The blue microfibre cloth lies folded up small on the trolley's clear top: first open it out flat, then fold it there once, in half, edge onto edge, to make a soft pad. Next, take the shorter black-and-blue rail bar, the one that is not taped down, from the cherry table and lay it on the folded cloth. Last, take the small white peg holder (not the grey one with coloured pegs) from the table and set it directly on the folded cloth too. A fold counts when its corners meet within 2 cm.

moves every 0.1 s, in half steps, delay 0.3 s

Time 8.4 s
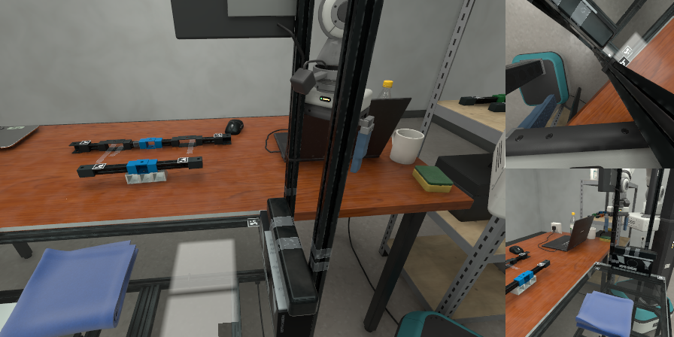C532 R530562354500600500422500563110e593437341

hold
R512514502
R529534504
R544550508500498500500
R548556511
R552552523
R554544539500502500500
R537518559500510500500
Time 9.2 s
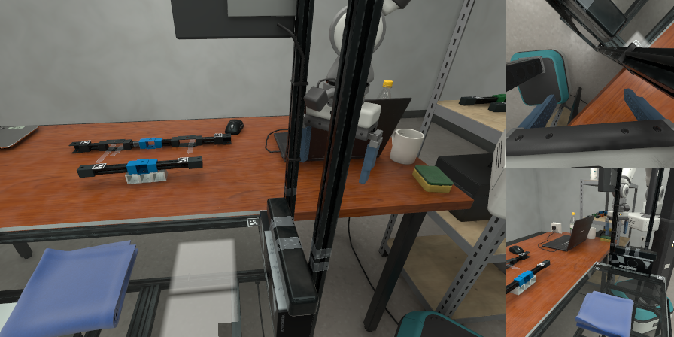C532 R538572356500600500422500562110e592438343

R505486578500520500500
R467466581501524504500
R439462571501522508500
R417464558500516512500
R404468548500510516500
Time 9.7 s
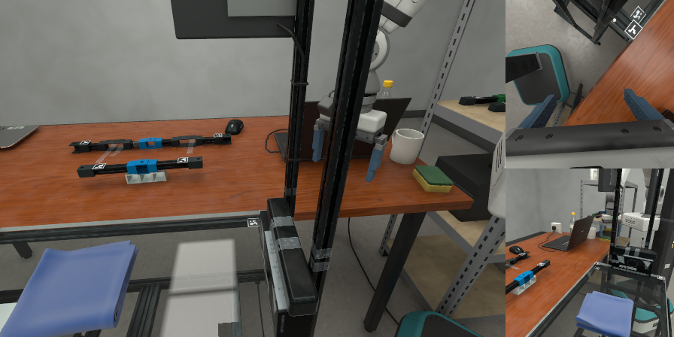C532 R542574372499600500430499571110e593439353

R396470539501508520500
R394470535501508522500
R393470529499504522500
R390470522497500525500
R388468510494496527500
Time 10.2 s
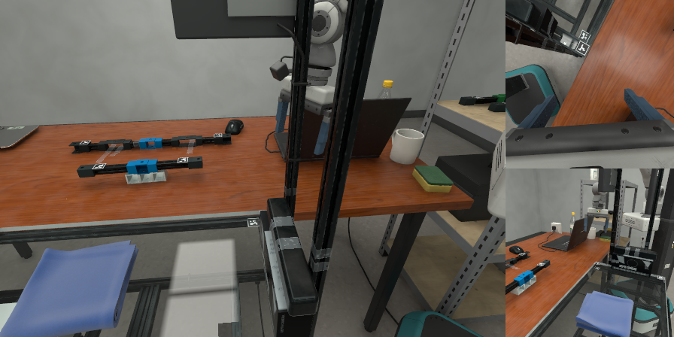C532 R520566383486599500438491578110e591443357

R387468498492494529500
R387466488490492530500
R388462480488488532500
R389458475489486534500
R391454475489486534500
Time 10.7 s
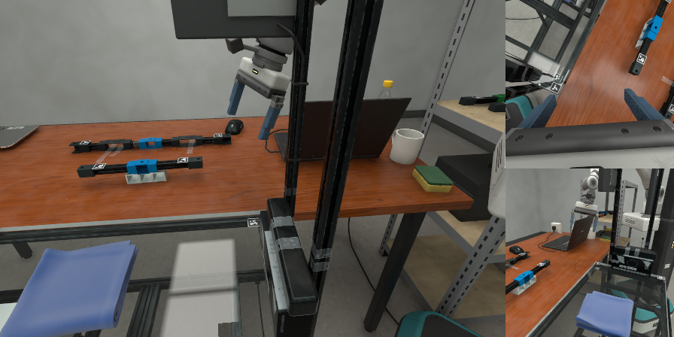C532 R491558386464593495440481578110e585452359

R395450471487486536500
R398446466487486538500
R401442459487486538500
R406436453486484540500
R414432448484482543500
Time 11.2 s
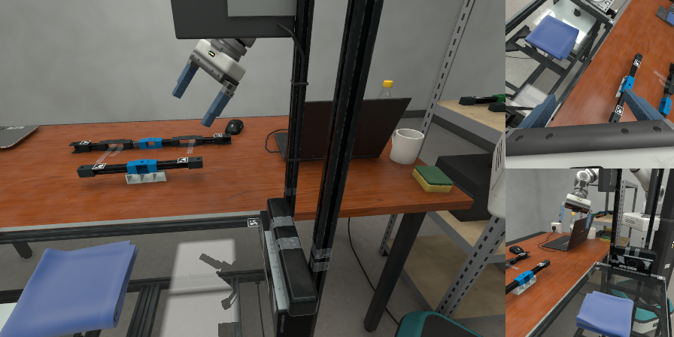C532 R462546380440577479438471573110e578463360

R423426442484482545500
R431418439482484547500
R439410440480486547500
R455412452480488545500
R469424468483492539500
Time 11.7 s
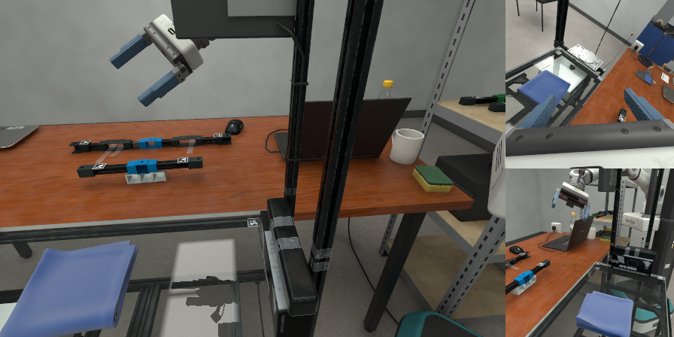C532 R438526365420544459441457569110e570479359

R483448482488496526500
R493476491494498513500
hold
hold
hold
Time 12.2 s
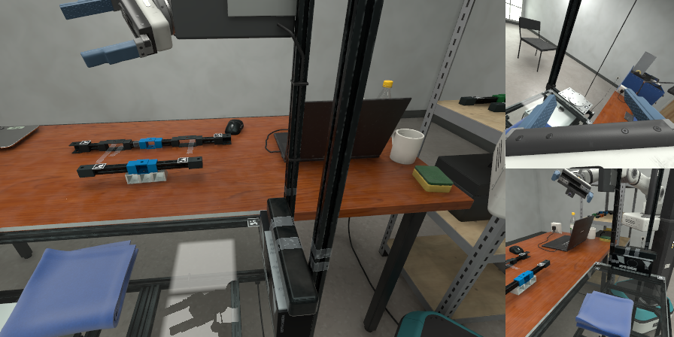C532 R430510357415516450449451571110e568486358

R502502500
R502508500e500508500
R500516500e498520500
R500526500e500528500
R500532500e500534500
R500542500e500542500
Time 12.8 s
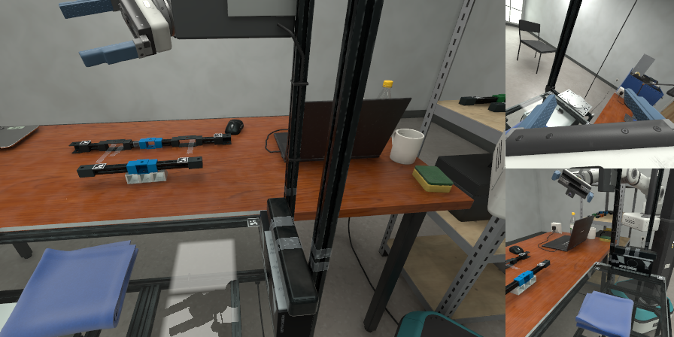C532 R430510357415514450450450571110e568487358

R500548500e498544500
R500554500e498548500
R502552500e500548500
R500544500e500546500
R500542500e500544500
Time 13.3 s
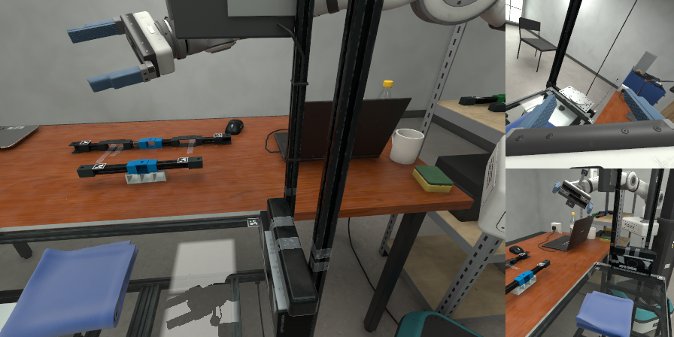C532 R430522357415515450450450571110e567499358

R502540500e500542500
R500544500e500544500
R500542500e500544500
R500544500e500544500
R500540500e500542500
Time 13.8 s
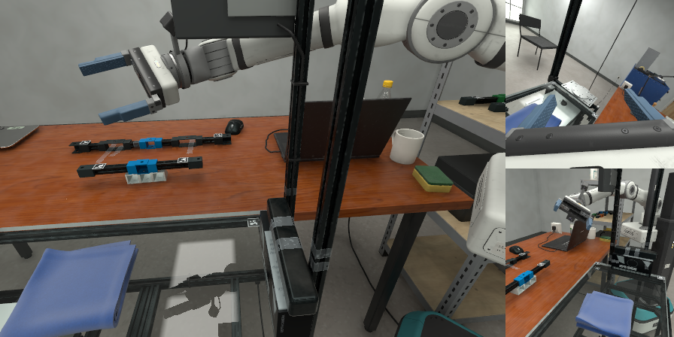C532 R430533357415515450450450571110e567509358

R502540502e500542500
R502542502e500542500
R500544500e500546500
R500546500e500546500
R500546500e500546500
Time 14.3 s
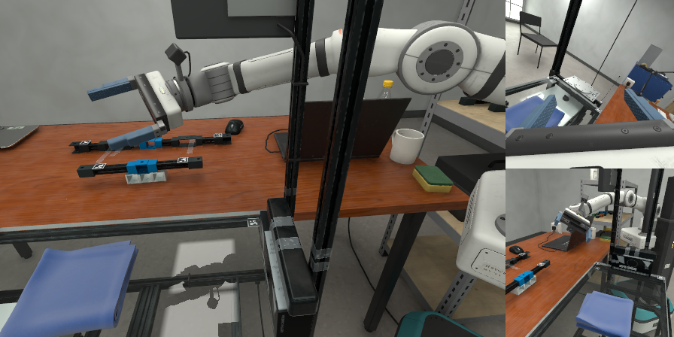C532 R430545357415515450450450571110e567520358

R500544500e500546500
R500544500e500546500
R500542500e500544500
R502540500e500542500
R502542500e500544500
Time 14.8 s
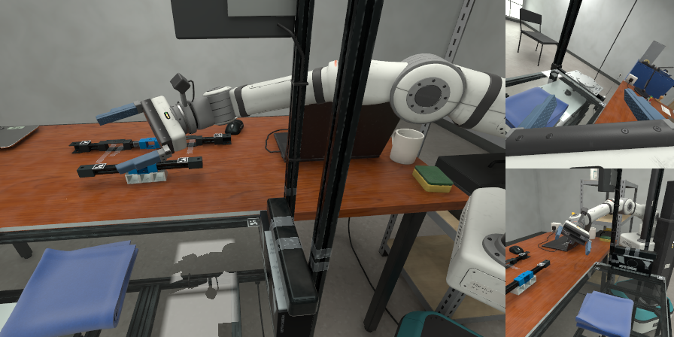C532 R430557357415515450450450571110e567533358

R500546500e500548500
R500548500e500548500
R500546500e500548500
R500544500e500546500
R500542500e500544500
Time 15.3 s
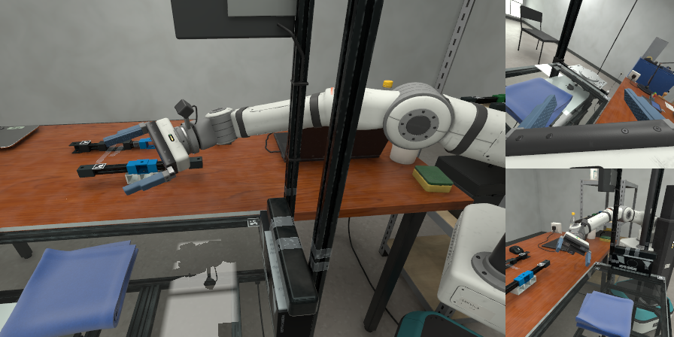C532 R430568357415515450450450571110e567544358

R500536500e500540500
R502526500e500534500
R502516500
R500508500
hold
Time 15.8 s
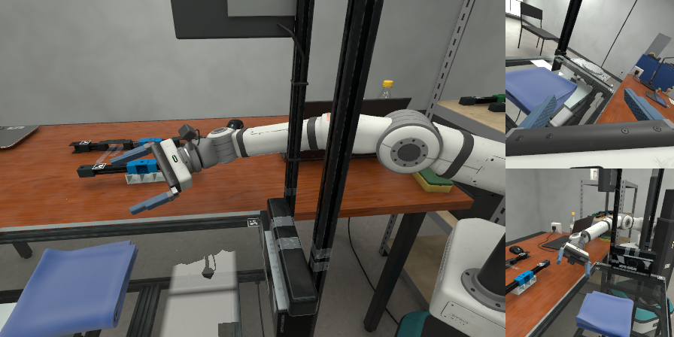C532 R430581357415515450450450571110e568558358

hold
hold
hold
R497514480496494503500
R494528458495490505500
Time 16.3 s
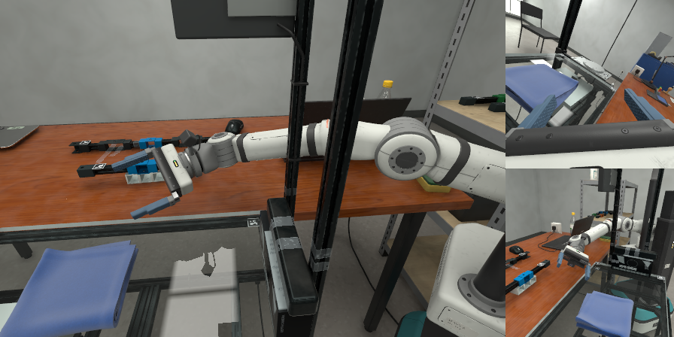C532 R430582357415515450450450571110e567559358

R493542450491488509500
R494542456490490514500
R496544474491494509500
R498536488
R502518500
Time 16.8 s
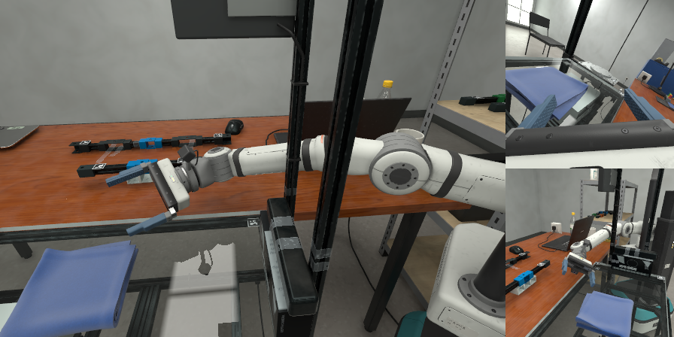C532 R429588349418508444447451570110e565566356

hold
hold
hold
R509502505500498500500
R518502512
R524500515
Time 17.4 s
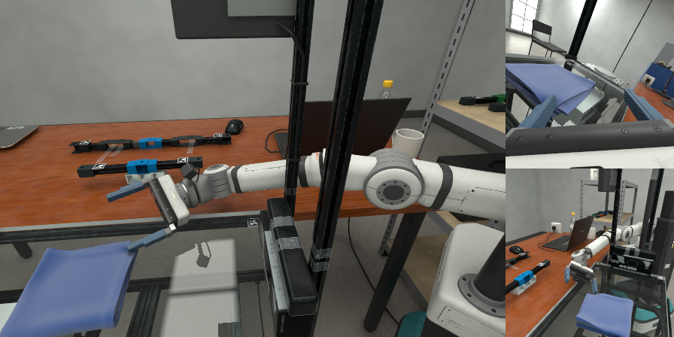C532 R429594347419504442448452570109e564574356

R524498513
R524498513
R527500516
R531500518
R533500518
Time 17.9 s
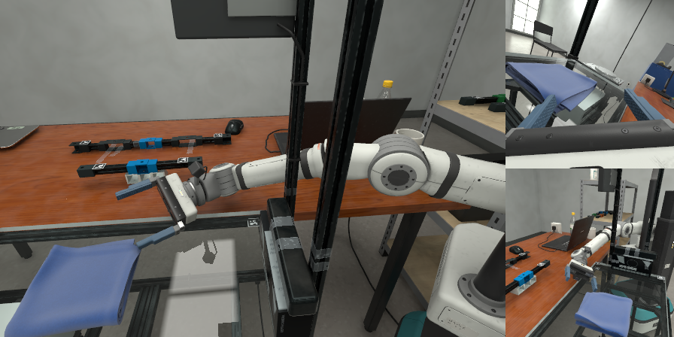C532 R433595349419504441447452570110e566566357

R535498517
R535498519
R522500513
hold
hold
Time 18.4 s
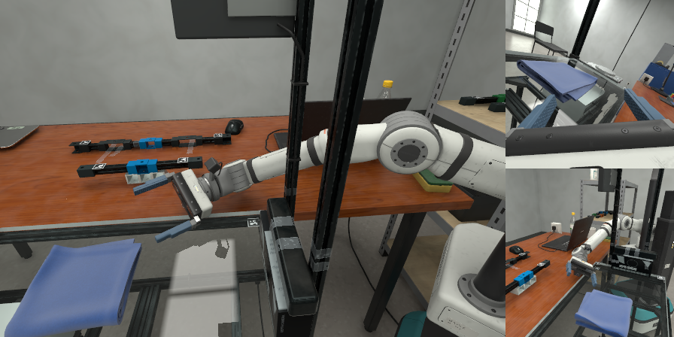C532 R442594355419504442447452570110e570553361

R500500500
R498496500
R485482494500500498500
R470468486501500496500
R454468476501500496500
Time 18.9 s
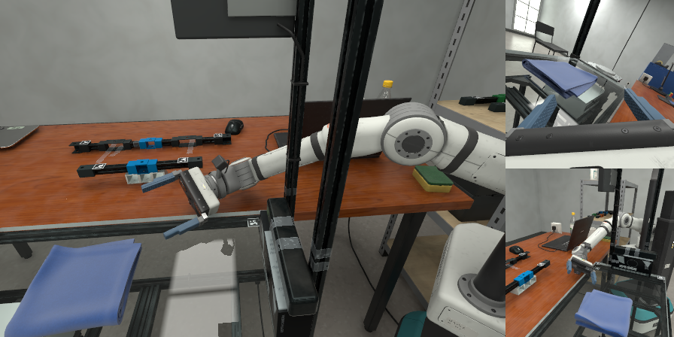C532 R444595356419504441447452570110e570553361

R445478471499502496500
R443500470
R449518471
R469532484
R489532495
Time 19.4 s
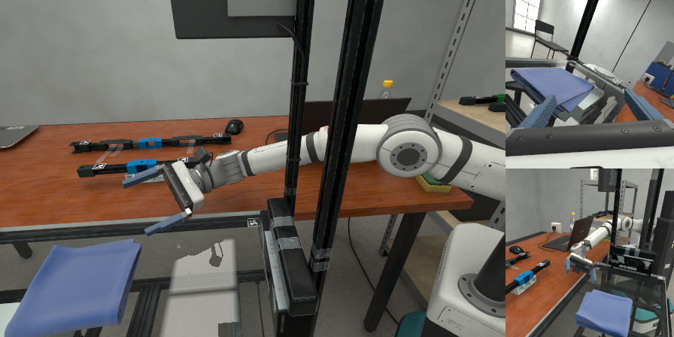C532 R435589351419507442446453570110e567559358

R500518500
hold
R500502500
hold
hold
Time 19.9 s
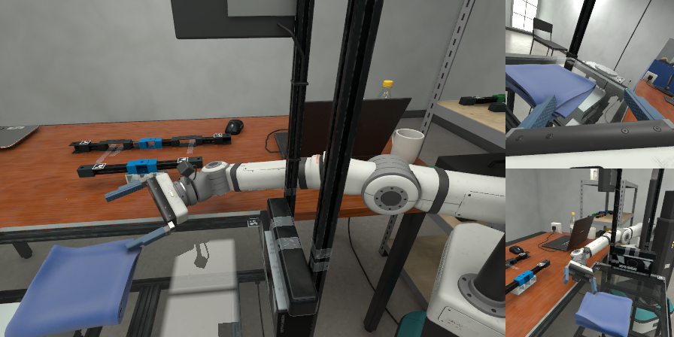C532 R428595347419507442446453570110e564578356

hold
R505502503
R511502507
R514500510
R514500510
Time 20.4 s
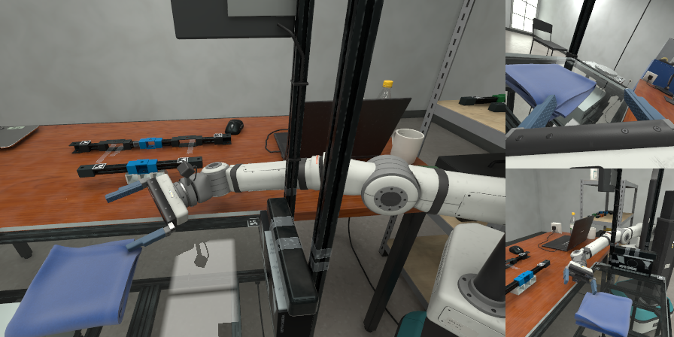C532 R428595347419506442446454570109e564577356

hold
hold
hold
hold
R509500505
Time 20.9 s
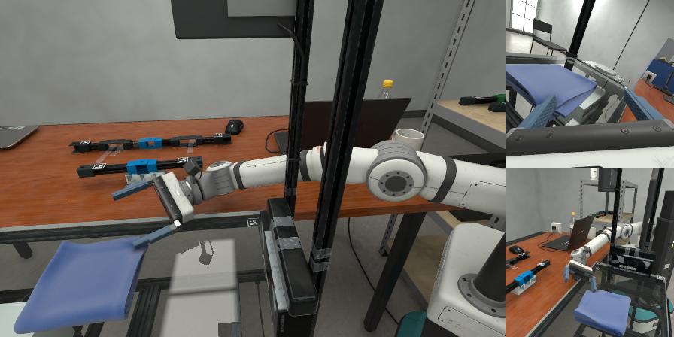C532 R431595349419506442446454570109e565570357

R515502508
R520500511
R520502511
R522500513
R524500513
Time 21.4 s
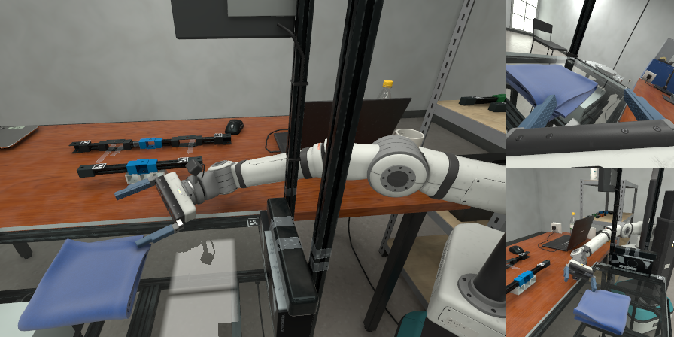C532 R432595350419506442446454570109e566567357

R528500512
R531500516
R535502519
R539502521
R541500520
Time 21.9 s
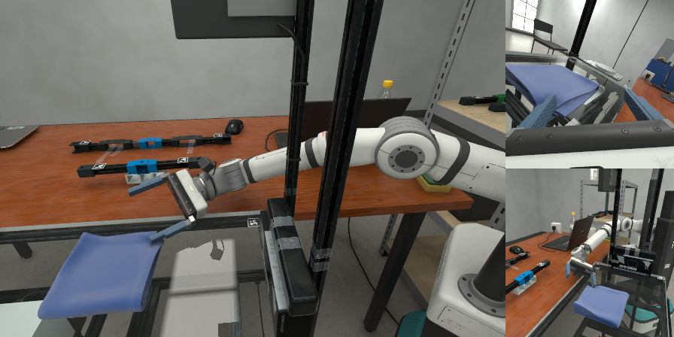C532 R439595353419506442446454570109e569556360

R542500522
R544500524
R546500524
R546502524502498500500
R546502526
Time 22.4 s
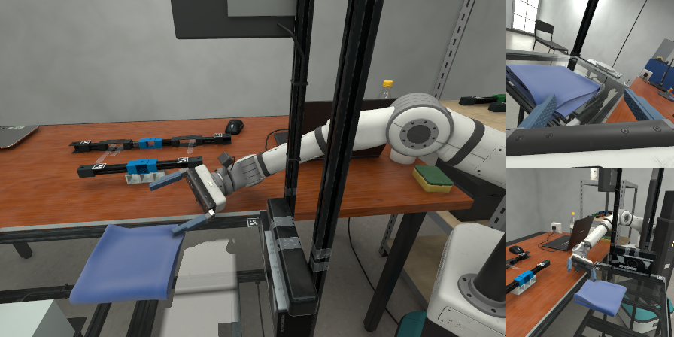C532 R449595359419506442446454571109e573548362

R548502525
R548500525
R550500527
R550502525
R552500527
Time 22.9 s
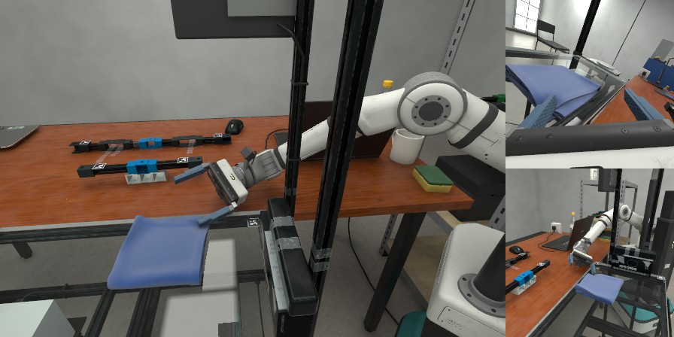C532 R462595366419506442446453570109e579538367

R552502527
R551500529
R546502524
R529502516
R511500505
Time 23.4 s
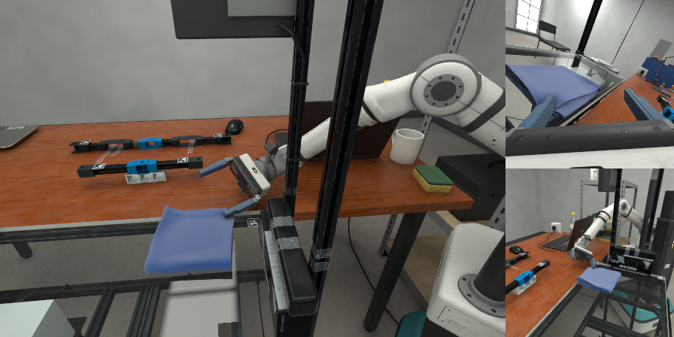C532 R475595372419506442446453570109e585532371

hold
hold
R493486497505508491497
R488472490508514483488
R476468473507508477500
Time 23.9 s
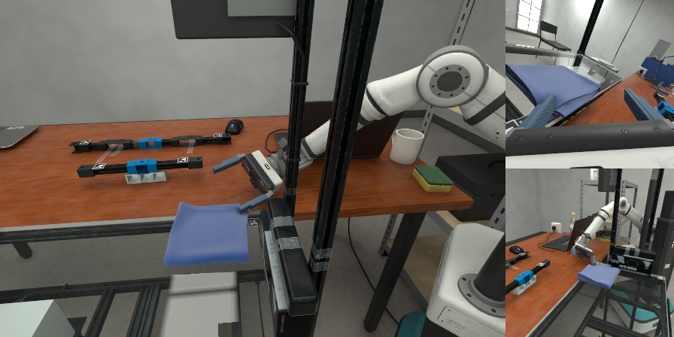C532 R481595376419506442446453570109e588530373

R464480461506496469490
R462490449509484460500
R470494444512480456490
R482502446516476455500
R496506446518470459490
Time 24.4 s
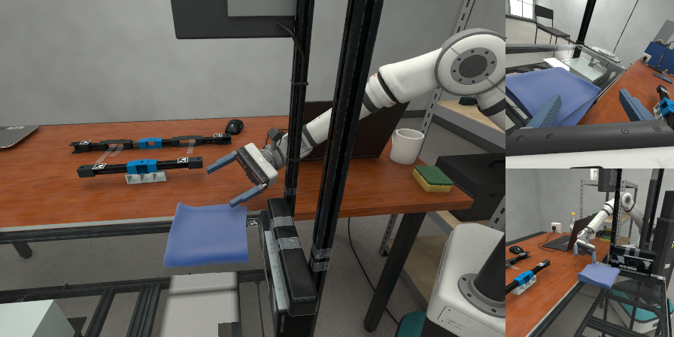C532 R475590369421526444439461569088e589522365

R506510445517464461500
R510514442515462464490
R512516440510458468500
R513516437506454471495
R511528448507456475500
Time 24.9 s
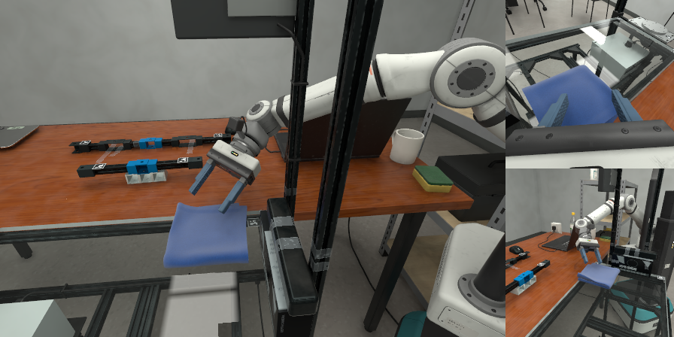C532 R473591354454559434412481544065e581530359

R508540458510460482500
R507546475507472491500
R503544490504486497500
R502524498
R500510498
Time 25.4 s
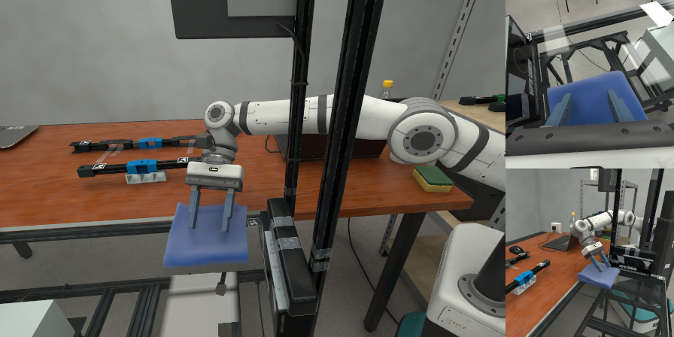C532 R475597342492571430400499510056e569553356

hold
hold
hold
R503502510508504499534
R507504521516506500500
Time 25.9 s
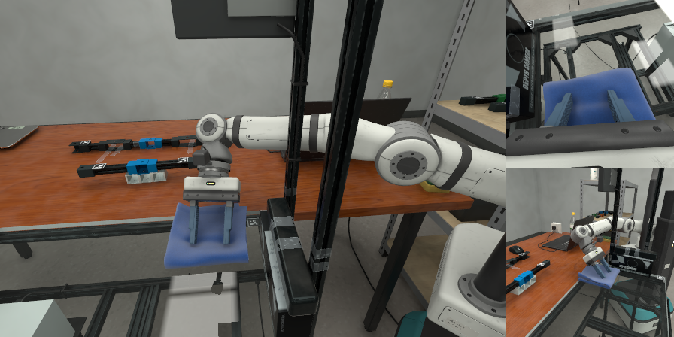C532 R476603341498572431400500504056e566560355

R510502527522508499500
R508504531522510497500
R509504533522514497500
R509504537524516497500
R510502539524516497500
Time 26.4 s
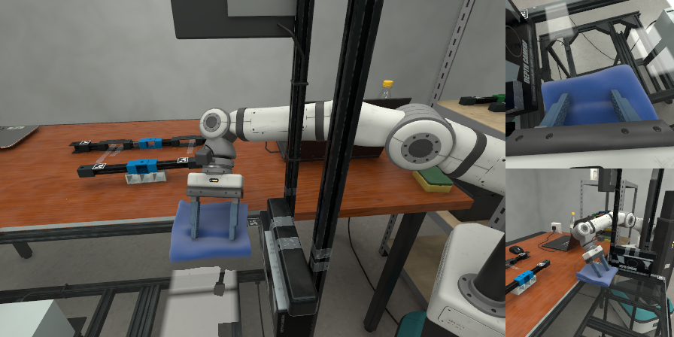C532 R477603345495579439400500508071e569551354

R509504535522514497500
R505504523514508498500
hold
R500504502
R500502500502500500490
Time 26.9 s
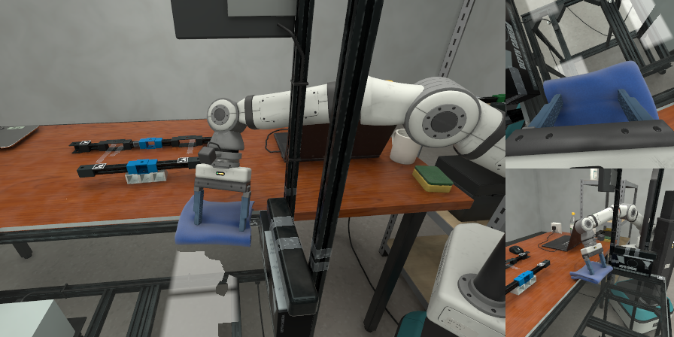C532 R480603354491590457402500521089e573539353

R500502500500500500490
R500504500500500500490
R500504500500500500490
R500502500500500500490
R500502500500500500490
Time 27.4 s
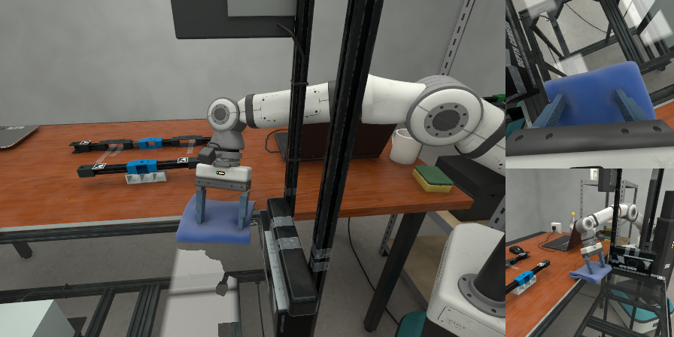C532 R480603354491590457402500521079e573539353

R500502500500500500490
R500502500500500500490
R500502500500500500490
R500502500500500500490
hold
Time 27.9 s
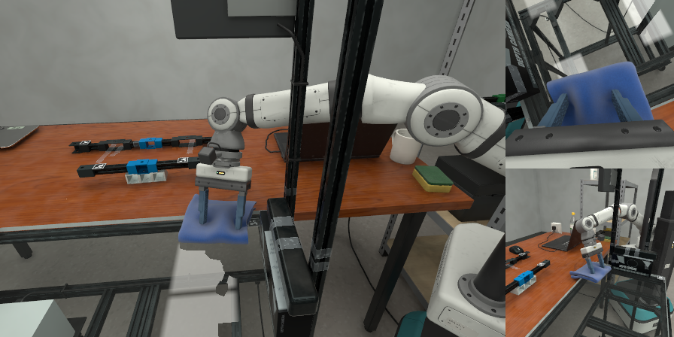C532 R480603354491590457402500521066e573539353

R500504500500500500503
hold
hold
hold
hold
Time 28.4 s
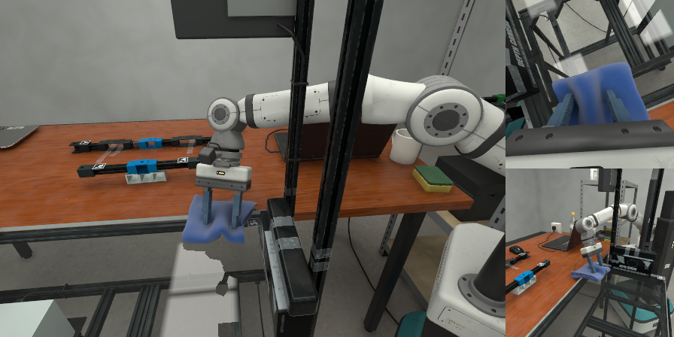C532 R480603354491590458402500521054e573539353

hold
R500502516508502499518
R501504534518502495534
R502504542521502495500
R501500538520502495500
R502482526514502498500
R502464514506502499490
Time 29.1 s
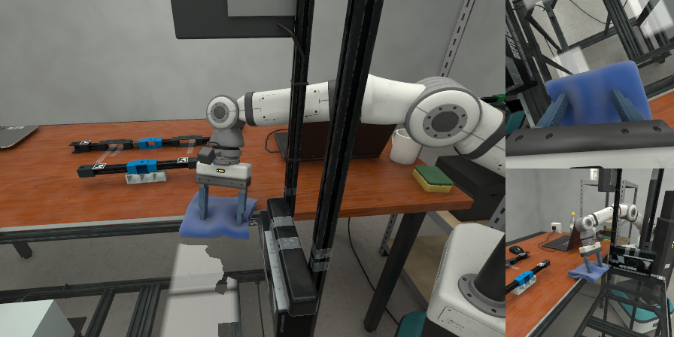C532 R480603360493594467402500522082e573540353

R506452517506502499490
R509454535512502498460
R514462553516500496500
R519470562520500495460
R519476560518502495462
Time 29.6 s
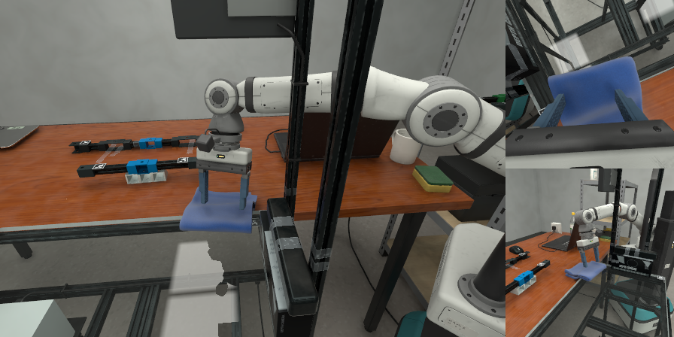C532 R481596365494596474403500524078e573539353

R515478550516502496500
R508488531
hold
R500498500502500500500
hold
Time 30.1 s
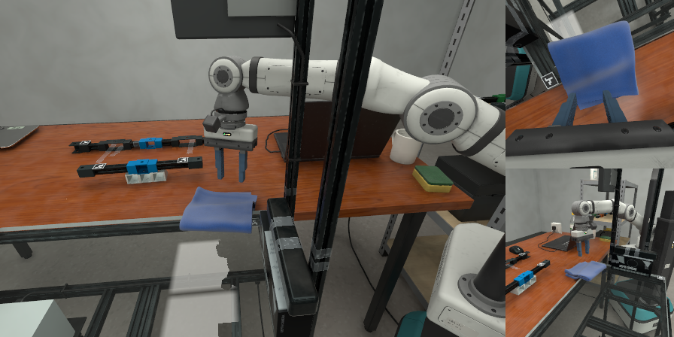C532 R485589379497599489403500525037e574540356

hold
R498502502502478502500
R497502505505454503494
R495504505505438505500
R495506507505430507491
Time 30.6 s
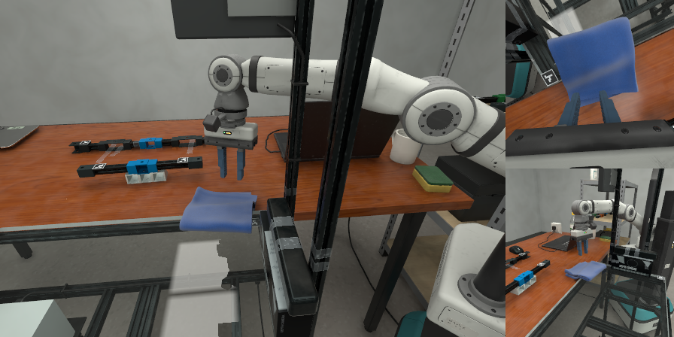C532 R485589380498599490403500523030e574540356

R495506507507426505500
R493504507509426505500
R493506507507424505500
R495508509507424503493
R493510509508424503500
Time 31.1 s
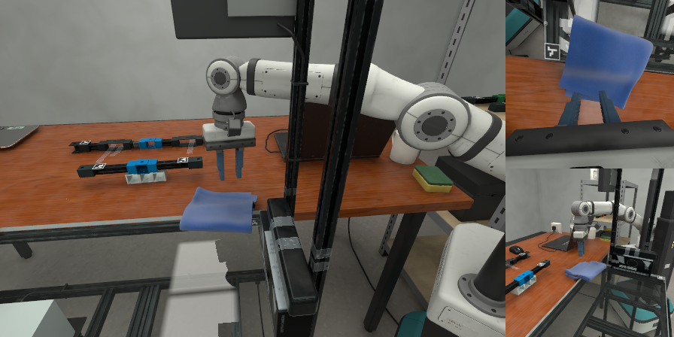C532 R483590382497600495410495457022e572544356

R493514505508426501497
R495518505506426499500
R493530507506428499500
R494552503504442497500
R496568499501460496500
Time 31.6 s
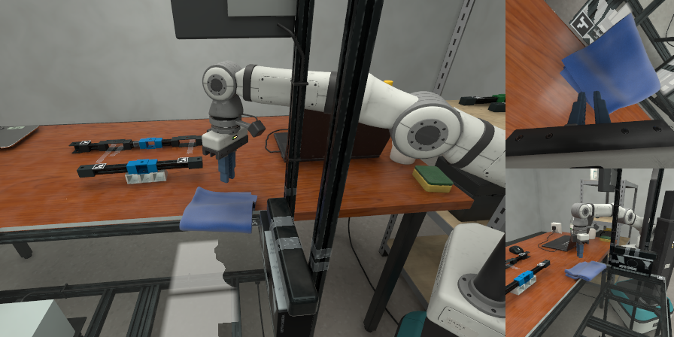C532 R482593383497600499452498412012e571547356

R498570498499480496500
R498552500
R500524500
R500510500
hold
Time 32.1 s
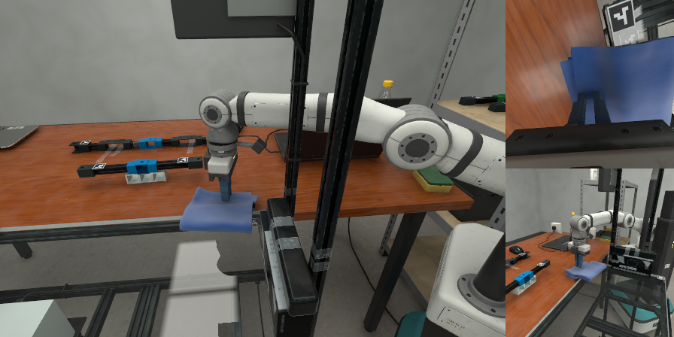C532 R480608384500600500489500401012e569552356

hold
R505504507500502500500
R510502515
R513502520500504500500
R513504522500506500500
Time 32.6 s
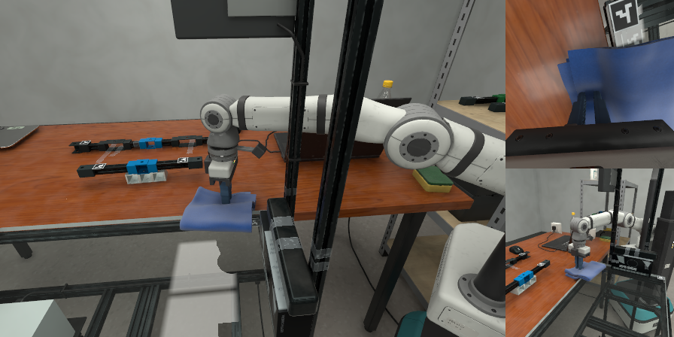C532 R480609384500600500489500401012e569551356

R516504524500506500500
R516502524500506498500
R510502517
hold
hold
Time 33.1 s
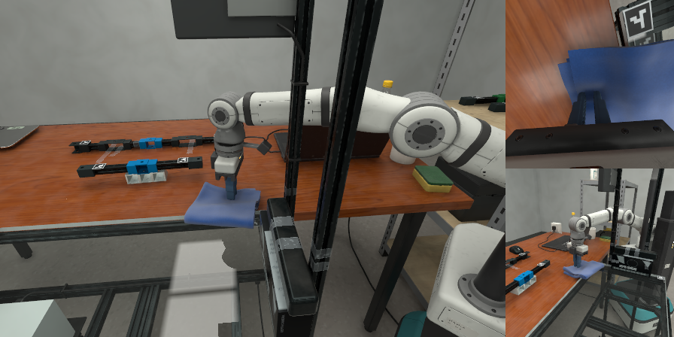C532 R484609389500600500485500401012e571547358

hold
R515504520500506500500
R528504540500512500500
R534502552500514500500
R534502552500514500500
R533502550500514500500
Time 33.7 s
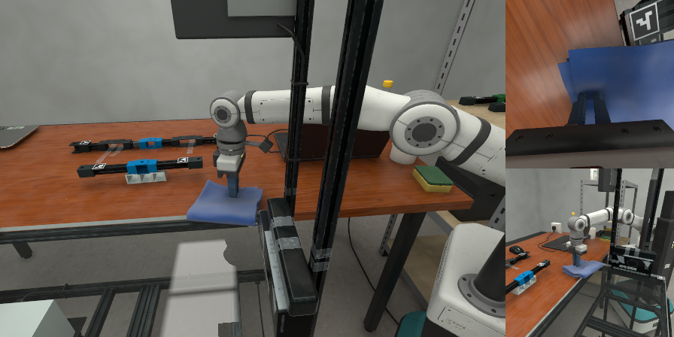C532 R486609393500600500482500402012e574544361

R531500544500512500500
R516490524
R505476503
R499470492
R499470492500502500518
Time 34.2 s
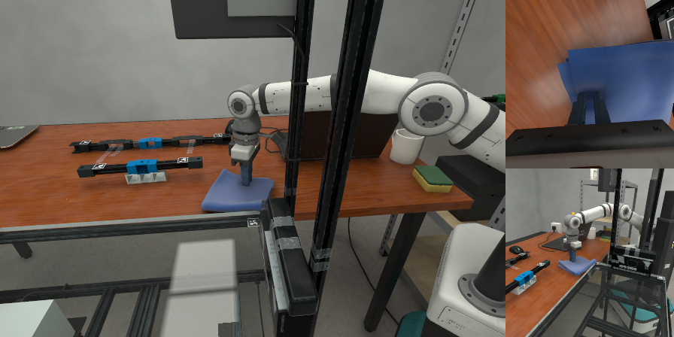C532 R494609404499600500472500404012e578540366

R499482496
hold
hold
hold
hold
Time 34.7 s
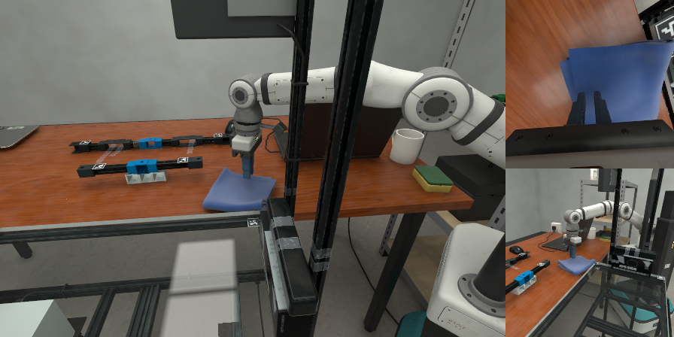C532 R494603404500600500470500405022e578538365

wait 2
R494510501506498513500
R490520499510498527500
R494524499508498525500
R496530501504498516500
R498522500
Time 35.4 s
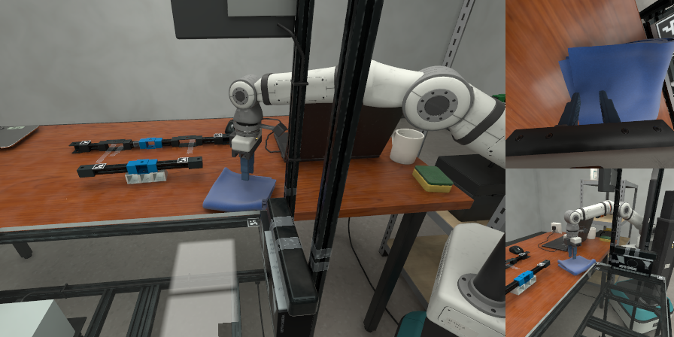C532 R493604404496600501471500404030e579536365

R500506500
R500504500
R500504500500500500500
hold
hold
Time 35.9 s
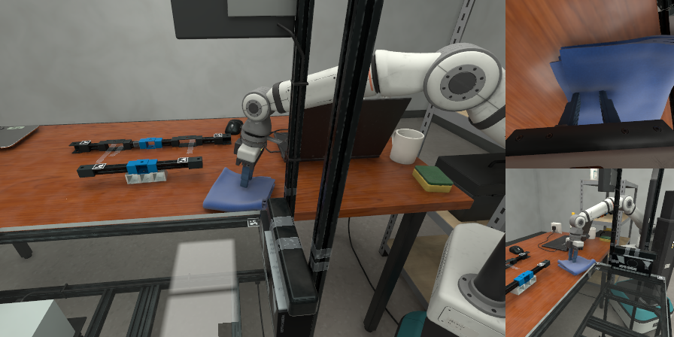C532 R492609404483598505472500404029e584528363

R500504500500500500490
R500504500500500500490
R500504500500500500490
hold
hold
R500504500500500498490
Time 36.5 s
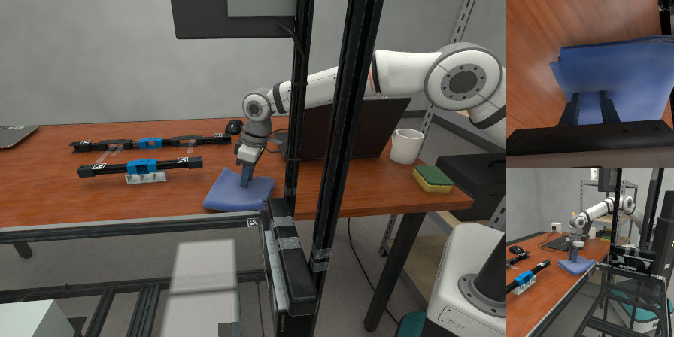C532 R492609404483598505472500404026e584528363

R500504500500500498490
hold
hold
R500504500500500500494
R500504500500500500494
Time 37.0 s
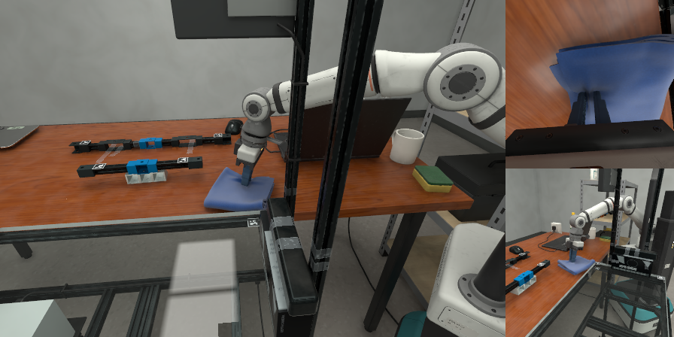C532 R492609404483598505472500404012e584528363

hold
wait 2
R500502500500500498490
hold
hold
R500502500
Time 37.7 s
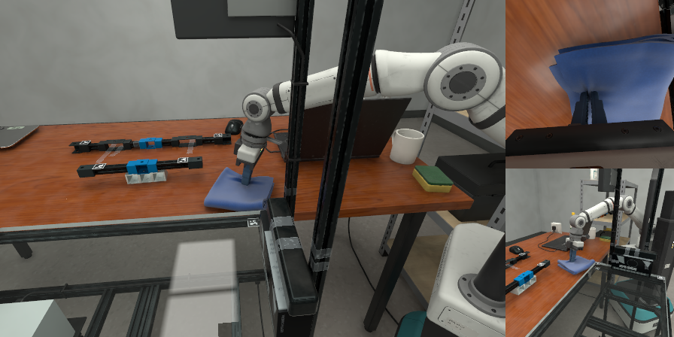C532 R492609404483598505472500404005e584528363

R500488498
R499474496
R499462492498500498500
R496458488497500496500
R496460488499500496500
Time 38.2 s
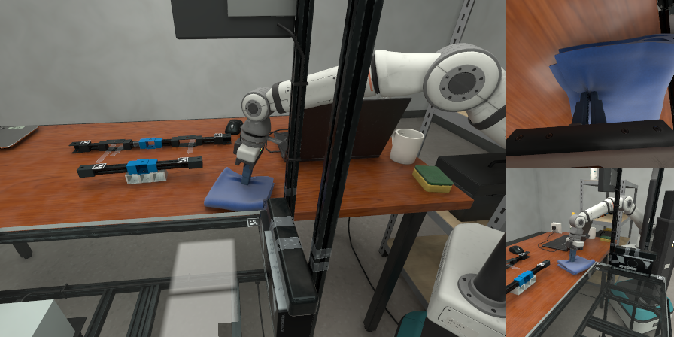C532 R492607403484598505472501404004e584527363

R497466490499500496500
R499478494
hold
hold
hold
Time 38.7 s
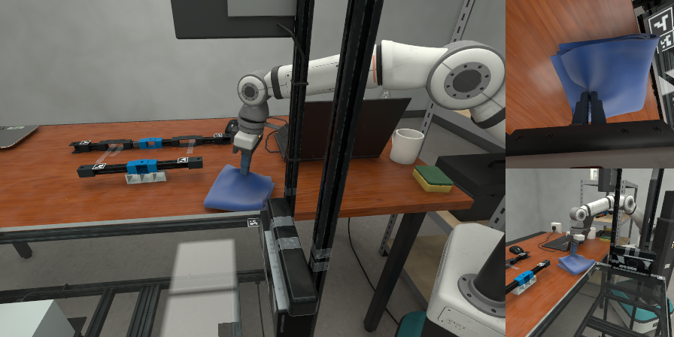C532 R491597401486599504472500404004e584527361

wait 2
R501522506500500502500
R504546512501500504500
R506556513501500504500
R504548512501500504500
R503528508
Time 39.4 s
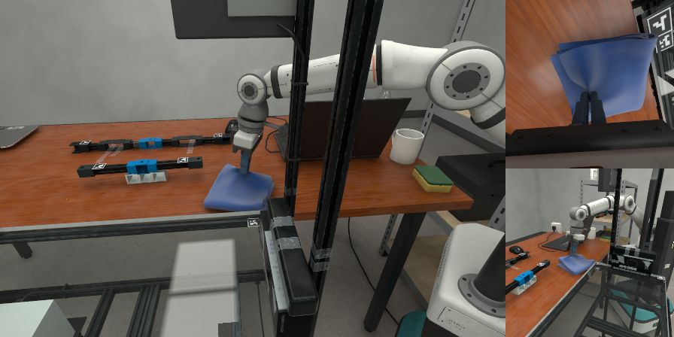C532 R492602402485599504472500404004e584527362

R501510504
hold
R500506500500502500500
hold
R500504500500500500500
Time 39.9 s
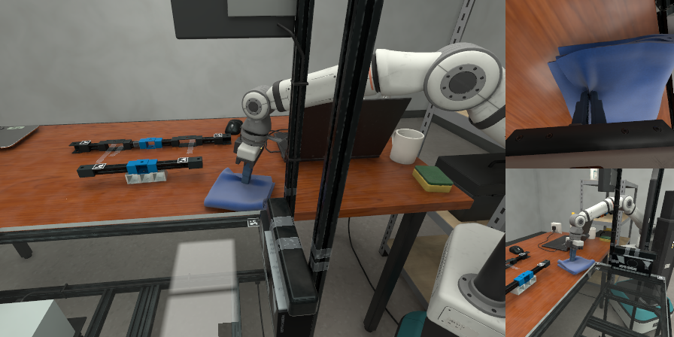C532 R492608404483598505472500404004e584528363

R500504500500500500536
hold
hold
hold
hold
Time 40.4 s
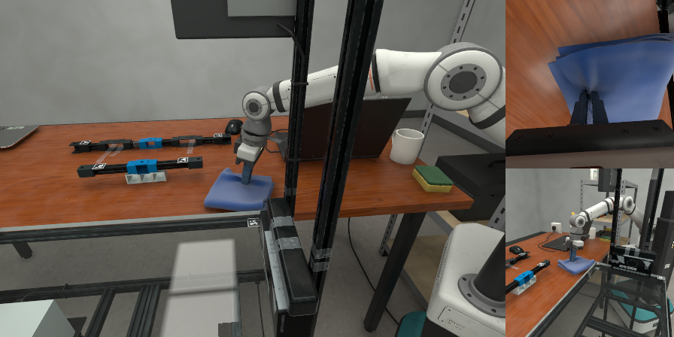C532 R492608404483598505472500404016e584528363

hold
hold
hold
R499486496
R499474494500500500490
R499478496500500500490
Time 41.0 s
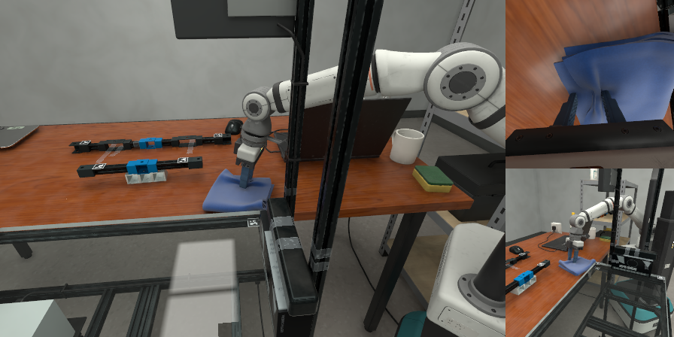C532 R492608404483598505472500404039e584528363

R500492500500500500494
hold
hold
R500500500
hold
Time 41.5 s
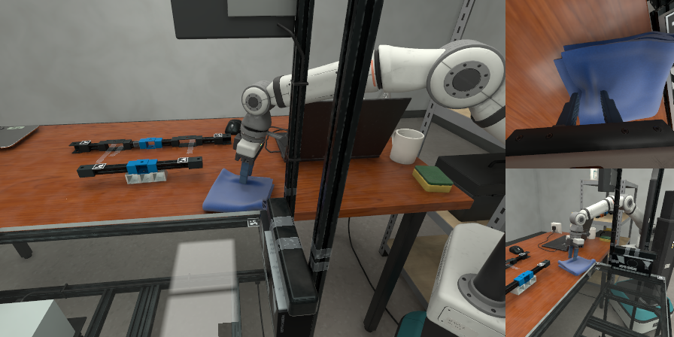C532 R492605403483598505472500404034e584527362

hold
R499500494500500500503
R496498488
R497498490
R499500496500500500495
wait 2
R500498500
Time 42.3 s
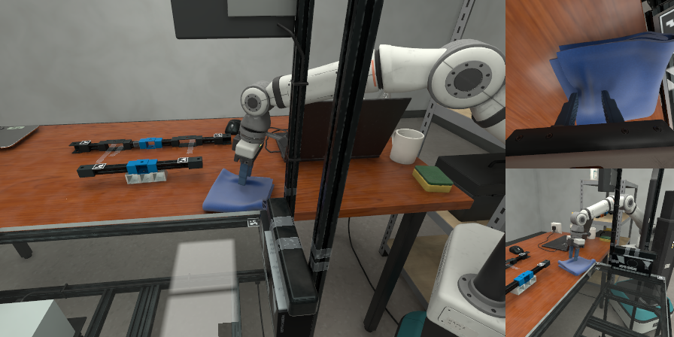C532 R491605401483598505472500404037e584526362

hold
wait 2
R500510500
R500518500
R500522500
R500520500
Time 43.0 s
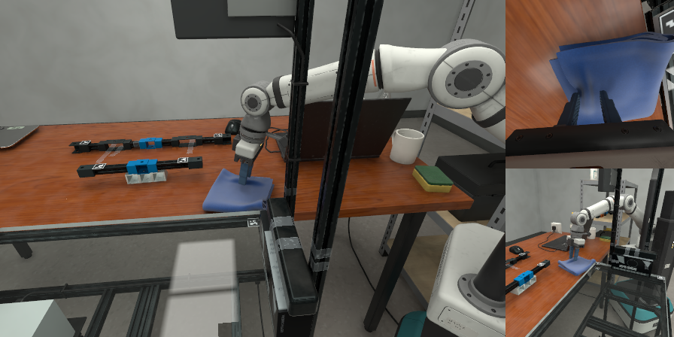C532 R491605401483598505472500404032e584526362

hold
R500506500
hold
hold
R500504500500500498490
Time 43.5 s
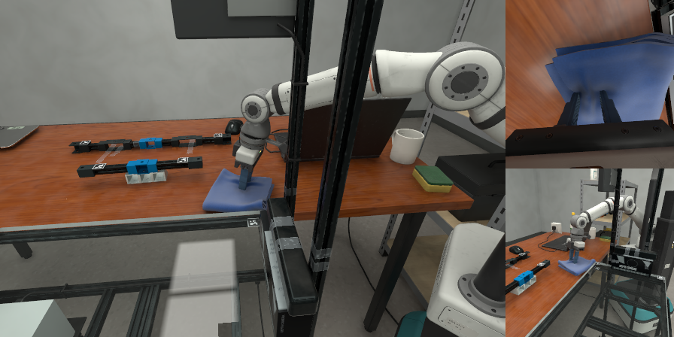C532 R491609401483598505472500404031e583527362

R500504500500500498490
R500504500500500500490
hold
hold
hold
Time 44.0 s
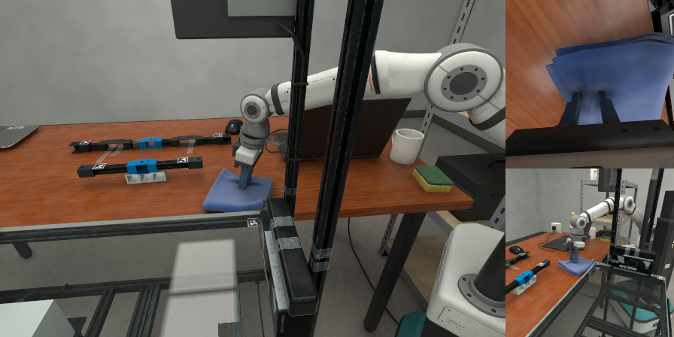C532 R491609401483598505472500404024e583528362

R500504500500500500490
R500504500500500500490
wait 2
R502504502500500498493
R502504502500500498493
R500504500500500500495
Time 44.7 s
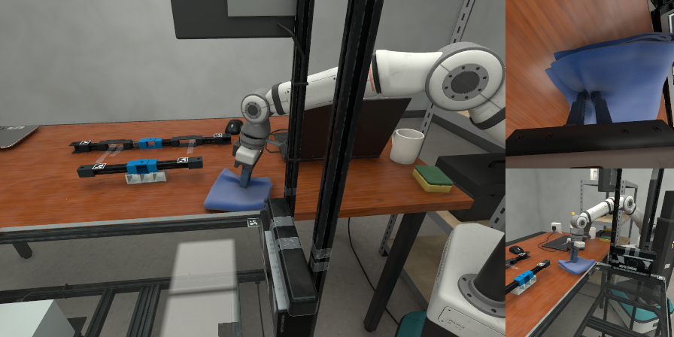C532 R491609401483598505472500404014e583527362

R500504500500500500495
hold
hold
R500496500
R500482498500500498500
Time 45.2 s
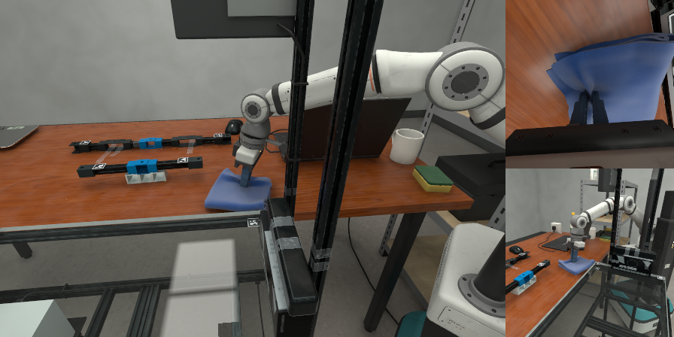C532 R491609401483598505472500404007e583527362

R499468494
R499460490499500496500
R496458488
R497460490499500496500
R499470492
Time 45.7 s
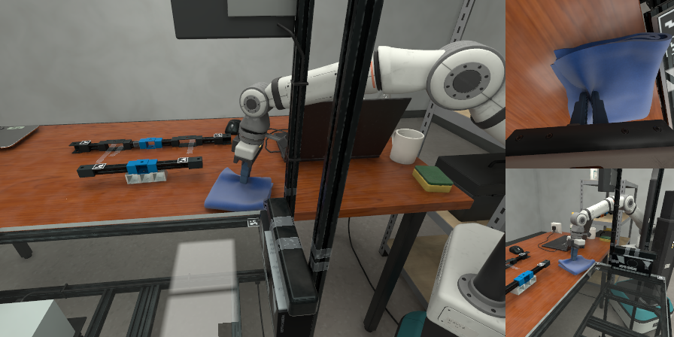C532 R491603400485599505472500404007e584527361

R499486496498500498500
hold
hold
hold
hold
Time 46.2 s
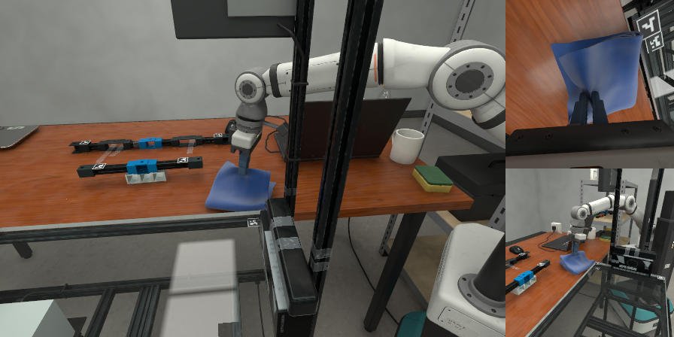C532 R491597398487599504472500404007e583527360

hold
hold
R501514506
R503530510502500502500
R504540512503500504500
R504536512
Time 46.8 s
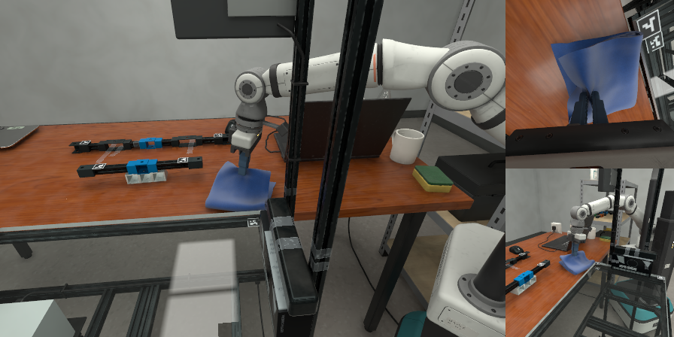C532 R491597398487599504472500404007e583527361

R504534512501500504500
R503532510
R503518506
hold
hold
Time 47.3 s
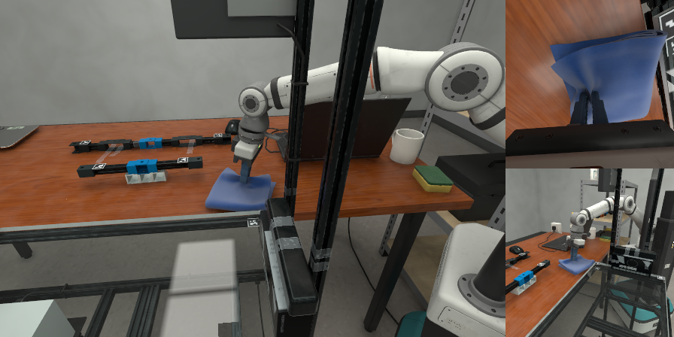C532 R491606401484599505472500404007e583527362

R500506500500500500526
hold
hold
hold
hold
hold
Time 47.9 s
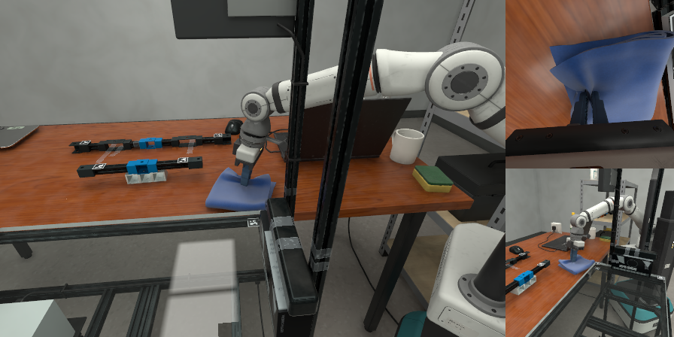C532 R492608402483598505472500404009e584527362

hold
hold
R500490502
R500476502
R500470500
R500474500
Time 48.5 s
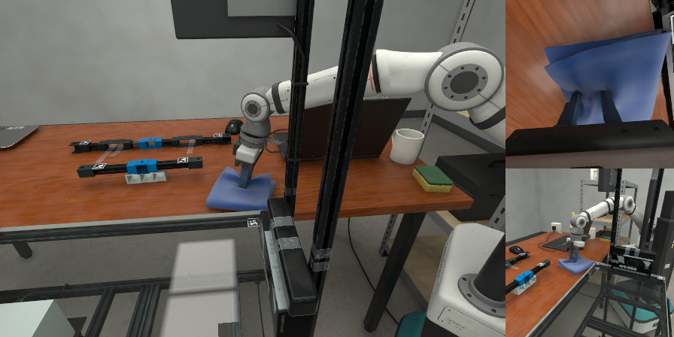C532 R492608402483598505472500404032e583528362

R500484500
hold
hold
hold
R498486502504480499500
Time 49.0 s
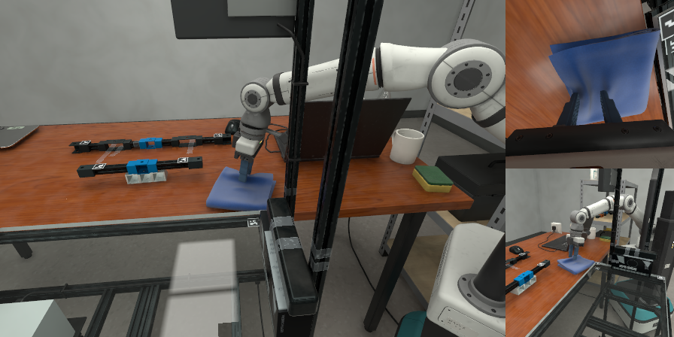C532 R492603402483598505472500404033e584526362

R497472505508458499500
R491468509512442496500
R486474512514434496500
R480486515514430498500
R476494516514428498500
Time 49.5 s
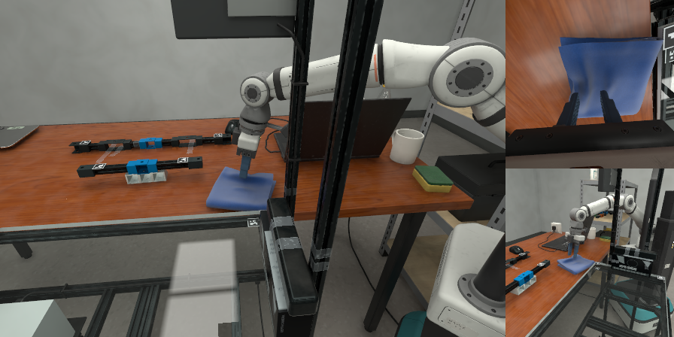C532 R491598403483598506498505400033e584526362

R472498518516428498500
R470500518516430500500
R470500518516430500500
R470502518516430498500
R470506518518430497500
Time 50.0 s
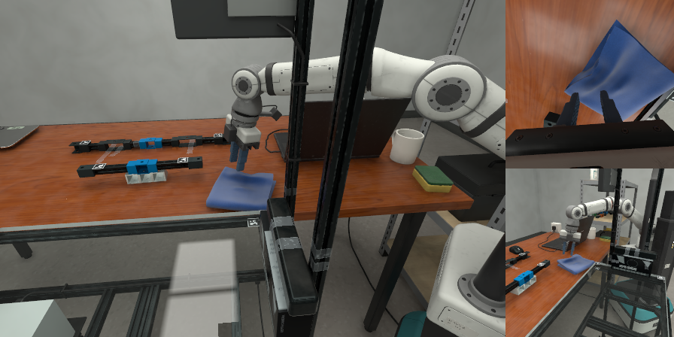C532 R485596407481598507554516417033e581533364

R474512518516434498500
R482530513512454496500
R489550508505476495500
R494550503501490496500
R498540500
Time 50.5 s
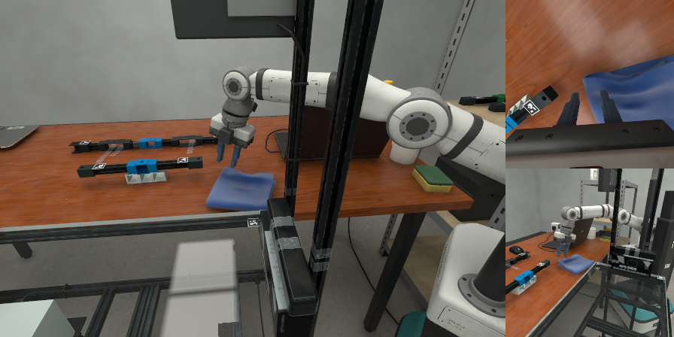C532 R477599412479597509592523469033e574551368

R500522500498500498500
hold
hold
hold
hold
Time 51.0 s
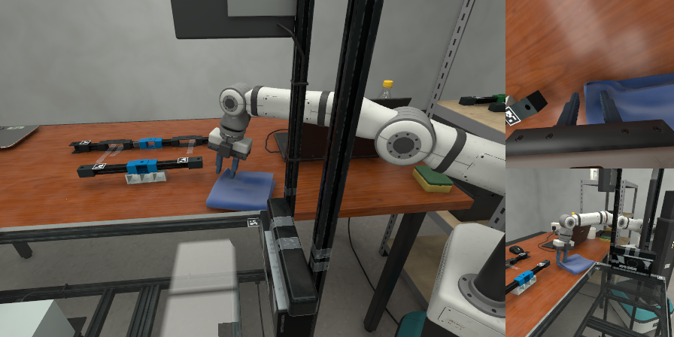C532 R477607412481598508594520473033e572557368

hold
R502502500500500500492
R504502499500500500484
R504502499
R502502500500500500490
R502504500500500500491
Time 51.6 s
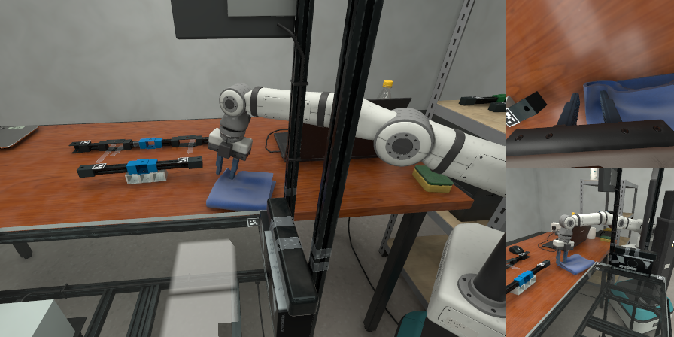C532 R477608412481598507594520473028e572558369

R504502497500500500496
hold
hold
hold
R500502500500500500495
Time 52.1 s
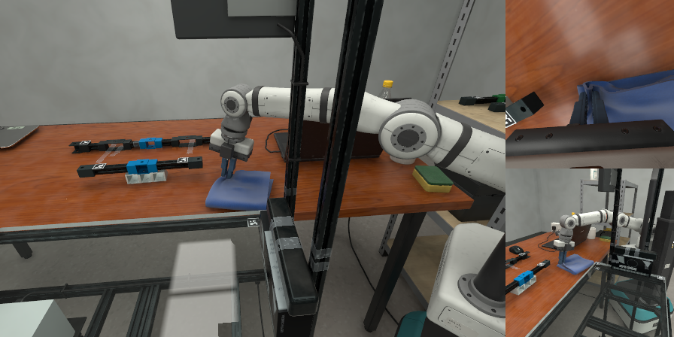C532 R478608411481598507594520473009e573553368

R500502500500500500495
R500502500500500500495
hold
R500490500500502500500
R499470496500506502500
R499456490498516502500
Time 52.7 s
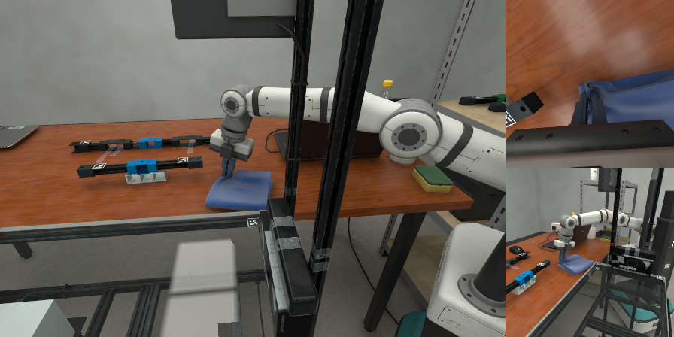C532 R478608411481598507594520473005e573553368

R495446482495526505500
R493448479493530505500
R495450479493530505500
R496464484494524503500
hold
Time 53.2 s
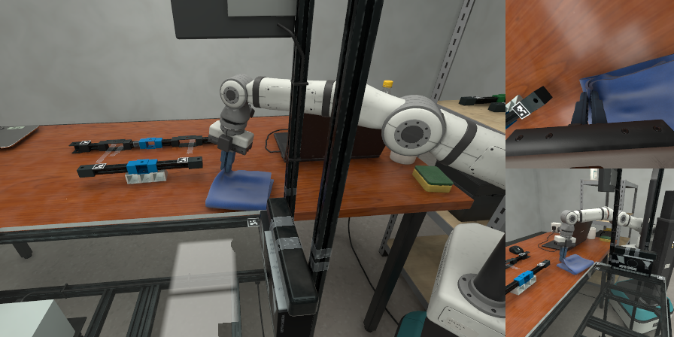C532 R477600410480598508590521462005e573551367

R500498498
hold
hold
hold
R496488486496520503500
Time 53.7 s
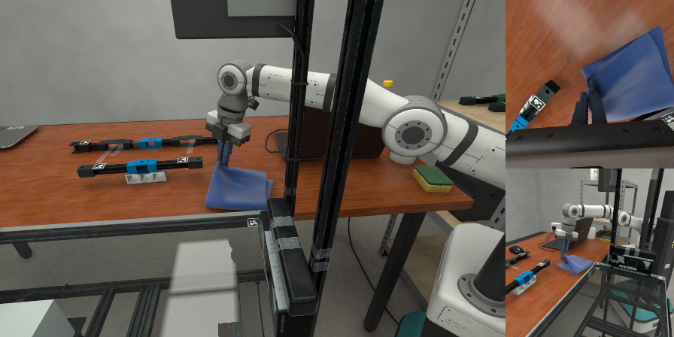C532 R476593406479597508582522447005e573551365

R494476471495540505500
R492466457493554505500
R489462453489560506500
R487468451485564506500
R489472453483564508500
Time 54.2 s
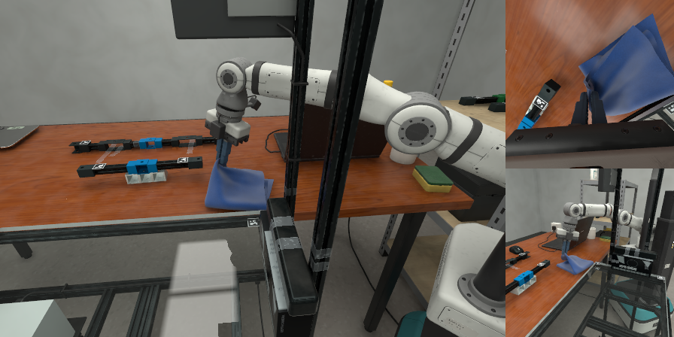C532 R476590403479597509574522436005e573547363

R489478453481564509500
R488480455479564509500
R486488456477564507500
R488488457477560507500
R491488465481550507500
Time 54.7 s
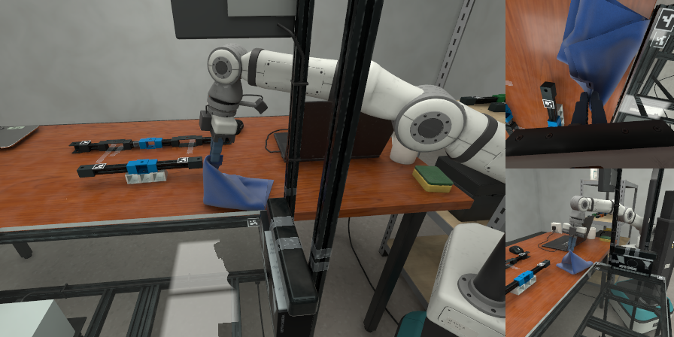C532 R473582391477597508525514404005e572544357

R492490473484540504500
R496494484490522501500
R497498494496508501500
R502498500
hold
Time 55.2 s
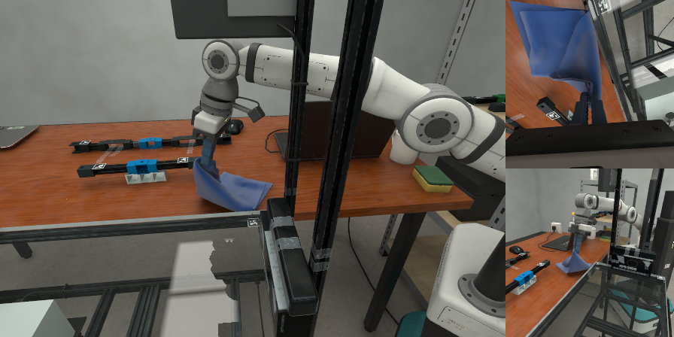C532 R470579381474597503476496403005e572543354

hold
hold
hold
hold
hold
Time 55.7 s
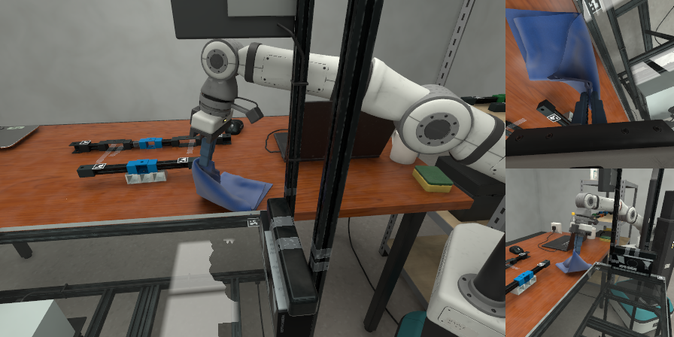C532 R470579380474597502473495404005e572543353

hold
R500500498498504500500
R496502488488518502500
R492504475478534503500
R489506465468546501500
R488508459462554499500
R486516460459558498500
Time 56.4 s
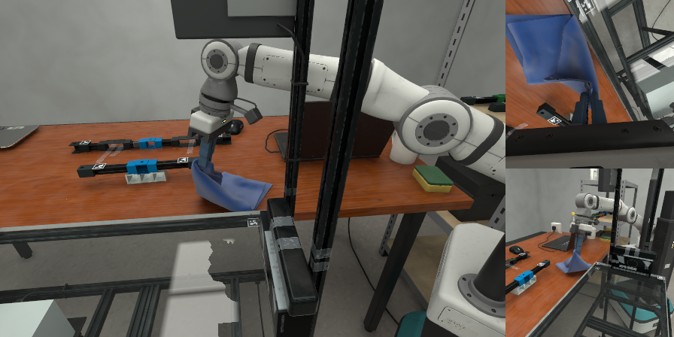C532 R469579378474596499464489407005e572543354

R490512457459558496500
R486516458458556492500
R486520458458556488500
R488524457458554486500
R488526457457552484500
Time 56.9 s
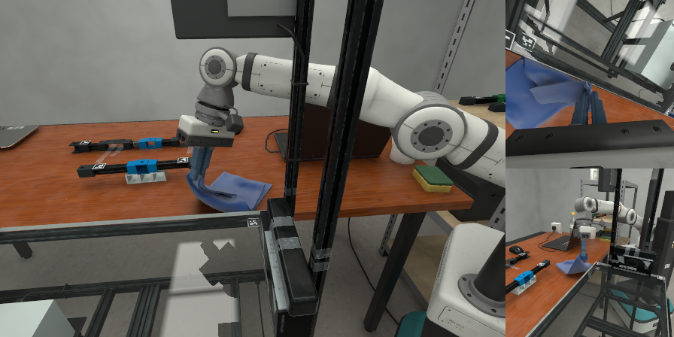C532 R466583367471594480425465444005e570546354

R488530457455552480500
R486538458452548478500
R488540457449542479500
R488548459445534480500
R489544467449522485500
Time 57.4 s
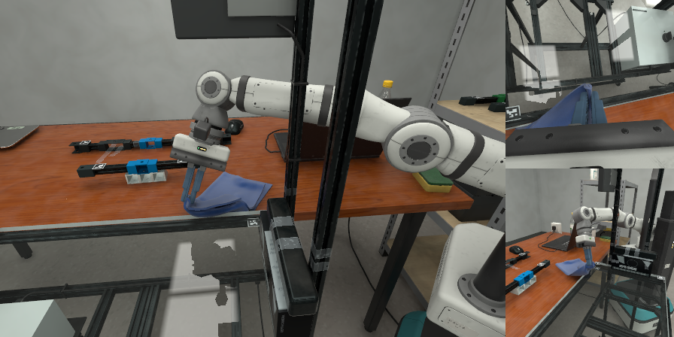C532 R462591355470585456405470506005e568554355

R492536475459512494500
R496520486476506499500
R499504496490502499500
hold
hold
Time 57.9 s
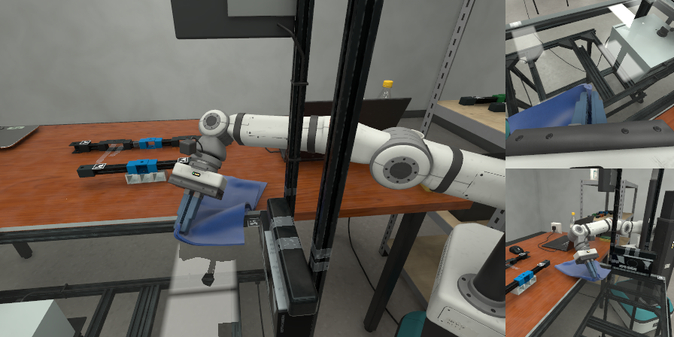C532 R460601347469566432406489532005e567563358

hold
hold
R496504499504506497500
R490508497507512493500
R488508498509514493500
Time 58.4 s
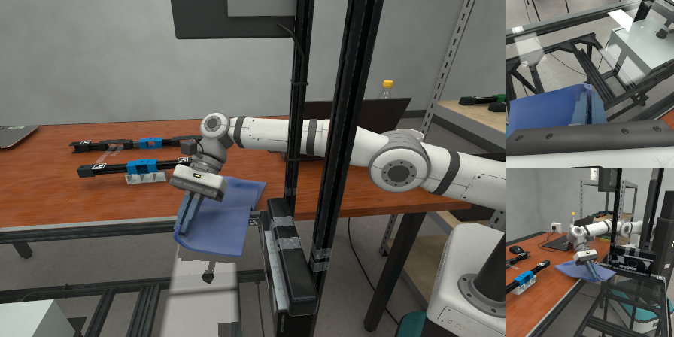C532 R460601347469565431406490532005e566566359

R488510500507512493523
hold
R498502498502502498500
hold
hold
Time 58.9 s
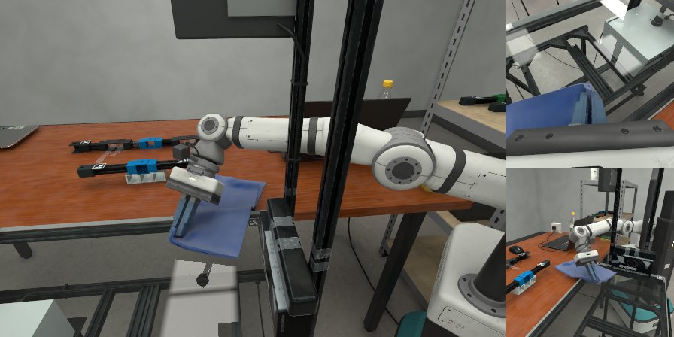C532 R457603347467571438409492540007e566563356

hold
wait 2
R503468504496500503500
R511440508494498503500
R541438520512494496500
R571464532532488485500
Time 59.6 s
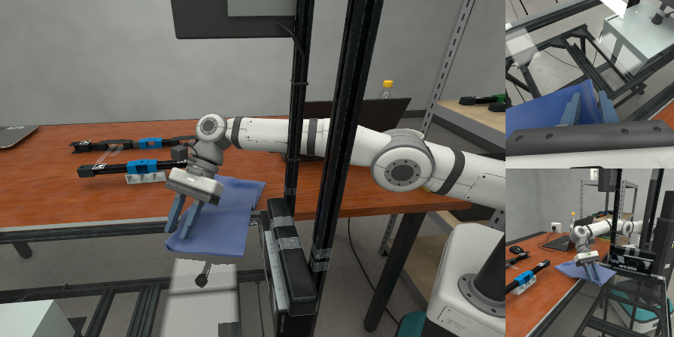C532 R457602346467571438409493541028e566563356

R594472537544482480500
R597486543547478475500
R590490540541480476500
R575492532534484481500
R545496518520490487500
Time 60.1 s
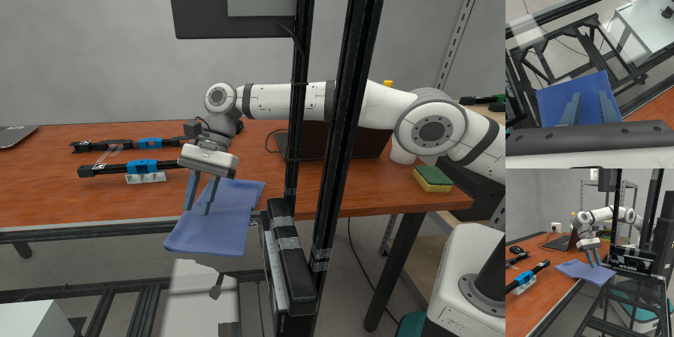C532 R473591354480585452405494530028e575537354

hold
R500504502
hold
R502504500500498500497
R506522497498494500500
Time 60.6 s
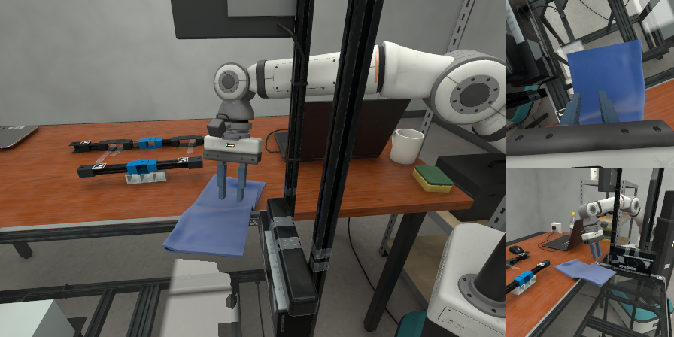C532 R486589359494595468402500520028e578529352

R511540492498490500500
R511546492498490500500
R511540492498490500500
R508524497
hold
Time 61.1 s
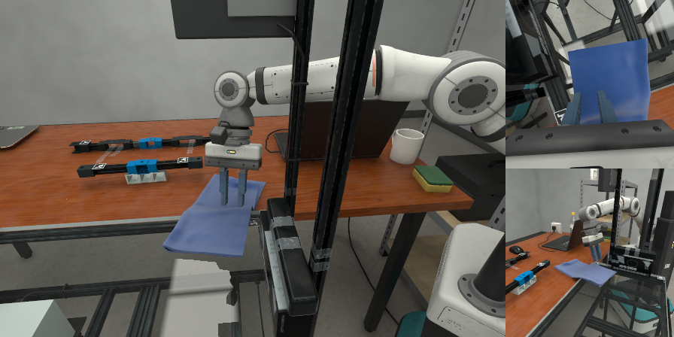C532 R487594358495594467401500516025e578529352

R500500500500500500503
hold
hold
hold
hold
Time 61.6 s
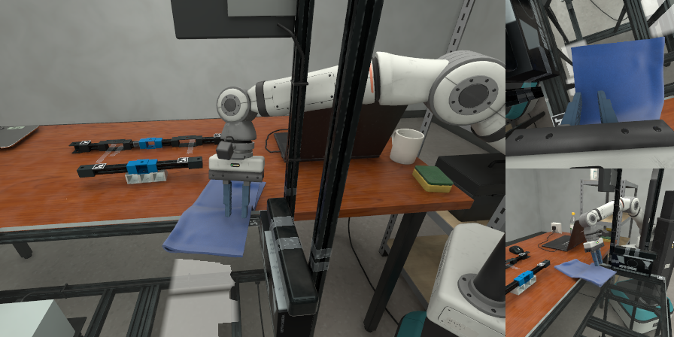C532 R488600358497594466401500511025e578530352

hold
R500510500
R500522500
R500528500
R502524500
R500514500
R500504500500500500497
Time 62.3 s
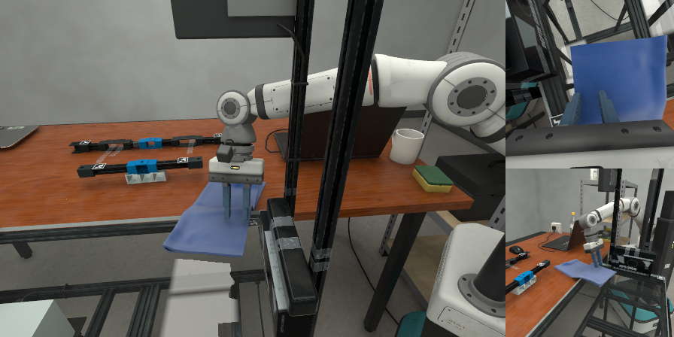C532 R488602357497594466401501511028e578530352

hold
hold
hold
hold
R500504500
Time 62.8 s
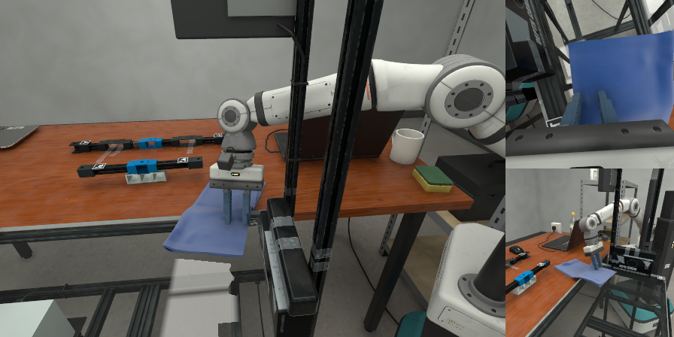C532 R488605357497594466401500511025e578531352

R500504500500500500490
R500504500500500500490
hold
R502504500500500500503
R502504500500500500493
hold
R500504500500500500491
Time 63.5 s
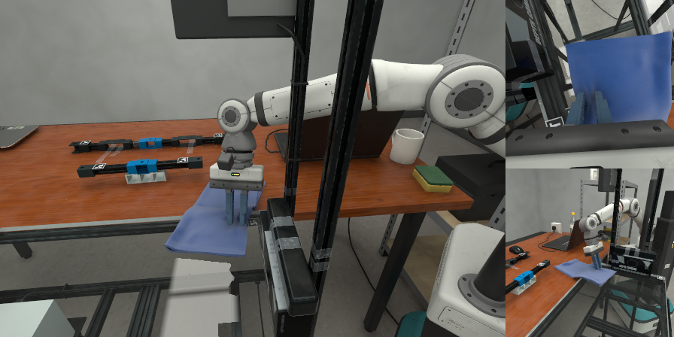C532 R488605357496594466401500511016e578531352

hold
hold
R500504500500500498495
R500504500500500498495
R500502500
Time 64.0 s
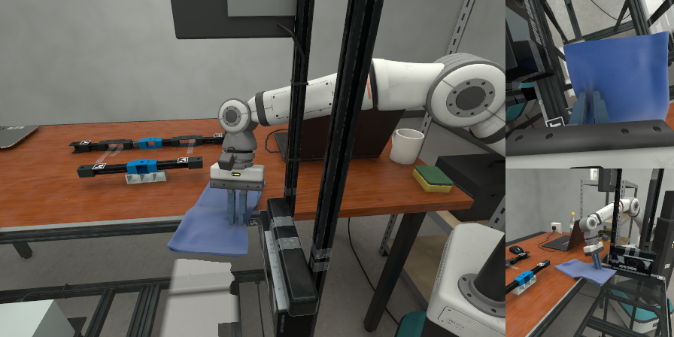C532 R488605357496594466401500511010e578530352

R498488500
R494470501
R488456502500500502500
R482454503498500502500
R480456503498500502500
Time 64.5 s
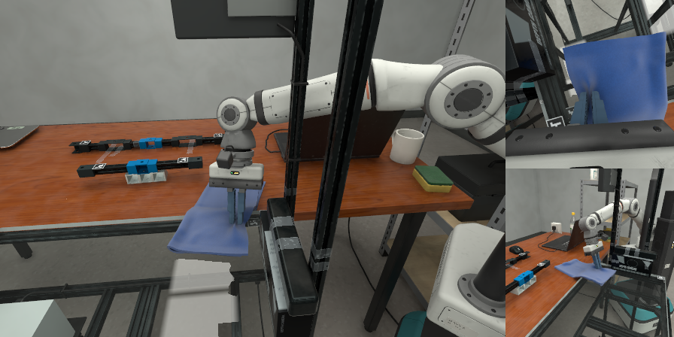C532 R488603358497594466401501511007e578531352

R482462503
R490476501
hold
hold
hold
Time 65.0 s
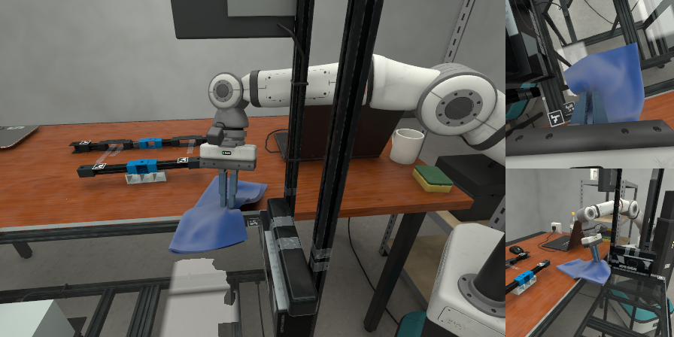C532 R483592358495594466401499511007e575535352

hold
hold
hold
hold
R512514498
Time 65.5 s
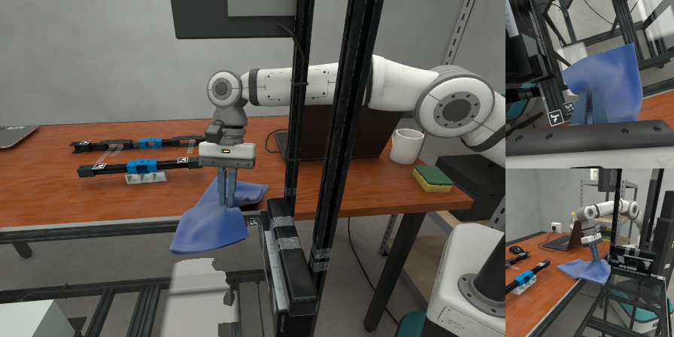C532 R483592358495594466401499511007e575535352

R524530497
R530540496502500500500
R530542496504500497500
R524540497
R518534499
R510520501
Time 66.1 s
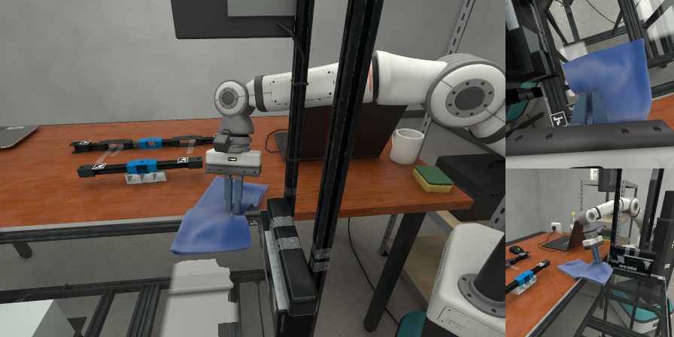C532 R487597358495594466401499511007e578530352

hold
hold
R500502500500500500509
R500504500500500500519
hold
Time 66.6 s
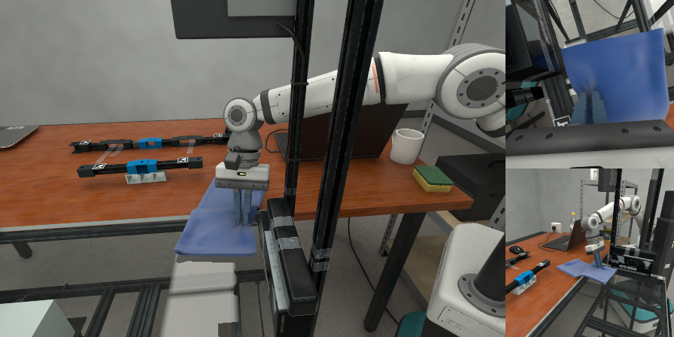C532 R491604357496594467401500511007e580527351

R500502500
hold
R500502500500500500510
hold
hold
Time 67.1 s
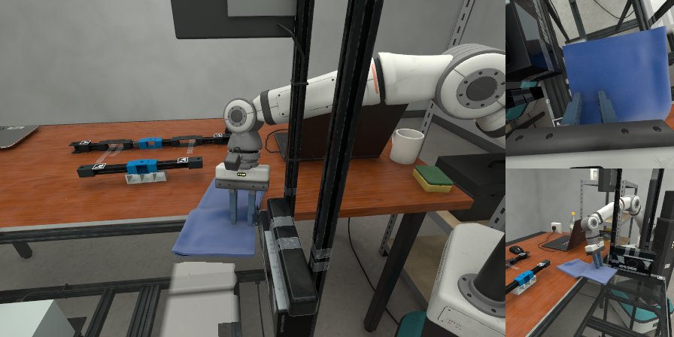C532 R491605357496594467401500511025e580527351

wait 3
R497484496498500500500
R497468492496500501500
R497460492496500501500
R497464494496500501500
R497478496
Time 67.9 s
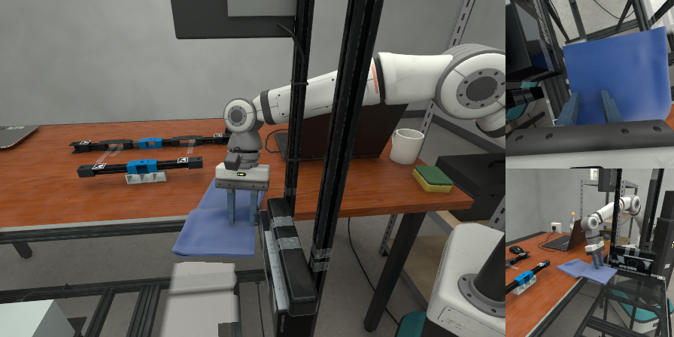C532 R491603357496594466401500511035e580527351

hold
hold
R500498500
hold
hold
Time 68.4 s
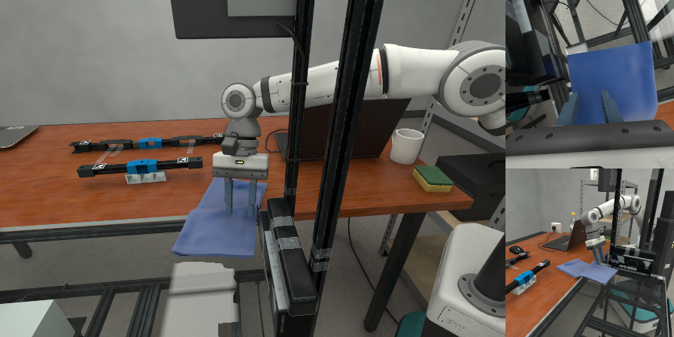C532 R490597356496593464401500511035e581526351

R512514496500494500500
R521524495500490500486
R518520495500492500500
R508506499
hold
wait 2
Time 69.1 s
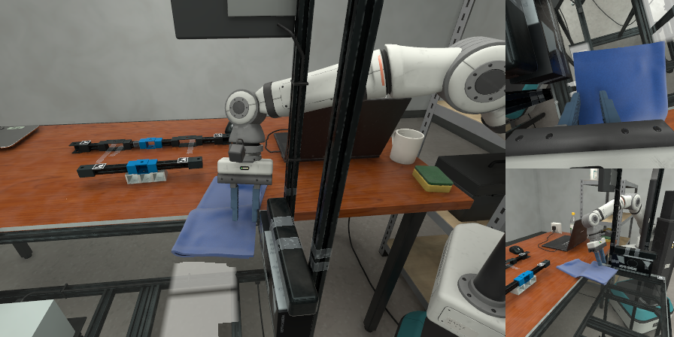C532 R493600355498593464400500506022e582524351

R500510500
R500518500
R500524500
R500520500
R500512500
hold
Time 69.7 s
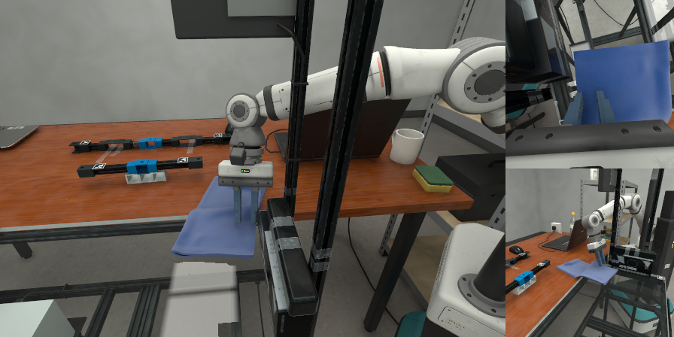C532 R494602355498593464400500506021e581525351

hold
R500502500500500500490
R500502500500500500490
hold
hold
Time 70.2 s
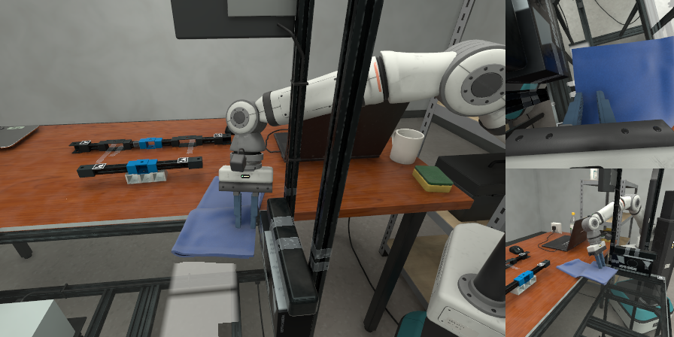C532 R494605355498593464400500506021e581526351

R500502500500500500494
R500502500500500500494
hold
hold
hold
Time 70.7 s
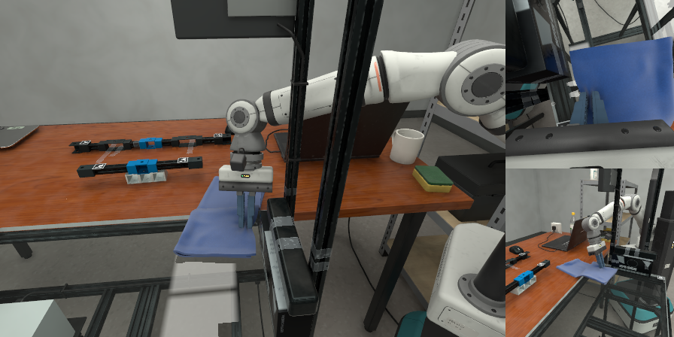C532 R493605355498593464400500506007e581526351

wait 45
R498494500
R492474501
R486458500
R480454501498500502500
R484464500
R492482501
hold
hold
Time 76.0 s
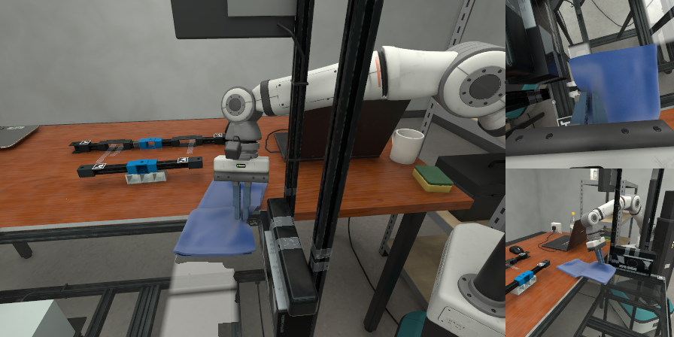C532 R491597355497593464400499506006e580527351

hold
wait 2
R510518501
R518536499500500498500
R518544499
R512540498
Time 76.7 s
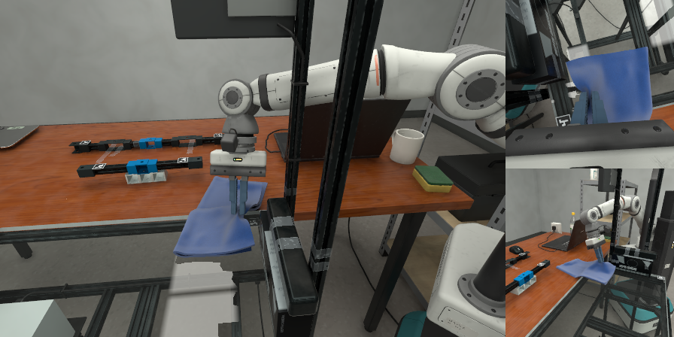C532 R490595355497593463400499506006e580527351

R506524499502500500500
hold
hold
hold
R500502500500500500509
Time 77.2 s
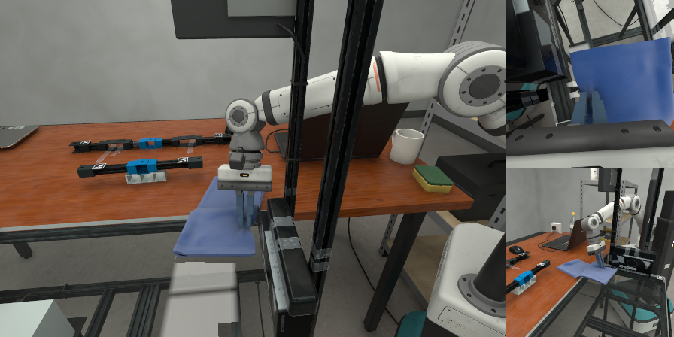C532 R493604355498593463400500506006e581526351

R500504500500500500520
hold
hold
R500502500
hold
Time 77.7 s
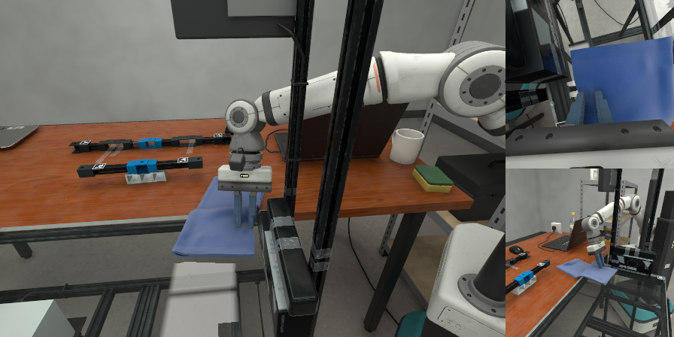C532 R493605355498593464400500506020e581526351

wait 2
R503484493498500498500
R505472489494500499490
R503476492
R502490498498500500491
hold
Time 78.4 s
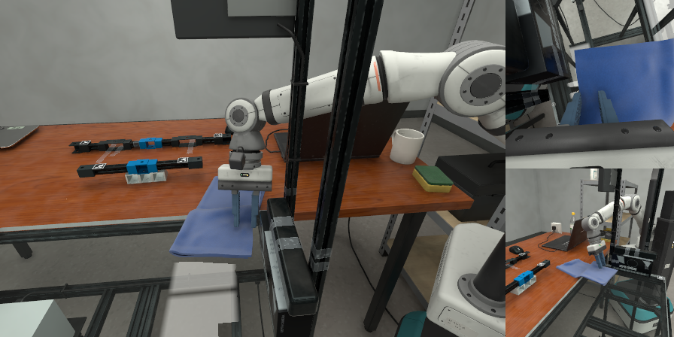C532 R493603354498593463400500506026e581526351

hold
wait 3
R500510500
R500518500
R500520500
R500516500
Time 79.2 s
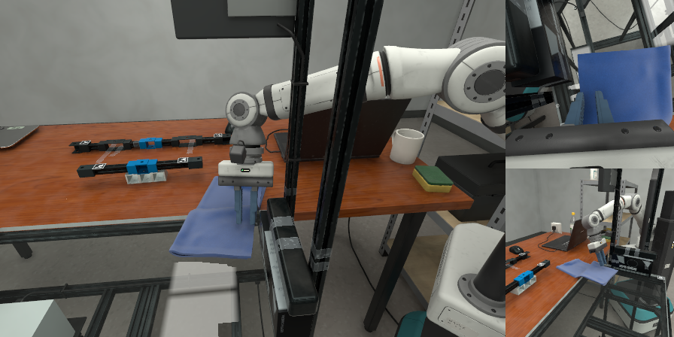C532 R494601353498592461400500506017e581525351

R500510500
hold
hold
R500502500500500500491
hold
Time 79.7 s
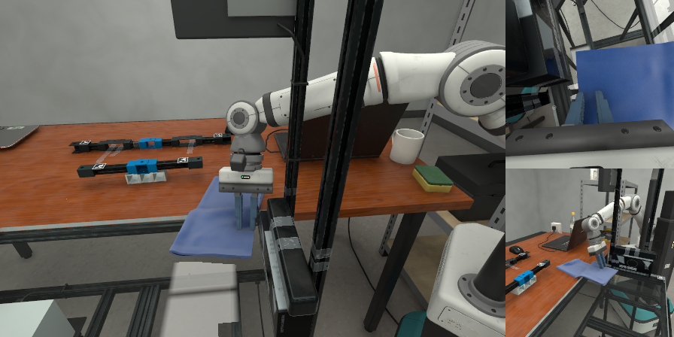C532 R494605353498592461400500506017e581526351

hold
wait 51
R498492500
R494476501
R488462500500500502495
R484458500
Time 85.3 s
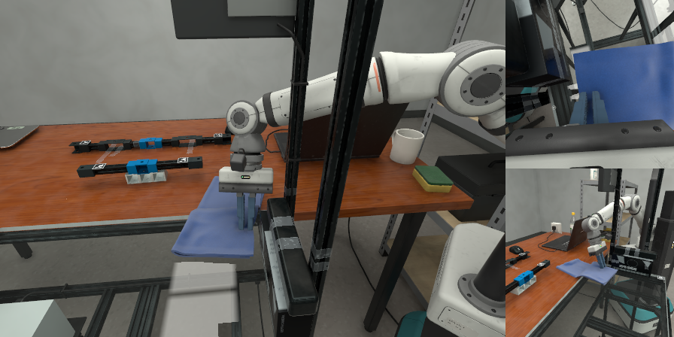C532 R494605353498592461400500506008e581526351

R486468500498500502500
R492486501
hold
hold
hold
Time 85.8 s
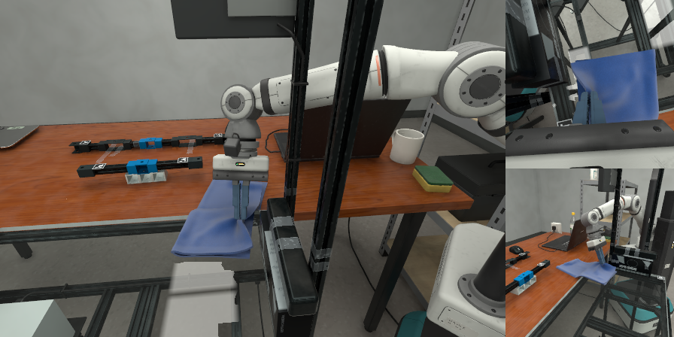C532 R491597353497592461400499506003e580526351

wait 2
R484468504501506506500
R467438507502514514500
R449424509502520516500
R435428509500524512500
R421438511496528513500
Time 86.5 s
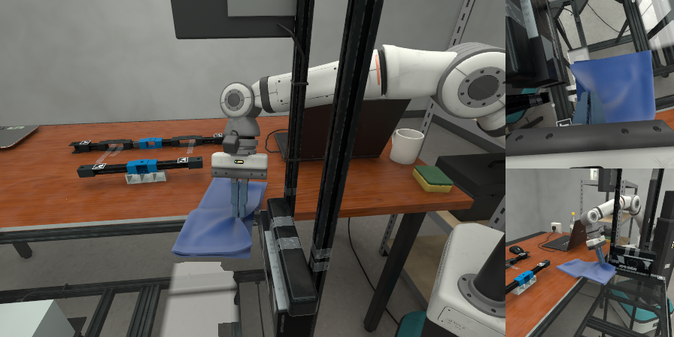C532 R488592354493592461400496509003e581525351

R413446512492532515500
R403464516489536522500
R395484517486540530500
R393508515485540536500
R395526515483538537500
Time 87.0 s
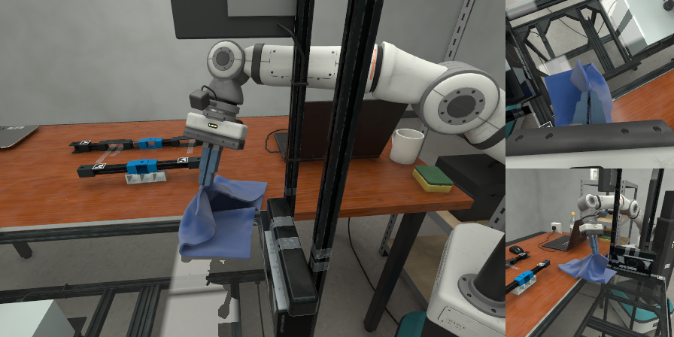C532 R471576356474589463406485530003e575536353

R403548516480534533500
R413562516480528531500
R427570512480524527500
R439580511479520521500
R457578508484514514500
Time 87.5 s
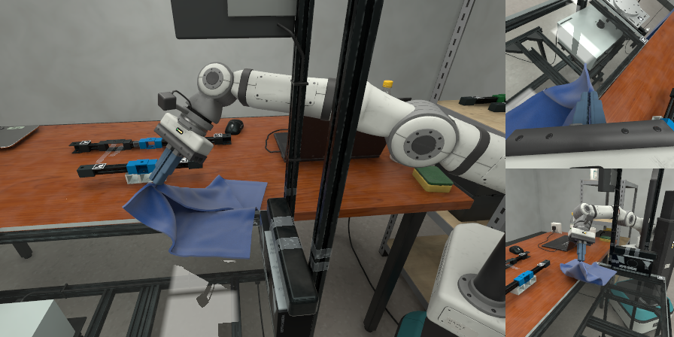C532 R445580360440572465428469562003e569551354

R475570506491508509500
R490540501
R498518500
hold
hold
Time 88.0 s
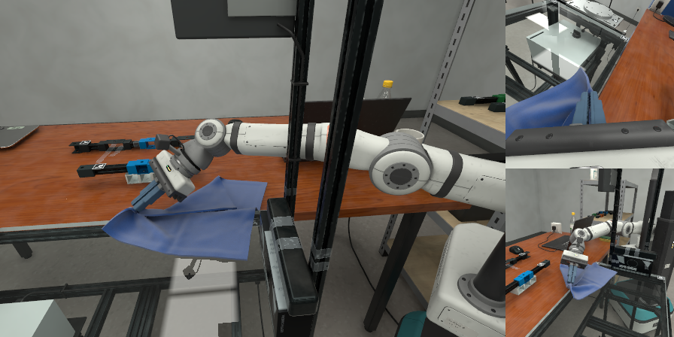C532 R431598362424555466443469576002e565566356

R500498500500500500515
hold
hold
hold
hold
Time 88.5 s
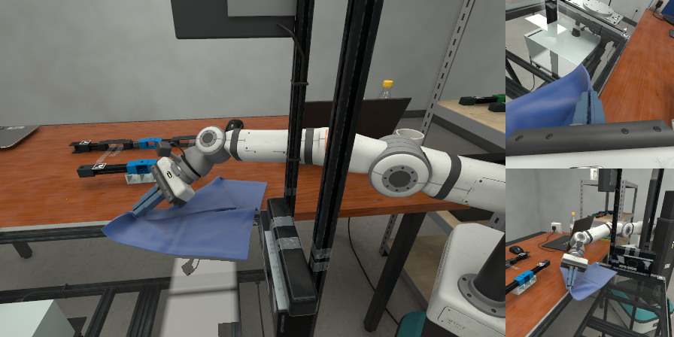C532 R431600362423555466444469576006e565567356

R512484502503500492500
R527468502504498483500
R541458502503494479500
R551470505503490475496
R561474503500486474500
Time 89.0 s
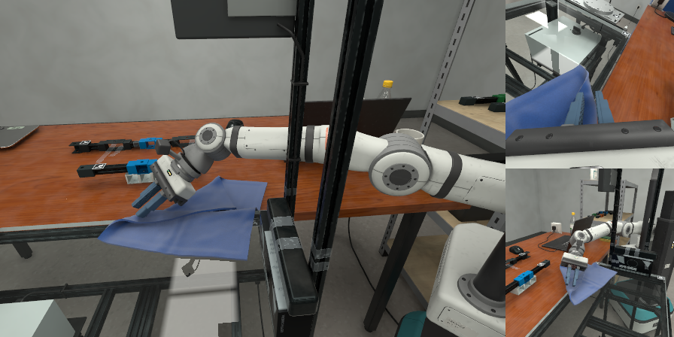C532 R433598362426558467442470576017e565566356

R571480502496480474492
R579482503492476475500
R583484504490476475500
R575484501491478477500
R563486501491480481500
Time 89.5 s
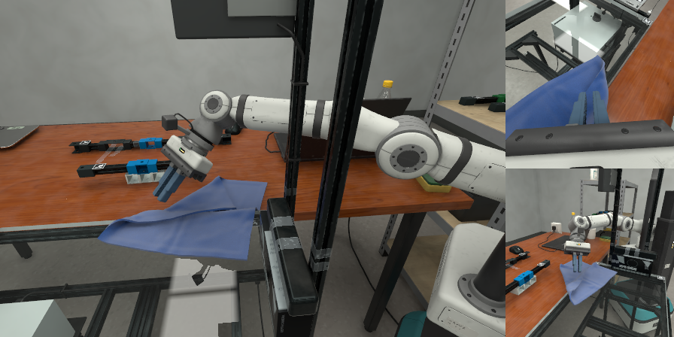C532 R450590363447573457427486566009e568557359

R538494501494488489500
hold
hold
hold
hold
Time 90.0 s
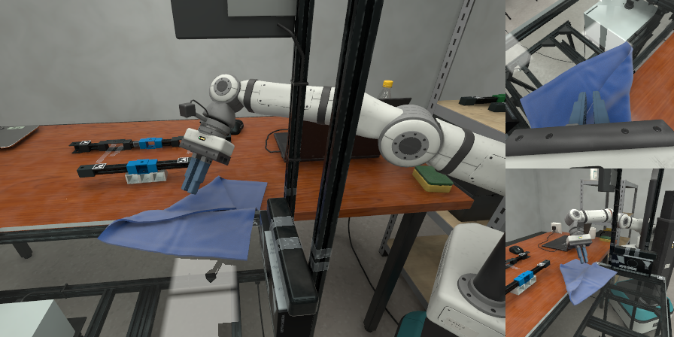C532 R462587364463576447418500557009e570554362

hold
R505522489504490497500
R509544477507482495500
R512564468509480493500
R514562468511480492500
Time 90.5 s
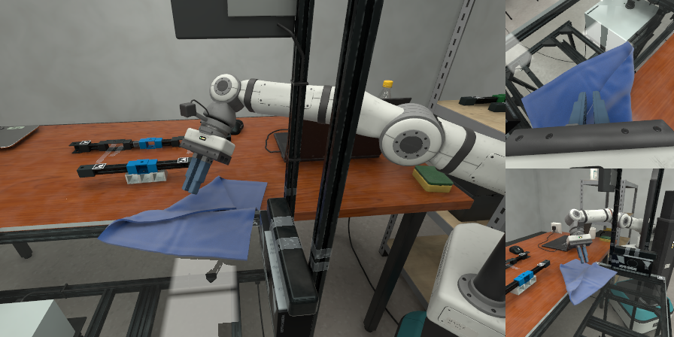C532 R463589363465577447416500555009e570556362

R509558479513486492500
R503550492513494494500
R502526498510500497500
hold
hold
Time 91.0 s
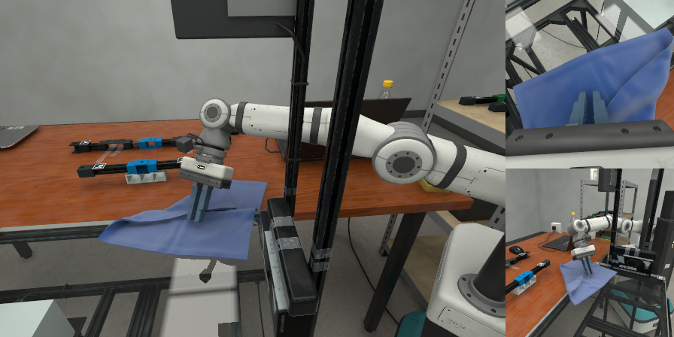C532 R465603357477583450410501543009e567561358

hold
hold
R499502490498496500500
R497502478494494503500
R496502470488494504500
R495500468484494504500
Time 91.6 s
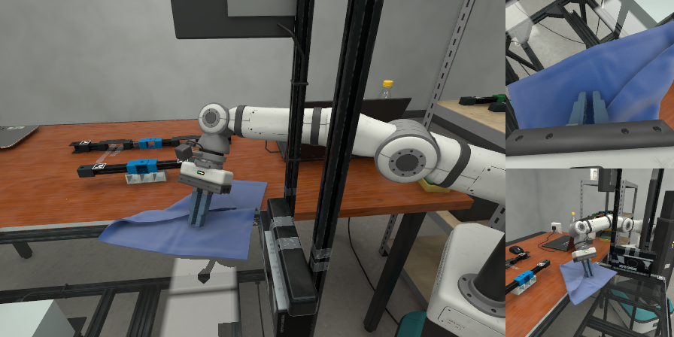C532 R465605357478585452410500543009e567560357

R495502466483494506500
R496502460481494507500
R496500458479492507500
R494502456477492507500
R493500452473492510500
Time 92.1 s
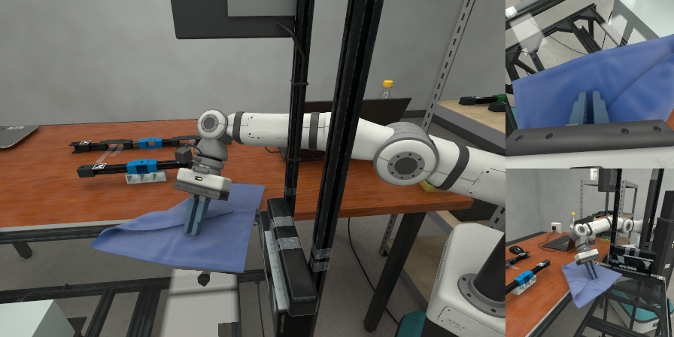C532 R464605349477578442407500537009e567561356

R493500449469492510500
R493502452469492510500
R496500460471494510500
R497502476481496507500
R499502490
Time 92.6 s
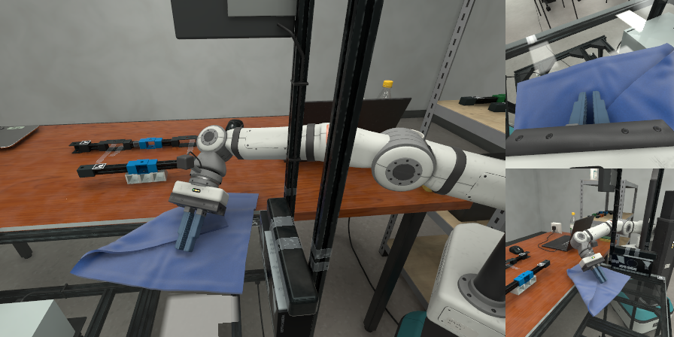C532 R463604336476558422404501530009e565565355

hold
hold
hold
R500498500502500500503
R505480507508500497500
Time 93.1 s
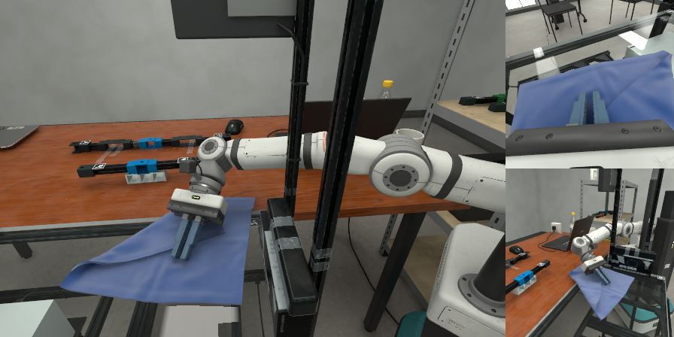C532 R462604333476550417404500528009e565567355

R510462517517502494504
R521462535531506490500
R534476552542508486500
R545486564548512481500
R550488570548514481504
R545490564542512484500
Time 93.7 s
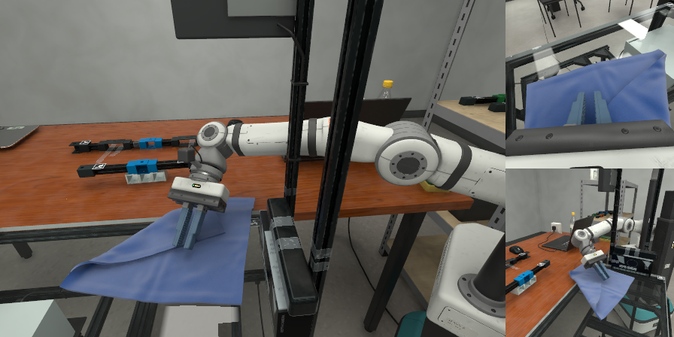C532 R465598338477565427405501531013e569552355

R536494551535510489500
R520498529519506493500
R507498509508502497500
hold
hold
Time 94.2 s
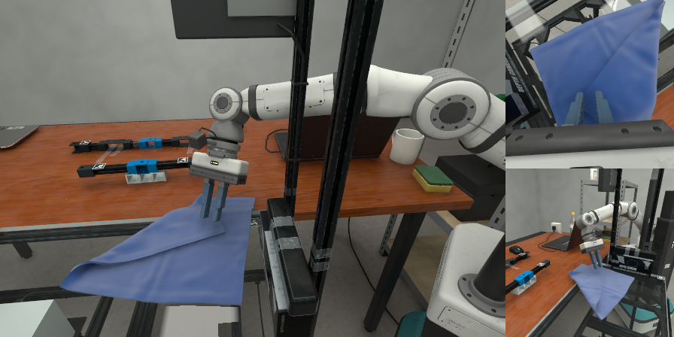C532 R476596353481588456408500540017e575535353

hold
hold
R497518492496498503500
R494536489492498503500
R495544491494498503500
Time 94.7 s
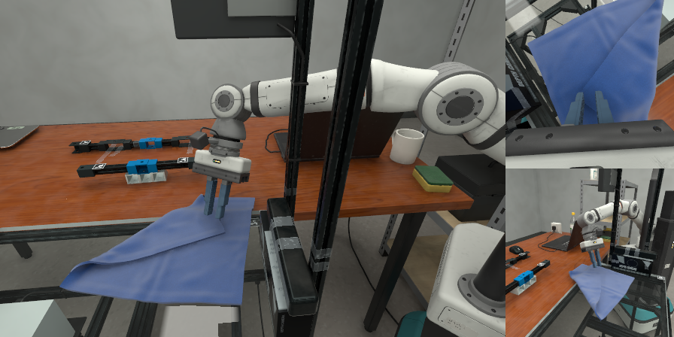C532 R477596354482589459409500541017e576534352

R497536496
R500520498
R500508500
hold
hold
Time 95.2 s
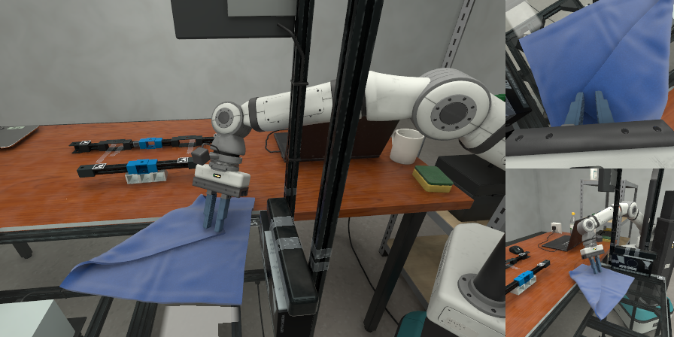C532 R476605352480587455408500540017e575536353

R502502500500500498491
hold
hold
R500502500
R500502500500500500495
hold
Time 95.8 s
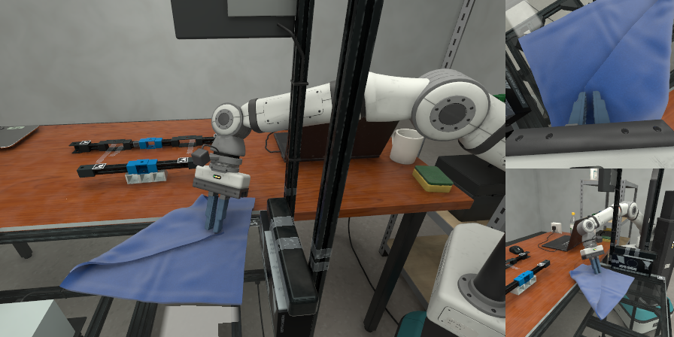C532 R476605352481587455408500540008e575537353

R500502500
hold
R498492500
R494474503
R491460507502500502500
R489456510504500501500
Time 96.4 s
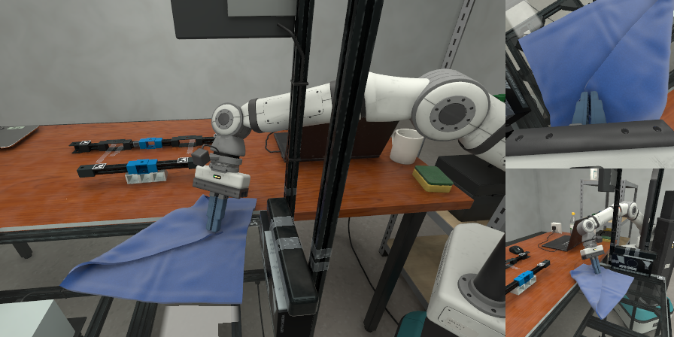C532 R476604352481587455408500540003e575537353

R491466507
R494484503
hold
hold
R488476512504502501500
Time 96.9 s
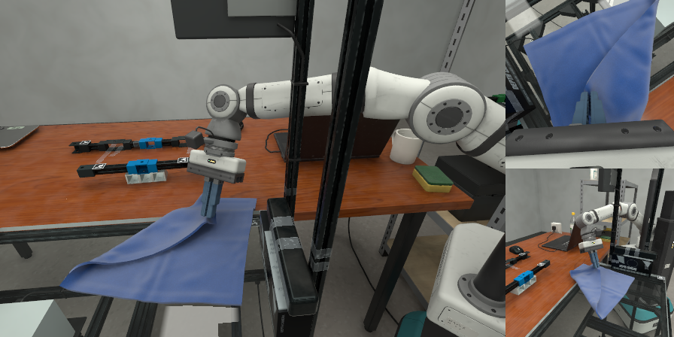C532 R473596354480588457408499540003e574538353

R471450522509506505500
R454438535514510514500
R441438543518514524500
R431446552521520531500
R423458557521522537500
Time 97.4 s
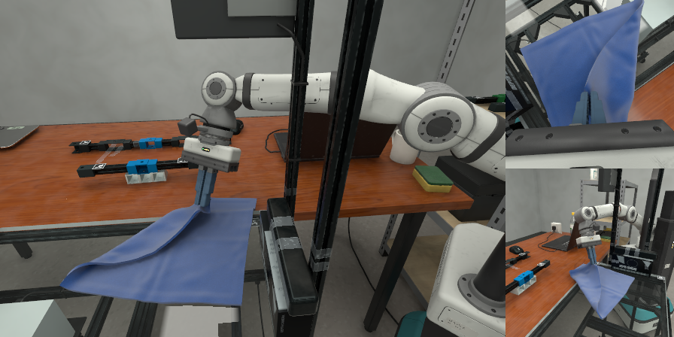C532 R469589357477589461409495542003e572542353

R418476560522524541500
R414494563520524542500
R417518558518524540500
R423540555513522536500
R434552548511518533500
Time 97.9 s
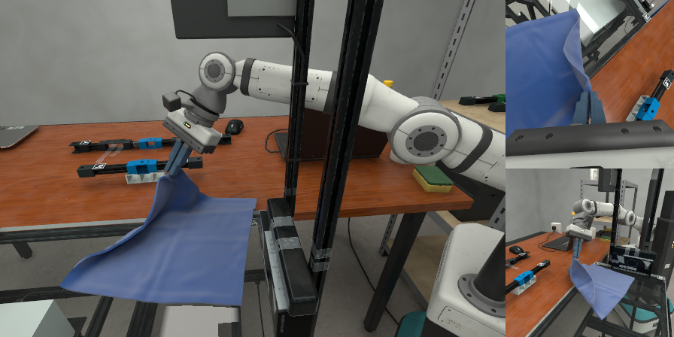C532 R448578373442581487428457554003e569550355

R440564545510516529500
R449570538508514527500
R458576530507512523500
R473572522506510515500
R484560512505506509500
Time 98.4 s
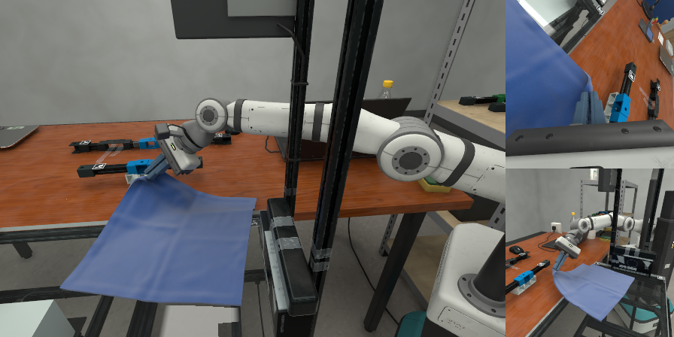C532 R431592385421562505452435559003e566561356

R493534505
R498514502
hold
hold
R500500500500500500515
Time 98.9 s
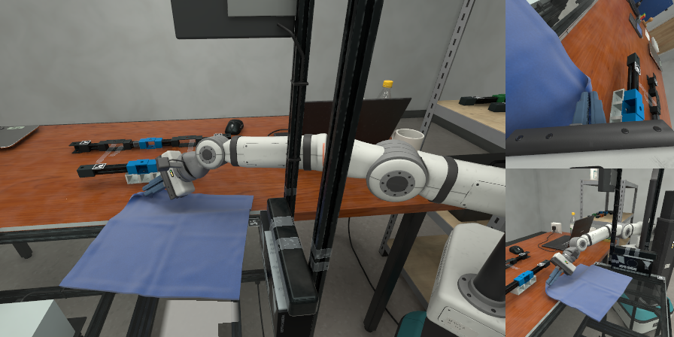C532 R427605388417555510460429558003e565570356

hold
hold
hold
hold
hold
R502496500
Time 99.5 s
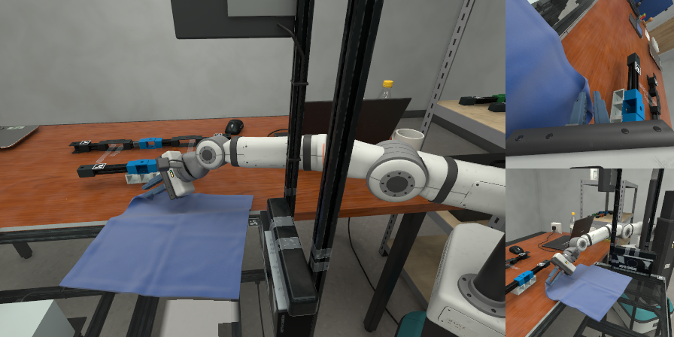C532 R427605388417555510460429558018e565570356

R512474498499500494500
R523452495496500486500
R538448482487500478500
R548462471475500469496
R560474455465498465500
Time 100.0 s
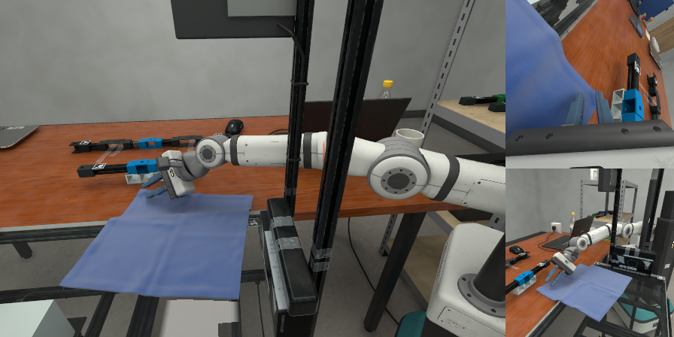C532 R428601388419557510458431559018e566564355

R569484444456498462493
R576486437452500460500
R576490437452500460500
R569488444459500465500
R554492456468500472500
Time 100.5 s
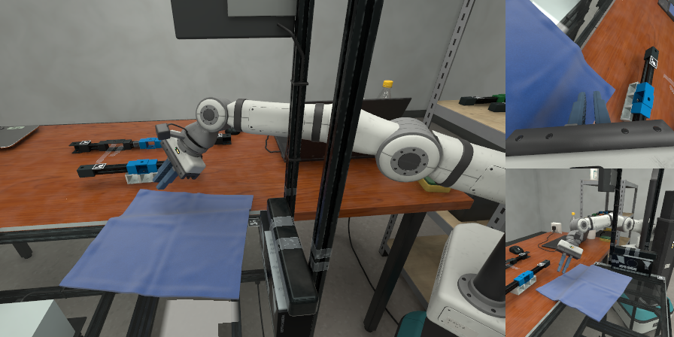C532 R443593377439578490442464573011e567558356

R533494473482500484500
R513500490491500495503
hold
hold
hold
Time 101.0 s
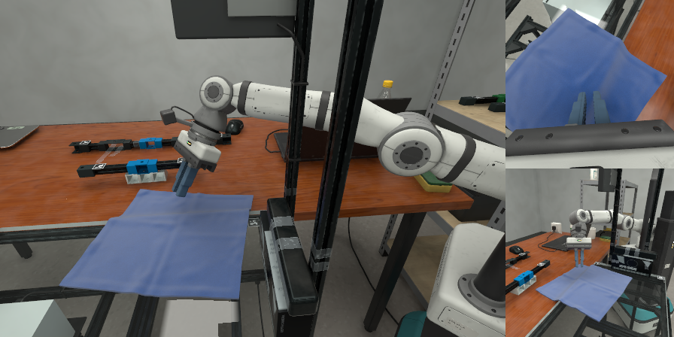C532 R456591366457585468439499579011e568555357

R502500500500500498496
hold
hold
hold
hold
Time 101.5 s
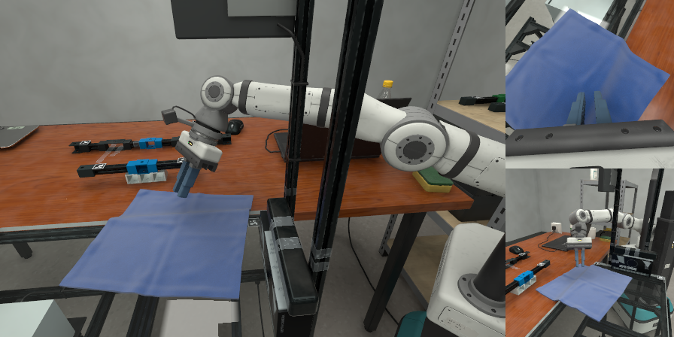C532 R456591366458584467439500579014e569554357

R505516489500486502512
R511532476498472502526
R516544467496464503500
R518552467498464502500
R511550478502476500500
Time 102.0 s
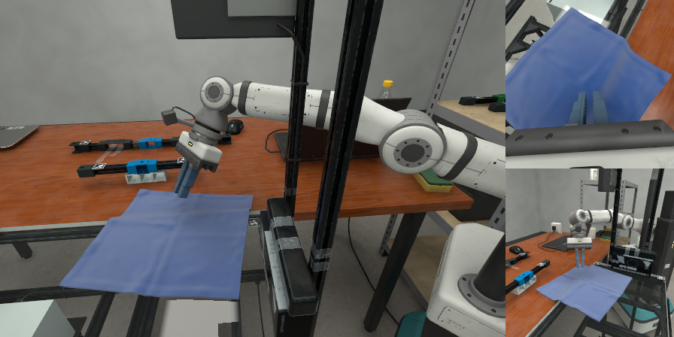C532 R457592365459584465436500577010e568555357

R505542493504490497500
R502526500504498497500
hold
R500504500
R500504500500500498500
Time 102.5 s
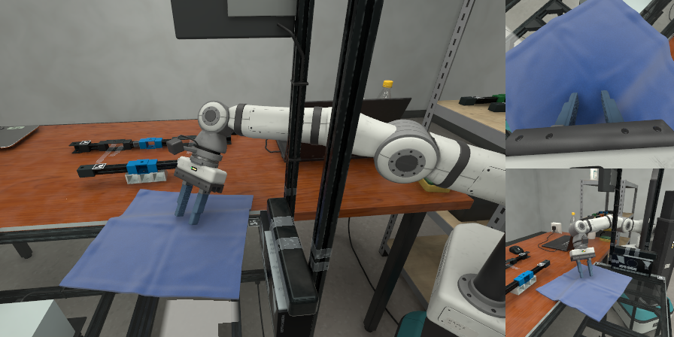C532 R459605359468584457419500559036e567560357

hold
hold
R500502488496496501500
R501502476494490503500
R501502467490488503500
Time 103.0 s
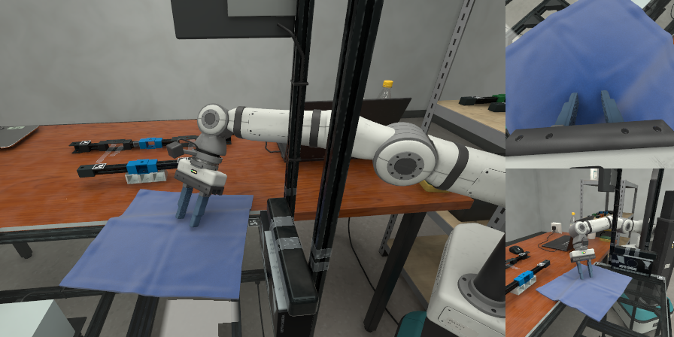C532 R460605359469585457419500559036e567561357

R503502463486488504500
R500502460483486506500
R502500455481484509500
R501500453479484509500
R503500451477484509500
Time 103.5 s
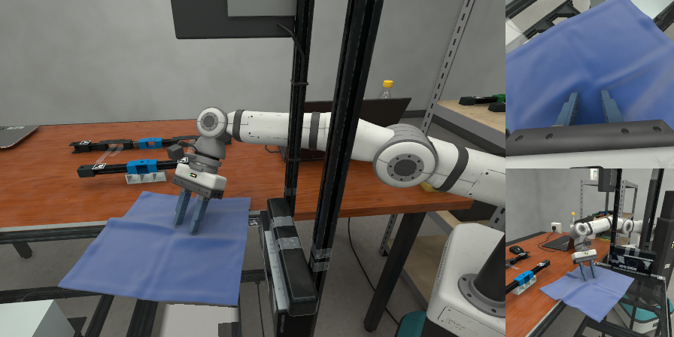C532 R460605353470581450415501553036e566561356

R503502447471482512500
R502502443468482515500
R503502447468484515500
R502498455472486514500
R503480477487494508500
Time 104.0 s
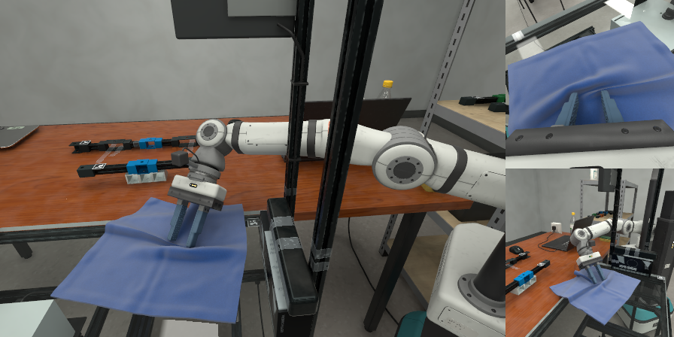C532 R460605341472566431408502539036e566563356

R506458499502500500500
R510442513514502496500
R509452519515500494500
R506470513512500496500
hold
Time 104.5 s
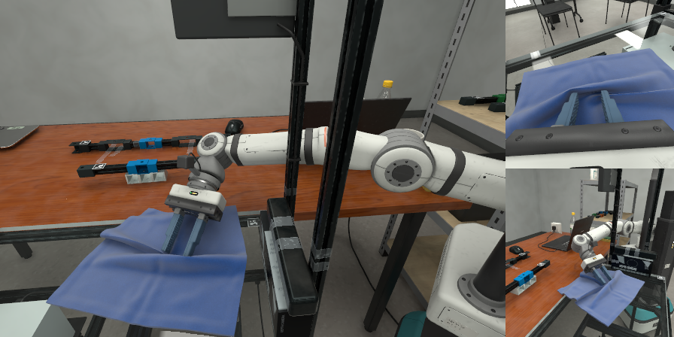C532 R461600333473552419405500531036e566563355

R500496500
hold
hold
R520500515515498494492
R543498534533494489479
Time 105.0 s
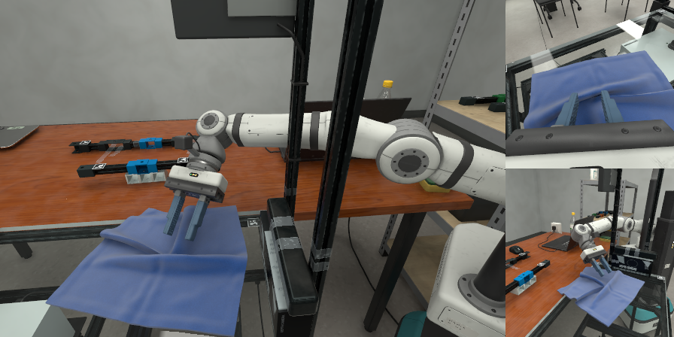C532 R462593336474559423405500531036e567559355

R564494552545492488500
R574504562548490485481
R574526562547488487500
R562548556541486488500
R539558535527490492500
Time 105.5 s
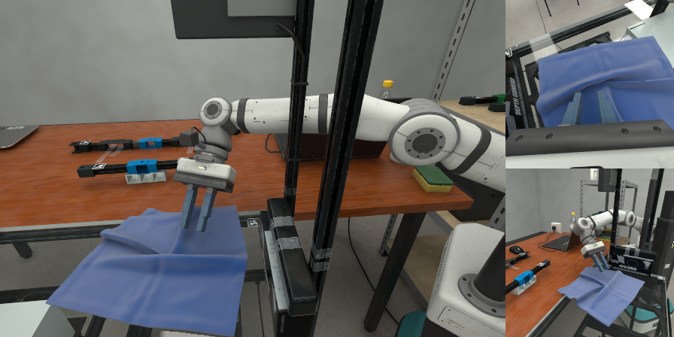C532 R470593342481574436404499528019e570546354

R516554516
R505534503
hold
hold
hold
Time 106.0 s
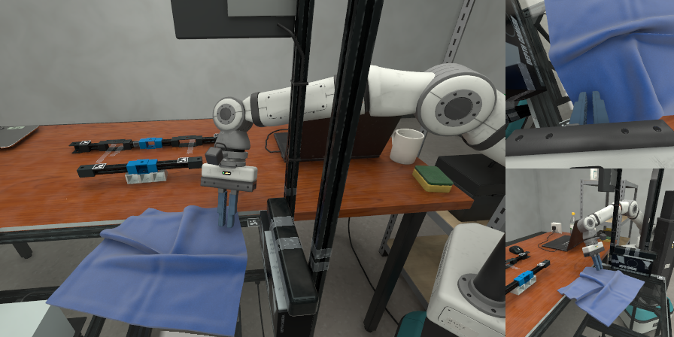C532 R483604354491590458402500520008e576535353

hold
R503504510506502497500
R506504517512504496500
R507504523514508496500
R510504527513514494500
R511504533515518494500
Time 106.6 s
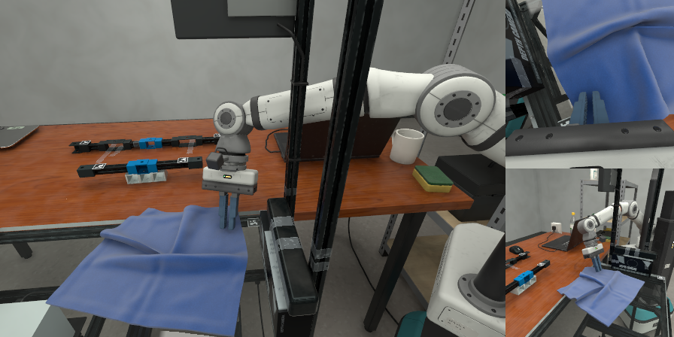C532 R484606356492592462402500521008e576534352

R511504535517520494500
R511504535520520495500
R511502533518520495500
R509490519512514496500
R503476508
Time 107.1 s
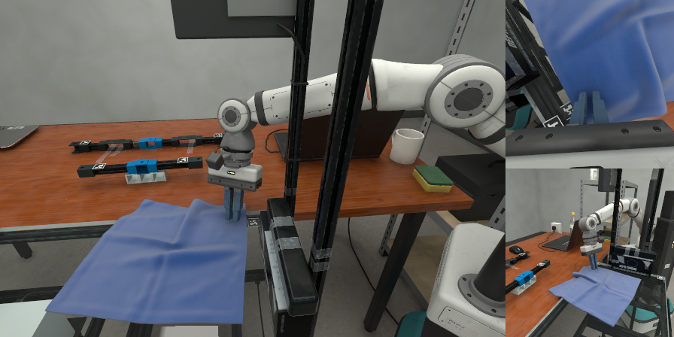C532 R486606363492596475406501534008e578531352

R500468500500504500500
R500472500
R500484502
R500494500
hold
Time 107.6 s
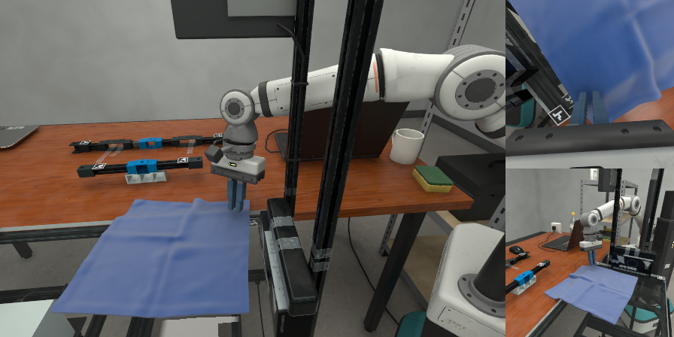C532 R487601366492598482410500543008e580527351

hold
R482486486491492507519
R460474471480484517540
R442464460473478526540
R431462455470476533540
R419470455469480539540
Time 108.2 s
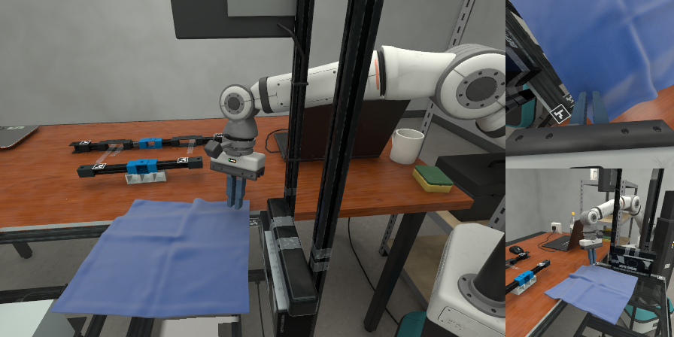C532 R486599365490597479409500541008e580528351

R407484459472486542540
R402496463476492544540
R402502465478496544540
R407508469480500543540
R415514474481500539540
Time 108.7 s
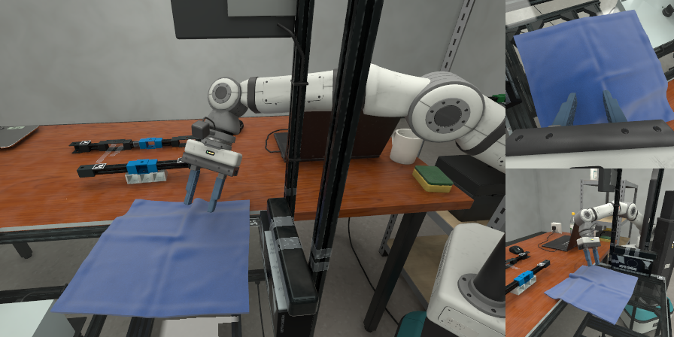C532 R467591354469583453406480526046e573540354

R447526483488500526537
R479540493
R496524499500502502500
hold
hold
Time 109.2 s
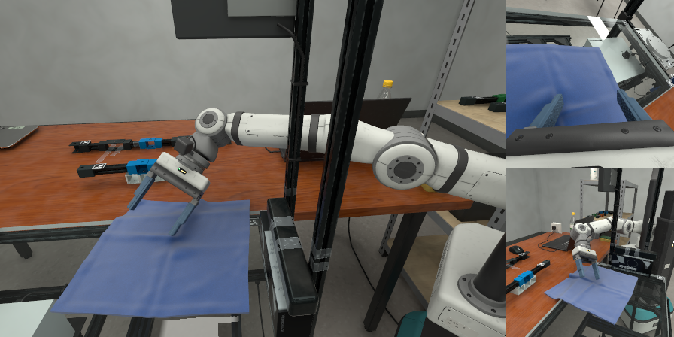C532 R445595346447560440416455529091e566563355

hold
R501502494498496502500
R502500488495492505500
R502500486495492505500
R504500483493492505500
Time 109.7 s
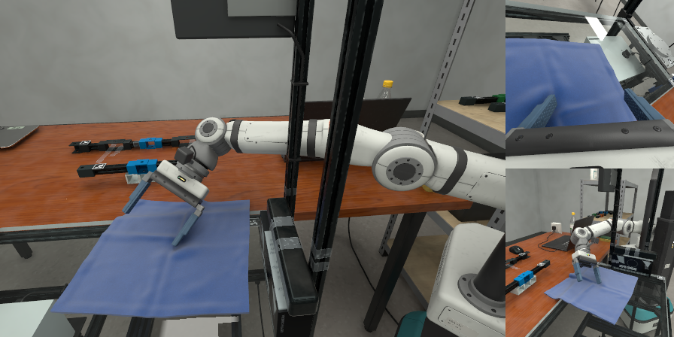C532 R445598346446559440416454530109e566563355

R503500481493490507500
R503500481491490507500
R505500479489490508500
R505500477489492510500
R505498477487492510500
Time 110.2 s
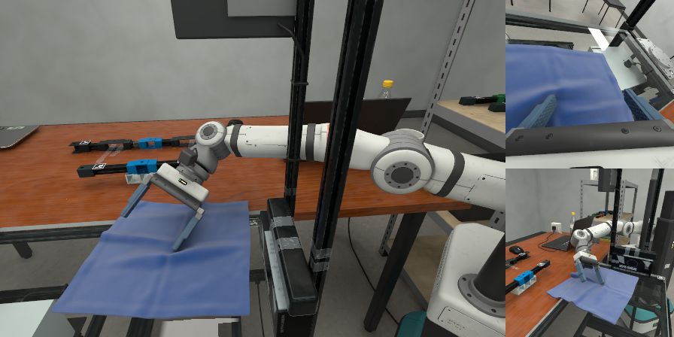C532 R446597342448554433416452526109e565566355

R505500479489492510500
R503502490493496505500
R501502496
R500502498
hold
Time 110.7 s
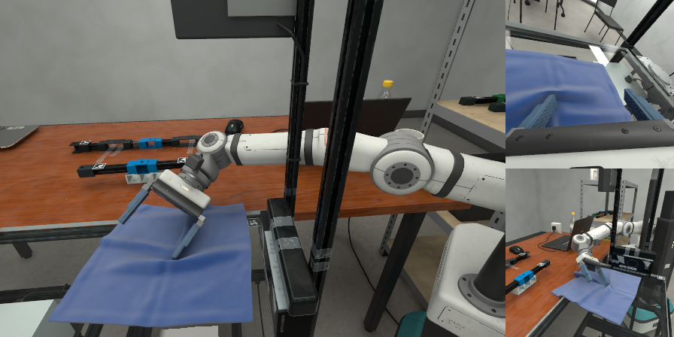C532 R447597337450542425418448525109e565565355

R500502500
R498504512508506497500
R493504525515510490500
R492506531516514488500
R492502529515514490500
R495482521511510492500
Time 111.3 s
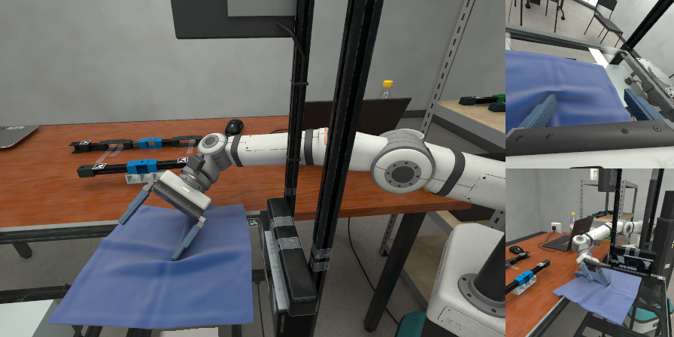C532 R447597337449542425418448526109e566563355

R496466517505510491480
R499468520502518484500
R498480529499528476460
R497492533496534470500
R497496537494538471460
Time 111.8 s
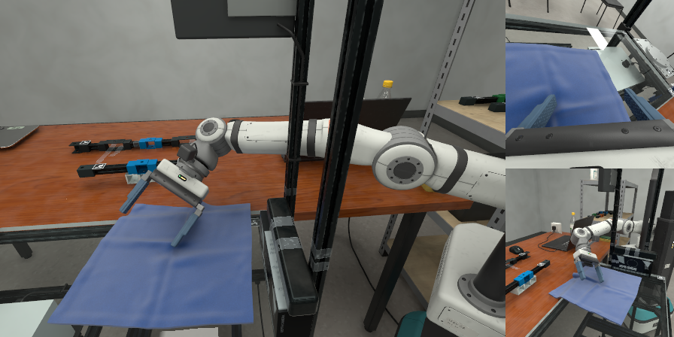C532 R445594344447555435416454530110e566562355

R497496537492542473466
R499492535490542475464
R498492529493534479500
R497494523494526485500
R498498512497516492500
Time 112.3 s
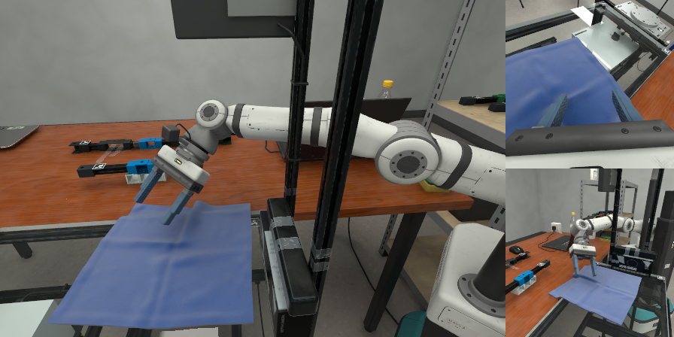C532 R445591352444566450421476557067e567558355

hold
hold
R500500500
hold
hold
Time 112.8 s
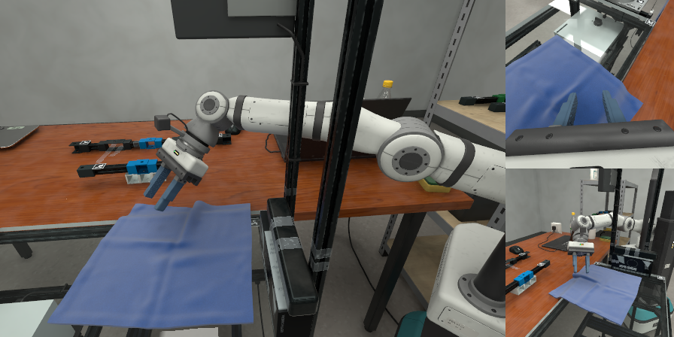C532 R444590357442571459433488573040e567558355

R502516502493510497486
R505534503489520495469
R507548503485528494500
R507558503485528494500
R505554503489518495500
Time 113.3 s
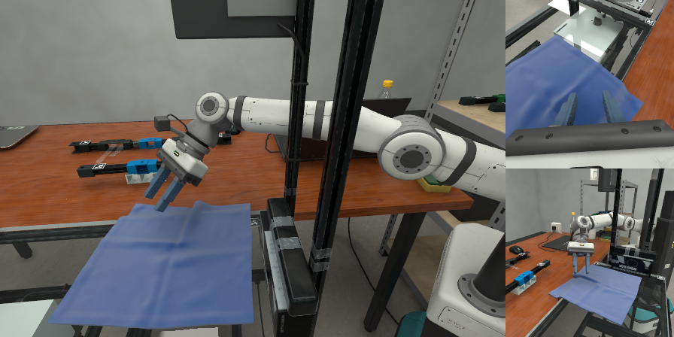C532 R444591357442570459434490575040e568555355

R502540502
R500524502
hold
hold
hold
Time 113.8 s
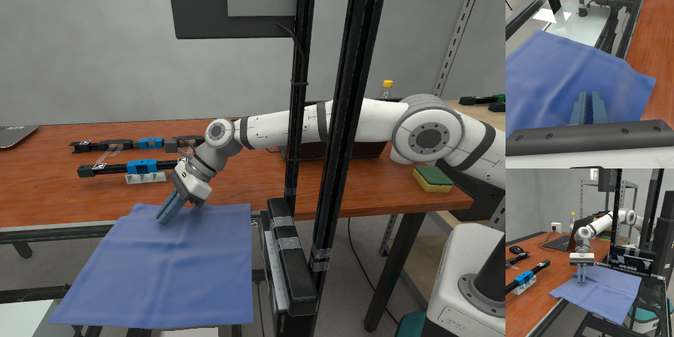C532 R446604358438569463449500586008e570547354

R493502505502502498500
R485504510501502496500
R480504515501504496500
R482500517502506498500
R487484510502506500500
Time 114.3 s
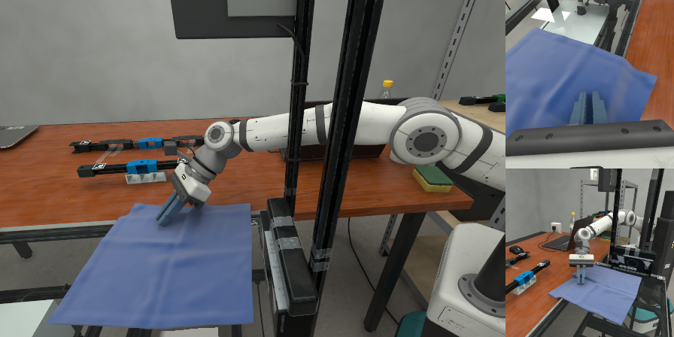C532 R444605359438570464449500586008e569551354

R497466505500504500505
R509452505502500498500
R518452510505498491503
R522458511507496489500
R522468511507496489500
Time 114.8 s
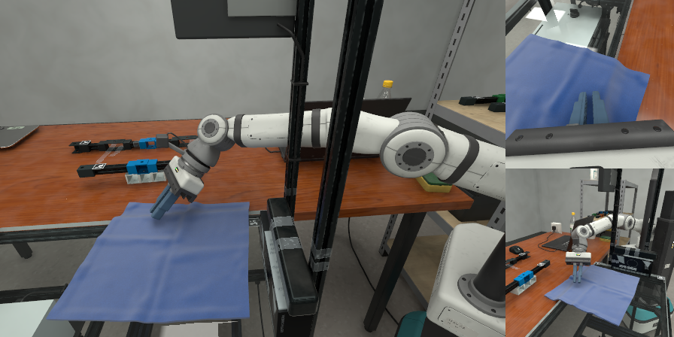C532 R442600361438570466453500588012e567555355

R513478508505498491500
hold
hold
hold
hold
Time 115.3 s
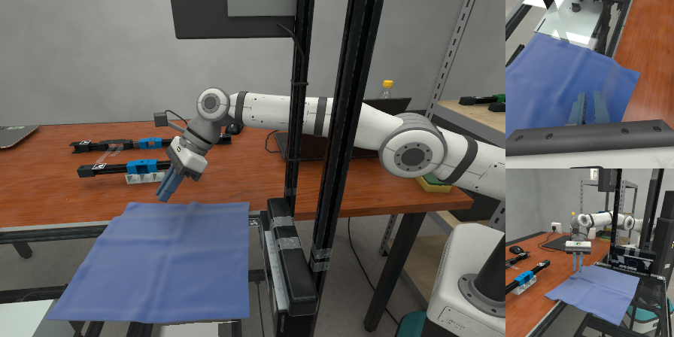C532 R446592364445577469451500587011e567558356

hold
R507520523501510494503
R513542549504522487500
R516558566508528483500
R514564567508530483495
R508564545506520487500
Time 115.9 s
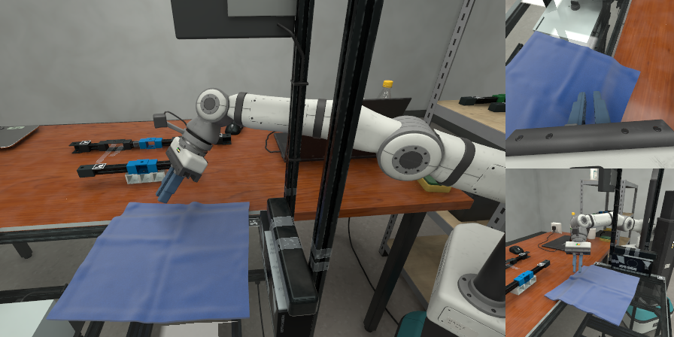C532 R447593365445578470453501588011e567557356

R505554520503508493500
R502532502502502498500
hold
hold
hold
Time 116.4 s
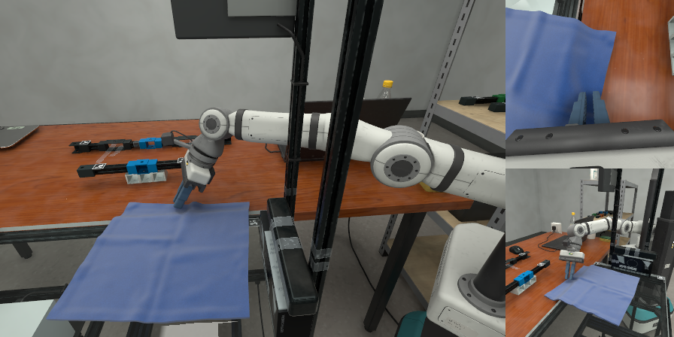C532 R449609378451586484471500596009e567563358

R500502500
hold
R503502504500500498500
R507502509501502496500
R512504516501504494500
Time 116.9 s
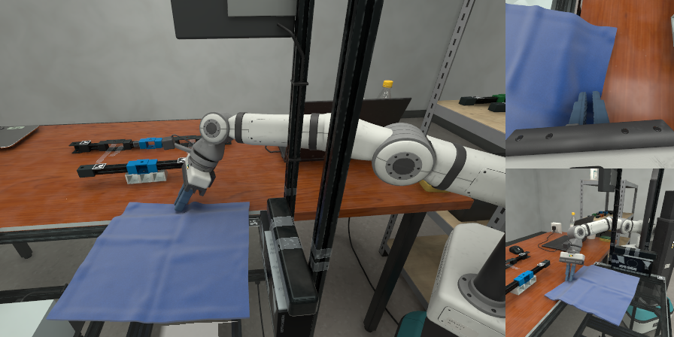C532 R449610378451586485471500596009e567562358

R517504518501504492500
R519504520501506492500
R519502520503508492500
R521502523503508492500
R520504523503508490500
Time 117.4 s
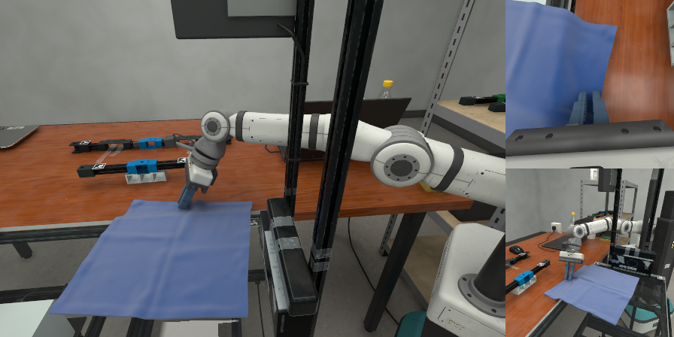C532 R452610381454588486473501596009e567564359

R524504527503508490500
R524504529503510490500
R529504530502510488500
R527504531502512488500
R524502525503510490500
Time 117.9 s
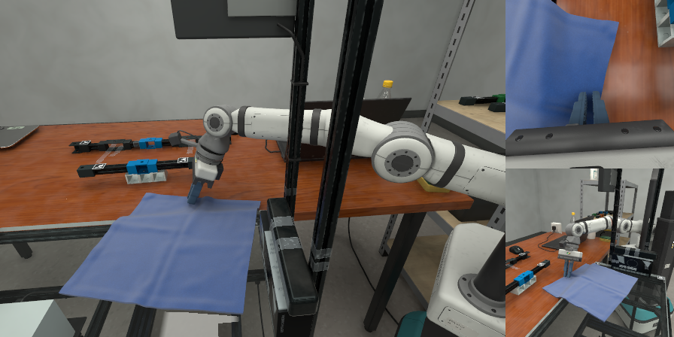C532 R457610386460591491480501598009e568561360

R514502514
hold
hold
hold
R509502519500506498500
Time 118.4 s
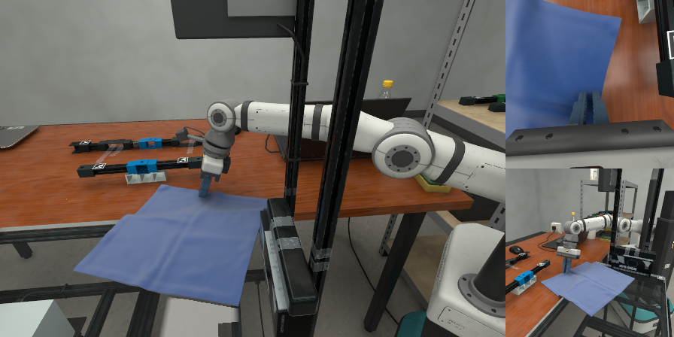C532 R462611393467594496488500599009e569561362

R519502536499510496500
R525502547499514496500
R525502545499514496500
R523502545501514496500
R523504547501514496500
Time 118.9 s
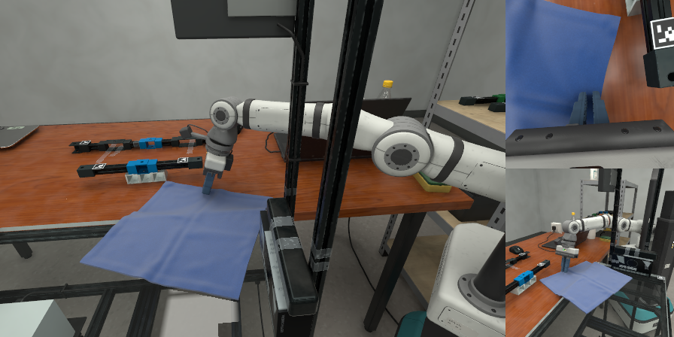C532 R466611399469595498495501600009e570560365

R523502545499512496500
R522498539499510496500
R520474523502504498500
R519450505504494497505
R525444492507474491500
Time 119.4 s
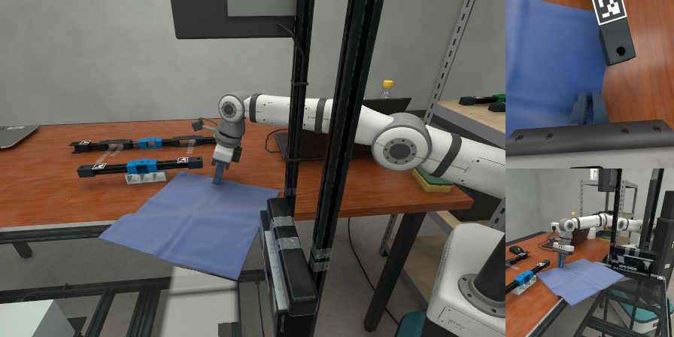C532 R471611410472596501506501600009e571561370

R533462489510456484507
R538474486509448480500
R540474486507444481505
R539480488505442481500
R539482488505444481500
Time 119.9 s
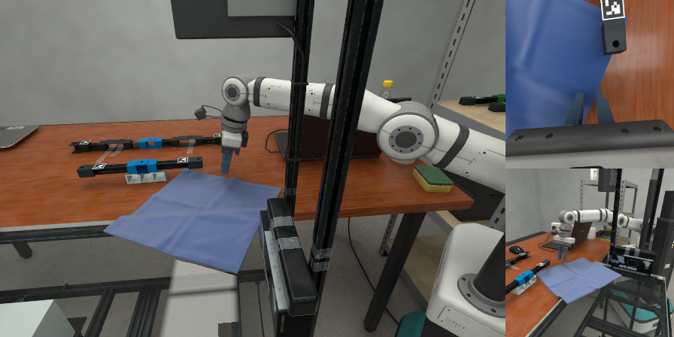C532 R478601409479598501484495599018e573555369

R535482489504452483500
R529488490500464488500
R518496495499480492500
R508496499500492498503
hold
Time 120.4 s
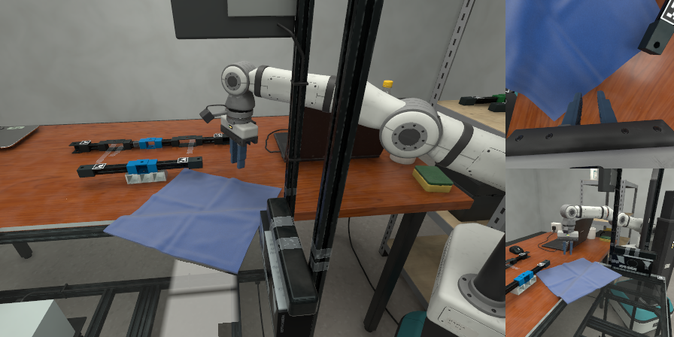C532 R487596407495600500439497579023e573553368

hold
hold
hold
R509504495502484498500
R521508491502464498500
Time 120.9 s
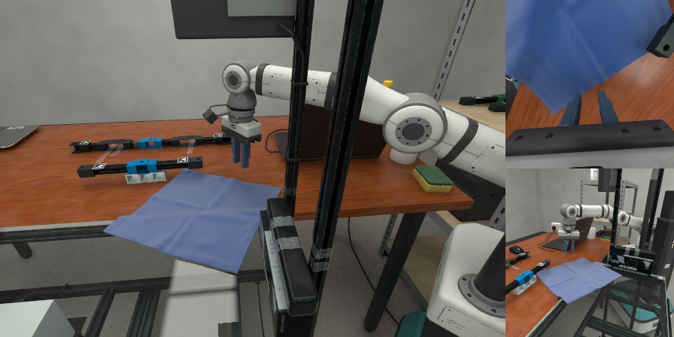C532 R489595406497600499434498576026e574550368

R530510486502450500500
R535514487502444500500
R536516485502440498500
R536514485502440498500
R536514485500440498500
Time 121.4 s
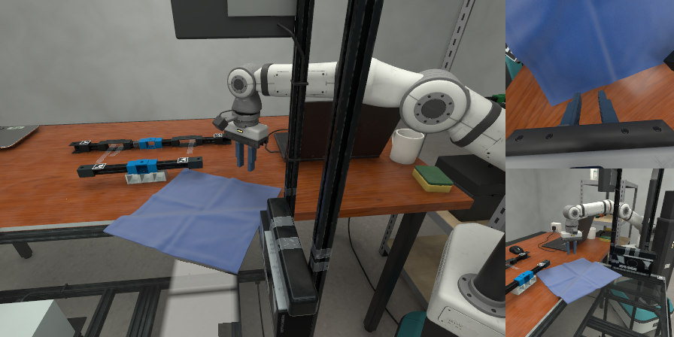C532 R493597404498600500416498555026e578539366

R534514485500442498497
R534516485500442498500
R536516485502440500500
R536518485502440500500
R534522485500444498500
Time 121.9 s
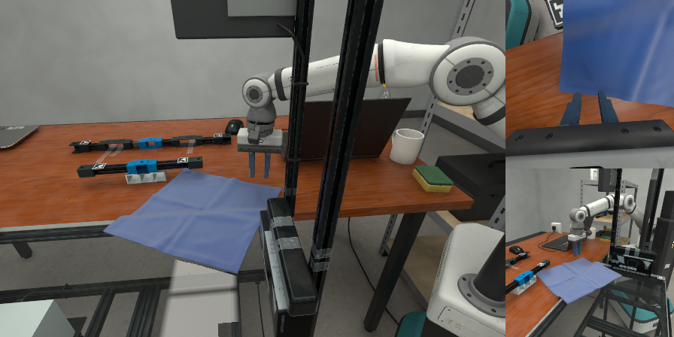C532 R504602400499600500400499498023e586524362

R523536491500460498500
R512544496500478498500
R504532497
R502512498
hold
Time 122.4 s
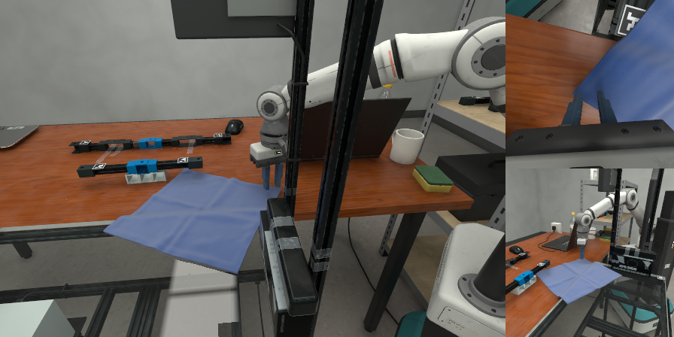C532 R511609397500600500409500458023e590518360

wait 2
R500504500
R500504500500500500490
R500504500500500500490
R500504500500500500490
hold
R500504500500502500493
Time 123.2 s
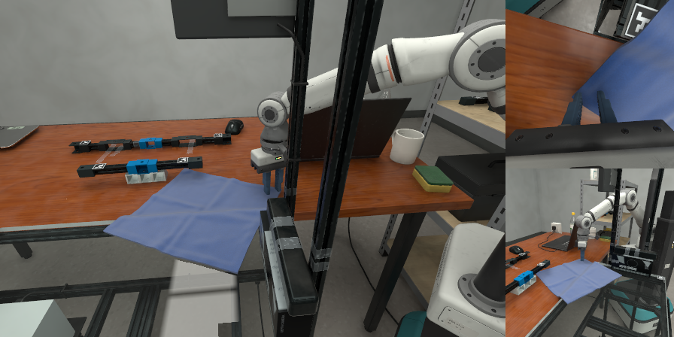C532 R511611397500600500410500456023e589519360

R500504500500502498493
hold
hold
hold
R502506500500500500495
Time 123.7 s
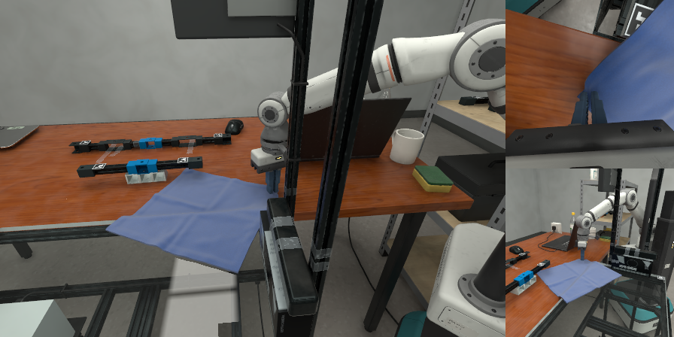C532 R511611397500600501410500457005e589519360

hold
hold
R500502500
R500492498
R500480498
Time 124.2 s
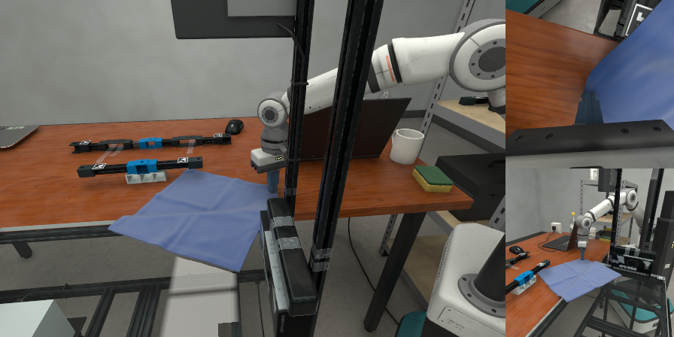C532 R511611397500600501410500456000e589519360

R497472496
R497472496
R500482498
hold
R500500500
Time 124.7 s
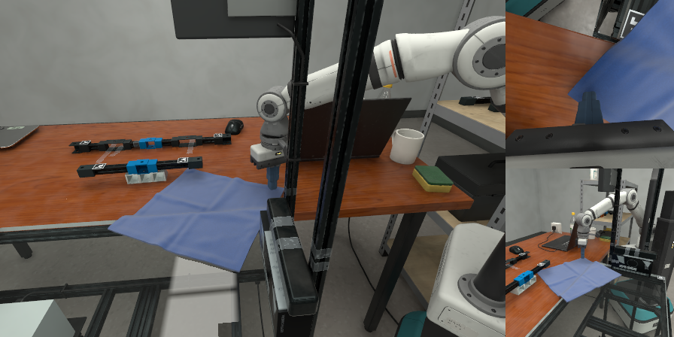C532 R510607396500600501410501456000e590518359

hold
R500500500500500500531
hold
hold
hold
hold
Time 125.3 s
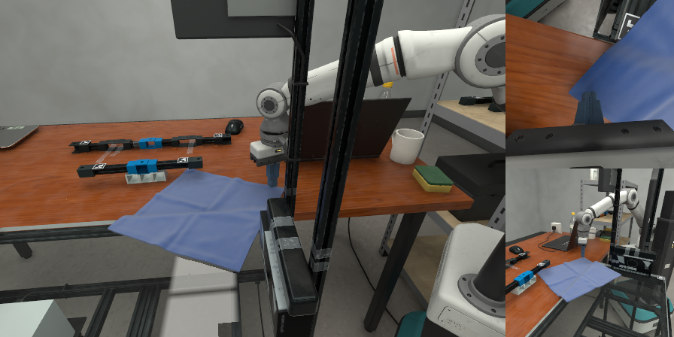C532 R510606396500600501410501457003e590517359

hold
R500502500
R502512500498502502500
R502524502498504502500
R502528502
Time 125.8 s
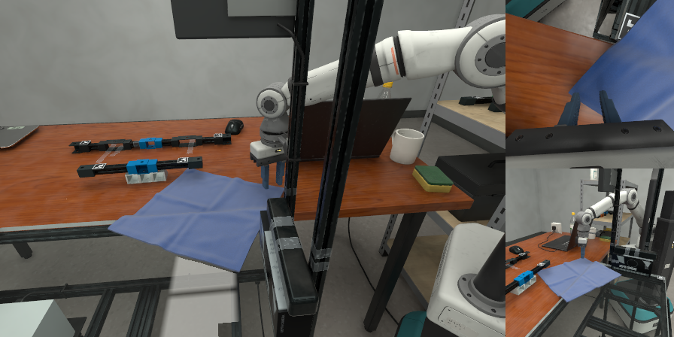C532 R510606396500600501410501457031e590518359

R500524502
R500514500
hold
hold
hold
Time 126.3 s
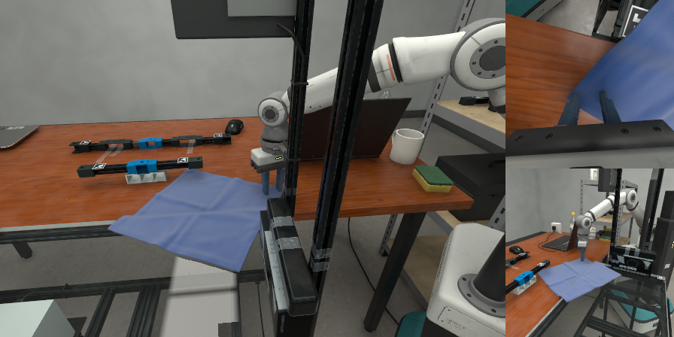C532 R511611396499600500409499458031e590519360

R502506500500500500490
R502506500500500500490
R500504500500500500490
hold
R500506500500500500490
R502506500500500500490
R502504500
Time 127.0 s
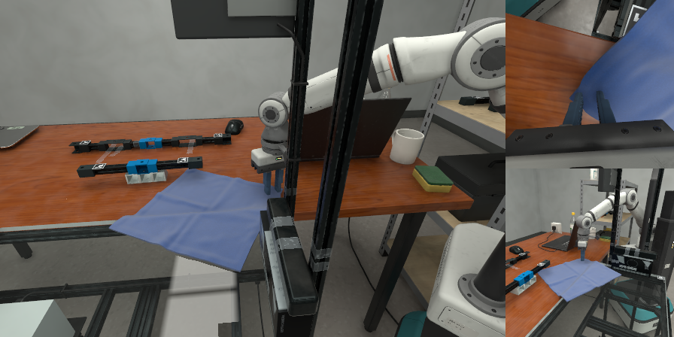C532 R511611396499600500409499458021e590519360

R500504500498500500503
R500506500498500500494
R500506500500500498494
R502504500500500498494
R502504500500500500493
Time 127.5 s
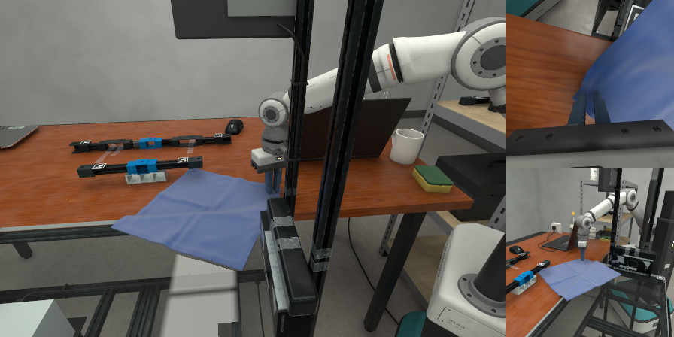C532 R511611396499600500409499458011e590519360

hold
hold
R500506500
hold
hold
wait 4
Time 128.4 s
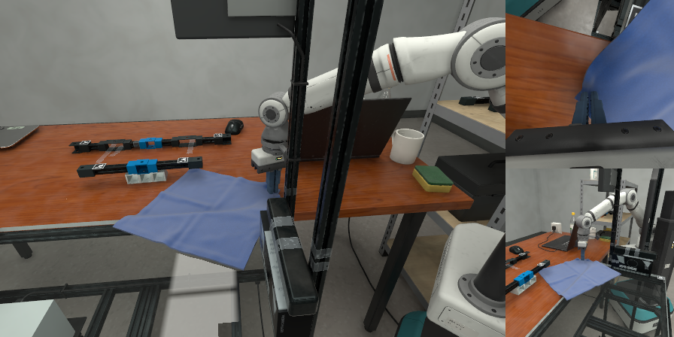C532 R511611396499600500409499458003e590519360

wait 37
R500502500
R500492498
R499480496500500498500
R499472496502500498495
R497472496
R500484498
R500494498
R500500500
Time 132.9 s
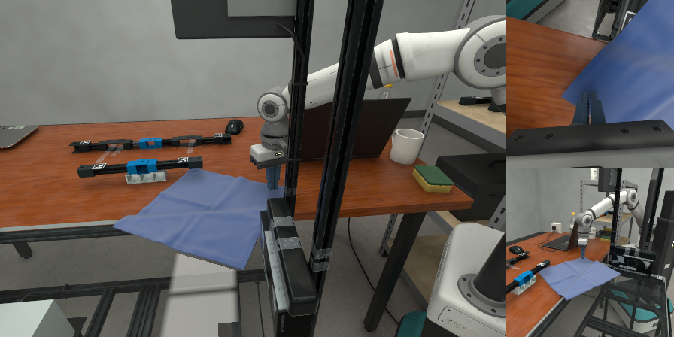C532 R511607396500600500409500458002e590518359

hold
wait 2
R504502501500484500530
R507504503500466500500
R508504503500454500500
R511504505500446500500
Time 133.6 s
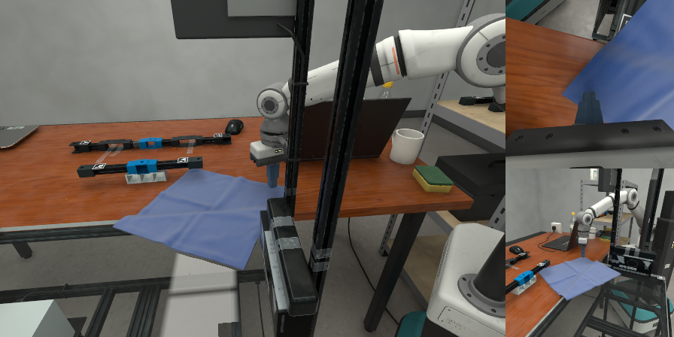C532 R511606395500600500410500457000e591517359

R511506505500442500500
R511506505500444500500
R511508505500446500500
R511508505500452500500
R507518503500468500500
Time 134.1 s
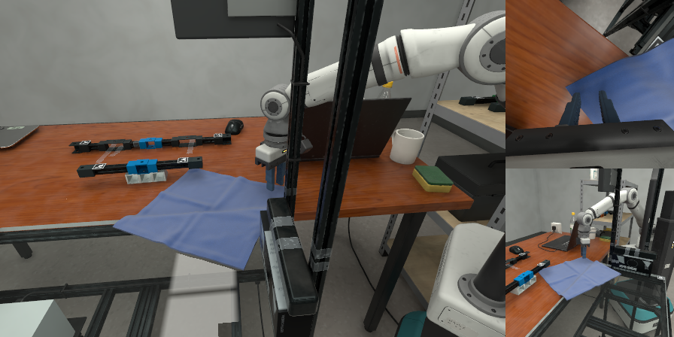C532 R513607396500600500434500425030e592516360

R502524500500484500500
R500518500500494500500
hold
hold
hold
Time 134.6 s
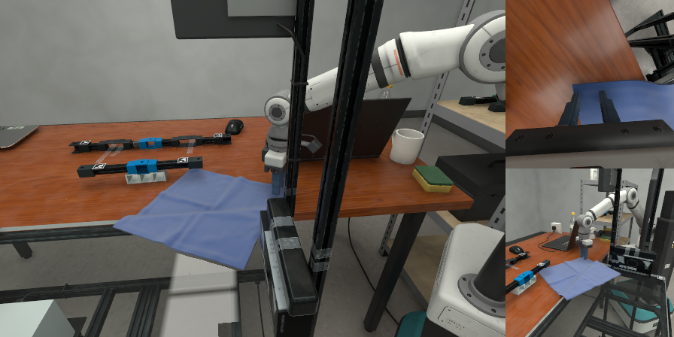C532 R515611397500600500464500407030e592516360

R500504500500500498490
R500504500500500498490
R500504500500500500490
hold
hold
hold
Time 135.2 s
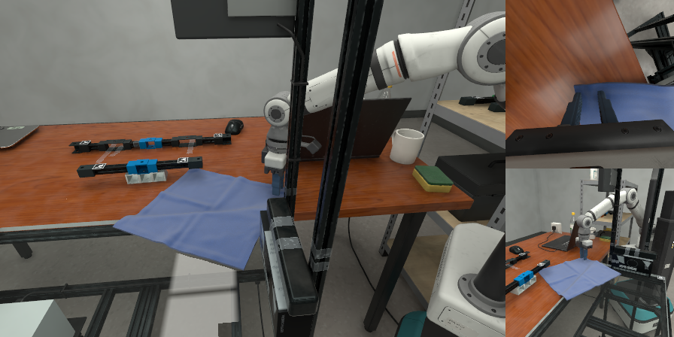C532 R515611397500600500466500406021e592517360

R502504500500502500490
R502504500500502500490
hold
R500504498500500498503
R500504498500500498494
R500504500500500500494
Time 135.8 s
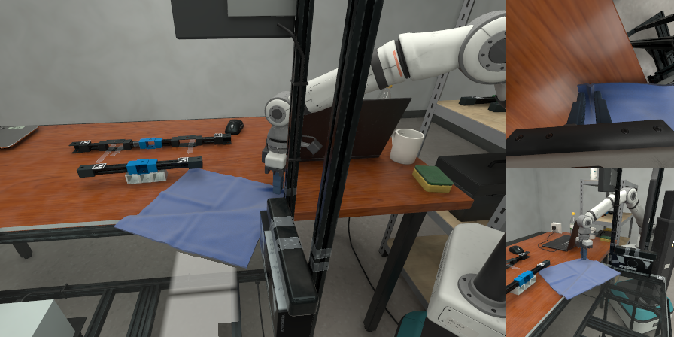C532 R515611397499600500465500406011e592516360

R500504500500500500493
R500504500500502500493
hold
hold
hold
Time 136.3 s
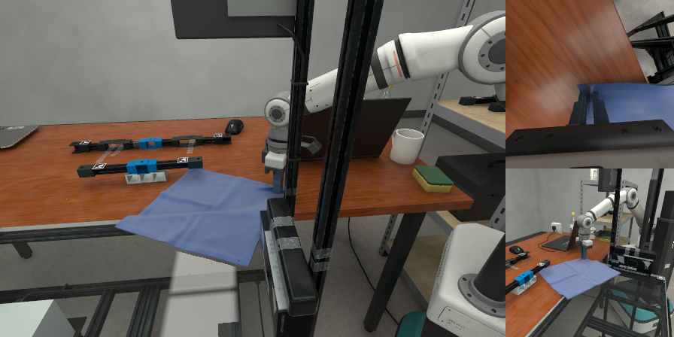C532 R515611397500600500466500406005e592516360

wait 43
R500496500
R500484498
R499474496
R499472496500500500500
R499480496
R500490498
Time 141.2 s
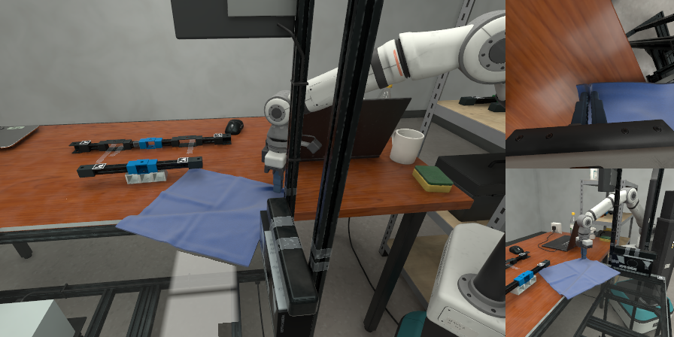C532 R515610397500600500465500406005e592516360

hold
hold
hold
R497470490496496499500
R491440479492490499500
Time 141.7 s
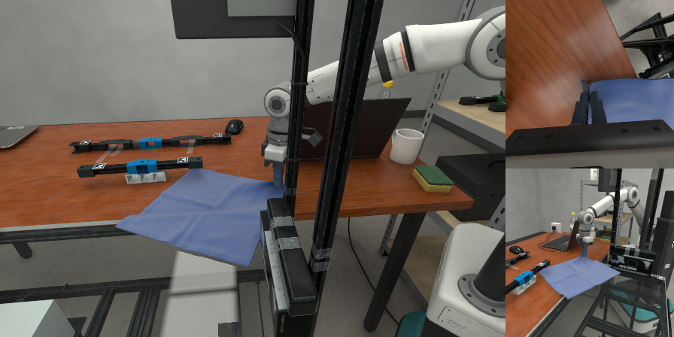C532 R514606396500600500465500406005e593514359

R483420466484480498500
R478418457475470497500
R472424447470460500500
R469432440466456503500
R467448436464454505500
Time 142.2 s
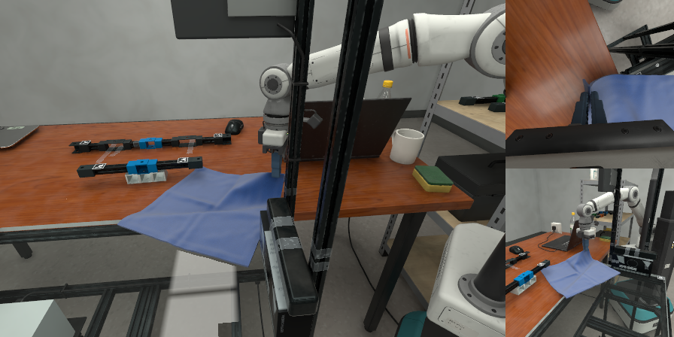C532 R512593391501600492475492403005e594514358

R466464434465452507500
R468480434465454511500
R470490432464454515500
R472504429464456517500
R471516425464458519500
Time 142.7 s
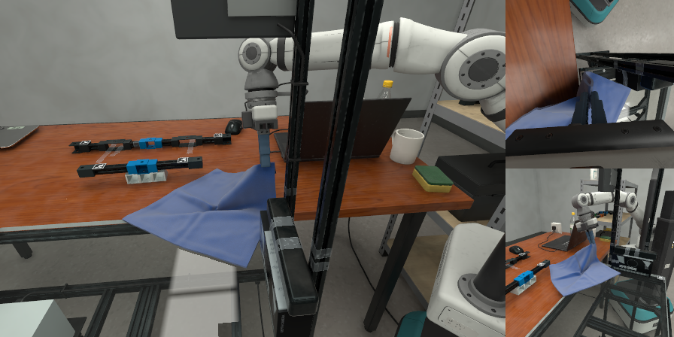C532 R504578375507593464516463408004e586522359

R470536419467460521500
R474552419469464521500
R481566422474472518500
R488574431480480515500
R493570452487488510500
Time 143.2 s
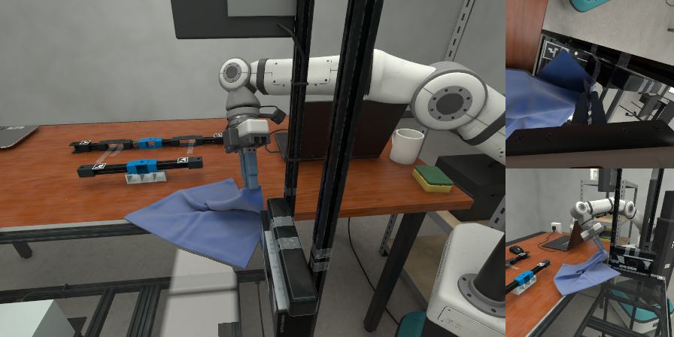C532 R495585353512578438558444440004e576537358

R496560472
R499534490
hold
R500500502498500500500
hold
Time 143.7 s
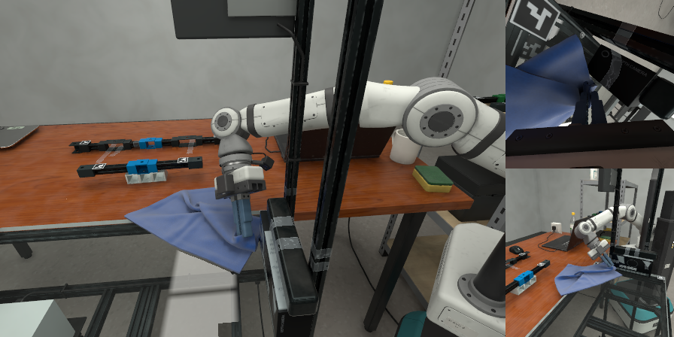C532 R494600341513572432567443452004e573540355

R500502500500500500500
hold
R502496502
R506476515504504497500
R511454533509508495500
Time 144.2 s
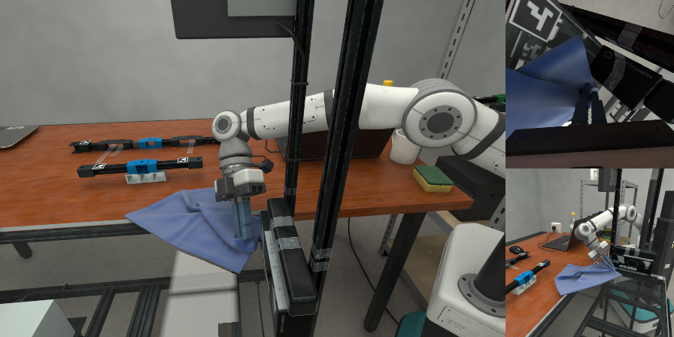C532 R494601341513572432567443453004e573541355

R517442548517512492500
R522442557521516489500
R530448566525522488500
R535458576528526486500
R538474581530530486500
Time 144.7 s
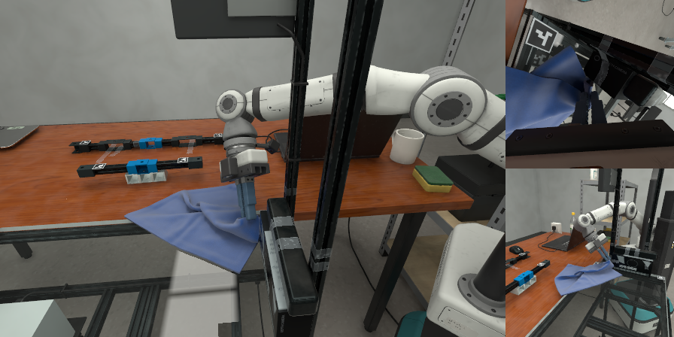C532 R496592349512577437561445443004e576536356

R540488579531530488500
R536500572527528490500
R527506551521522493500
R505506507504504497500
R482498460486484504500
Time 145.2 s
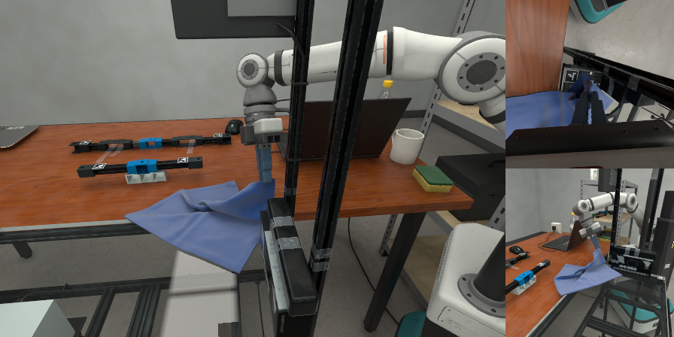C532 R506584369507590456537457418004e585523359

R466504432475472510500
R463512424471466512500
R465526426472466516500
R466540428474470516500
R473550437480474517500
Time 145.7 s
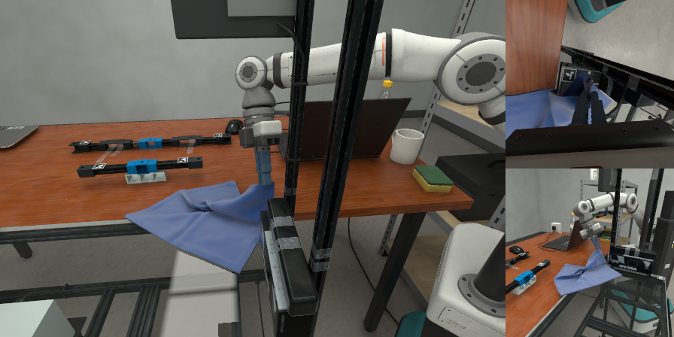C532 R502586362510586449547451427004e583526358

R476558447490480514500
R484556462495488509500
R490548473499494504500
R496528488
R499508496500500502500
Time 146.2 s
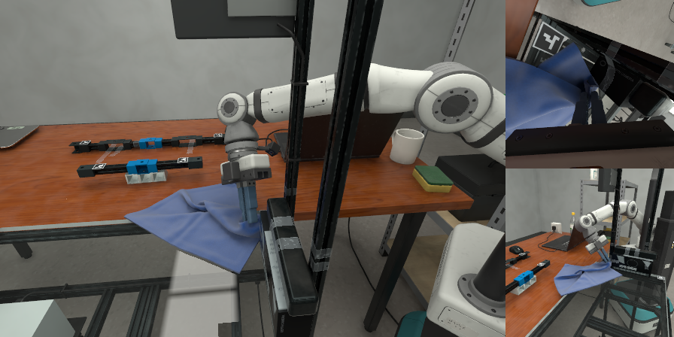C532 R495599346512579440567449446004e576535354

hold
hold
R504478516502504498500
R507456533505506495500
R513442549509510495500
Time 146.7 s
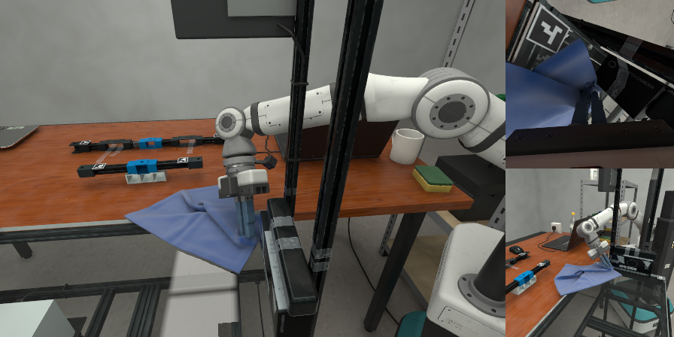C532 R495602345511579440568450447004e575536354

R516444554511514492500
R523448563517518492500
R529460573521520491500
R533474578525524490500
R535490578529526490500
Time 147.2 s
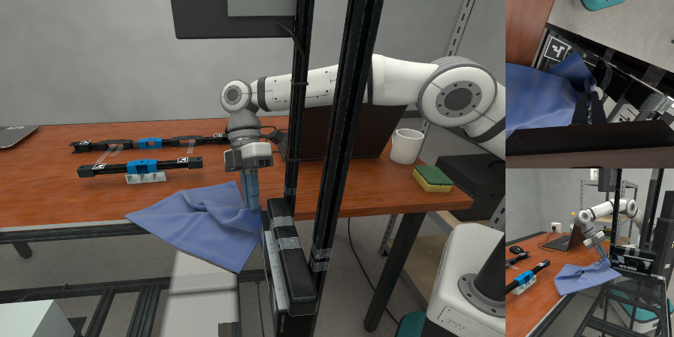C532 R498591355510583445561451438004e578532356

R532504568527522492500
R523510547520516497500
R498510502504500501500
R475504455488484504500
R461514425481472507500
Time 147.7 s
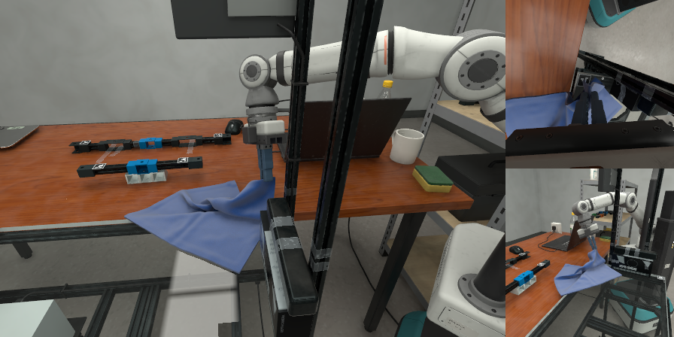C532 R506587375506593464541465416004e587521360

R460526421479468511500
R461540423482470513500
R464552432488472514500
R474556447493480511500
R484550462497490507500
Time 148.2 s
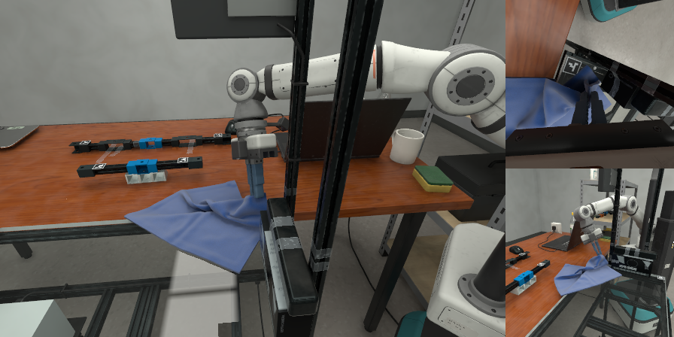C532 R499591361509588454559458431004e581528357

R494530483
R499510494
hold
hold
R494492487490498499500
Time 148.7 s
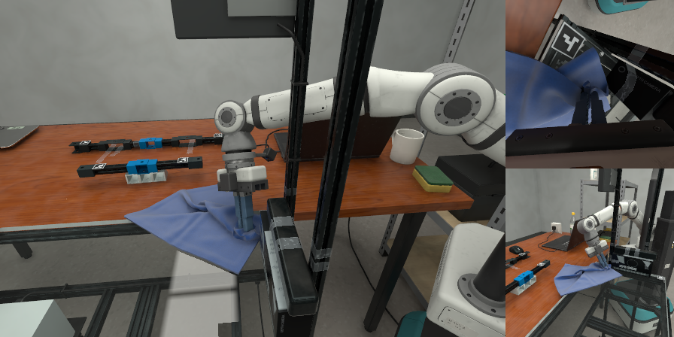C532 R494603350509587451569459441004e576534353

R490486473481498497500
R489494467479500497500
R491502467483500496519
R495504479490500497500
hold
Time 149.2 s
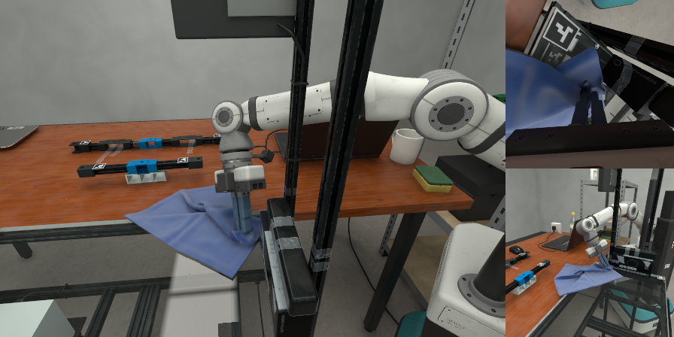C532 R493601347511582444569453445004e575537353

hold
hold
hold
hold
hold
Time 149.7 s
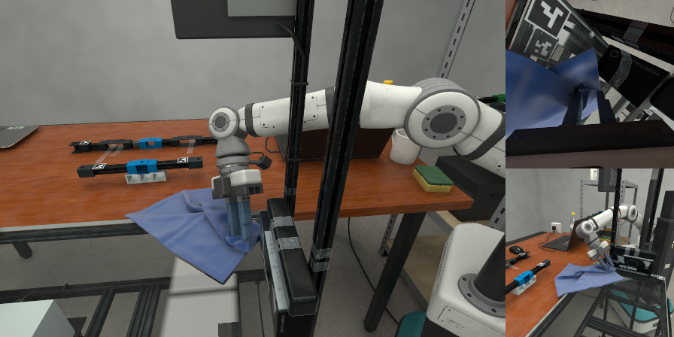C532 R492601343512578439568449448023e573540353

R501472504500502500500
R502442512504506497503
R500432528511518490500
R498444543520530483503
R493466553525542480500
R492482558527548480500
R493492562528550482500
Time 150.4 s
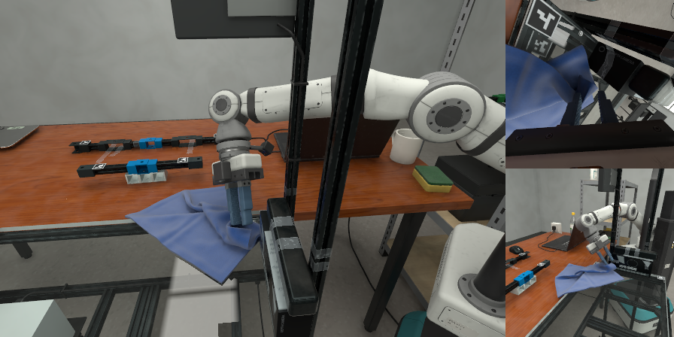C532 R492591347510581442561449439027e575537354

R493494564526552484500
R493494562524554486500
R491498562524554486503
R488502560523556489500
R488508558519556489500
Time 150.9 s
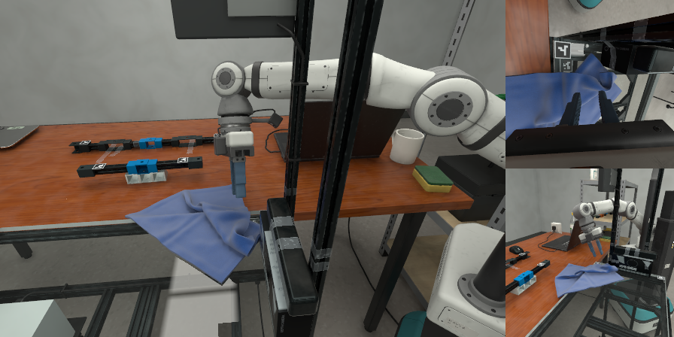C532 R490587363502592461518461410027e576535356

R488516556517558492500
R485524553515558492500
R485528551513558494500
R483532551514560496500
R483530549512560496500
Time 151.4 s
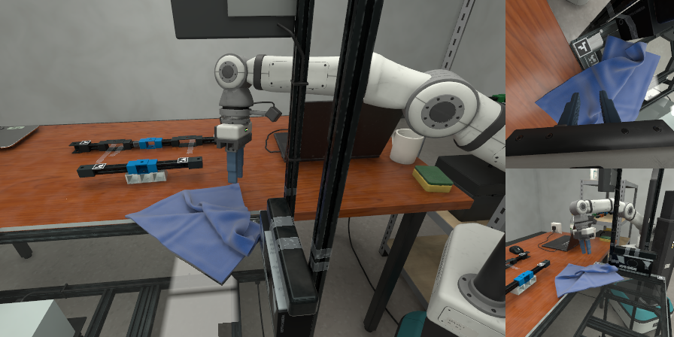C532 R487588377497597477471477407030e576538359

R483530549512560498500
R483532551510560501500
R485530551510560503500
R485540549508556503500
R486548540507550503500
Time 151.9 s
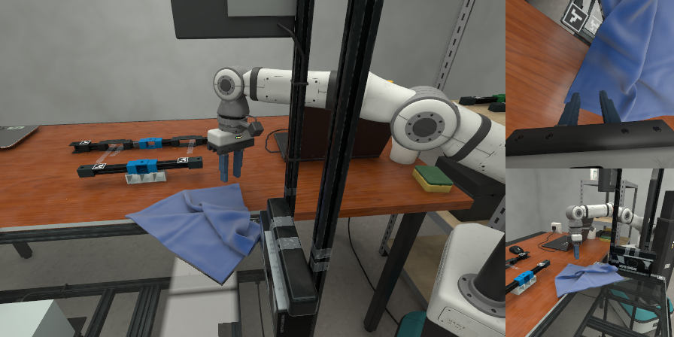C532 R482597390493599491425489435030e573546362

R491550525504532499500
R495546511
R498530502
hold
R500504500500500500497
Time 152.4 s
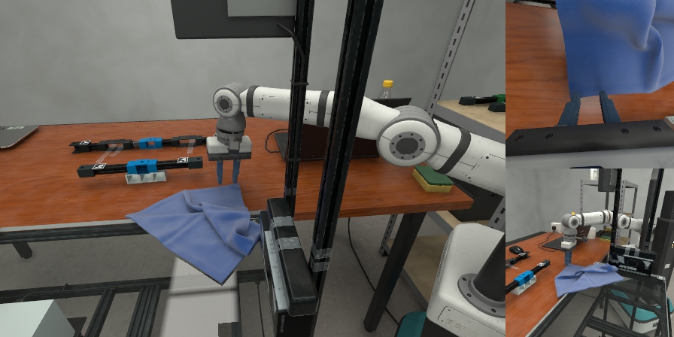C532 R479609402490600502404491475030e570559365

hold
hold
hold
hold
hold
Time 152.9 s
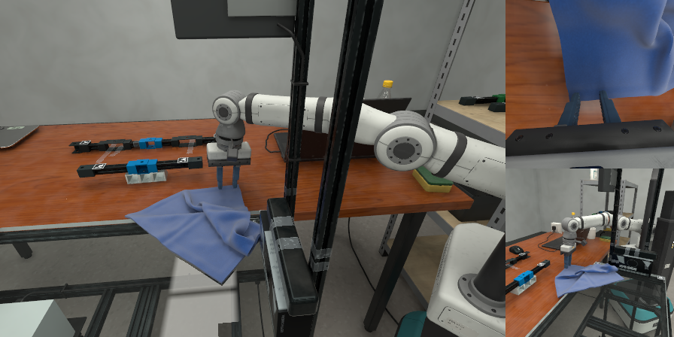C532 R479611402490599503404491475028e570558365

R505492491505504493508
R512484486508506489500
R512498484507506489500
R511514490503504492495
R503518495
hold
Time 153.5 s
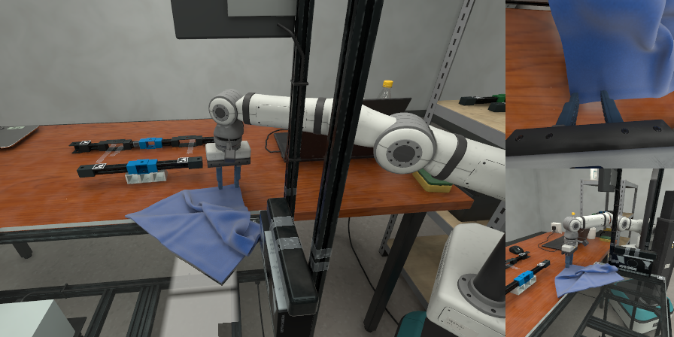C532 R480609400496600507403497477035e569559363

hold
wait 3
R500504500498500500490
R500504500498500500490
hold
hold
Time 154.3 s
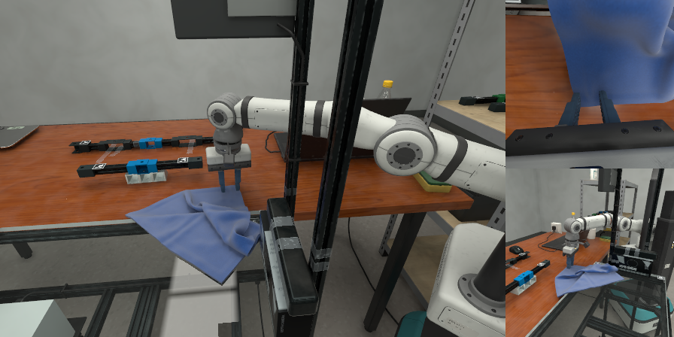C532 R481611399498600508402500479029e569559362

R500504500500500500490
R500504500500500500490
hold
R500504500500500500503
R500504500500500500495
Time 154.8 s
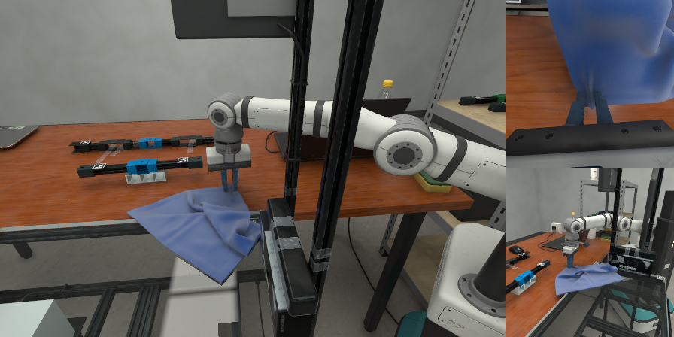C532 R481611399498600507402500479010e569559362

R500504500500500498493
R500504500500500498493
hold
hold
hold
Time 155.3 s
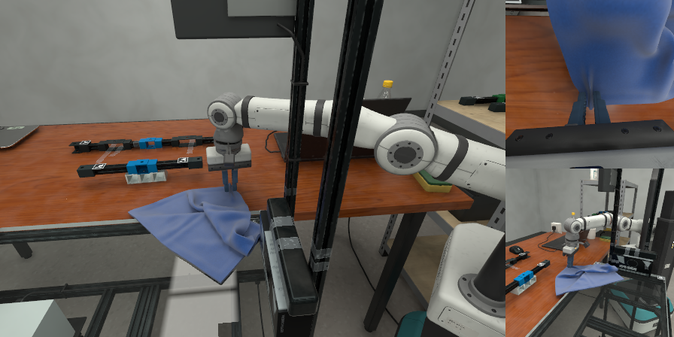C532 R481611399499600507402500479007e569560362

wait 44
R496492499500498502500
R491470495499498506500
R491464495499500508500
R496476499
hold
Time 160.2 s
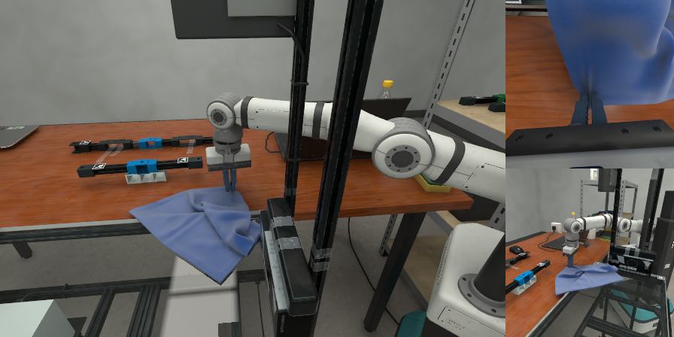C532 R481611399499600507402500479005e568561362

hold
hold
hold
R483472496501502510500
R463442493503506522500
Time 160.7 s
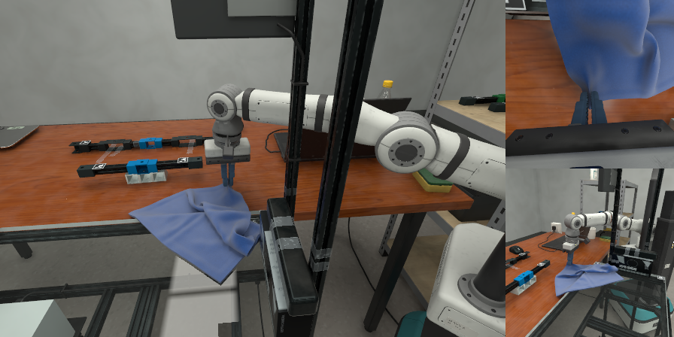C532 R480606398495600507402497479005e569557362

R439430484503508534500
R420440477500512542500
R406454467493514548500
R401470459487516548500
R400494454478516546500
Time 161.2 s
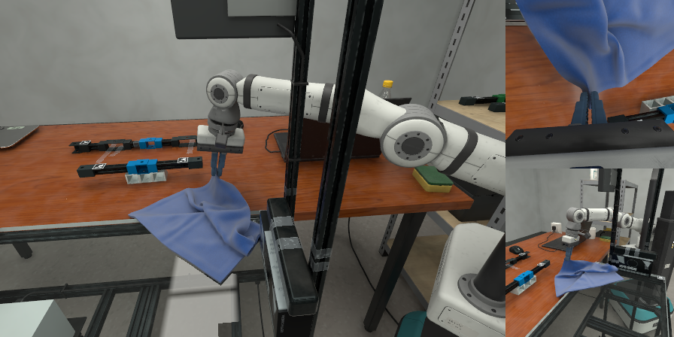C532 R468594395474596509404476485005e570552359

R406512447472516544500
R414534448469512541500
R424544450471508534500
R444554461479504523500
R466556477488502514500
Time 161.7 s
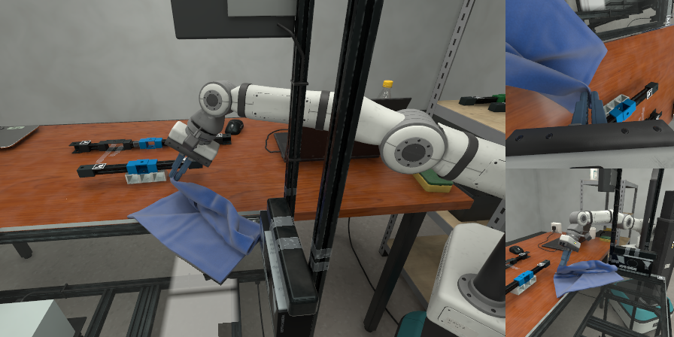C532 R446592384442582499419442504004e568555357

R486534488
R495514497
hold
hold
hold
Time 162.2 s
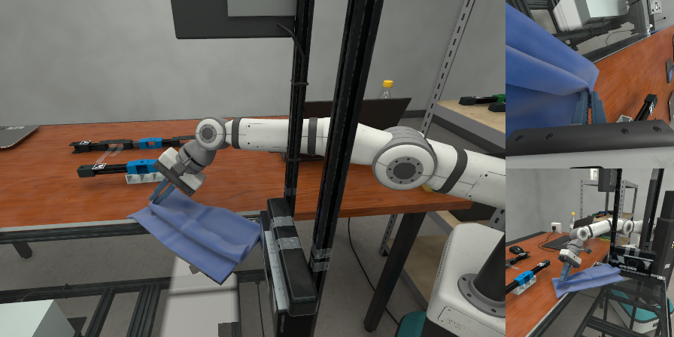C532 R436603376431571491428432515004e566563355

hold
hold
R500500500500500500519
hold
hold
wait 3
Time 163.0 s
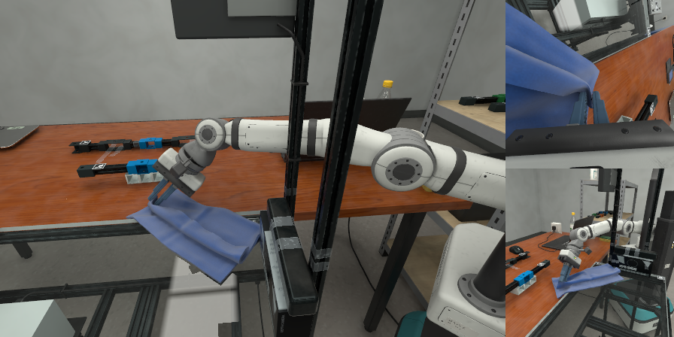C532 R436603376431571491428432515017e566563355

R500494500
R504470499498500500500
R510446499496500501511
R526434496491502491500
R544440494481506482531
R559458492474512471500
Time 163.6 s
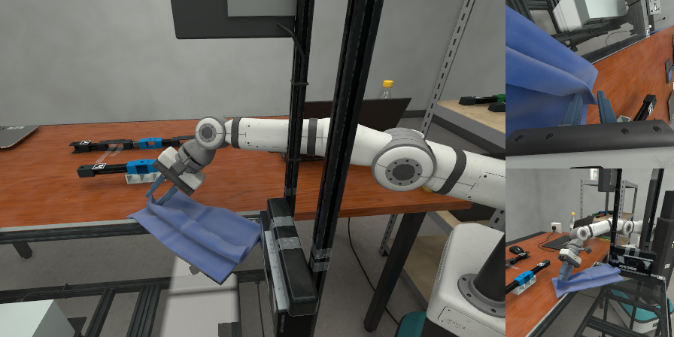C532 R436601376431571491428432515023e566562355

R573470490469516464533
R579492487468520458500
R583502484468522458534
R584516478470522458500
R581530476472522458527
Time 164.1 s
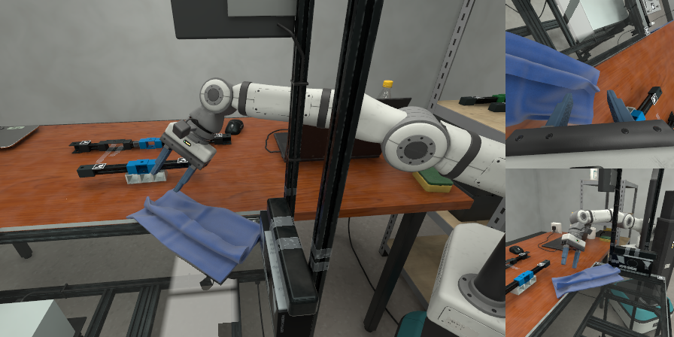C532 R448588374443580482419450532059e569553357

R572532478479520463500
R556528482484516472500
R531518490492508483500
hold
R502502500
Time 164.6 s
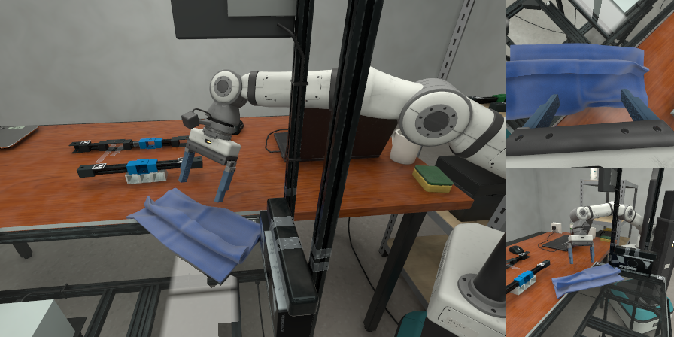C532 R470593369471590468418494557104e575539357

hold
hold
R489524492507500493500
R479546479513500490500
R471550464504500497500
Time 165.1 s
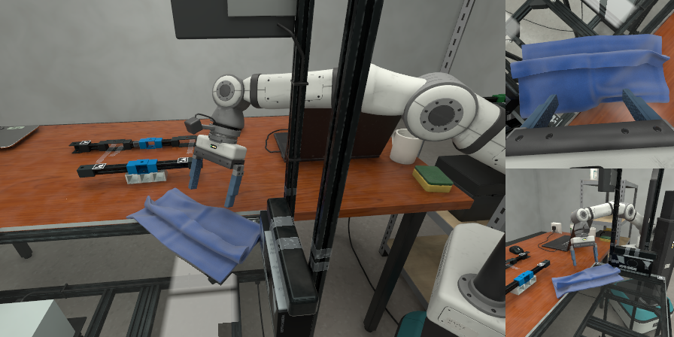C532 R473594368475591466419500559104e575539357

R468532458489500510500
R460516449476500518500
R453506436467500525500
R448492431460500530500
R450486434456500532500
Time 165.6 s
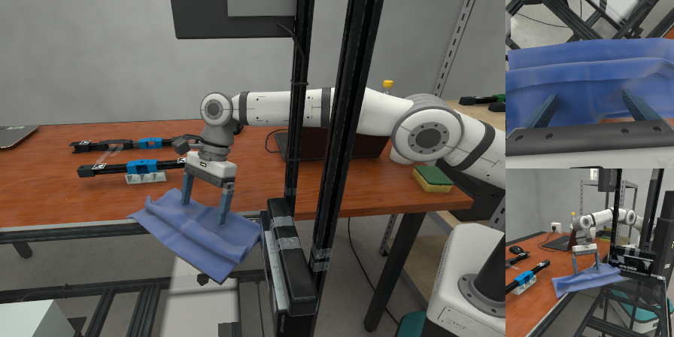C532 R466603360475590466419500559104e570549354

R461474451465500525500
R478454475480502517481
R500442514500504500500
R517446548518506485460
R521464566525508480460
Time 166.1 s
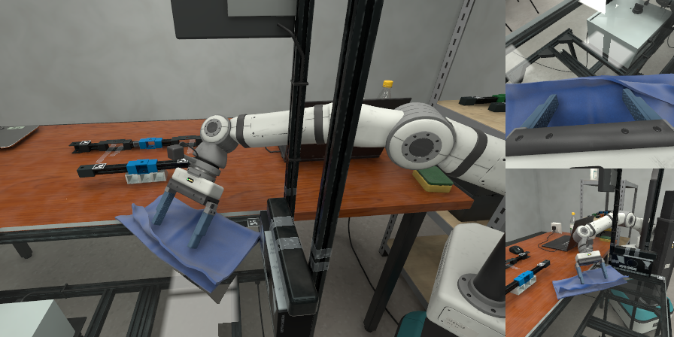C532 R455601345458569441419501559104e569551354

R519482562522510483468
R512496541512508488500
R504496516
R500500502502500500500
hold
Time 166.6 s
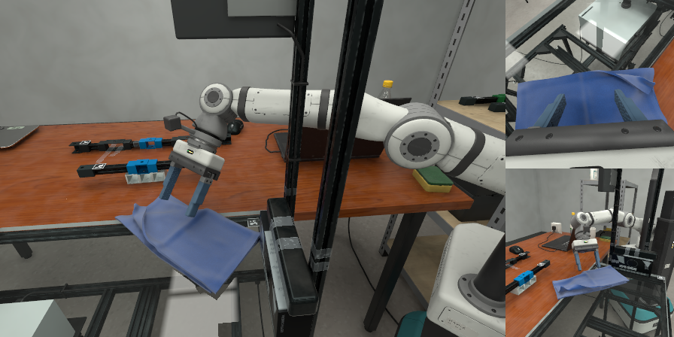C532 R458590356461579452423500564074e569552356

hold
hold
R490506512502516498484
R477510525503532495462
R467516537503544495500
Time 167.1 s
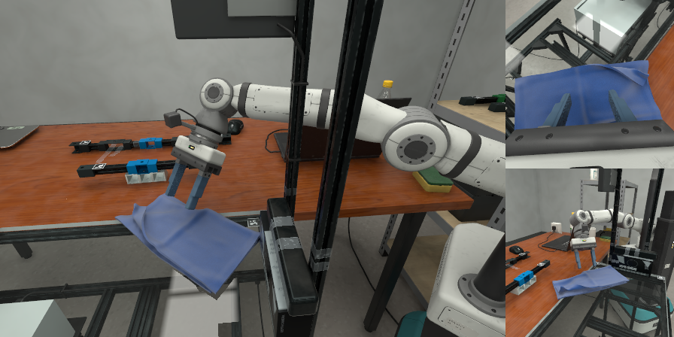C532 R458590358462581455424500565060e569553357

R458522542500550500460
R445528538497548508466
R436538531492542517500
R436546517491528523500
R442540504490516526500
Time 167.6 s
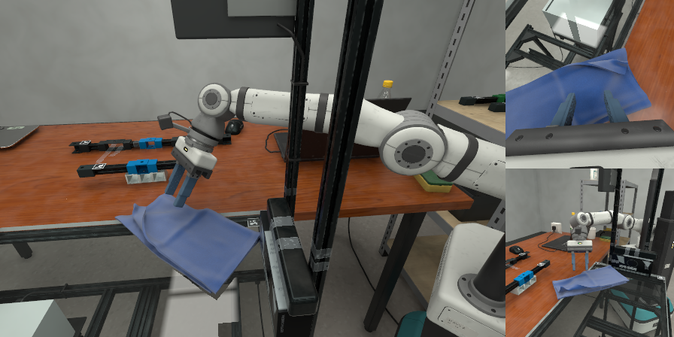C532 R452593365452582468446501584040e568555356

R444524490488506530500
R445512484489502536500
R447496479488500540500
R449490479486500542500
R455494484485500538500
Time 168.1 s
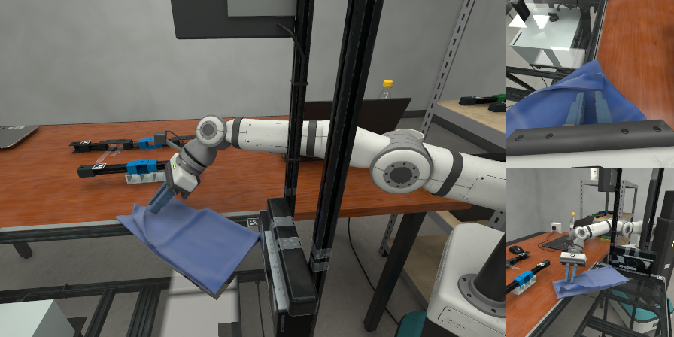C532 R436603368431568474466501594015e565566356

R470486488490500532500
R490474497496500515500
R508458503501500496509
R527452508507500477500
R542460510511498466514
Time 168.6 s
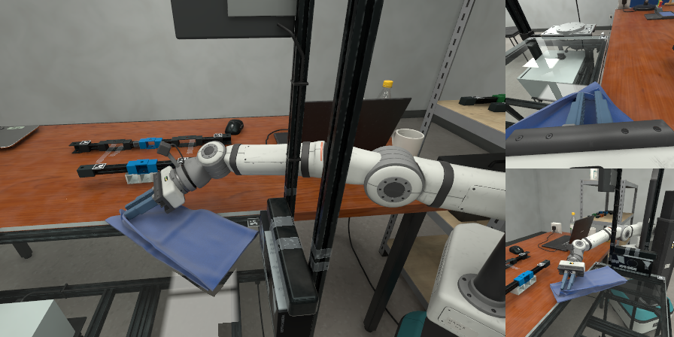C532 R424601363413538468466500594015e565572356

R546466512513498466500
R542474510512498472500
R527486504506498483500
hold
hold
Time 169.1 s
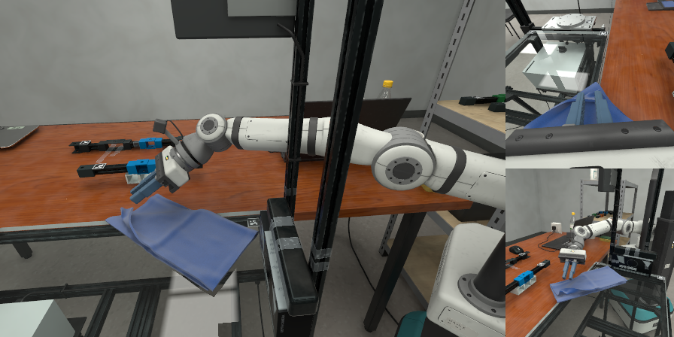C532 R433591366424558471465500594016e566561356

hold
R500498500
hold
hold
R497498505514490510509
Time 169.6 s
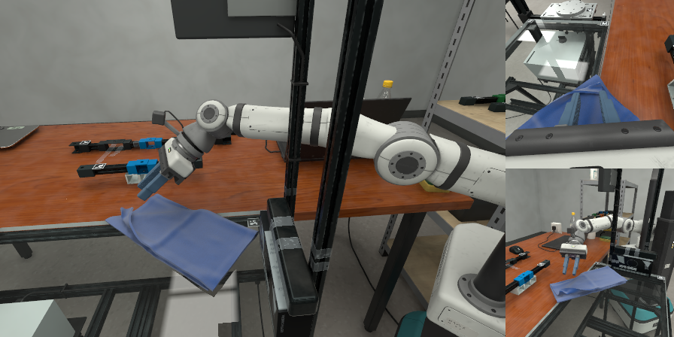C532 R435590366427562472464501593029e566561356

R492496511529478520521
R488494516538470527500
R486496518545466530524
R486492516547466534500
R488488512549468533516
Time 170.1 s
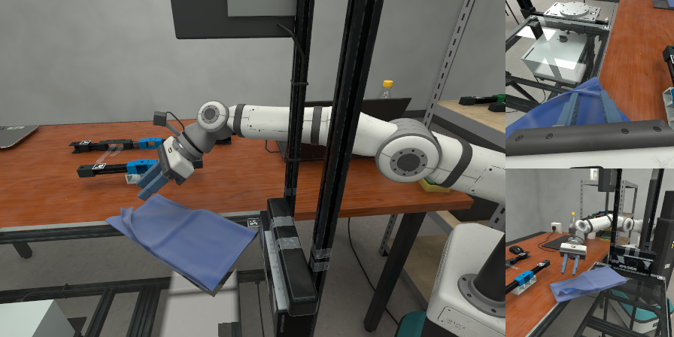C532 R434589367425560472458488590038e567559356

R489492508549470535500
R490494503549470535511
R496496501551474535500
R497500494551476535509
R500500488554476537500
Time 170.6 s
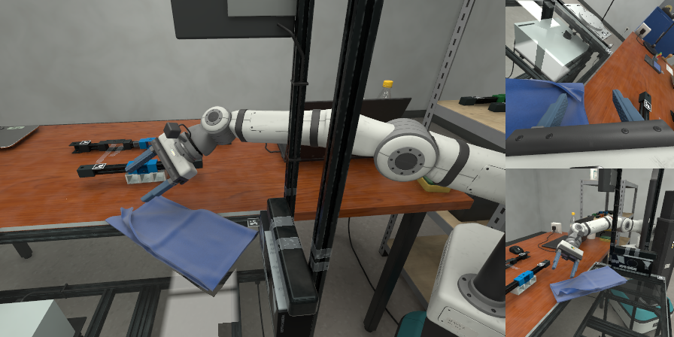C532 R430587370417548471445440559072e568559358

R498508486552478537506
R494514485546484538500
R486518486537488535500
R474516486520494527500
R466508487505496518500
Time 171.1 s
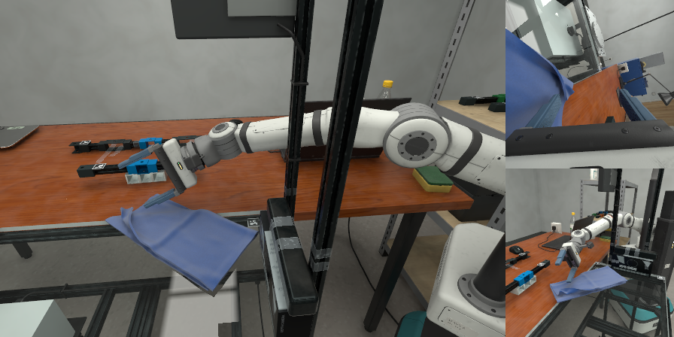C532 R430588369410532471463408512095e569552357

R463496483498496514500
R469484480496496515500
R486480472494490515500
R502476469493486511497
R508466485496490499500
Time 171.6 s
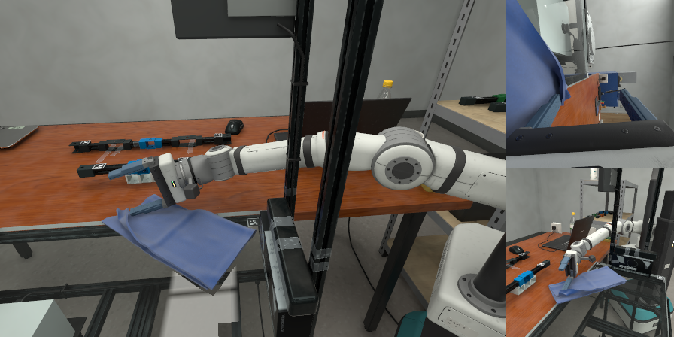C532 R423590365406516469485401495095e566566356

R508456499494498485488
R514468514483506468500
R519490522473510453488
R522500527463516451500
R522506529459522453491
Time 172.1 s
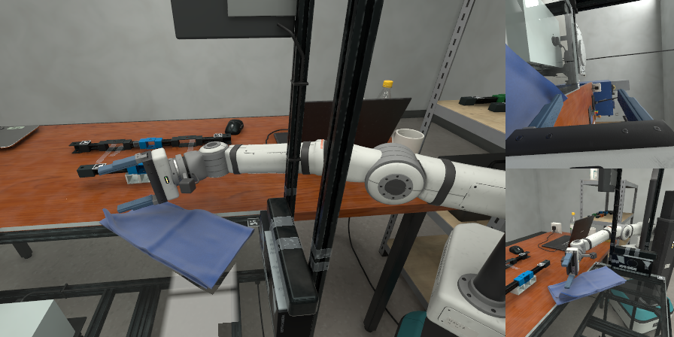C532 R422583360408512462487401499084e565570356

R522504525462522461500
R517504522469518470500
R510504513481510482500
R505502503493504493500
hold
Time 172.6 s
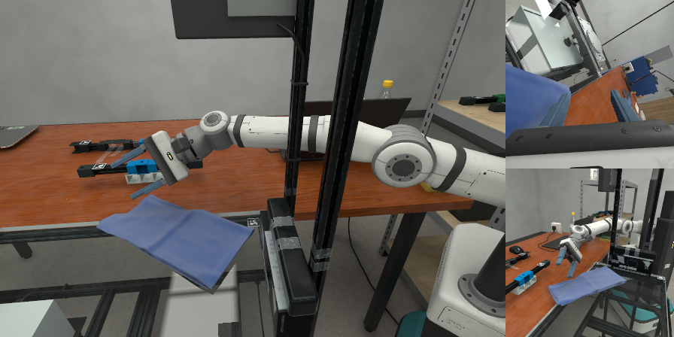C532 R428582367414539468451421536066e567562358

hold
R501510510491510491491
R505520520479522481479
R506526527472532476500
R506528529468538474471
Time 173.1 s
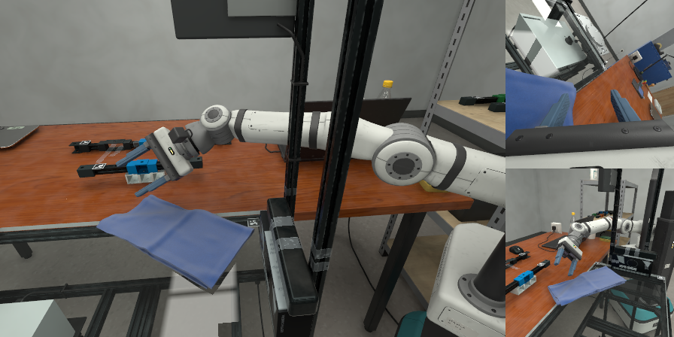C532 R429582368415542468448425541066e567562358

R506528531466542477500
R506528531467544478477
R506528529465546481500
R504530528464546485485
R499532524464546489500
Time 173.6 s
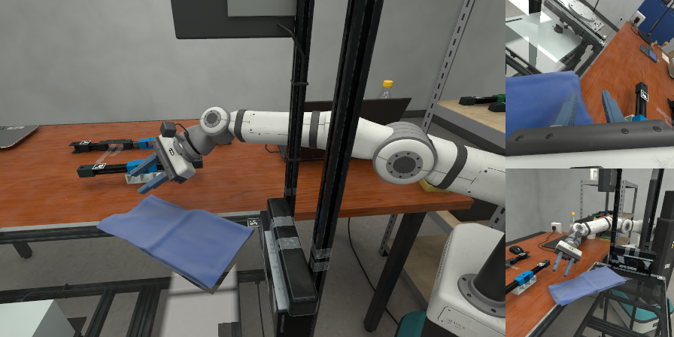C532 R430590376417554482454454576029e567560357

R497536521462546491489
R494542517463544495500
R494546513467540499500
R495548507480524499500
R496544503492510497500
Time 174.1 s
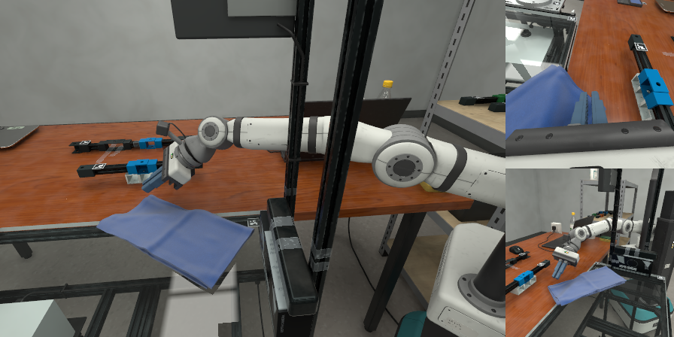C532 R430598381420560496483484597001e566563357

R500524502
R500508500
R503498506
R506502511
R508500515500500498500
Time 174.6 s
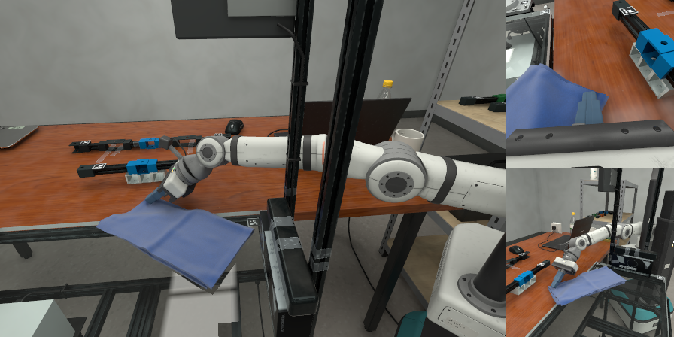C532 R429609383421561501502501600000e565570356

R508500515
hold
R503494504
R502482500
R504466497502498500510
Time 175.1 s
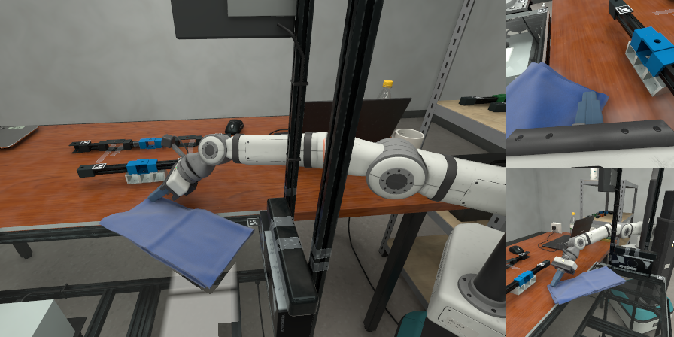C532 R430609386421562501502501600000e565569357

R512460486501492494507
R518462473500486488509
R525462464502482486500
R529462460502480484508
R527464462500480486500
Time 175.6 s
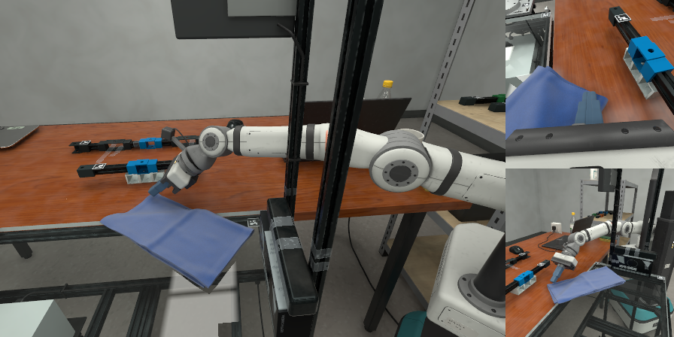C532 R432603385422563500500500600000e566565357

R522472471500482488500
R516484482
R507496493500496498500
hold
hold
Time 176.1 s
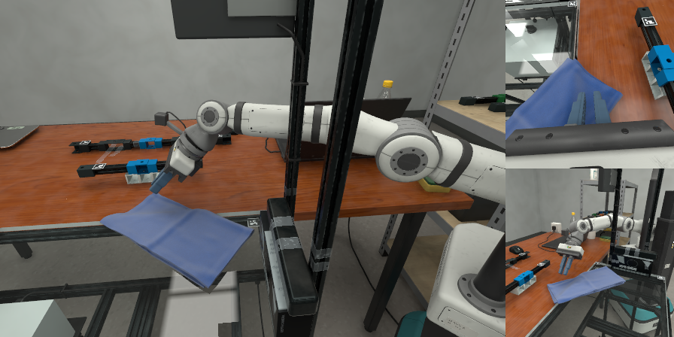C532 R438594376432572488483500599012e567559356

R509500495510482497503
R520498487520464495496
R528500484526450496500
R534500481530442498492
R534502481528438498500
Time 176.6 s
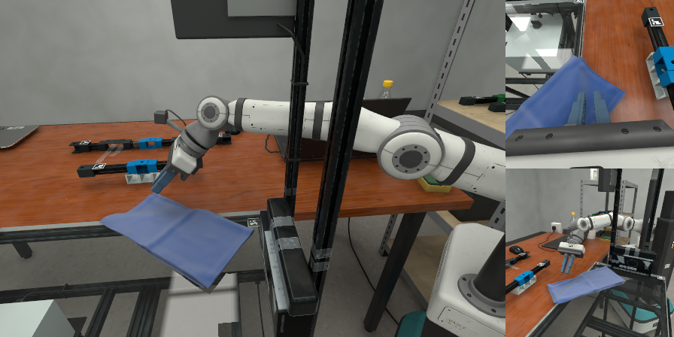C532 R440593374435574485473496596015e567558356

R533500479526436500491
R536504481525436503500
R537502479525436505500
R536506481523434507488
R532510481523434507500
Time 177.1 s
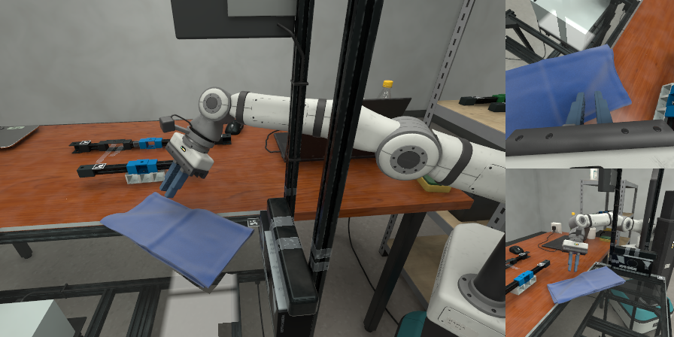C532 R448594370446580474432476569015e567558357

R532514483523436509500
R532514481523436509500
R532518481521436509500
R528528486521438507500
R521534489519456503500
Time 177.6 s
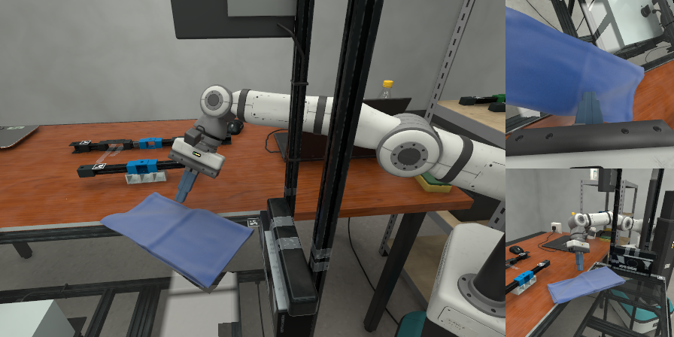C532 R457596365461584463409460507000e568555358

R511542494514476498500
R504530497
R502512500
hold
hold
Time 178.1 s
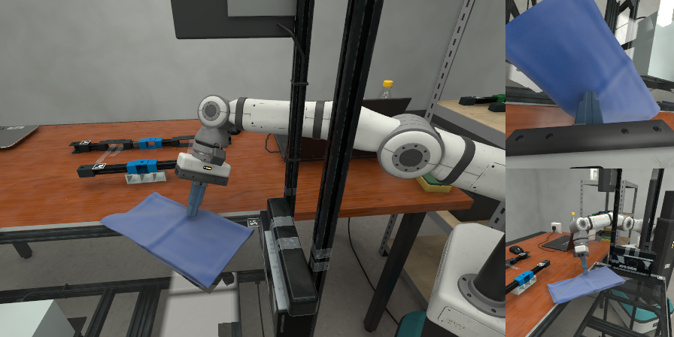C532 R462604362473589463416460465000e567559356

hold
hold
R503502492497504496500
R506504483495508495500
R507502475489512493500
R506502471485514494500
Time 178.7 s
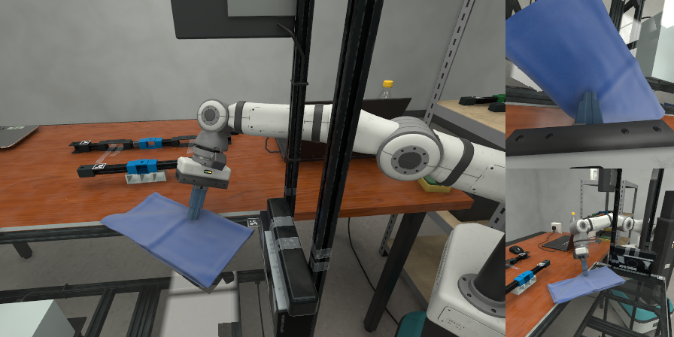C532 R463605362473589463416460465000e567558356

R507502467481516493500
R509500462479518493500
R509500462477518493500
R509502464477516493500
R505502479485510494500
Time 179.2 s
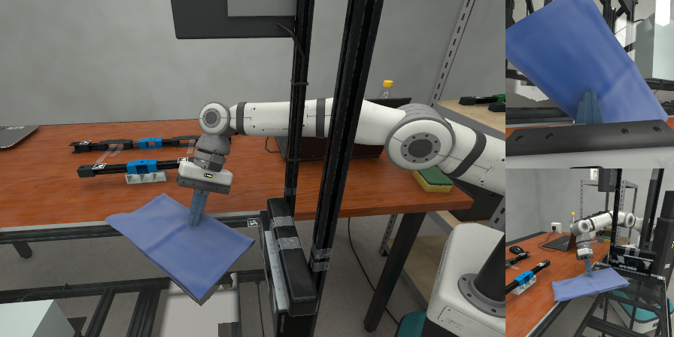C532 R465604355473586456410462480000e570549354

R501502492
hold
hold
R510502482489508493500
R520502469478516489500
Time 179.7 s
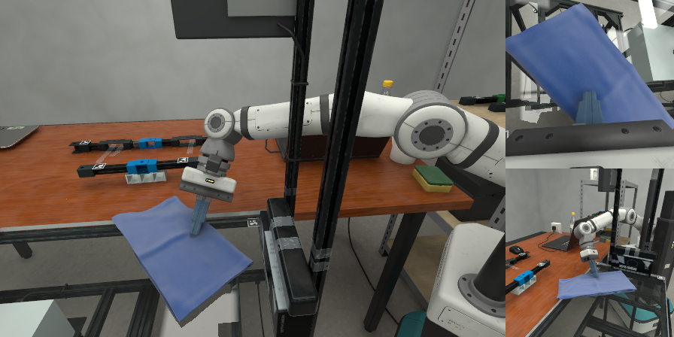C532 R466604349472581448407464493000e571546354

R527502460473520484500
R529502460471520480500
R530502457470518476500
R533502461470518474500
R529504464472516474500
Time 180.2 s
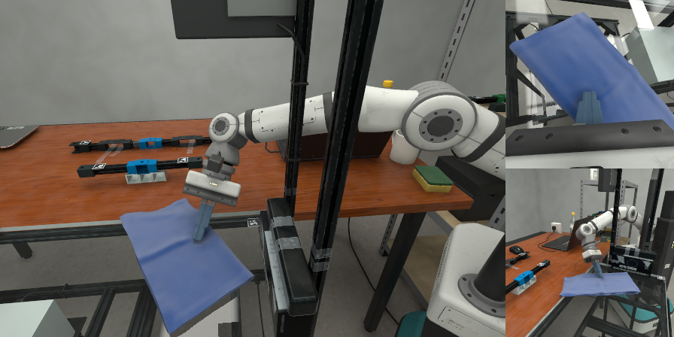C532 R469604344472576441405470506000e573541353

R522500473477512477500
R507480491490510485500
R491458509501512492510
R470454531509524491508
R450468547514538488513
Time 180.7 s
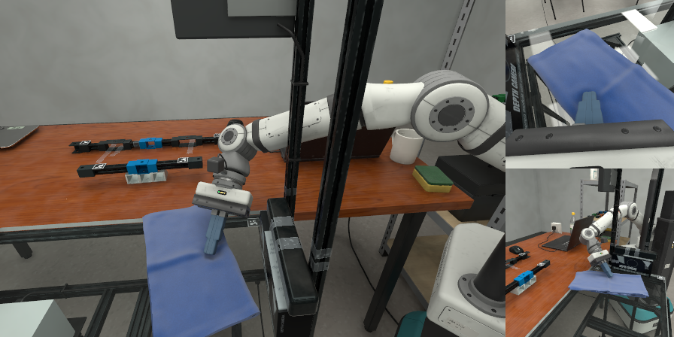C532 R477604335478564427403496525000e575537353

R437476557514550488500
R434474560513554490511
R441476555509550495500
R454482543506540499500
R473488524504524499500
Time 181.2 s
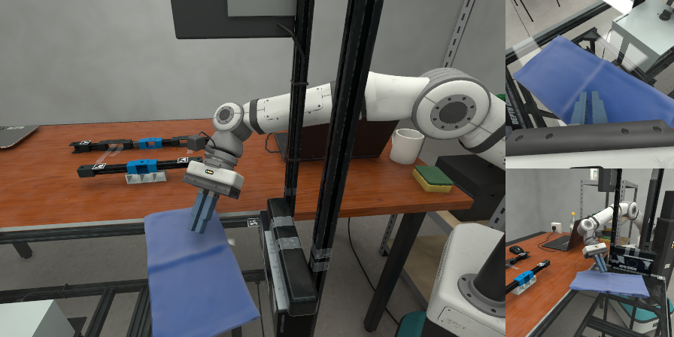C532 R467595344467573440413501549011e575536353

R489496510
hold
hold
R475512510495512507500
R448526518492524513500
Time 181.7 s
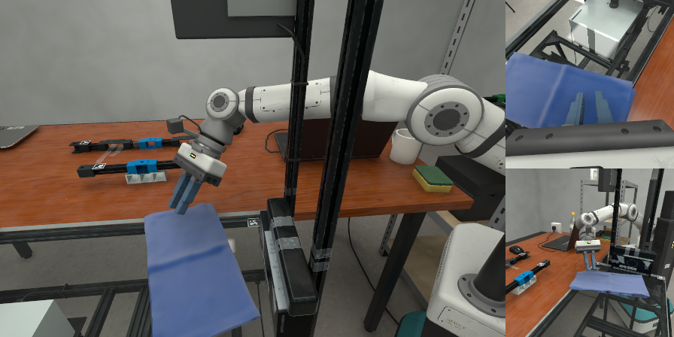C532 R457591353454577455431500572017e574539353

R431538524488532518500
R430540522486532518500
R452546517490522514500
R479546507
R496526503
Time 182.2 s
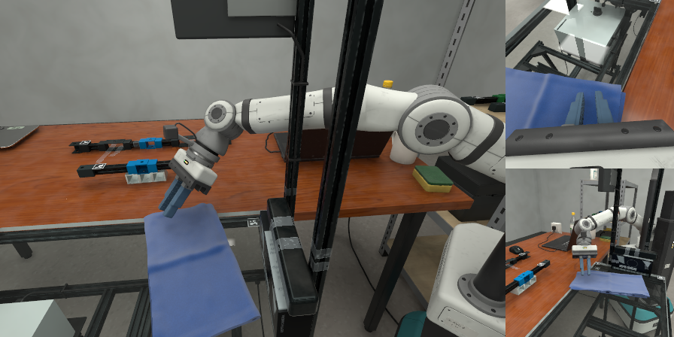C532 R447597356440569460444500583017e570547354

hold
hold
hold
R500504500500500500492
hold
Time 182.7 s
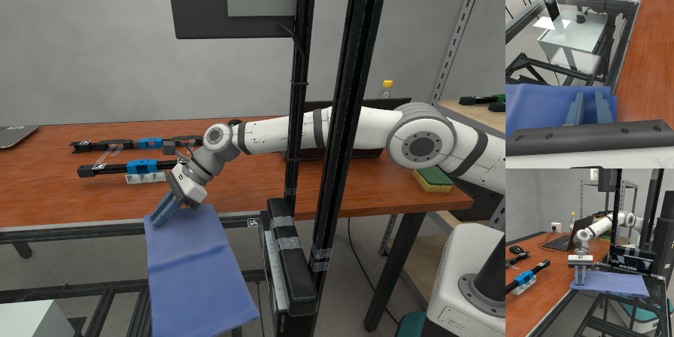C532 R442604358434565462450500587017e569551354

hold
hold
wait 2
R500504500500500500495
hold
hold
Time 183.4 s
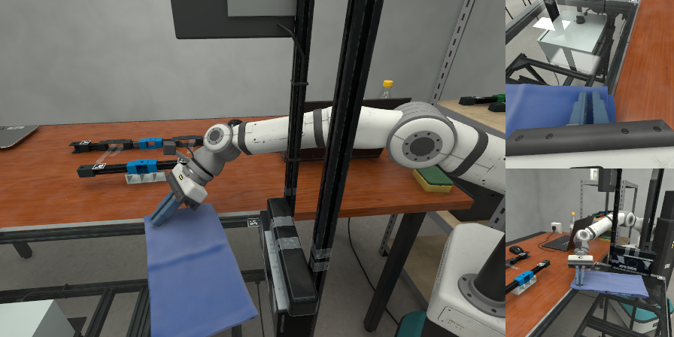C532 R442604358434564462450500587008e569551354

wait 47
R502494500502500498500
R504478501501500496500
R504474501501500496500
R502484502
hold
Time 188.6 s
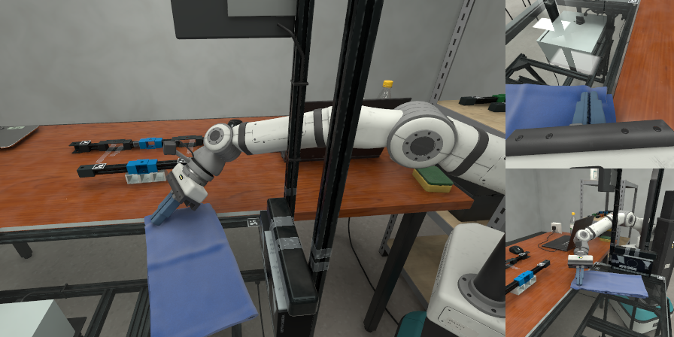C532 R442603358434565462450500587002e569550354

hold
hold
hold
R513486504503500493500
R528474510508500487500
R537468517508500487500
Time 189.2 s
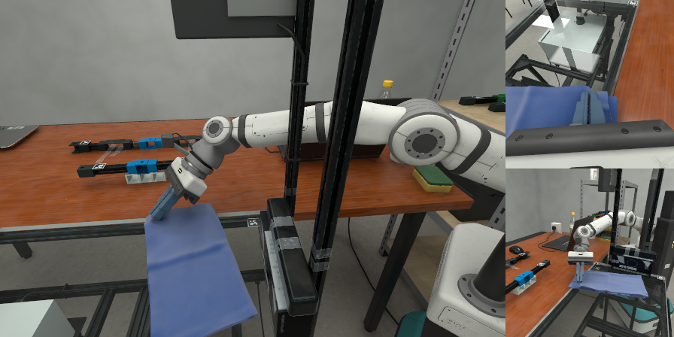C532 R443600358435566463450500587002e569549354

R539478519506500487500
R539484521507500489500
R533488516505500491500
R505502507
R478520499498500502500
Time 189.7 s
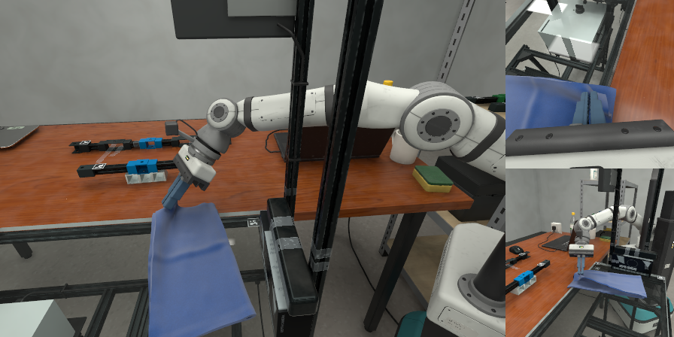C532 R450595362442574467451500587002e572542354

R463532493497500505500
R463530493497500507500
R471534494497500507500
R479534495497500507500
R489520495
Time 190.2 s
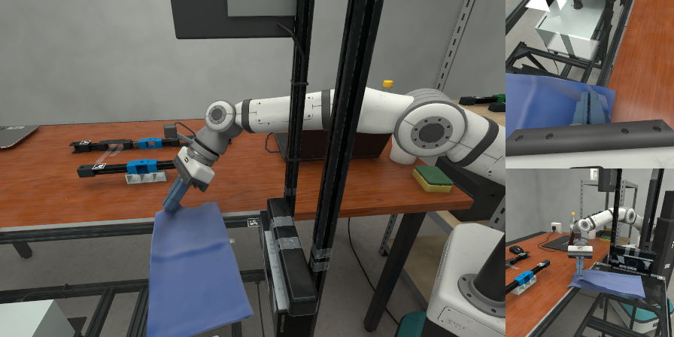C532 R448598362442575467451500587002e571545355

R496506499
hold
hold
hold
R514478502493500511500
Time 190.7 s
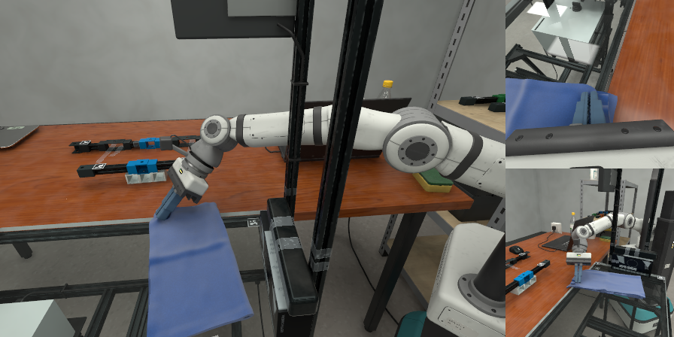C532 R444603361440572466451500587002e568553355

R531456504489502520500
R549444505492504517500
R557454502497502507500
R564458497500500498500
R572460498503500493500
R580466497506500487500
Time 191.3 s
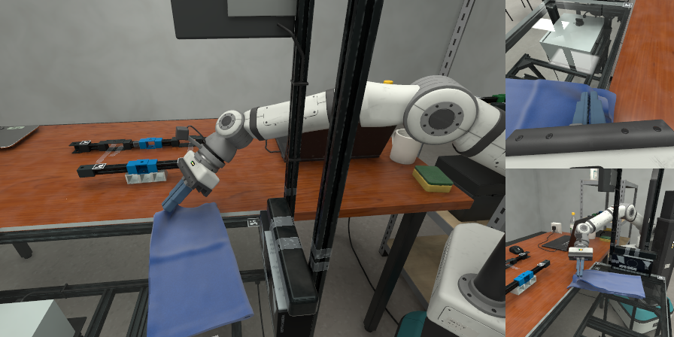C532 R450596362432564463452500588002e575537356

R585474498510500482500
R589484498511500476500
R591494497512500472500
R585504498514498472500
R568510498515498476500
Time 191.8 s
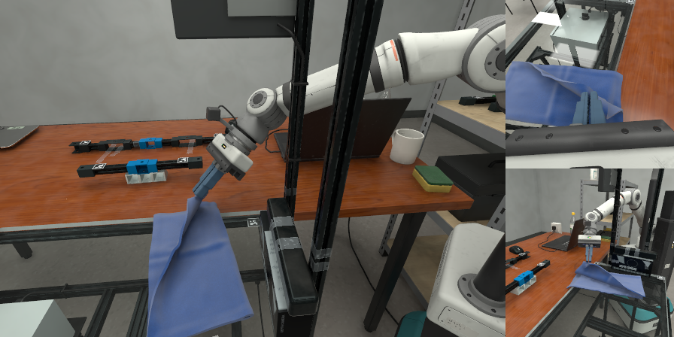C532 R470587361437569466452500588002e589516353

R516510502505500491500
R462508503493500511500
R430514508487500522500
R423512511486500526500
R423512511486500526500
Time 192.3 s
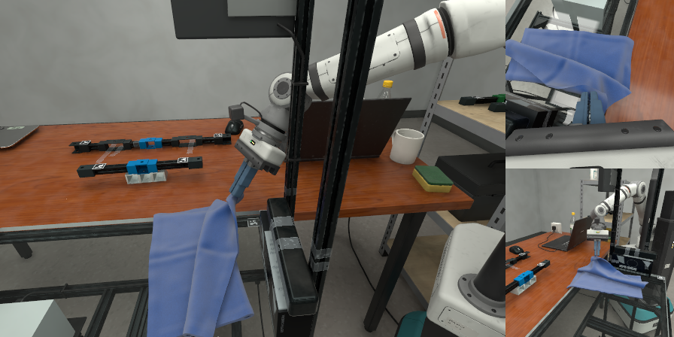C532 R485588361449582472452500588002e596508350

R425518511487500524500
R426520506489500522500
R428522506489500522500
R434526503491500520500
R442528502492500515500
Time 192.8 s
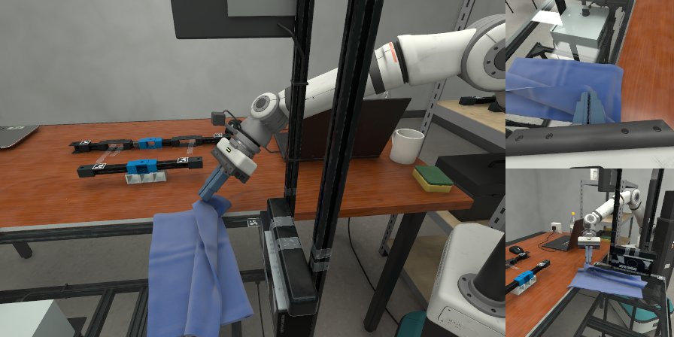C532 R466592363434565463452500588002e585522356

R451528499495500509500
R463526497497502505500
R479516497
R492506499500500502500
R500500502500500502500
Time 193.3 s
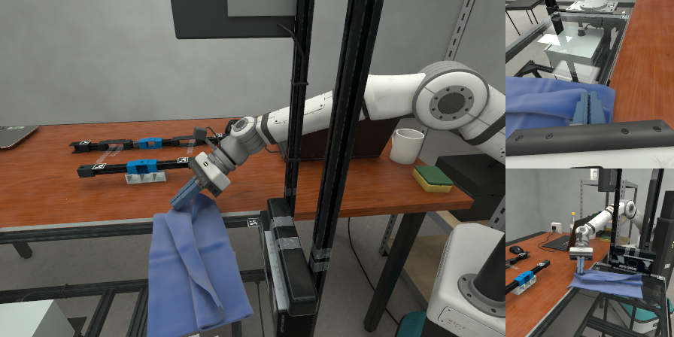C532 R451598364427554459451500587002e577536358

hold
hold
R500500500
hold
hold
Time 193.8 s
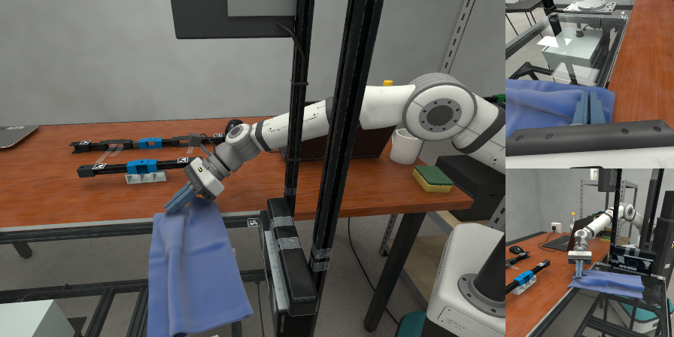C532 R449600364426553459452500588002e575539358

R497484496495500509500
R497458492489500522500
R503440492482500533500
R515432494478498542500
R522438497478500542500
R524452499481500535500
R518470499487500524500
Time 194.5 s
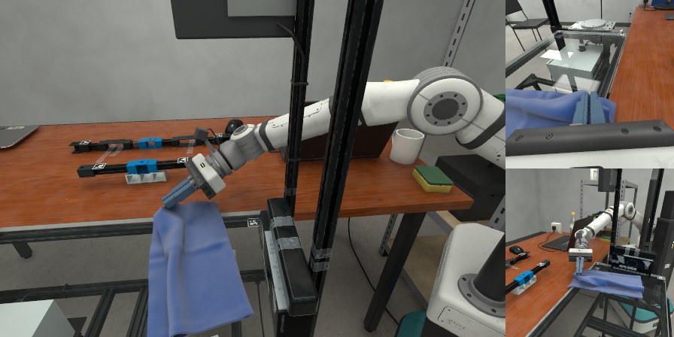C532 R449591362418535455452500588002e578534359

R508488501493500511500
R502496500
hold
hold
R484520500505500491500
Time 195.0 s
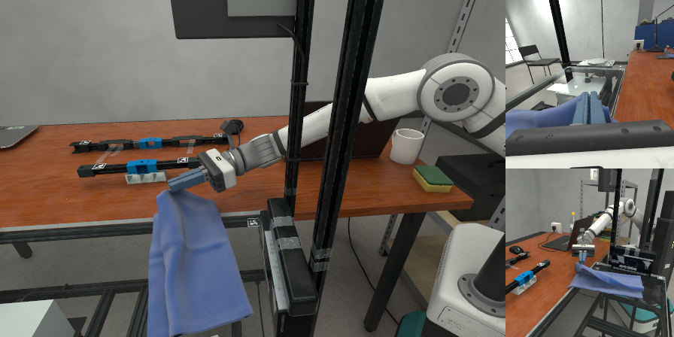C532 R453583362413511452452500588002e580531360

R468544503511500480500
R462560503514500472500
R473562506516500469500
R497556510516500471500
R522546513514500474500
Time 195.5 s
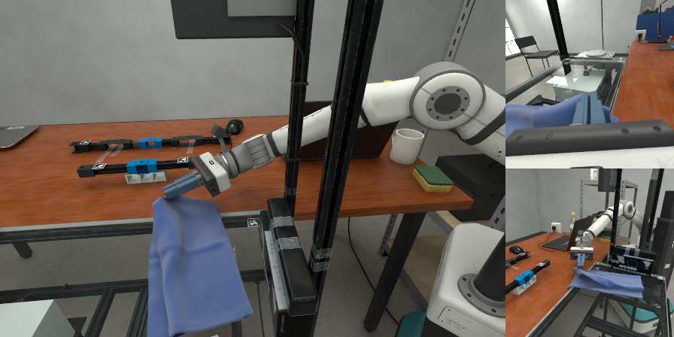C532 R448590362415524453452500587002e576537360

R536530513511502480500
R536524511510500484500
R523516507
R508506503501500496500
hold
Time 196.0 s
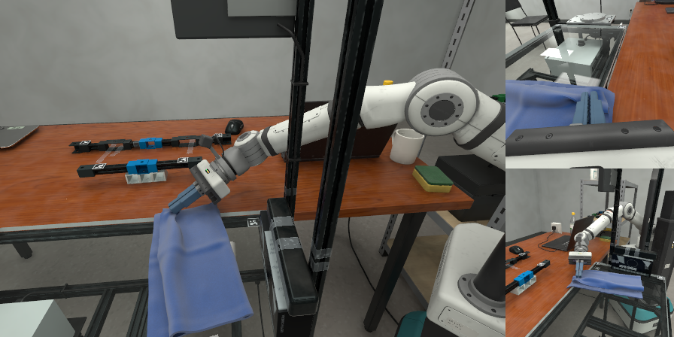C532 R452602365423547457452500588002e577536360

R500500500
hold
R498502500
R490502499502500498500
R480502499501500496500
R473502496503500493500
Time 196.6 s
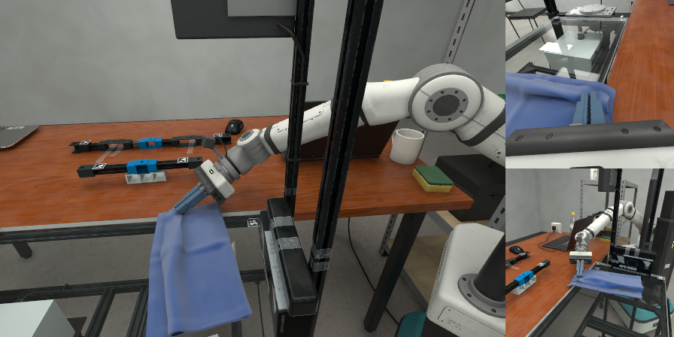C532 R453602365423548458452500588002e577536360

R475502497505500493515
R486502498503500495500
hold
hold
R500498498
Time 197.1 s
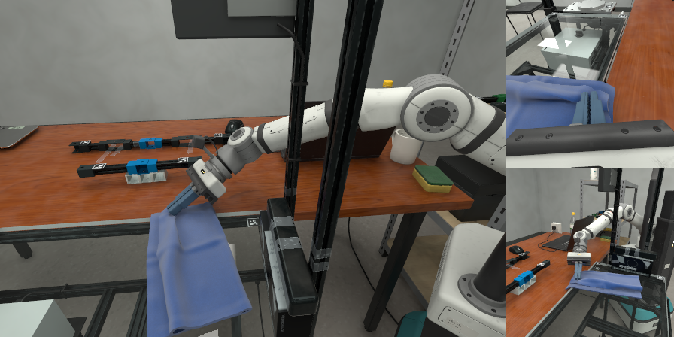C532 R448602365426553459452500588009e574541359

R504480499503500493500
R511462505506502487500
R524458513511504476500
R537466521516508467500
R550474527518512459500
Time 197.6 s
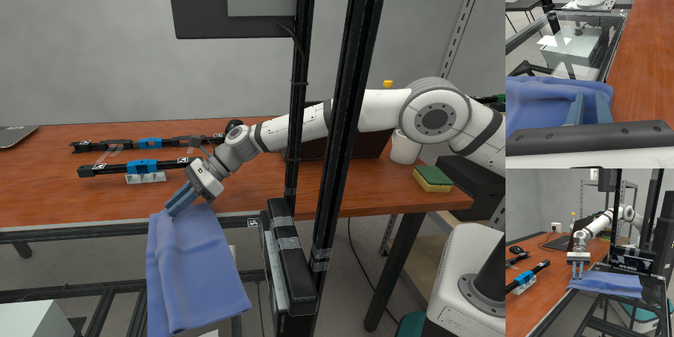C532 R449600365427556460452500588017e575539358

R557478530518514457500
R551482531517514463500
R540488525514512472500
R522492513508508485500
R509498505
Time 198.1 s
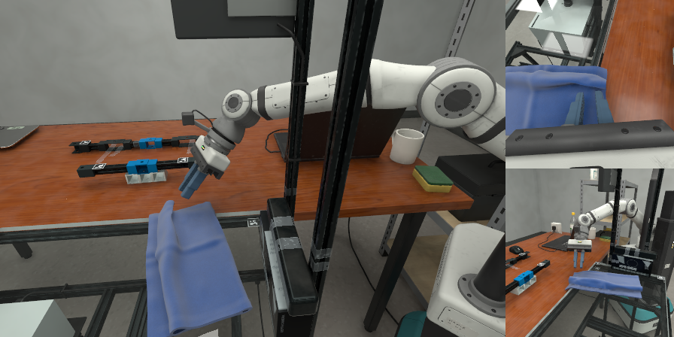C532 R459593371444578474459502591017e578532356

hold
hold
R497526510508496487491
R497552521514492472483
R495572521514492470500
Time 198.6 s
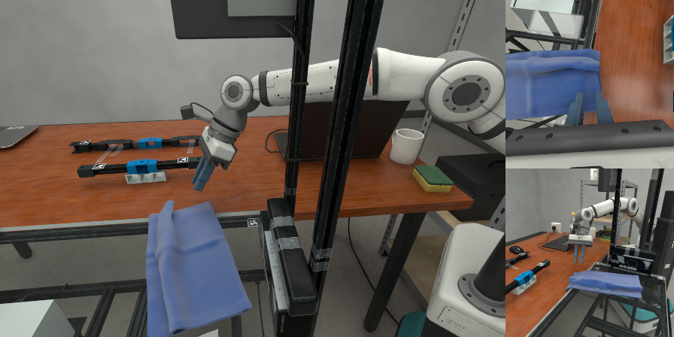C532 R464591374453587482465501594017e579530355

R496572517511496476500
R499562508508498485500
R500550502
R502522500502500498500
hold
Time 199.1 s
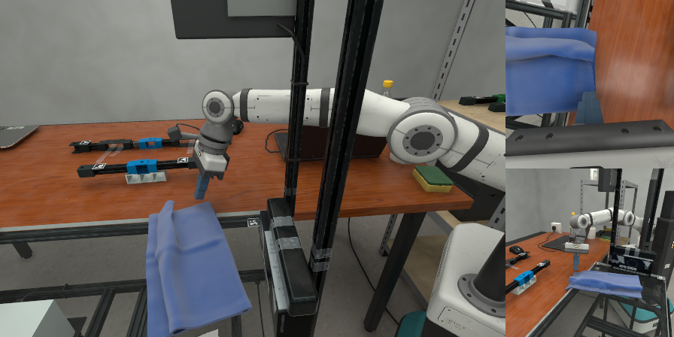C532 R463604378471595489461499592000e569553357

hold
hold
hold
R507502507499502496500
R514502512501506494500
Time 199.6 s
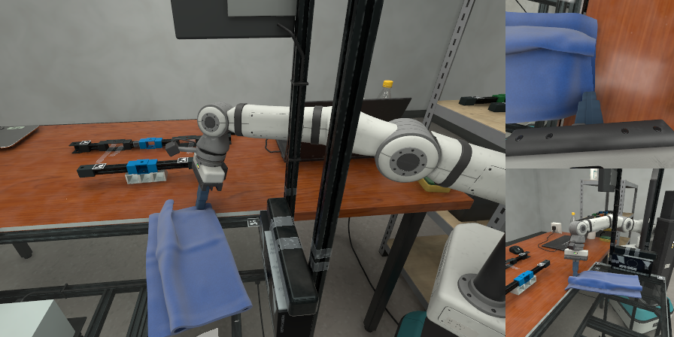C532 R463610378475596491460498592000e567559356

R518504516503508493500
R520502515503508495500
R521504519501508496500
R523502521501508494500
R523502521503510493500
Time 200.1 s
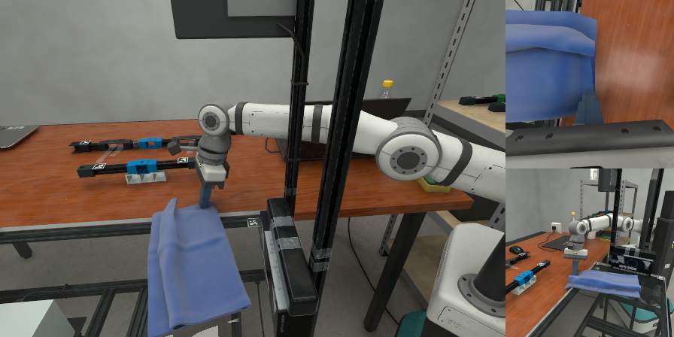C532 R466610380477597492463499593000e568557357

R525504521503510493500
R527502522503512493500
R530502526505512491500
R532502526505514491500
R534504529505514491500
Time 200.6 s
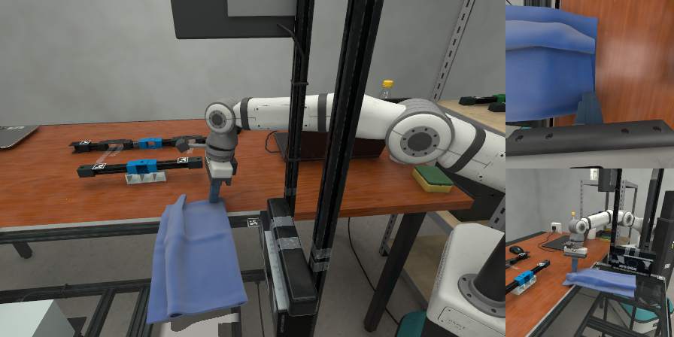C532 R472610385482598496471498596000e570549358

R535502531505514491500
R533502530505514493500
R521502517503510495500
R509502507
hold
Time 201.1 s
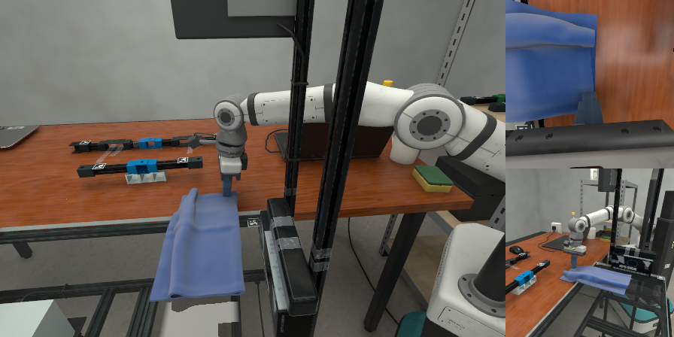C532 R481610393489599502484496599000e574542360

R502502500
hold
hold
R512502525506504499500
R523502551512508500500
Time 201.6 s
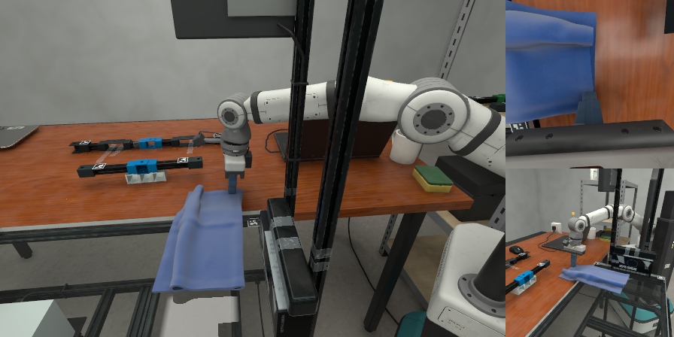C532 R483610395490599504487495599000e575541360

R530500566514510500500
R530500566514508500500
R528502567516508502500
R528500569519508503500
R528500569519506505500
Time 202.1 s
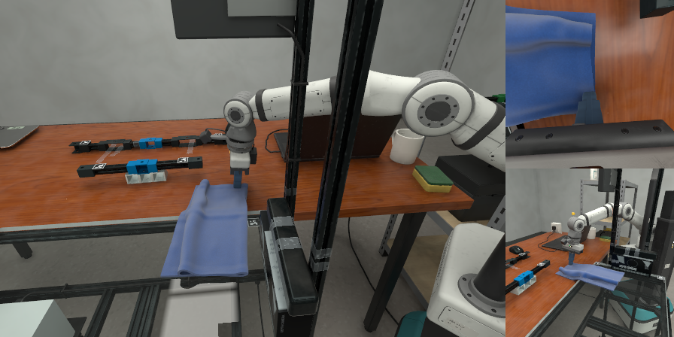C532 R487610403491599511492488599000e577538362

R526500569519504505500
R526500567519502505500
R520500558519502503500
R513500536
R504502514504500501500
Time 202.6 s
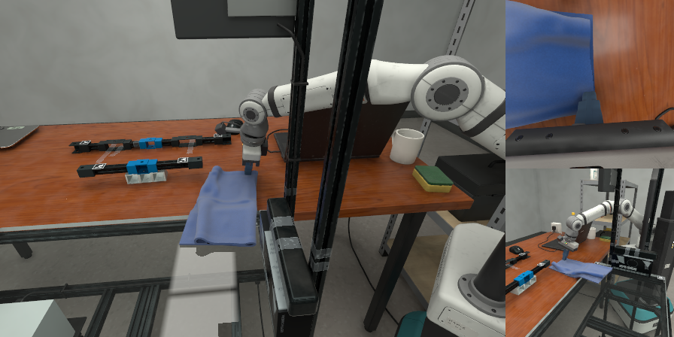C532 R494610421489596527498473596000e582533366

hold
hold
R504484487496500499510
R508468473489500495523
R502464459483502494500
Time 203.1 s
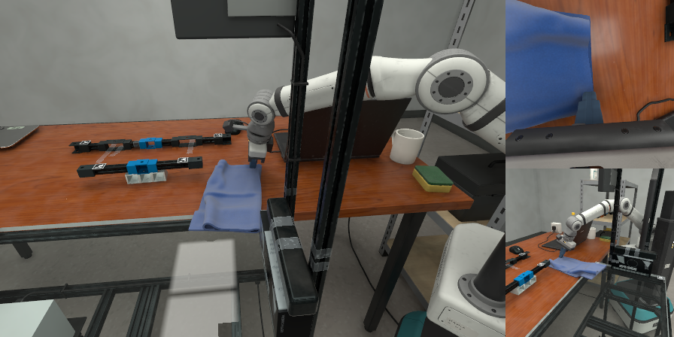C532 R497610429487593535499465594000e584531367

R495474448479504493540
R490482443477504493536
R490486441477504493540
R490490441477506491540
R489492437477506491540
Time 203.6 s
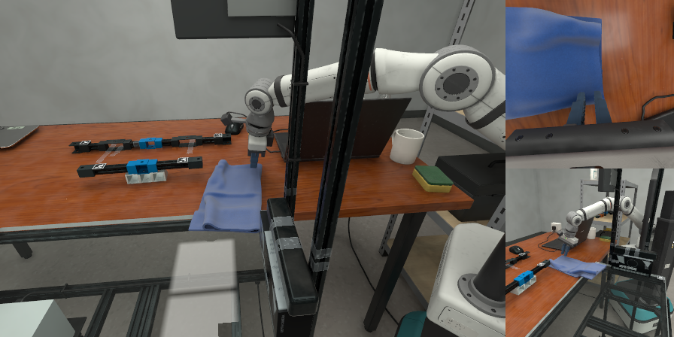C532 R497604421491597524500475597018e584529366

R489498439479504493538
R492506443483504494530
R493516450490502497500
R494524460496500499500
R496528474
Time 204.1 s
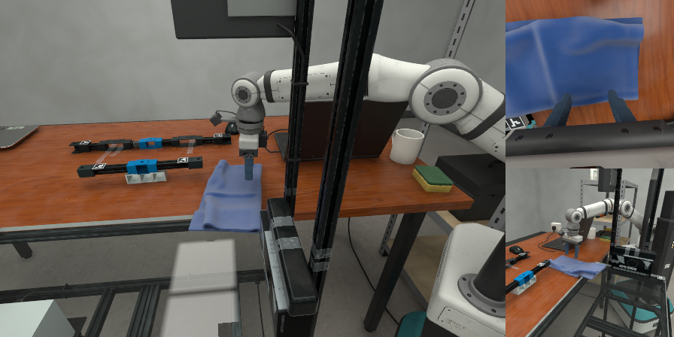C532 R494601405498600505503496600063e580535364

R498530488
R499530496
R500526498
R500514500
hold
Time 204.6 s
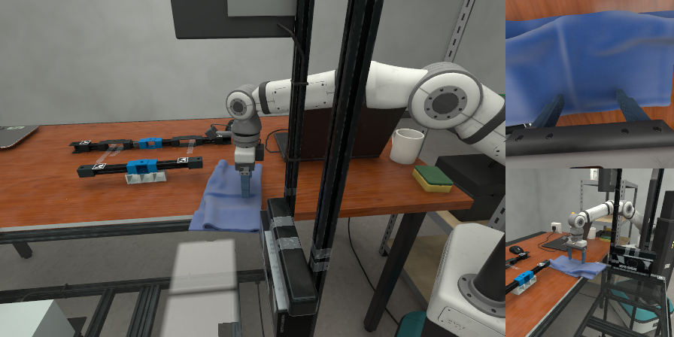C532 R493608396500600500504500600084e578535361

hold
R510504515500494498500
R518504530500486498500
R524504539499482496500
R526504539501480496500
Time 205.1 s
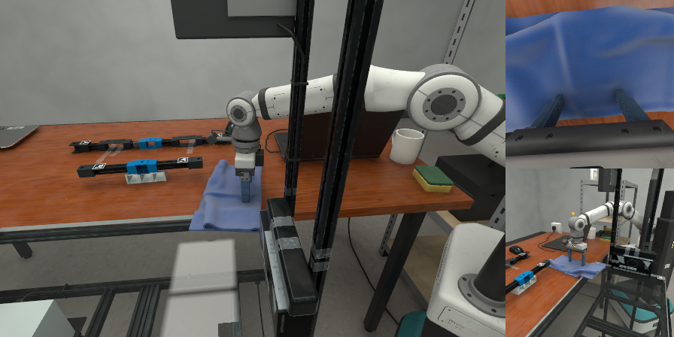C532 R493611396500600500504500600084e578536361

R527504535503476493500
R533502530503470492500
R538502525505462489500
R543500518508454487500
R546500512510450484500
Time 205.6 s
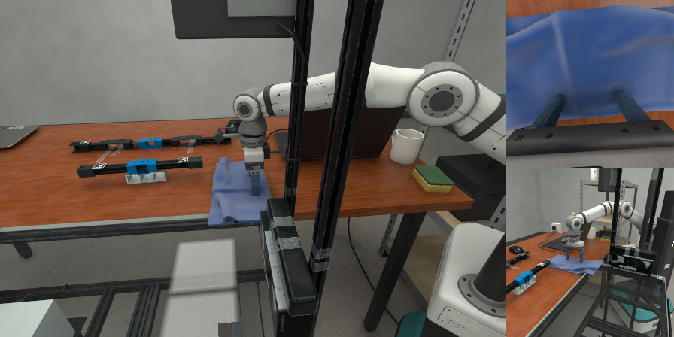C532 R499610404503600501487499599084e580536365

R545502506508450483500
R541502504506454483500
R533504503506462485500
R519502503503478492500
R508502503501492496500
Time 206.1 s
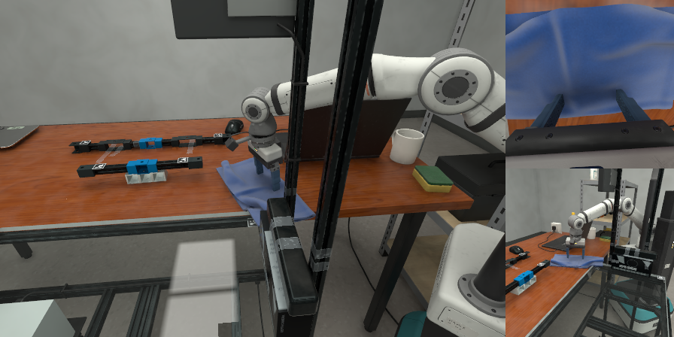C532 R510610408514598511446499584084e584528364

hold
hold
hold
hold
R518502497502486500500
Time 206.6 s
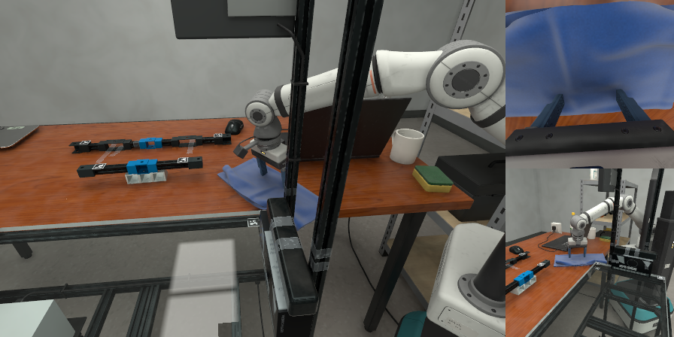C532 R513610409517597515435500576084e584527363

R534502497502472500500
R542500494504466497500
R540502496504466497500
R540502494504466497500
R542502496506466497500
R542502494506466497500
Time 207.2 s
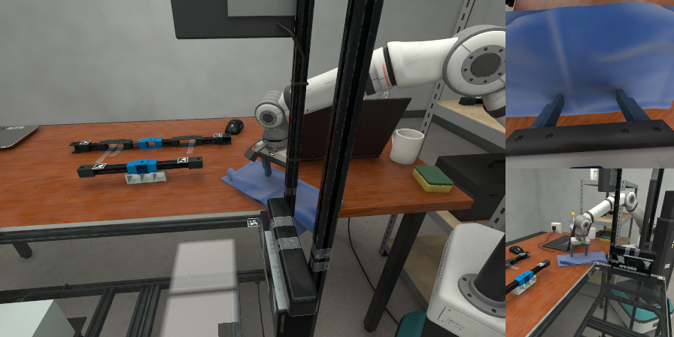C532 R519610408515597519424499564084e589520361

R542502494503466495500
R542502496503468495500
R540504496502470498500
R542502494500472498500
R542502494498474498500
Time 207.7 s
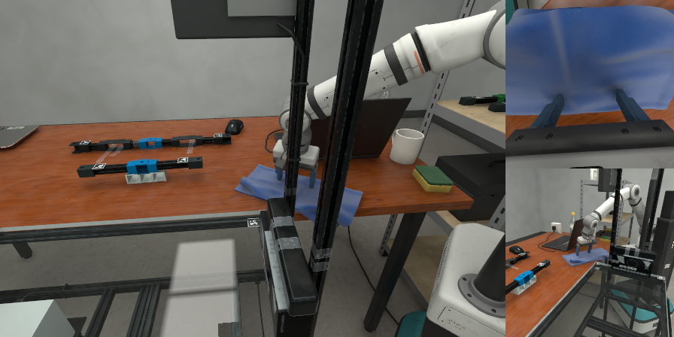C532 R529610406510596526407500538084e597510357

R540502494496476501500
R540502494496476501500
R542502494496476499500
R541502492496476499500
R541504492496476501500
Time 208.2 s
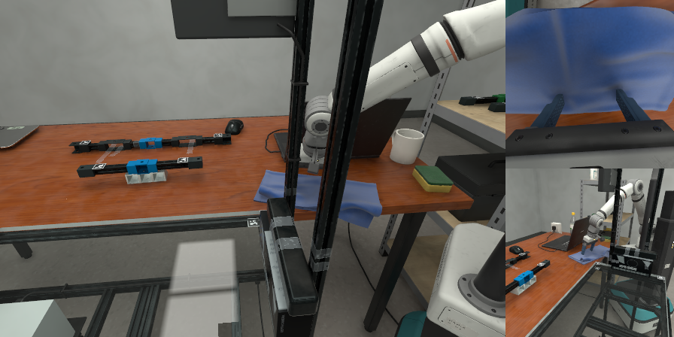C532 R540610405504596528401500514084e606502355

R538502495496478501500
R524502497
hold
hold
hold
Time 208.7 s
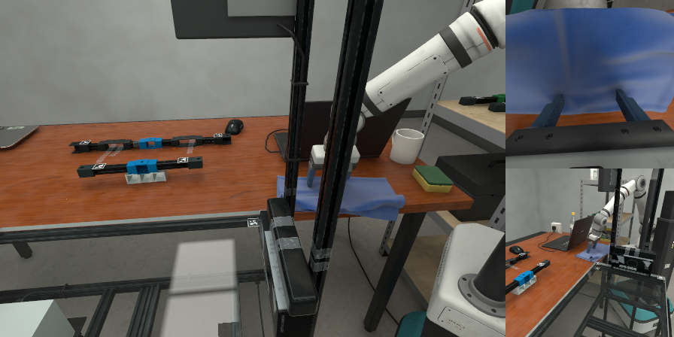C532 R550610403498597525400500492084e615496353

hold
R504502485492496499500
R508504469486494498500
R509504460484494498500
R507504461486494498500
R509504460486496498500
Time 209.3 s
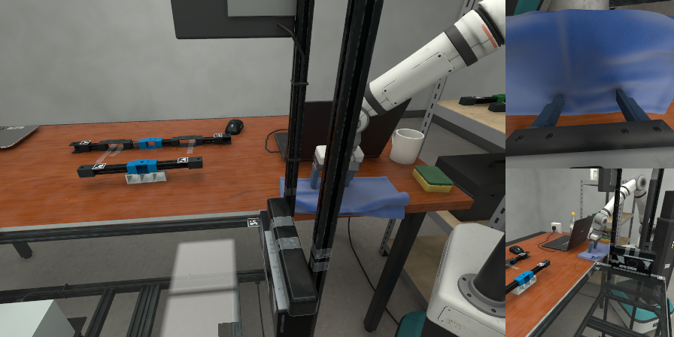C532 R552610400498598520401500488084e617495353

R509504460486496498500
R507504461486496498500
R503504461488496498500
R503504463488496498500
R503504467488496498500
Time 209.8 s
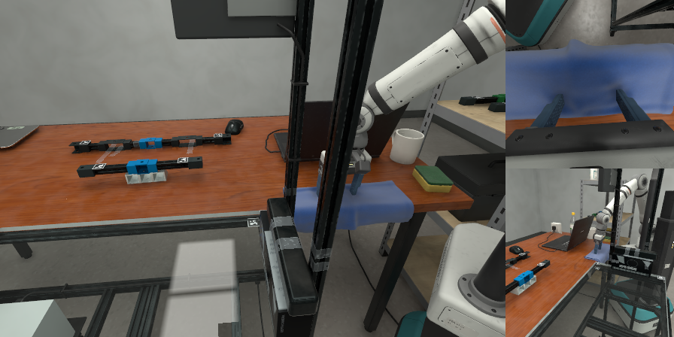C532 R554611391499600509401500484084e618494351

R503504479
hold
hold
hold
hold
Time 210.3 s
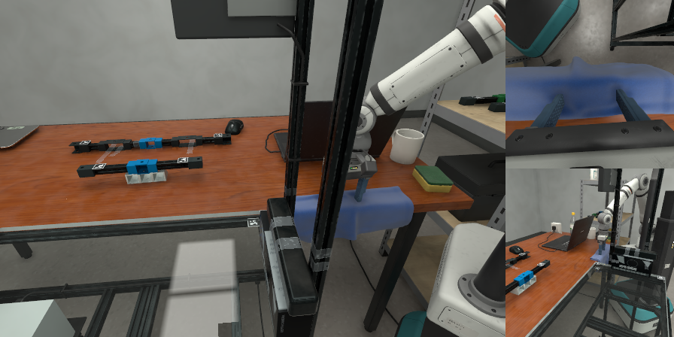C532 R555611383500600501402500481084e619494350

hold
hold
hold
hold
hold
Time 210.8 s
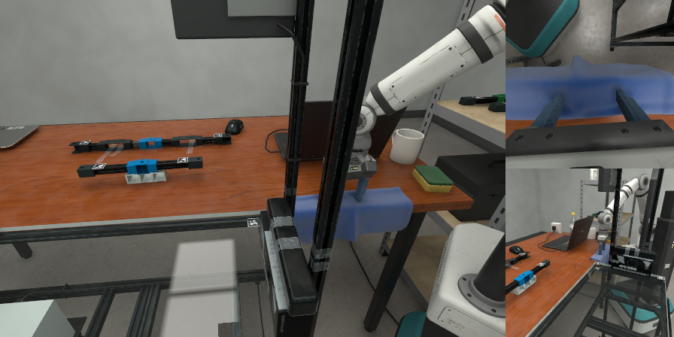C532 R555611383500600500402500481084e619494350

hold
hold
hold
hold
hold
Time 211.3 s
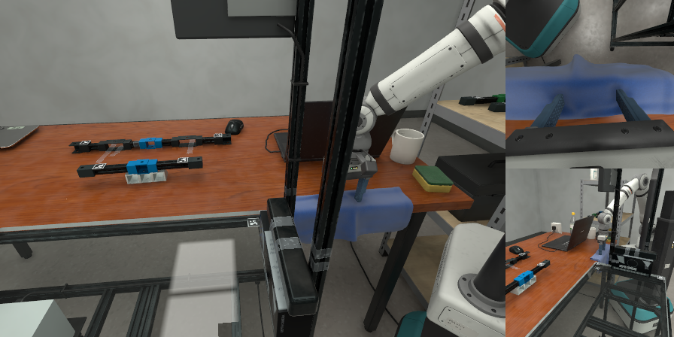C532 R555611383500600500402500481084e619494350

hold
hold
hold
hold
hold
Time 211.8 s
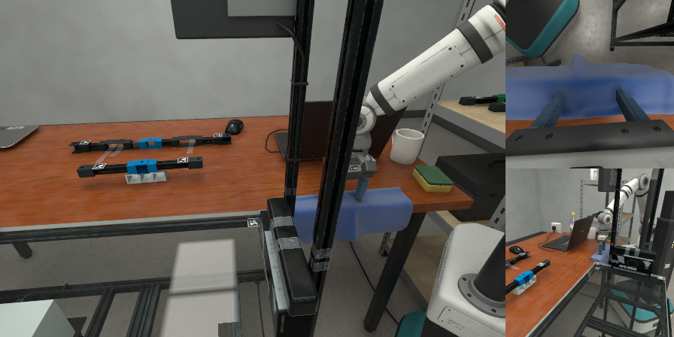C532 R555611383500600500402500481084e619494350

R500504514506502501500
R498502529510504501500
R497502537514504502500
R495502537514504502500
R495502537514504502500
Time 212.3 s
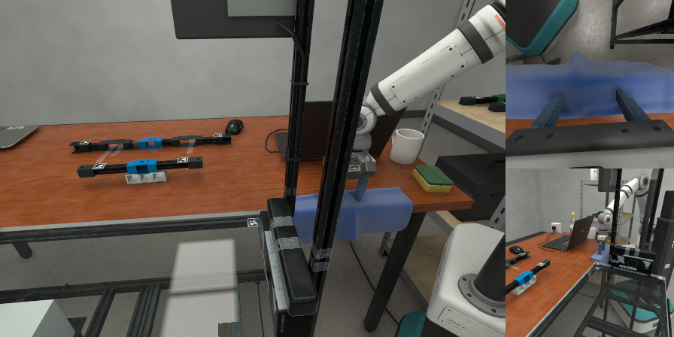C532 R555611386500600504402500483084e619494350

R495502539514504502500
R495502539516504502500
R497502539516504502500
R495500539514504502500
R495502539514504502500
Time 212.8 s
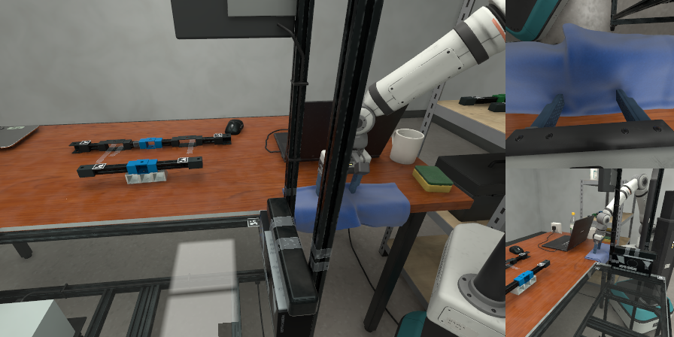C532 R553611395498599517401501486084e618494351

R494502541516502502500
R494500541516502502500
R494502541516502502500
R495502539516502502500
R496502541516502502500
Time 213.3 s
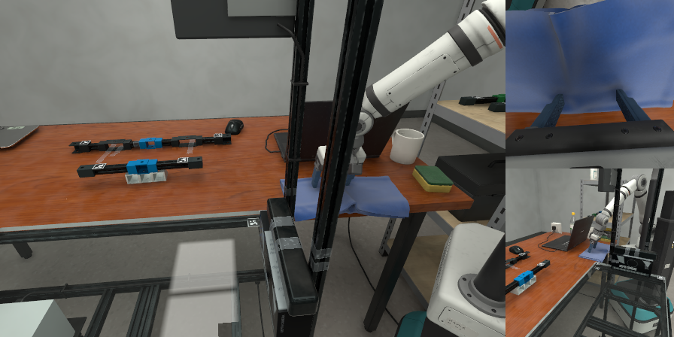C532 R552610405497595530401501488084e617495353

R495502539516502502500
R495502525510502503500
R497502510
hold
hold
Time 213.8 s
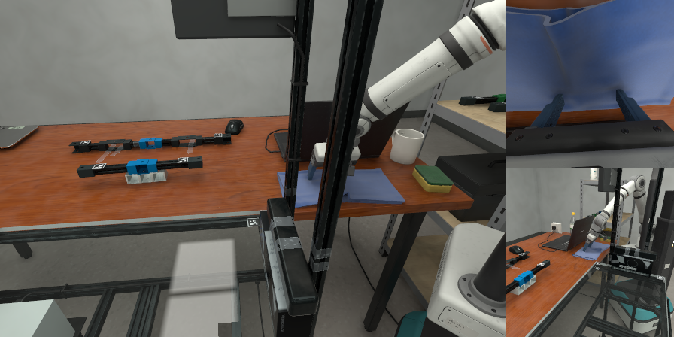C532 R551610414496591542401500490084e615497354

R502490500498500500500
R501476496496500499496
R503470490490500497500
R505470481482500499494
R508472473476502499500
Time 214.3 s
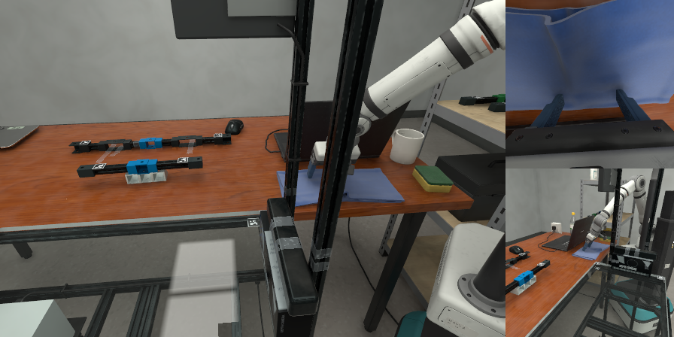C532 R551609414496591541401500490084e615496354

R509472464471502498495
R508470458469500496500
R510468458465500497497
R509470460467500497500
R507474465471498498500
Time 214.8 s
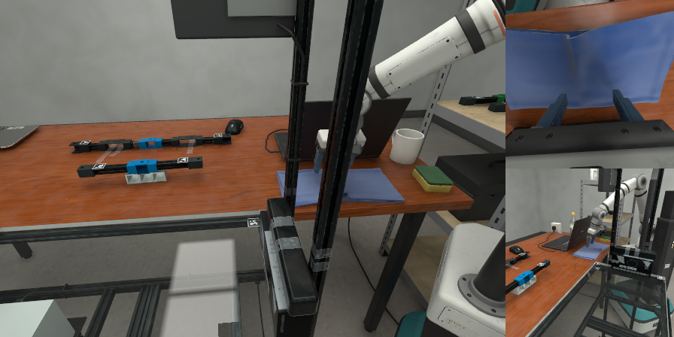C532 R553601407498597523400500491073e620494353

R505484477484500498500
R503494493494500499500
hold
hold
R500500500
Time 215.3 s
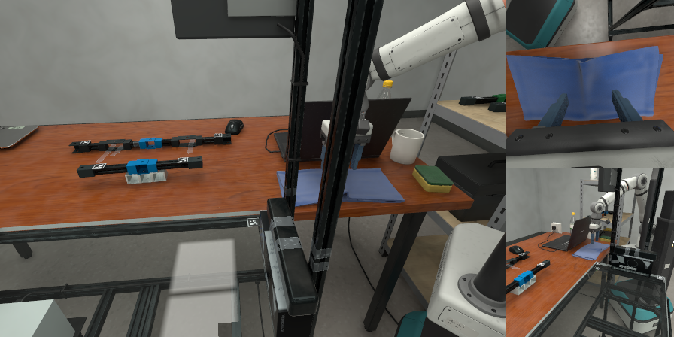C532 R555595398500600501400500490070e623492353

hold
R491504493496500501486
R475510483490500499500
R464516477484500498473
R460518473481500497500
R460516471482500499460
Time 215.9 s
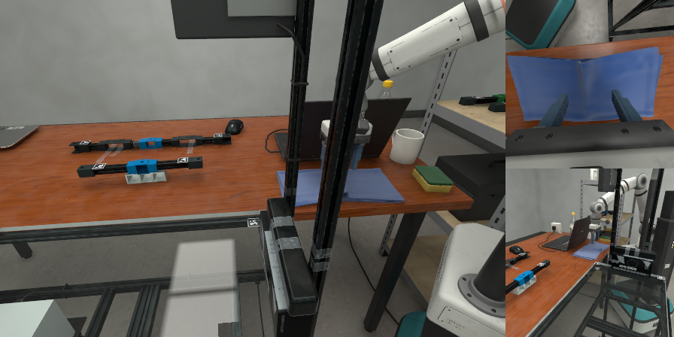C532 R554595398500600499401500490070e622493353

R460516471482500499460
R460516473482500499460
R460516473482500499460
R460516471482500499460
R462516473482500499467
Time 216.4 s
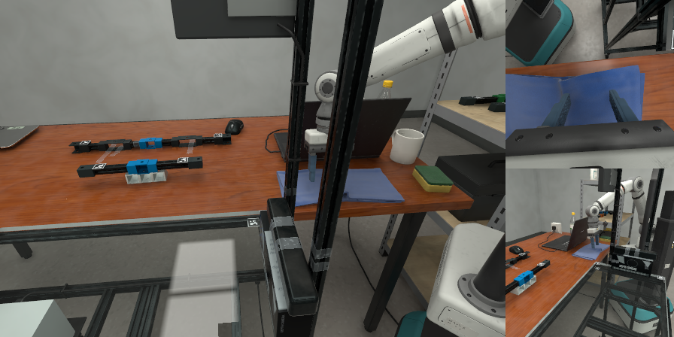C532 R543600390503598482401501490053e611500358

R462518475484500500469
R464520477488500500500
R469522478490500499500
R473524482
R482524488496502501500
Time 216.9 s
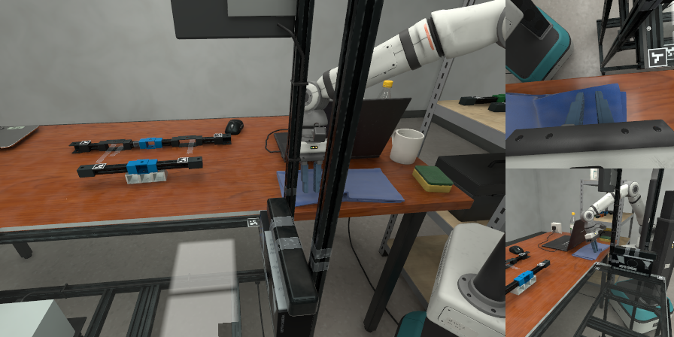C532 R533604384504595468401500490013e603507361

R491524493
R498520500
hold
hold
hold
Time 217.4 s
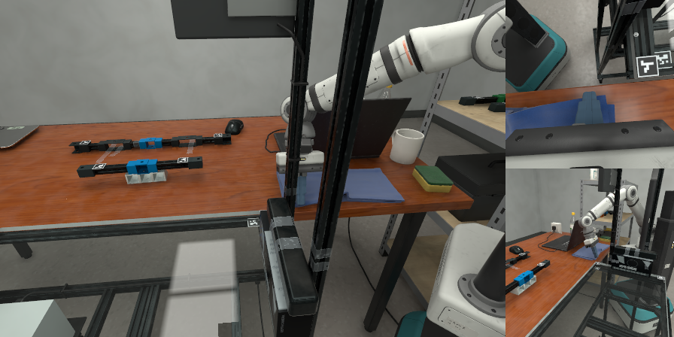C532 R527610380504593463400500490000e597513362

R496504501
R490504501
R488504502
R488504502
R486504502
R488504502
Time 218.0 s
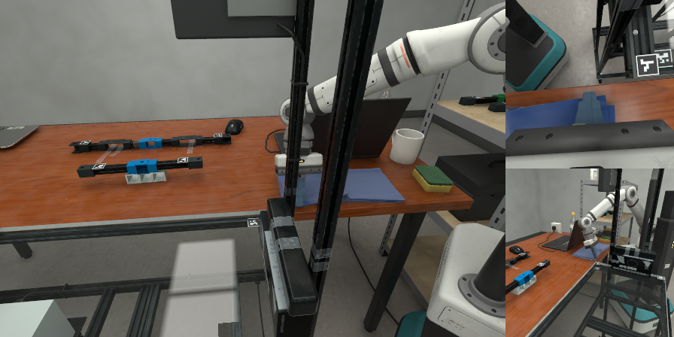C532 R526611380504593463400500490000e596514363

R492504501
hold
hold
hold
R492504501
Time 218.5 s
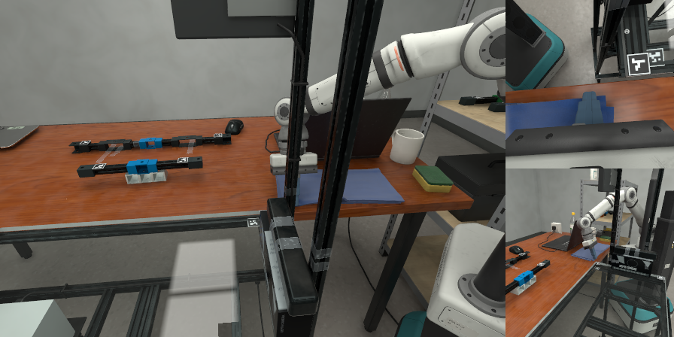C532 R524611380504593463400500491000e595515363

R484504500
R482504501
R484504500
R488504500
hold
hold
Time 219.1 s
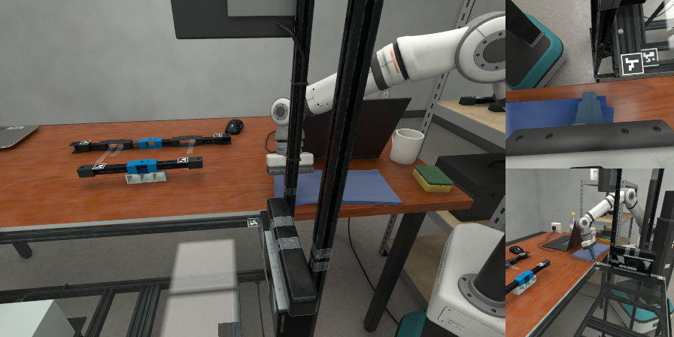C532 R521611381504593463400500490000e593517363

hold
R504488501504502499500
R509472505508506499513
R520468509512514498500
R530474514514524496527
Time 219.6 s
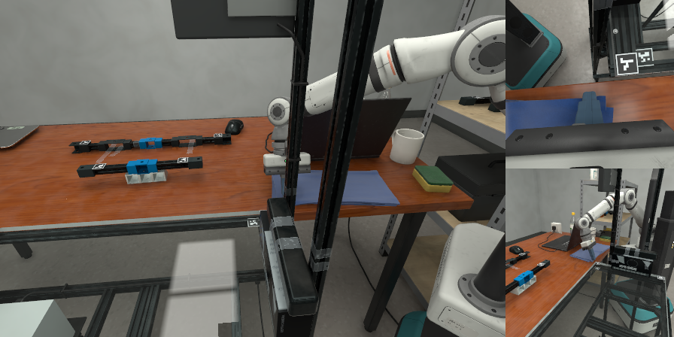C532 R520611381504593463400500491000e592518363

R539478519517532494500
R544476522519536493529
R550476525520542495500
R554480527520548495523
R559484528517554494500
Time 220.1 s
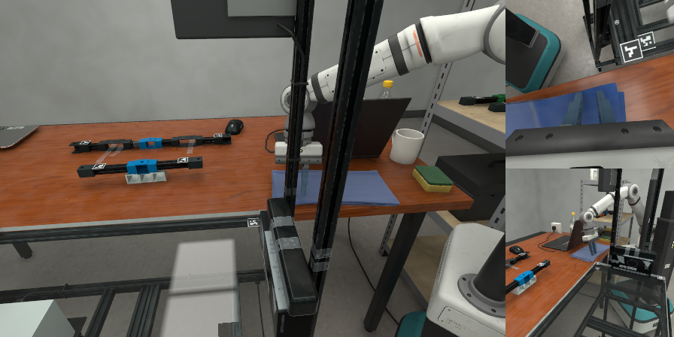C532 R528603385501597476401504514030e602507359

R560488526515556494512
R560494526511558492500
R560500524507558493507
R558504524505558495500
R560504522505560495506
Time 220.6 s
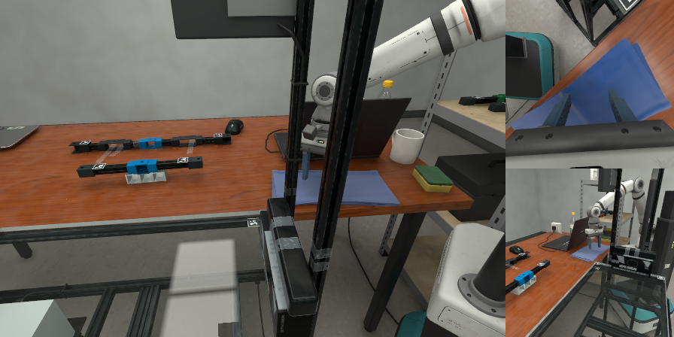C532 R542599391498600490417504555060e613499356

R558506522505560495500
R558508524503560495506
R558506524503558495500
R556506522505556495504
R549506517506550497500
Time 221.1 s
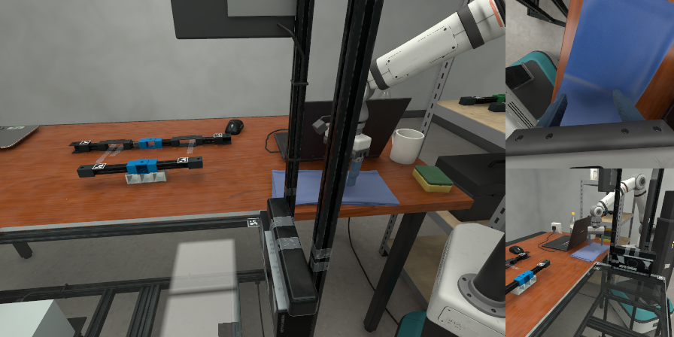C532 R557601397499600496459503591078e622494355

R538504515504538499500
R521502509502522500500
hold
hold
hold
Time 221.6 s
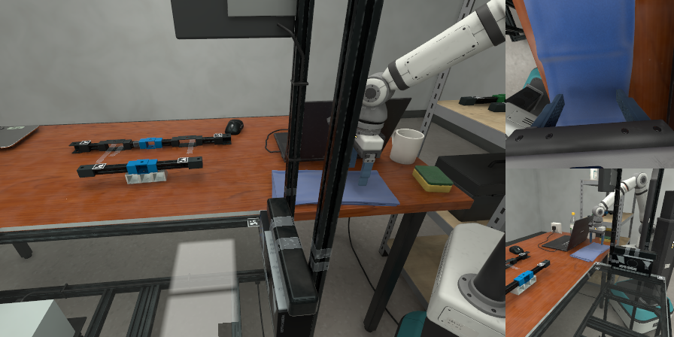C532 R570602402500600500501500600083e628491354

R500508498
R501516496
R501522496
R500520498500502500500
R500520498
R500520498
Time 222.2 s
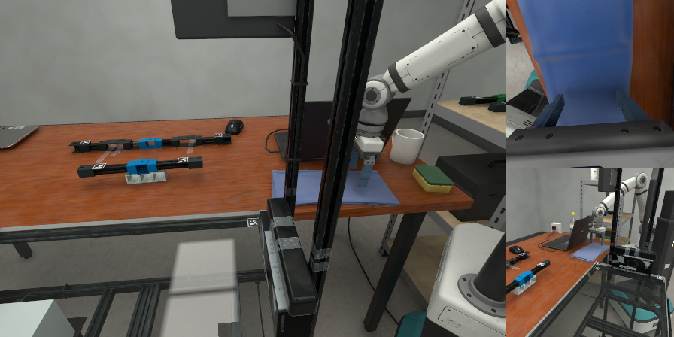C532 R570604402500600500503500600083e628491354

R501520496
R502520498500502500500
R502512498
hold
hold
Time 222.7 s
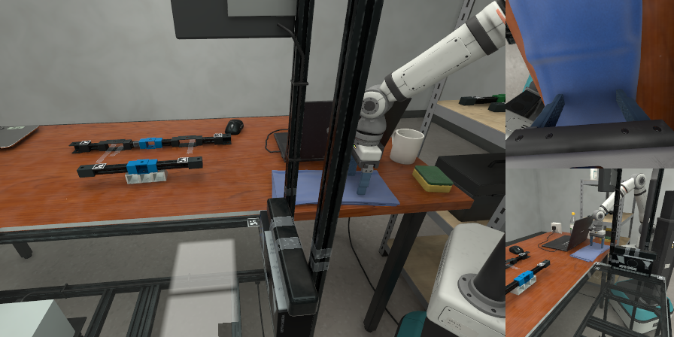C532 R570610401500600500504500600083e626493356

hold
R504504501500486500500
R506504501500470500500
R508502503500460498500
R508502503500456498500
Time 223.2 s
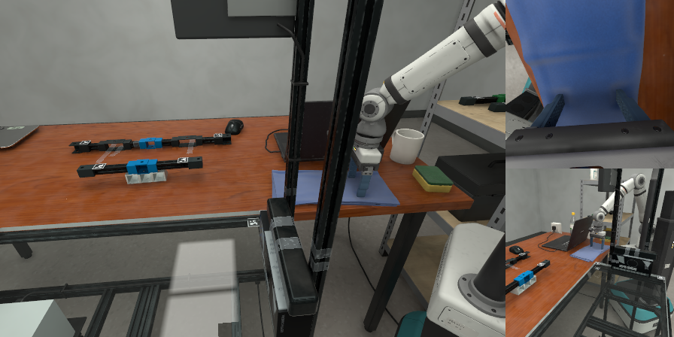C532 R570611401500600500503500600083e625493356

R508504503500452500500
R506504501500452500500
R504504499500452500500
R502504498500452500500
R502502498500458500500
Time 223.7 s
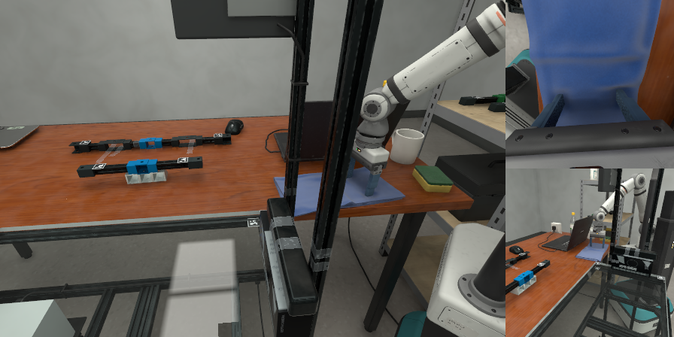C532 R572611402500600500462500593083e627492356

R502504498500468500500
R500504498500482498500
hold
R500504500
hold
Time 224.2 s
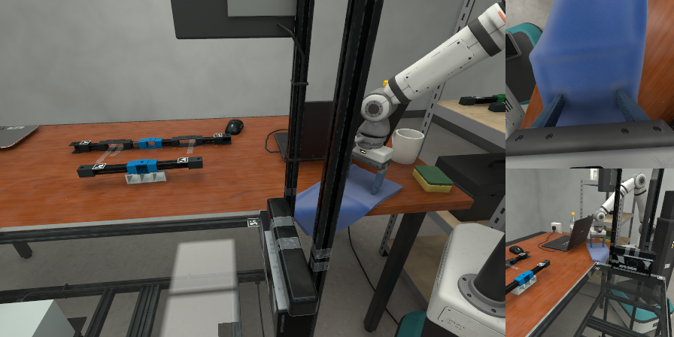C532 R573611401500600500436500577083e627492356

hold
hold
hold
hold
hold
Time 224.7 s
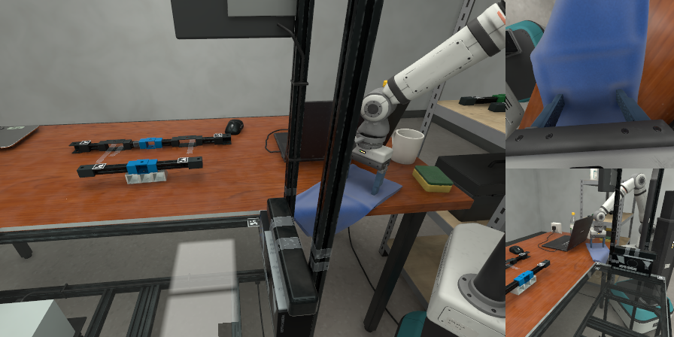C532 R572611401501600500435500576083e627492356

hold
R501504494500486500500
R501504490500472500500
R502502486500462500500
R502502484498456500500
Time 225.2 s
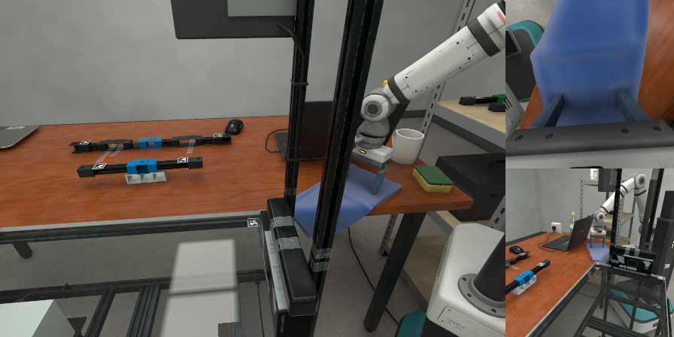C532 R572611401500600500433500574083e627492356

R501502482498452500500
R501504480500452500500
R501504478500454500500
R500502474500454500500
R498502472500452500500
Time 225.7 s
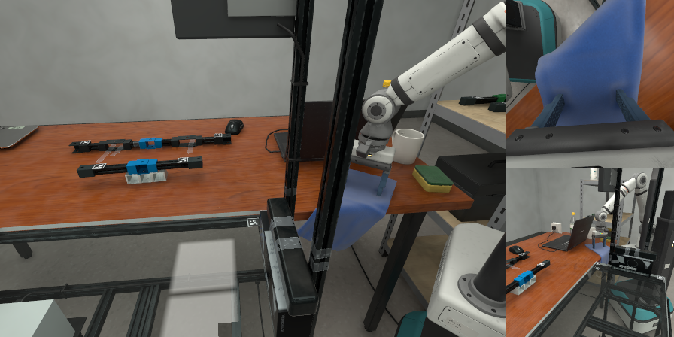C532 R573611397500600500412500547083e627491354

R500504470500452498500
R497504468500454498500
R497502468500456500500
R498502472498460500500
R499504478498468500500
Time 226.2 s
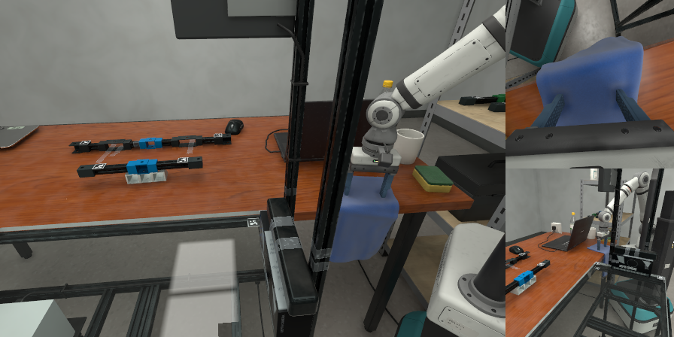C532 R573611391500600501400500506083e628490351

R500504488500482500500
hold
hold
R500502498
hold
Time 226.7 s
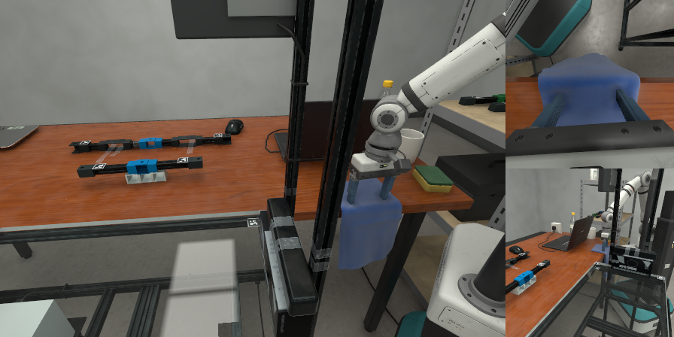C532 R572611385500600501402500480083e629489348

hold
hold
hold
hold
hold
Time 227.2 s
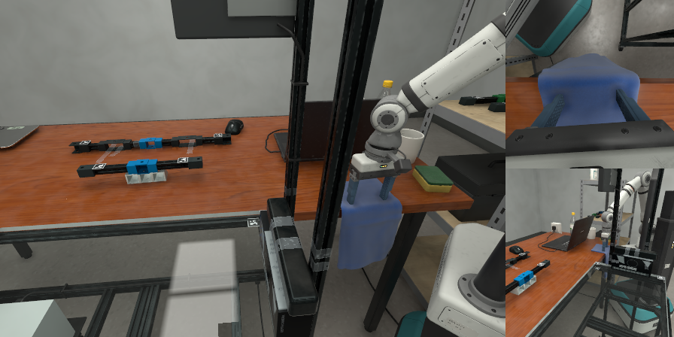C532 R572611385500600501402500480083e629489348

hold
hold
hold
hold
hold
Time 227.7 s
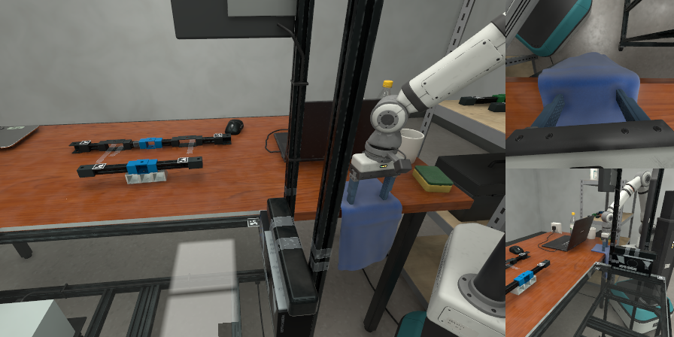C532 R572611385500600501402500480083e629489348

hold
hold
R498504512
R497504525
R496502531
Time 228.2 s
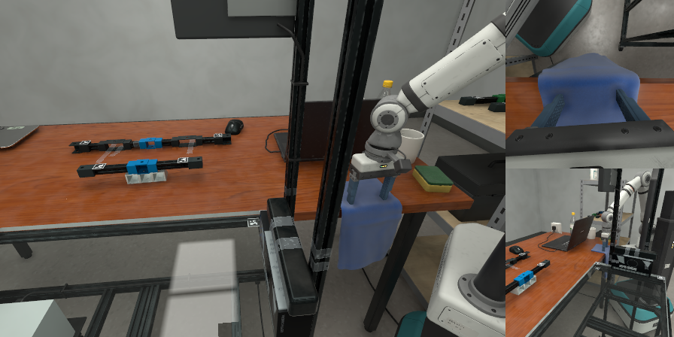C532 R572611385500600501402500480083e629489348

R495502533
R495504533500498500500
R495504533
R497502533
R495504533500498500500
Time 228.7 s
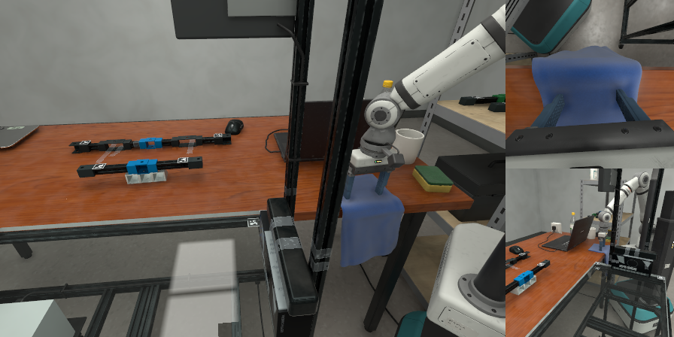C532 R571611392500600500402500480083e628490351

R492504531500496500500
R488502530500494500500
R481504525500490500500
R474504518502486500500
R469502510502480500500
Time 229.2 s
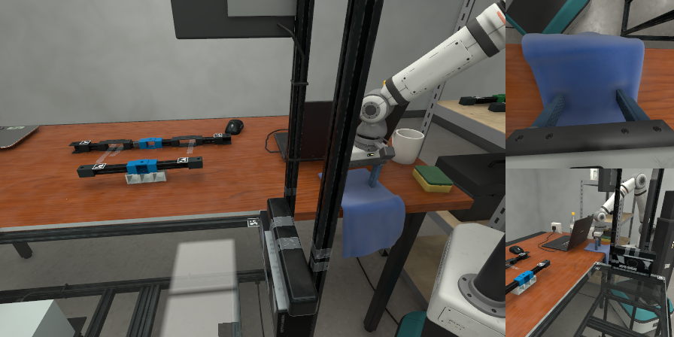C532 R569611400500600500403500477083e625493356

R464504505500476500500
R462504501500474500500
R461504497500472500500
R459504496500470500500
R455504496500470500500
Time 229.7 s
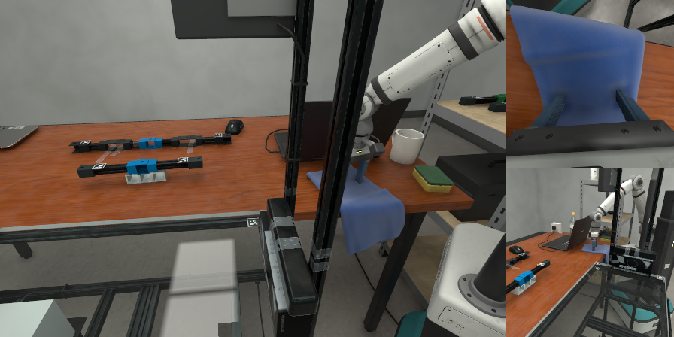C532 R562611403500600500408500462083e621495358

R455504494500468500500
R454504492500466500500
R454504492500464500500
R454502492500464500500
R454504492500464502500
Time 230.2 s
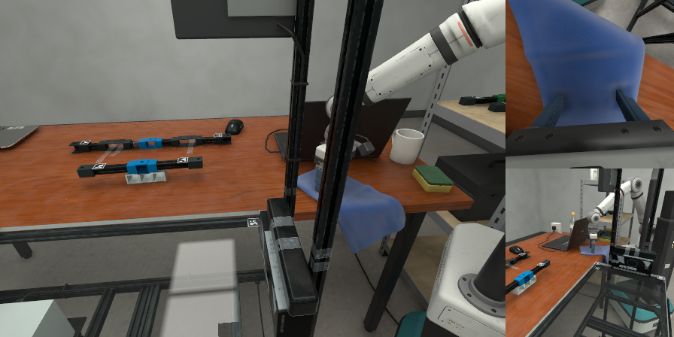C532 R551611402500600500421500438083e615499359

R454504490500466502500
R460504491500470500500
R467504493500474500500
R479504497500484500500
R492504499
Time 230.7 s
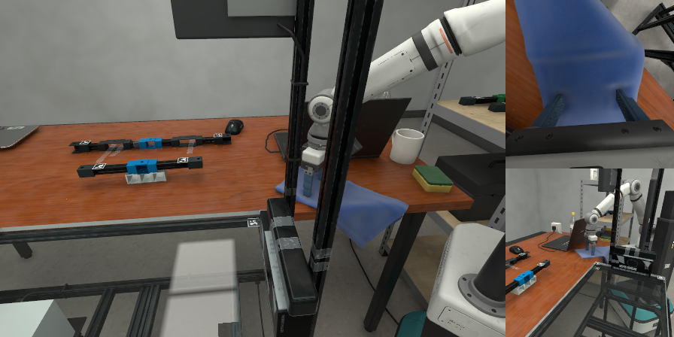C532 R540611400500600500444500417083e608503359

R498502500500498500500
hold
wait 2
R482504499500488500500
R465504499500478500500
R457504498500474500500
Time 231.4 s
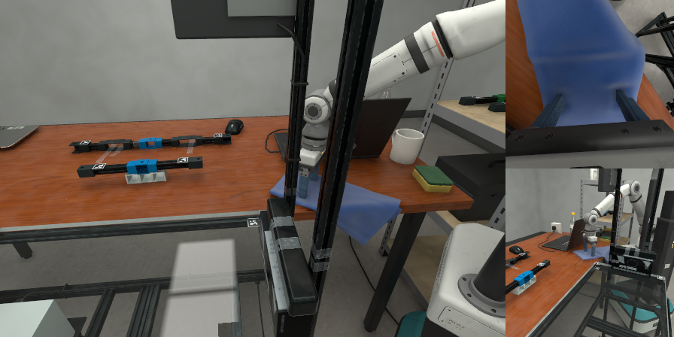C532 R536611399500600500452500412083e605504359

R455504496500472500500
R453504497500472500500
R453504497500472500500
R455504498500472500500
R455504498500472502500
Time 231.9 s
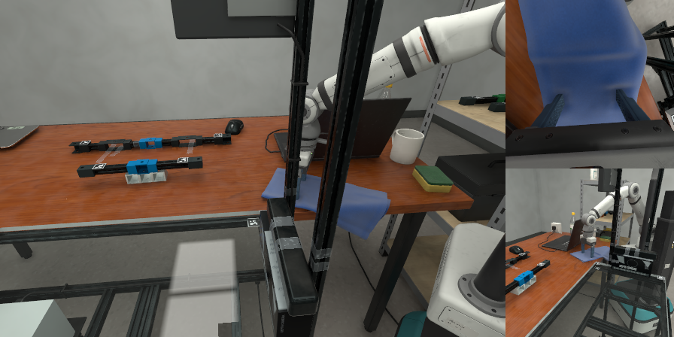C532 R528611398500600500468500405083e600508360

R455504498500474502500
R456504500500478500500
R456504500500480500500
R454504501500482500500
R454504501500482500500
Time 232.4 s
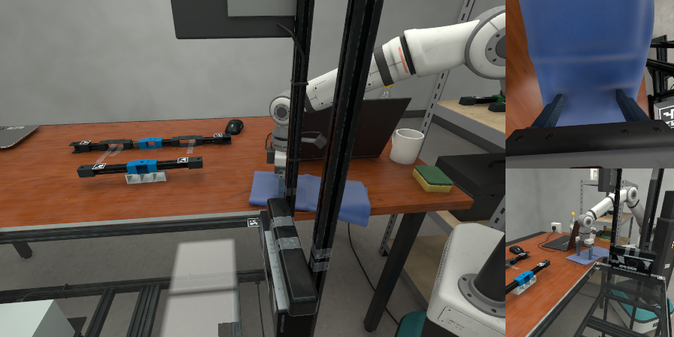C532 R515611398500600500494500400083e592517361

R454504503500482500500
R456504504500482502500
R454504504500484502500
R456504502500484500500
R458504502500484500500
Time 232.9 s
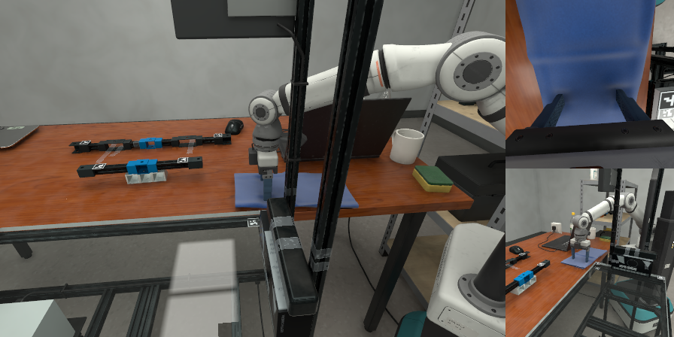C532 R504611398500600500510500401083e584527362

R474504500
hold
hold
hold
R506488499500500500497
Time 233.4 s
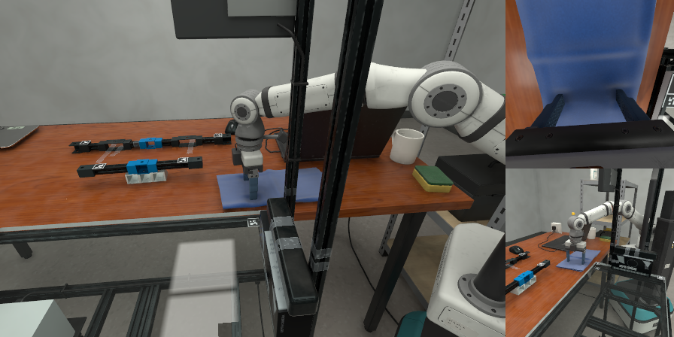C532 R495611399500600500521500402083e579535363

R516474498500500500490
R532470497500502500490
R546474494500504500475
R557478492500504500500
R565478491500504500472
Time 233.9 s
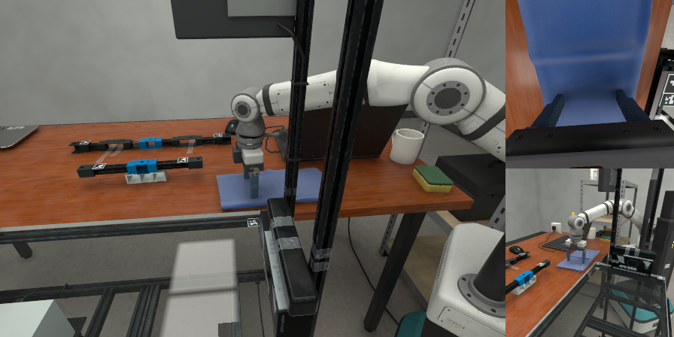C532 R497607398500600500521500402079e582530362

R574480494500504500500
R580484495500506500470
R587492498
R589498501500504498477
R589500503
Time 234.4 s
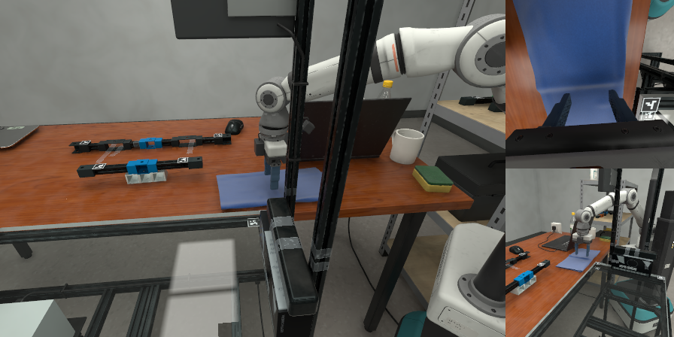C532 R512603397499600500518501402056e592516359

R589500503500502498488
R581500503500502500500
R567500505
R539500503500502498500
hold
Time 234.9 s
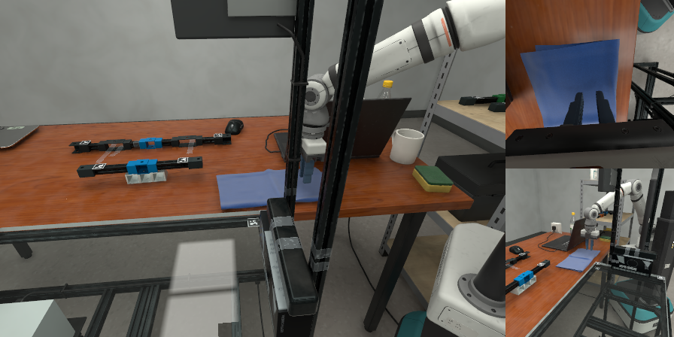C532 R537602397500600501514501401017e611500356

hold
hold
R500508502
R503518504
R503522504
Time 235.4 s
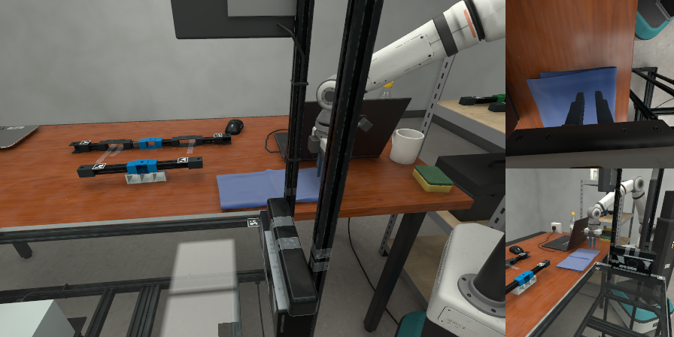C532 R544602398500600500513500401017e614498356

R503522504
R503522504
R503522504
R501520504
R501520504
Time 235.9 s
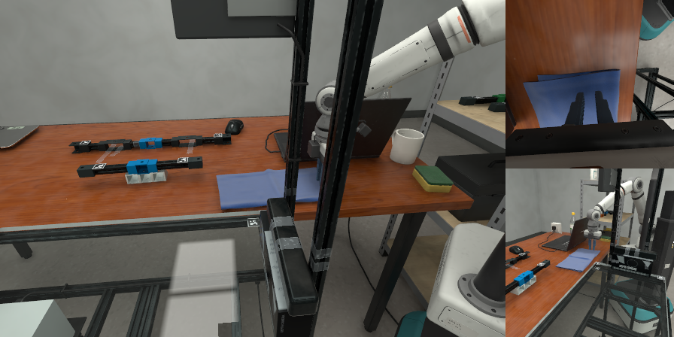C532 R545606398500600500513500401017e612499357

hold
R502504502
hold
hold
R504504485500506500500
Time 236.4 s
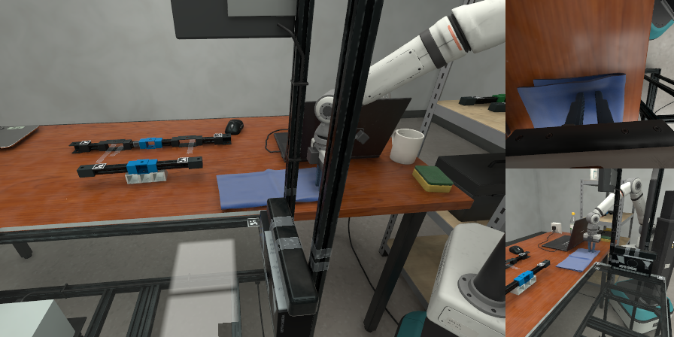C532 R545611399500600500513500401017e611501359

R506504471500514500500
R507502463500516500500
R505504463498516500500
R505502463498516500500
R505504463500516500500
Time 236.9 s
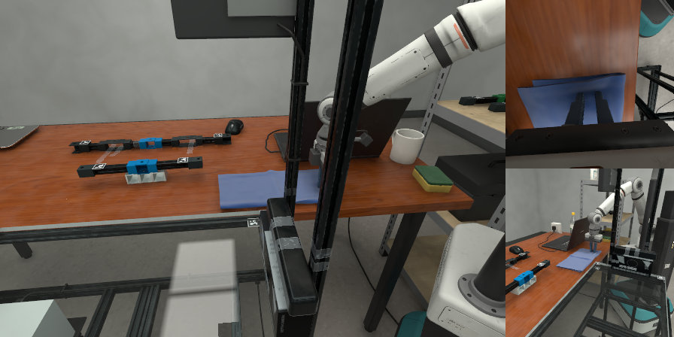C532 R546611396500600501507501400017e611500357

R505504463500516498500
R507502463500518498500
R507502465498516500500
R505504467498514500500
R503504479500510500500
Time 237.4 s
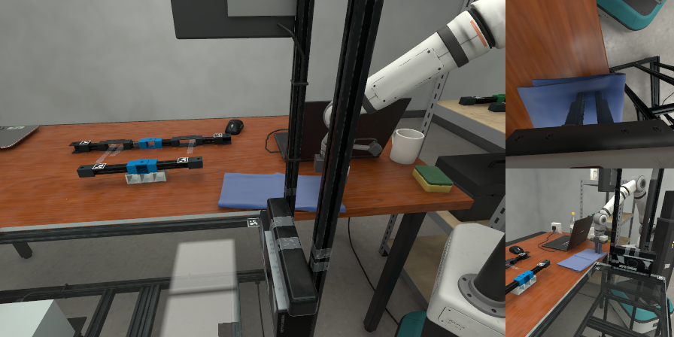C532 R547611387500600501492501400017e613497353

hold
hold
hold
R503490506498498498500
R504478516498496498500
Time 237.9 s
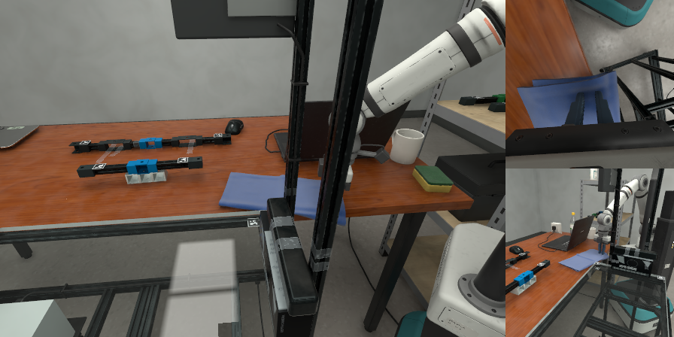C532 R548611381499600501484501401017e615496349

R508482529
R512490539
R513498549
R513502549
R511514533
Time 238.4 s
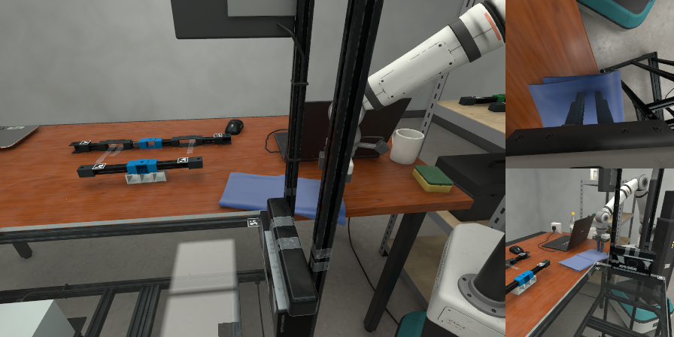C532 R549608385500600500485500401017e616495350

R505524518
R501518506
hold
hold
hold
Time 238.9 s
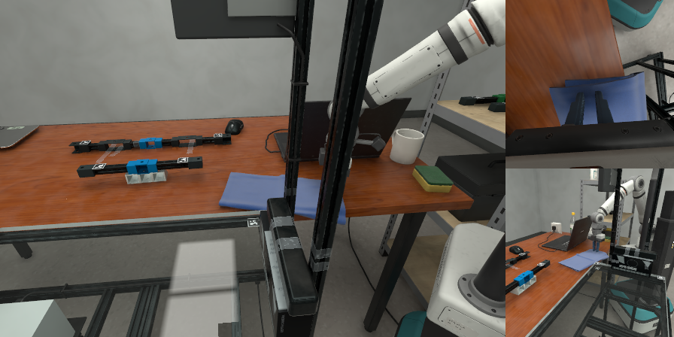C532 R551611394500600500485500401017e615497356

R502504500500500500491
hold
hold
hold
hold
hold
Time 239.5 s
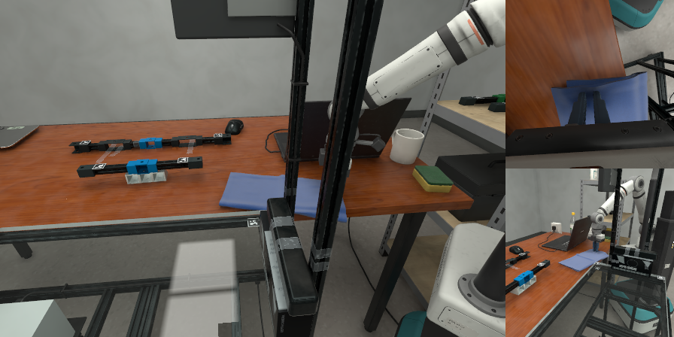C532 R551611394500600500485500401008e615497356

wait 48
R500500498
R499496496
R499492494
R499490494500500500495
R499490492
R499492490
R499494490
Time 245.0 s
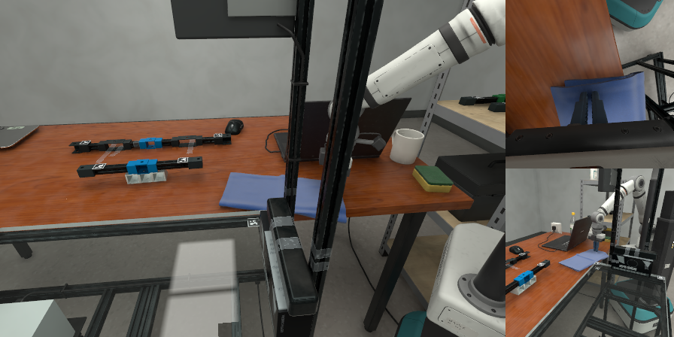C532 R551609393500600500485500401006e616497355

hold
hold
hold
R500500500500500500520
hold
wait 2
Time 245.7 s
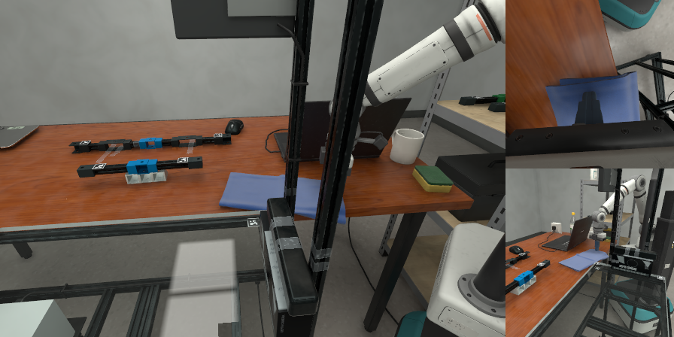C532 R551608392500600500485500401000e616496354

hold
hold
hold
R501504508
R502510514
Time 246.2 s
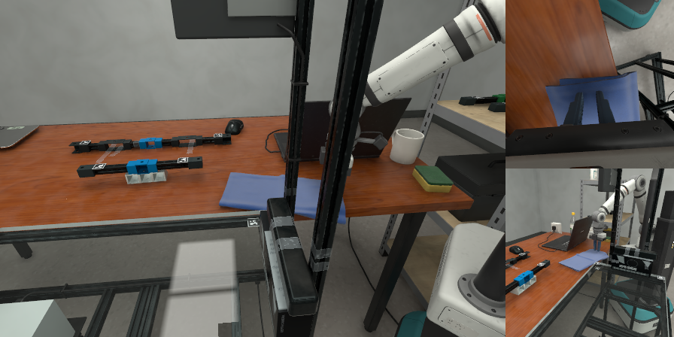C532 R551608392500600500485500401020e616496354

R501514518
R500514516
hold
R501504504
hold
hold
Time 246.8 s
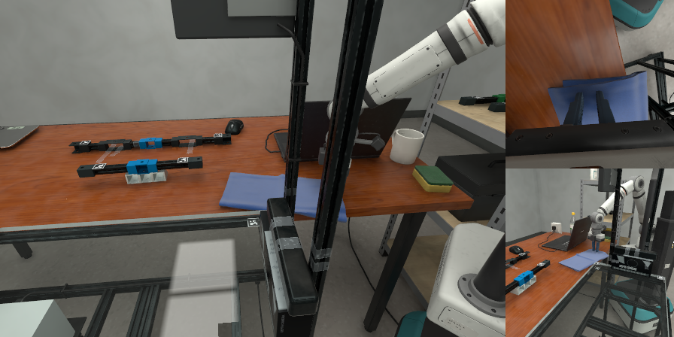C532 R551610395500600500485500401020e615497356

hold
R502504500500500500490
R502502500500500500490
R502502500500500500490
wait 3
R500504500500500500494
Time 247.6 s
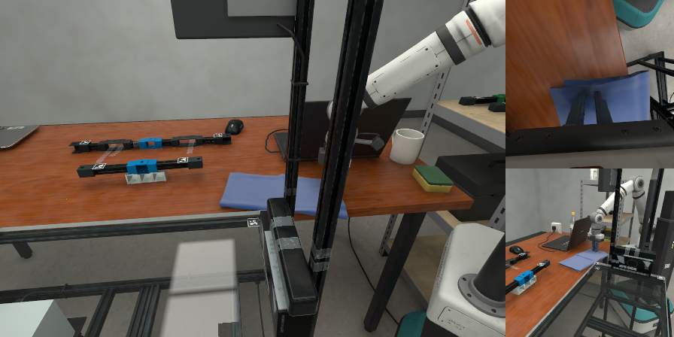C532 R551611395500600500485500401011e615497356

R500504500500500500494
hold
hold
R502500498
R501494496500500498490
R501492492
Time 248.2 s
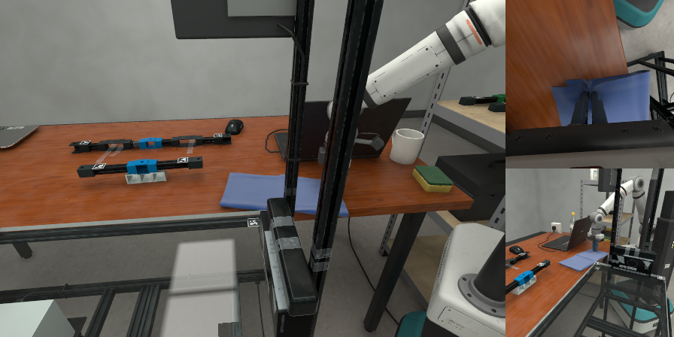C532 R551610395500600500485500401005e615497356

R498490488500500500500
R499492490
R499496494
hold
hold
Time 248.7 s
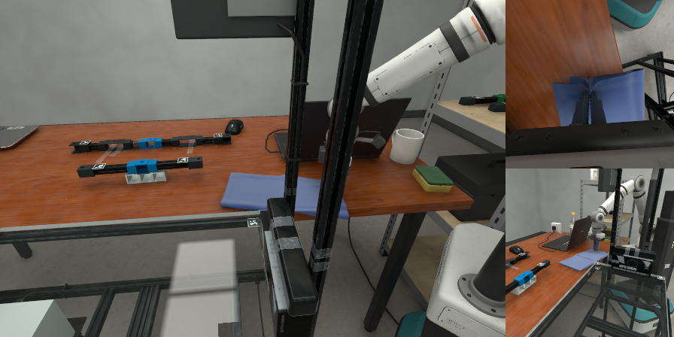C532 R551608394500600500485500401003e616497355

hold
R500494500
R500490498
R499488496
R499488496
hold
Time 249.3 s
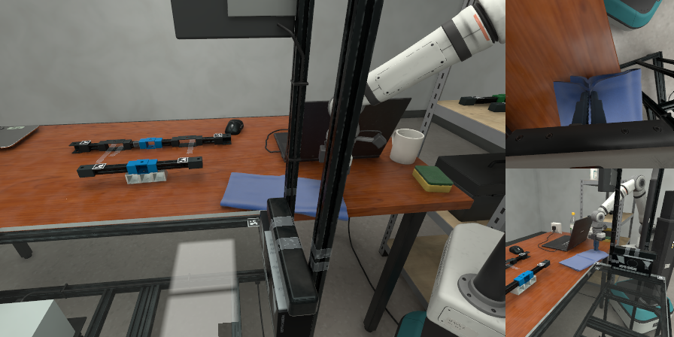C532 R551607393500600500485500401003e616496354

hold
hold
R502506498
R502512498
R500516498
R500516498
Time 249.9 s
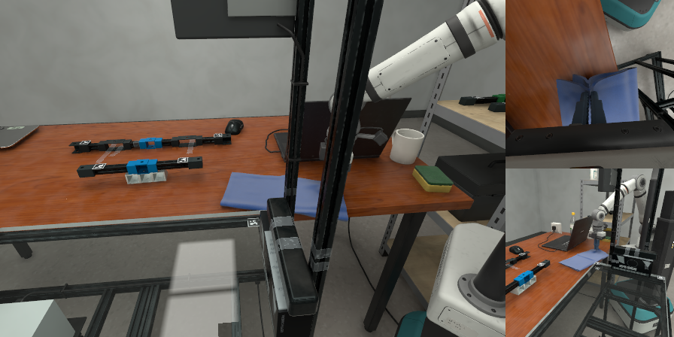C532 R551606393500600500485500401003e617495354

R500516498
R500514500500500500520
R500510500
hold
hold
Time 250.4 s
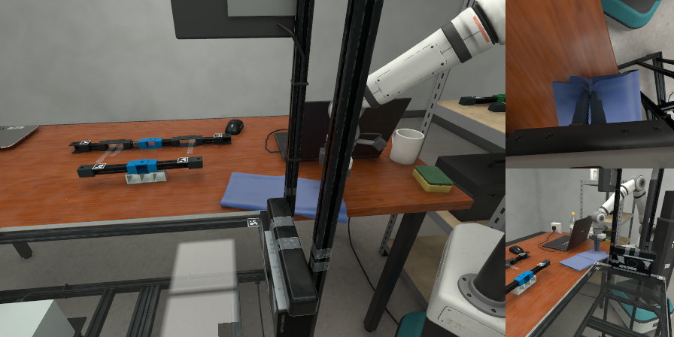C532 R551610392500600500485500401003e615496354

hold
hold
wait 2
R496492501
R490482501500500500497
R482482505
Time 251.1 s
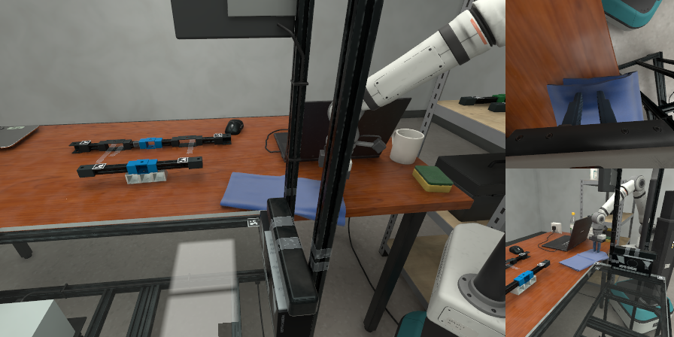C532 R551610392500600500485500401022e615497354

R477488507500500500495
R471492510
R471494508
R482496505
hold
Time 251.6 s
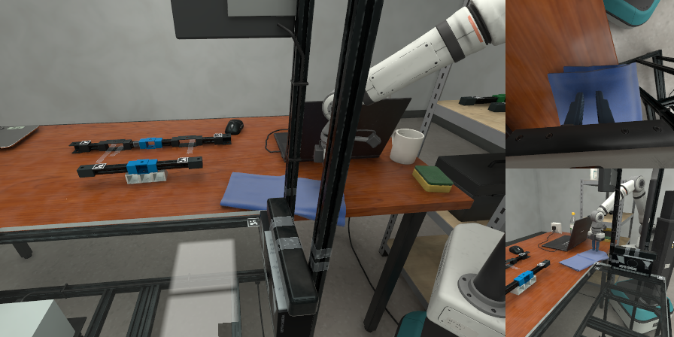C532 R546607393500600500486500401018e613498355

R500500500
hold
R500502502
R501508506
R499516510500498500500
R499520508
R501518504
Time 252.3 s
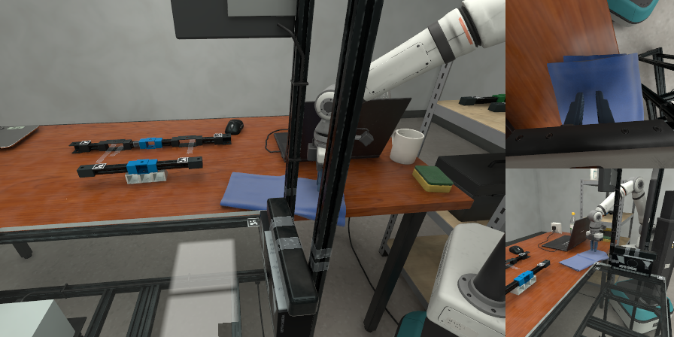C532 R543607394500600500485500401018e612499355

R500510502
hold
hold
hold
R500504500500500500491
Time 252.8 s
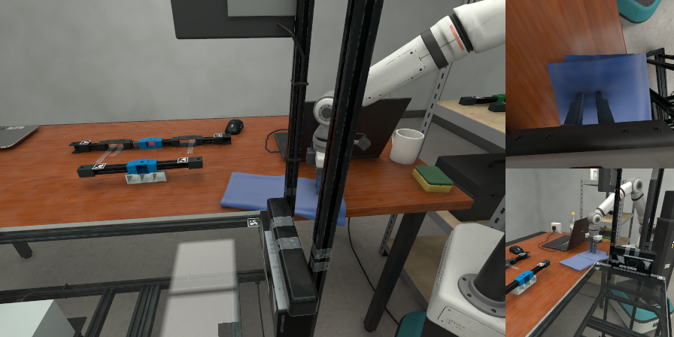C532 R543610396500600500486500401018e610500357

hold
hold
hold
R502502500500500500495
R502502500500500500495
hold
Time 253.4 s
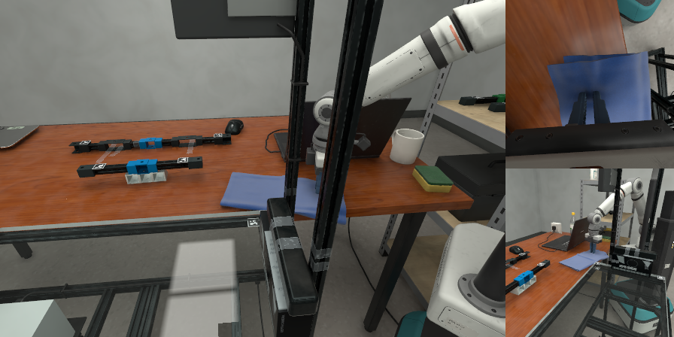C532 R543611396500600500486500401010e610500357

R500504500500500500495
hold
hold
hold
hold
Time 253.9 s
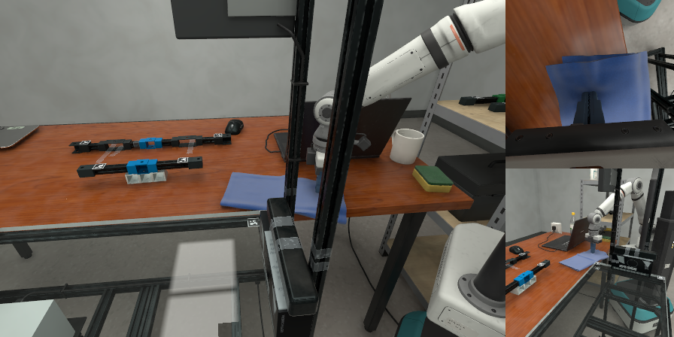C532 R543611396499600500486500401000e610500357

R502500500
R500494498
R499490496
R499488494
R499488492
R499490490
R499492492
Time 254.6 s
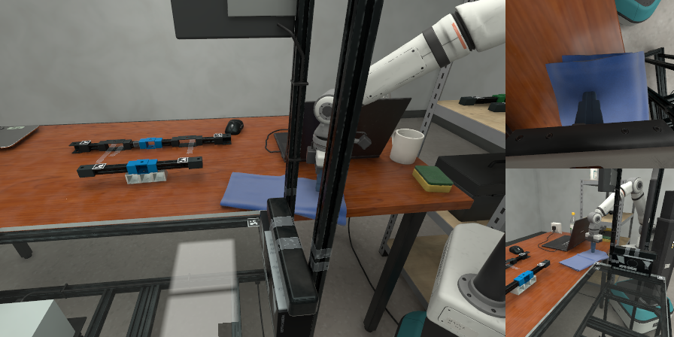C532 R543609395500600500486500401000e611500357

hold
hold
hold
R505494507504516499510
R510488517508534499514
R513486520510548501500
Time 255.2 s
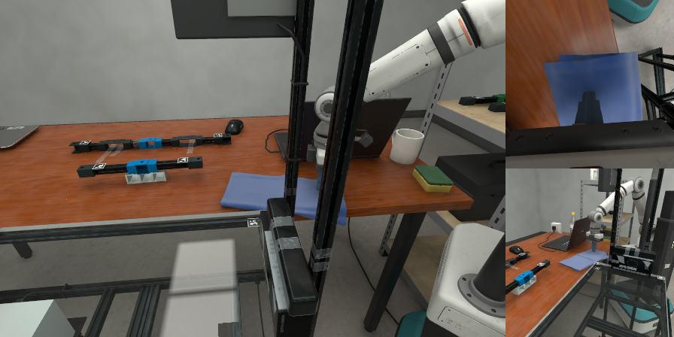C532 R543607394500600500486500401000e611499355

R513490522510554501512
R515492520510556503500
R513496520511558505503
R513498518511558505500
R513502518509558505500
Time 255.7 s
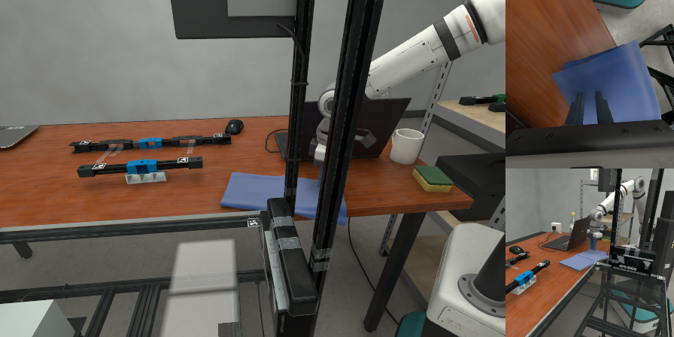C532 R545605397501600506456506410017e613498355

R513502518509556507500
R513502518511556508505
R512502516511558508500
R512502516509558509503
R513504518510556511500
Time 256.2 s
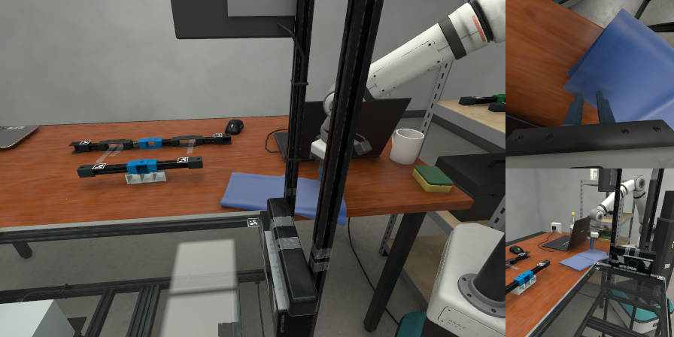C532 R549605403502599516414510450024e615497354

R510504517510554511500
R510510513510546511500
R508518511507536509500
R505524505505522505500
R500526502
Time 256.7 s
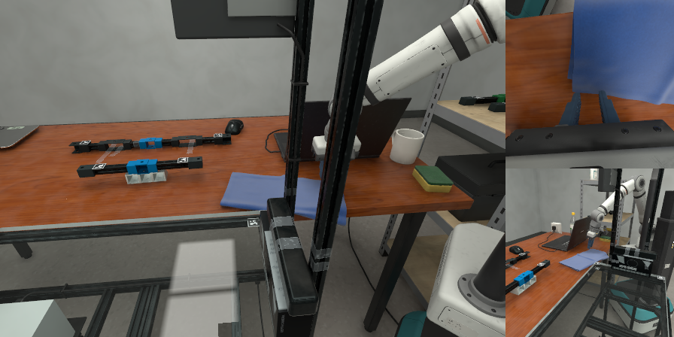C532 R552606407503597523400504495028e616496354

R500518500
hold
hold
hold
hold
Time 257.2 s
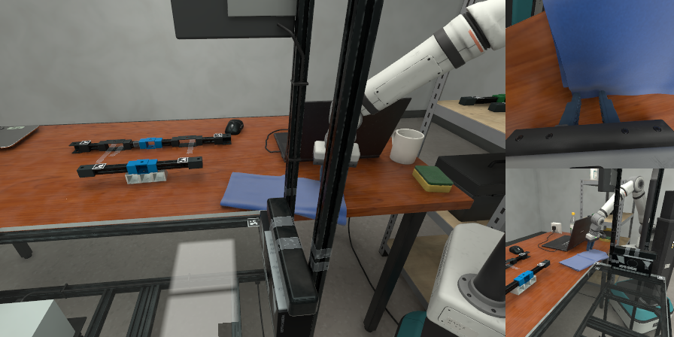C532 R553611408503597526401500513028e614498356

R500502500500500498490
R500502500500500498490
R500502500500500500490
hold
R502502500500498500503
hold
R502502500500500500490
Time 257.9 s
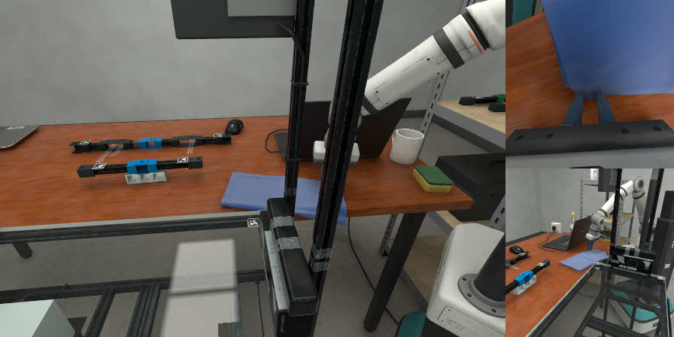C532 R553611408503597526401500513019e614498356

R500502500498500500490
R500502500498500500490
hold
hold
R500502500500500498503
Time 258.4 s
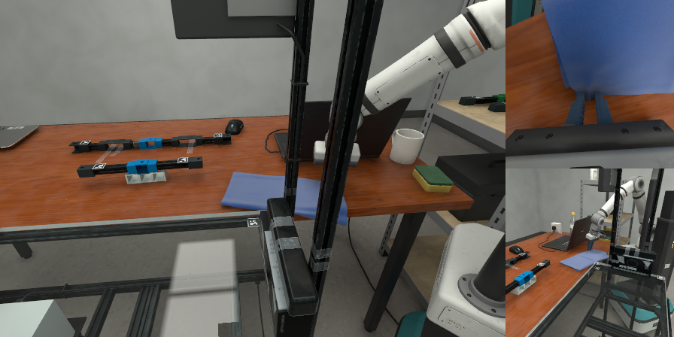C532 R553611408503597525401500513012e614498356

R500502500500500498494
R500502500500500500494
R502502500500498500493
hold
hold
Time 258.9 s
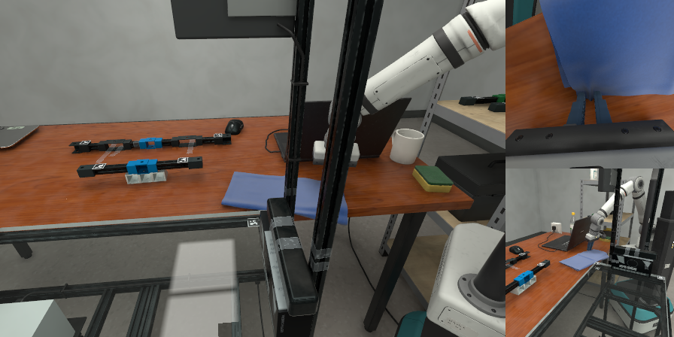C532 R553611408503597525401500513011e614498356

R500502500500500500500
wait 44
R502500500
R502494500
R500488498
R499486494
R499488490
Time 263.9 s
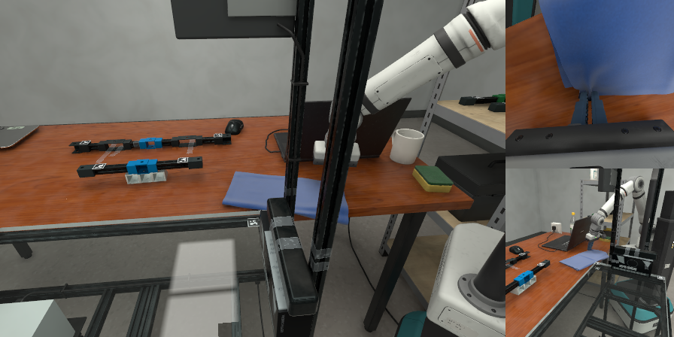C532 R553611408503597526401500513005e614498356

R498492488
R499496490
hold
hold
hold
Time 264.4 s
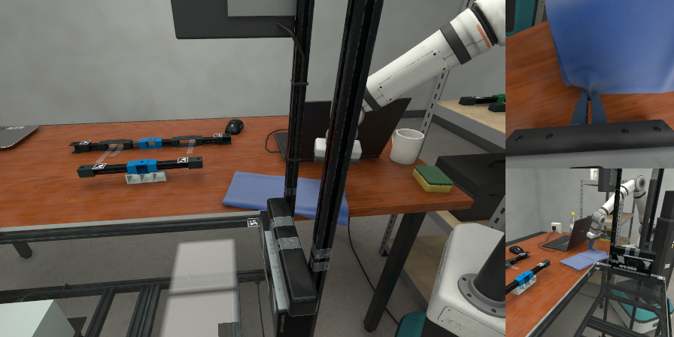C532 R553608406503597526401500513005e616496354

R499500494
R498500488
R498500484
R498500484
R498500486
R498500486
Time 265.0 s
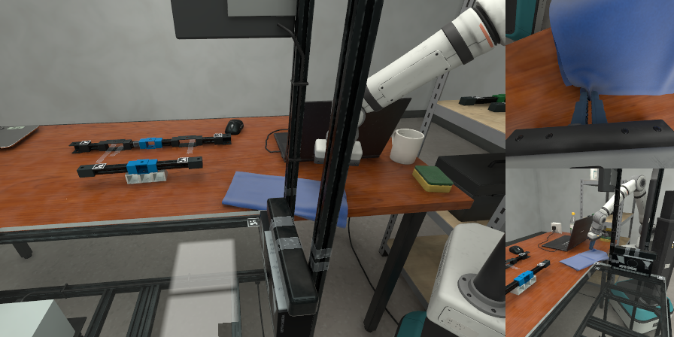C532 R552608404503597526401500513005e616496353

hold
hold
hold
R501500510504500499500
R503500522508500499500
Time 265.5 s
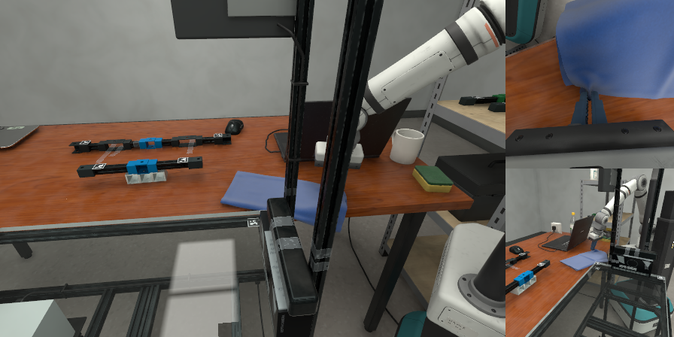C532 R552608401503597526401500513005e616496352

R504500526510500499500
R504500526512500498500
R504500526512500498500
R504502528510500499500
R504502528510500499500
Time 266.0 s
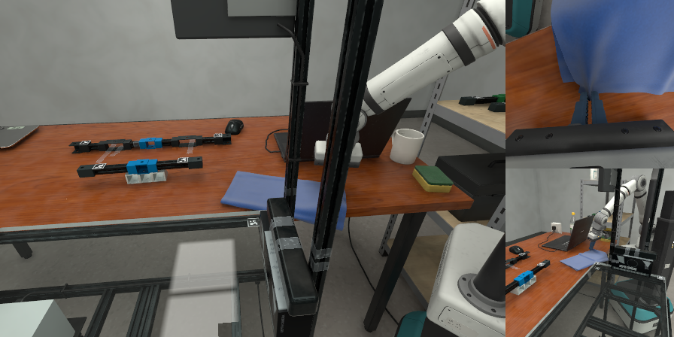C532 R552608405504595531401500513005e615496352

R503500524510500499500
R500492512
R498486498498500500500
R495482493494500501500
R495482491494500501500
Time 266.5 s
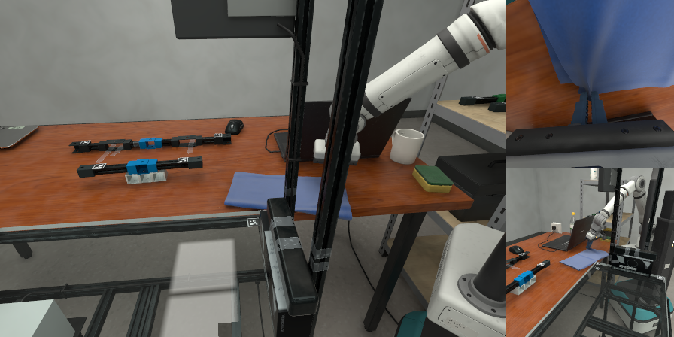C532 R553608412505592539401500513005e614497354

R495482491494500501500
R496484488494500501500
R496484488494500501500
R494484487494500501500
R492484487
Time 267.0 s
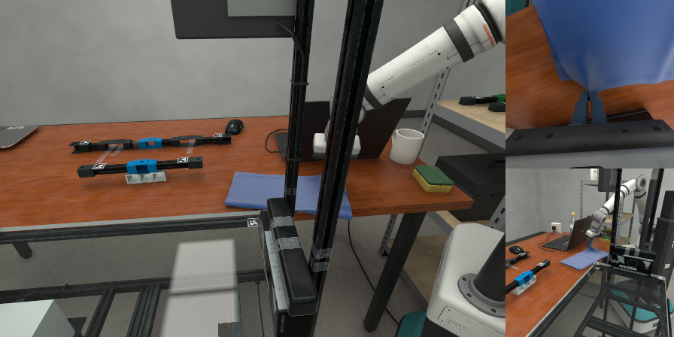C532 R552604410504594535401500513005e616496353

R494488489496500501500
R497492492
R500496498498500500500
hold
hold
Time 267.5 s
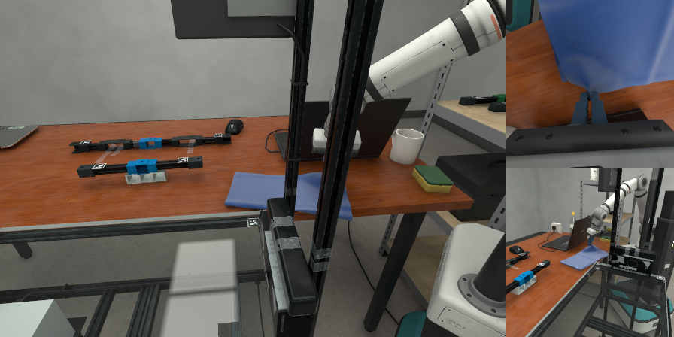C532 R551600407504595531401500513005e617495351

R501504494498500500500
R500506488
R500508484496500501500
R500510484496500501500
R500512488496500501500
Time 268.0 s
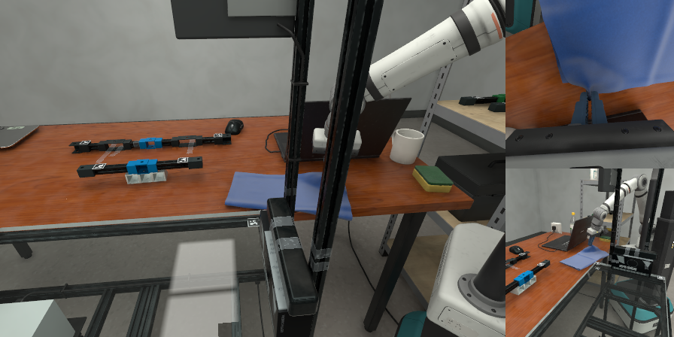C532 R551601405504595530401500513005e617495351

R501514492496500501500
R502516498
R502518502498500500500
R503516504
R503514504498500500500
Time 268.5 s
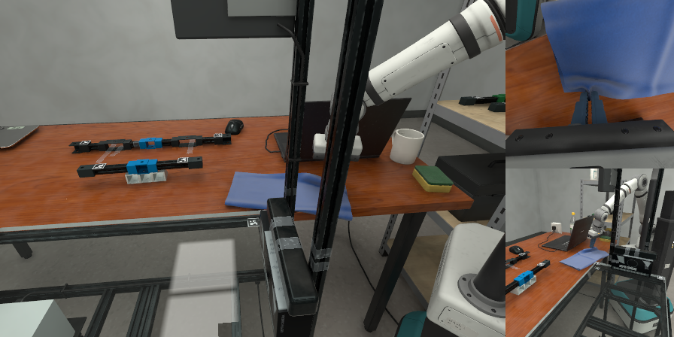C532 R551604403503596527401500513005e616495351

R502510502
hold
hold
hold
R500502502
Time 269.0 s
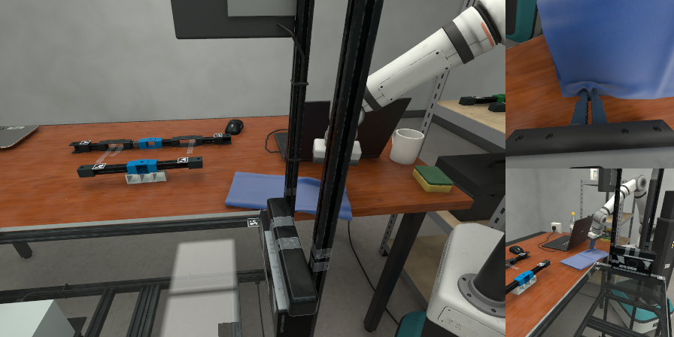C532 R551607403503597526401500513005e615496352

R501508504
R501510506
R501510506
R501510506
R501510504
R500506502
hold
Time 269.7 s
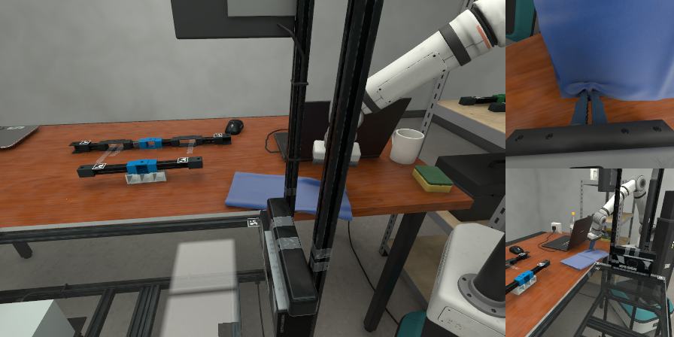C532 R551609404503597526401500513005e615497353

hold
R503504490500506500500
R505504479500512500500
R506502473498514500500
R504502473498512500500
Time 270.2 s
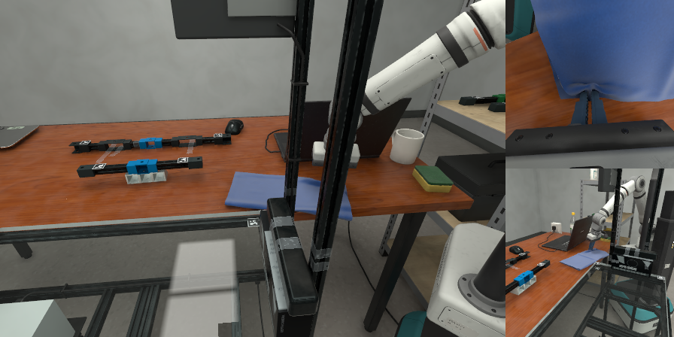C532 R551610405503597526401500513005e614497354

R504502473498512500500
R504502473498514500500
R506502473498514498500
R508502473498514498500
R508502473498514500500
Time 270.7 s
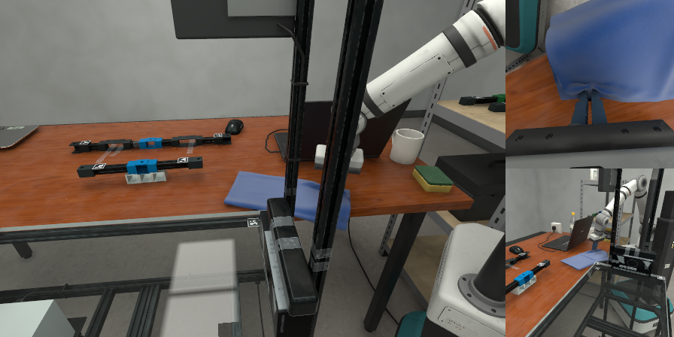C532 R553610398505597524403499524005e615496351

R507502475498516500500
R507504475498516500500
R509504475498514500500
R510502474498514500500
R509502477498512500500
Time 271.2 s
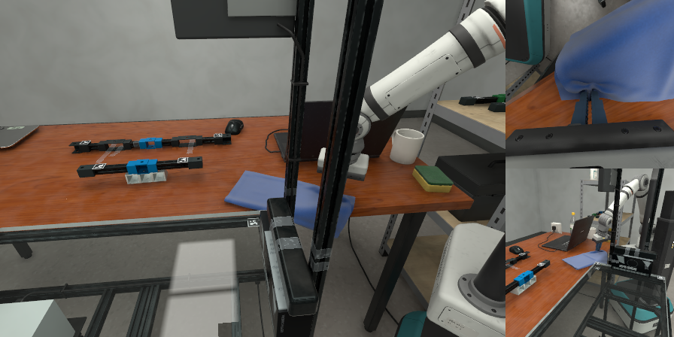C532 R554610392509597522407500537005e615495349

R504502485498508500500
hold
hold
hold
hold
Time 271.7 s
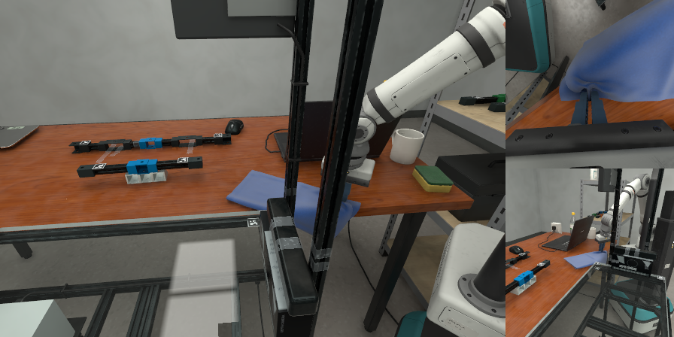C532 R556610387510597520411500546005e616494347

R502498500
R502492502
R502490502
R500488502
R500488502
R500488502
hold
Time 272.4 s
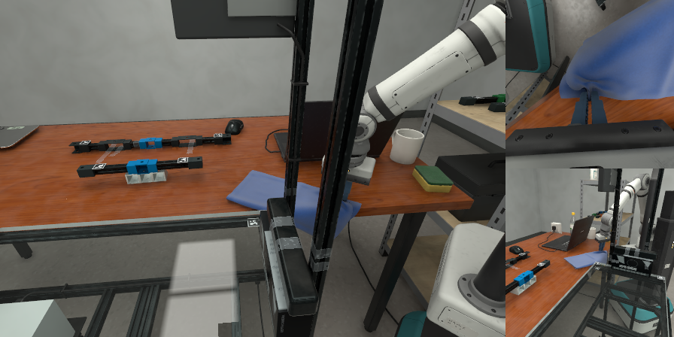C532 R556608387510598520411500546005e617494346

hold
hold
R500494500
R498488498
R496486499
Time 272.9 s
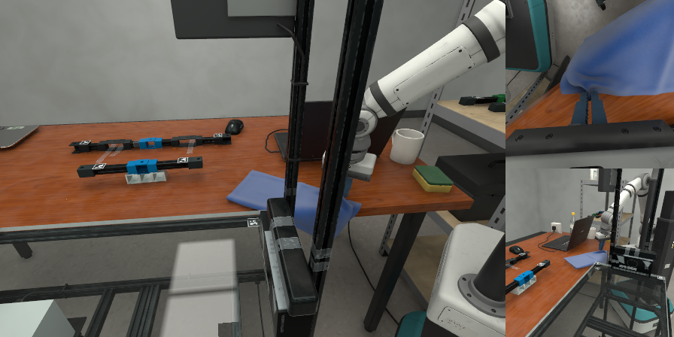C532 R556607387510598520411500546005e618493346

R496486499
R498486498
R498486498
R496488499
R496488499
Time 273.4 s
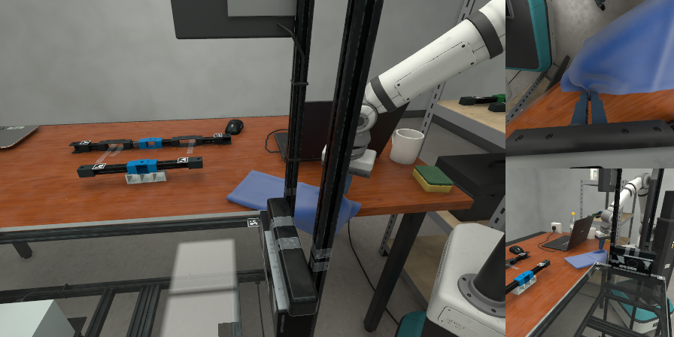C532 R555604387510597520411500546005e619493346

R498486498
R498486498
R498492498
hold
hold
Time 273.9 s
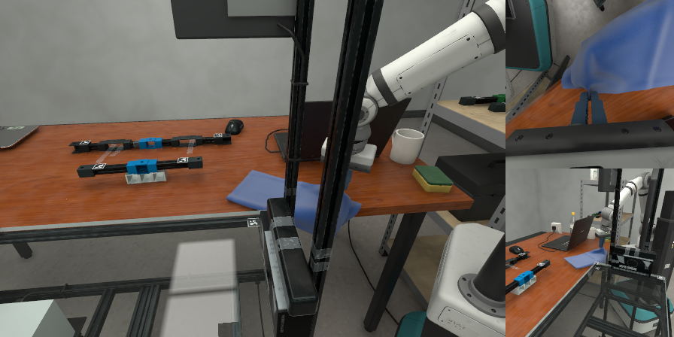C532 R555600386510597520411500546005e620492345

R497504494
R492506489
R490508485
R490506485
R490508487
R490508489
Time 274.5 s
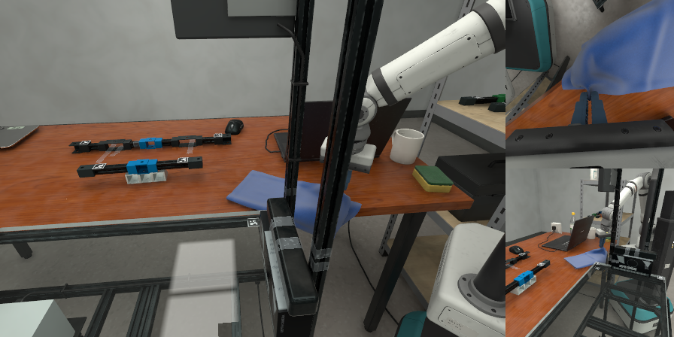C532 R553600385510597520411500546005e619492344

R492510489
R492512489
R495514493
R497516494
R499516496
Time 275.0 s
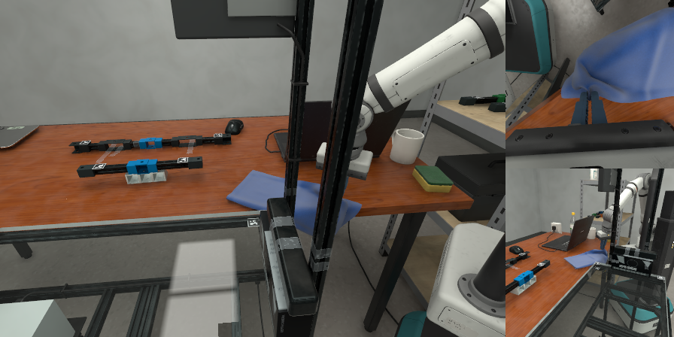C532 R551603381510597520411500546005e617493344

R499516496
R499516496
R499514494
R497508496
hold
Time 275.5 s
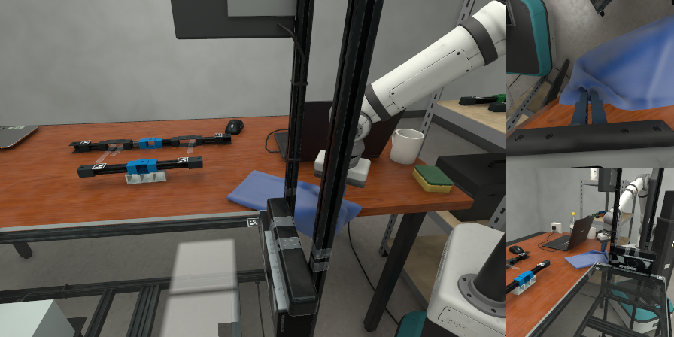C532 R550607380510597520411500546005e614495344

hold
hold
hold
hold
hold
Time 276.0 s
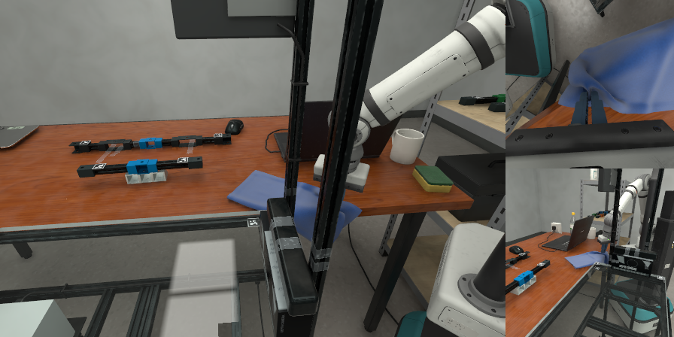C532 R550608379510597520411500546005e614495344

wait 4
R505500505
R509500509
R512500512
R512500510
R512500510
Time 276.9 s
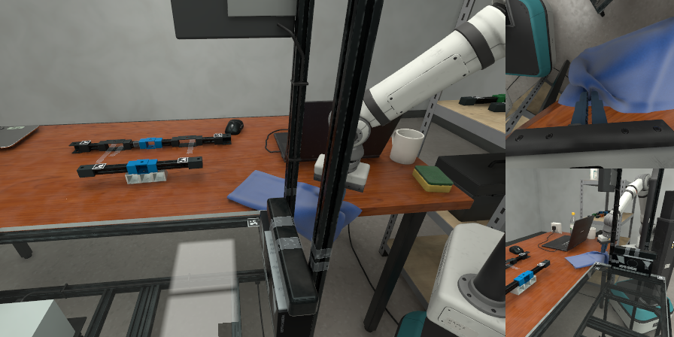C532 R551609380510597520411500546005e614495344

R510500511
R510500511
R510500511
R512498510
R510500511
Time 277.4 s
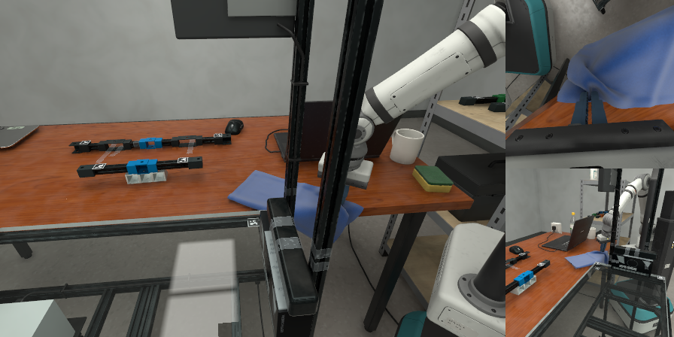C532 R554609383510598520411500546005e616494345

R507500507
hold
hold
hold
hold
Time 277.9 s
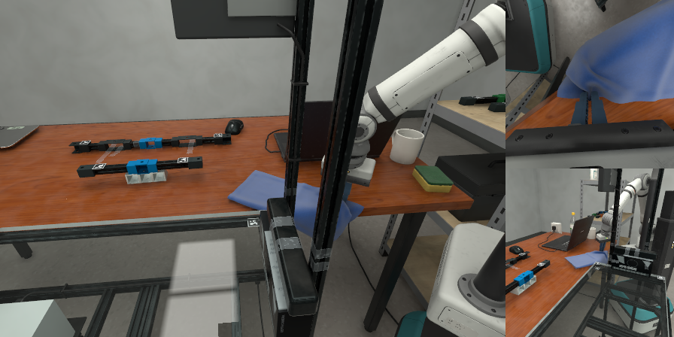C532 R556609385510598520411500546005e617494346

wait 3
R504500499
R508502501
R512502500
R510504501
R506506501
R502508500
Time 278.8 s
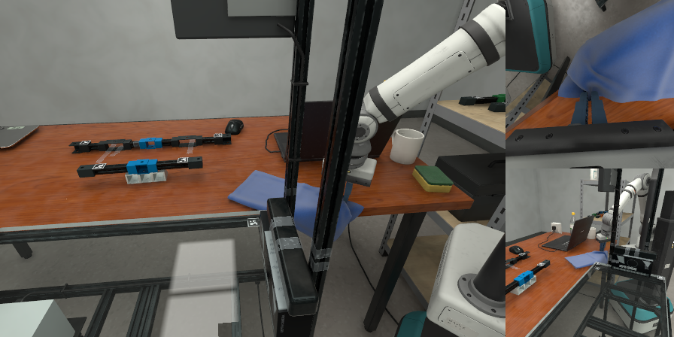C532 R557609385510597520411500546005e618493346

R502506500
hold
hold
hold
R503502510502496500500
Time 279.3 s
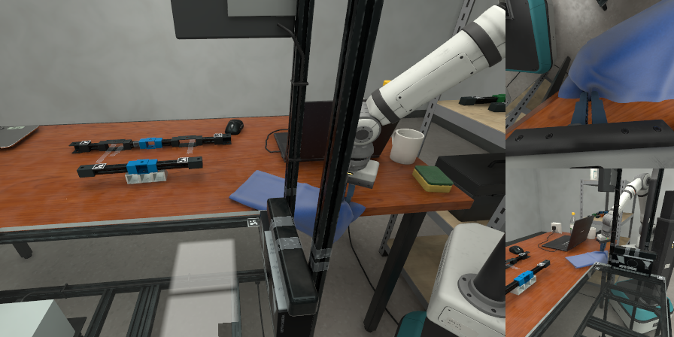C532 R558610385510598520411500546005e618493346

R505502521502492500500
R506502527502490498500
R504502528502488498500
R504502526502488500500
R504502528502488500500
R504502528502490500500
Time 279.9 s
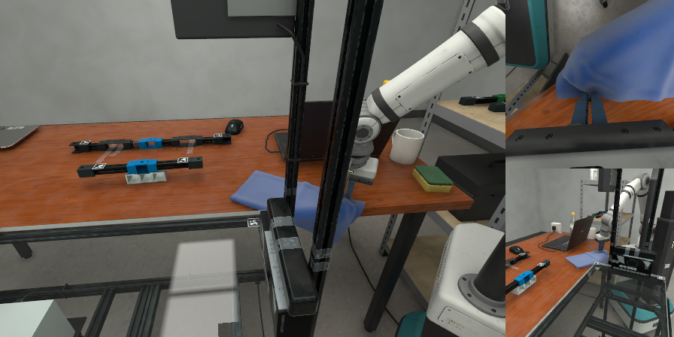C532 R559610389510597521409500541005e618493347

R504502528502490498500
R504500528504488497500
R502500528506488499500
R500500528506488499500
R500502530506488499500
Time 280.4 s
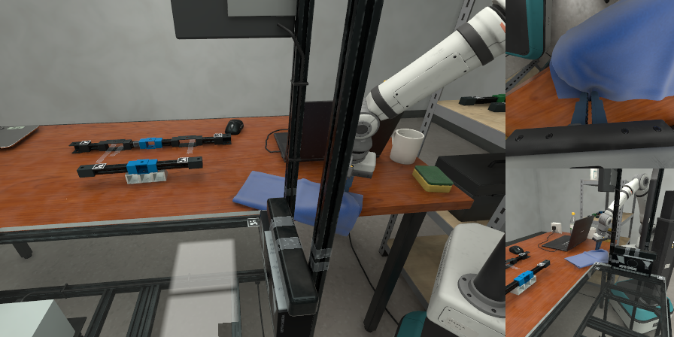C532 R560610397508597524405500530005e618494350

R500502530508488499500
R500500528510488499500
R498500529510488499500
R498500531510486499500
R501500532510486499500
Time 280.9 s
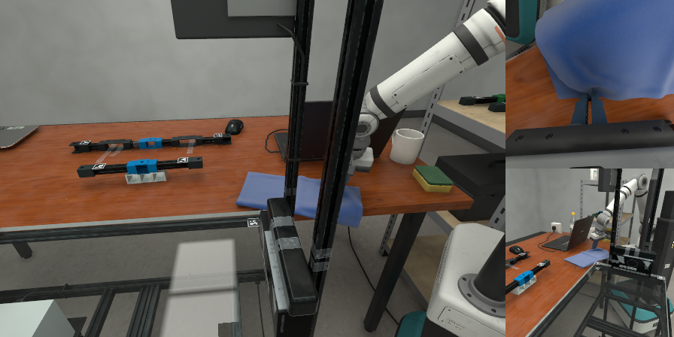C532 R560610404506595531402499520005e618494352

R501500532510486499500
R499500533510488499500
R498500529510488499500
R499502518
hold
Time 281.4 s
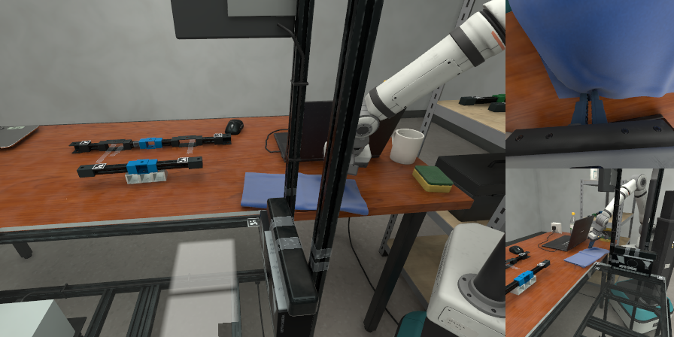C532 R559610412503592540400500508005e618495353

hold
R500500500
hold
R504496499
R508492499
R510488499
R508488499500500500525
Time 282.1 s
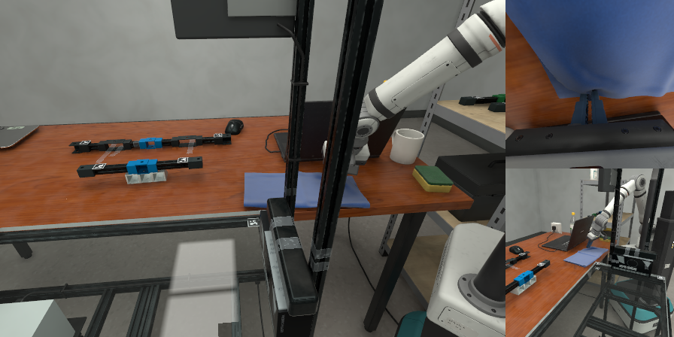C532 R559610415502591542400500504005e618495354

R504490499
hold
hold
hold
hold
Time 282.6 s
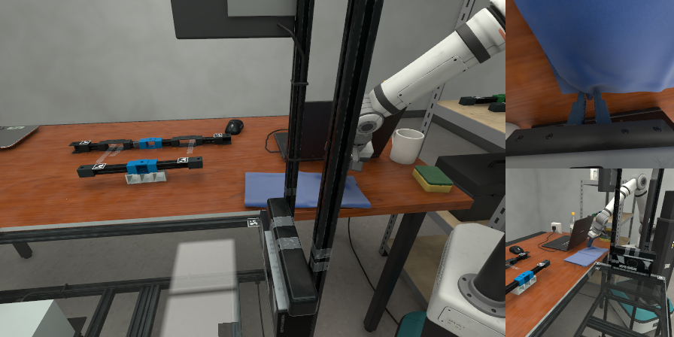C532 R561607414502591542400500504022e620494353

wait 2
R501488506504500499500
R501474508508500499500
R498470500502500500500
R497472490494500501500
R495472480488500500500
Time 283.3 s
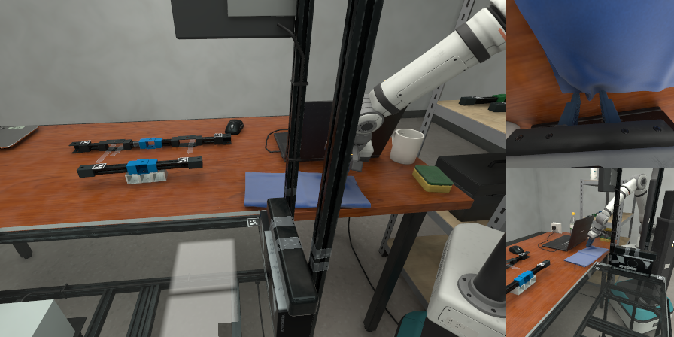C532 R561606415502590543400500504030e620494353

R494474473482500501500
R491476467478500501500
R490476469478500501500
R493484479
hold
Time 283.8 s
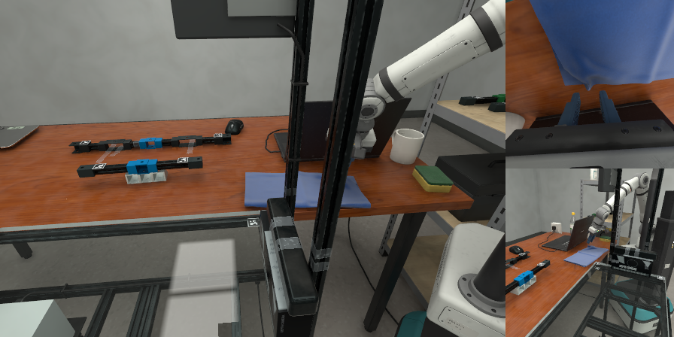C532 R560599412502593537400500504030e624491350

R502500500498500500500
hold
hold
R484506502504500499509
R469512506506500499518
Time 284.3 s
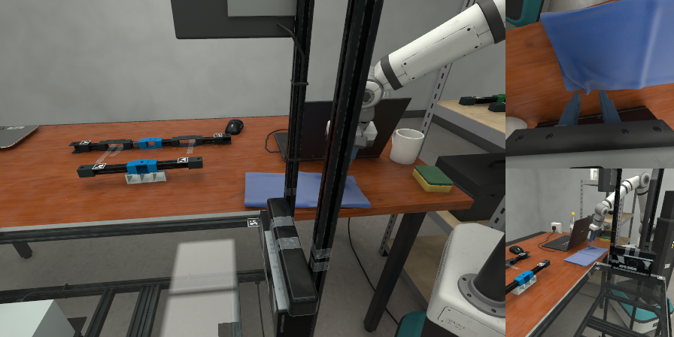C532 R559595407501596528400500504030e625491350

R459514508506500499500
R461512508506500501520
R463514507508500501500
R463514509508500499511
R461514508506500499500
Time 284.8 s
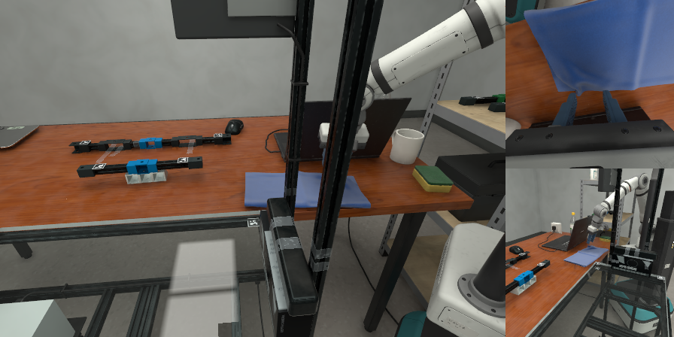C532 R552598408502595531400500504050e619494351

R463514507506500501508
R465518509506500501500
R469520506506498501500
R479528505
R488528504502500500500
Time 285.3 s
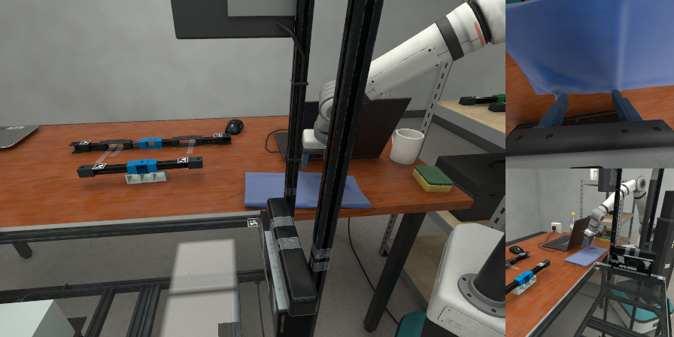C532 R543601410502593536400500505073e612498353

R494528503
R496524501
R500516500
hold
hold
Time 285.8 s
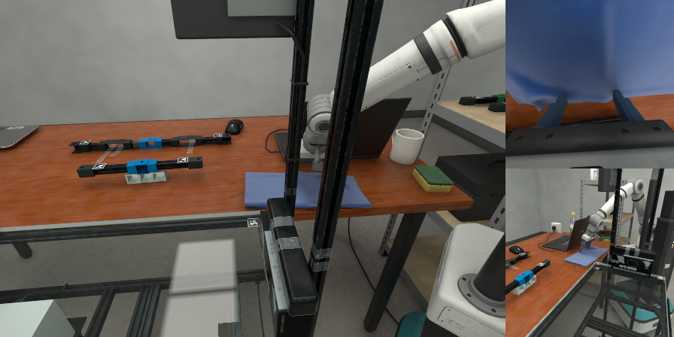C532 R538608412502592539400501504073e606502355

hold
R505502489496512503500
R509502479492524503500
R512502470488534504500
R512502468486538504500
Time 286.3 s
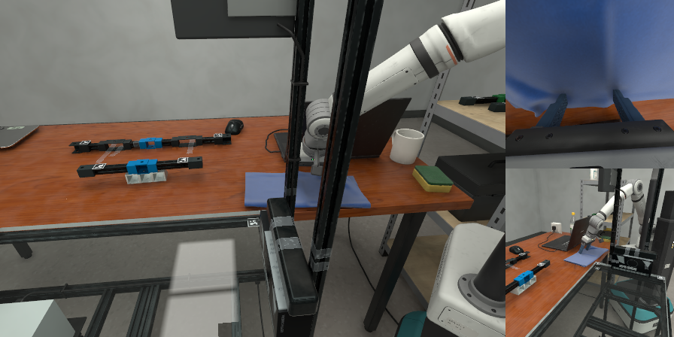C532 R538610411502592538400500507073e605503355

R514502468488542504500
R516502467488542504500
R514502468489542506500
R514502470489542508500
R514502472491542507500
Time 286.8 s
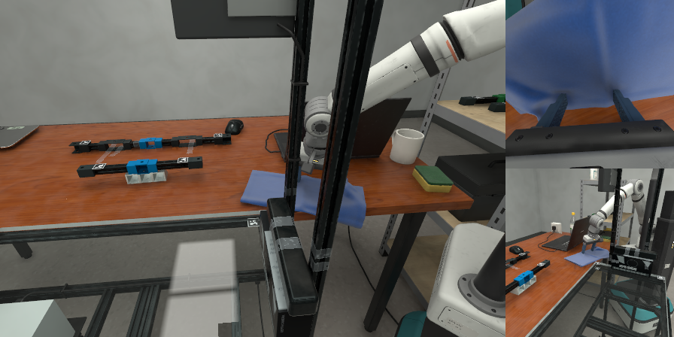C532 R541610404510595528407499537073e605503354

R515502476491542507500
R515502476491542507500
R513502478491540505500
R511502480492534503500
R510504484494528503500
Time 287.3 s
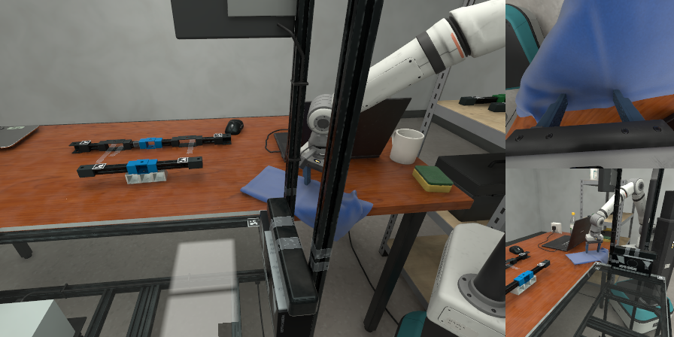C532 R545610396512598514430498572073e607501354

R507502491496516503500
hold
hold
hold
hold
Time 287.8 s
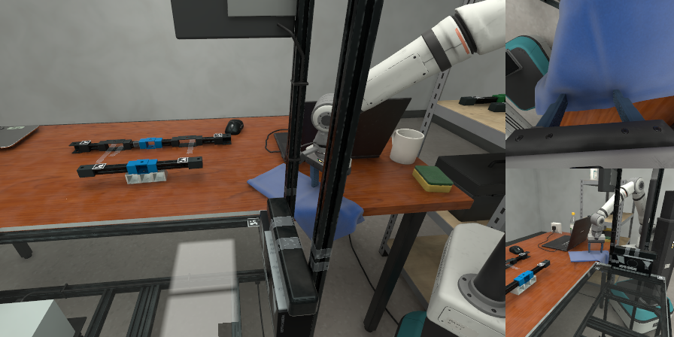C532 R547610393512599507446500584073e609500354

hold
R493502509504496497500
R486502518505492493500
R481502523507492493500
R481500523507492493500
R483500521507490493500
R481500523505490491500
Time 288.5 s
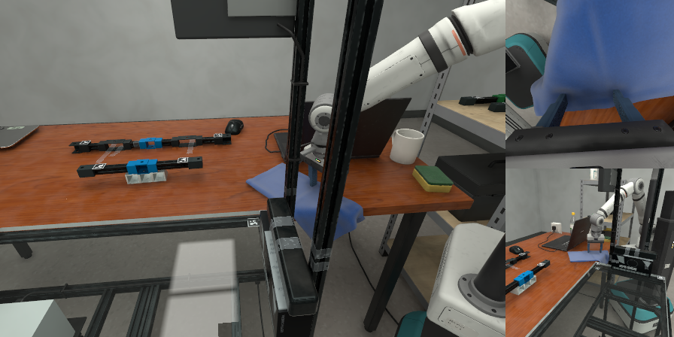C532 R545610395514598510444500583073e606502355

R481500523505490493500
R481502523507488493500
R482500519507486493500
R478502519507484493500
R477500521507480495500
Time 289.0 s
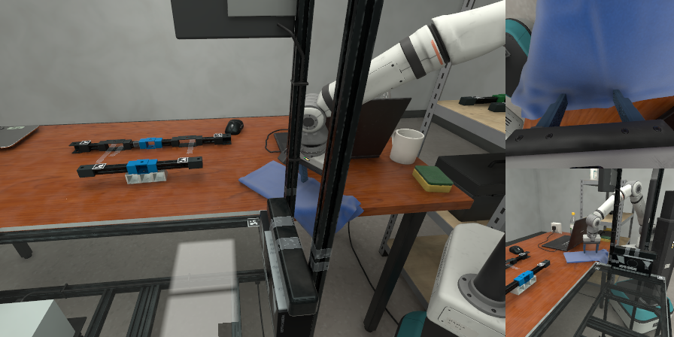C532 R541610400519597515438500578073e602506356

R477500521507476495500
R477500521508472497500
R475500520508468497500
R473500520507464495500
R469502521509462495500
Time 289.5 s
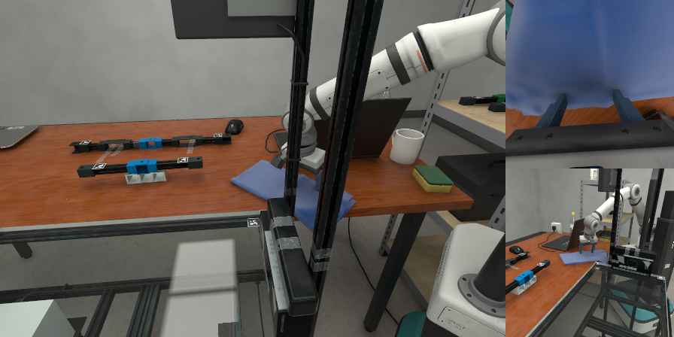C532 R535610405521594525425499566073e596510357

R469502521509462495500
R468500519508460497500
R466502517506458497500
R466502515504458497500
R466502515502460500500
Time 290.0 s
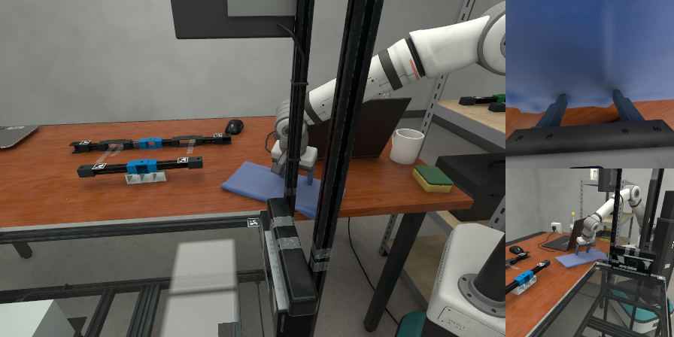C532 R527610410515591538407500538073e594513356

R465502513500460502500
R465502513502458502500
R465500513504460499500
R471500510504466499500
R477502507502474502500
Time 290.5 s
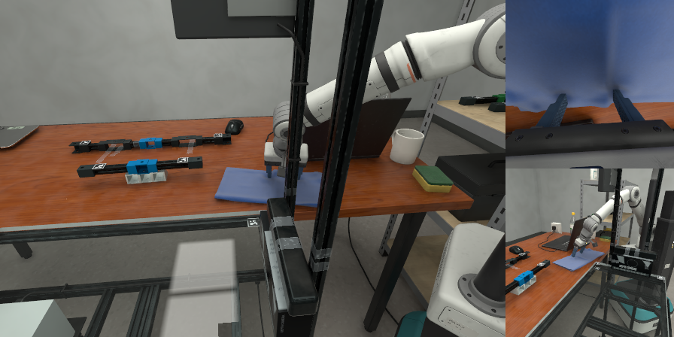C532 R518610414501590543400500501073e593513357

R486502504502484502500
R494502503
hold
hold
R500486500496500501500
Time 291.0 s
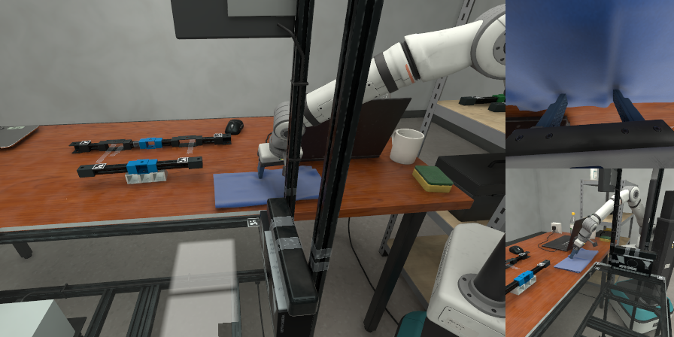C532 R513610416491589544402500479073e593514357

R500472498492502499494
R499462496488504498500
R499462490482504499492
R496460488475506497500
R496458486473508496493
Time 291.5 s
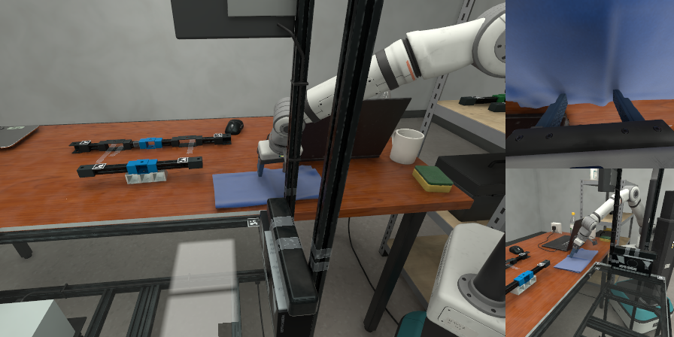C532 R513606416491591541402500479067e594513357

R495456482469508496500
R495450480467510497494
R495450482469510496500
R496458484473508494500
R496476488483504496500
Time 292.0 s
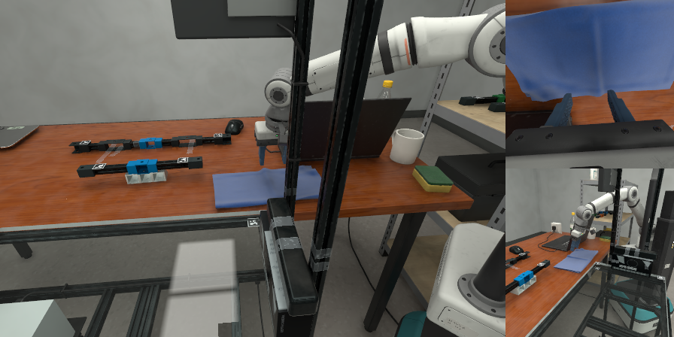C532 R512596412495597522401499484056e595514360

hold
hold
hold
hold
R488502490499518504497
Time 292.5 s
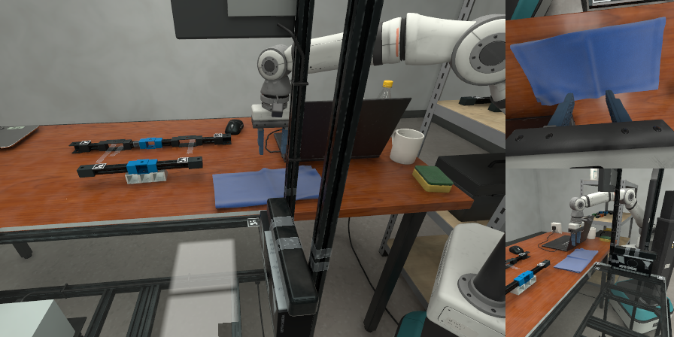C532 R511587409499600504400500490050e593518364

R473506480495536511494
R462510471494548515500
R457512468492554515494
R457512466490556516500
R457512466488556518496
R457512466486558516500
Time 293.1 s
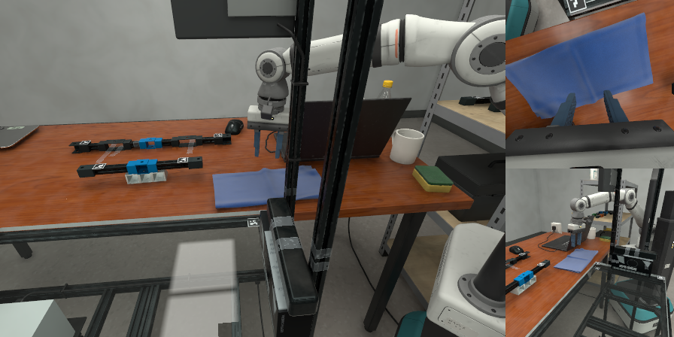C532 R505589404492600501402492517041e591518362

R455514466484558516497
R455516468484556514500
R457516468482554515500
R454520464480554517500
R455526466478554517497
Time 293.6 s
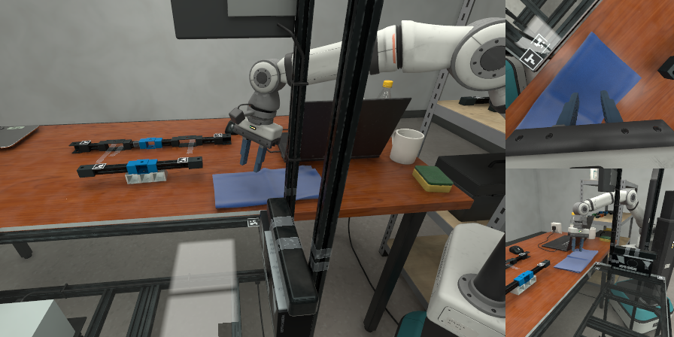C532 R494593396479598498423485562034e590519360

R457532468476552518500
R460540471476546518500
R466542477480536517500
R475540483486524512500
R489538492493512507500
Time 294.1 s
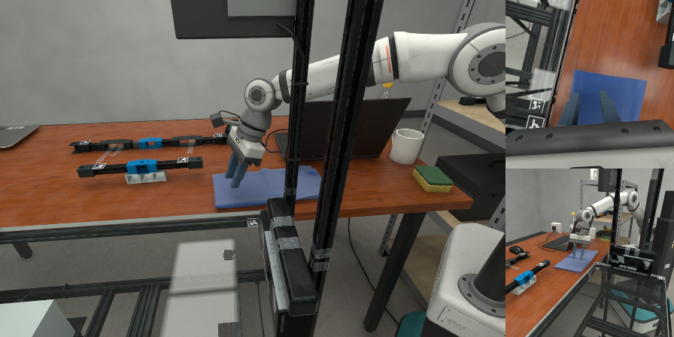C532 R482599387463593494464492593031e587520357

R497532496
R500518500
hold
hold
R500502500500500500490
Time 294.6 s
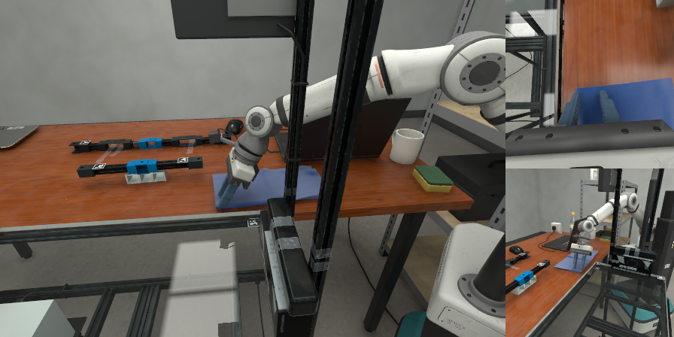C532 R477609383454588492483500599031e585523357

R500502500500500500490
R500502500500500500490
R500502500500500500490
hold
R502502500500500498503
R502502500500498498492
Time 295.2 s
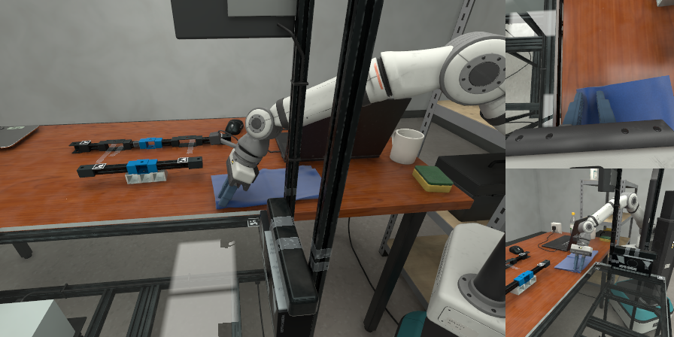C532 R477610383453588492484500599021e584523357

hold
R500502500500500500490
hold
hold
R500502500500500500493
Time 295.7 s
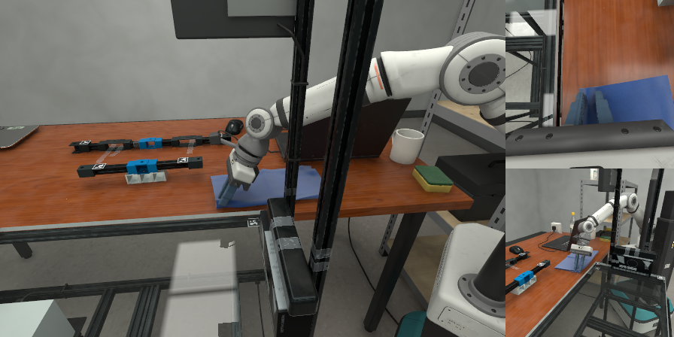C532 R477610383454588492483500599013e584523357

R500502500500500500493
R500502500500500498494
R502502500500498498495
R500500500
R498492500500500502500
R496484499499500504500
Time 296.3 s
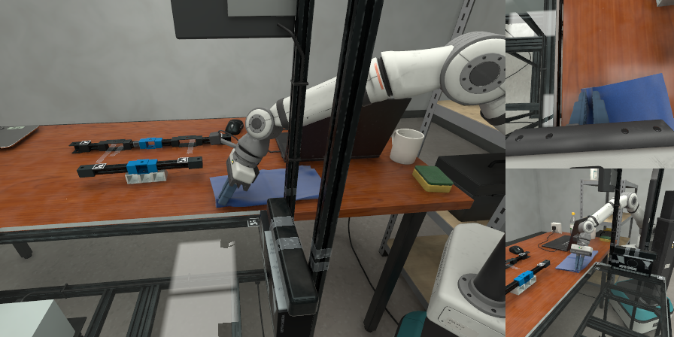C532 R477610383454588492484500599009e584523357

R495478495499498506500
R493478493499498506500
R488480490499496506500
R486480488499492508500
R486482486497492508500
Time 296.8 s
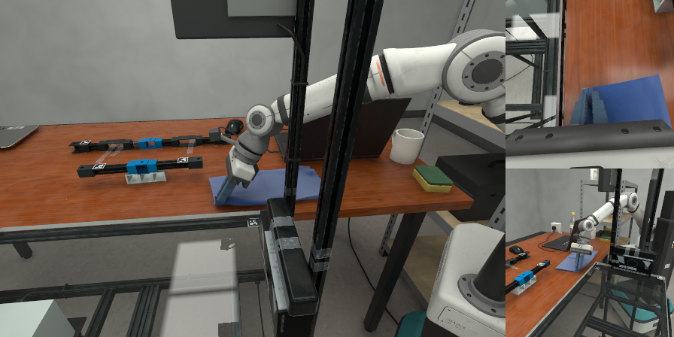C532 R476607383452587491483500598007e585522357

R486482486497492508500
R484482484499490508500
R484484484499490510500
R490490489
hold
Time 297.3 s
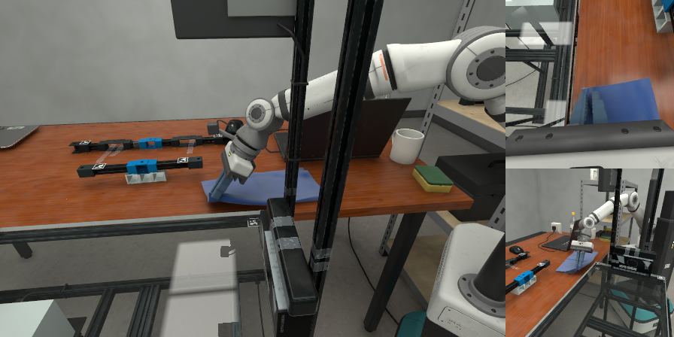C532 R473602379446583487477501597007e586521356

R500498500
hold
R498500498500498500500
R492500489499492504500
R485500478495486509500
R482498470495484511500
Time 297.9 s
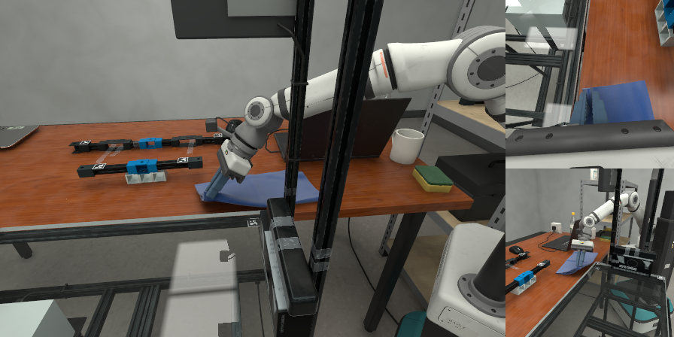C532 R471600377443581484473500596007e586521356

R479498469495482511500
R481498468495482511500
R482500470493482511500
R484500470493482511500
R486500470495482511500
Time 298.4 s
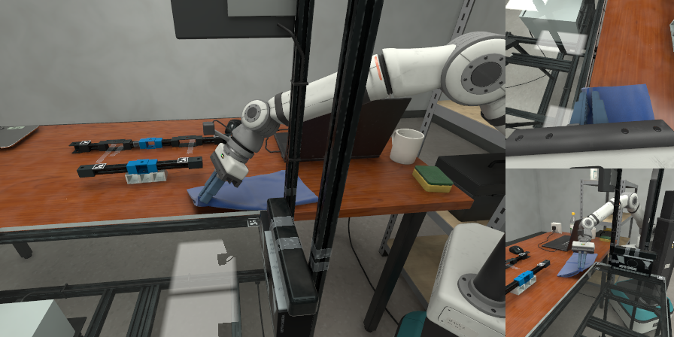C532 R467600372440576475462500593007e584524356

R487500467495482509500
R487500467493482509500
R487502467493482509500
R489500467493480509500
R489502467493480509500
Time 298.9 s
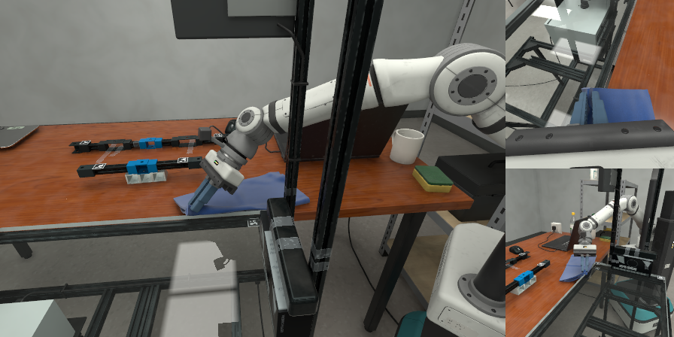C532 R463600363439569462448500585007e581528356

R489502467493482509500
R489502467493482509500
R490500471493484509500
R494502483495490507500
hold
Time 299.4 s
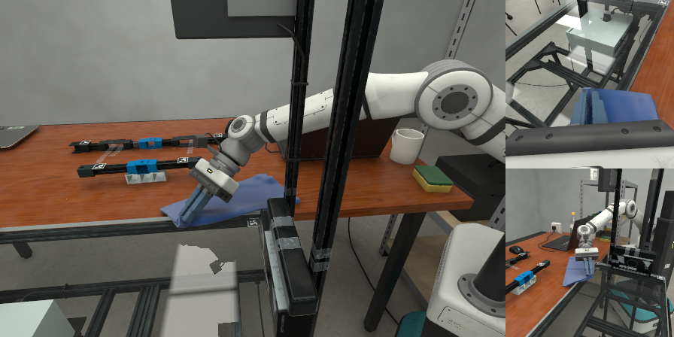C532 R460600355441562448434501575006e577534356

hold
hold
hold
R500502488498492500500
R501504476498486502500
R498506472496484503500
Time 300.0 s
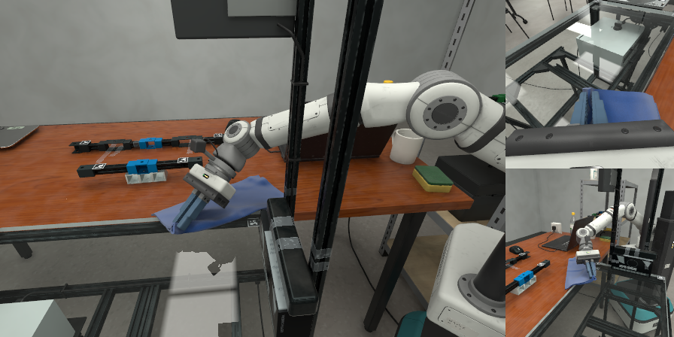C532 R458600351443557441428500570006e575538357

R498502472496484503500
R498506472496482503500
R500506470494482503500
R500506474495484505500
R501506476495486505500
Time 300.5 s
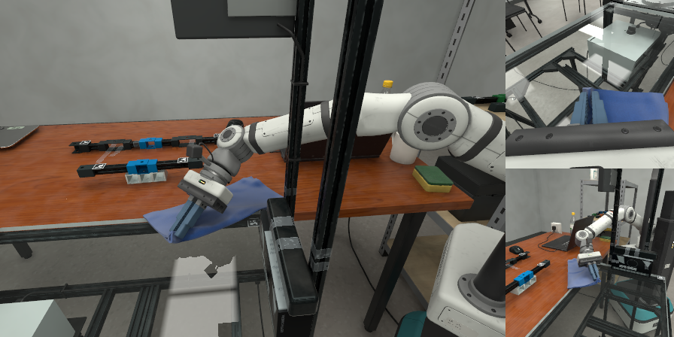C532 R458601344450555433420500560006e573543356

R501508478494490503500
R499508482496492503500
R500506488
hold
hold
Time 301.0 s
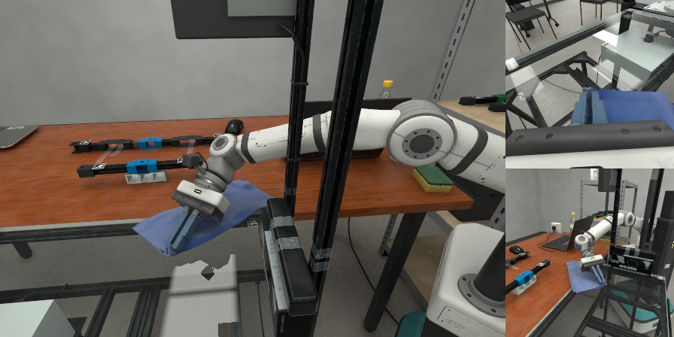C532 R458603338457550425413500550006e569551355

hold
hold
R500502500500500498529
hold
hold
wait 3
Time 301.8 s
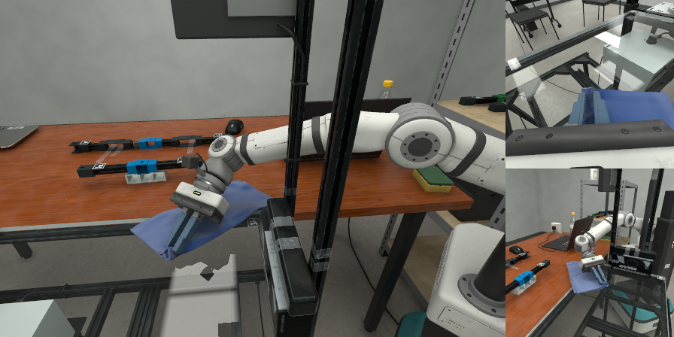C532 R458603337457550424413500549015e569551355

hold
hold
R503488504502500500500
R503478508504500497500
R508474513508500497500
R512480516509502495500
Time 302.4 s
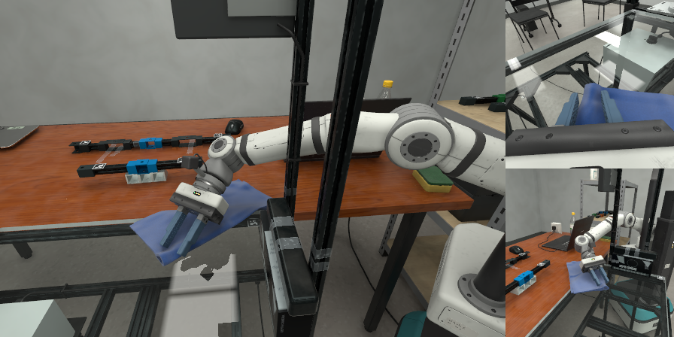C532 R458603337458550424413500549035e569552355

R517482522511504492500
R518482526513504492500
R520482529513504492500
R523482533515504490500
R525480535515506490500
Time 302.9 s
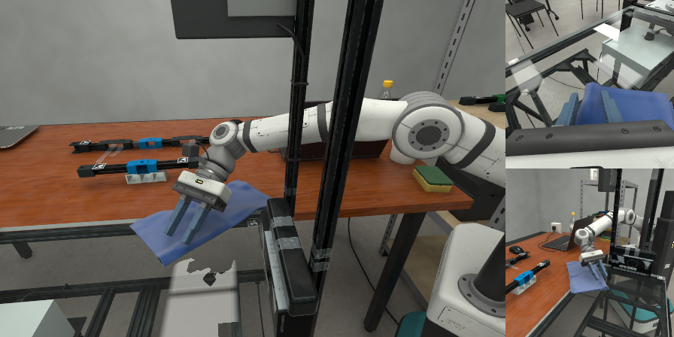C532 R460598341459557429414500550035e571545355

R527480537515506490500
R527478537517506492500
R525480535515504492500
R517486522509502495500
hold
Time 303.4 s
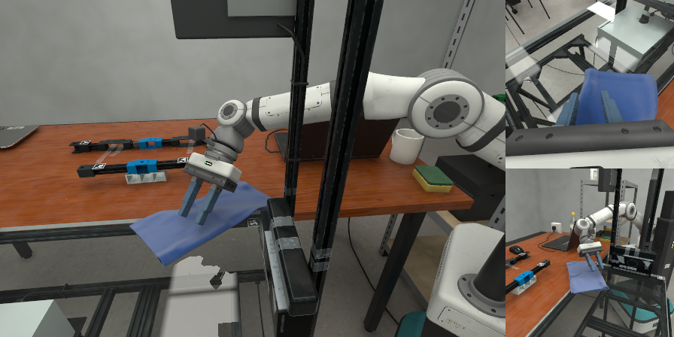C532 R467593350461570440416500555035e577534356

hold
hold
R490514503504510497510
R482530505505520495521
R478536503505524493500
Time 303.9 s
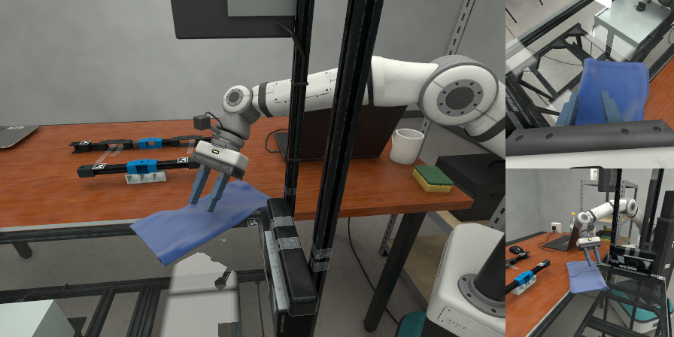C532 R470591354462574445417500556035e578532356

R479534505505524495524
R482536503506518497500
R488536502504512497500
R492530501
R496522499
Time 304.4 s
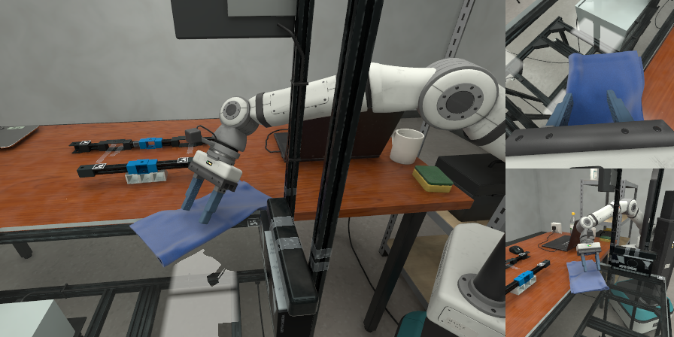C532 R465599355456578456429500570060e577533354

R500512498
hold
R500502500
hold
R499502496
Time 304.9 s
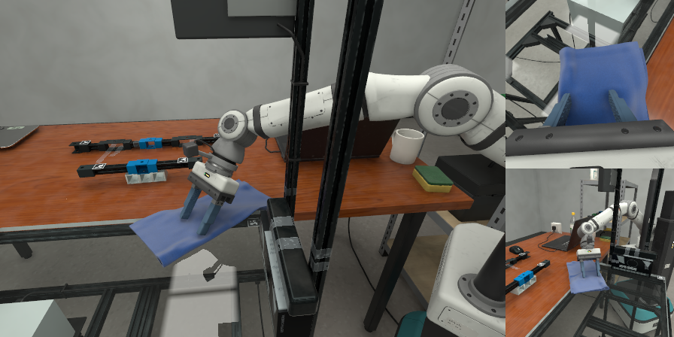C532 R464604355456579457431500572060e576535354

R502502484496490503500
R504500469491480507500
R505500463487476510500
R506500459485474510500
R508500456485472510500
R508500456485472510500
R508502456483474508500
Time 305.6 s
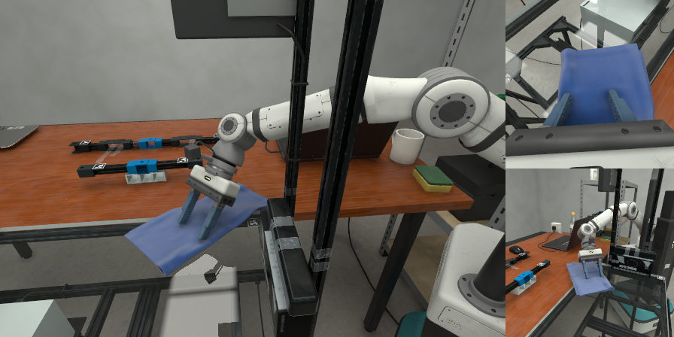C532 R465604349458573447422500562060e575537354

R506502457483474508500
R508502456481474509500
R508500456481476509500
R507502461481478507500
R505502467483482506500
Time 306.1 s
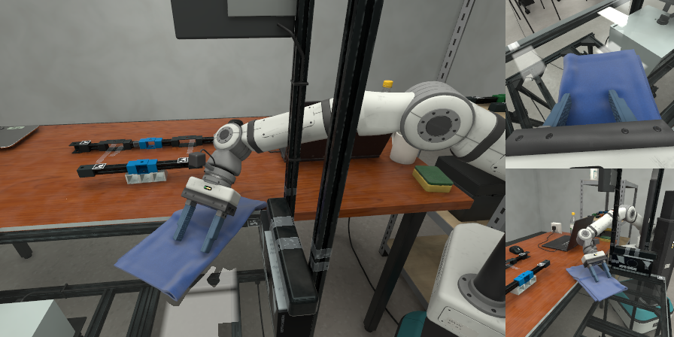C532 R466604339466563430410500544060e572543354

R503502479488488504500
hold
hold
R502502498500500500500
hold
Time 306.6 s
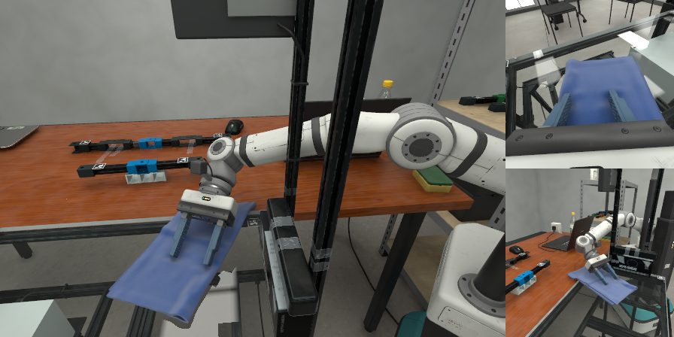C532 R468604331475550417404500528060e569552354

hold
R501490506502500500500
R504478514506500497500
R506478525514502496500
R507486533519502493500
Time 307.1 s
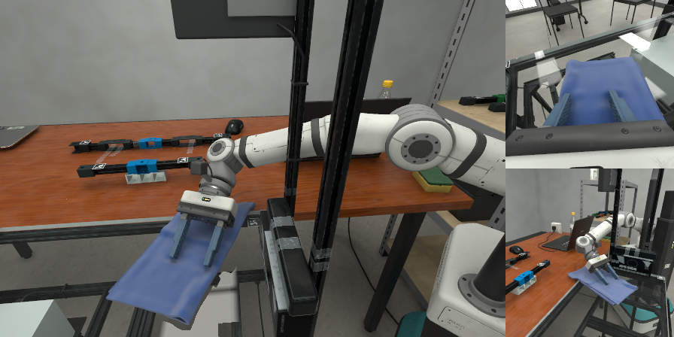C532 R468604330475549417404500528060e569551354

R508494543523502493500
R509496549525502492500
R512496555527504490500
R512498559527504490500
R513504563529504490500
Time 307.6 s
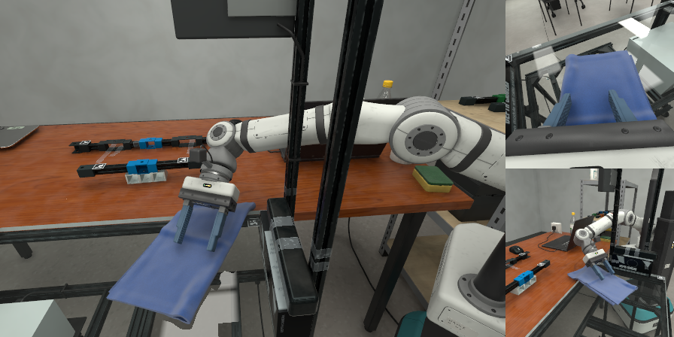C532 R469600338477561424404500529060e570548355

R511510561527504492500
R508520541520502495500
R503528522510500497500
R501522506
R500510502
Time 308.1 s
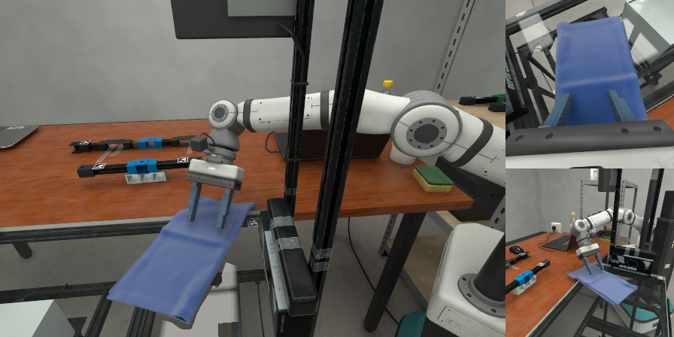C532 R472601354480580444406500533060e571547358

hold
hold
R502500484494498501500
R502500469488496504500
R503500461484494504500
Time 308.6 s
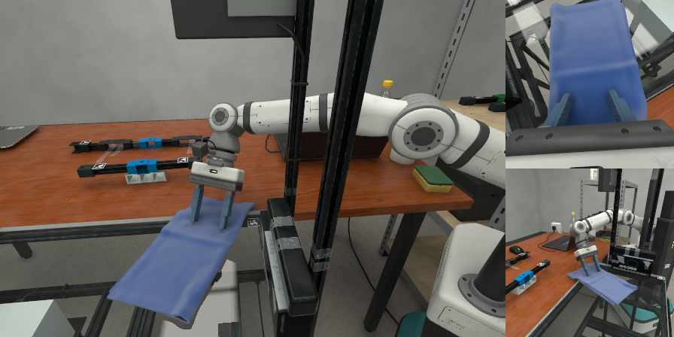C532 R472604356481582446406500533060e571548358

R502500459484492504500
R502502459482492505500
R502502459482492505500
R503500461480494505500
R503500461480494505500
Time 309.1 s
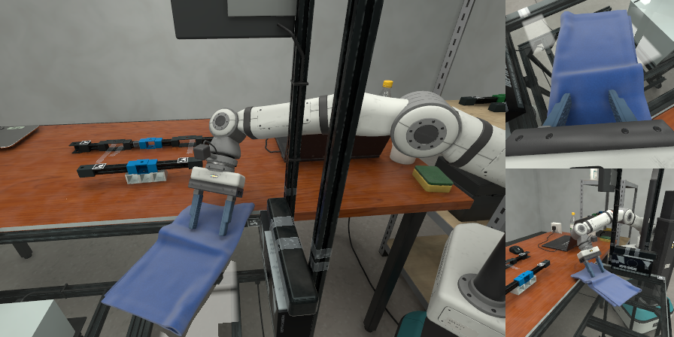C532 R473604349481576437404500529060e571547357

R503500461480494505500
R503502461480494505500
R503502465480494505500
R502502471482494505500
R501502482488496502500
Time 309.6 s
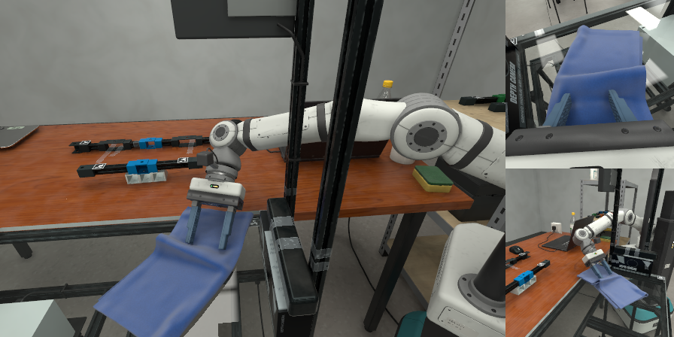C532 R474604339482563425403500523060e571547356

hold
R500502498498500500500
hold
R500502500500502500500
R501502506504508499500
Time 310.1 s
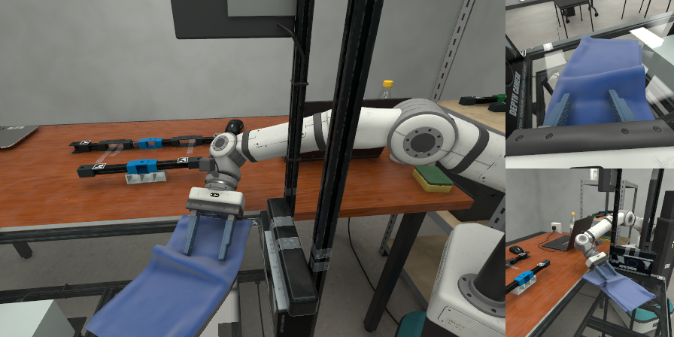C532 R474604333484553417402500519060e570550356

R500502512508514497500
R498502516508520497500
R495502519508524497500
R495502519508526497500
R493502519508526497500
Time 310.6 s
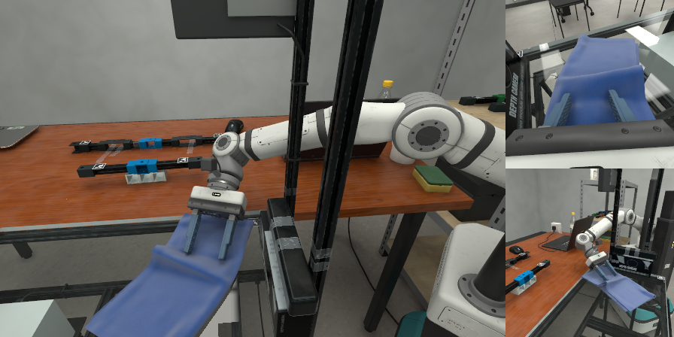C532 R474604334480555419403500525060e571546355

R492502515506522499500
R494502513504518499500
hold
hold
hold
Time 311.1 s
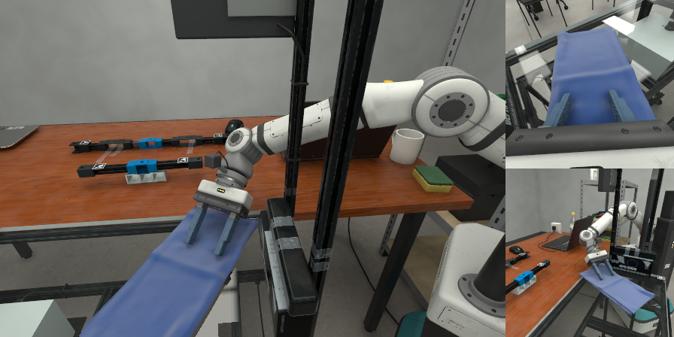C532 R472604338464559428411500545060e576535355

hold
R493502493496500501500
R486502486492500503500
R483502482493500505500
R483502482491500505500
R483502482491500505500
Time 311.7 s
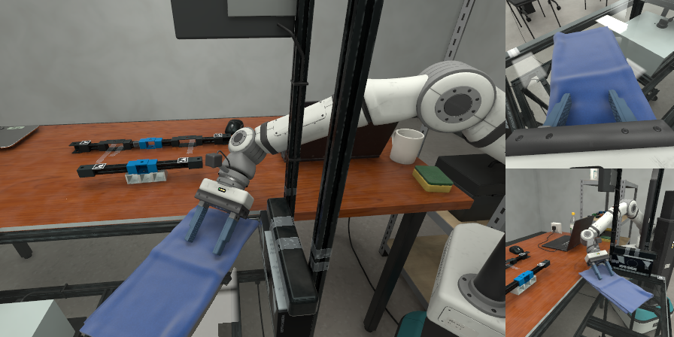C532 R472604339461559429413500549060e576534354

R483502482491498505500
R485500480489498506500
R485502480489498506500
R485502482489500506500
R486502484491500505500
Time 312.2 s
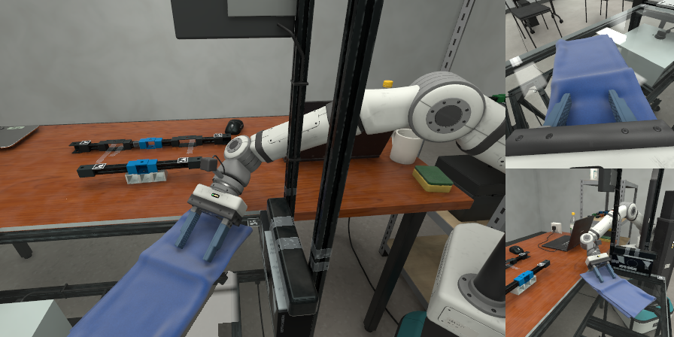C532 R467604334459551424412500548060e573539354

R492502489
R497502494498498502500
hold
hold
R500490500502500498500
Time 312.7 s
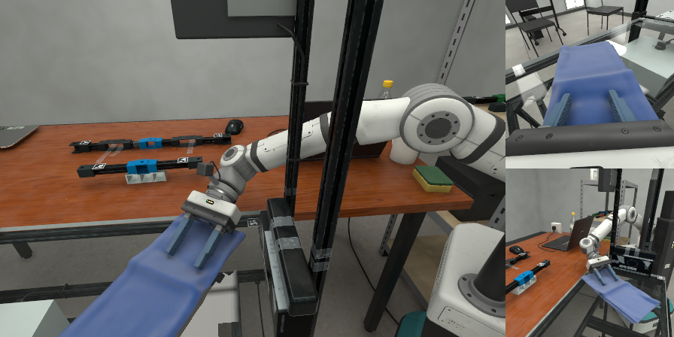C532 R464604331457543421412500548060e572543353

R501480504505500495500
R503474510509500495500
R505476518511502494497
R506480525511504492500
R506482529511504492500
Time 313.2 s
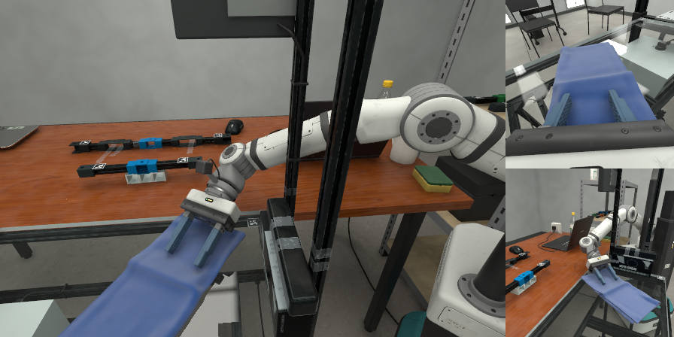C532 R464601332458546422412501547060e573541353

R508484531513504492500
R509484535513504492500
R508482539515504490500
R508482541515506490500
R510480543515506490500
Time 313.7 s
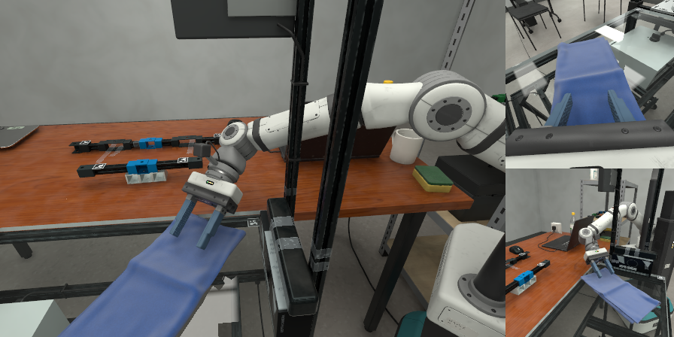C532 R466597338459555428413501550057e575537354

R511478547515506490500
R511476551515508490500
R512476553515508490500
R512474559517508490500
R513476561517510490500
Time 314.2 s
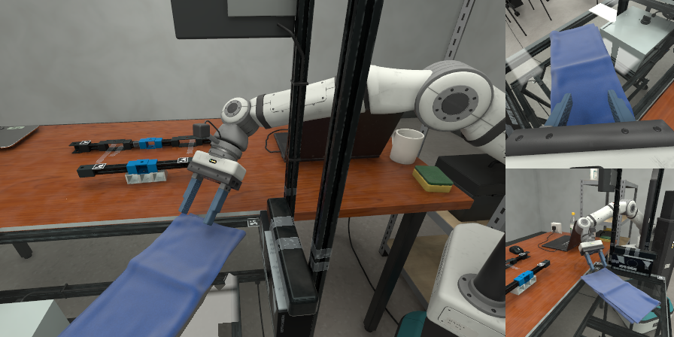C532 R469591350461569439417502555057e578533357

R514474557517510492500
R513476551515508492500
R507486533
R502496512502502498500
hold
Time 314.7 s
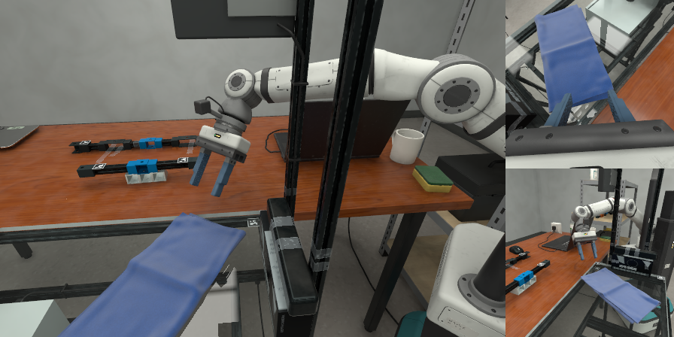C532 R472585364463579452421501562057e580531359

hold
hold
hold
R485514496500514502490
R469528492500530502479
R458538490501540504500
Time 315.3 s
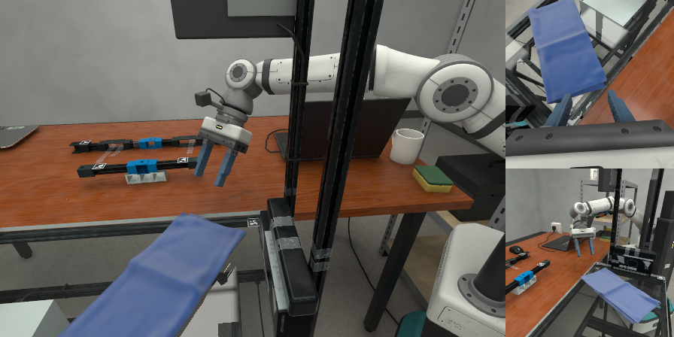C532 R472583368464582455423500563057e580532360

R456542490499542506468
R456542490495544509500
R456542490493544511479
R462538491493538511500
R469530492493530509500
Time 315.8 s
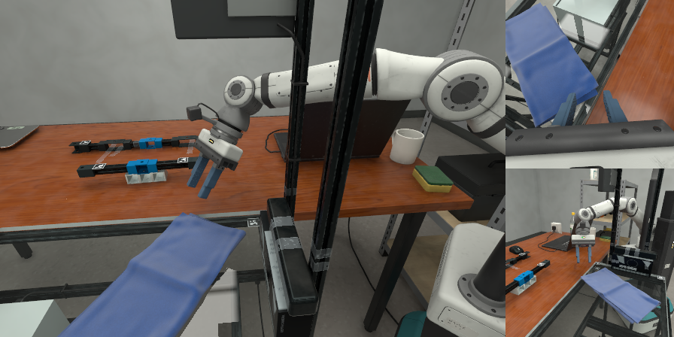C532 R465591366452581466441499581038e580530356

R481518497497518507500
R494506499
hold
hold
hold
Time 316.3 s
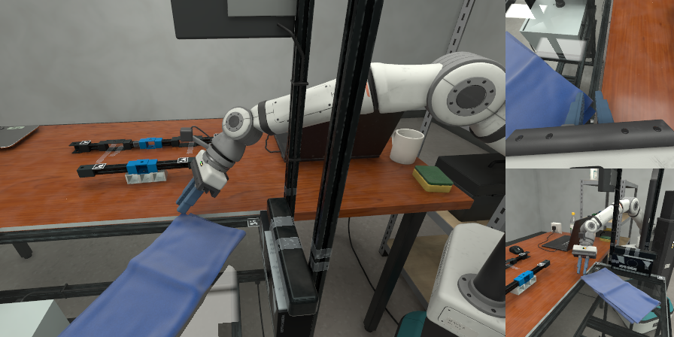C532 R456600364437575479468500595017e578530352

R500508500
R500518500
R500524498
R500522498
R500512500
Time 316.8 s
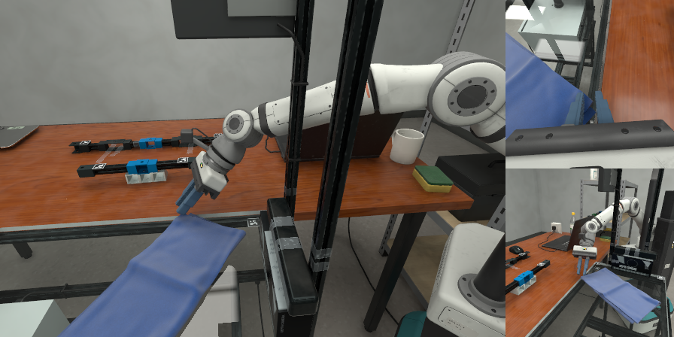C532 R456601364437574479468500595017e578530352

hold
hold
hold
R500502500500500500492
hold
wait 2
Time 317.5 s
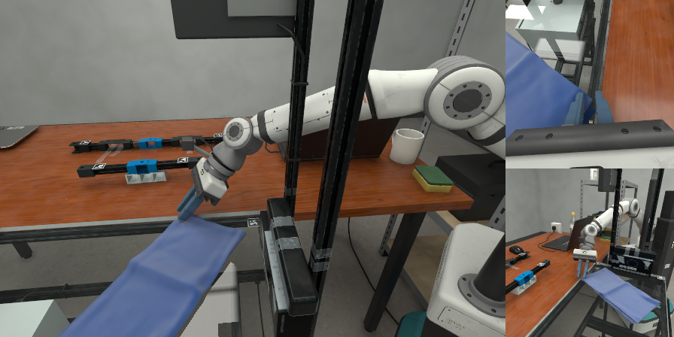C532 R455604364437574479468500595017e577531352

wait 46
R500500500500500500495
R500500500500500500495
R500500500500500500495
hold
hold
hold
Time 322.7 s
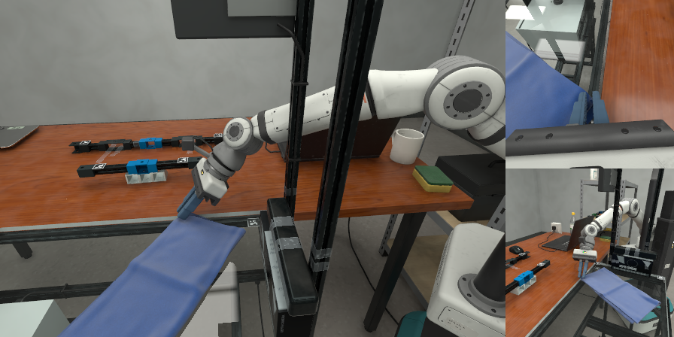C532 R455604364437574478468500595007e577531352

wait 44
R500498500
R500492500
R502486500
R504484501
R508486503
R509488505
R507490505
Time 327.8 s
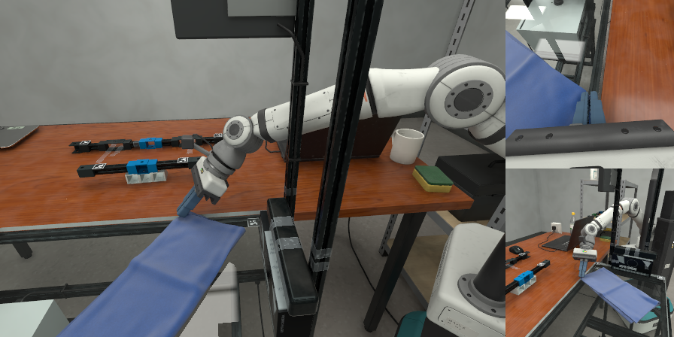C532 R456603364437574478468500595002e578531352

hold
hold
hold
hold
R508502497
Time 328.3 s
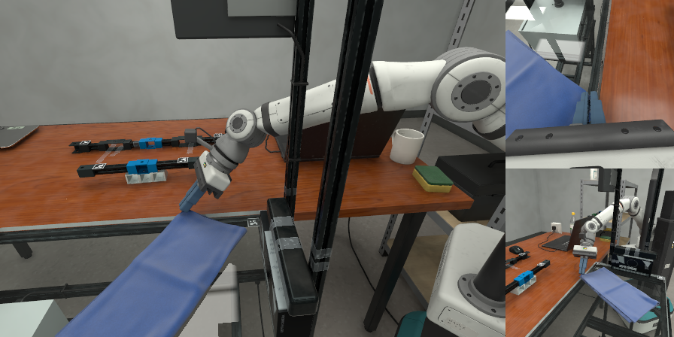C532 R457600365437574479468500595002e579528352

R511506494
R509510495
R504514499
R502516502
R500514502
R500508502
hold
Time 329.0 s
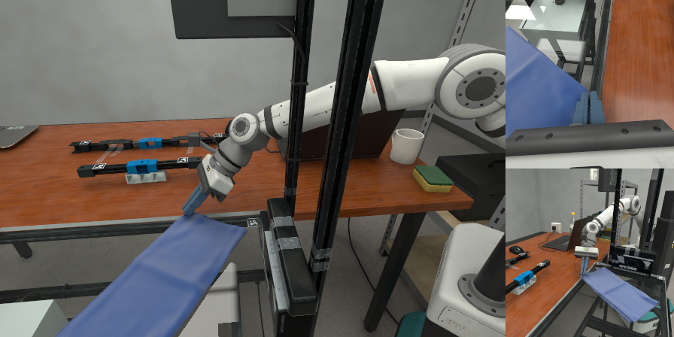C532 R459602364437574479468500595002e580527352

hold
R500502500
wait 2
R498500502500500500507
R499500506500500500513
R497500508
R499496506
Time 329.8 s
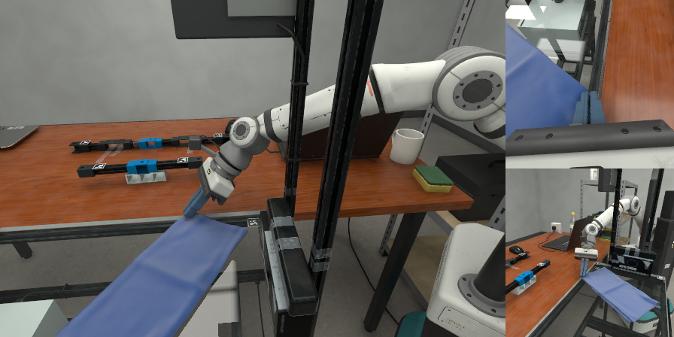C532 R459604364436574478468500595002e580528352

R501484504
R503470504
R503462504
R501464504
R500478502
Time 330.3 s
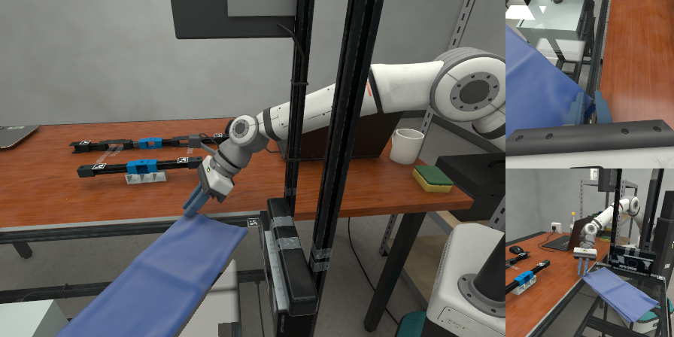C532 R459603366437574478468500595015e580528353

hold
hold
hold
R494508503500500500493
R488518504500500500485
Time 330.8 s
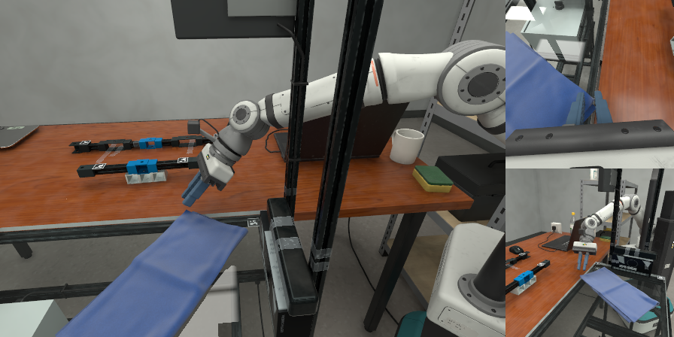C532 R459596366437574478468500595015e581526352

R488524504
R492522503
R497516505
R499514504
R499512504
R499510504
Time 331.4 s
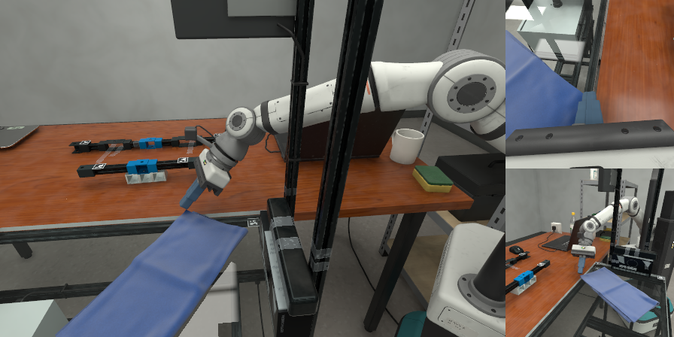C532 R457601367437574478468500595000e579530353

R499510506
R501508504
R500506502
hold
hold
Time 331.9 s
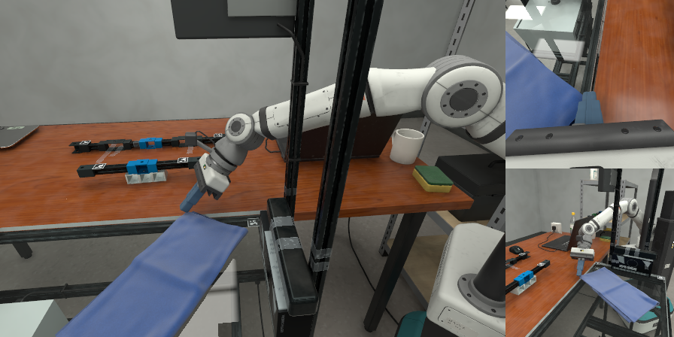C532 R456604368437574478468500595000e578532354

R498502502
R499504504
R499506504
R498506502
R498510502
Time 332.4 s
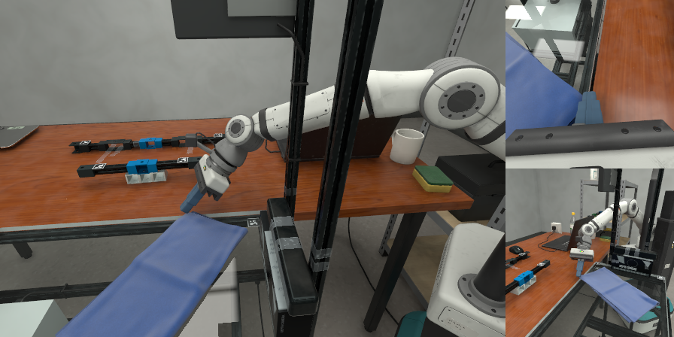C532 R456605369437574478468500595000e577532354

R498510502
R500510500
hold
hold
hold
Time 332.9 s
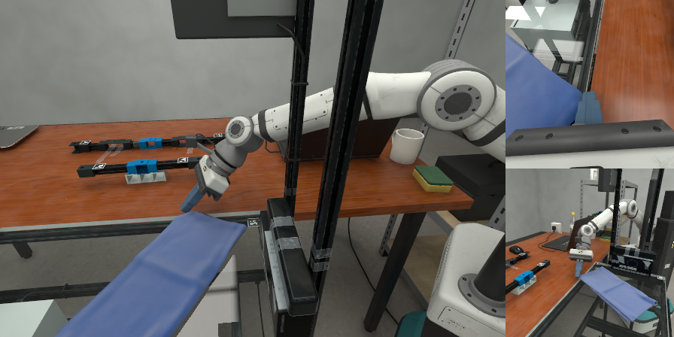C532 R456605370436574479468500595000e577533355

R497498496
R498490498
R498482498
R500476500
R502472502
R503470504
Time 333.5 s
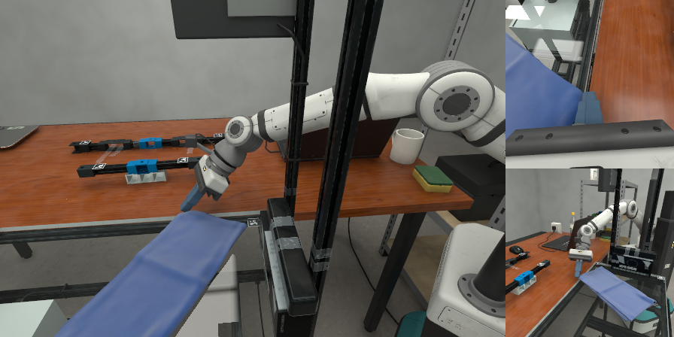C532 R455605370436574479468500595000e577534355

R504464501
R504464501
R502476502
R500492502
hold
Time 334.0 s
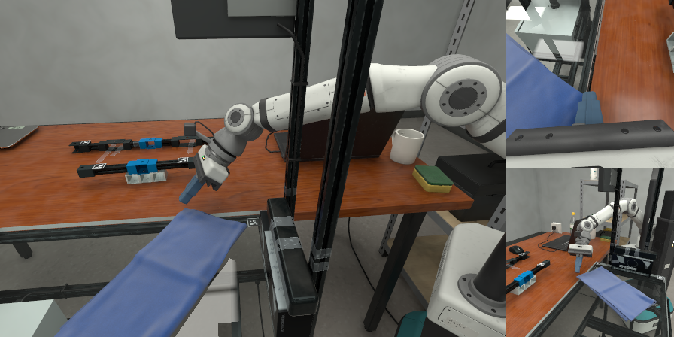C532 R456597370437574478468500595000e579530355

hold
R514500482498484500512
R529500464498468500526
R542496452497456505500
R547494445493450507536
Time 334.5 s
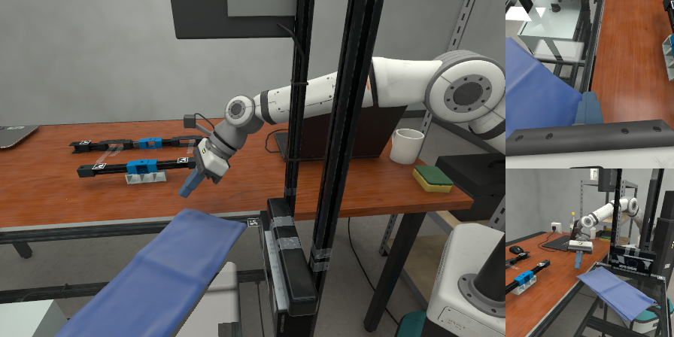C532 R456595370437574478467500594000e579529355

R548496443490448512500
R546502441488450514523
R540518438488462514500
R532534439492474511500
R522546456495486505500
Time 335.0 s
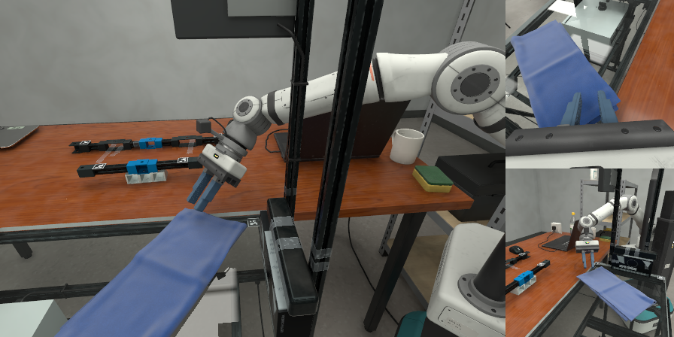C532 R467594358446570452435501576030e582527356

R511546478
R503532493
hold
R502502500500500500500
hold
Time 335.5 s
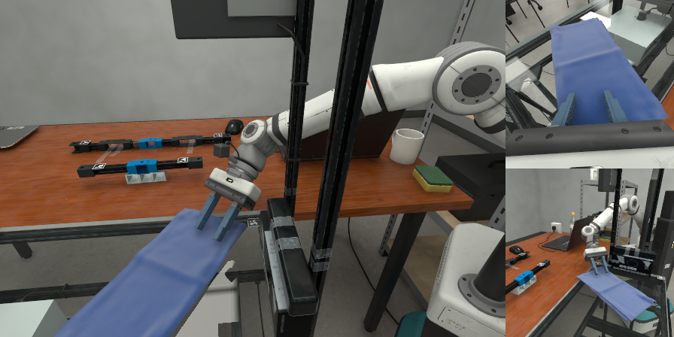C532 R474603346453562438420500561044e581527355

hold
R495504495
R490504487
R488502484
R487502482
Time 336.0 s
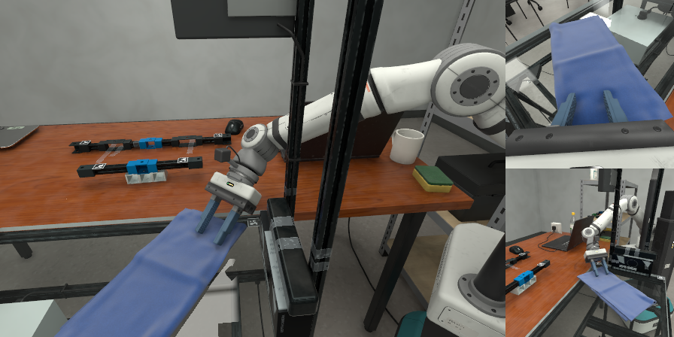C532 R474604345452562437420500561044e581527355

R485504482
R487502482
R492502489
hold
R498504498
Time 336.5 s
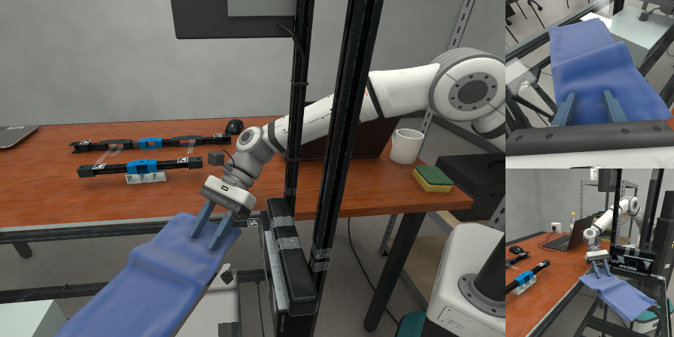C532 R470604341452562437420500561043e579529353

hold
R500502500
R505502507
R508504517
R513502520
R515502520
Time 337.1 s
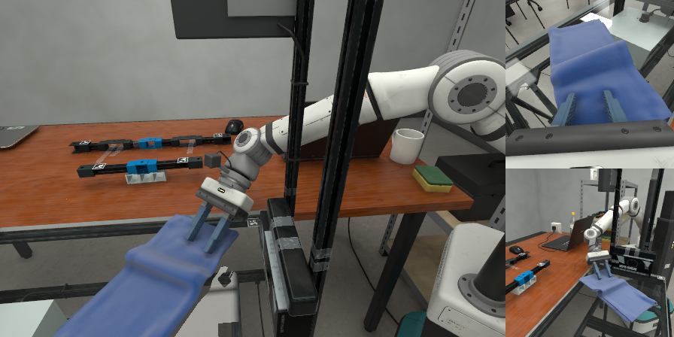C532 R470604341452562437420500561044e579529353

R517502518
R519502518
R520502513
R522504511
R521504509
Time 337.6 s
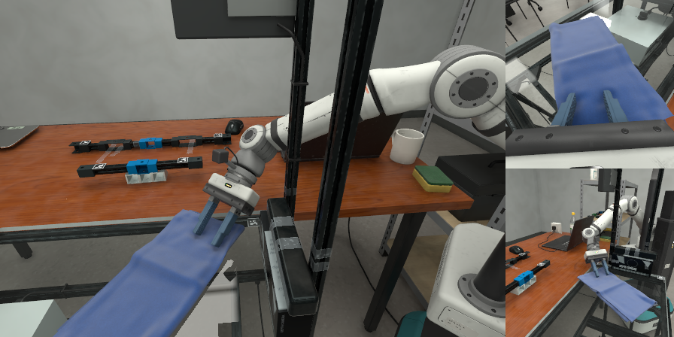C532 R474604345452562437420500561044e581527355

R521502509
R515502506
hold
hold
hold
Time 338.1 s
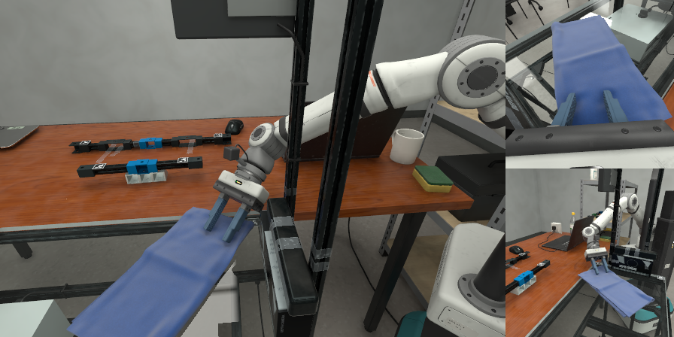C532 R479604347452562437421500561044e584524356

R493488495498496500506
R482474486496490503523
R472476476489480506500
R465486467483472508534
R460498463477468511500
R464504463476472514517
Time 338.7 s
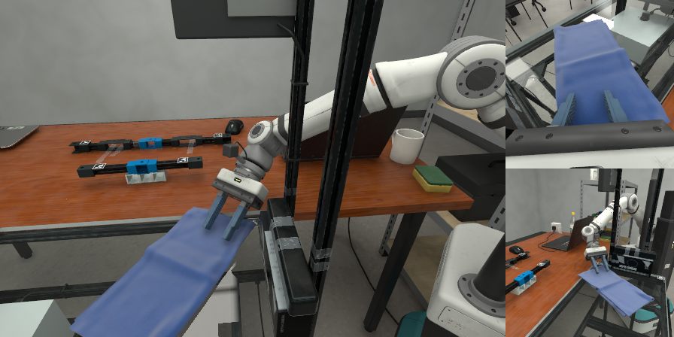C532 R477601346454560435419500558049e583525356

R479518477481482511500
R493526491491492505500
R498520498
hold
hold
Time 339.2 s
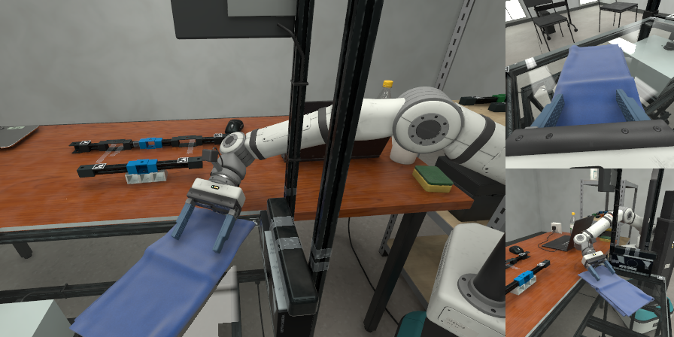C532 R469602338467543416407500537084e571548358

R498502498500502500500
R493502495500504500500
R491502491
R491502491500504500500
R491504491
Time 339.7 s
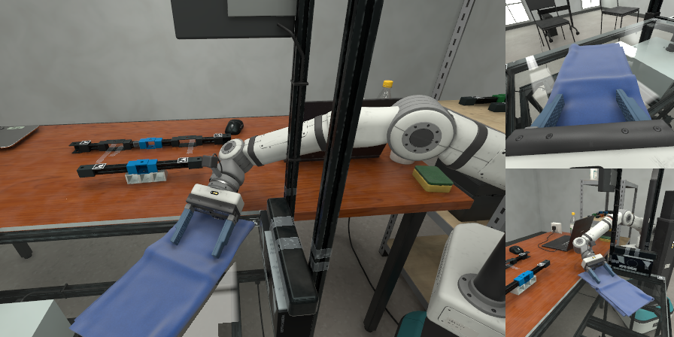C532 R468603337466542416407500537084e571549358

R491502491500504500500
R491502491502504498500
R493502491502504498500
hold
hold
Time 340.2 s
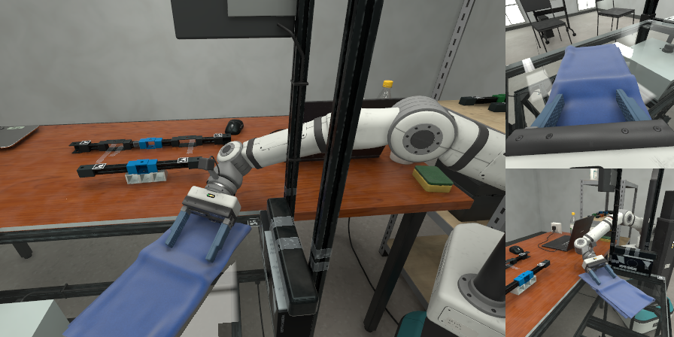C532 R466603335464542417408500540084e570549357

hold
R495502497500502500500
R493502493500504500500
R491504491
R491502493500504500500
R491504493
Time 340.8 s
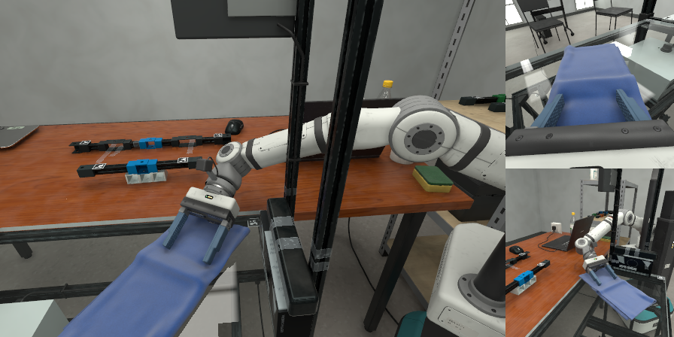C532 R465603334462542417409500541084e570548356

R491502493502504498500
R491502491502504498500
R493502491500504500500
hold
R498502498
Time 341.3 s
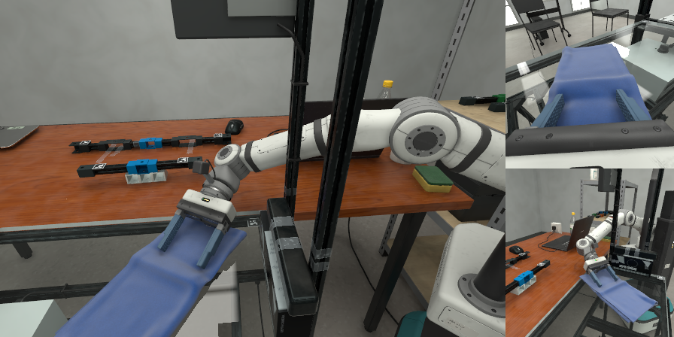C532 R462604332460542419410500544083e570549355

hold
hold
R506504501502498498500
R511504505502494498500
R515502506500490500500
R515502506500490500500
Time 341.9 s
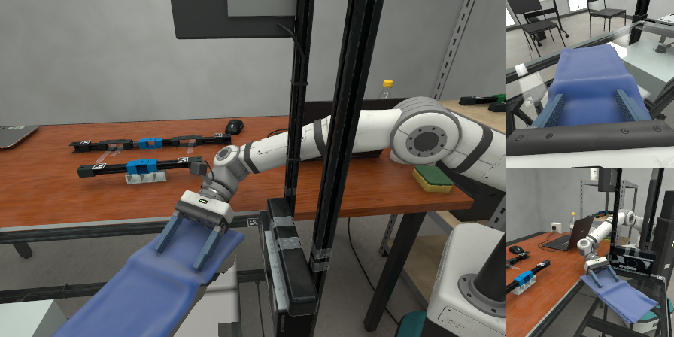C532 R461603331459542419411500545084e570548354

hold
hold
hold
R503482506
R500460514502504498494
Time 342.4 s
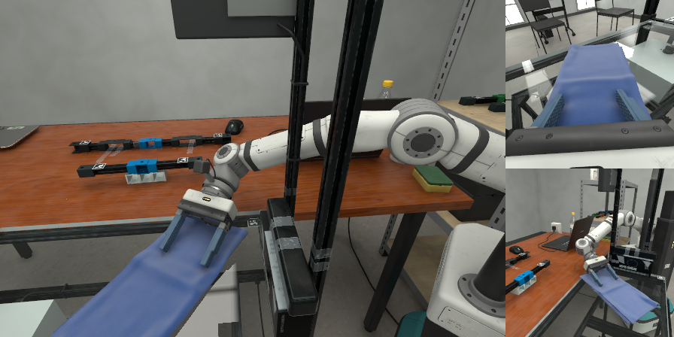C532 R464603332464542417408500540084e570550355

R495458533506512497500
R485470553508520497491
R479480568507528495500
R476482576506532497495
R474484585504536499500
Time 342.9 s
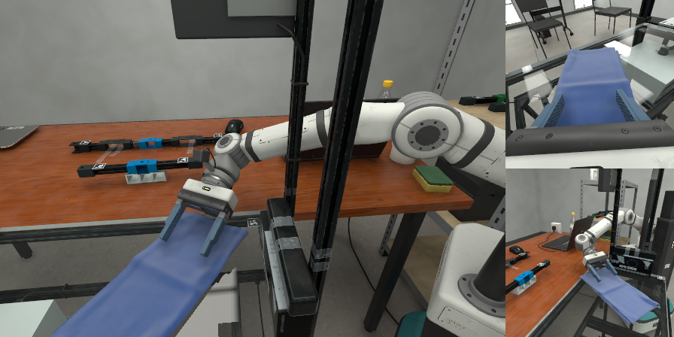C532 R464598336461544419410500543082e571546356

R471484595500540500495
R470484601498542502500
R469488609497544505495
R468492616497544505500
R469496620497544505500
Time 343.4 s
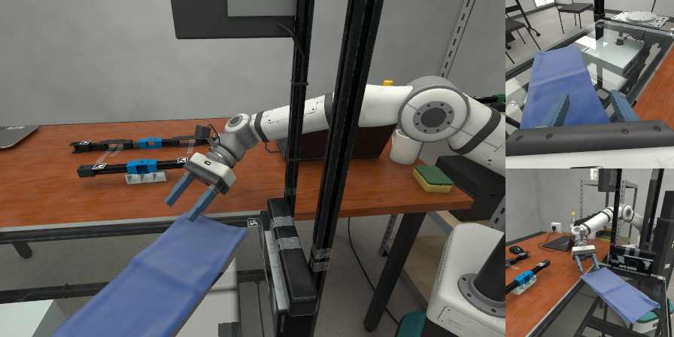C532 R457593357440548436427500568065e575541361

R471502619499544504500
R474504617499542504495
R476504615499540508500
R477508608499538510500
R481506592498532512500
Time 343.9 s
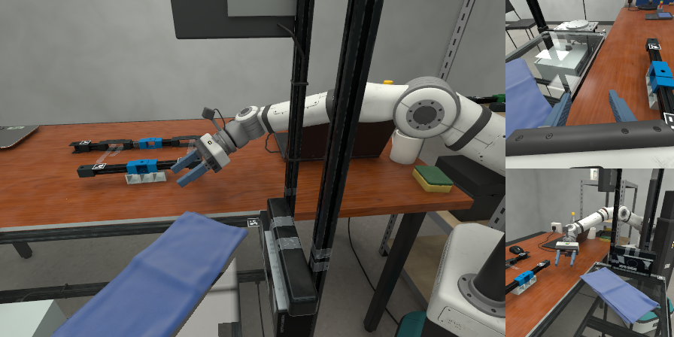C532 R448591390417544466462500592056e577545370

R486504573498524512500
R492504542499514508500
R496500515501506504500
hold
hold
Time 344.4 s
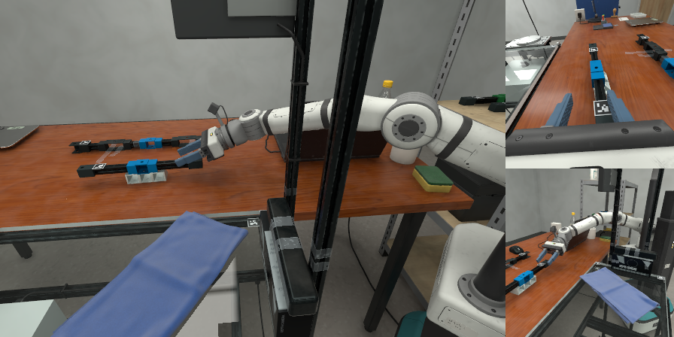C532 R443593413407536488487500599055e577552375

R506520499
R514540500
R514548502
R510540501
R504524499
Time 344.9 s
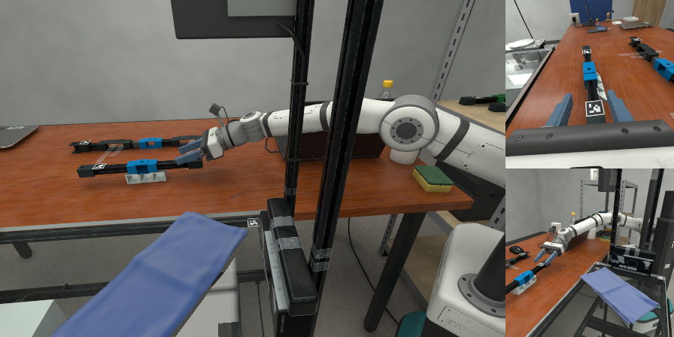C532 R444596415407534491490500599055e577553376

R502508502
hold
R500500500500500500460
R500500498500500500460
R500500500500500500460
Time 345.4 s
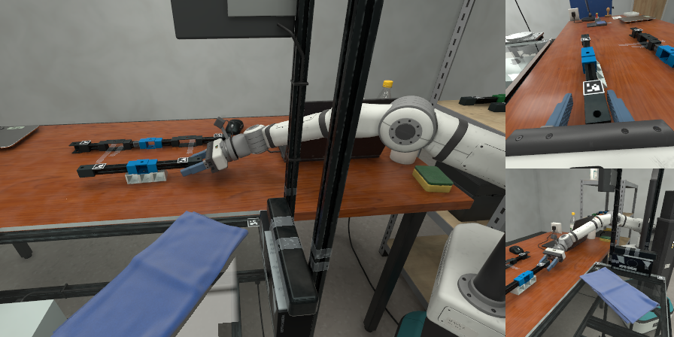C532 R446603415407534491490500600055e577554376

R500498500500500500460
R500498500500500500464
hold
hold
hold
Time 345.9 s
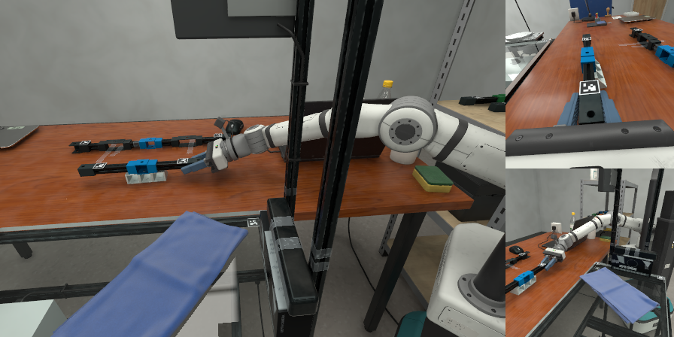C532 R446603415407534491490500600028e577554376

R500488500
R500476498
R499466496
R499468494
R499480496
R500490498499500504500
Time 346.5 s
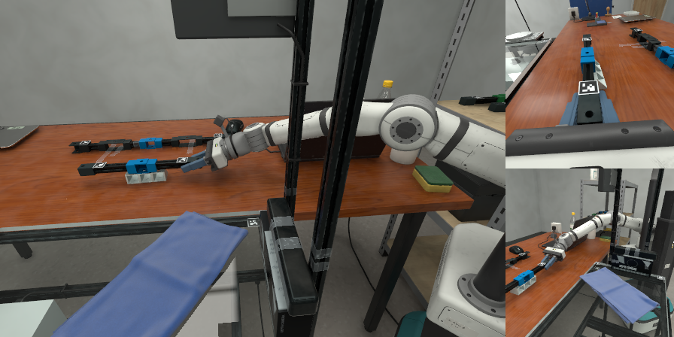C532 R446600415407535491490500599028e577552375

hold
hold
R505496477502492498500
R509494452501482496500
R514490429501474496500
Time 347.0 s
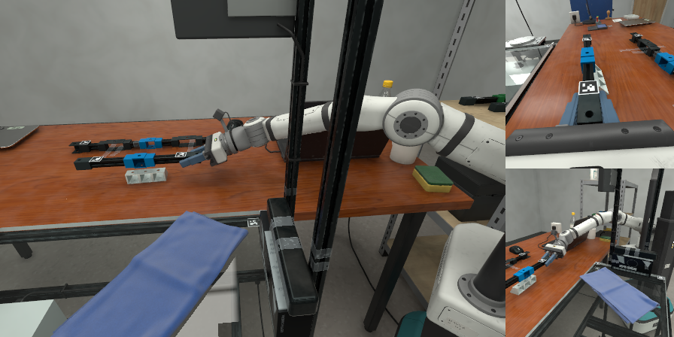C532 R446597414407534491490500600028e578550375

R517490421502470498500
R520490416500468498500
R524492416500466498500
R529494419502466498500
R533494419502468498500
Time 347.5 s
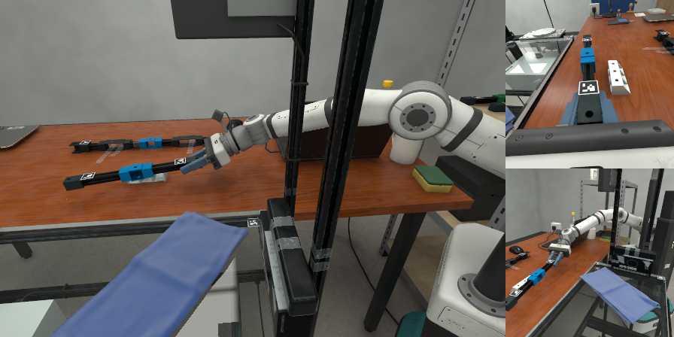C532 R449596401411539475473500596027e578545373

R537494420502468498500
R543498421502468498500
R546500423502468498500
R548500425500468500500
R550498424498466500500
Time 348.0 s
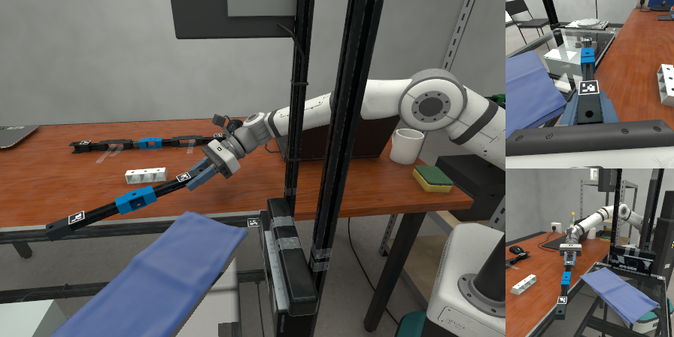C532 R457594379424542451445500584028e580539369

R550500426496466503500
R548498426493468505500
R547504431489470508500
R540516440487474508500
R532532453489480508500
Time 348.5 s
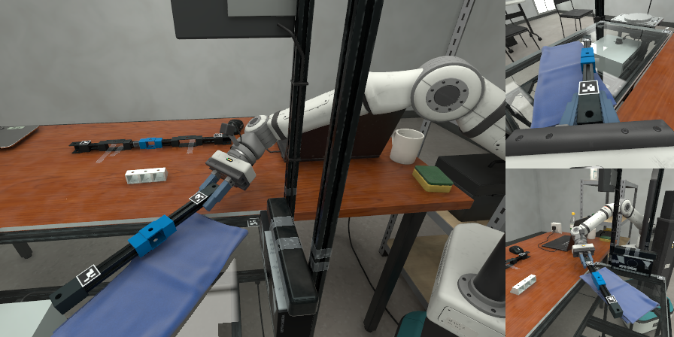C532 R471595357445543429421500561028e581532364

R518540473493490505500
R507534491
R500520500
R500508500498500500500
hold
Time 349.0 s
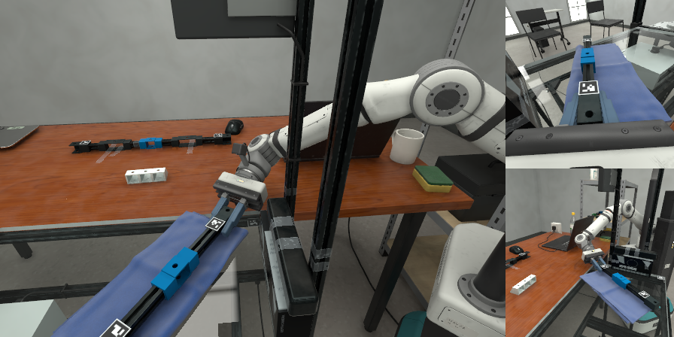C532 R479601346456535417412499547027e579535362

hold
R500500500502500498518
hold
hold
R500502500500500500500
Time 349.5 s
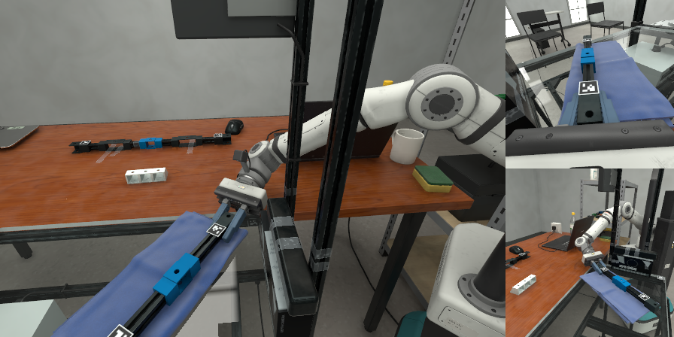C532 R479603345456534417412500547028e578536363

hold
hold
hold
hold
R506482511
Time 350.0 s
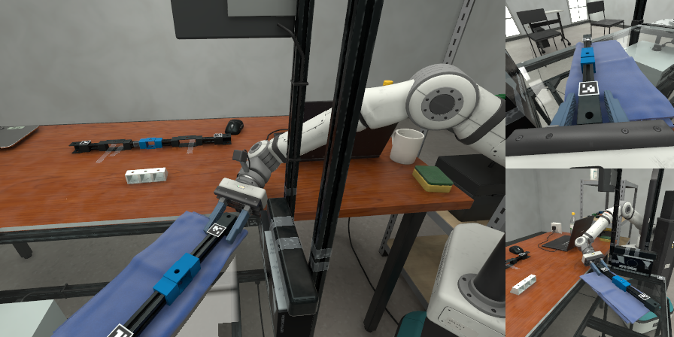C532 R479603345456534417412500547045e578536363

R512462525500500500503
R513450535500504500500
R506452542502508500510
R484462557507522495500
R456474573513536490508
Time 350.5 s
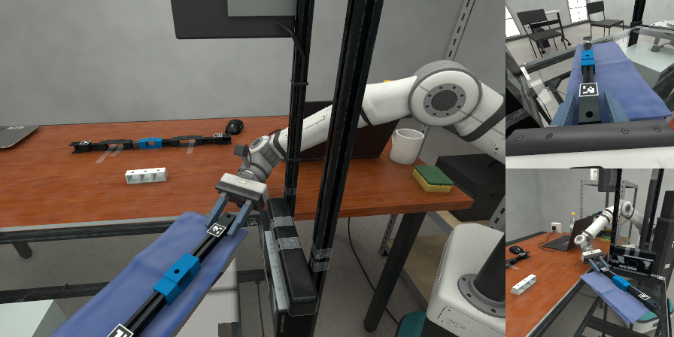C532 R480598349456534417412500547046e581533364

R432486578513544490500
R419496582509550493508
R415502583504554499500
R413504583499556506509
R411506583495556511500
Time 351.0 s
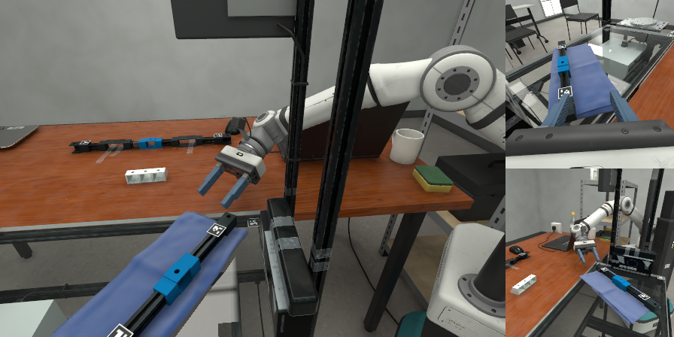C532 R473591364440543432425500566063e584529366

R411510585494554513509
R413516583496554513500
R415522581496552513507
R416526577498550514500
R422528574500548516504
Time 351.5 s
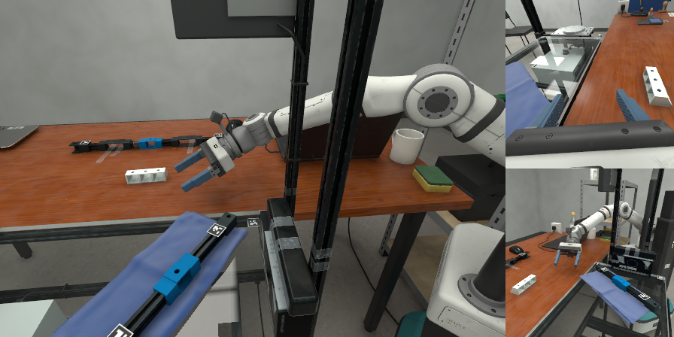C532 R447592388412537471469500595089e577542367

R438524559501540518500
R455516541501530518500
R475508524500516512500
R489504508501506506500
hold
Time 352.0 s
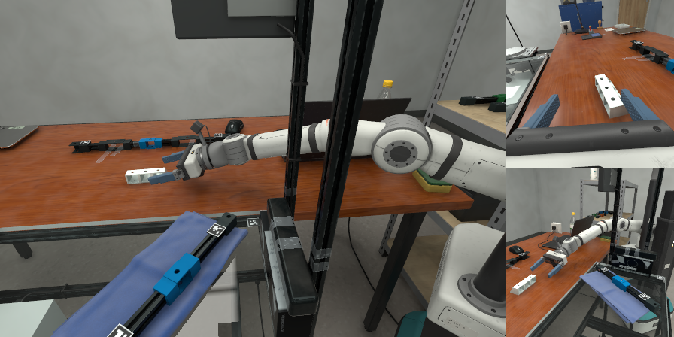C532 R429598405404526505505500600099e570563366

hold
R498510500
R498518500
R496524501
R496520501
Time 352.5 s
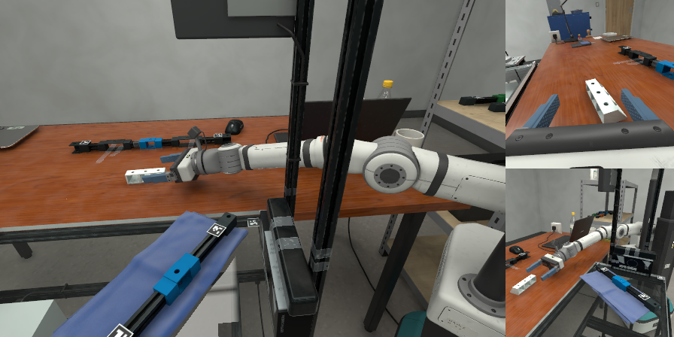C532 R426599408403521512513500599099e568572366

R498514500
hold
hold
R500500500500500500460
R500500500500500500460
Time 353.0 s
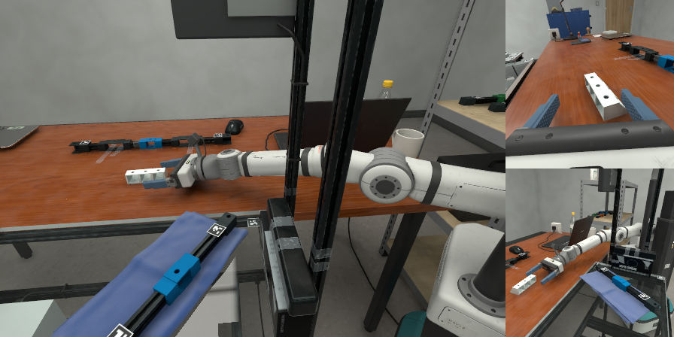C532 R425604408403521512513500599099e567579366

R500500500500500500460
hold
R500498500500500500460
R500498500500500500460
R500498500500500500468
hold
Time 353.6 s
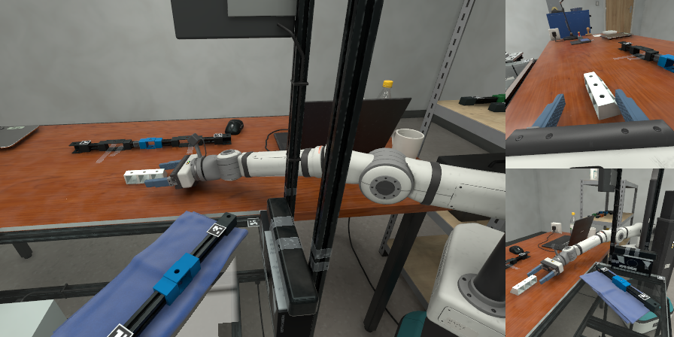C532 R425604408403521512513500599076e567579366

hold
hold
hold
hold
hold
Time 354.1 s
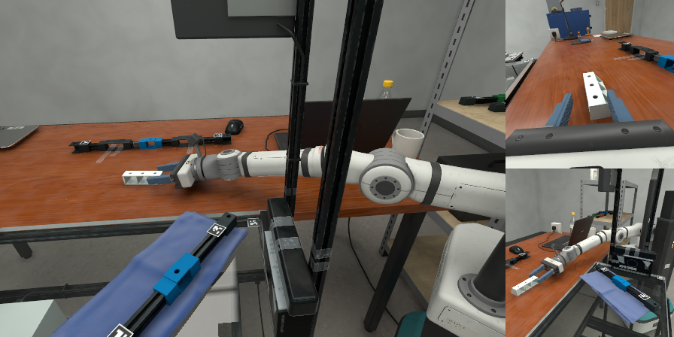C532 R425604408403521512513500599045e567579366

hold
R502500500500500500460
hold
R500500500
hold
hold
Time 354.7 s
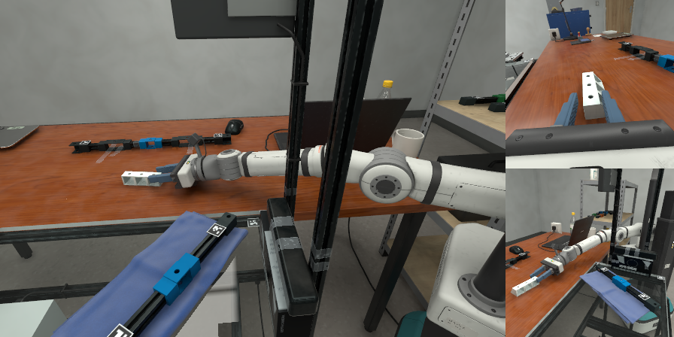C532 R425604408403521512513500599033e567579366

hold
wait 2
R502496500
R506488499
R510482499
R512482498
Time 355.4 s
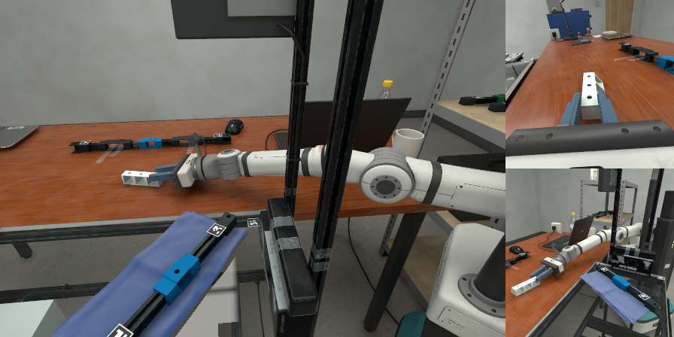C532 R425604408403521513513500599026e567579366

R508488501
hold
hold
hold
R514476496
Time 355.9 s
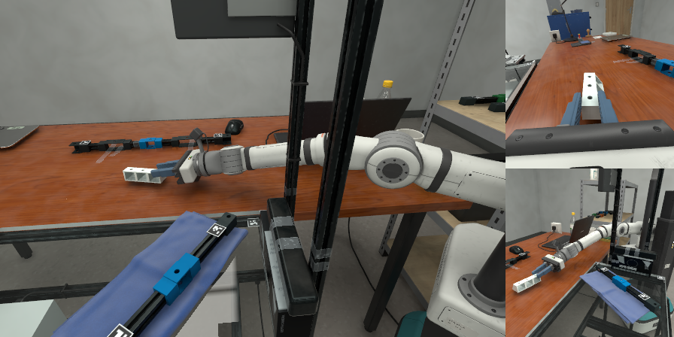C532 R427600408403521512513500599025e568569366

R527454492500498498500
R536444481501490492500
R536464469502480484500
R533480459501472482500
R530490453502468484500
R529500447502464488500
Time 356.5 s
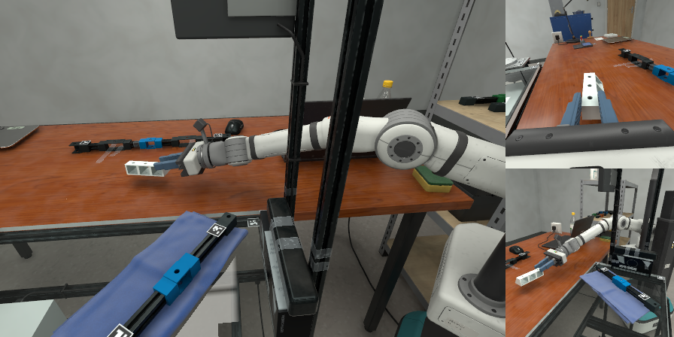C532 R432593406403523510510499600025e571555365

R529498445503462493500
R531498445502462498500
R533498445502462500500
R535500445504460499500
R533500445504460499500
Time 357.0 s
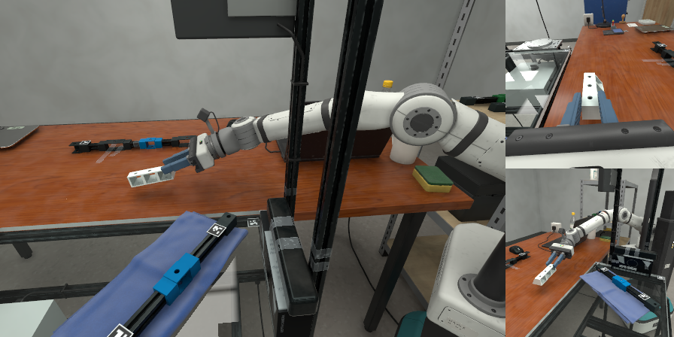C532 R440590392408535480478497597025e576544367

R535500445504460499500
R536502442504462499500
R539502444502462500500
R539502444502460500500
R539502446500460502500
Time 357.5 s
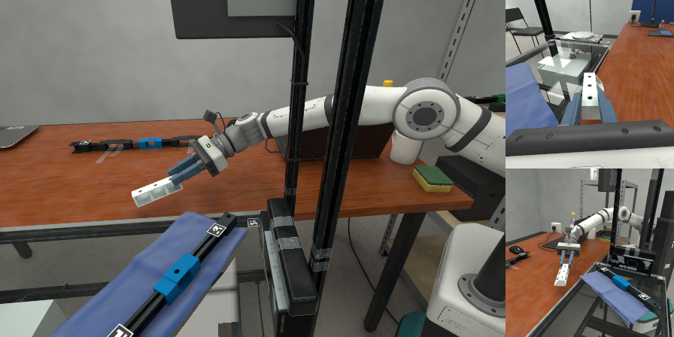C532 R449590379419536454449494586025e577543367

R539502446497462505500
R537504446493464509500
R533504451488466512500
R530510457484470514500
R525522466482476515500
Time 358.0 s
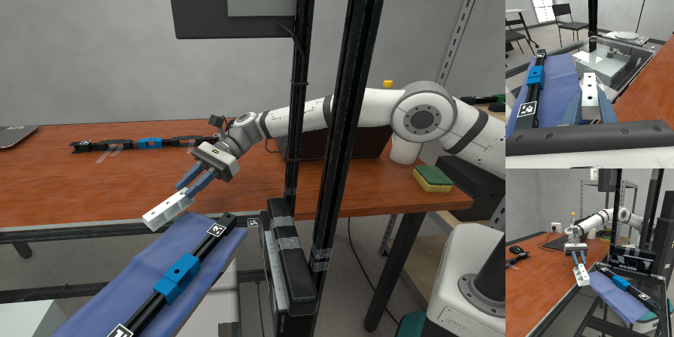C532 R459590365438535429423492563025e576545368

R515532480487486510500
R505536493
R502524500
hold
hold
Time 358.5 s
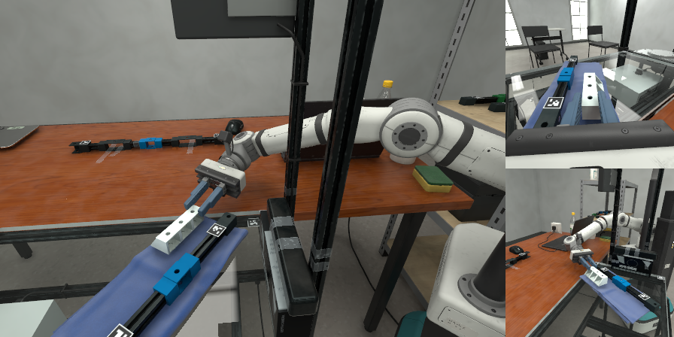C532 R466594355454519414411490545025e573554368

hold
hold
hold
R500504498502500498518
hold
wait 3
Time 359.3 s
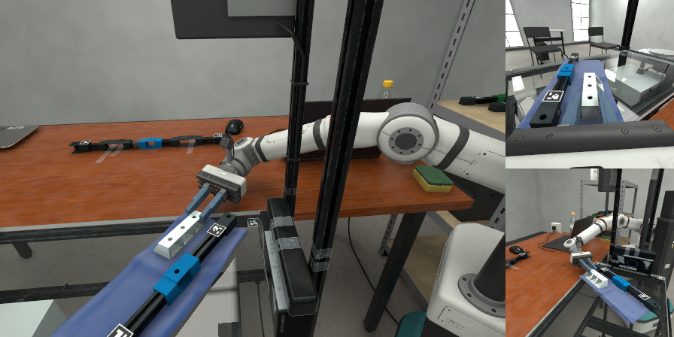C532 R466597355454519413411489545025e573555369

hold
R501496504
R506482511
R511468521502500498500
R516464526507502493500
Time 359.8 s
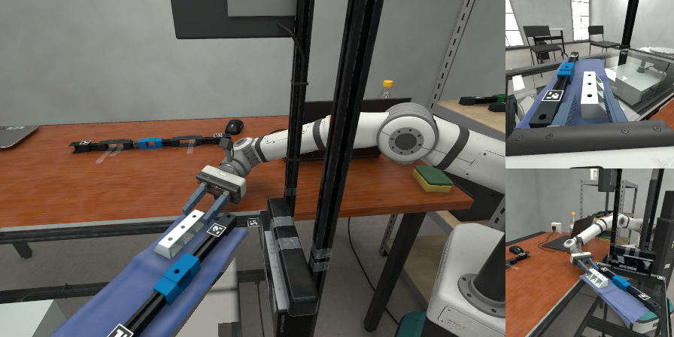C532 R466597355454520413411490545043e573555368

R518468528514504488500
R523468531520506483500
R525466537522510481500
R528464542521512479500
R530464542519514479500
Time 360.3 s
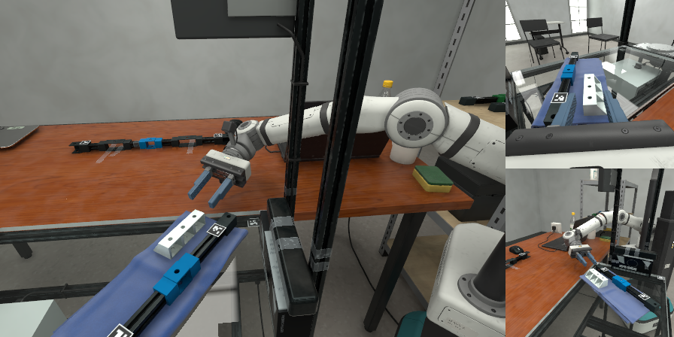C532 R470589361454531417412493546043e577545370

R530466540517514479500
R525470535514512484500
R515484520
R505496505
hold
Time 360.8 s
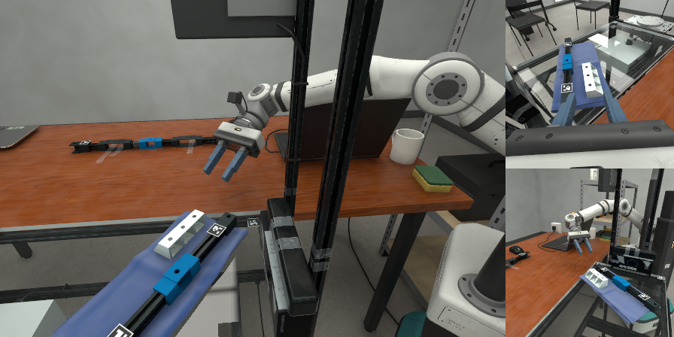C532 R477581371452551428417499555043e584532369

hold
hold
hold
hold
hold
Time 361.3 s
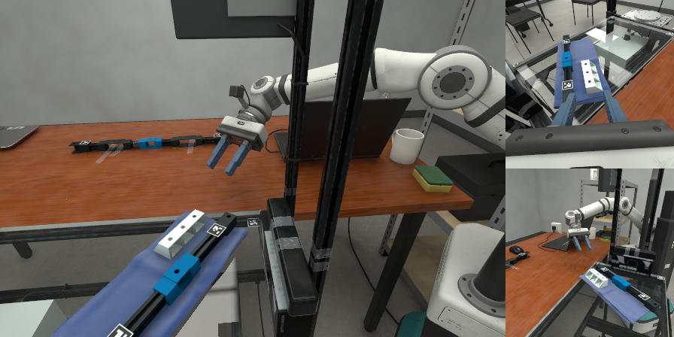C532 R478579373452553430417500557043e586529369

hold
hold
hold
hold
hold
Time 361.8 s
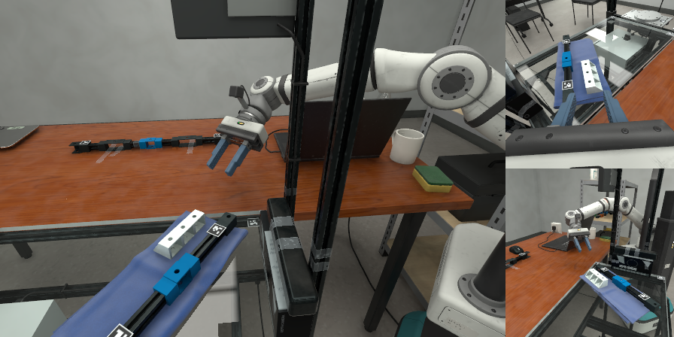C532 R478579373452553430417500556043e586530369

done
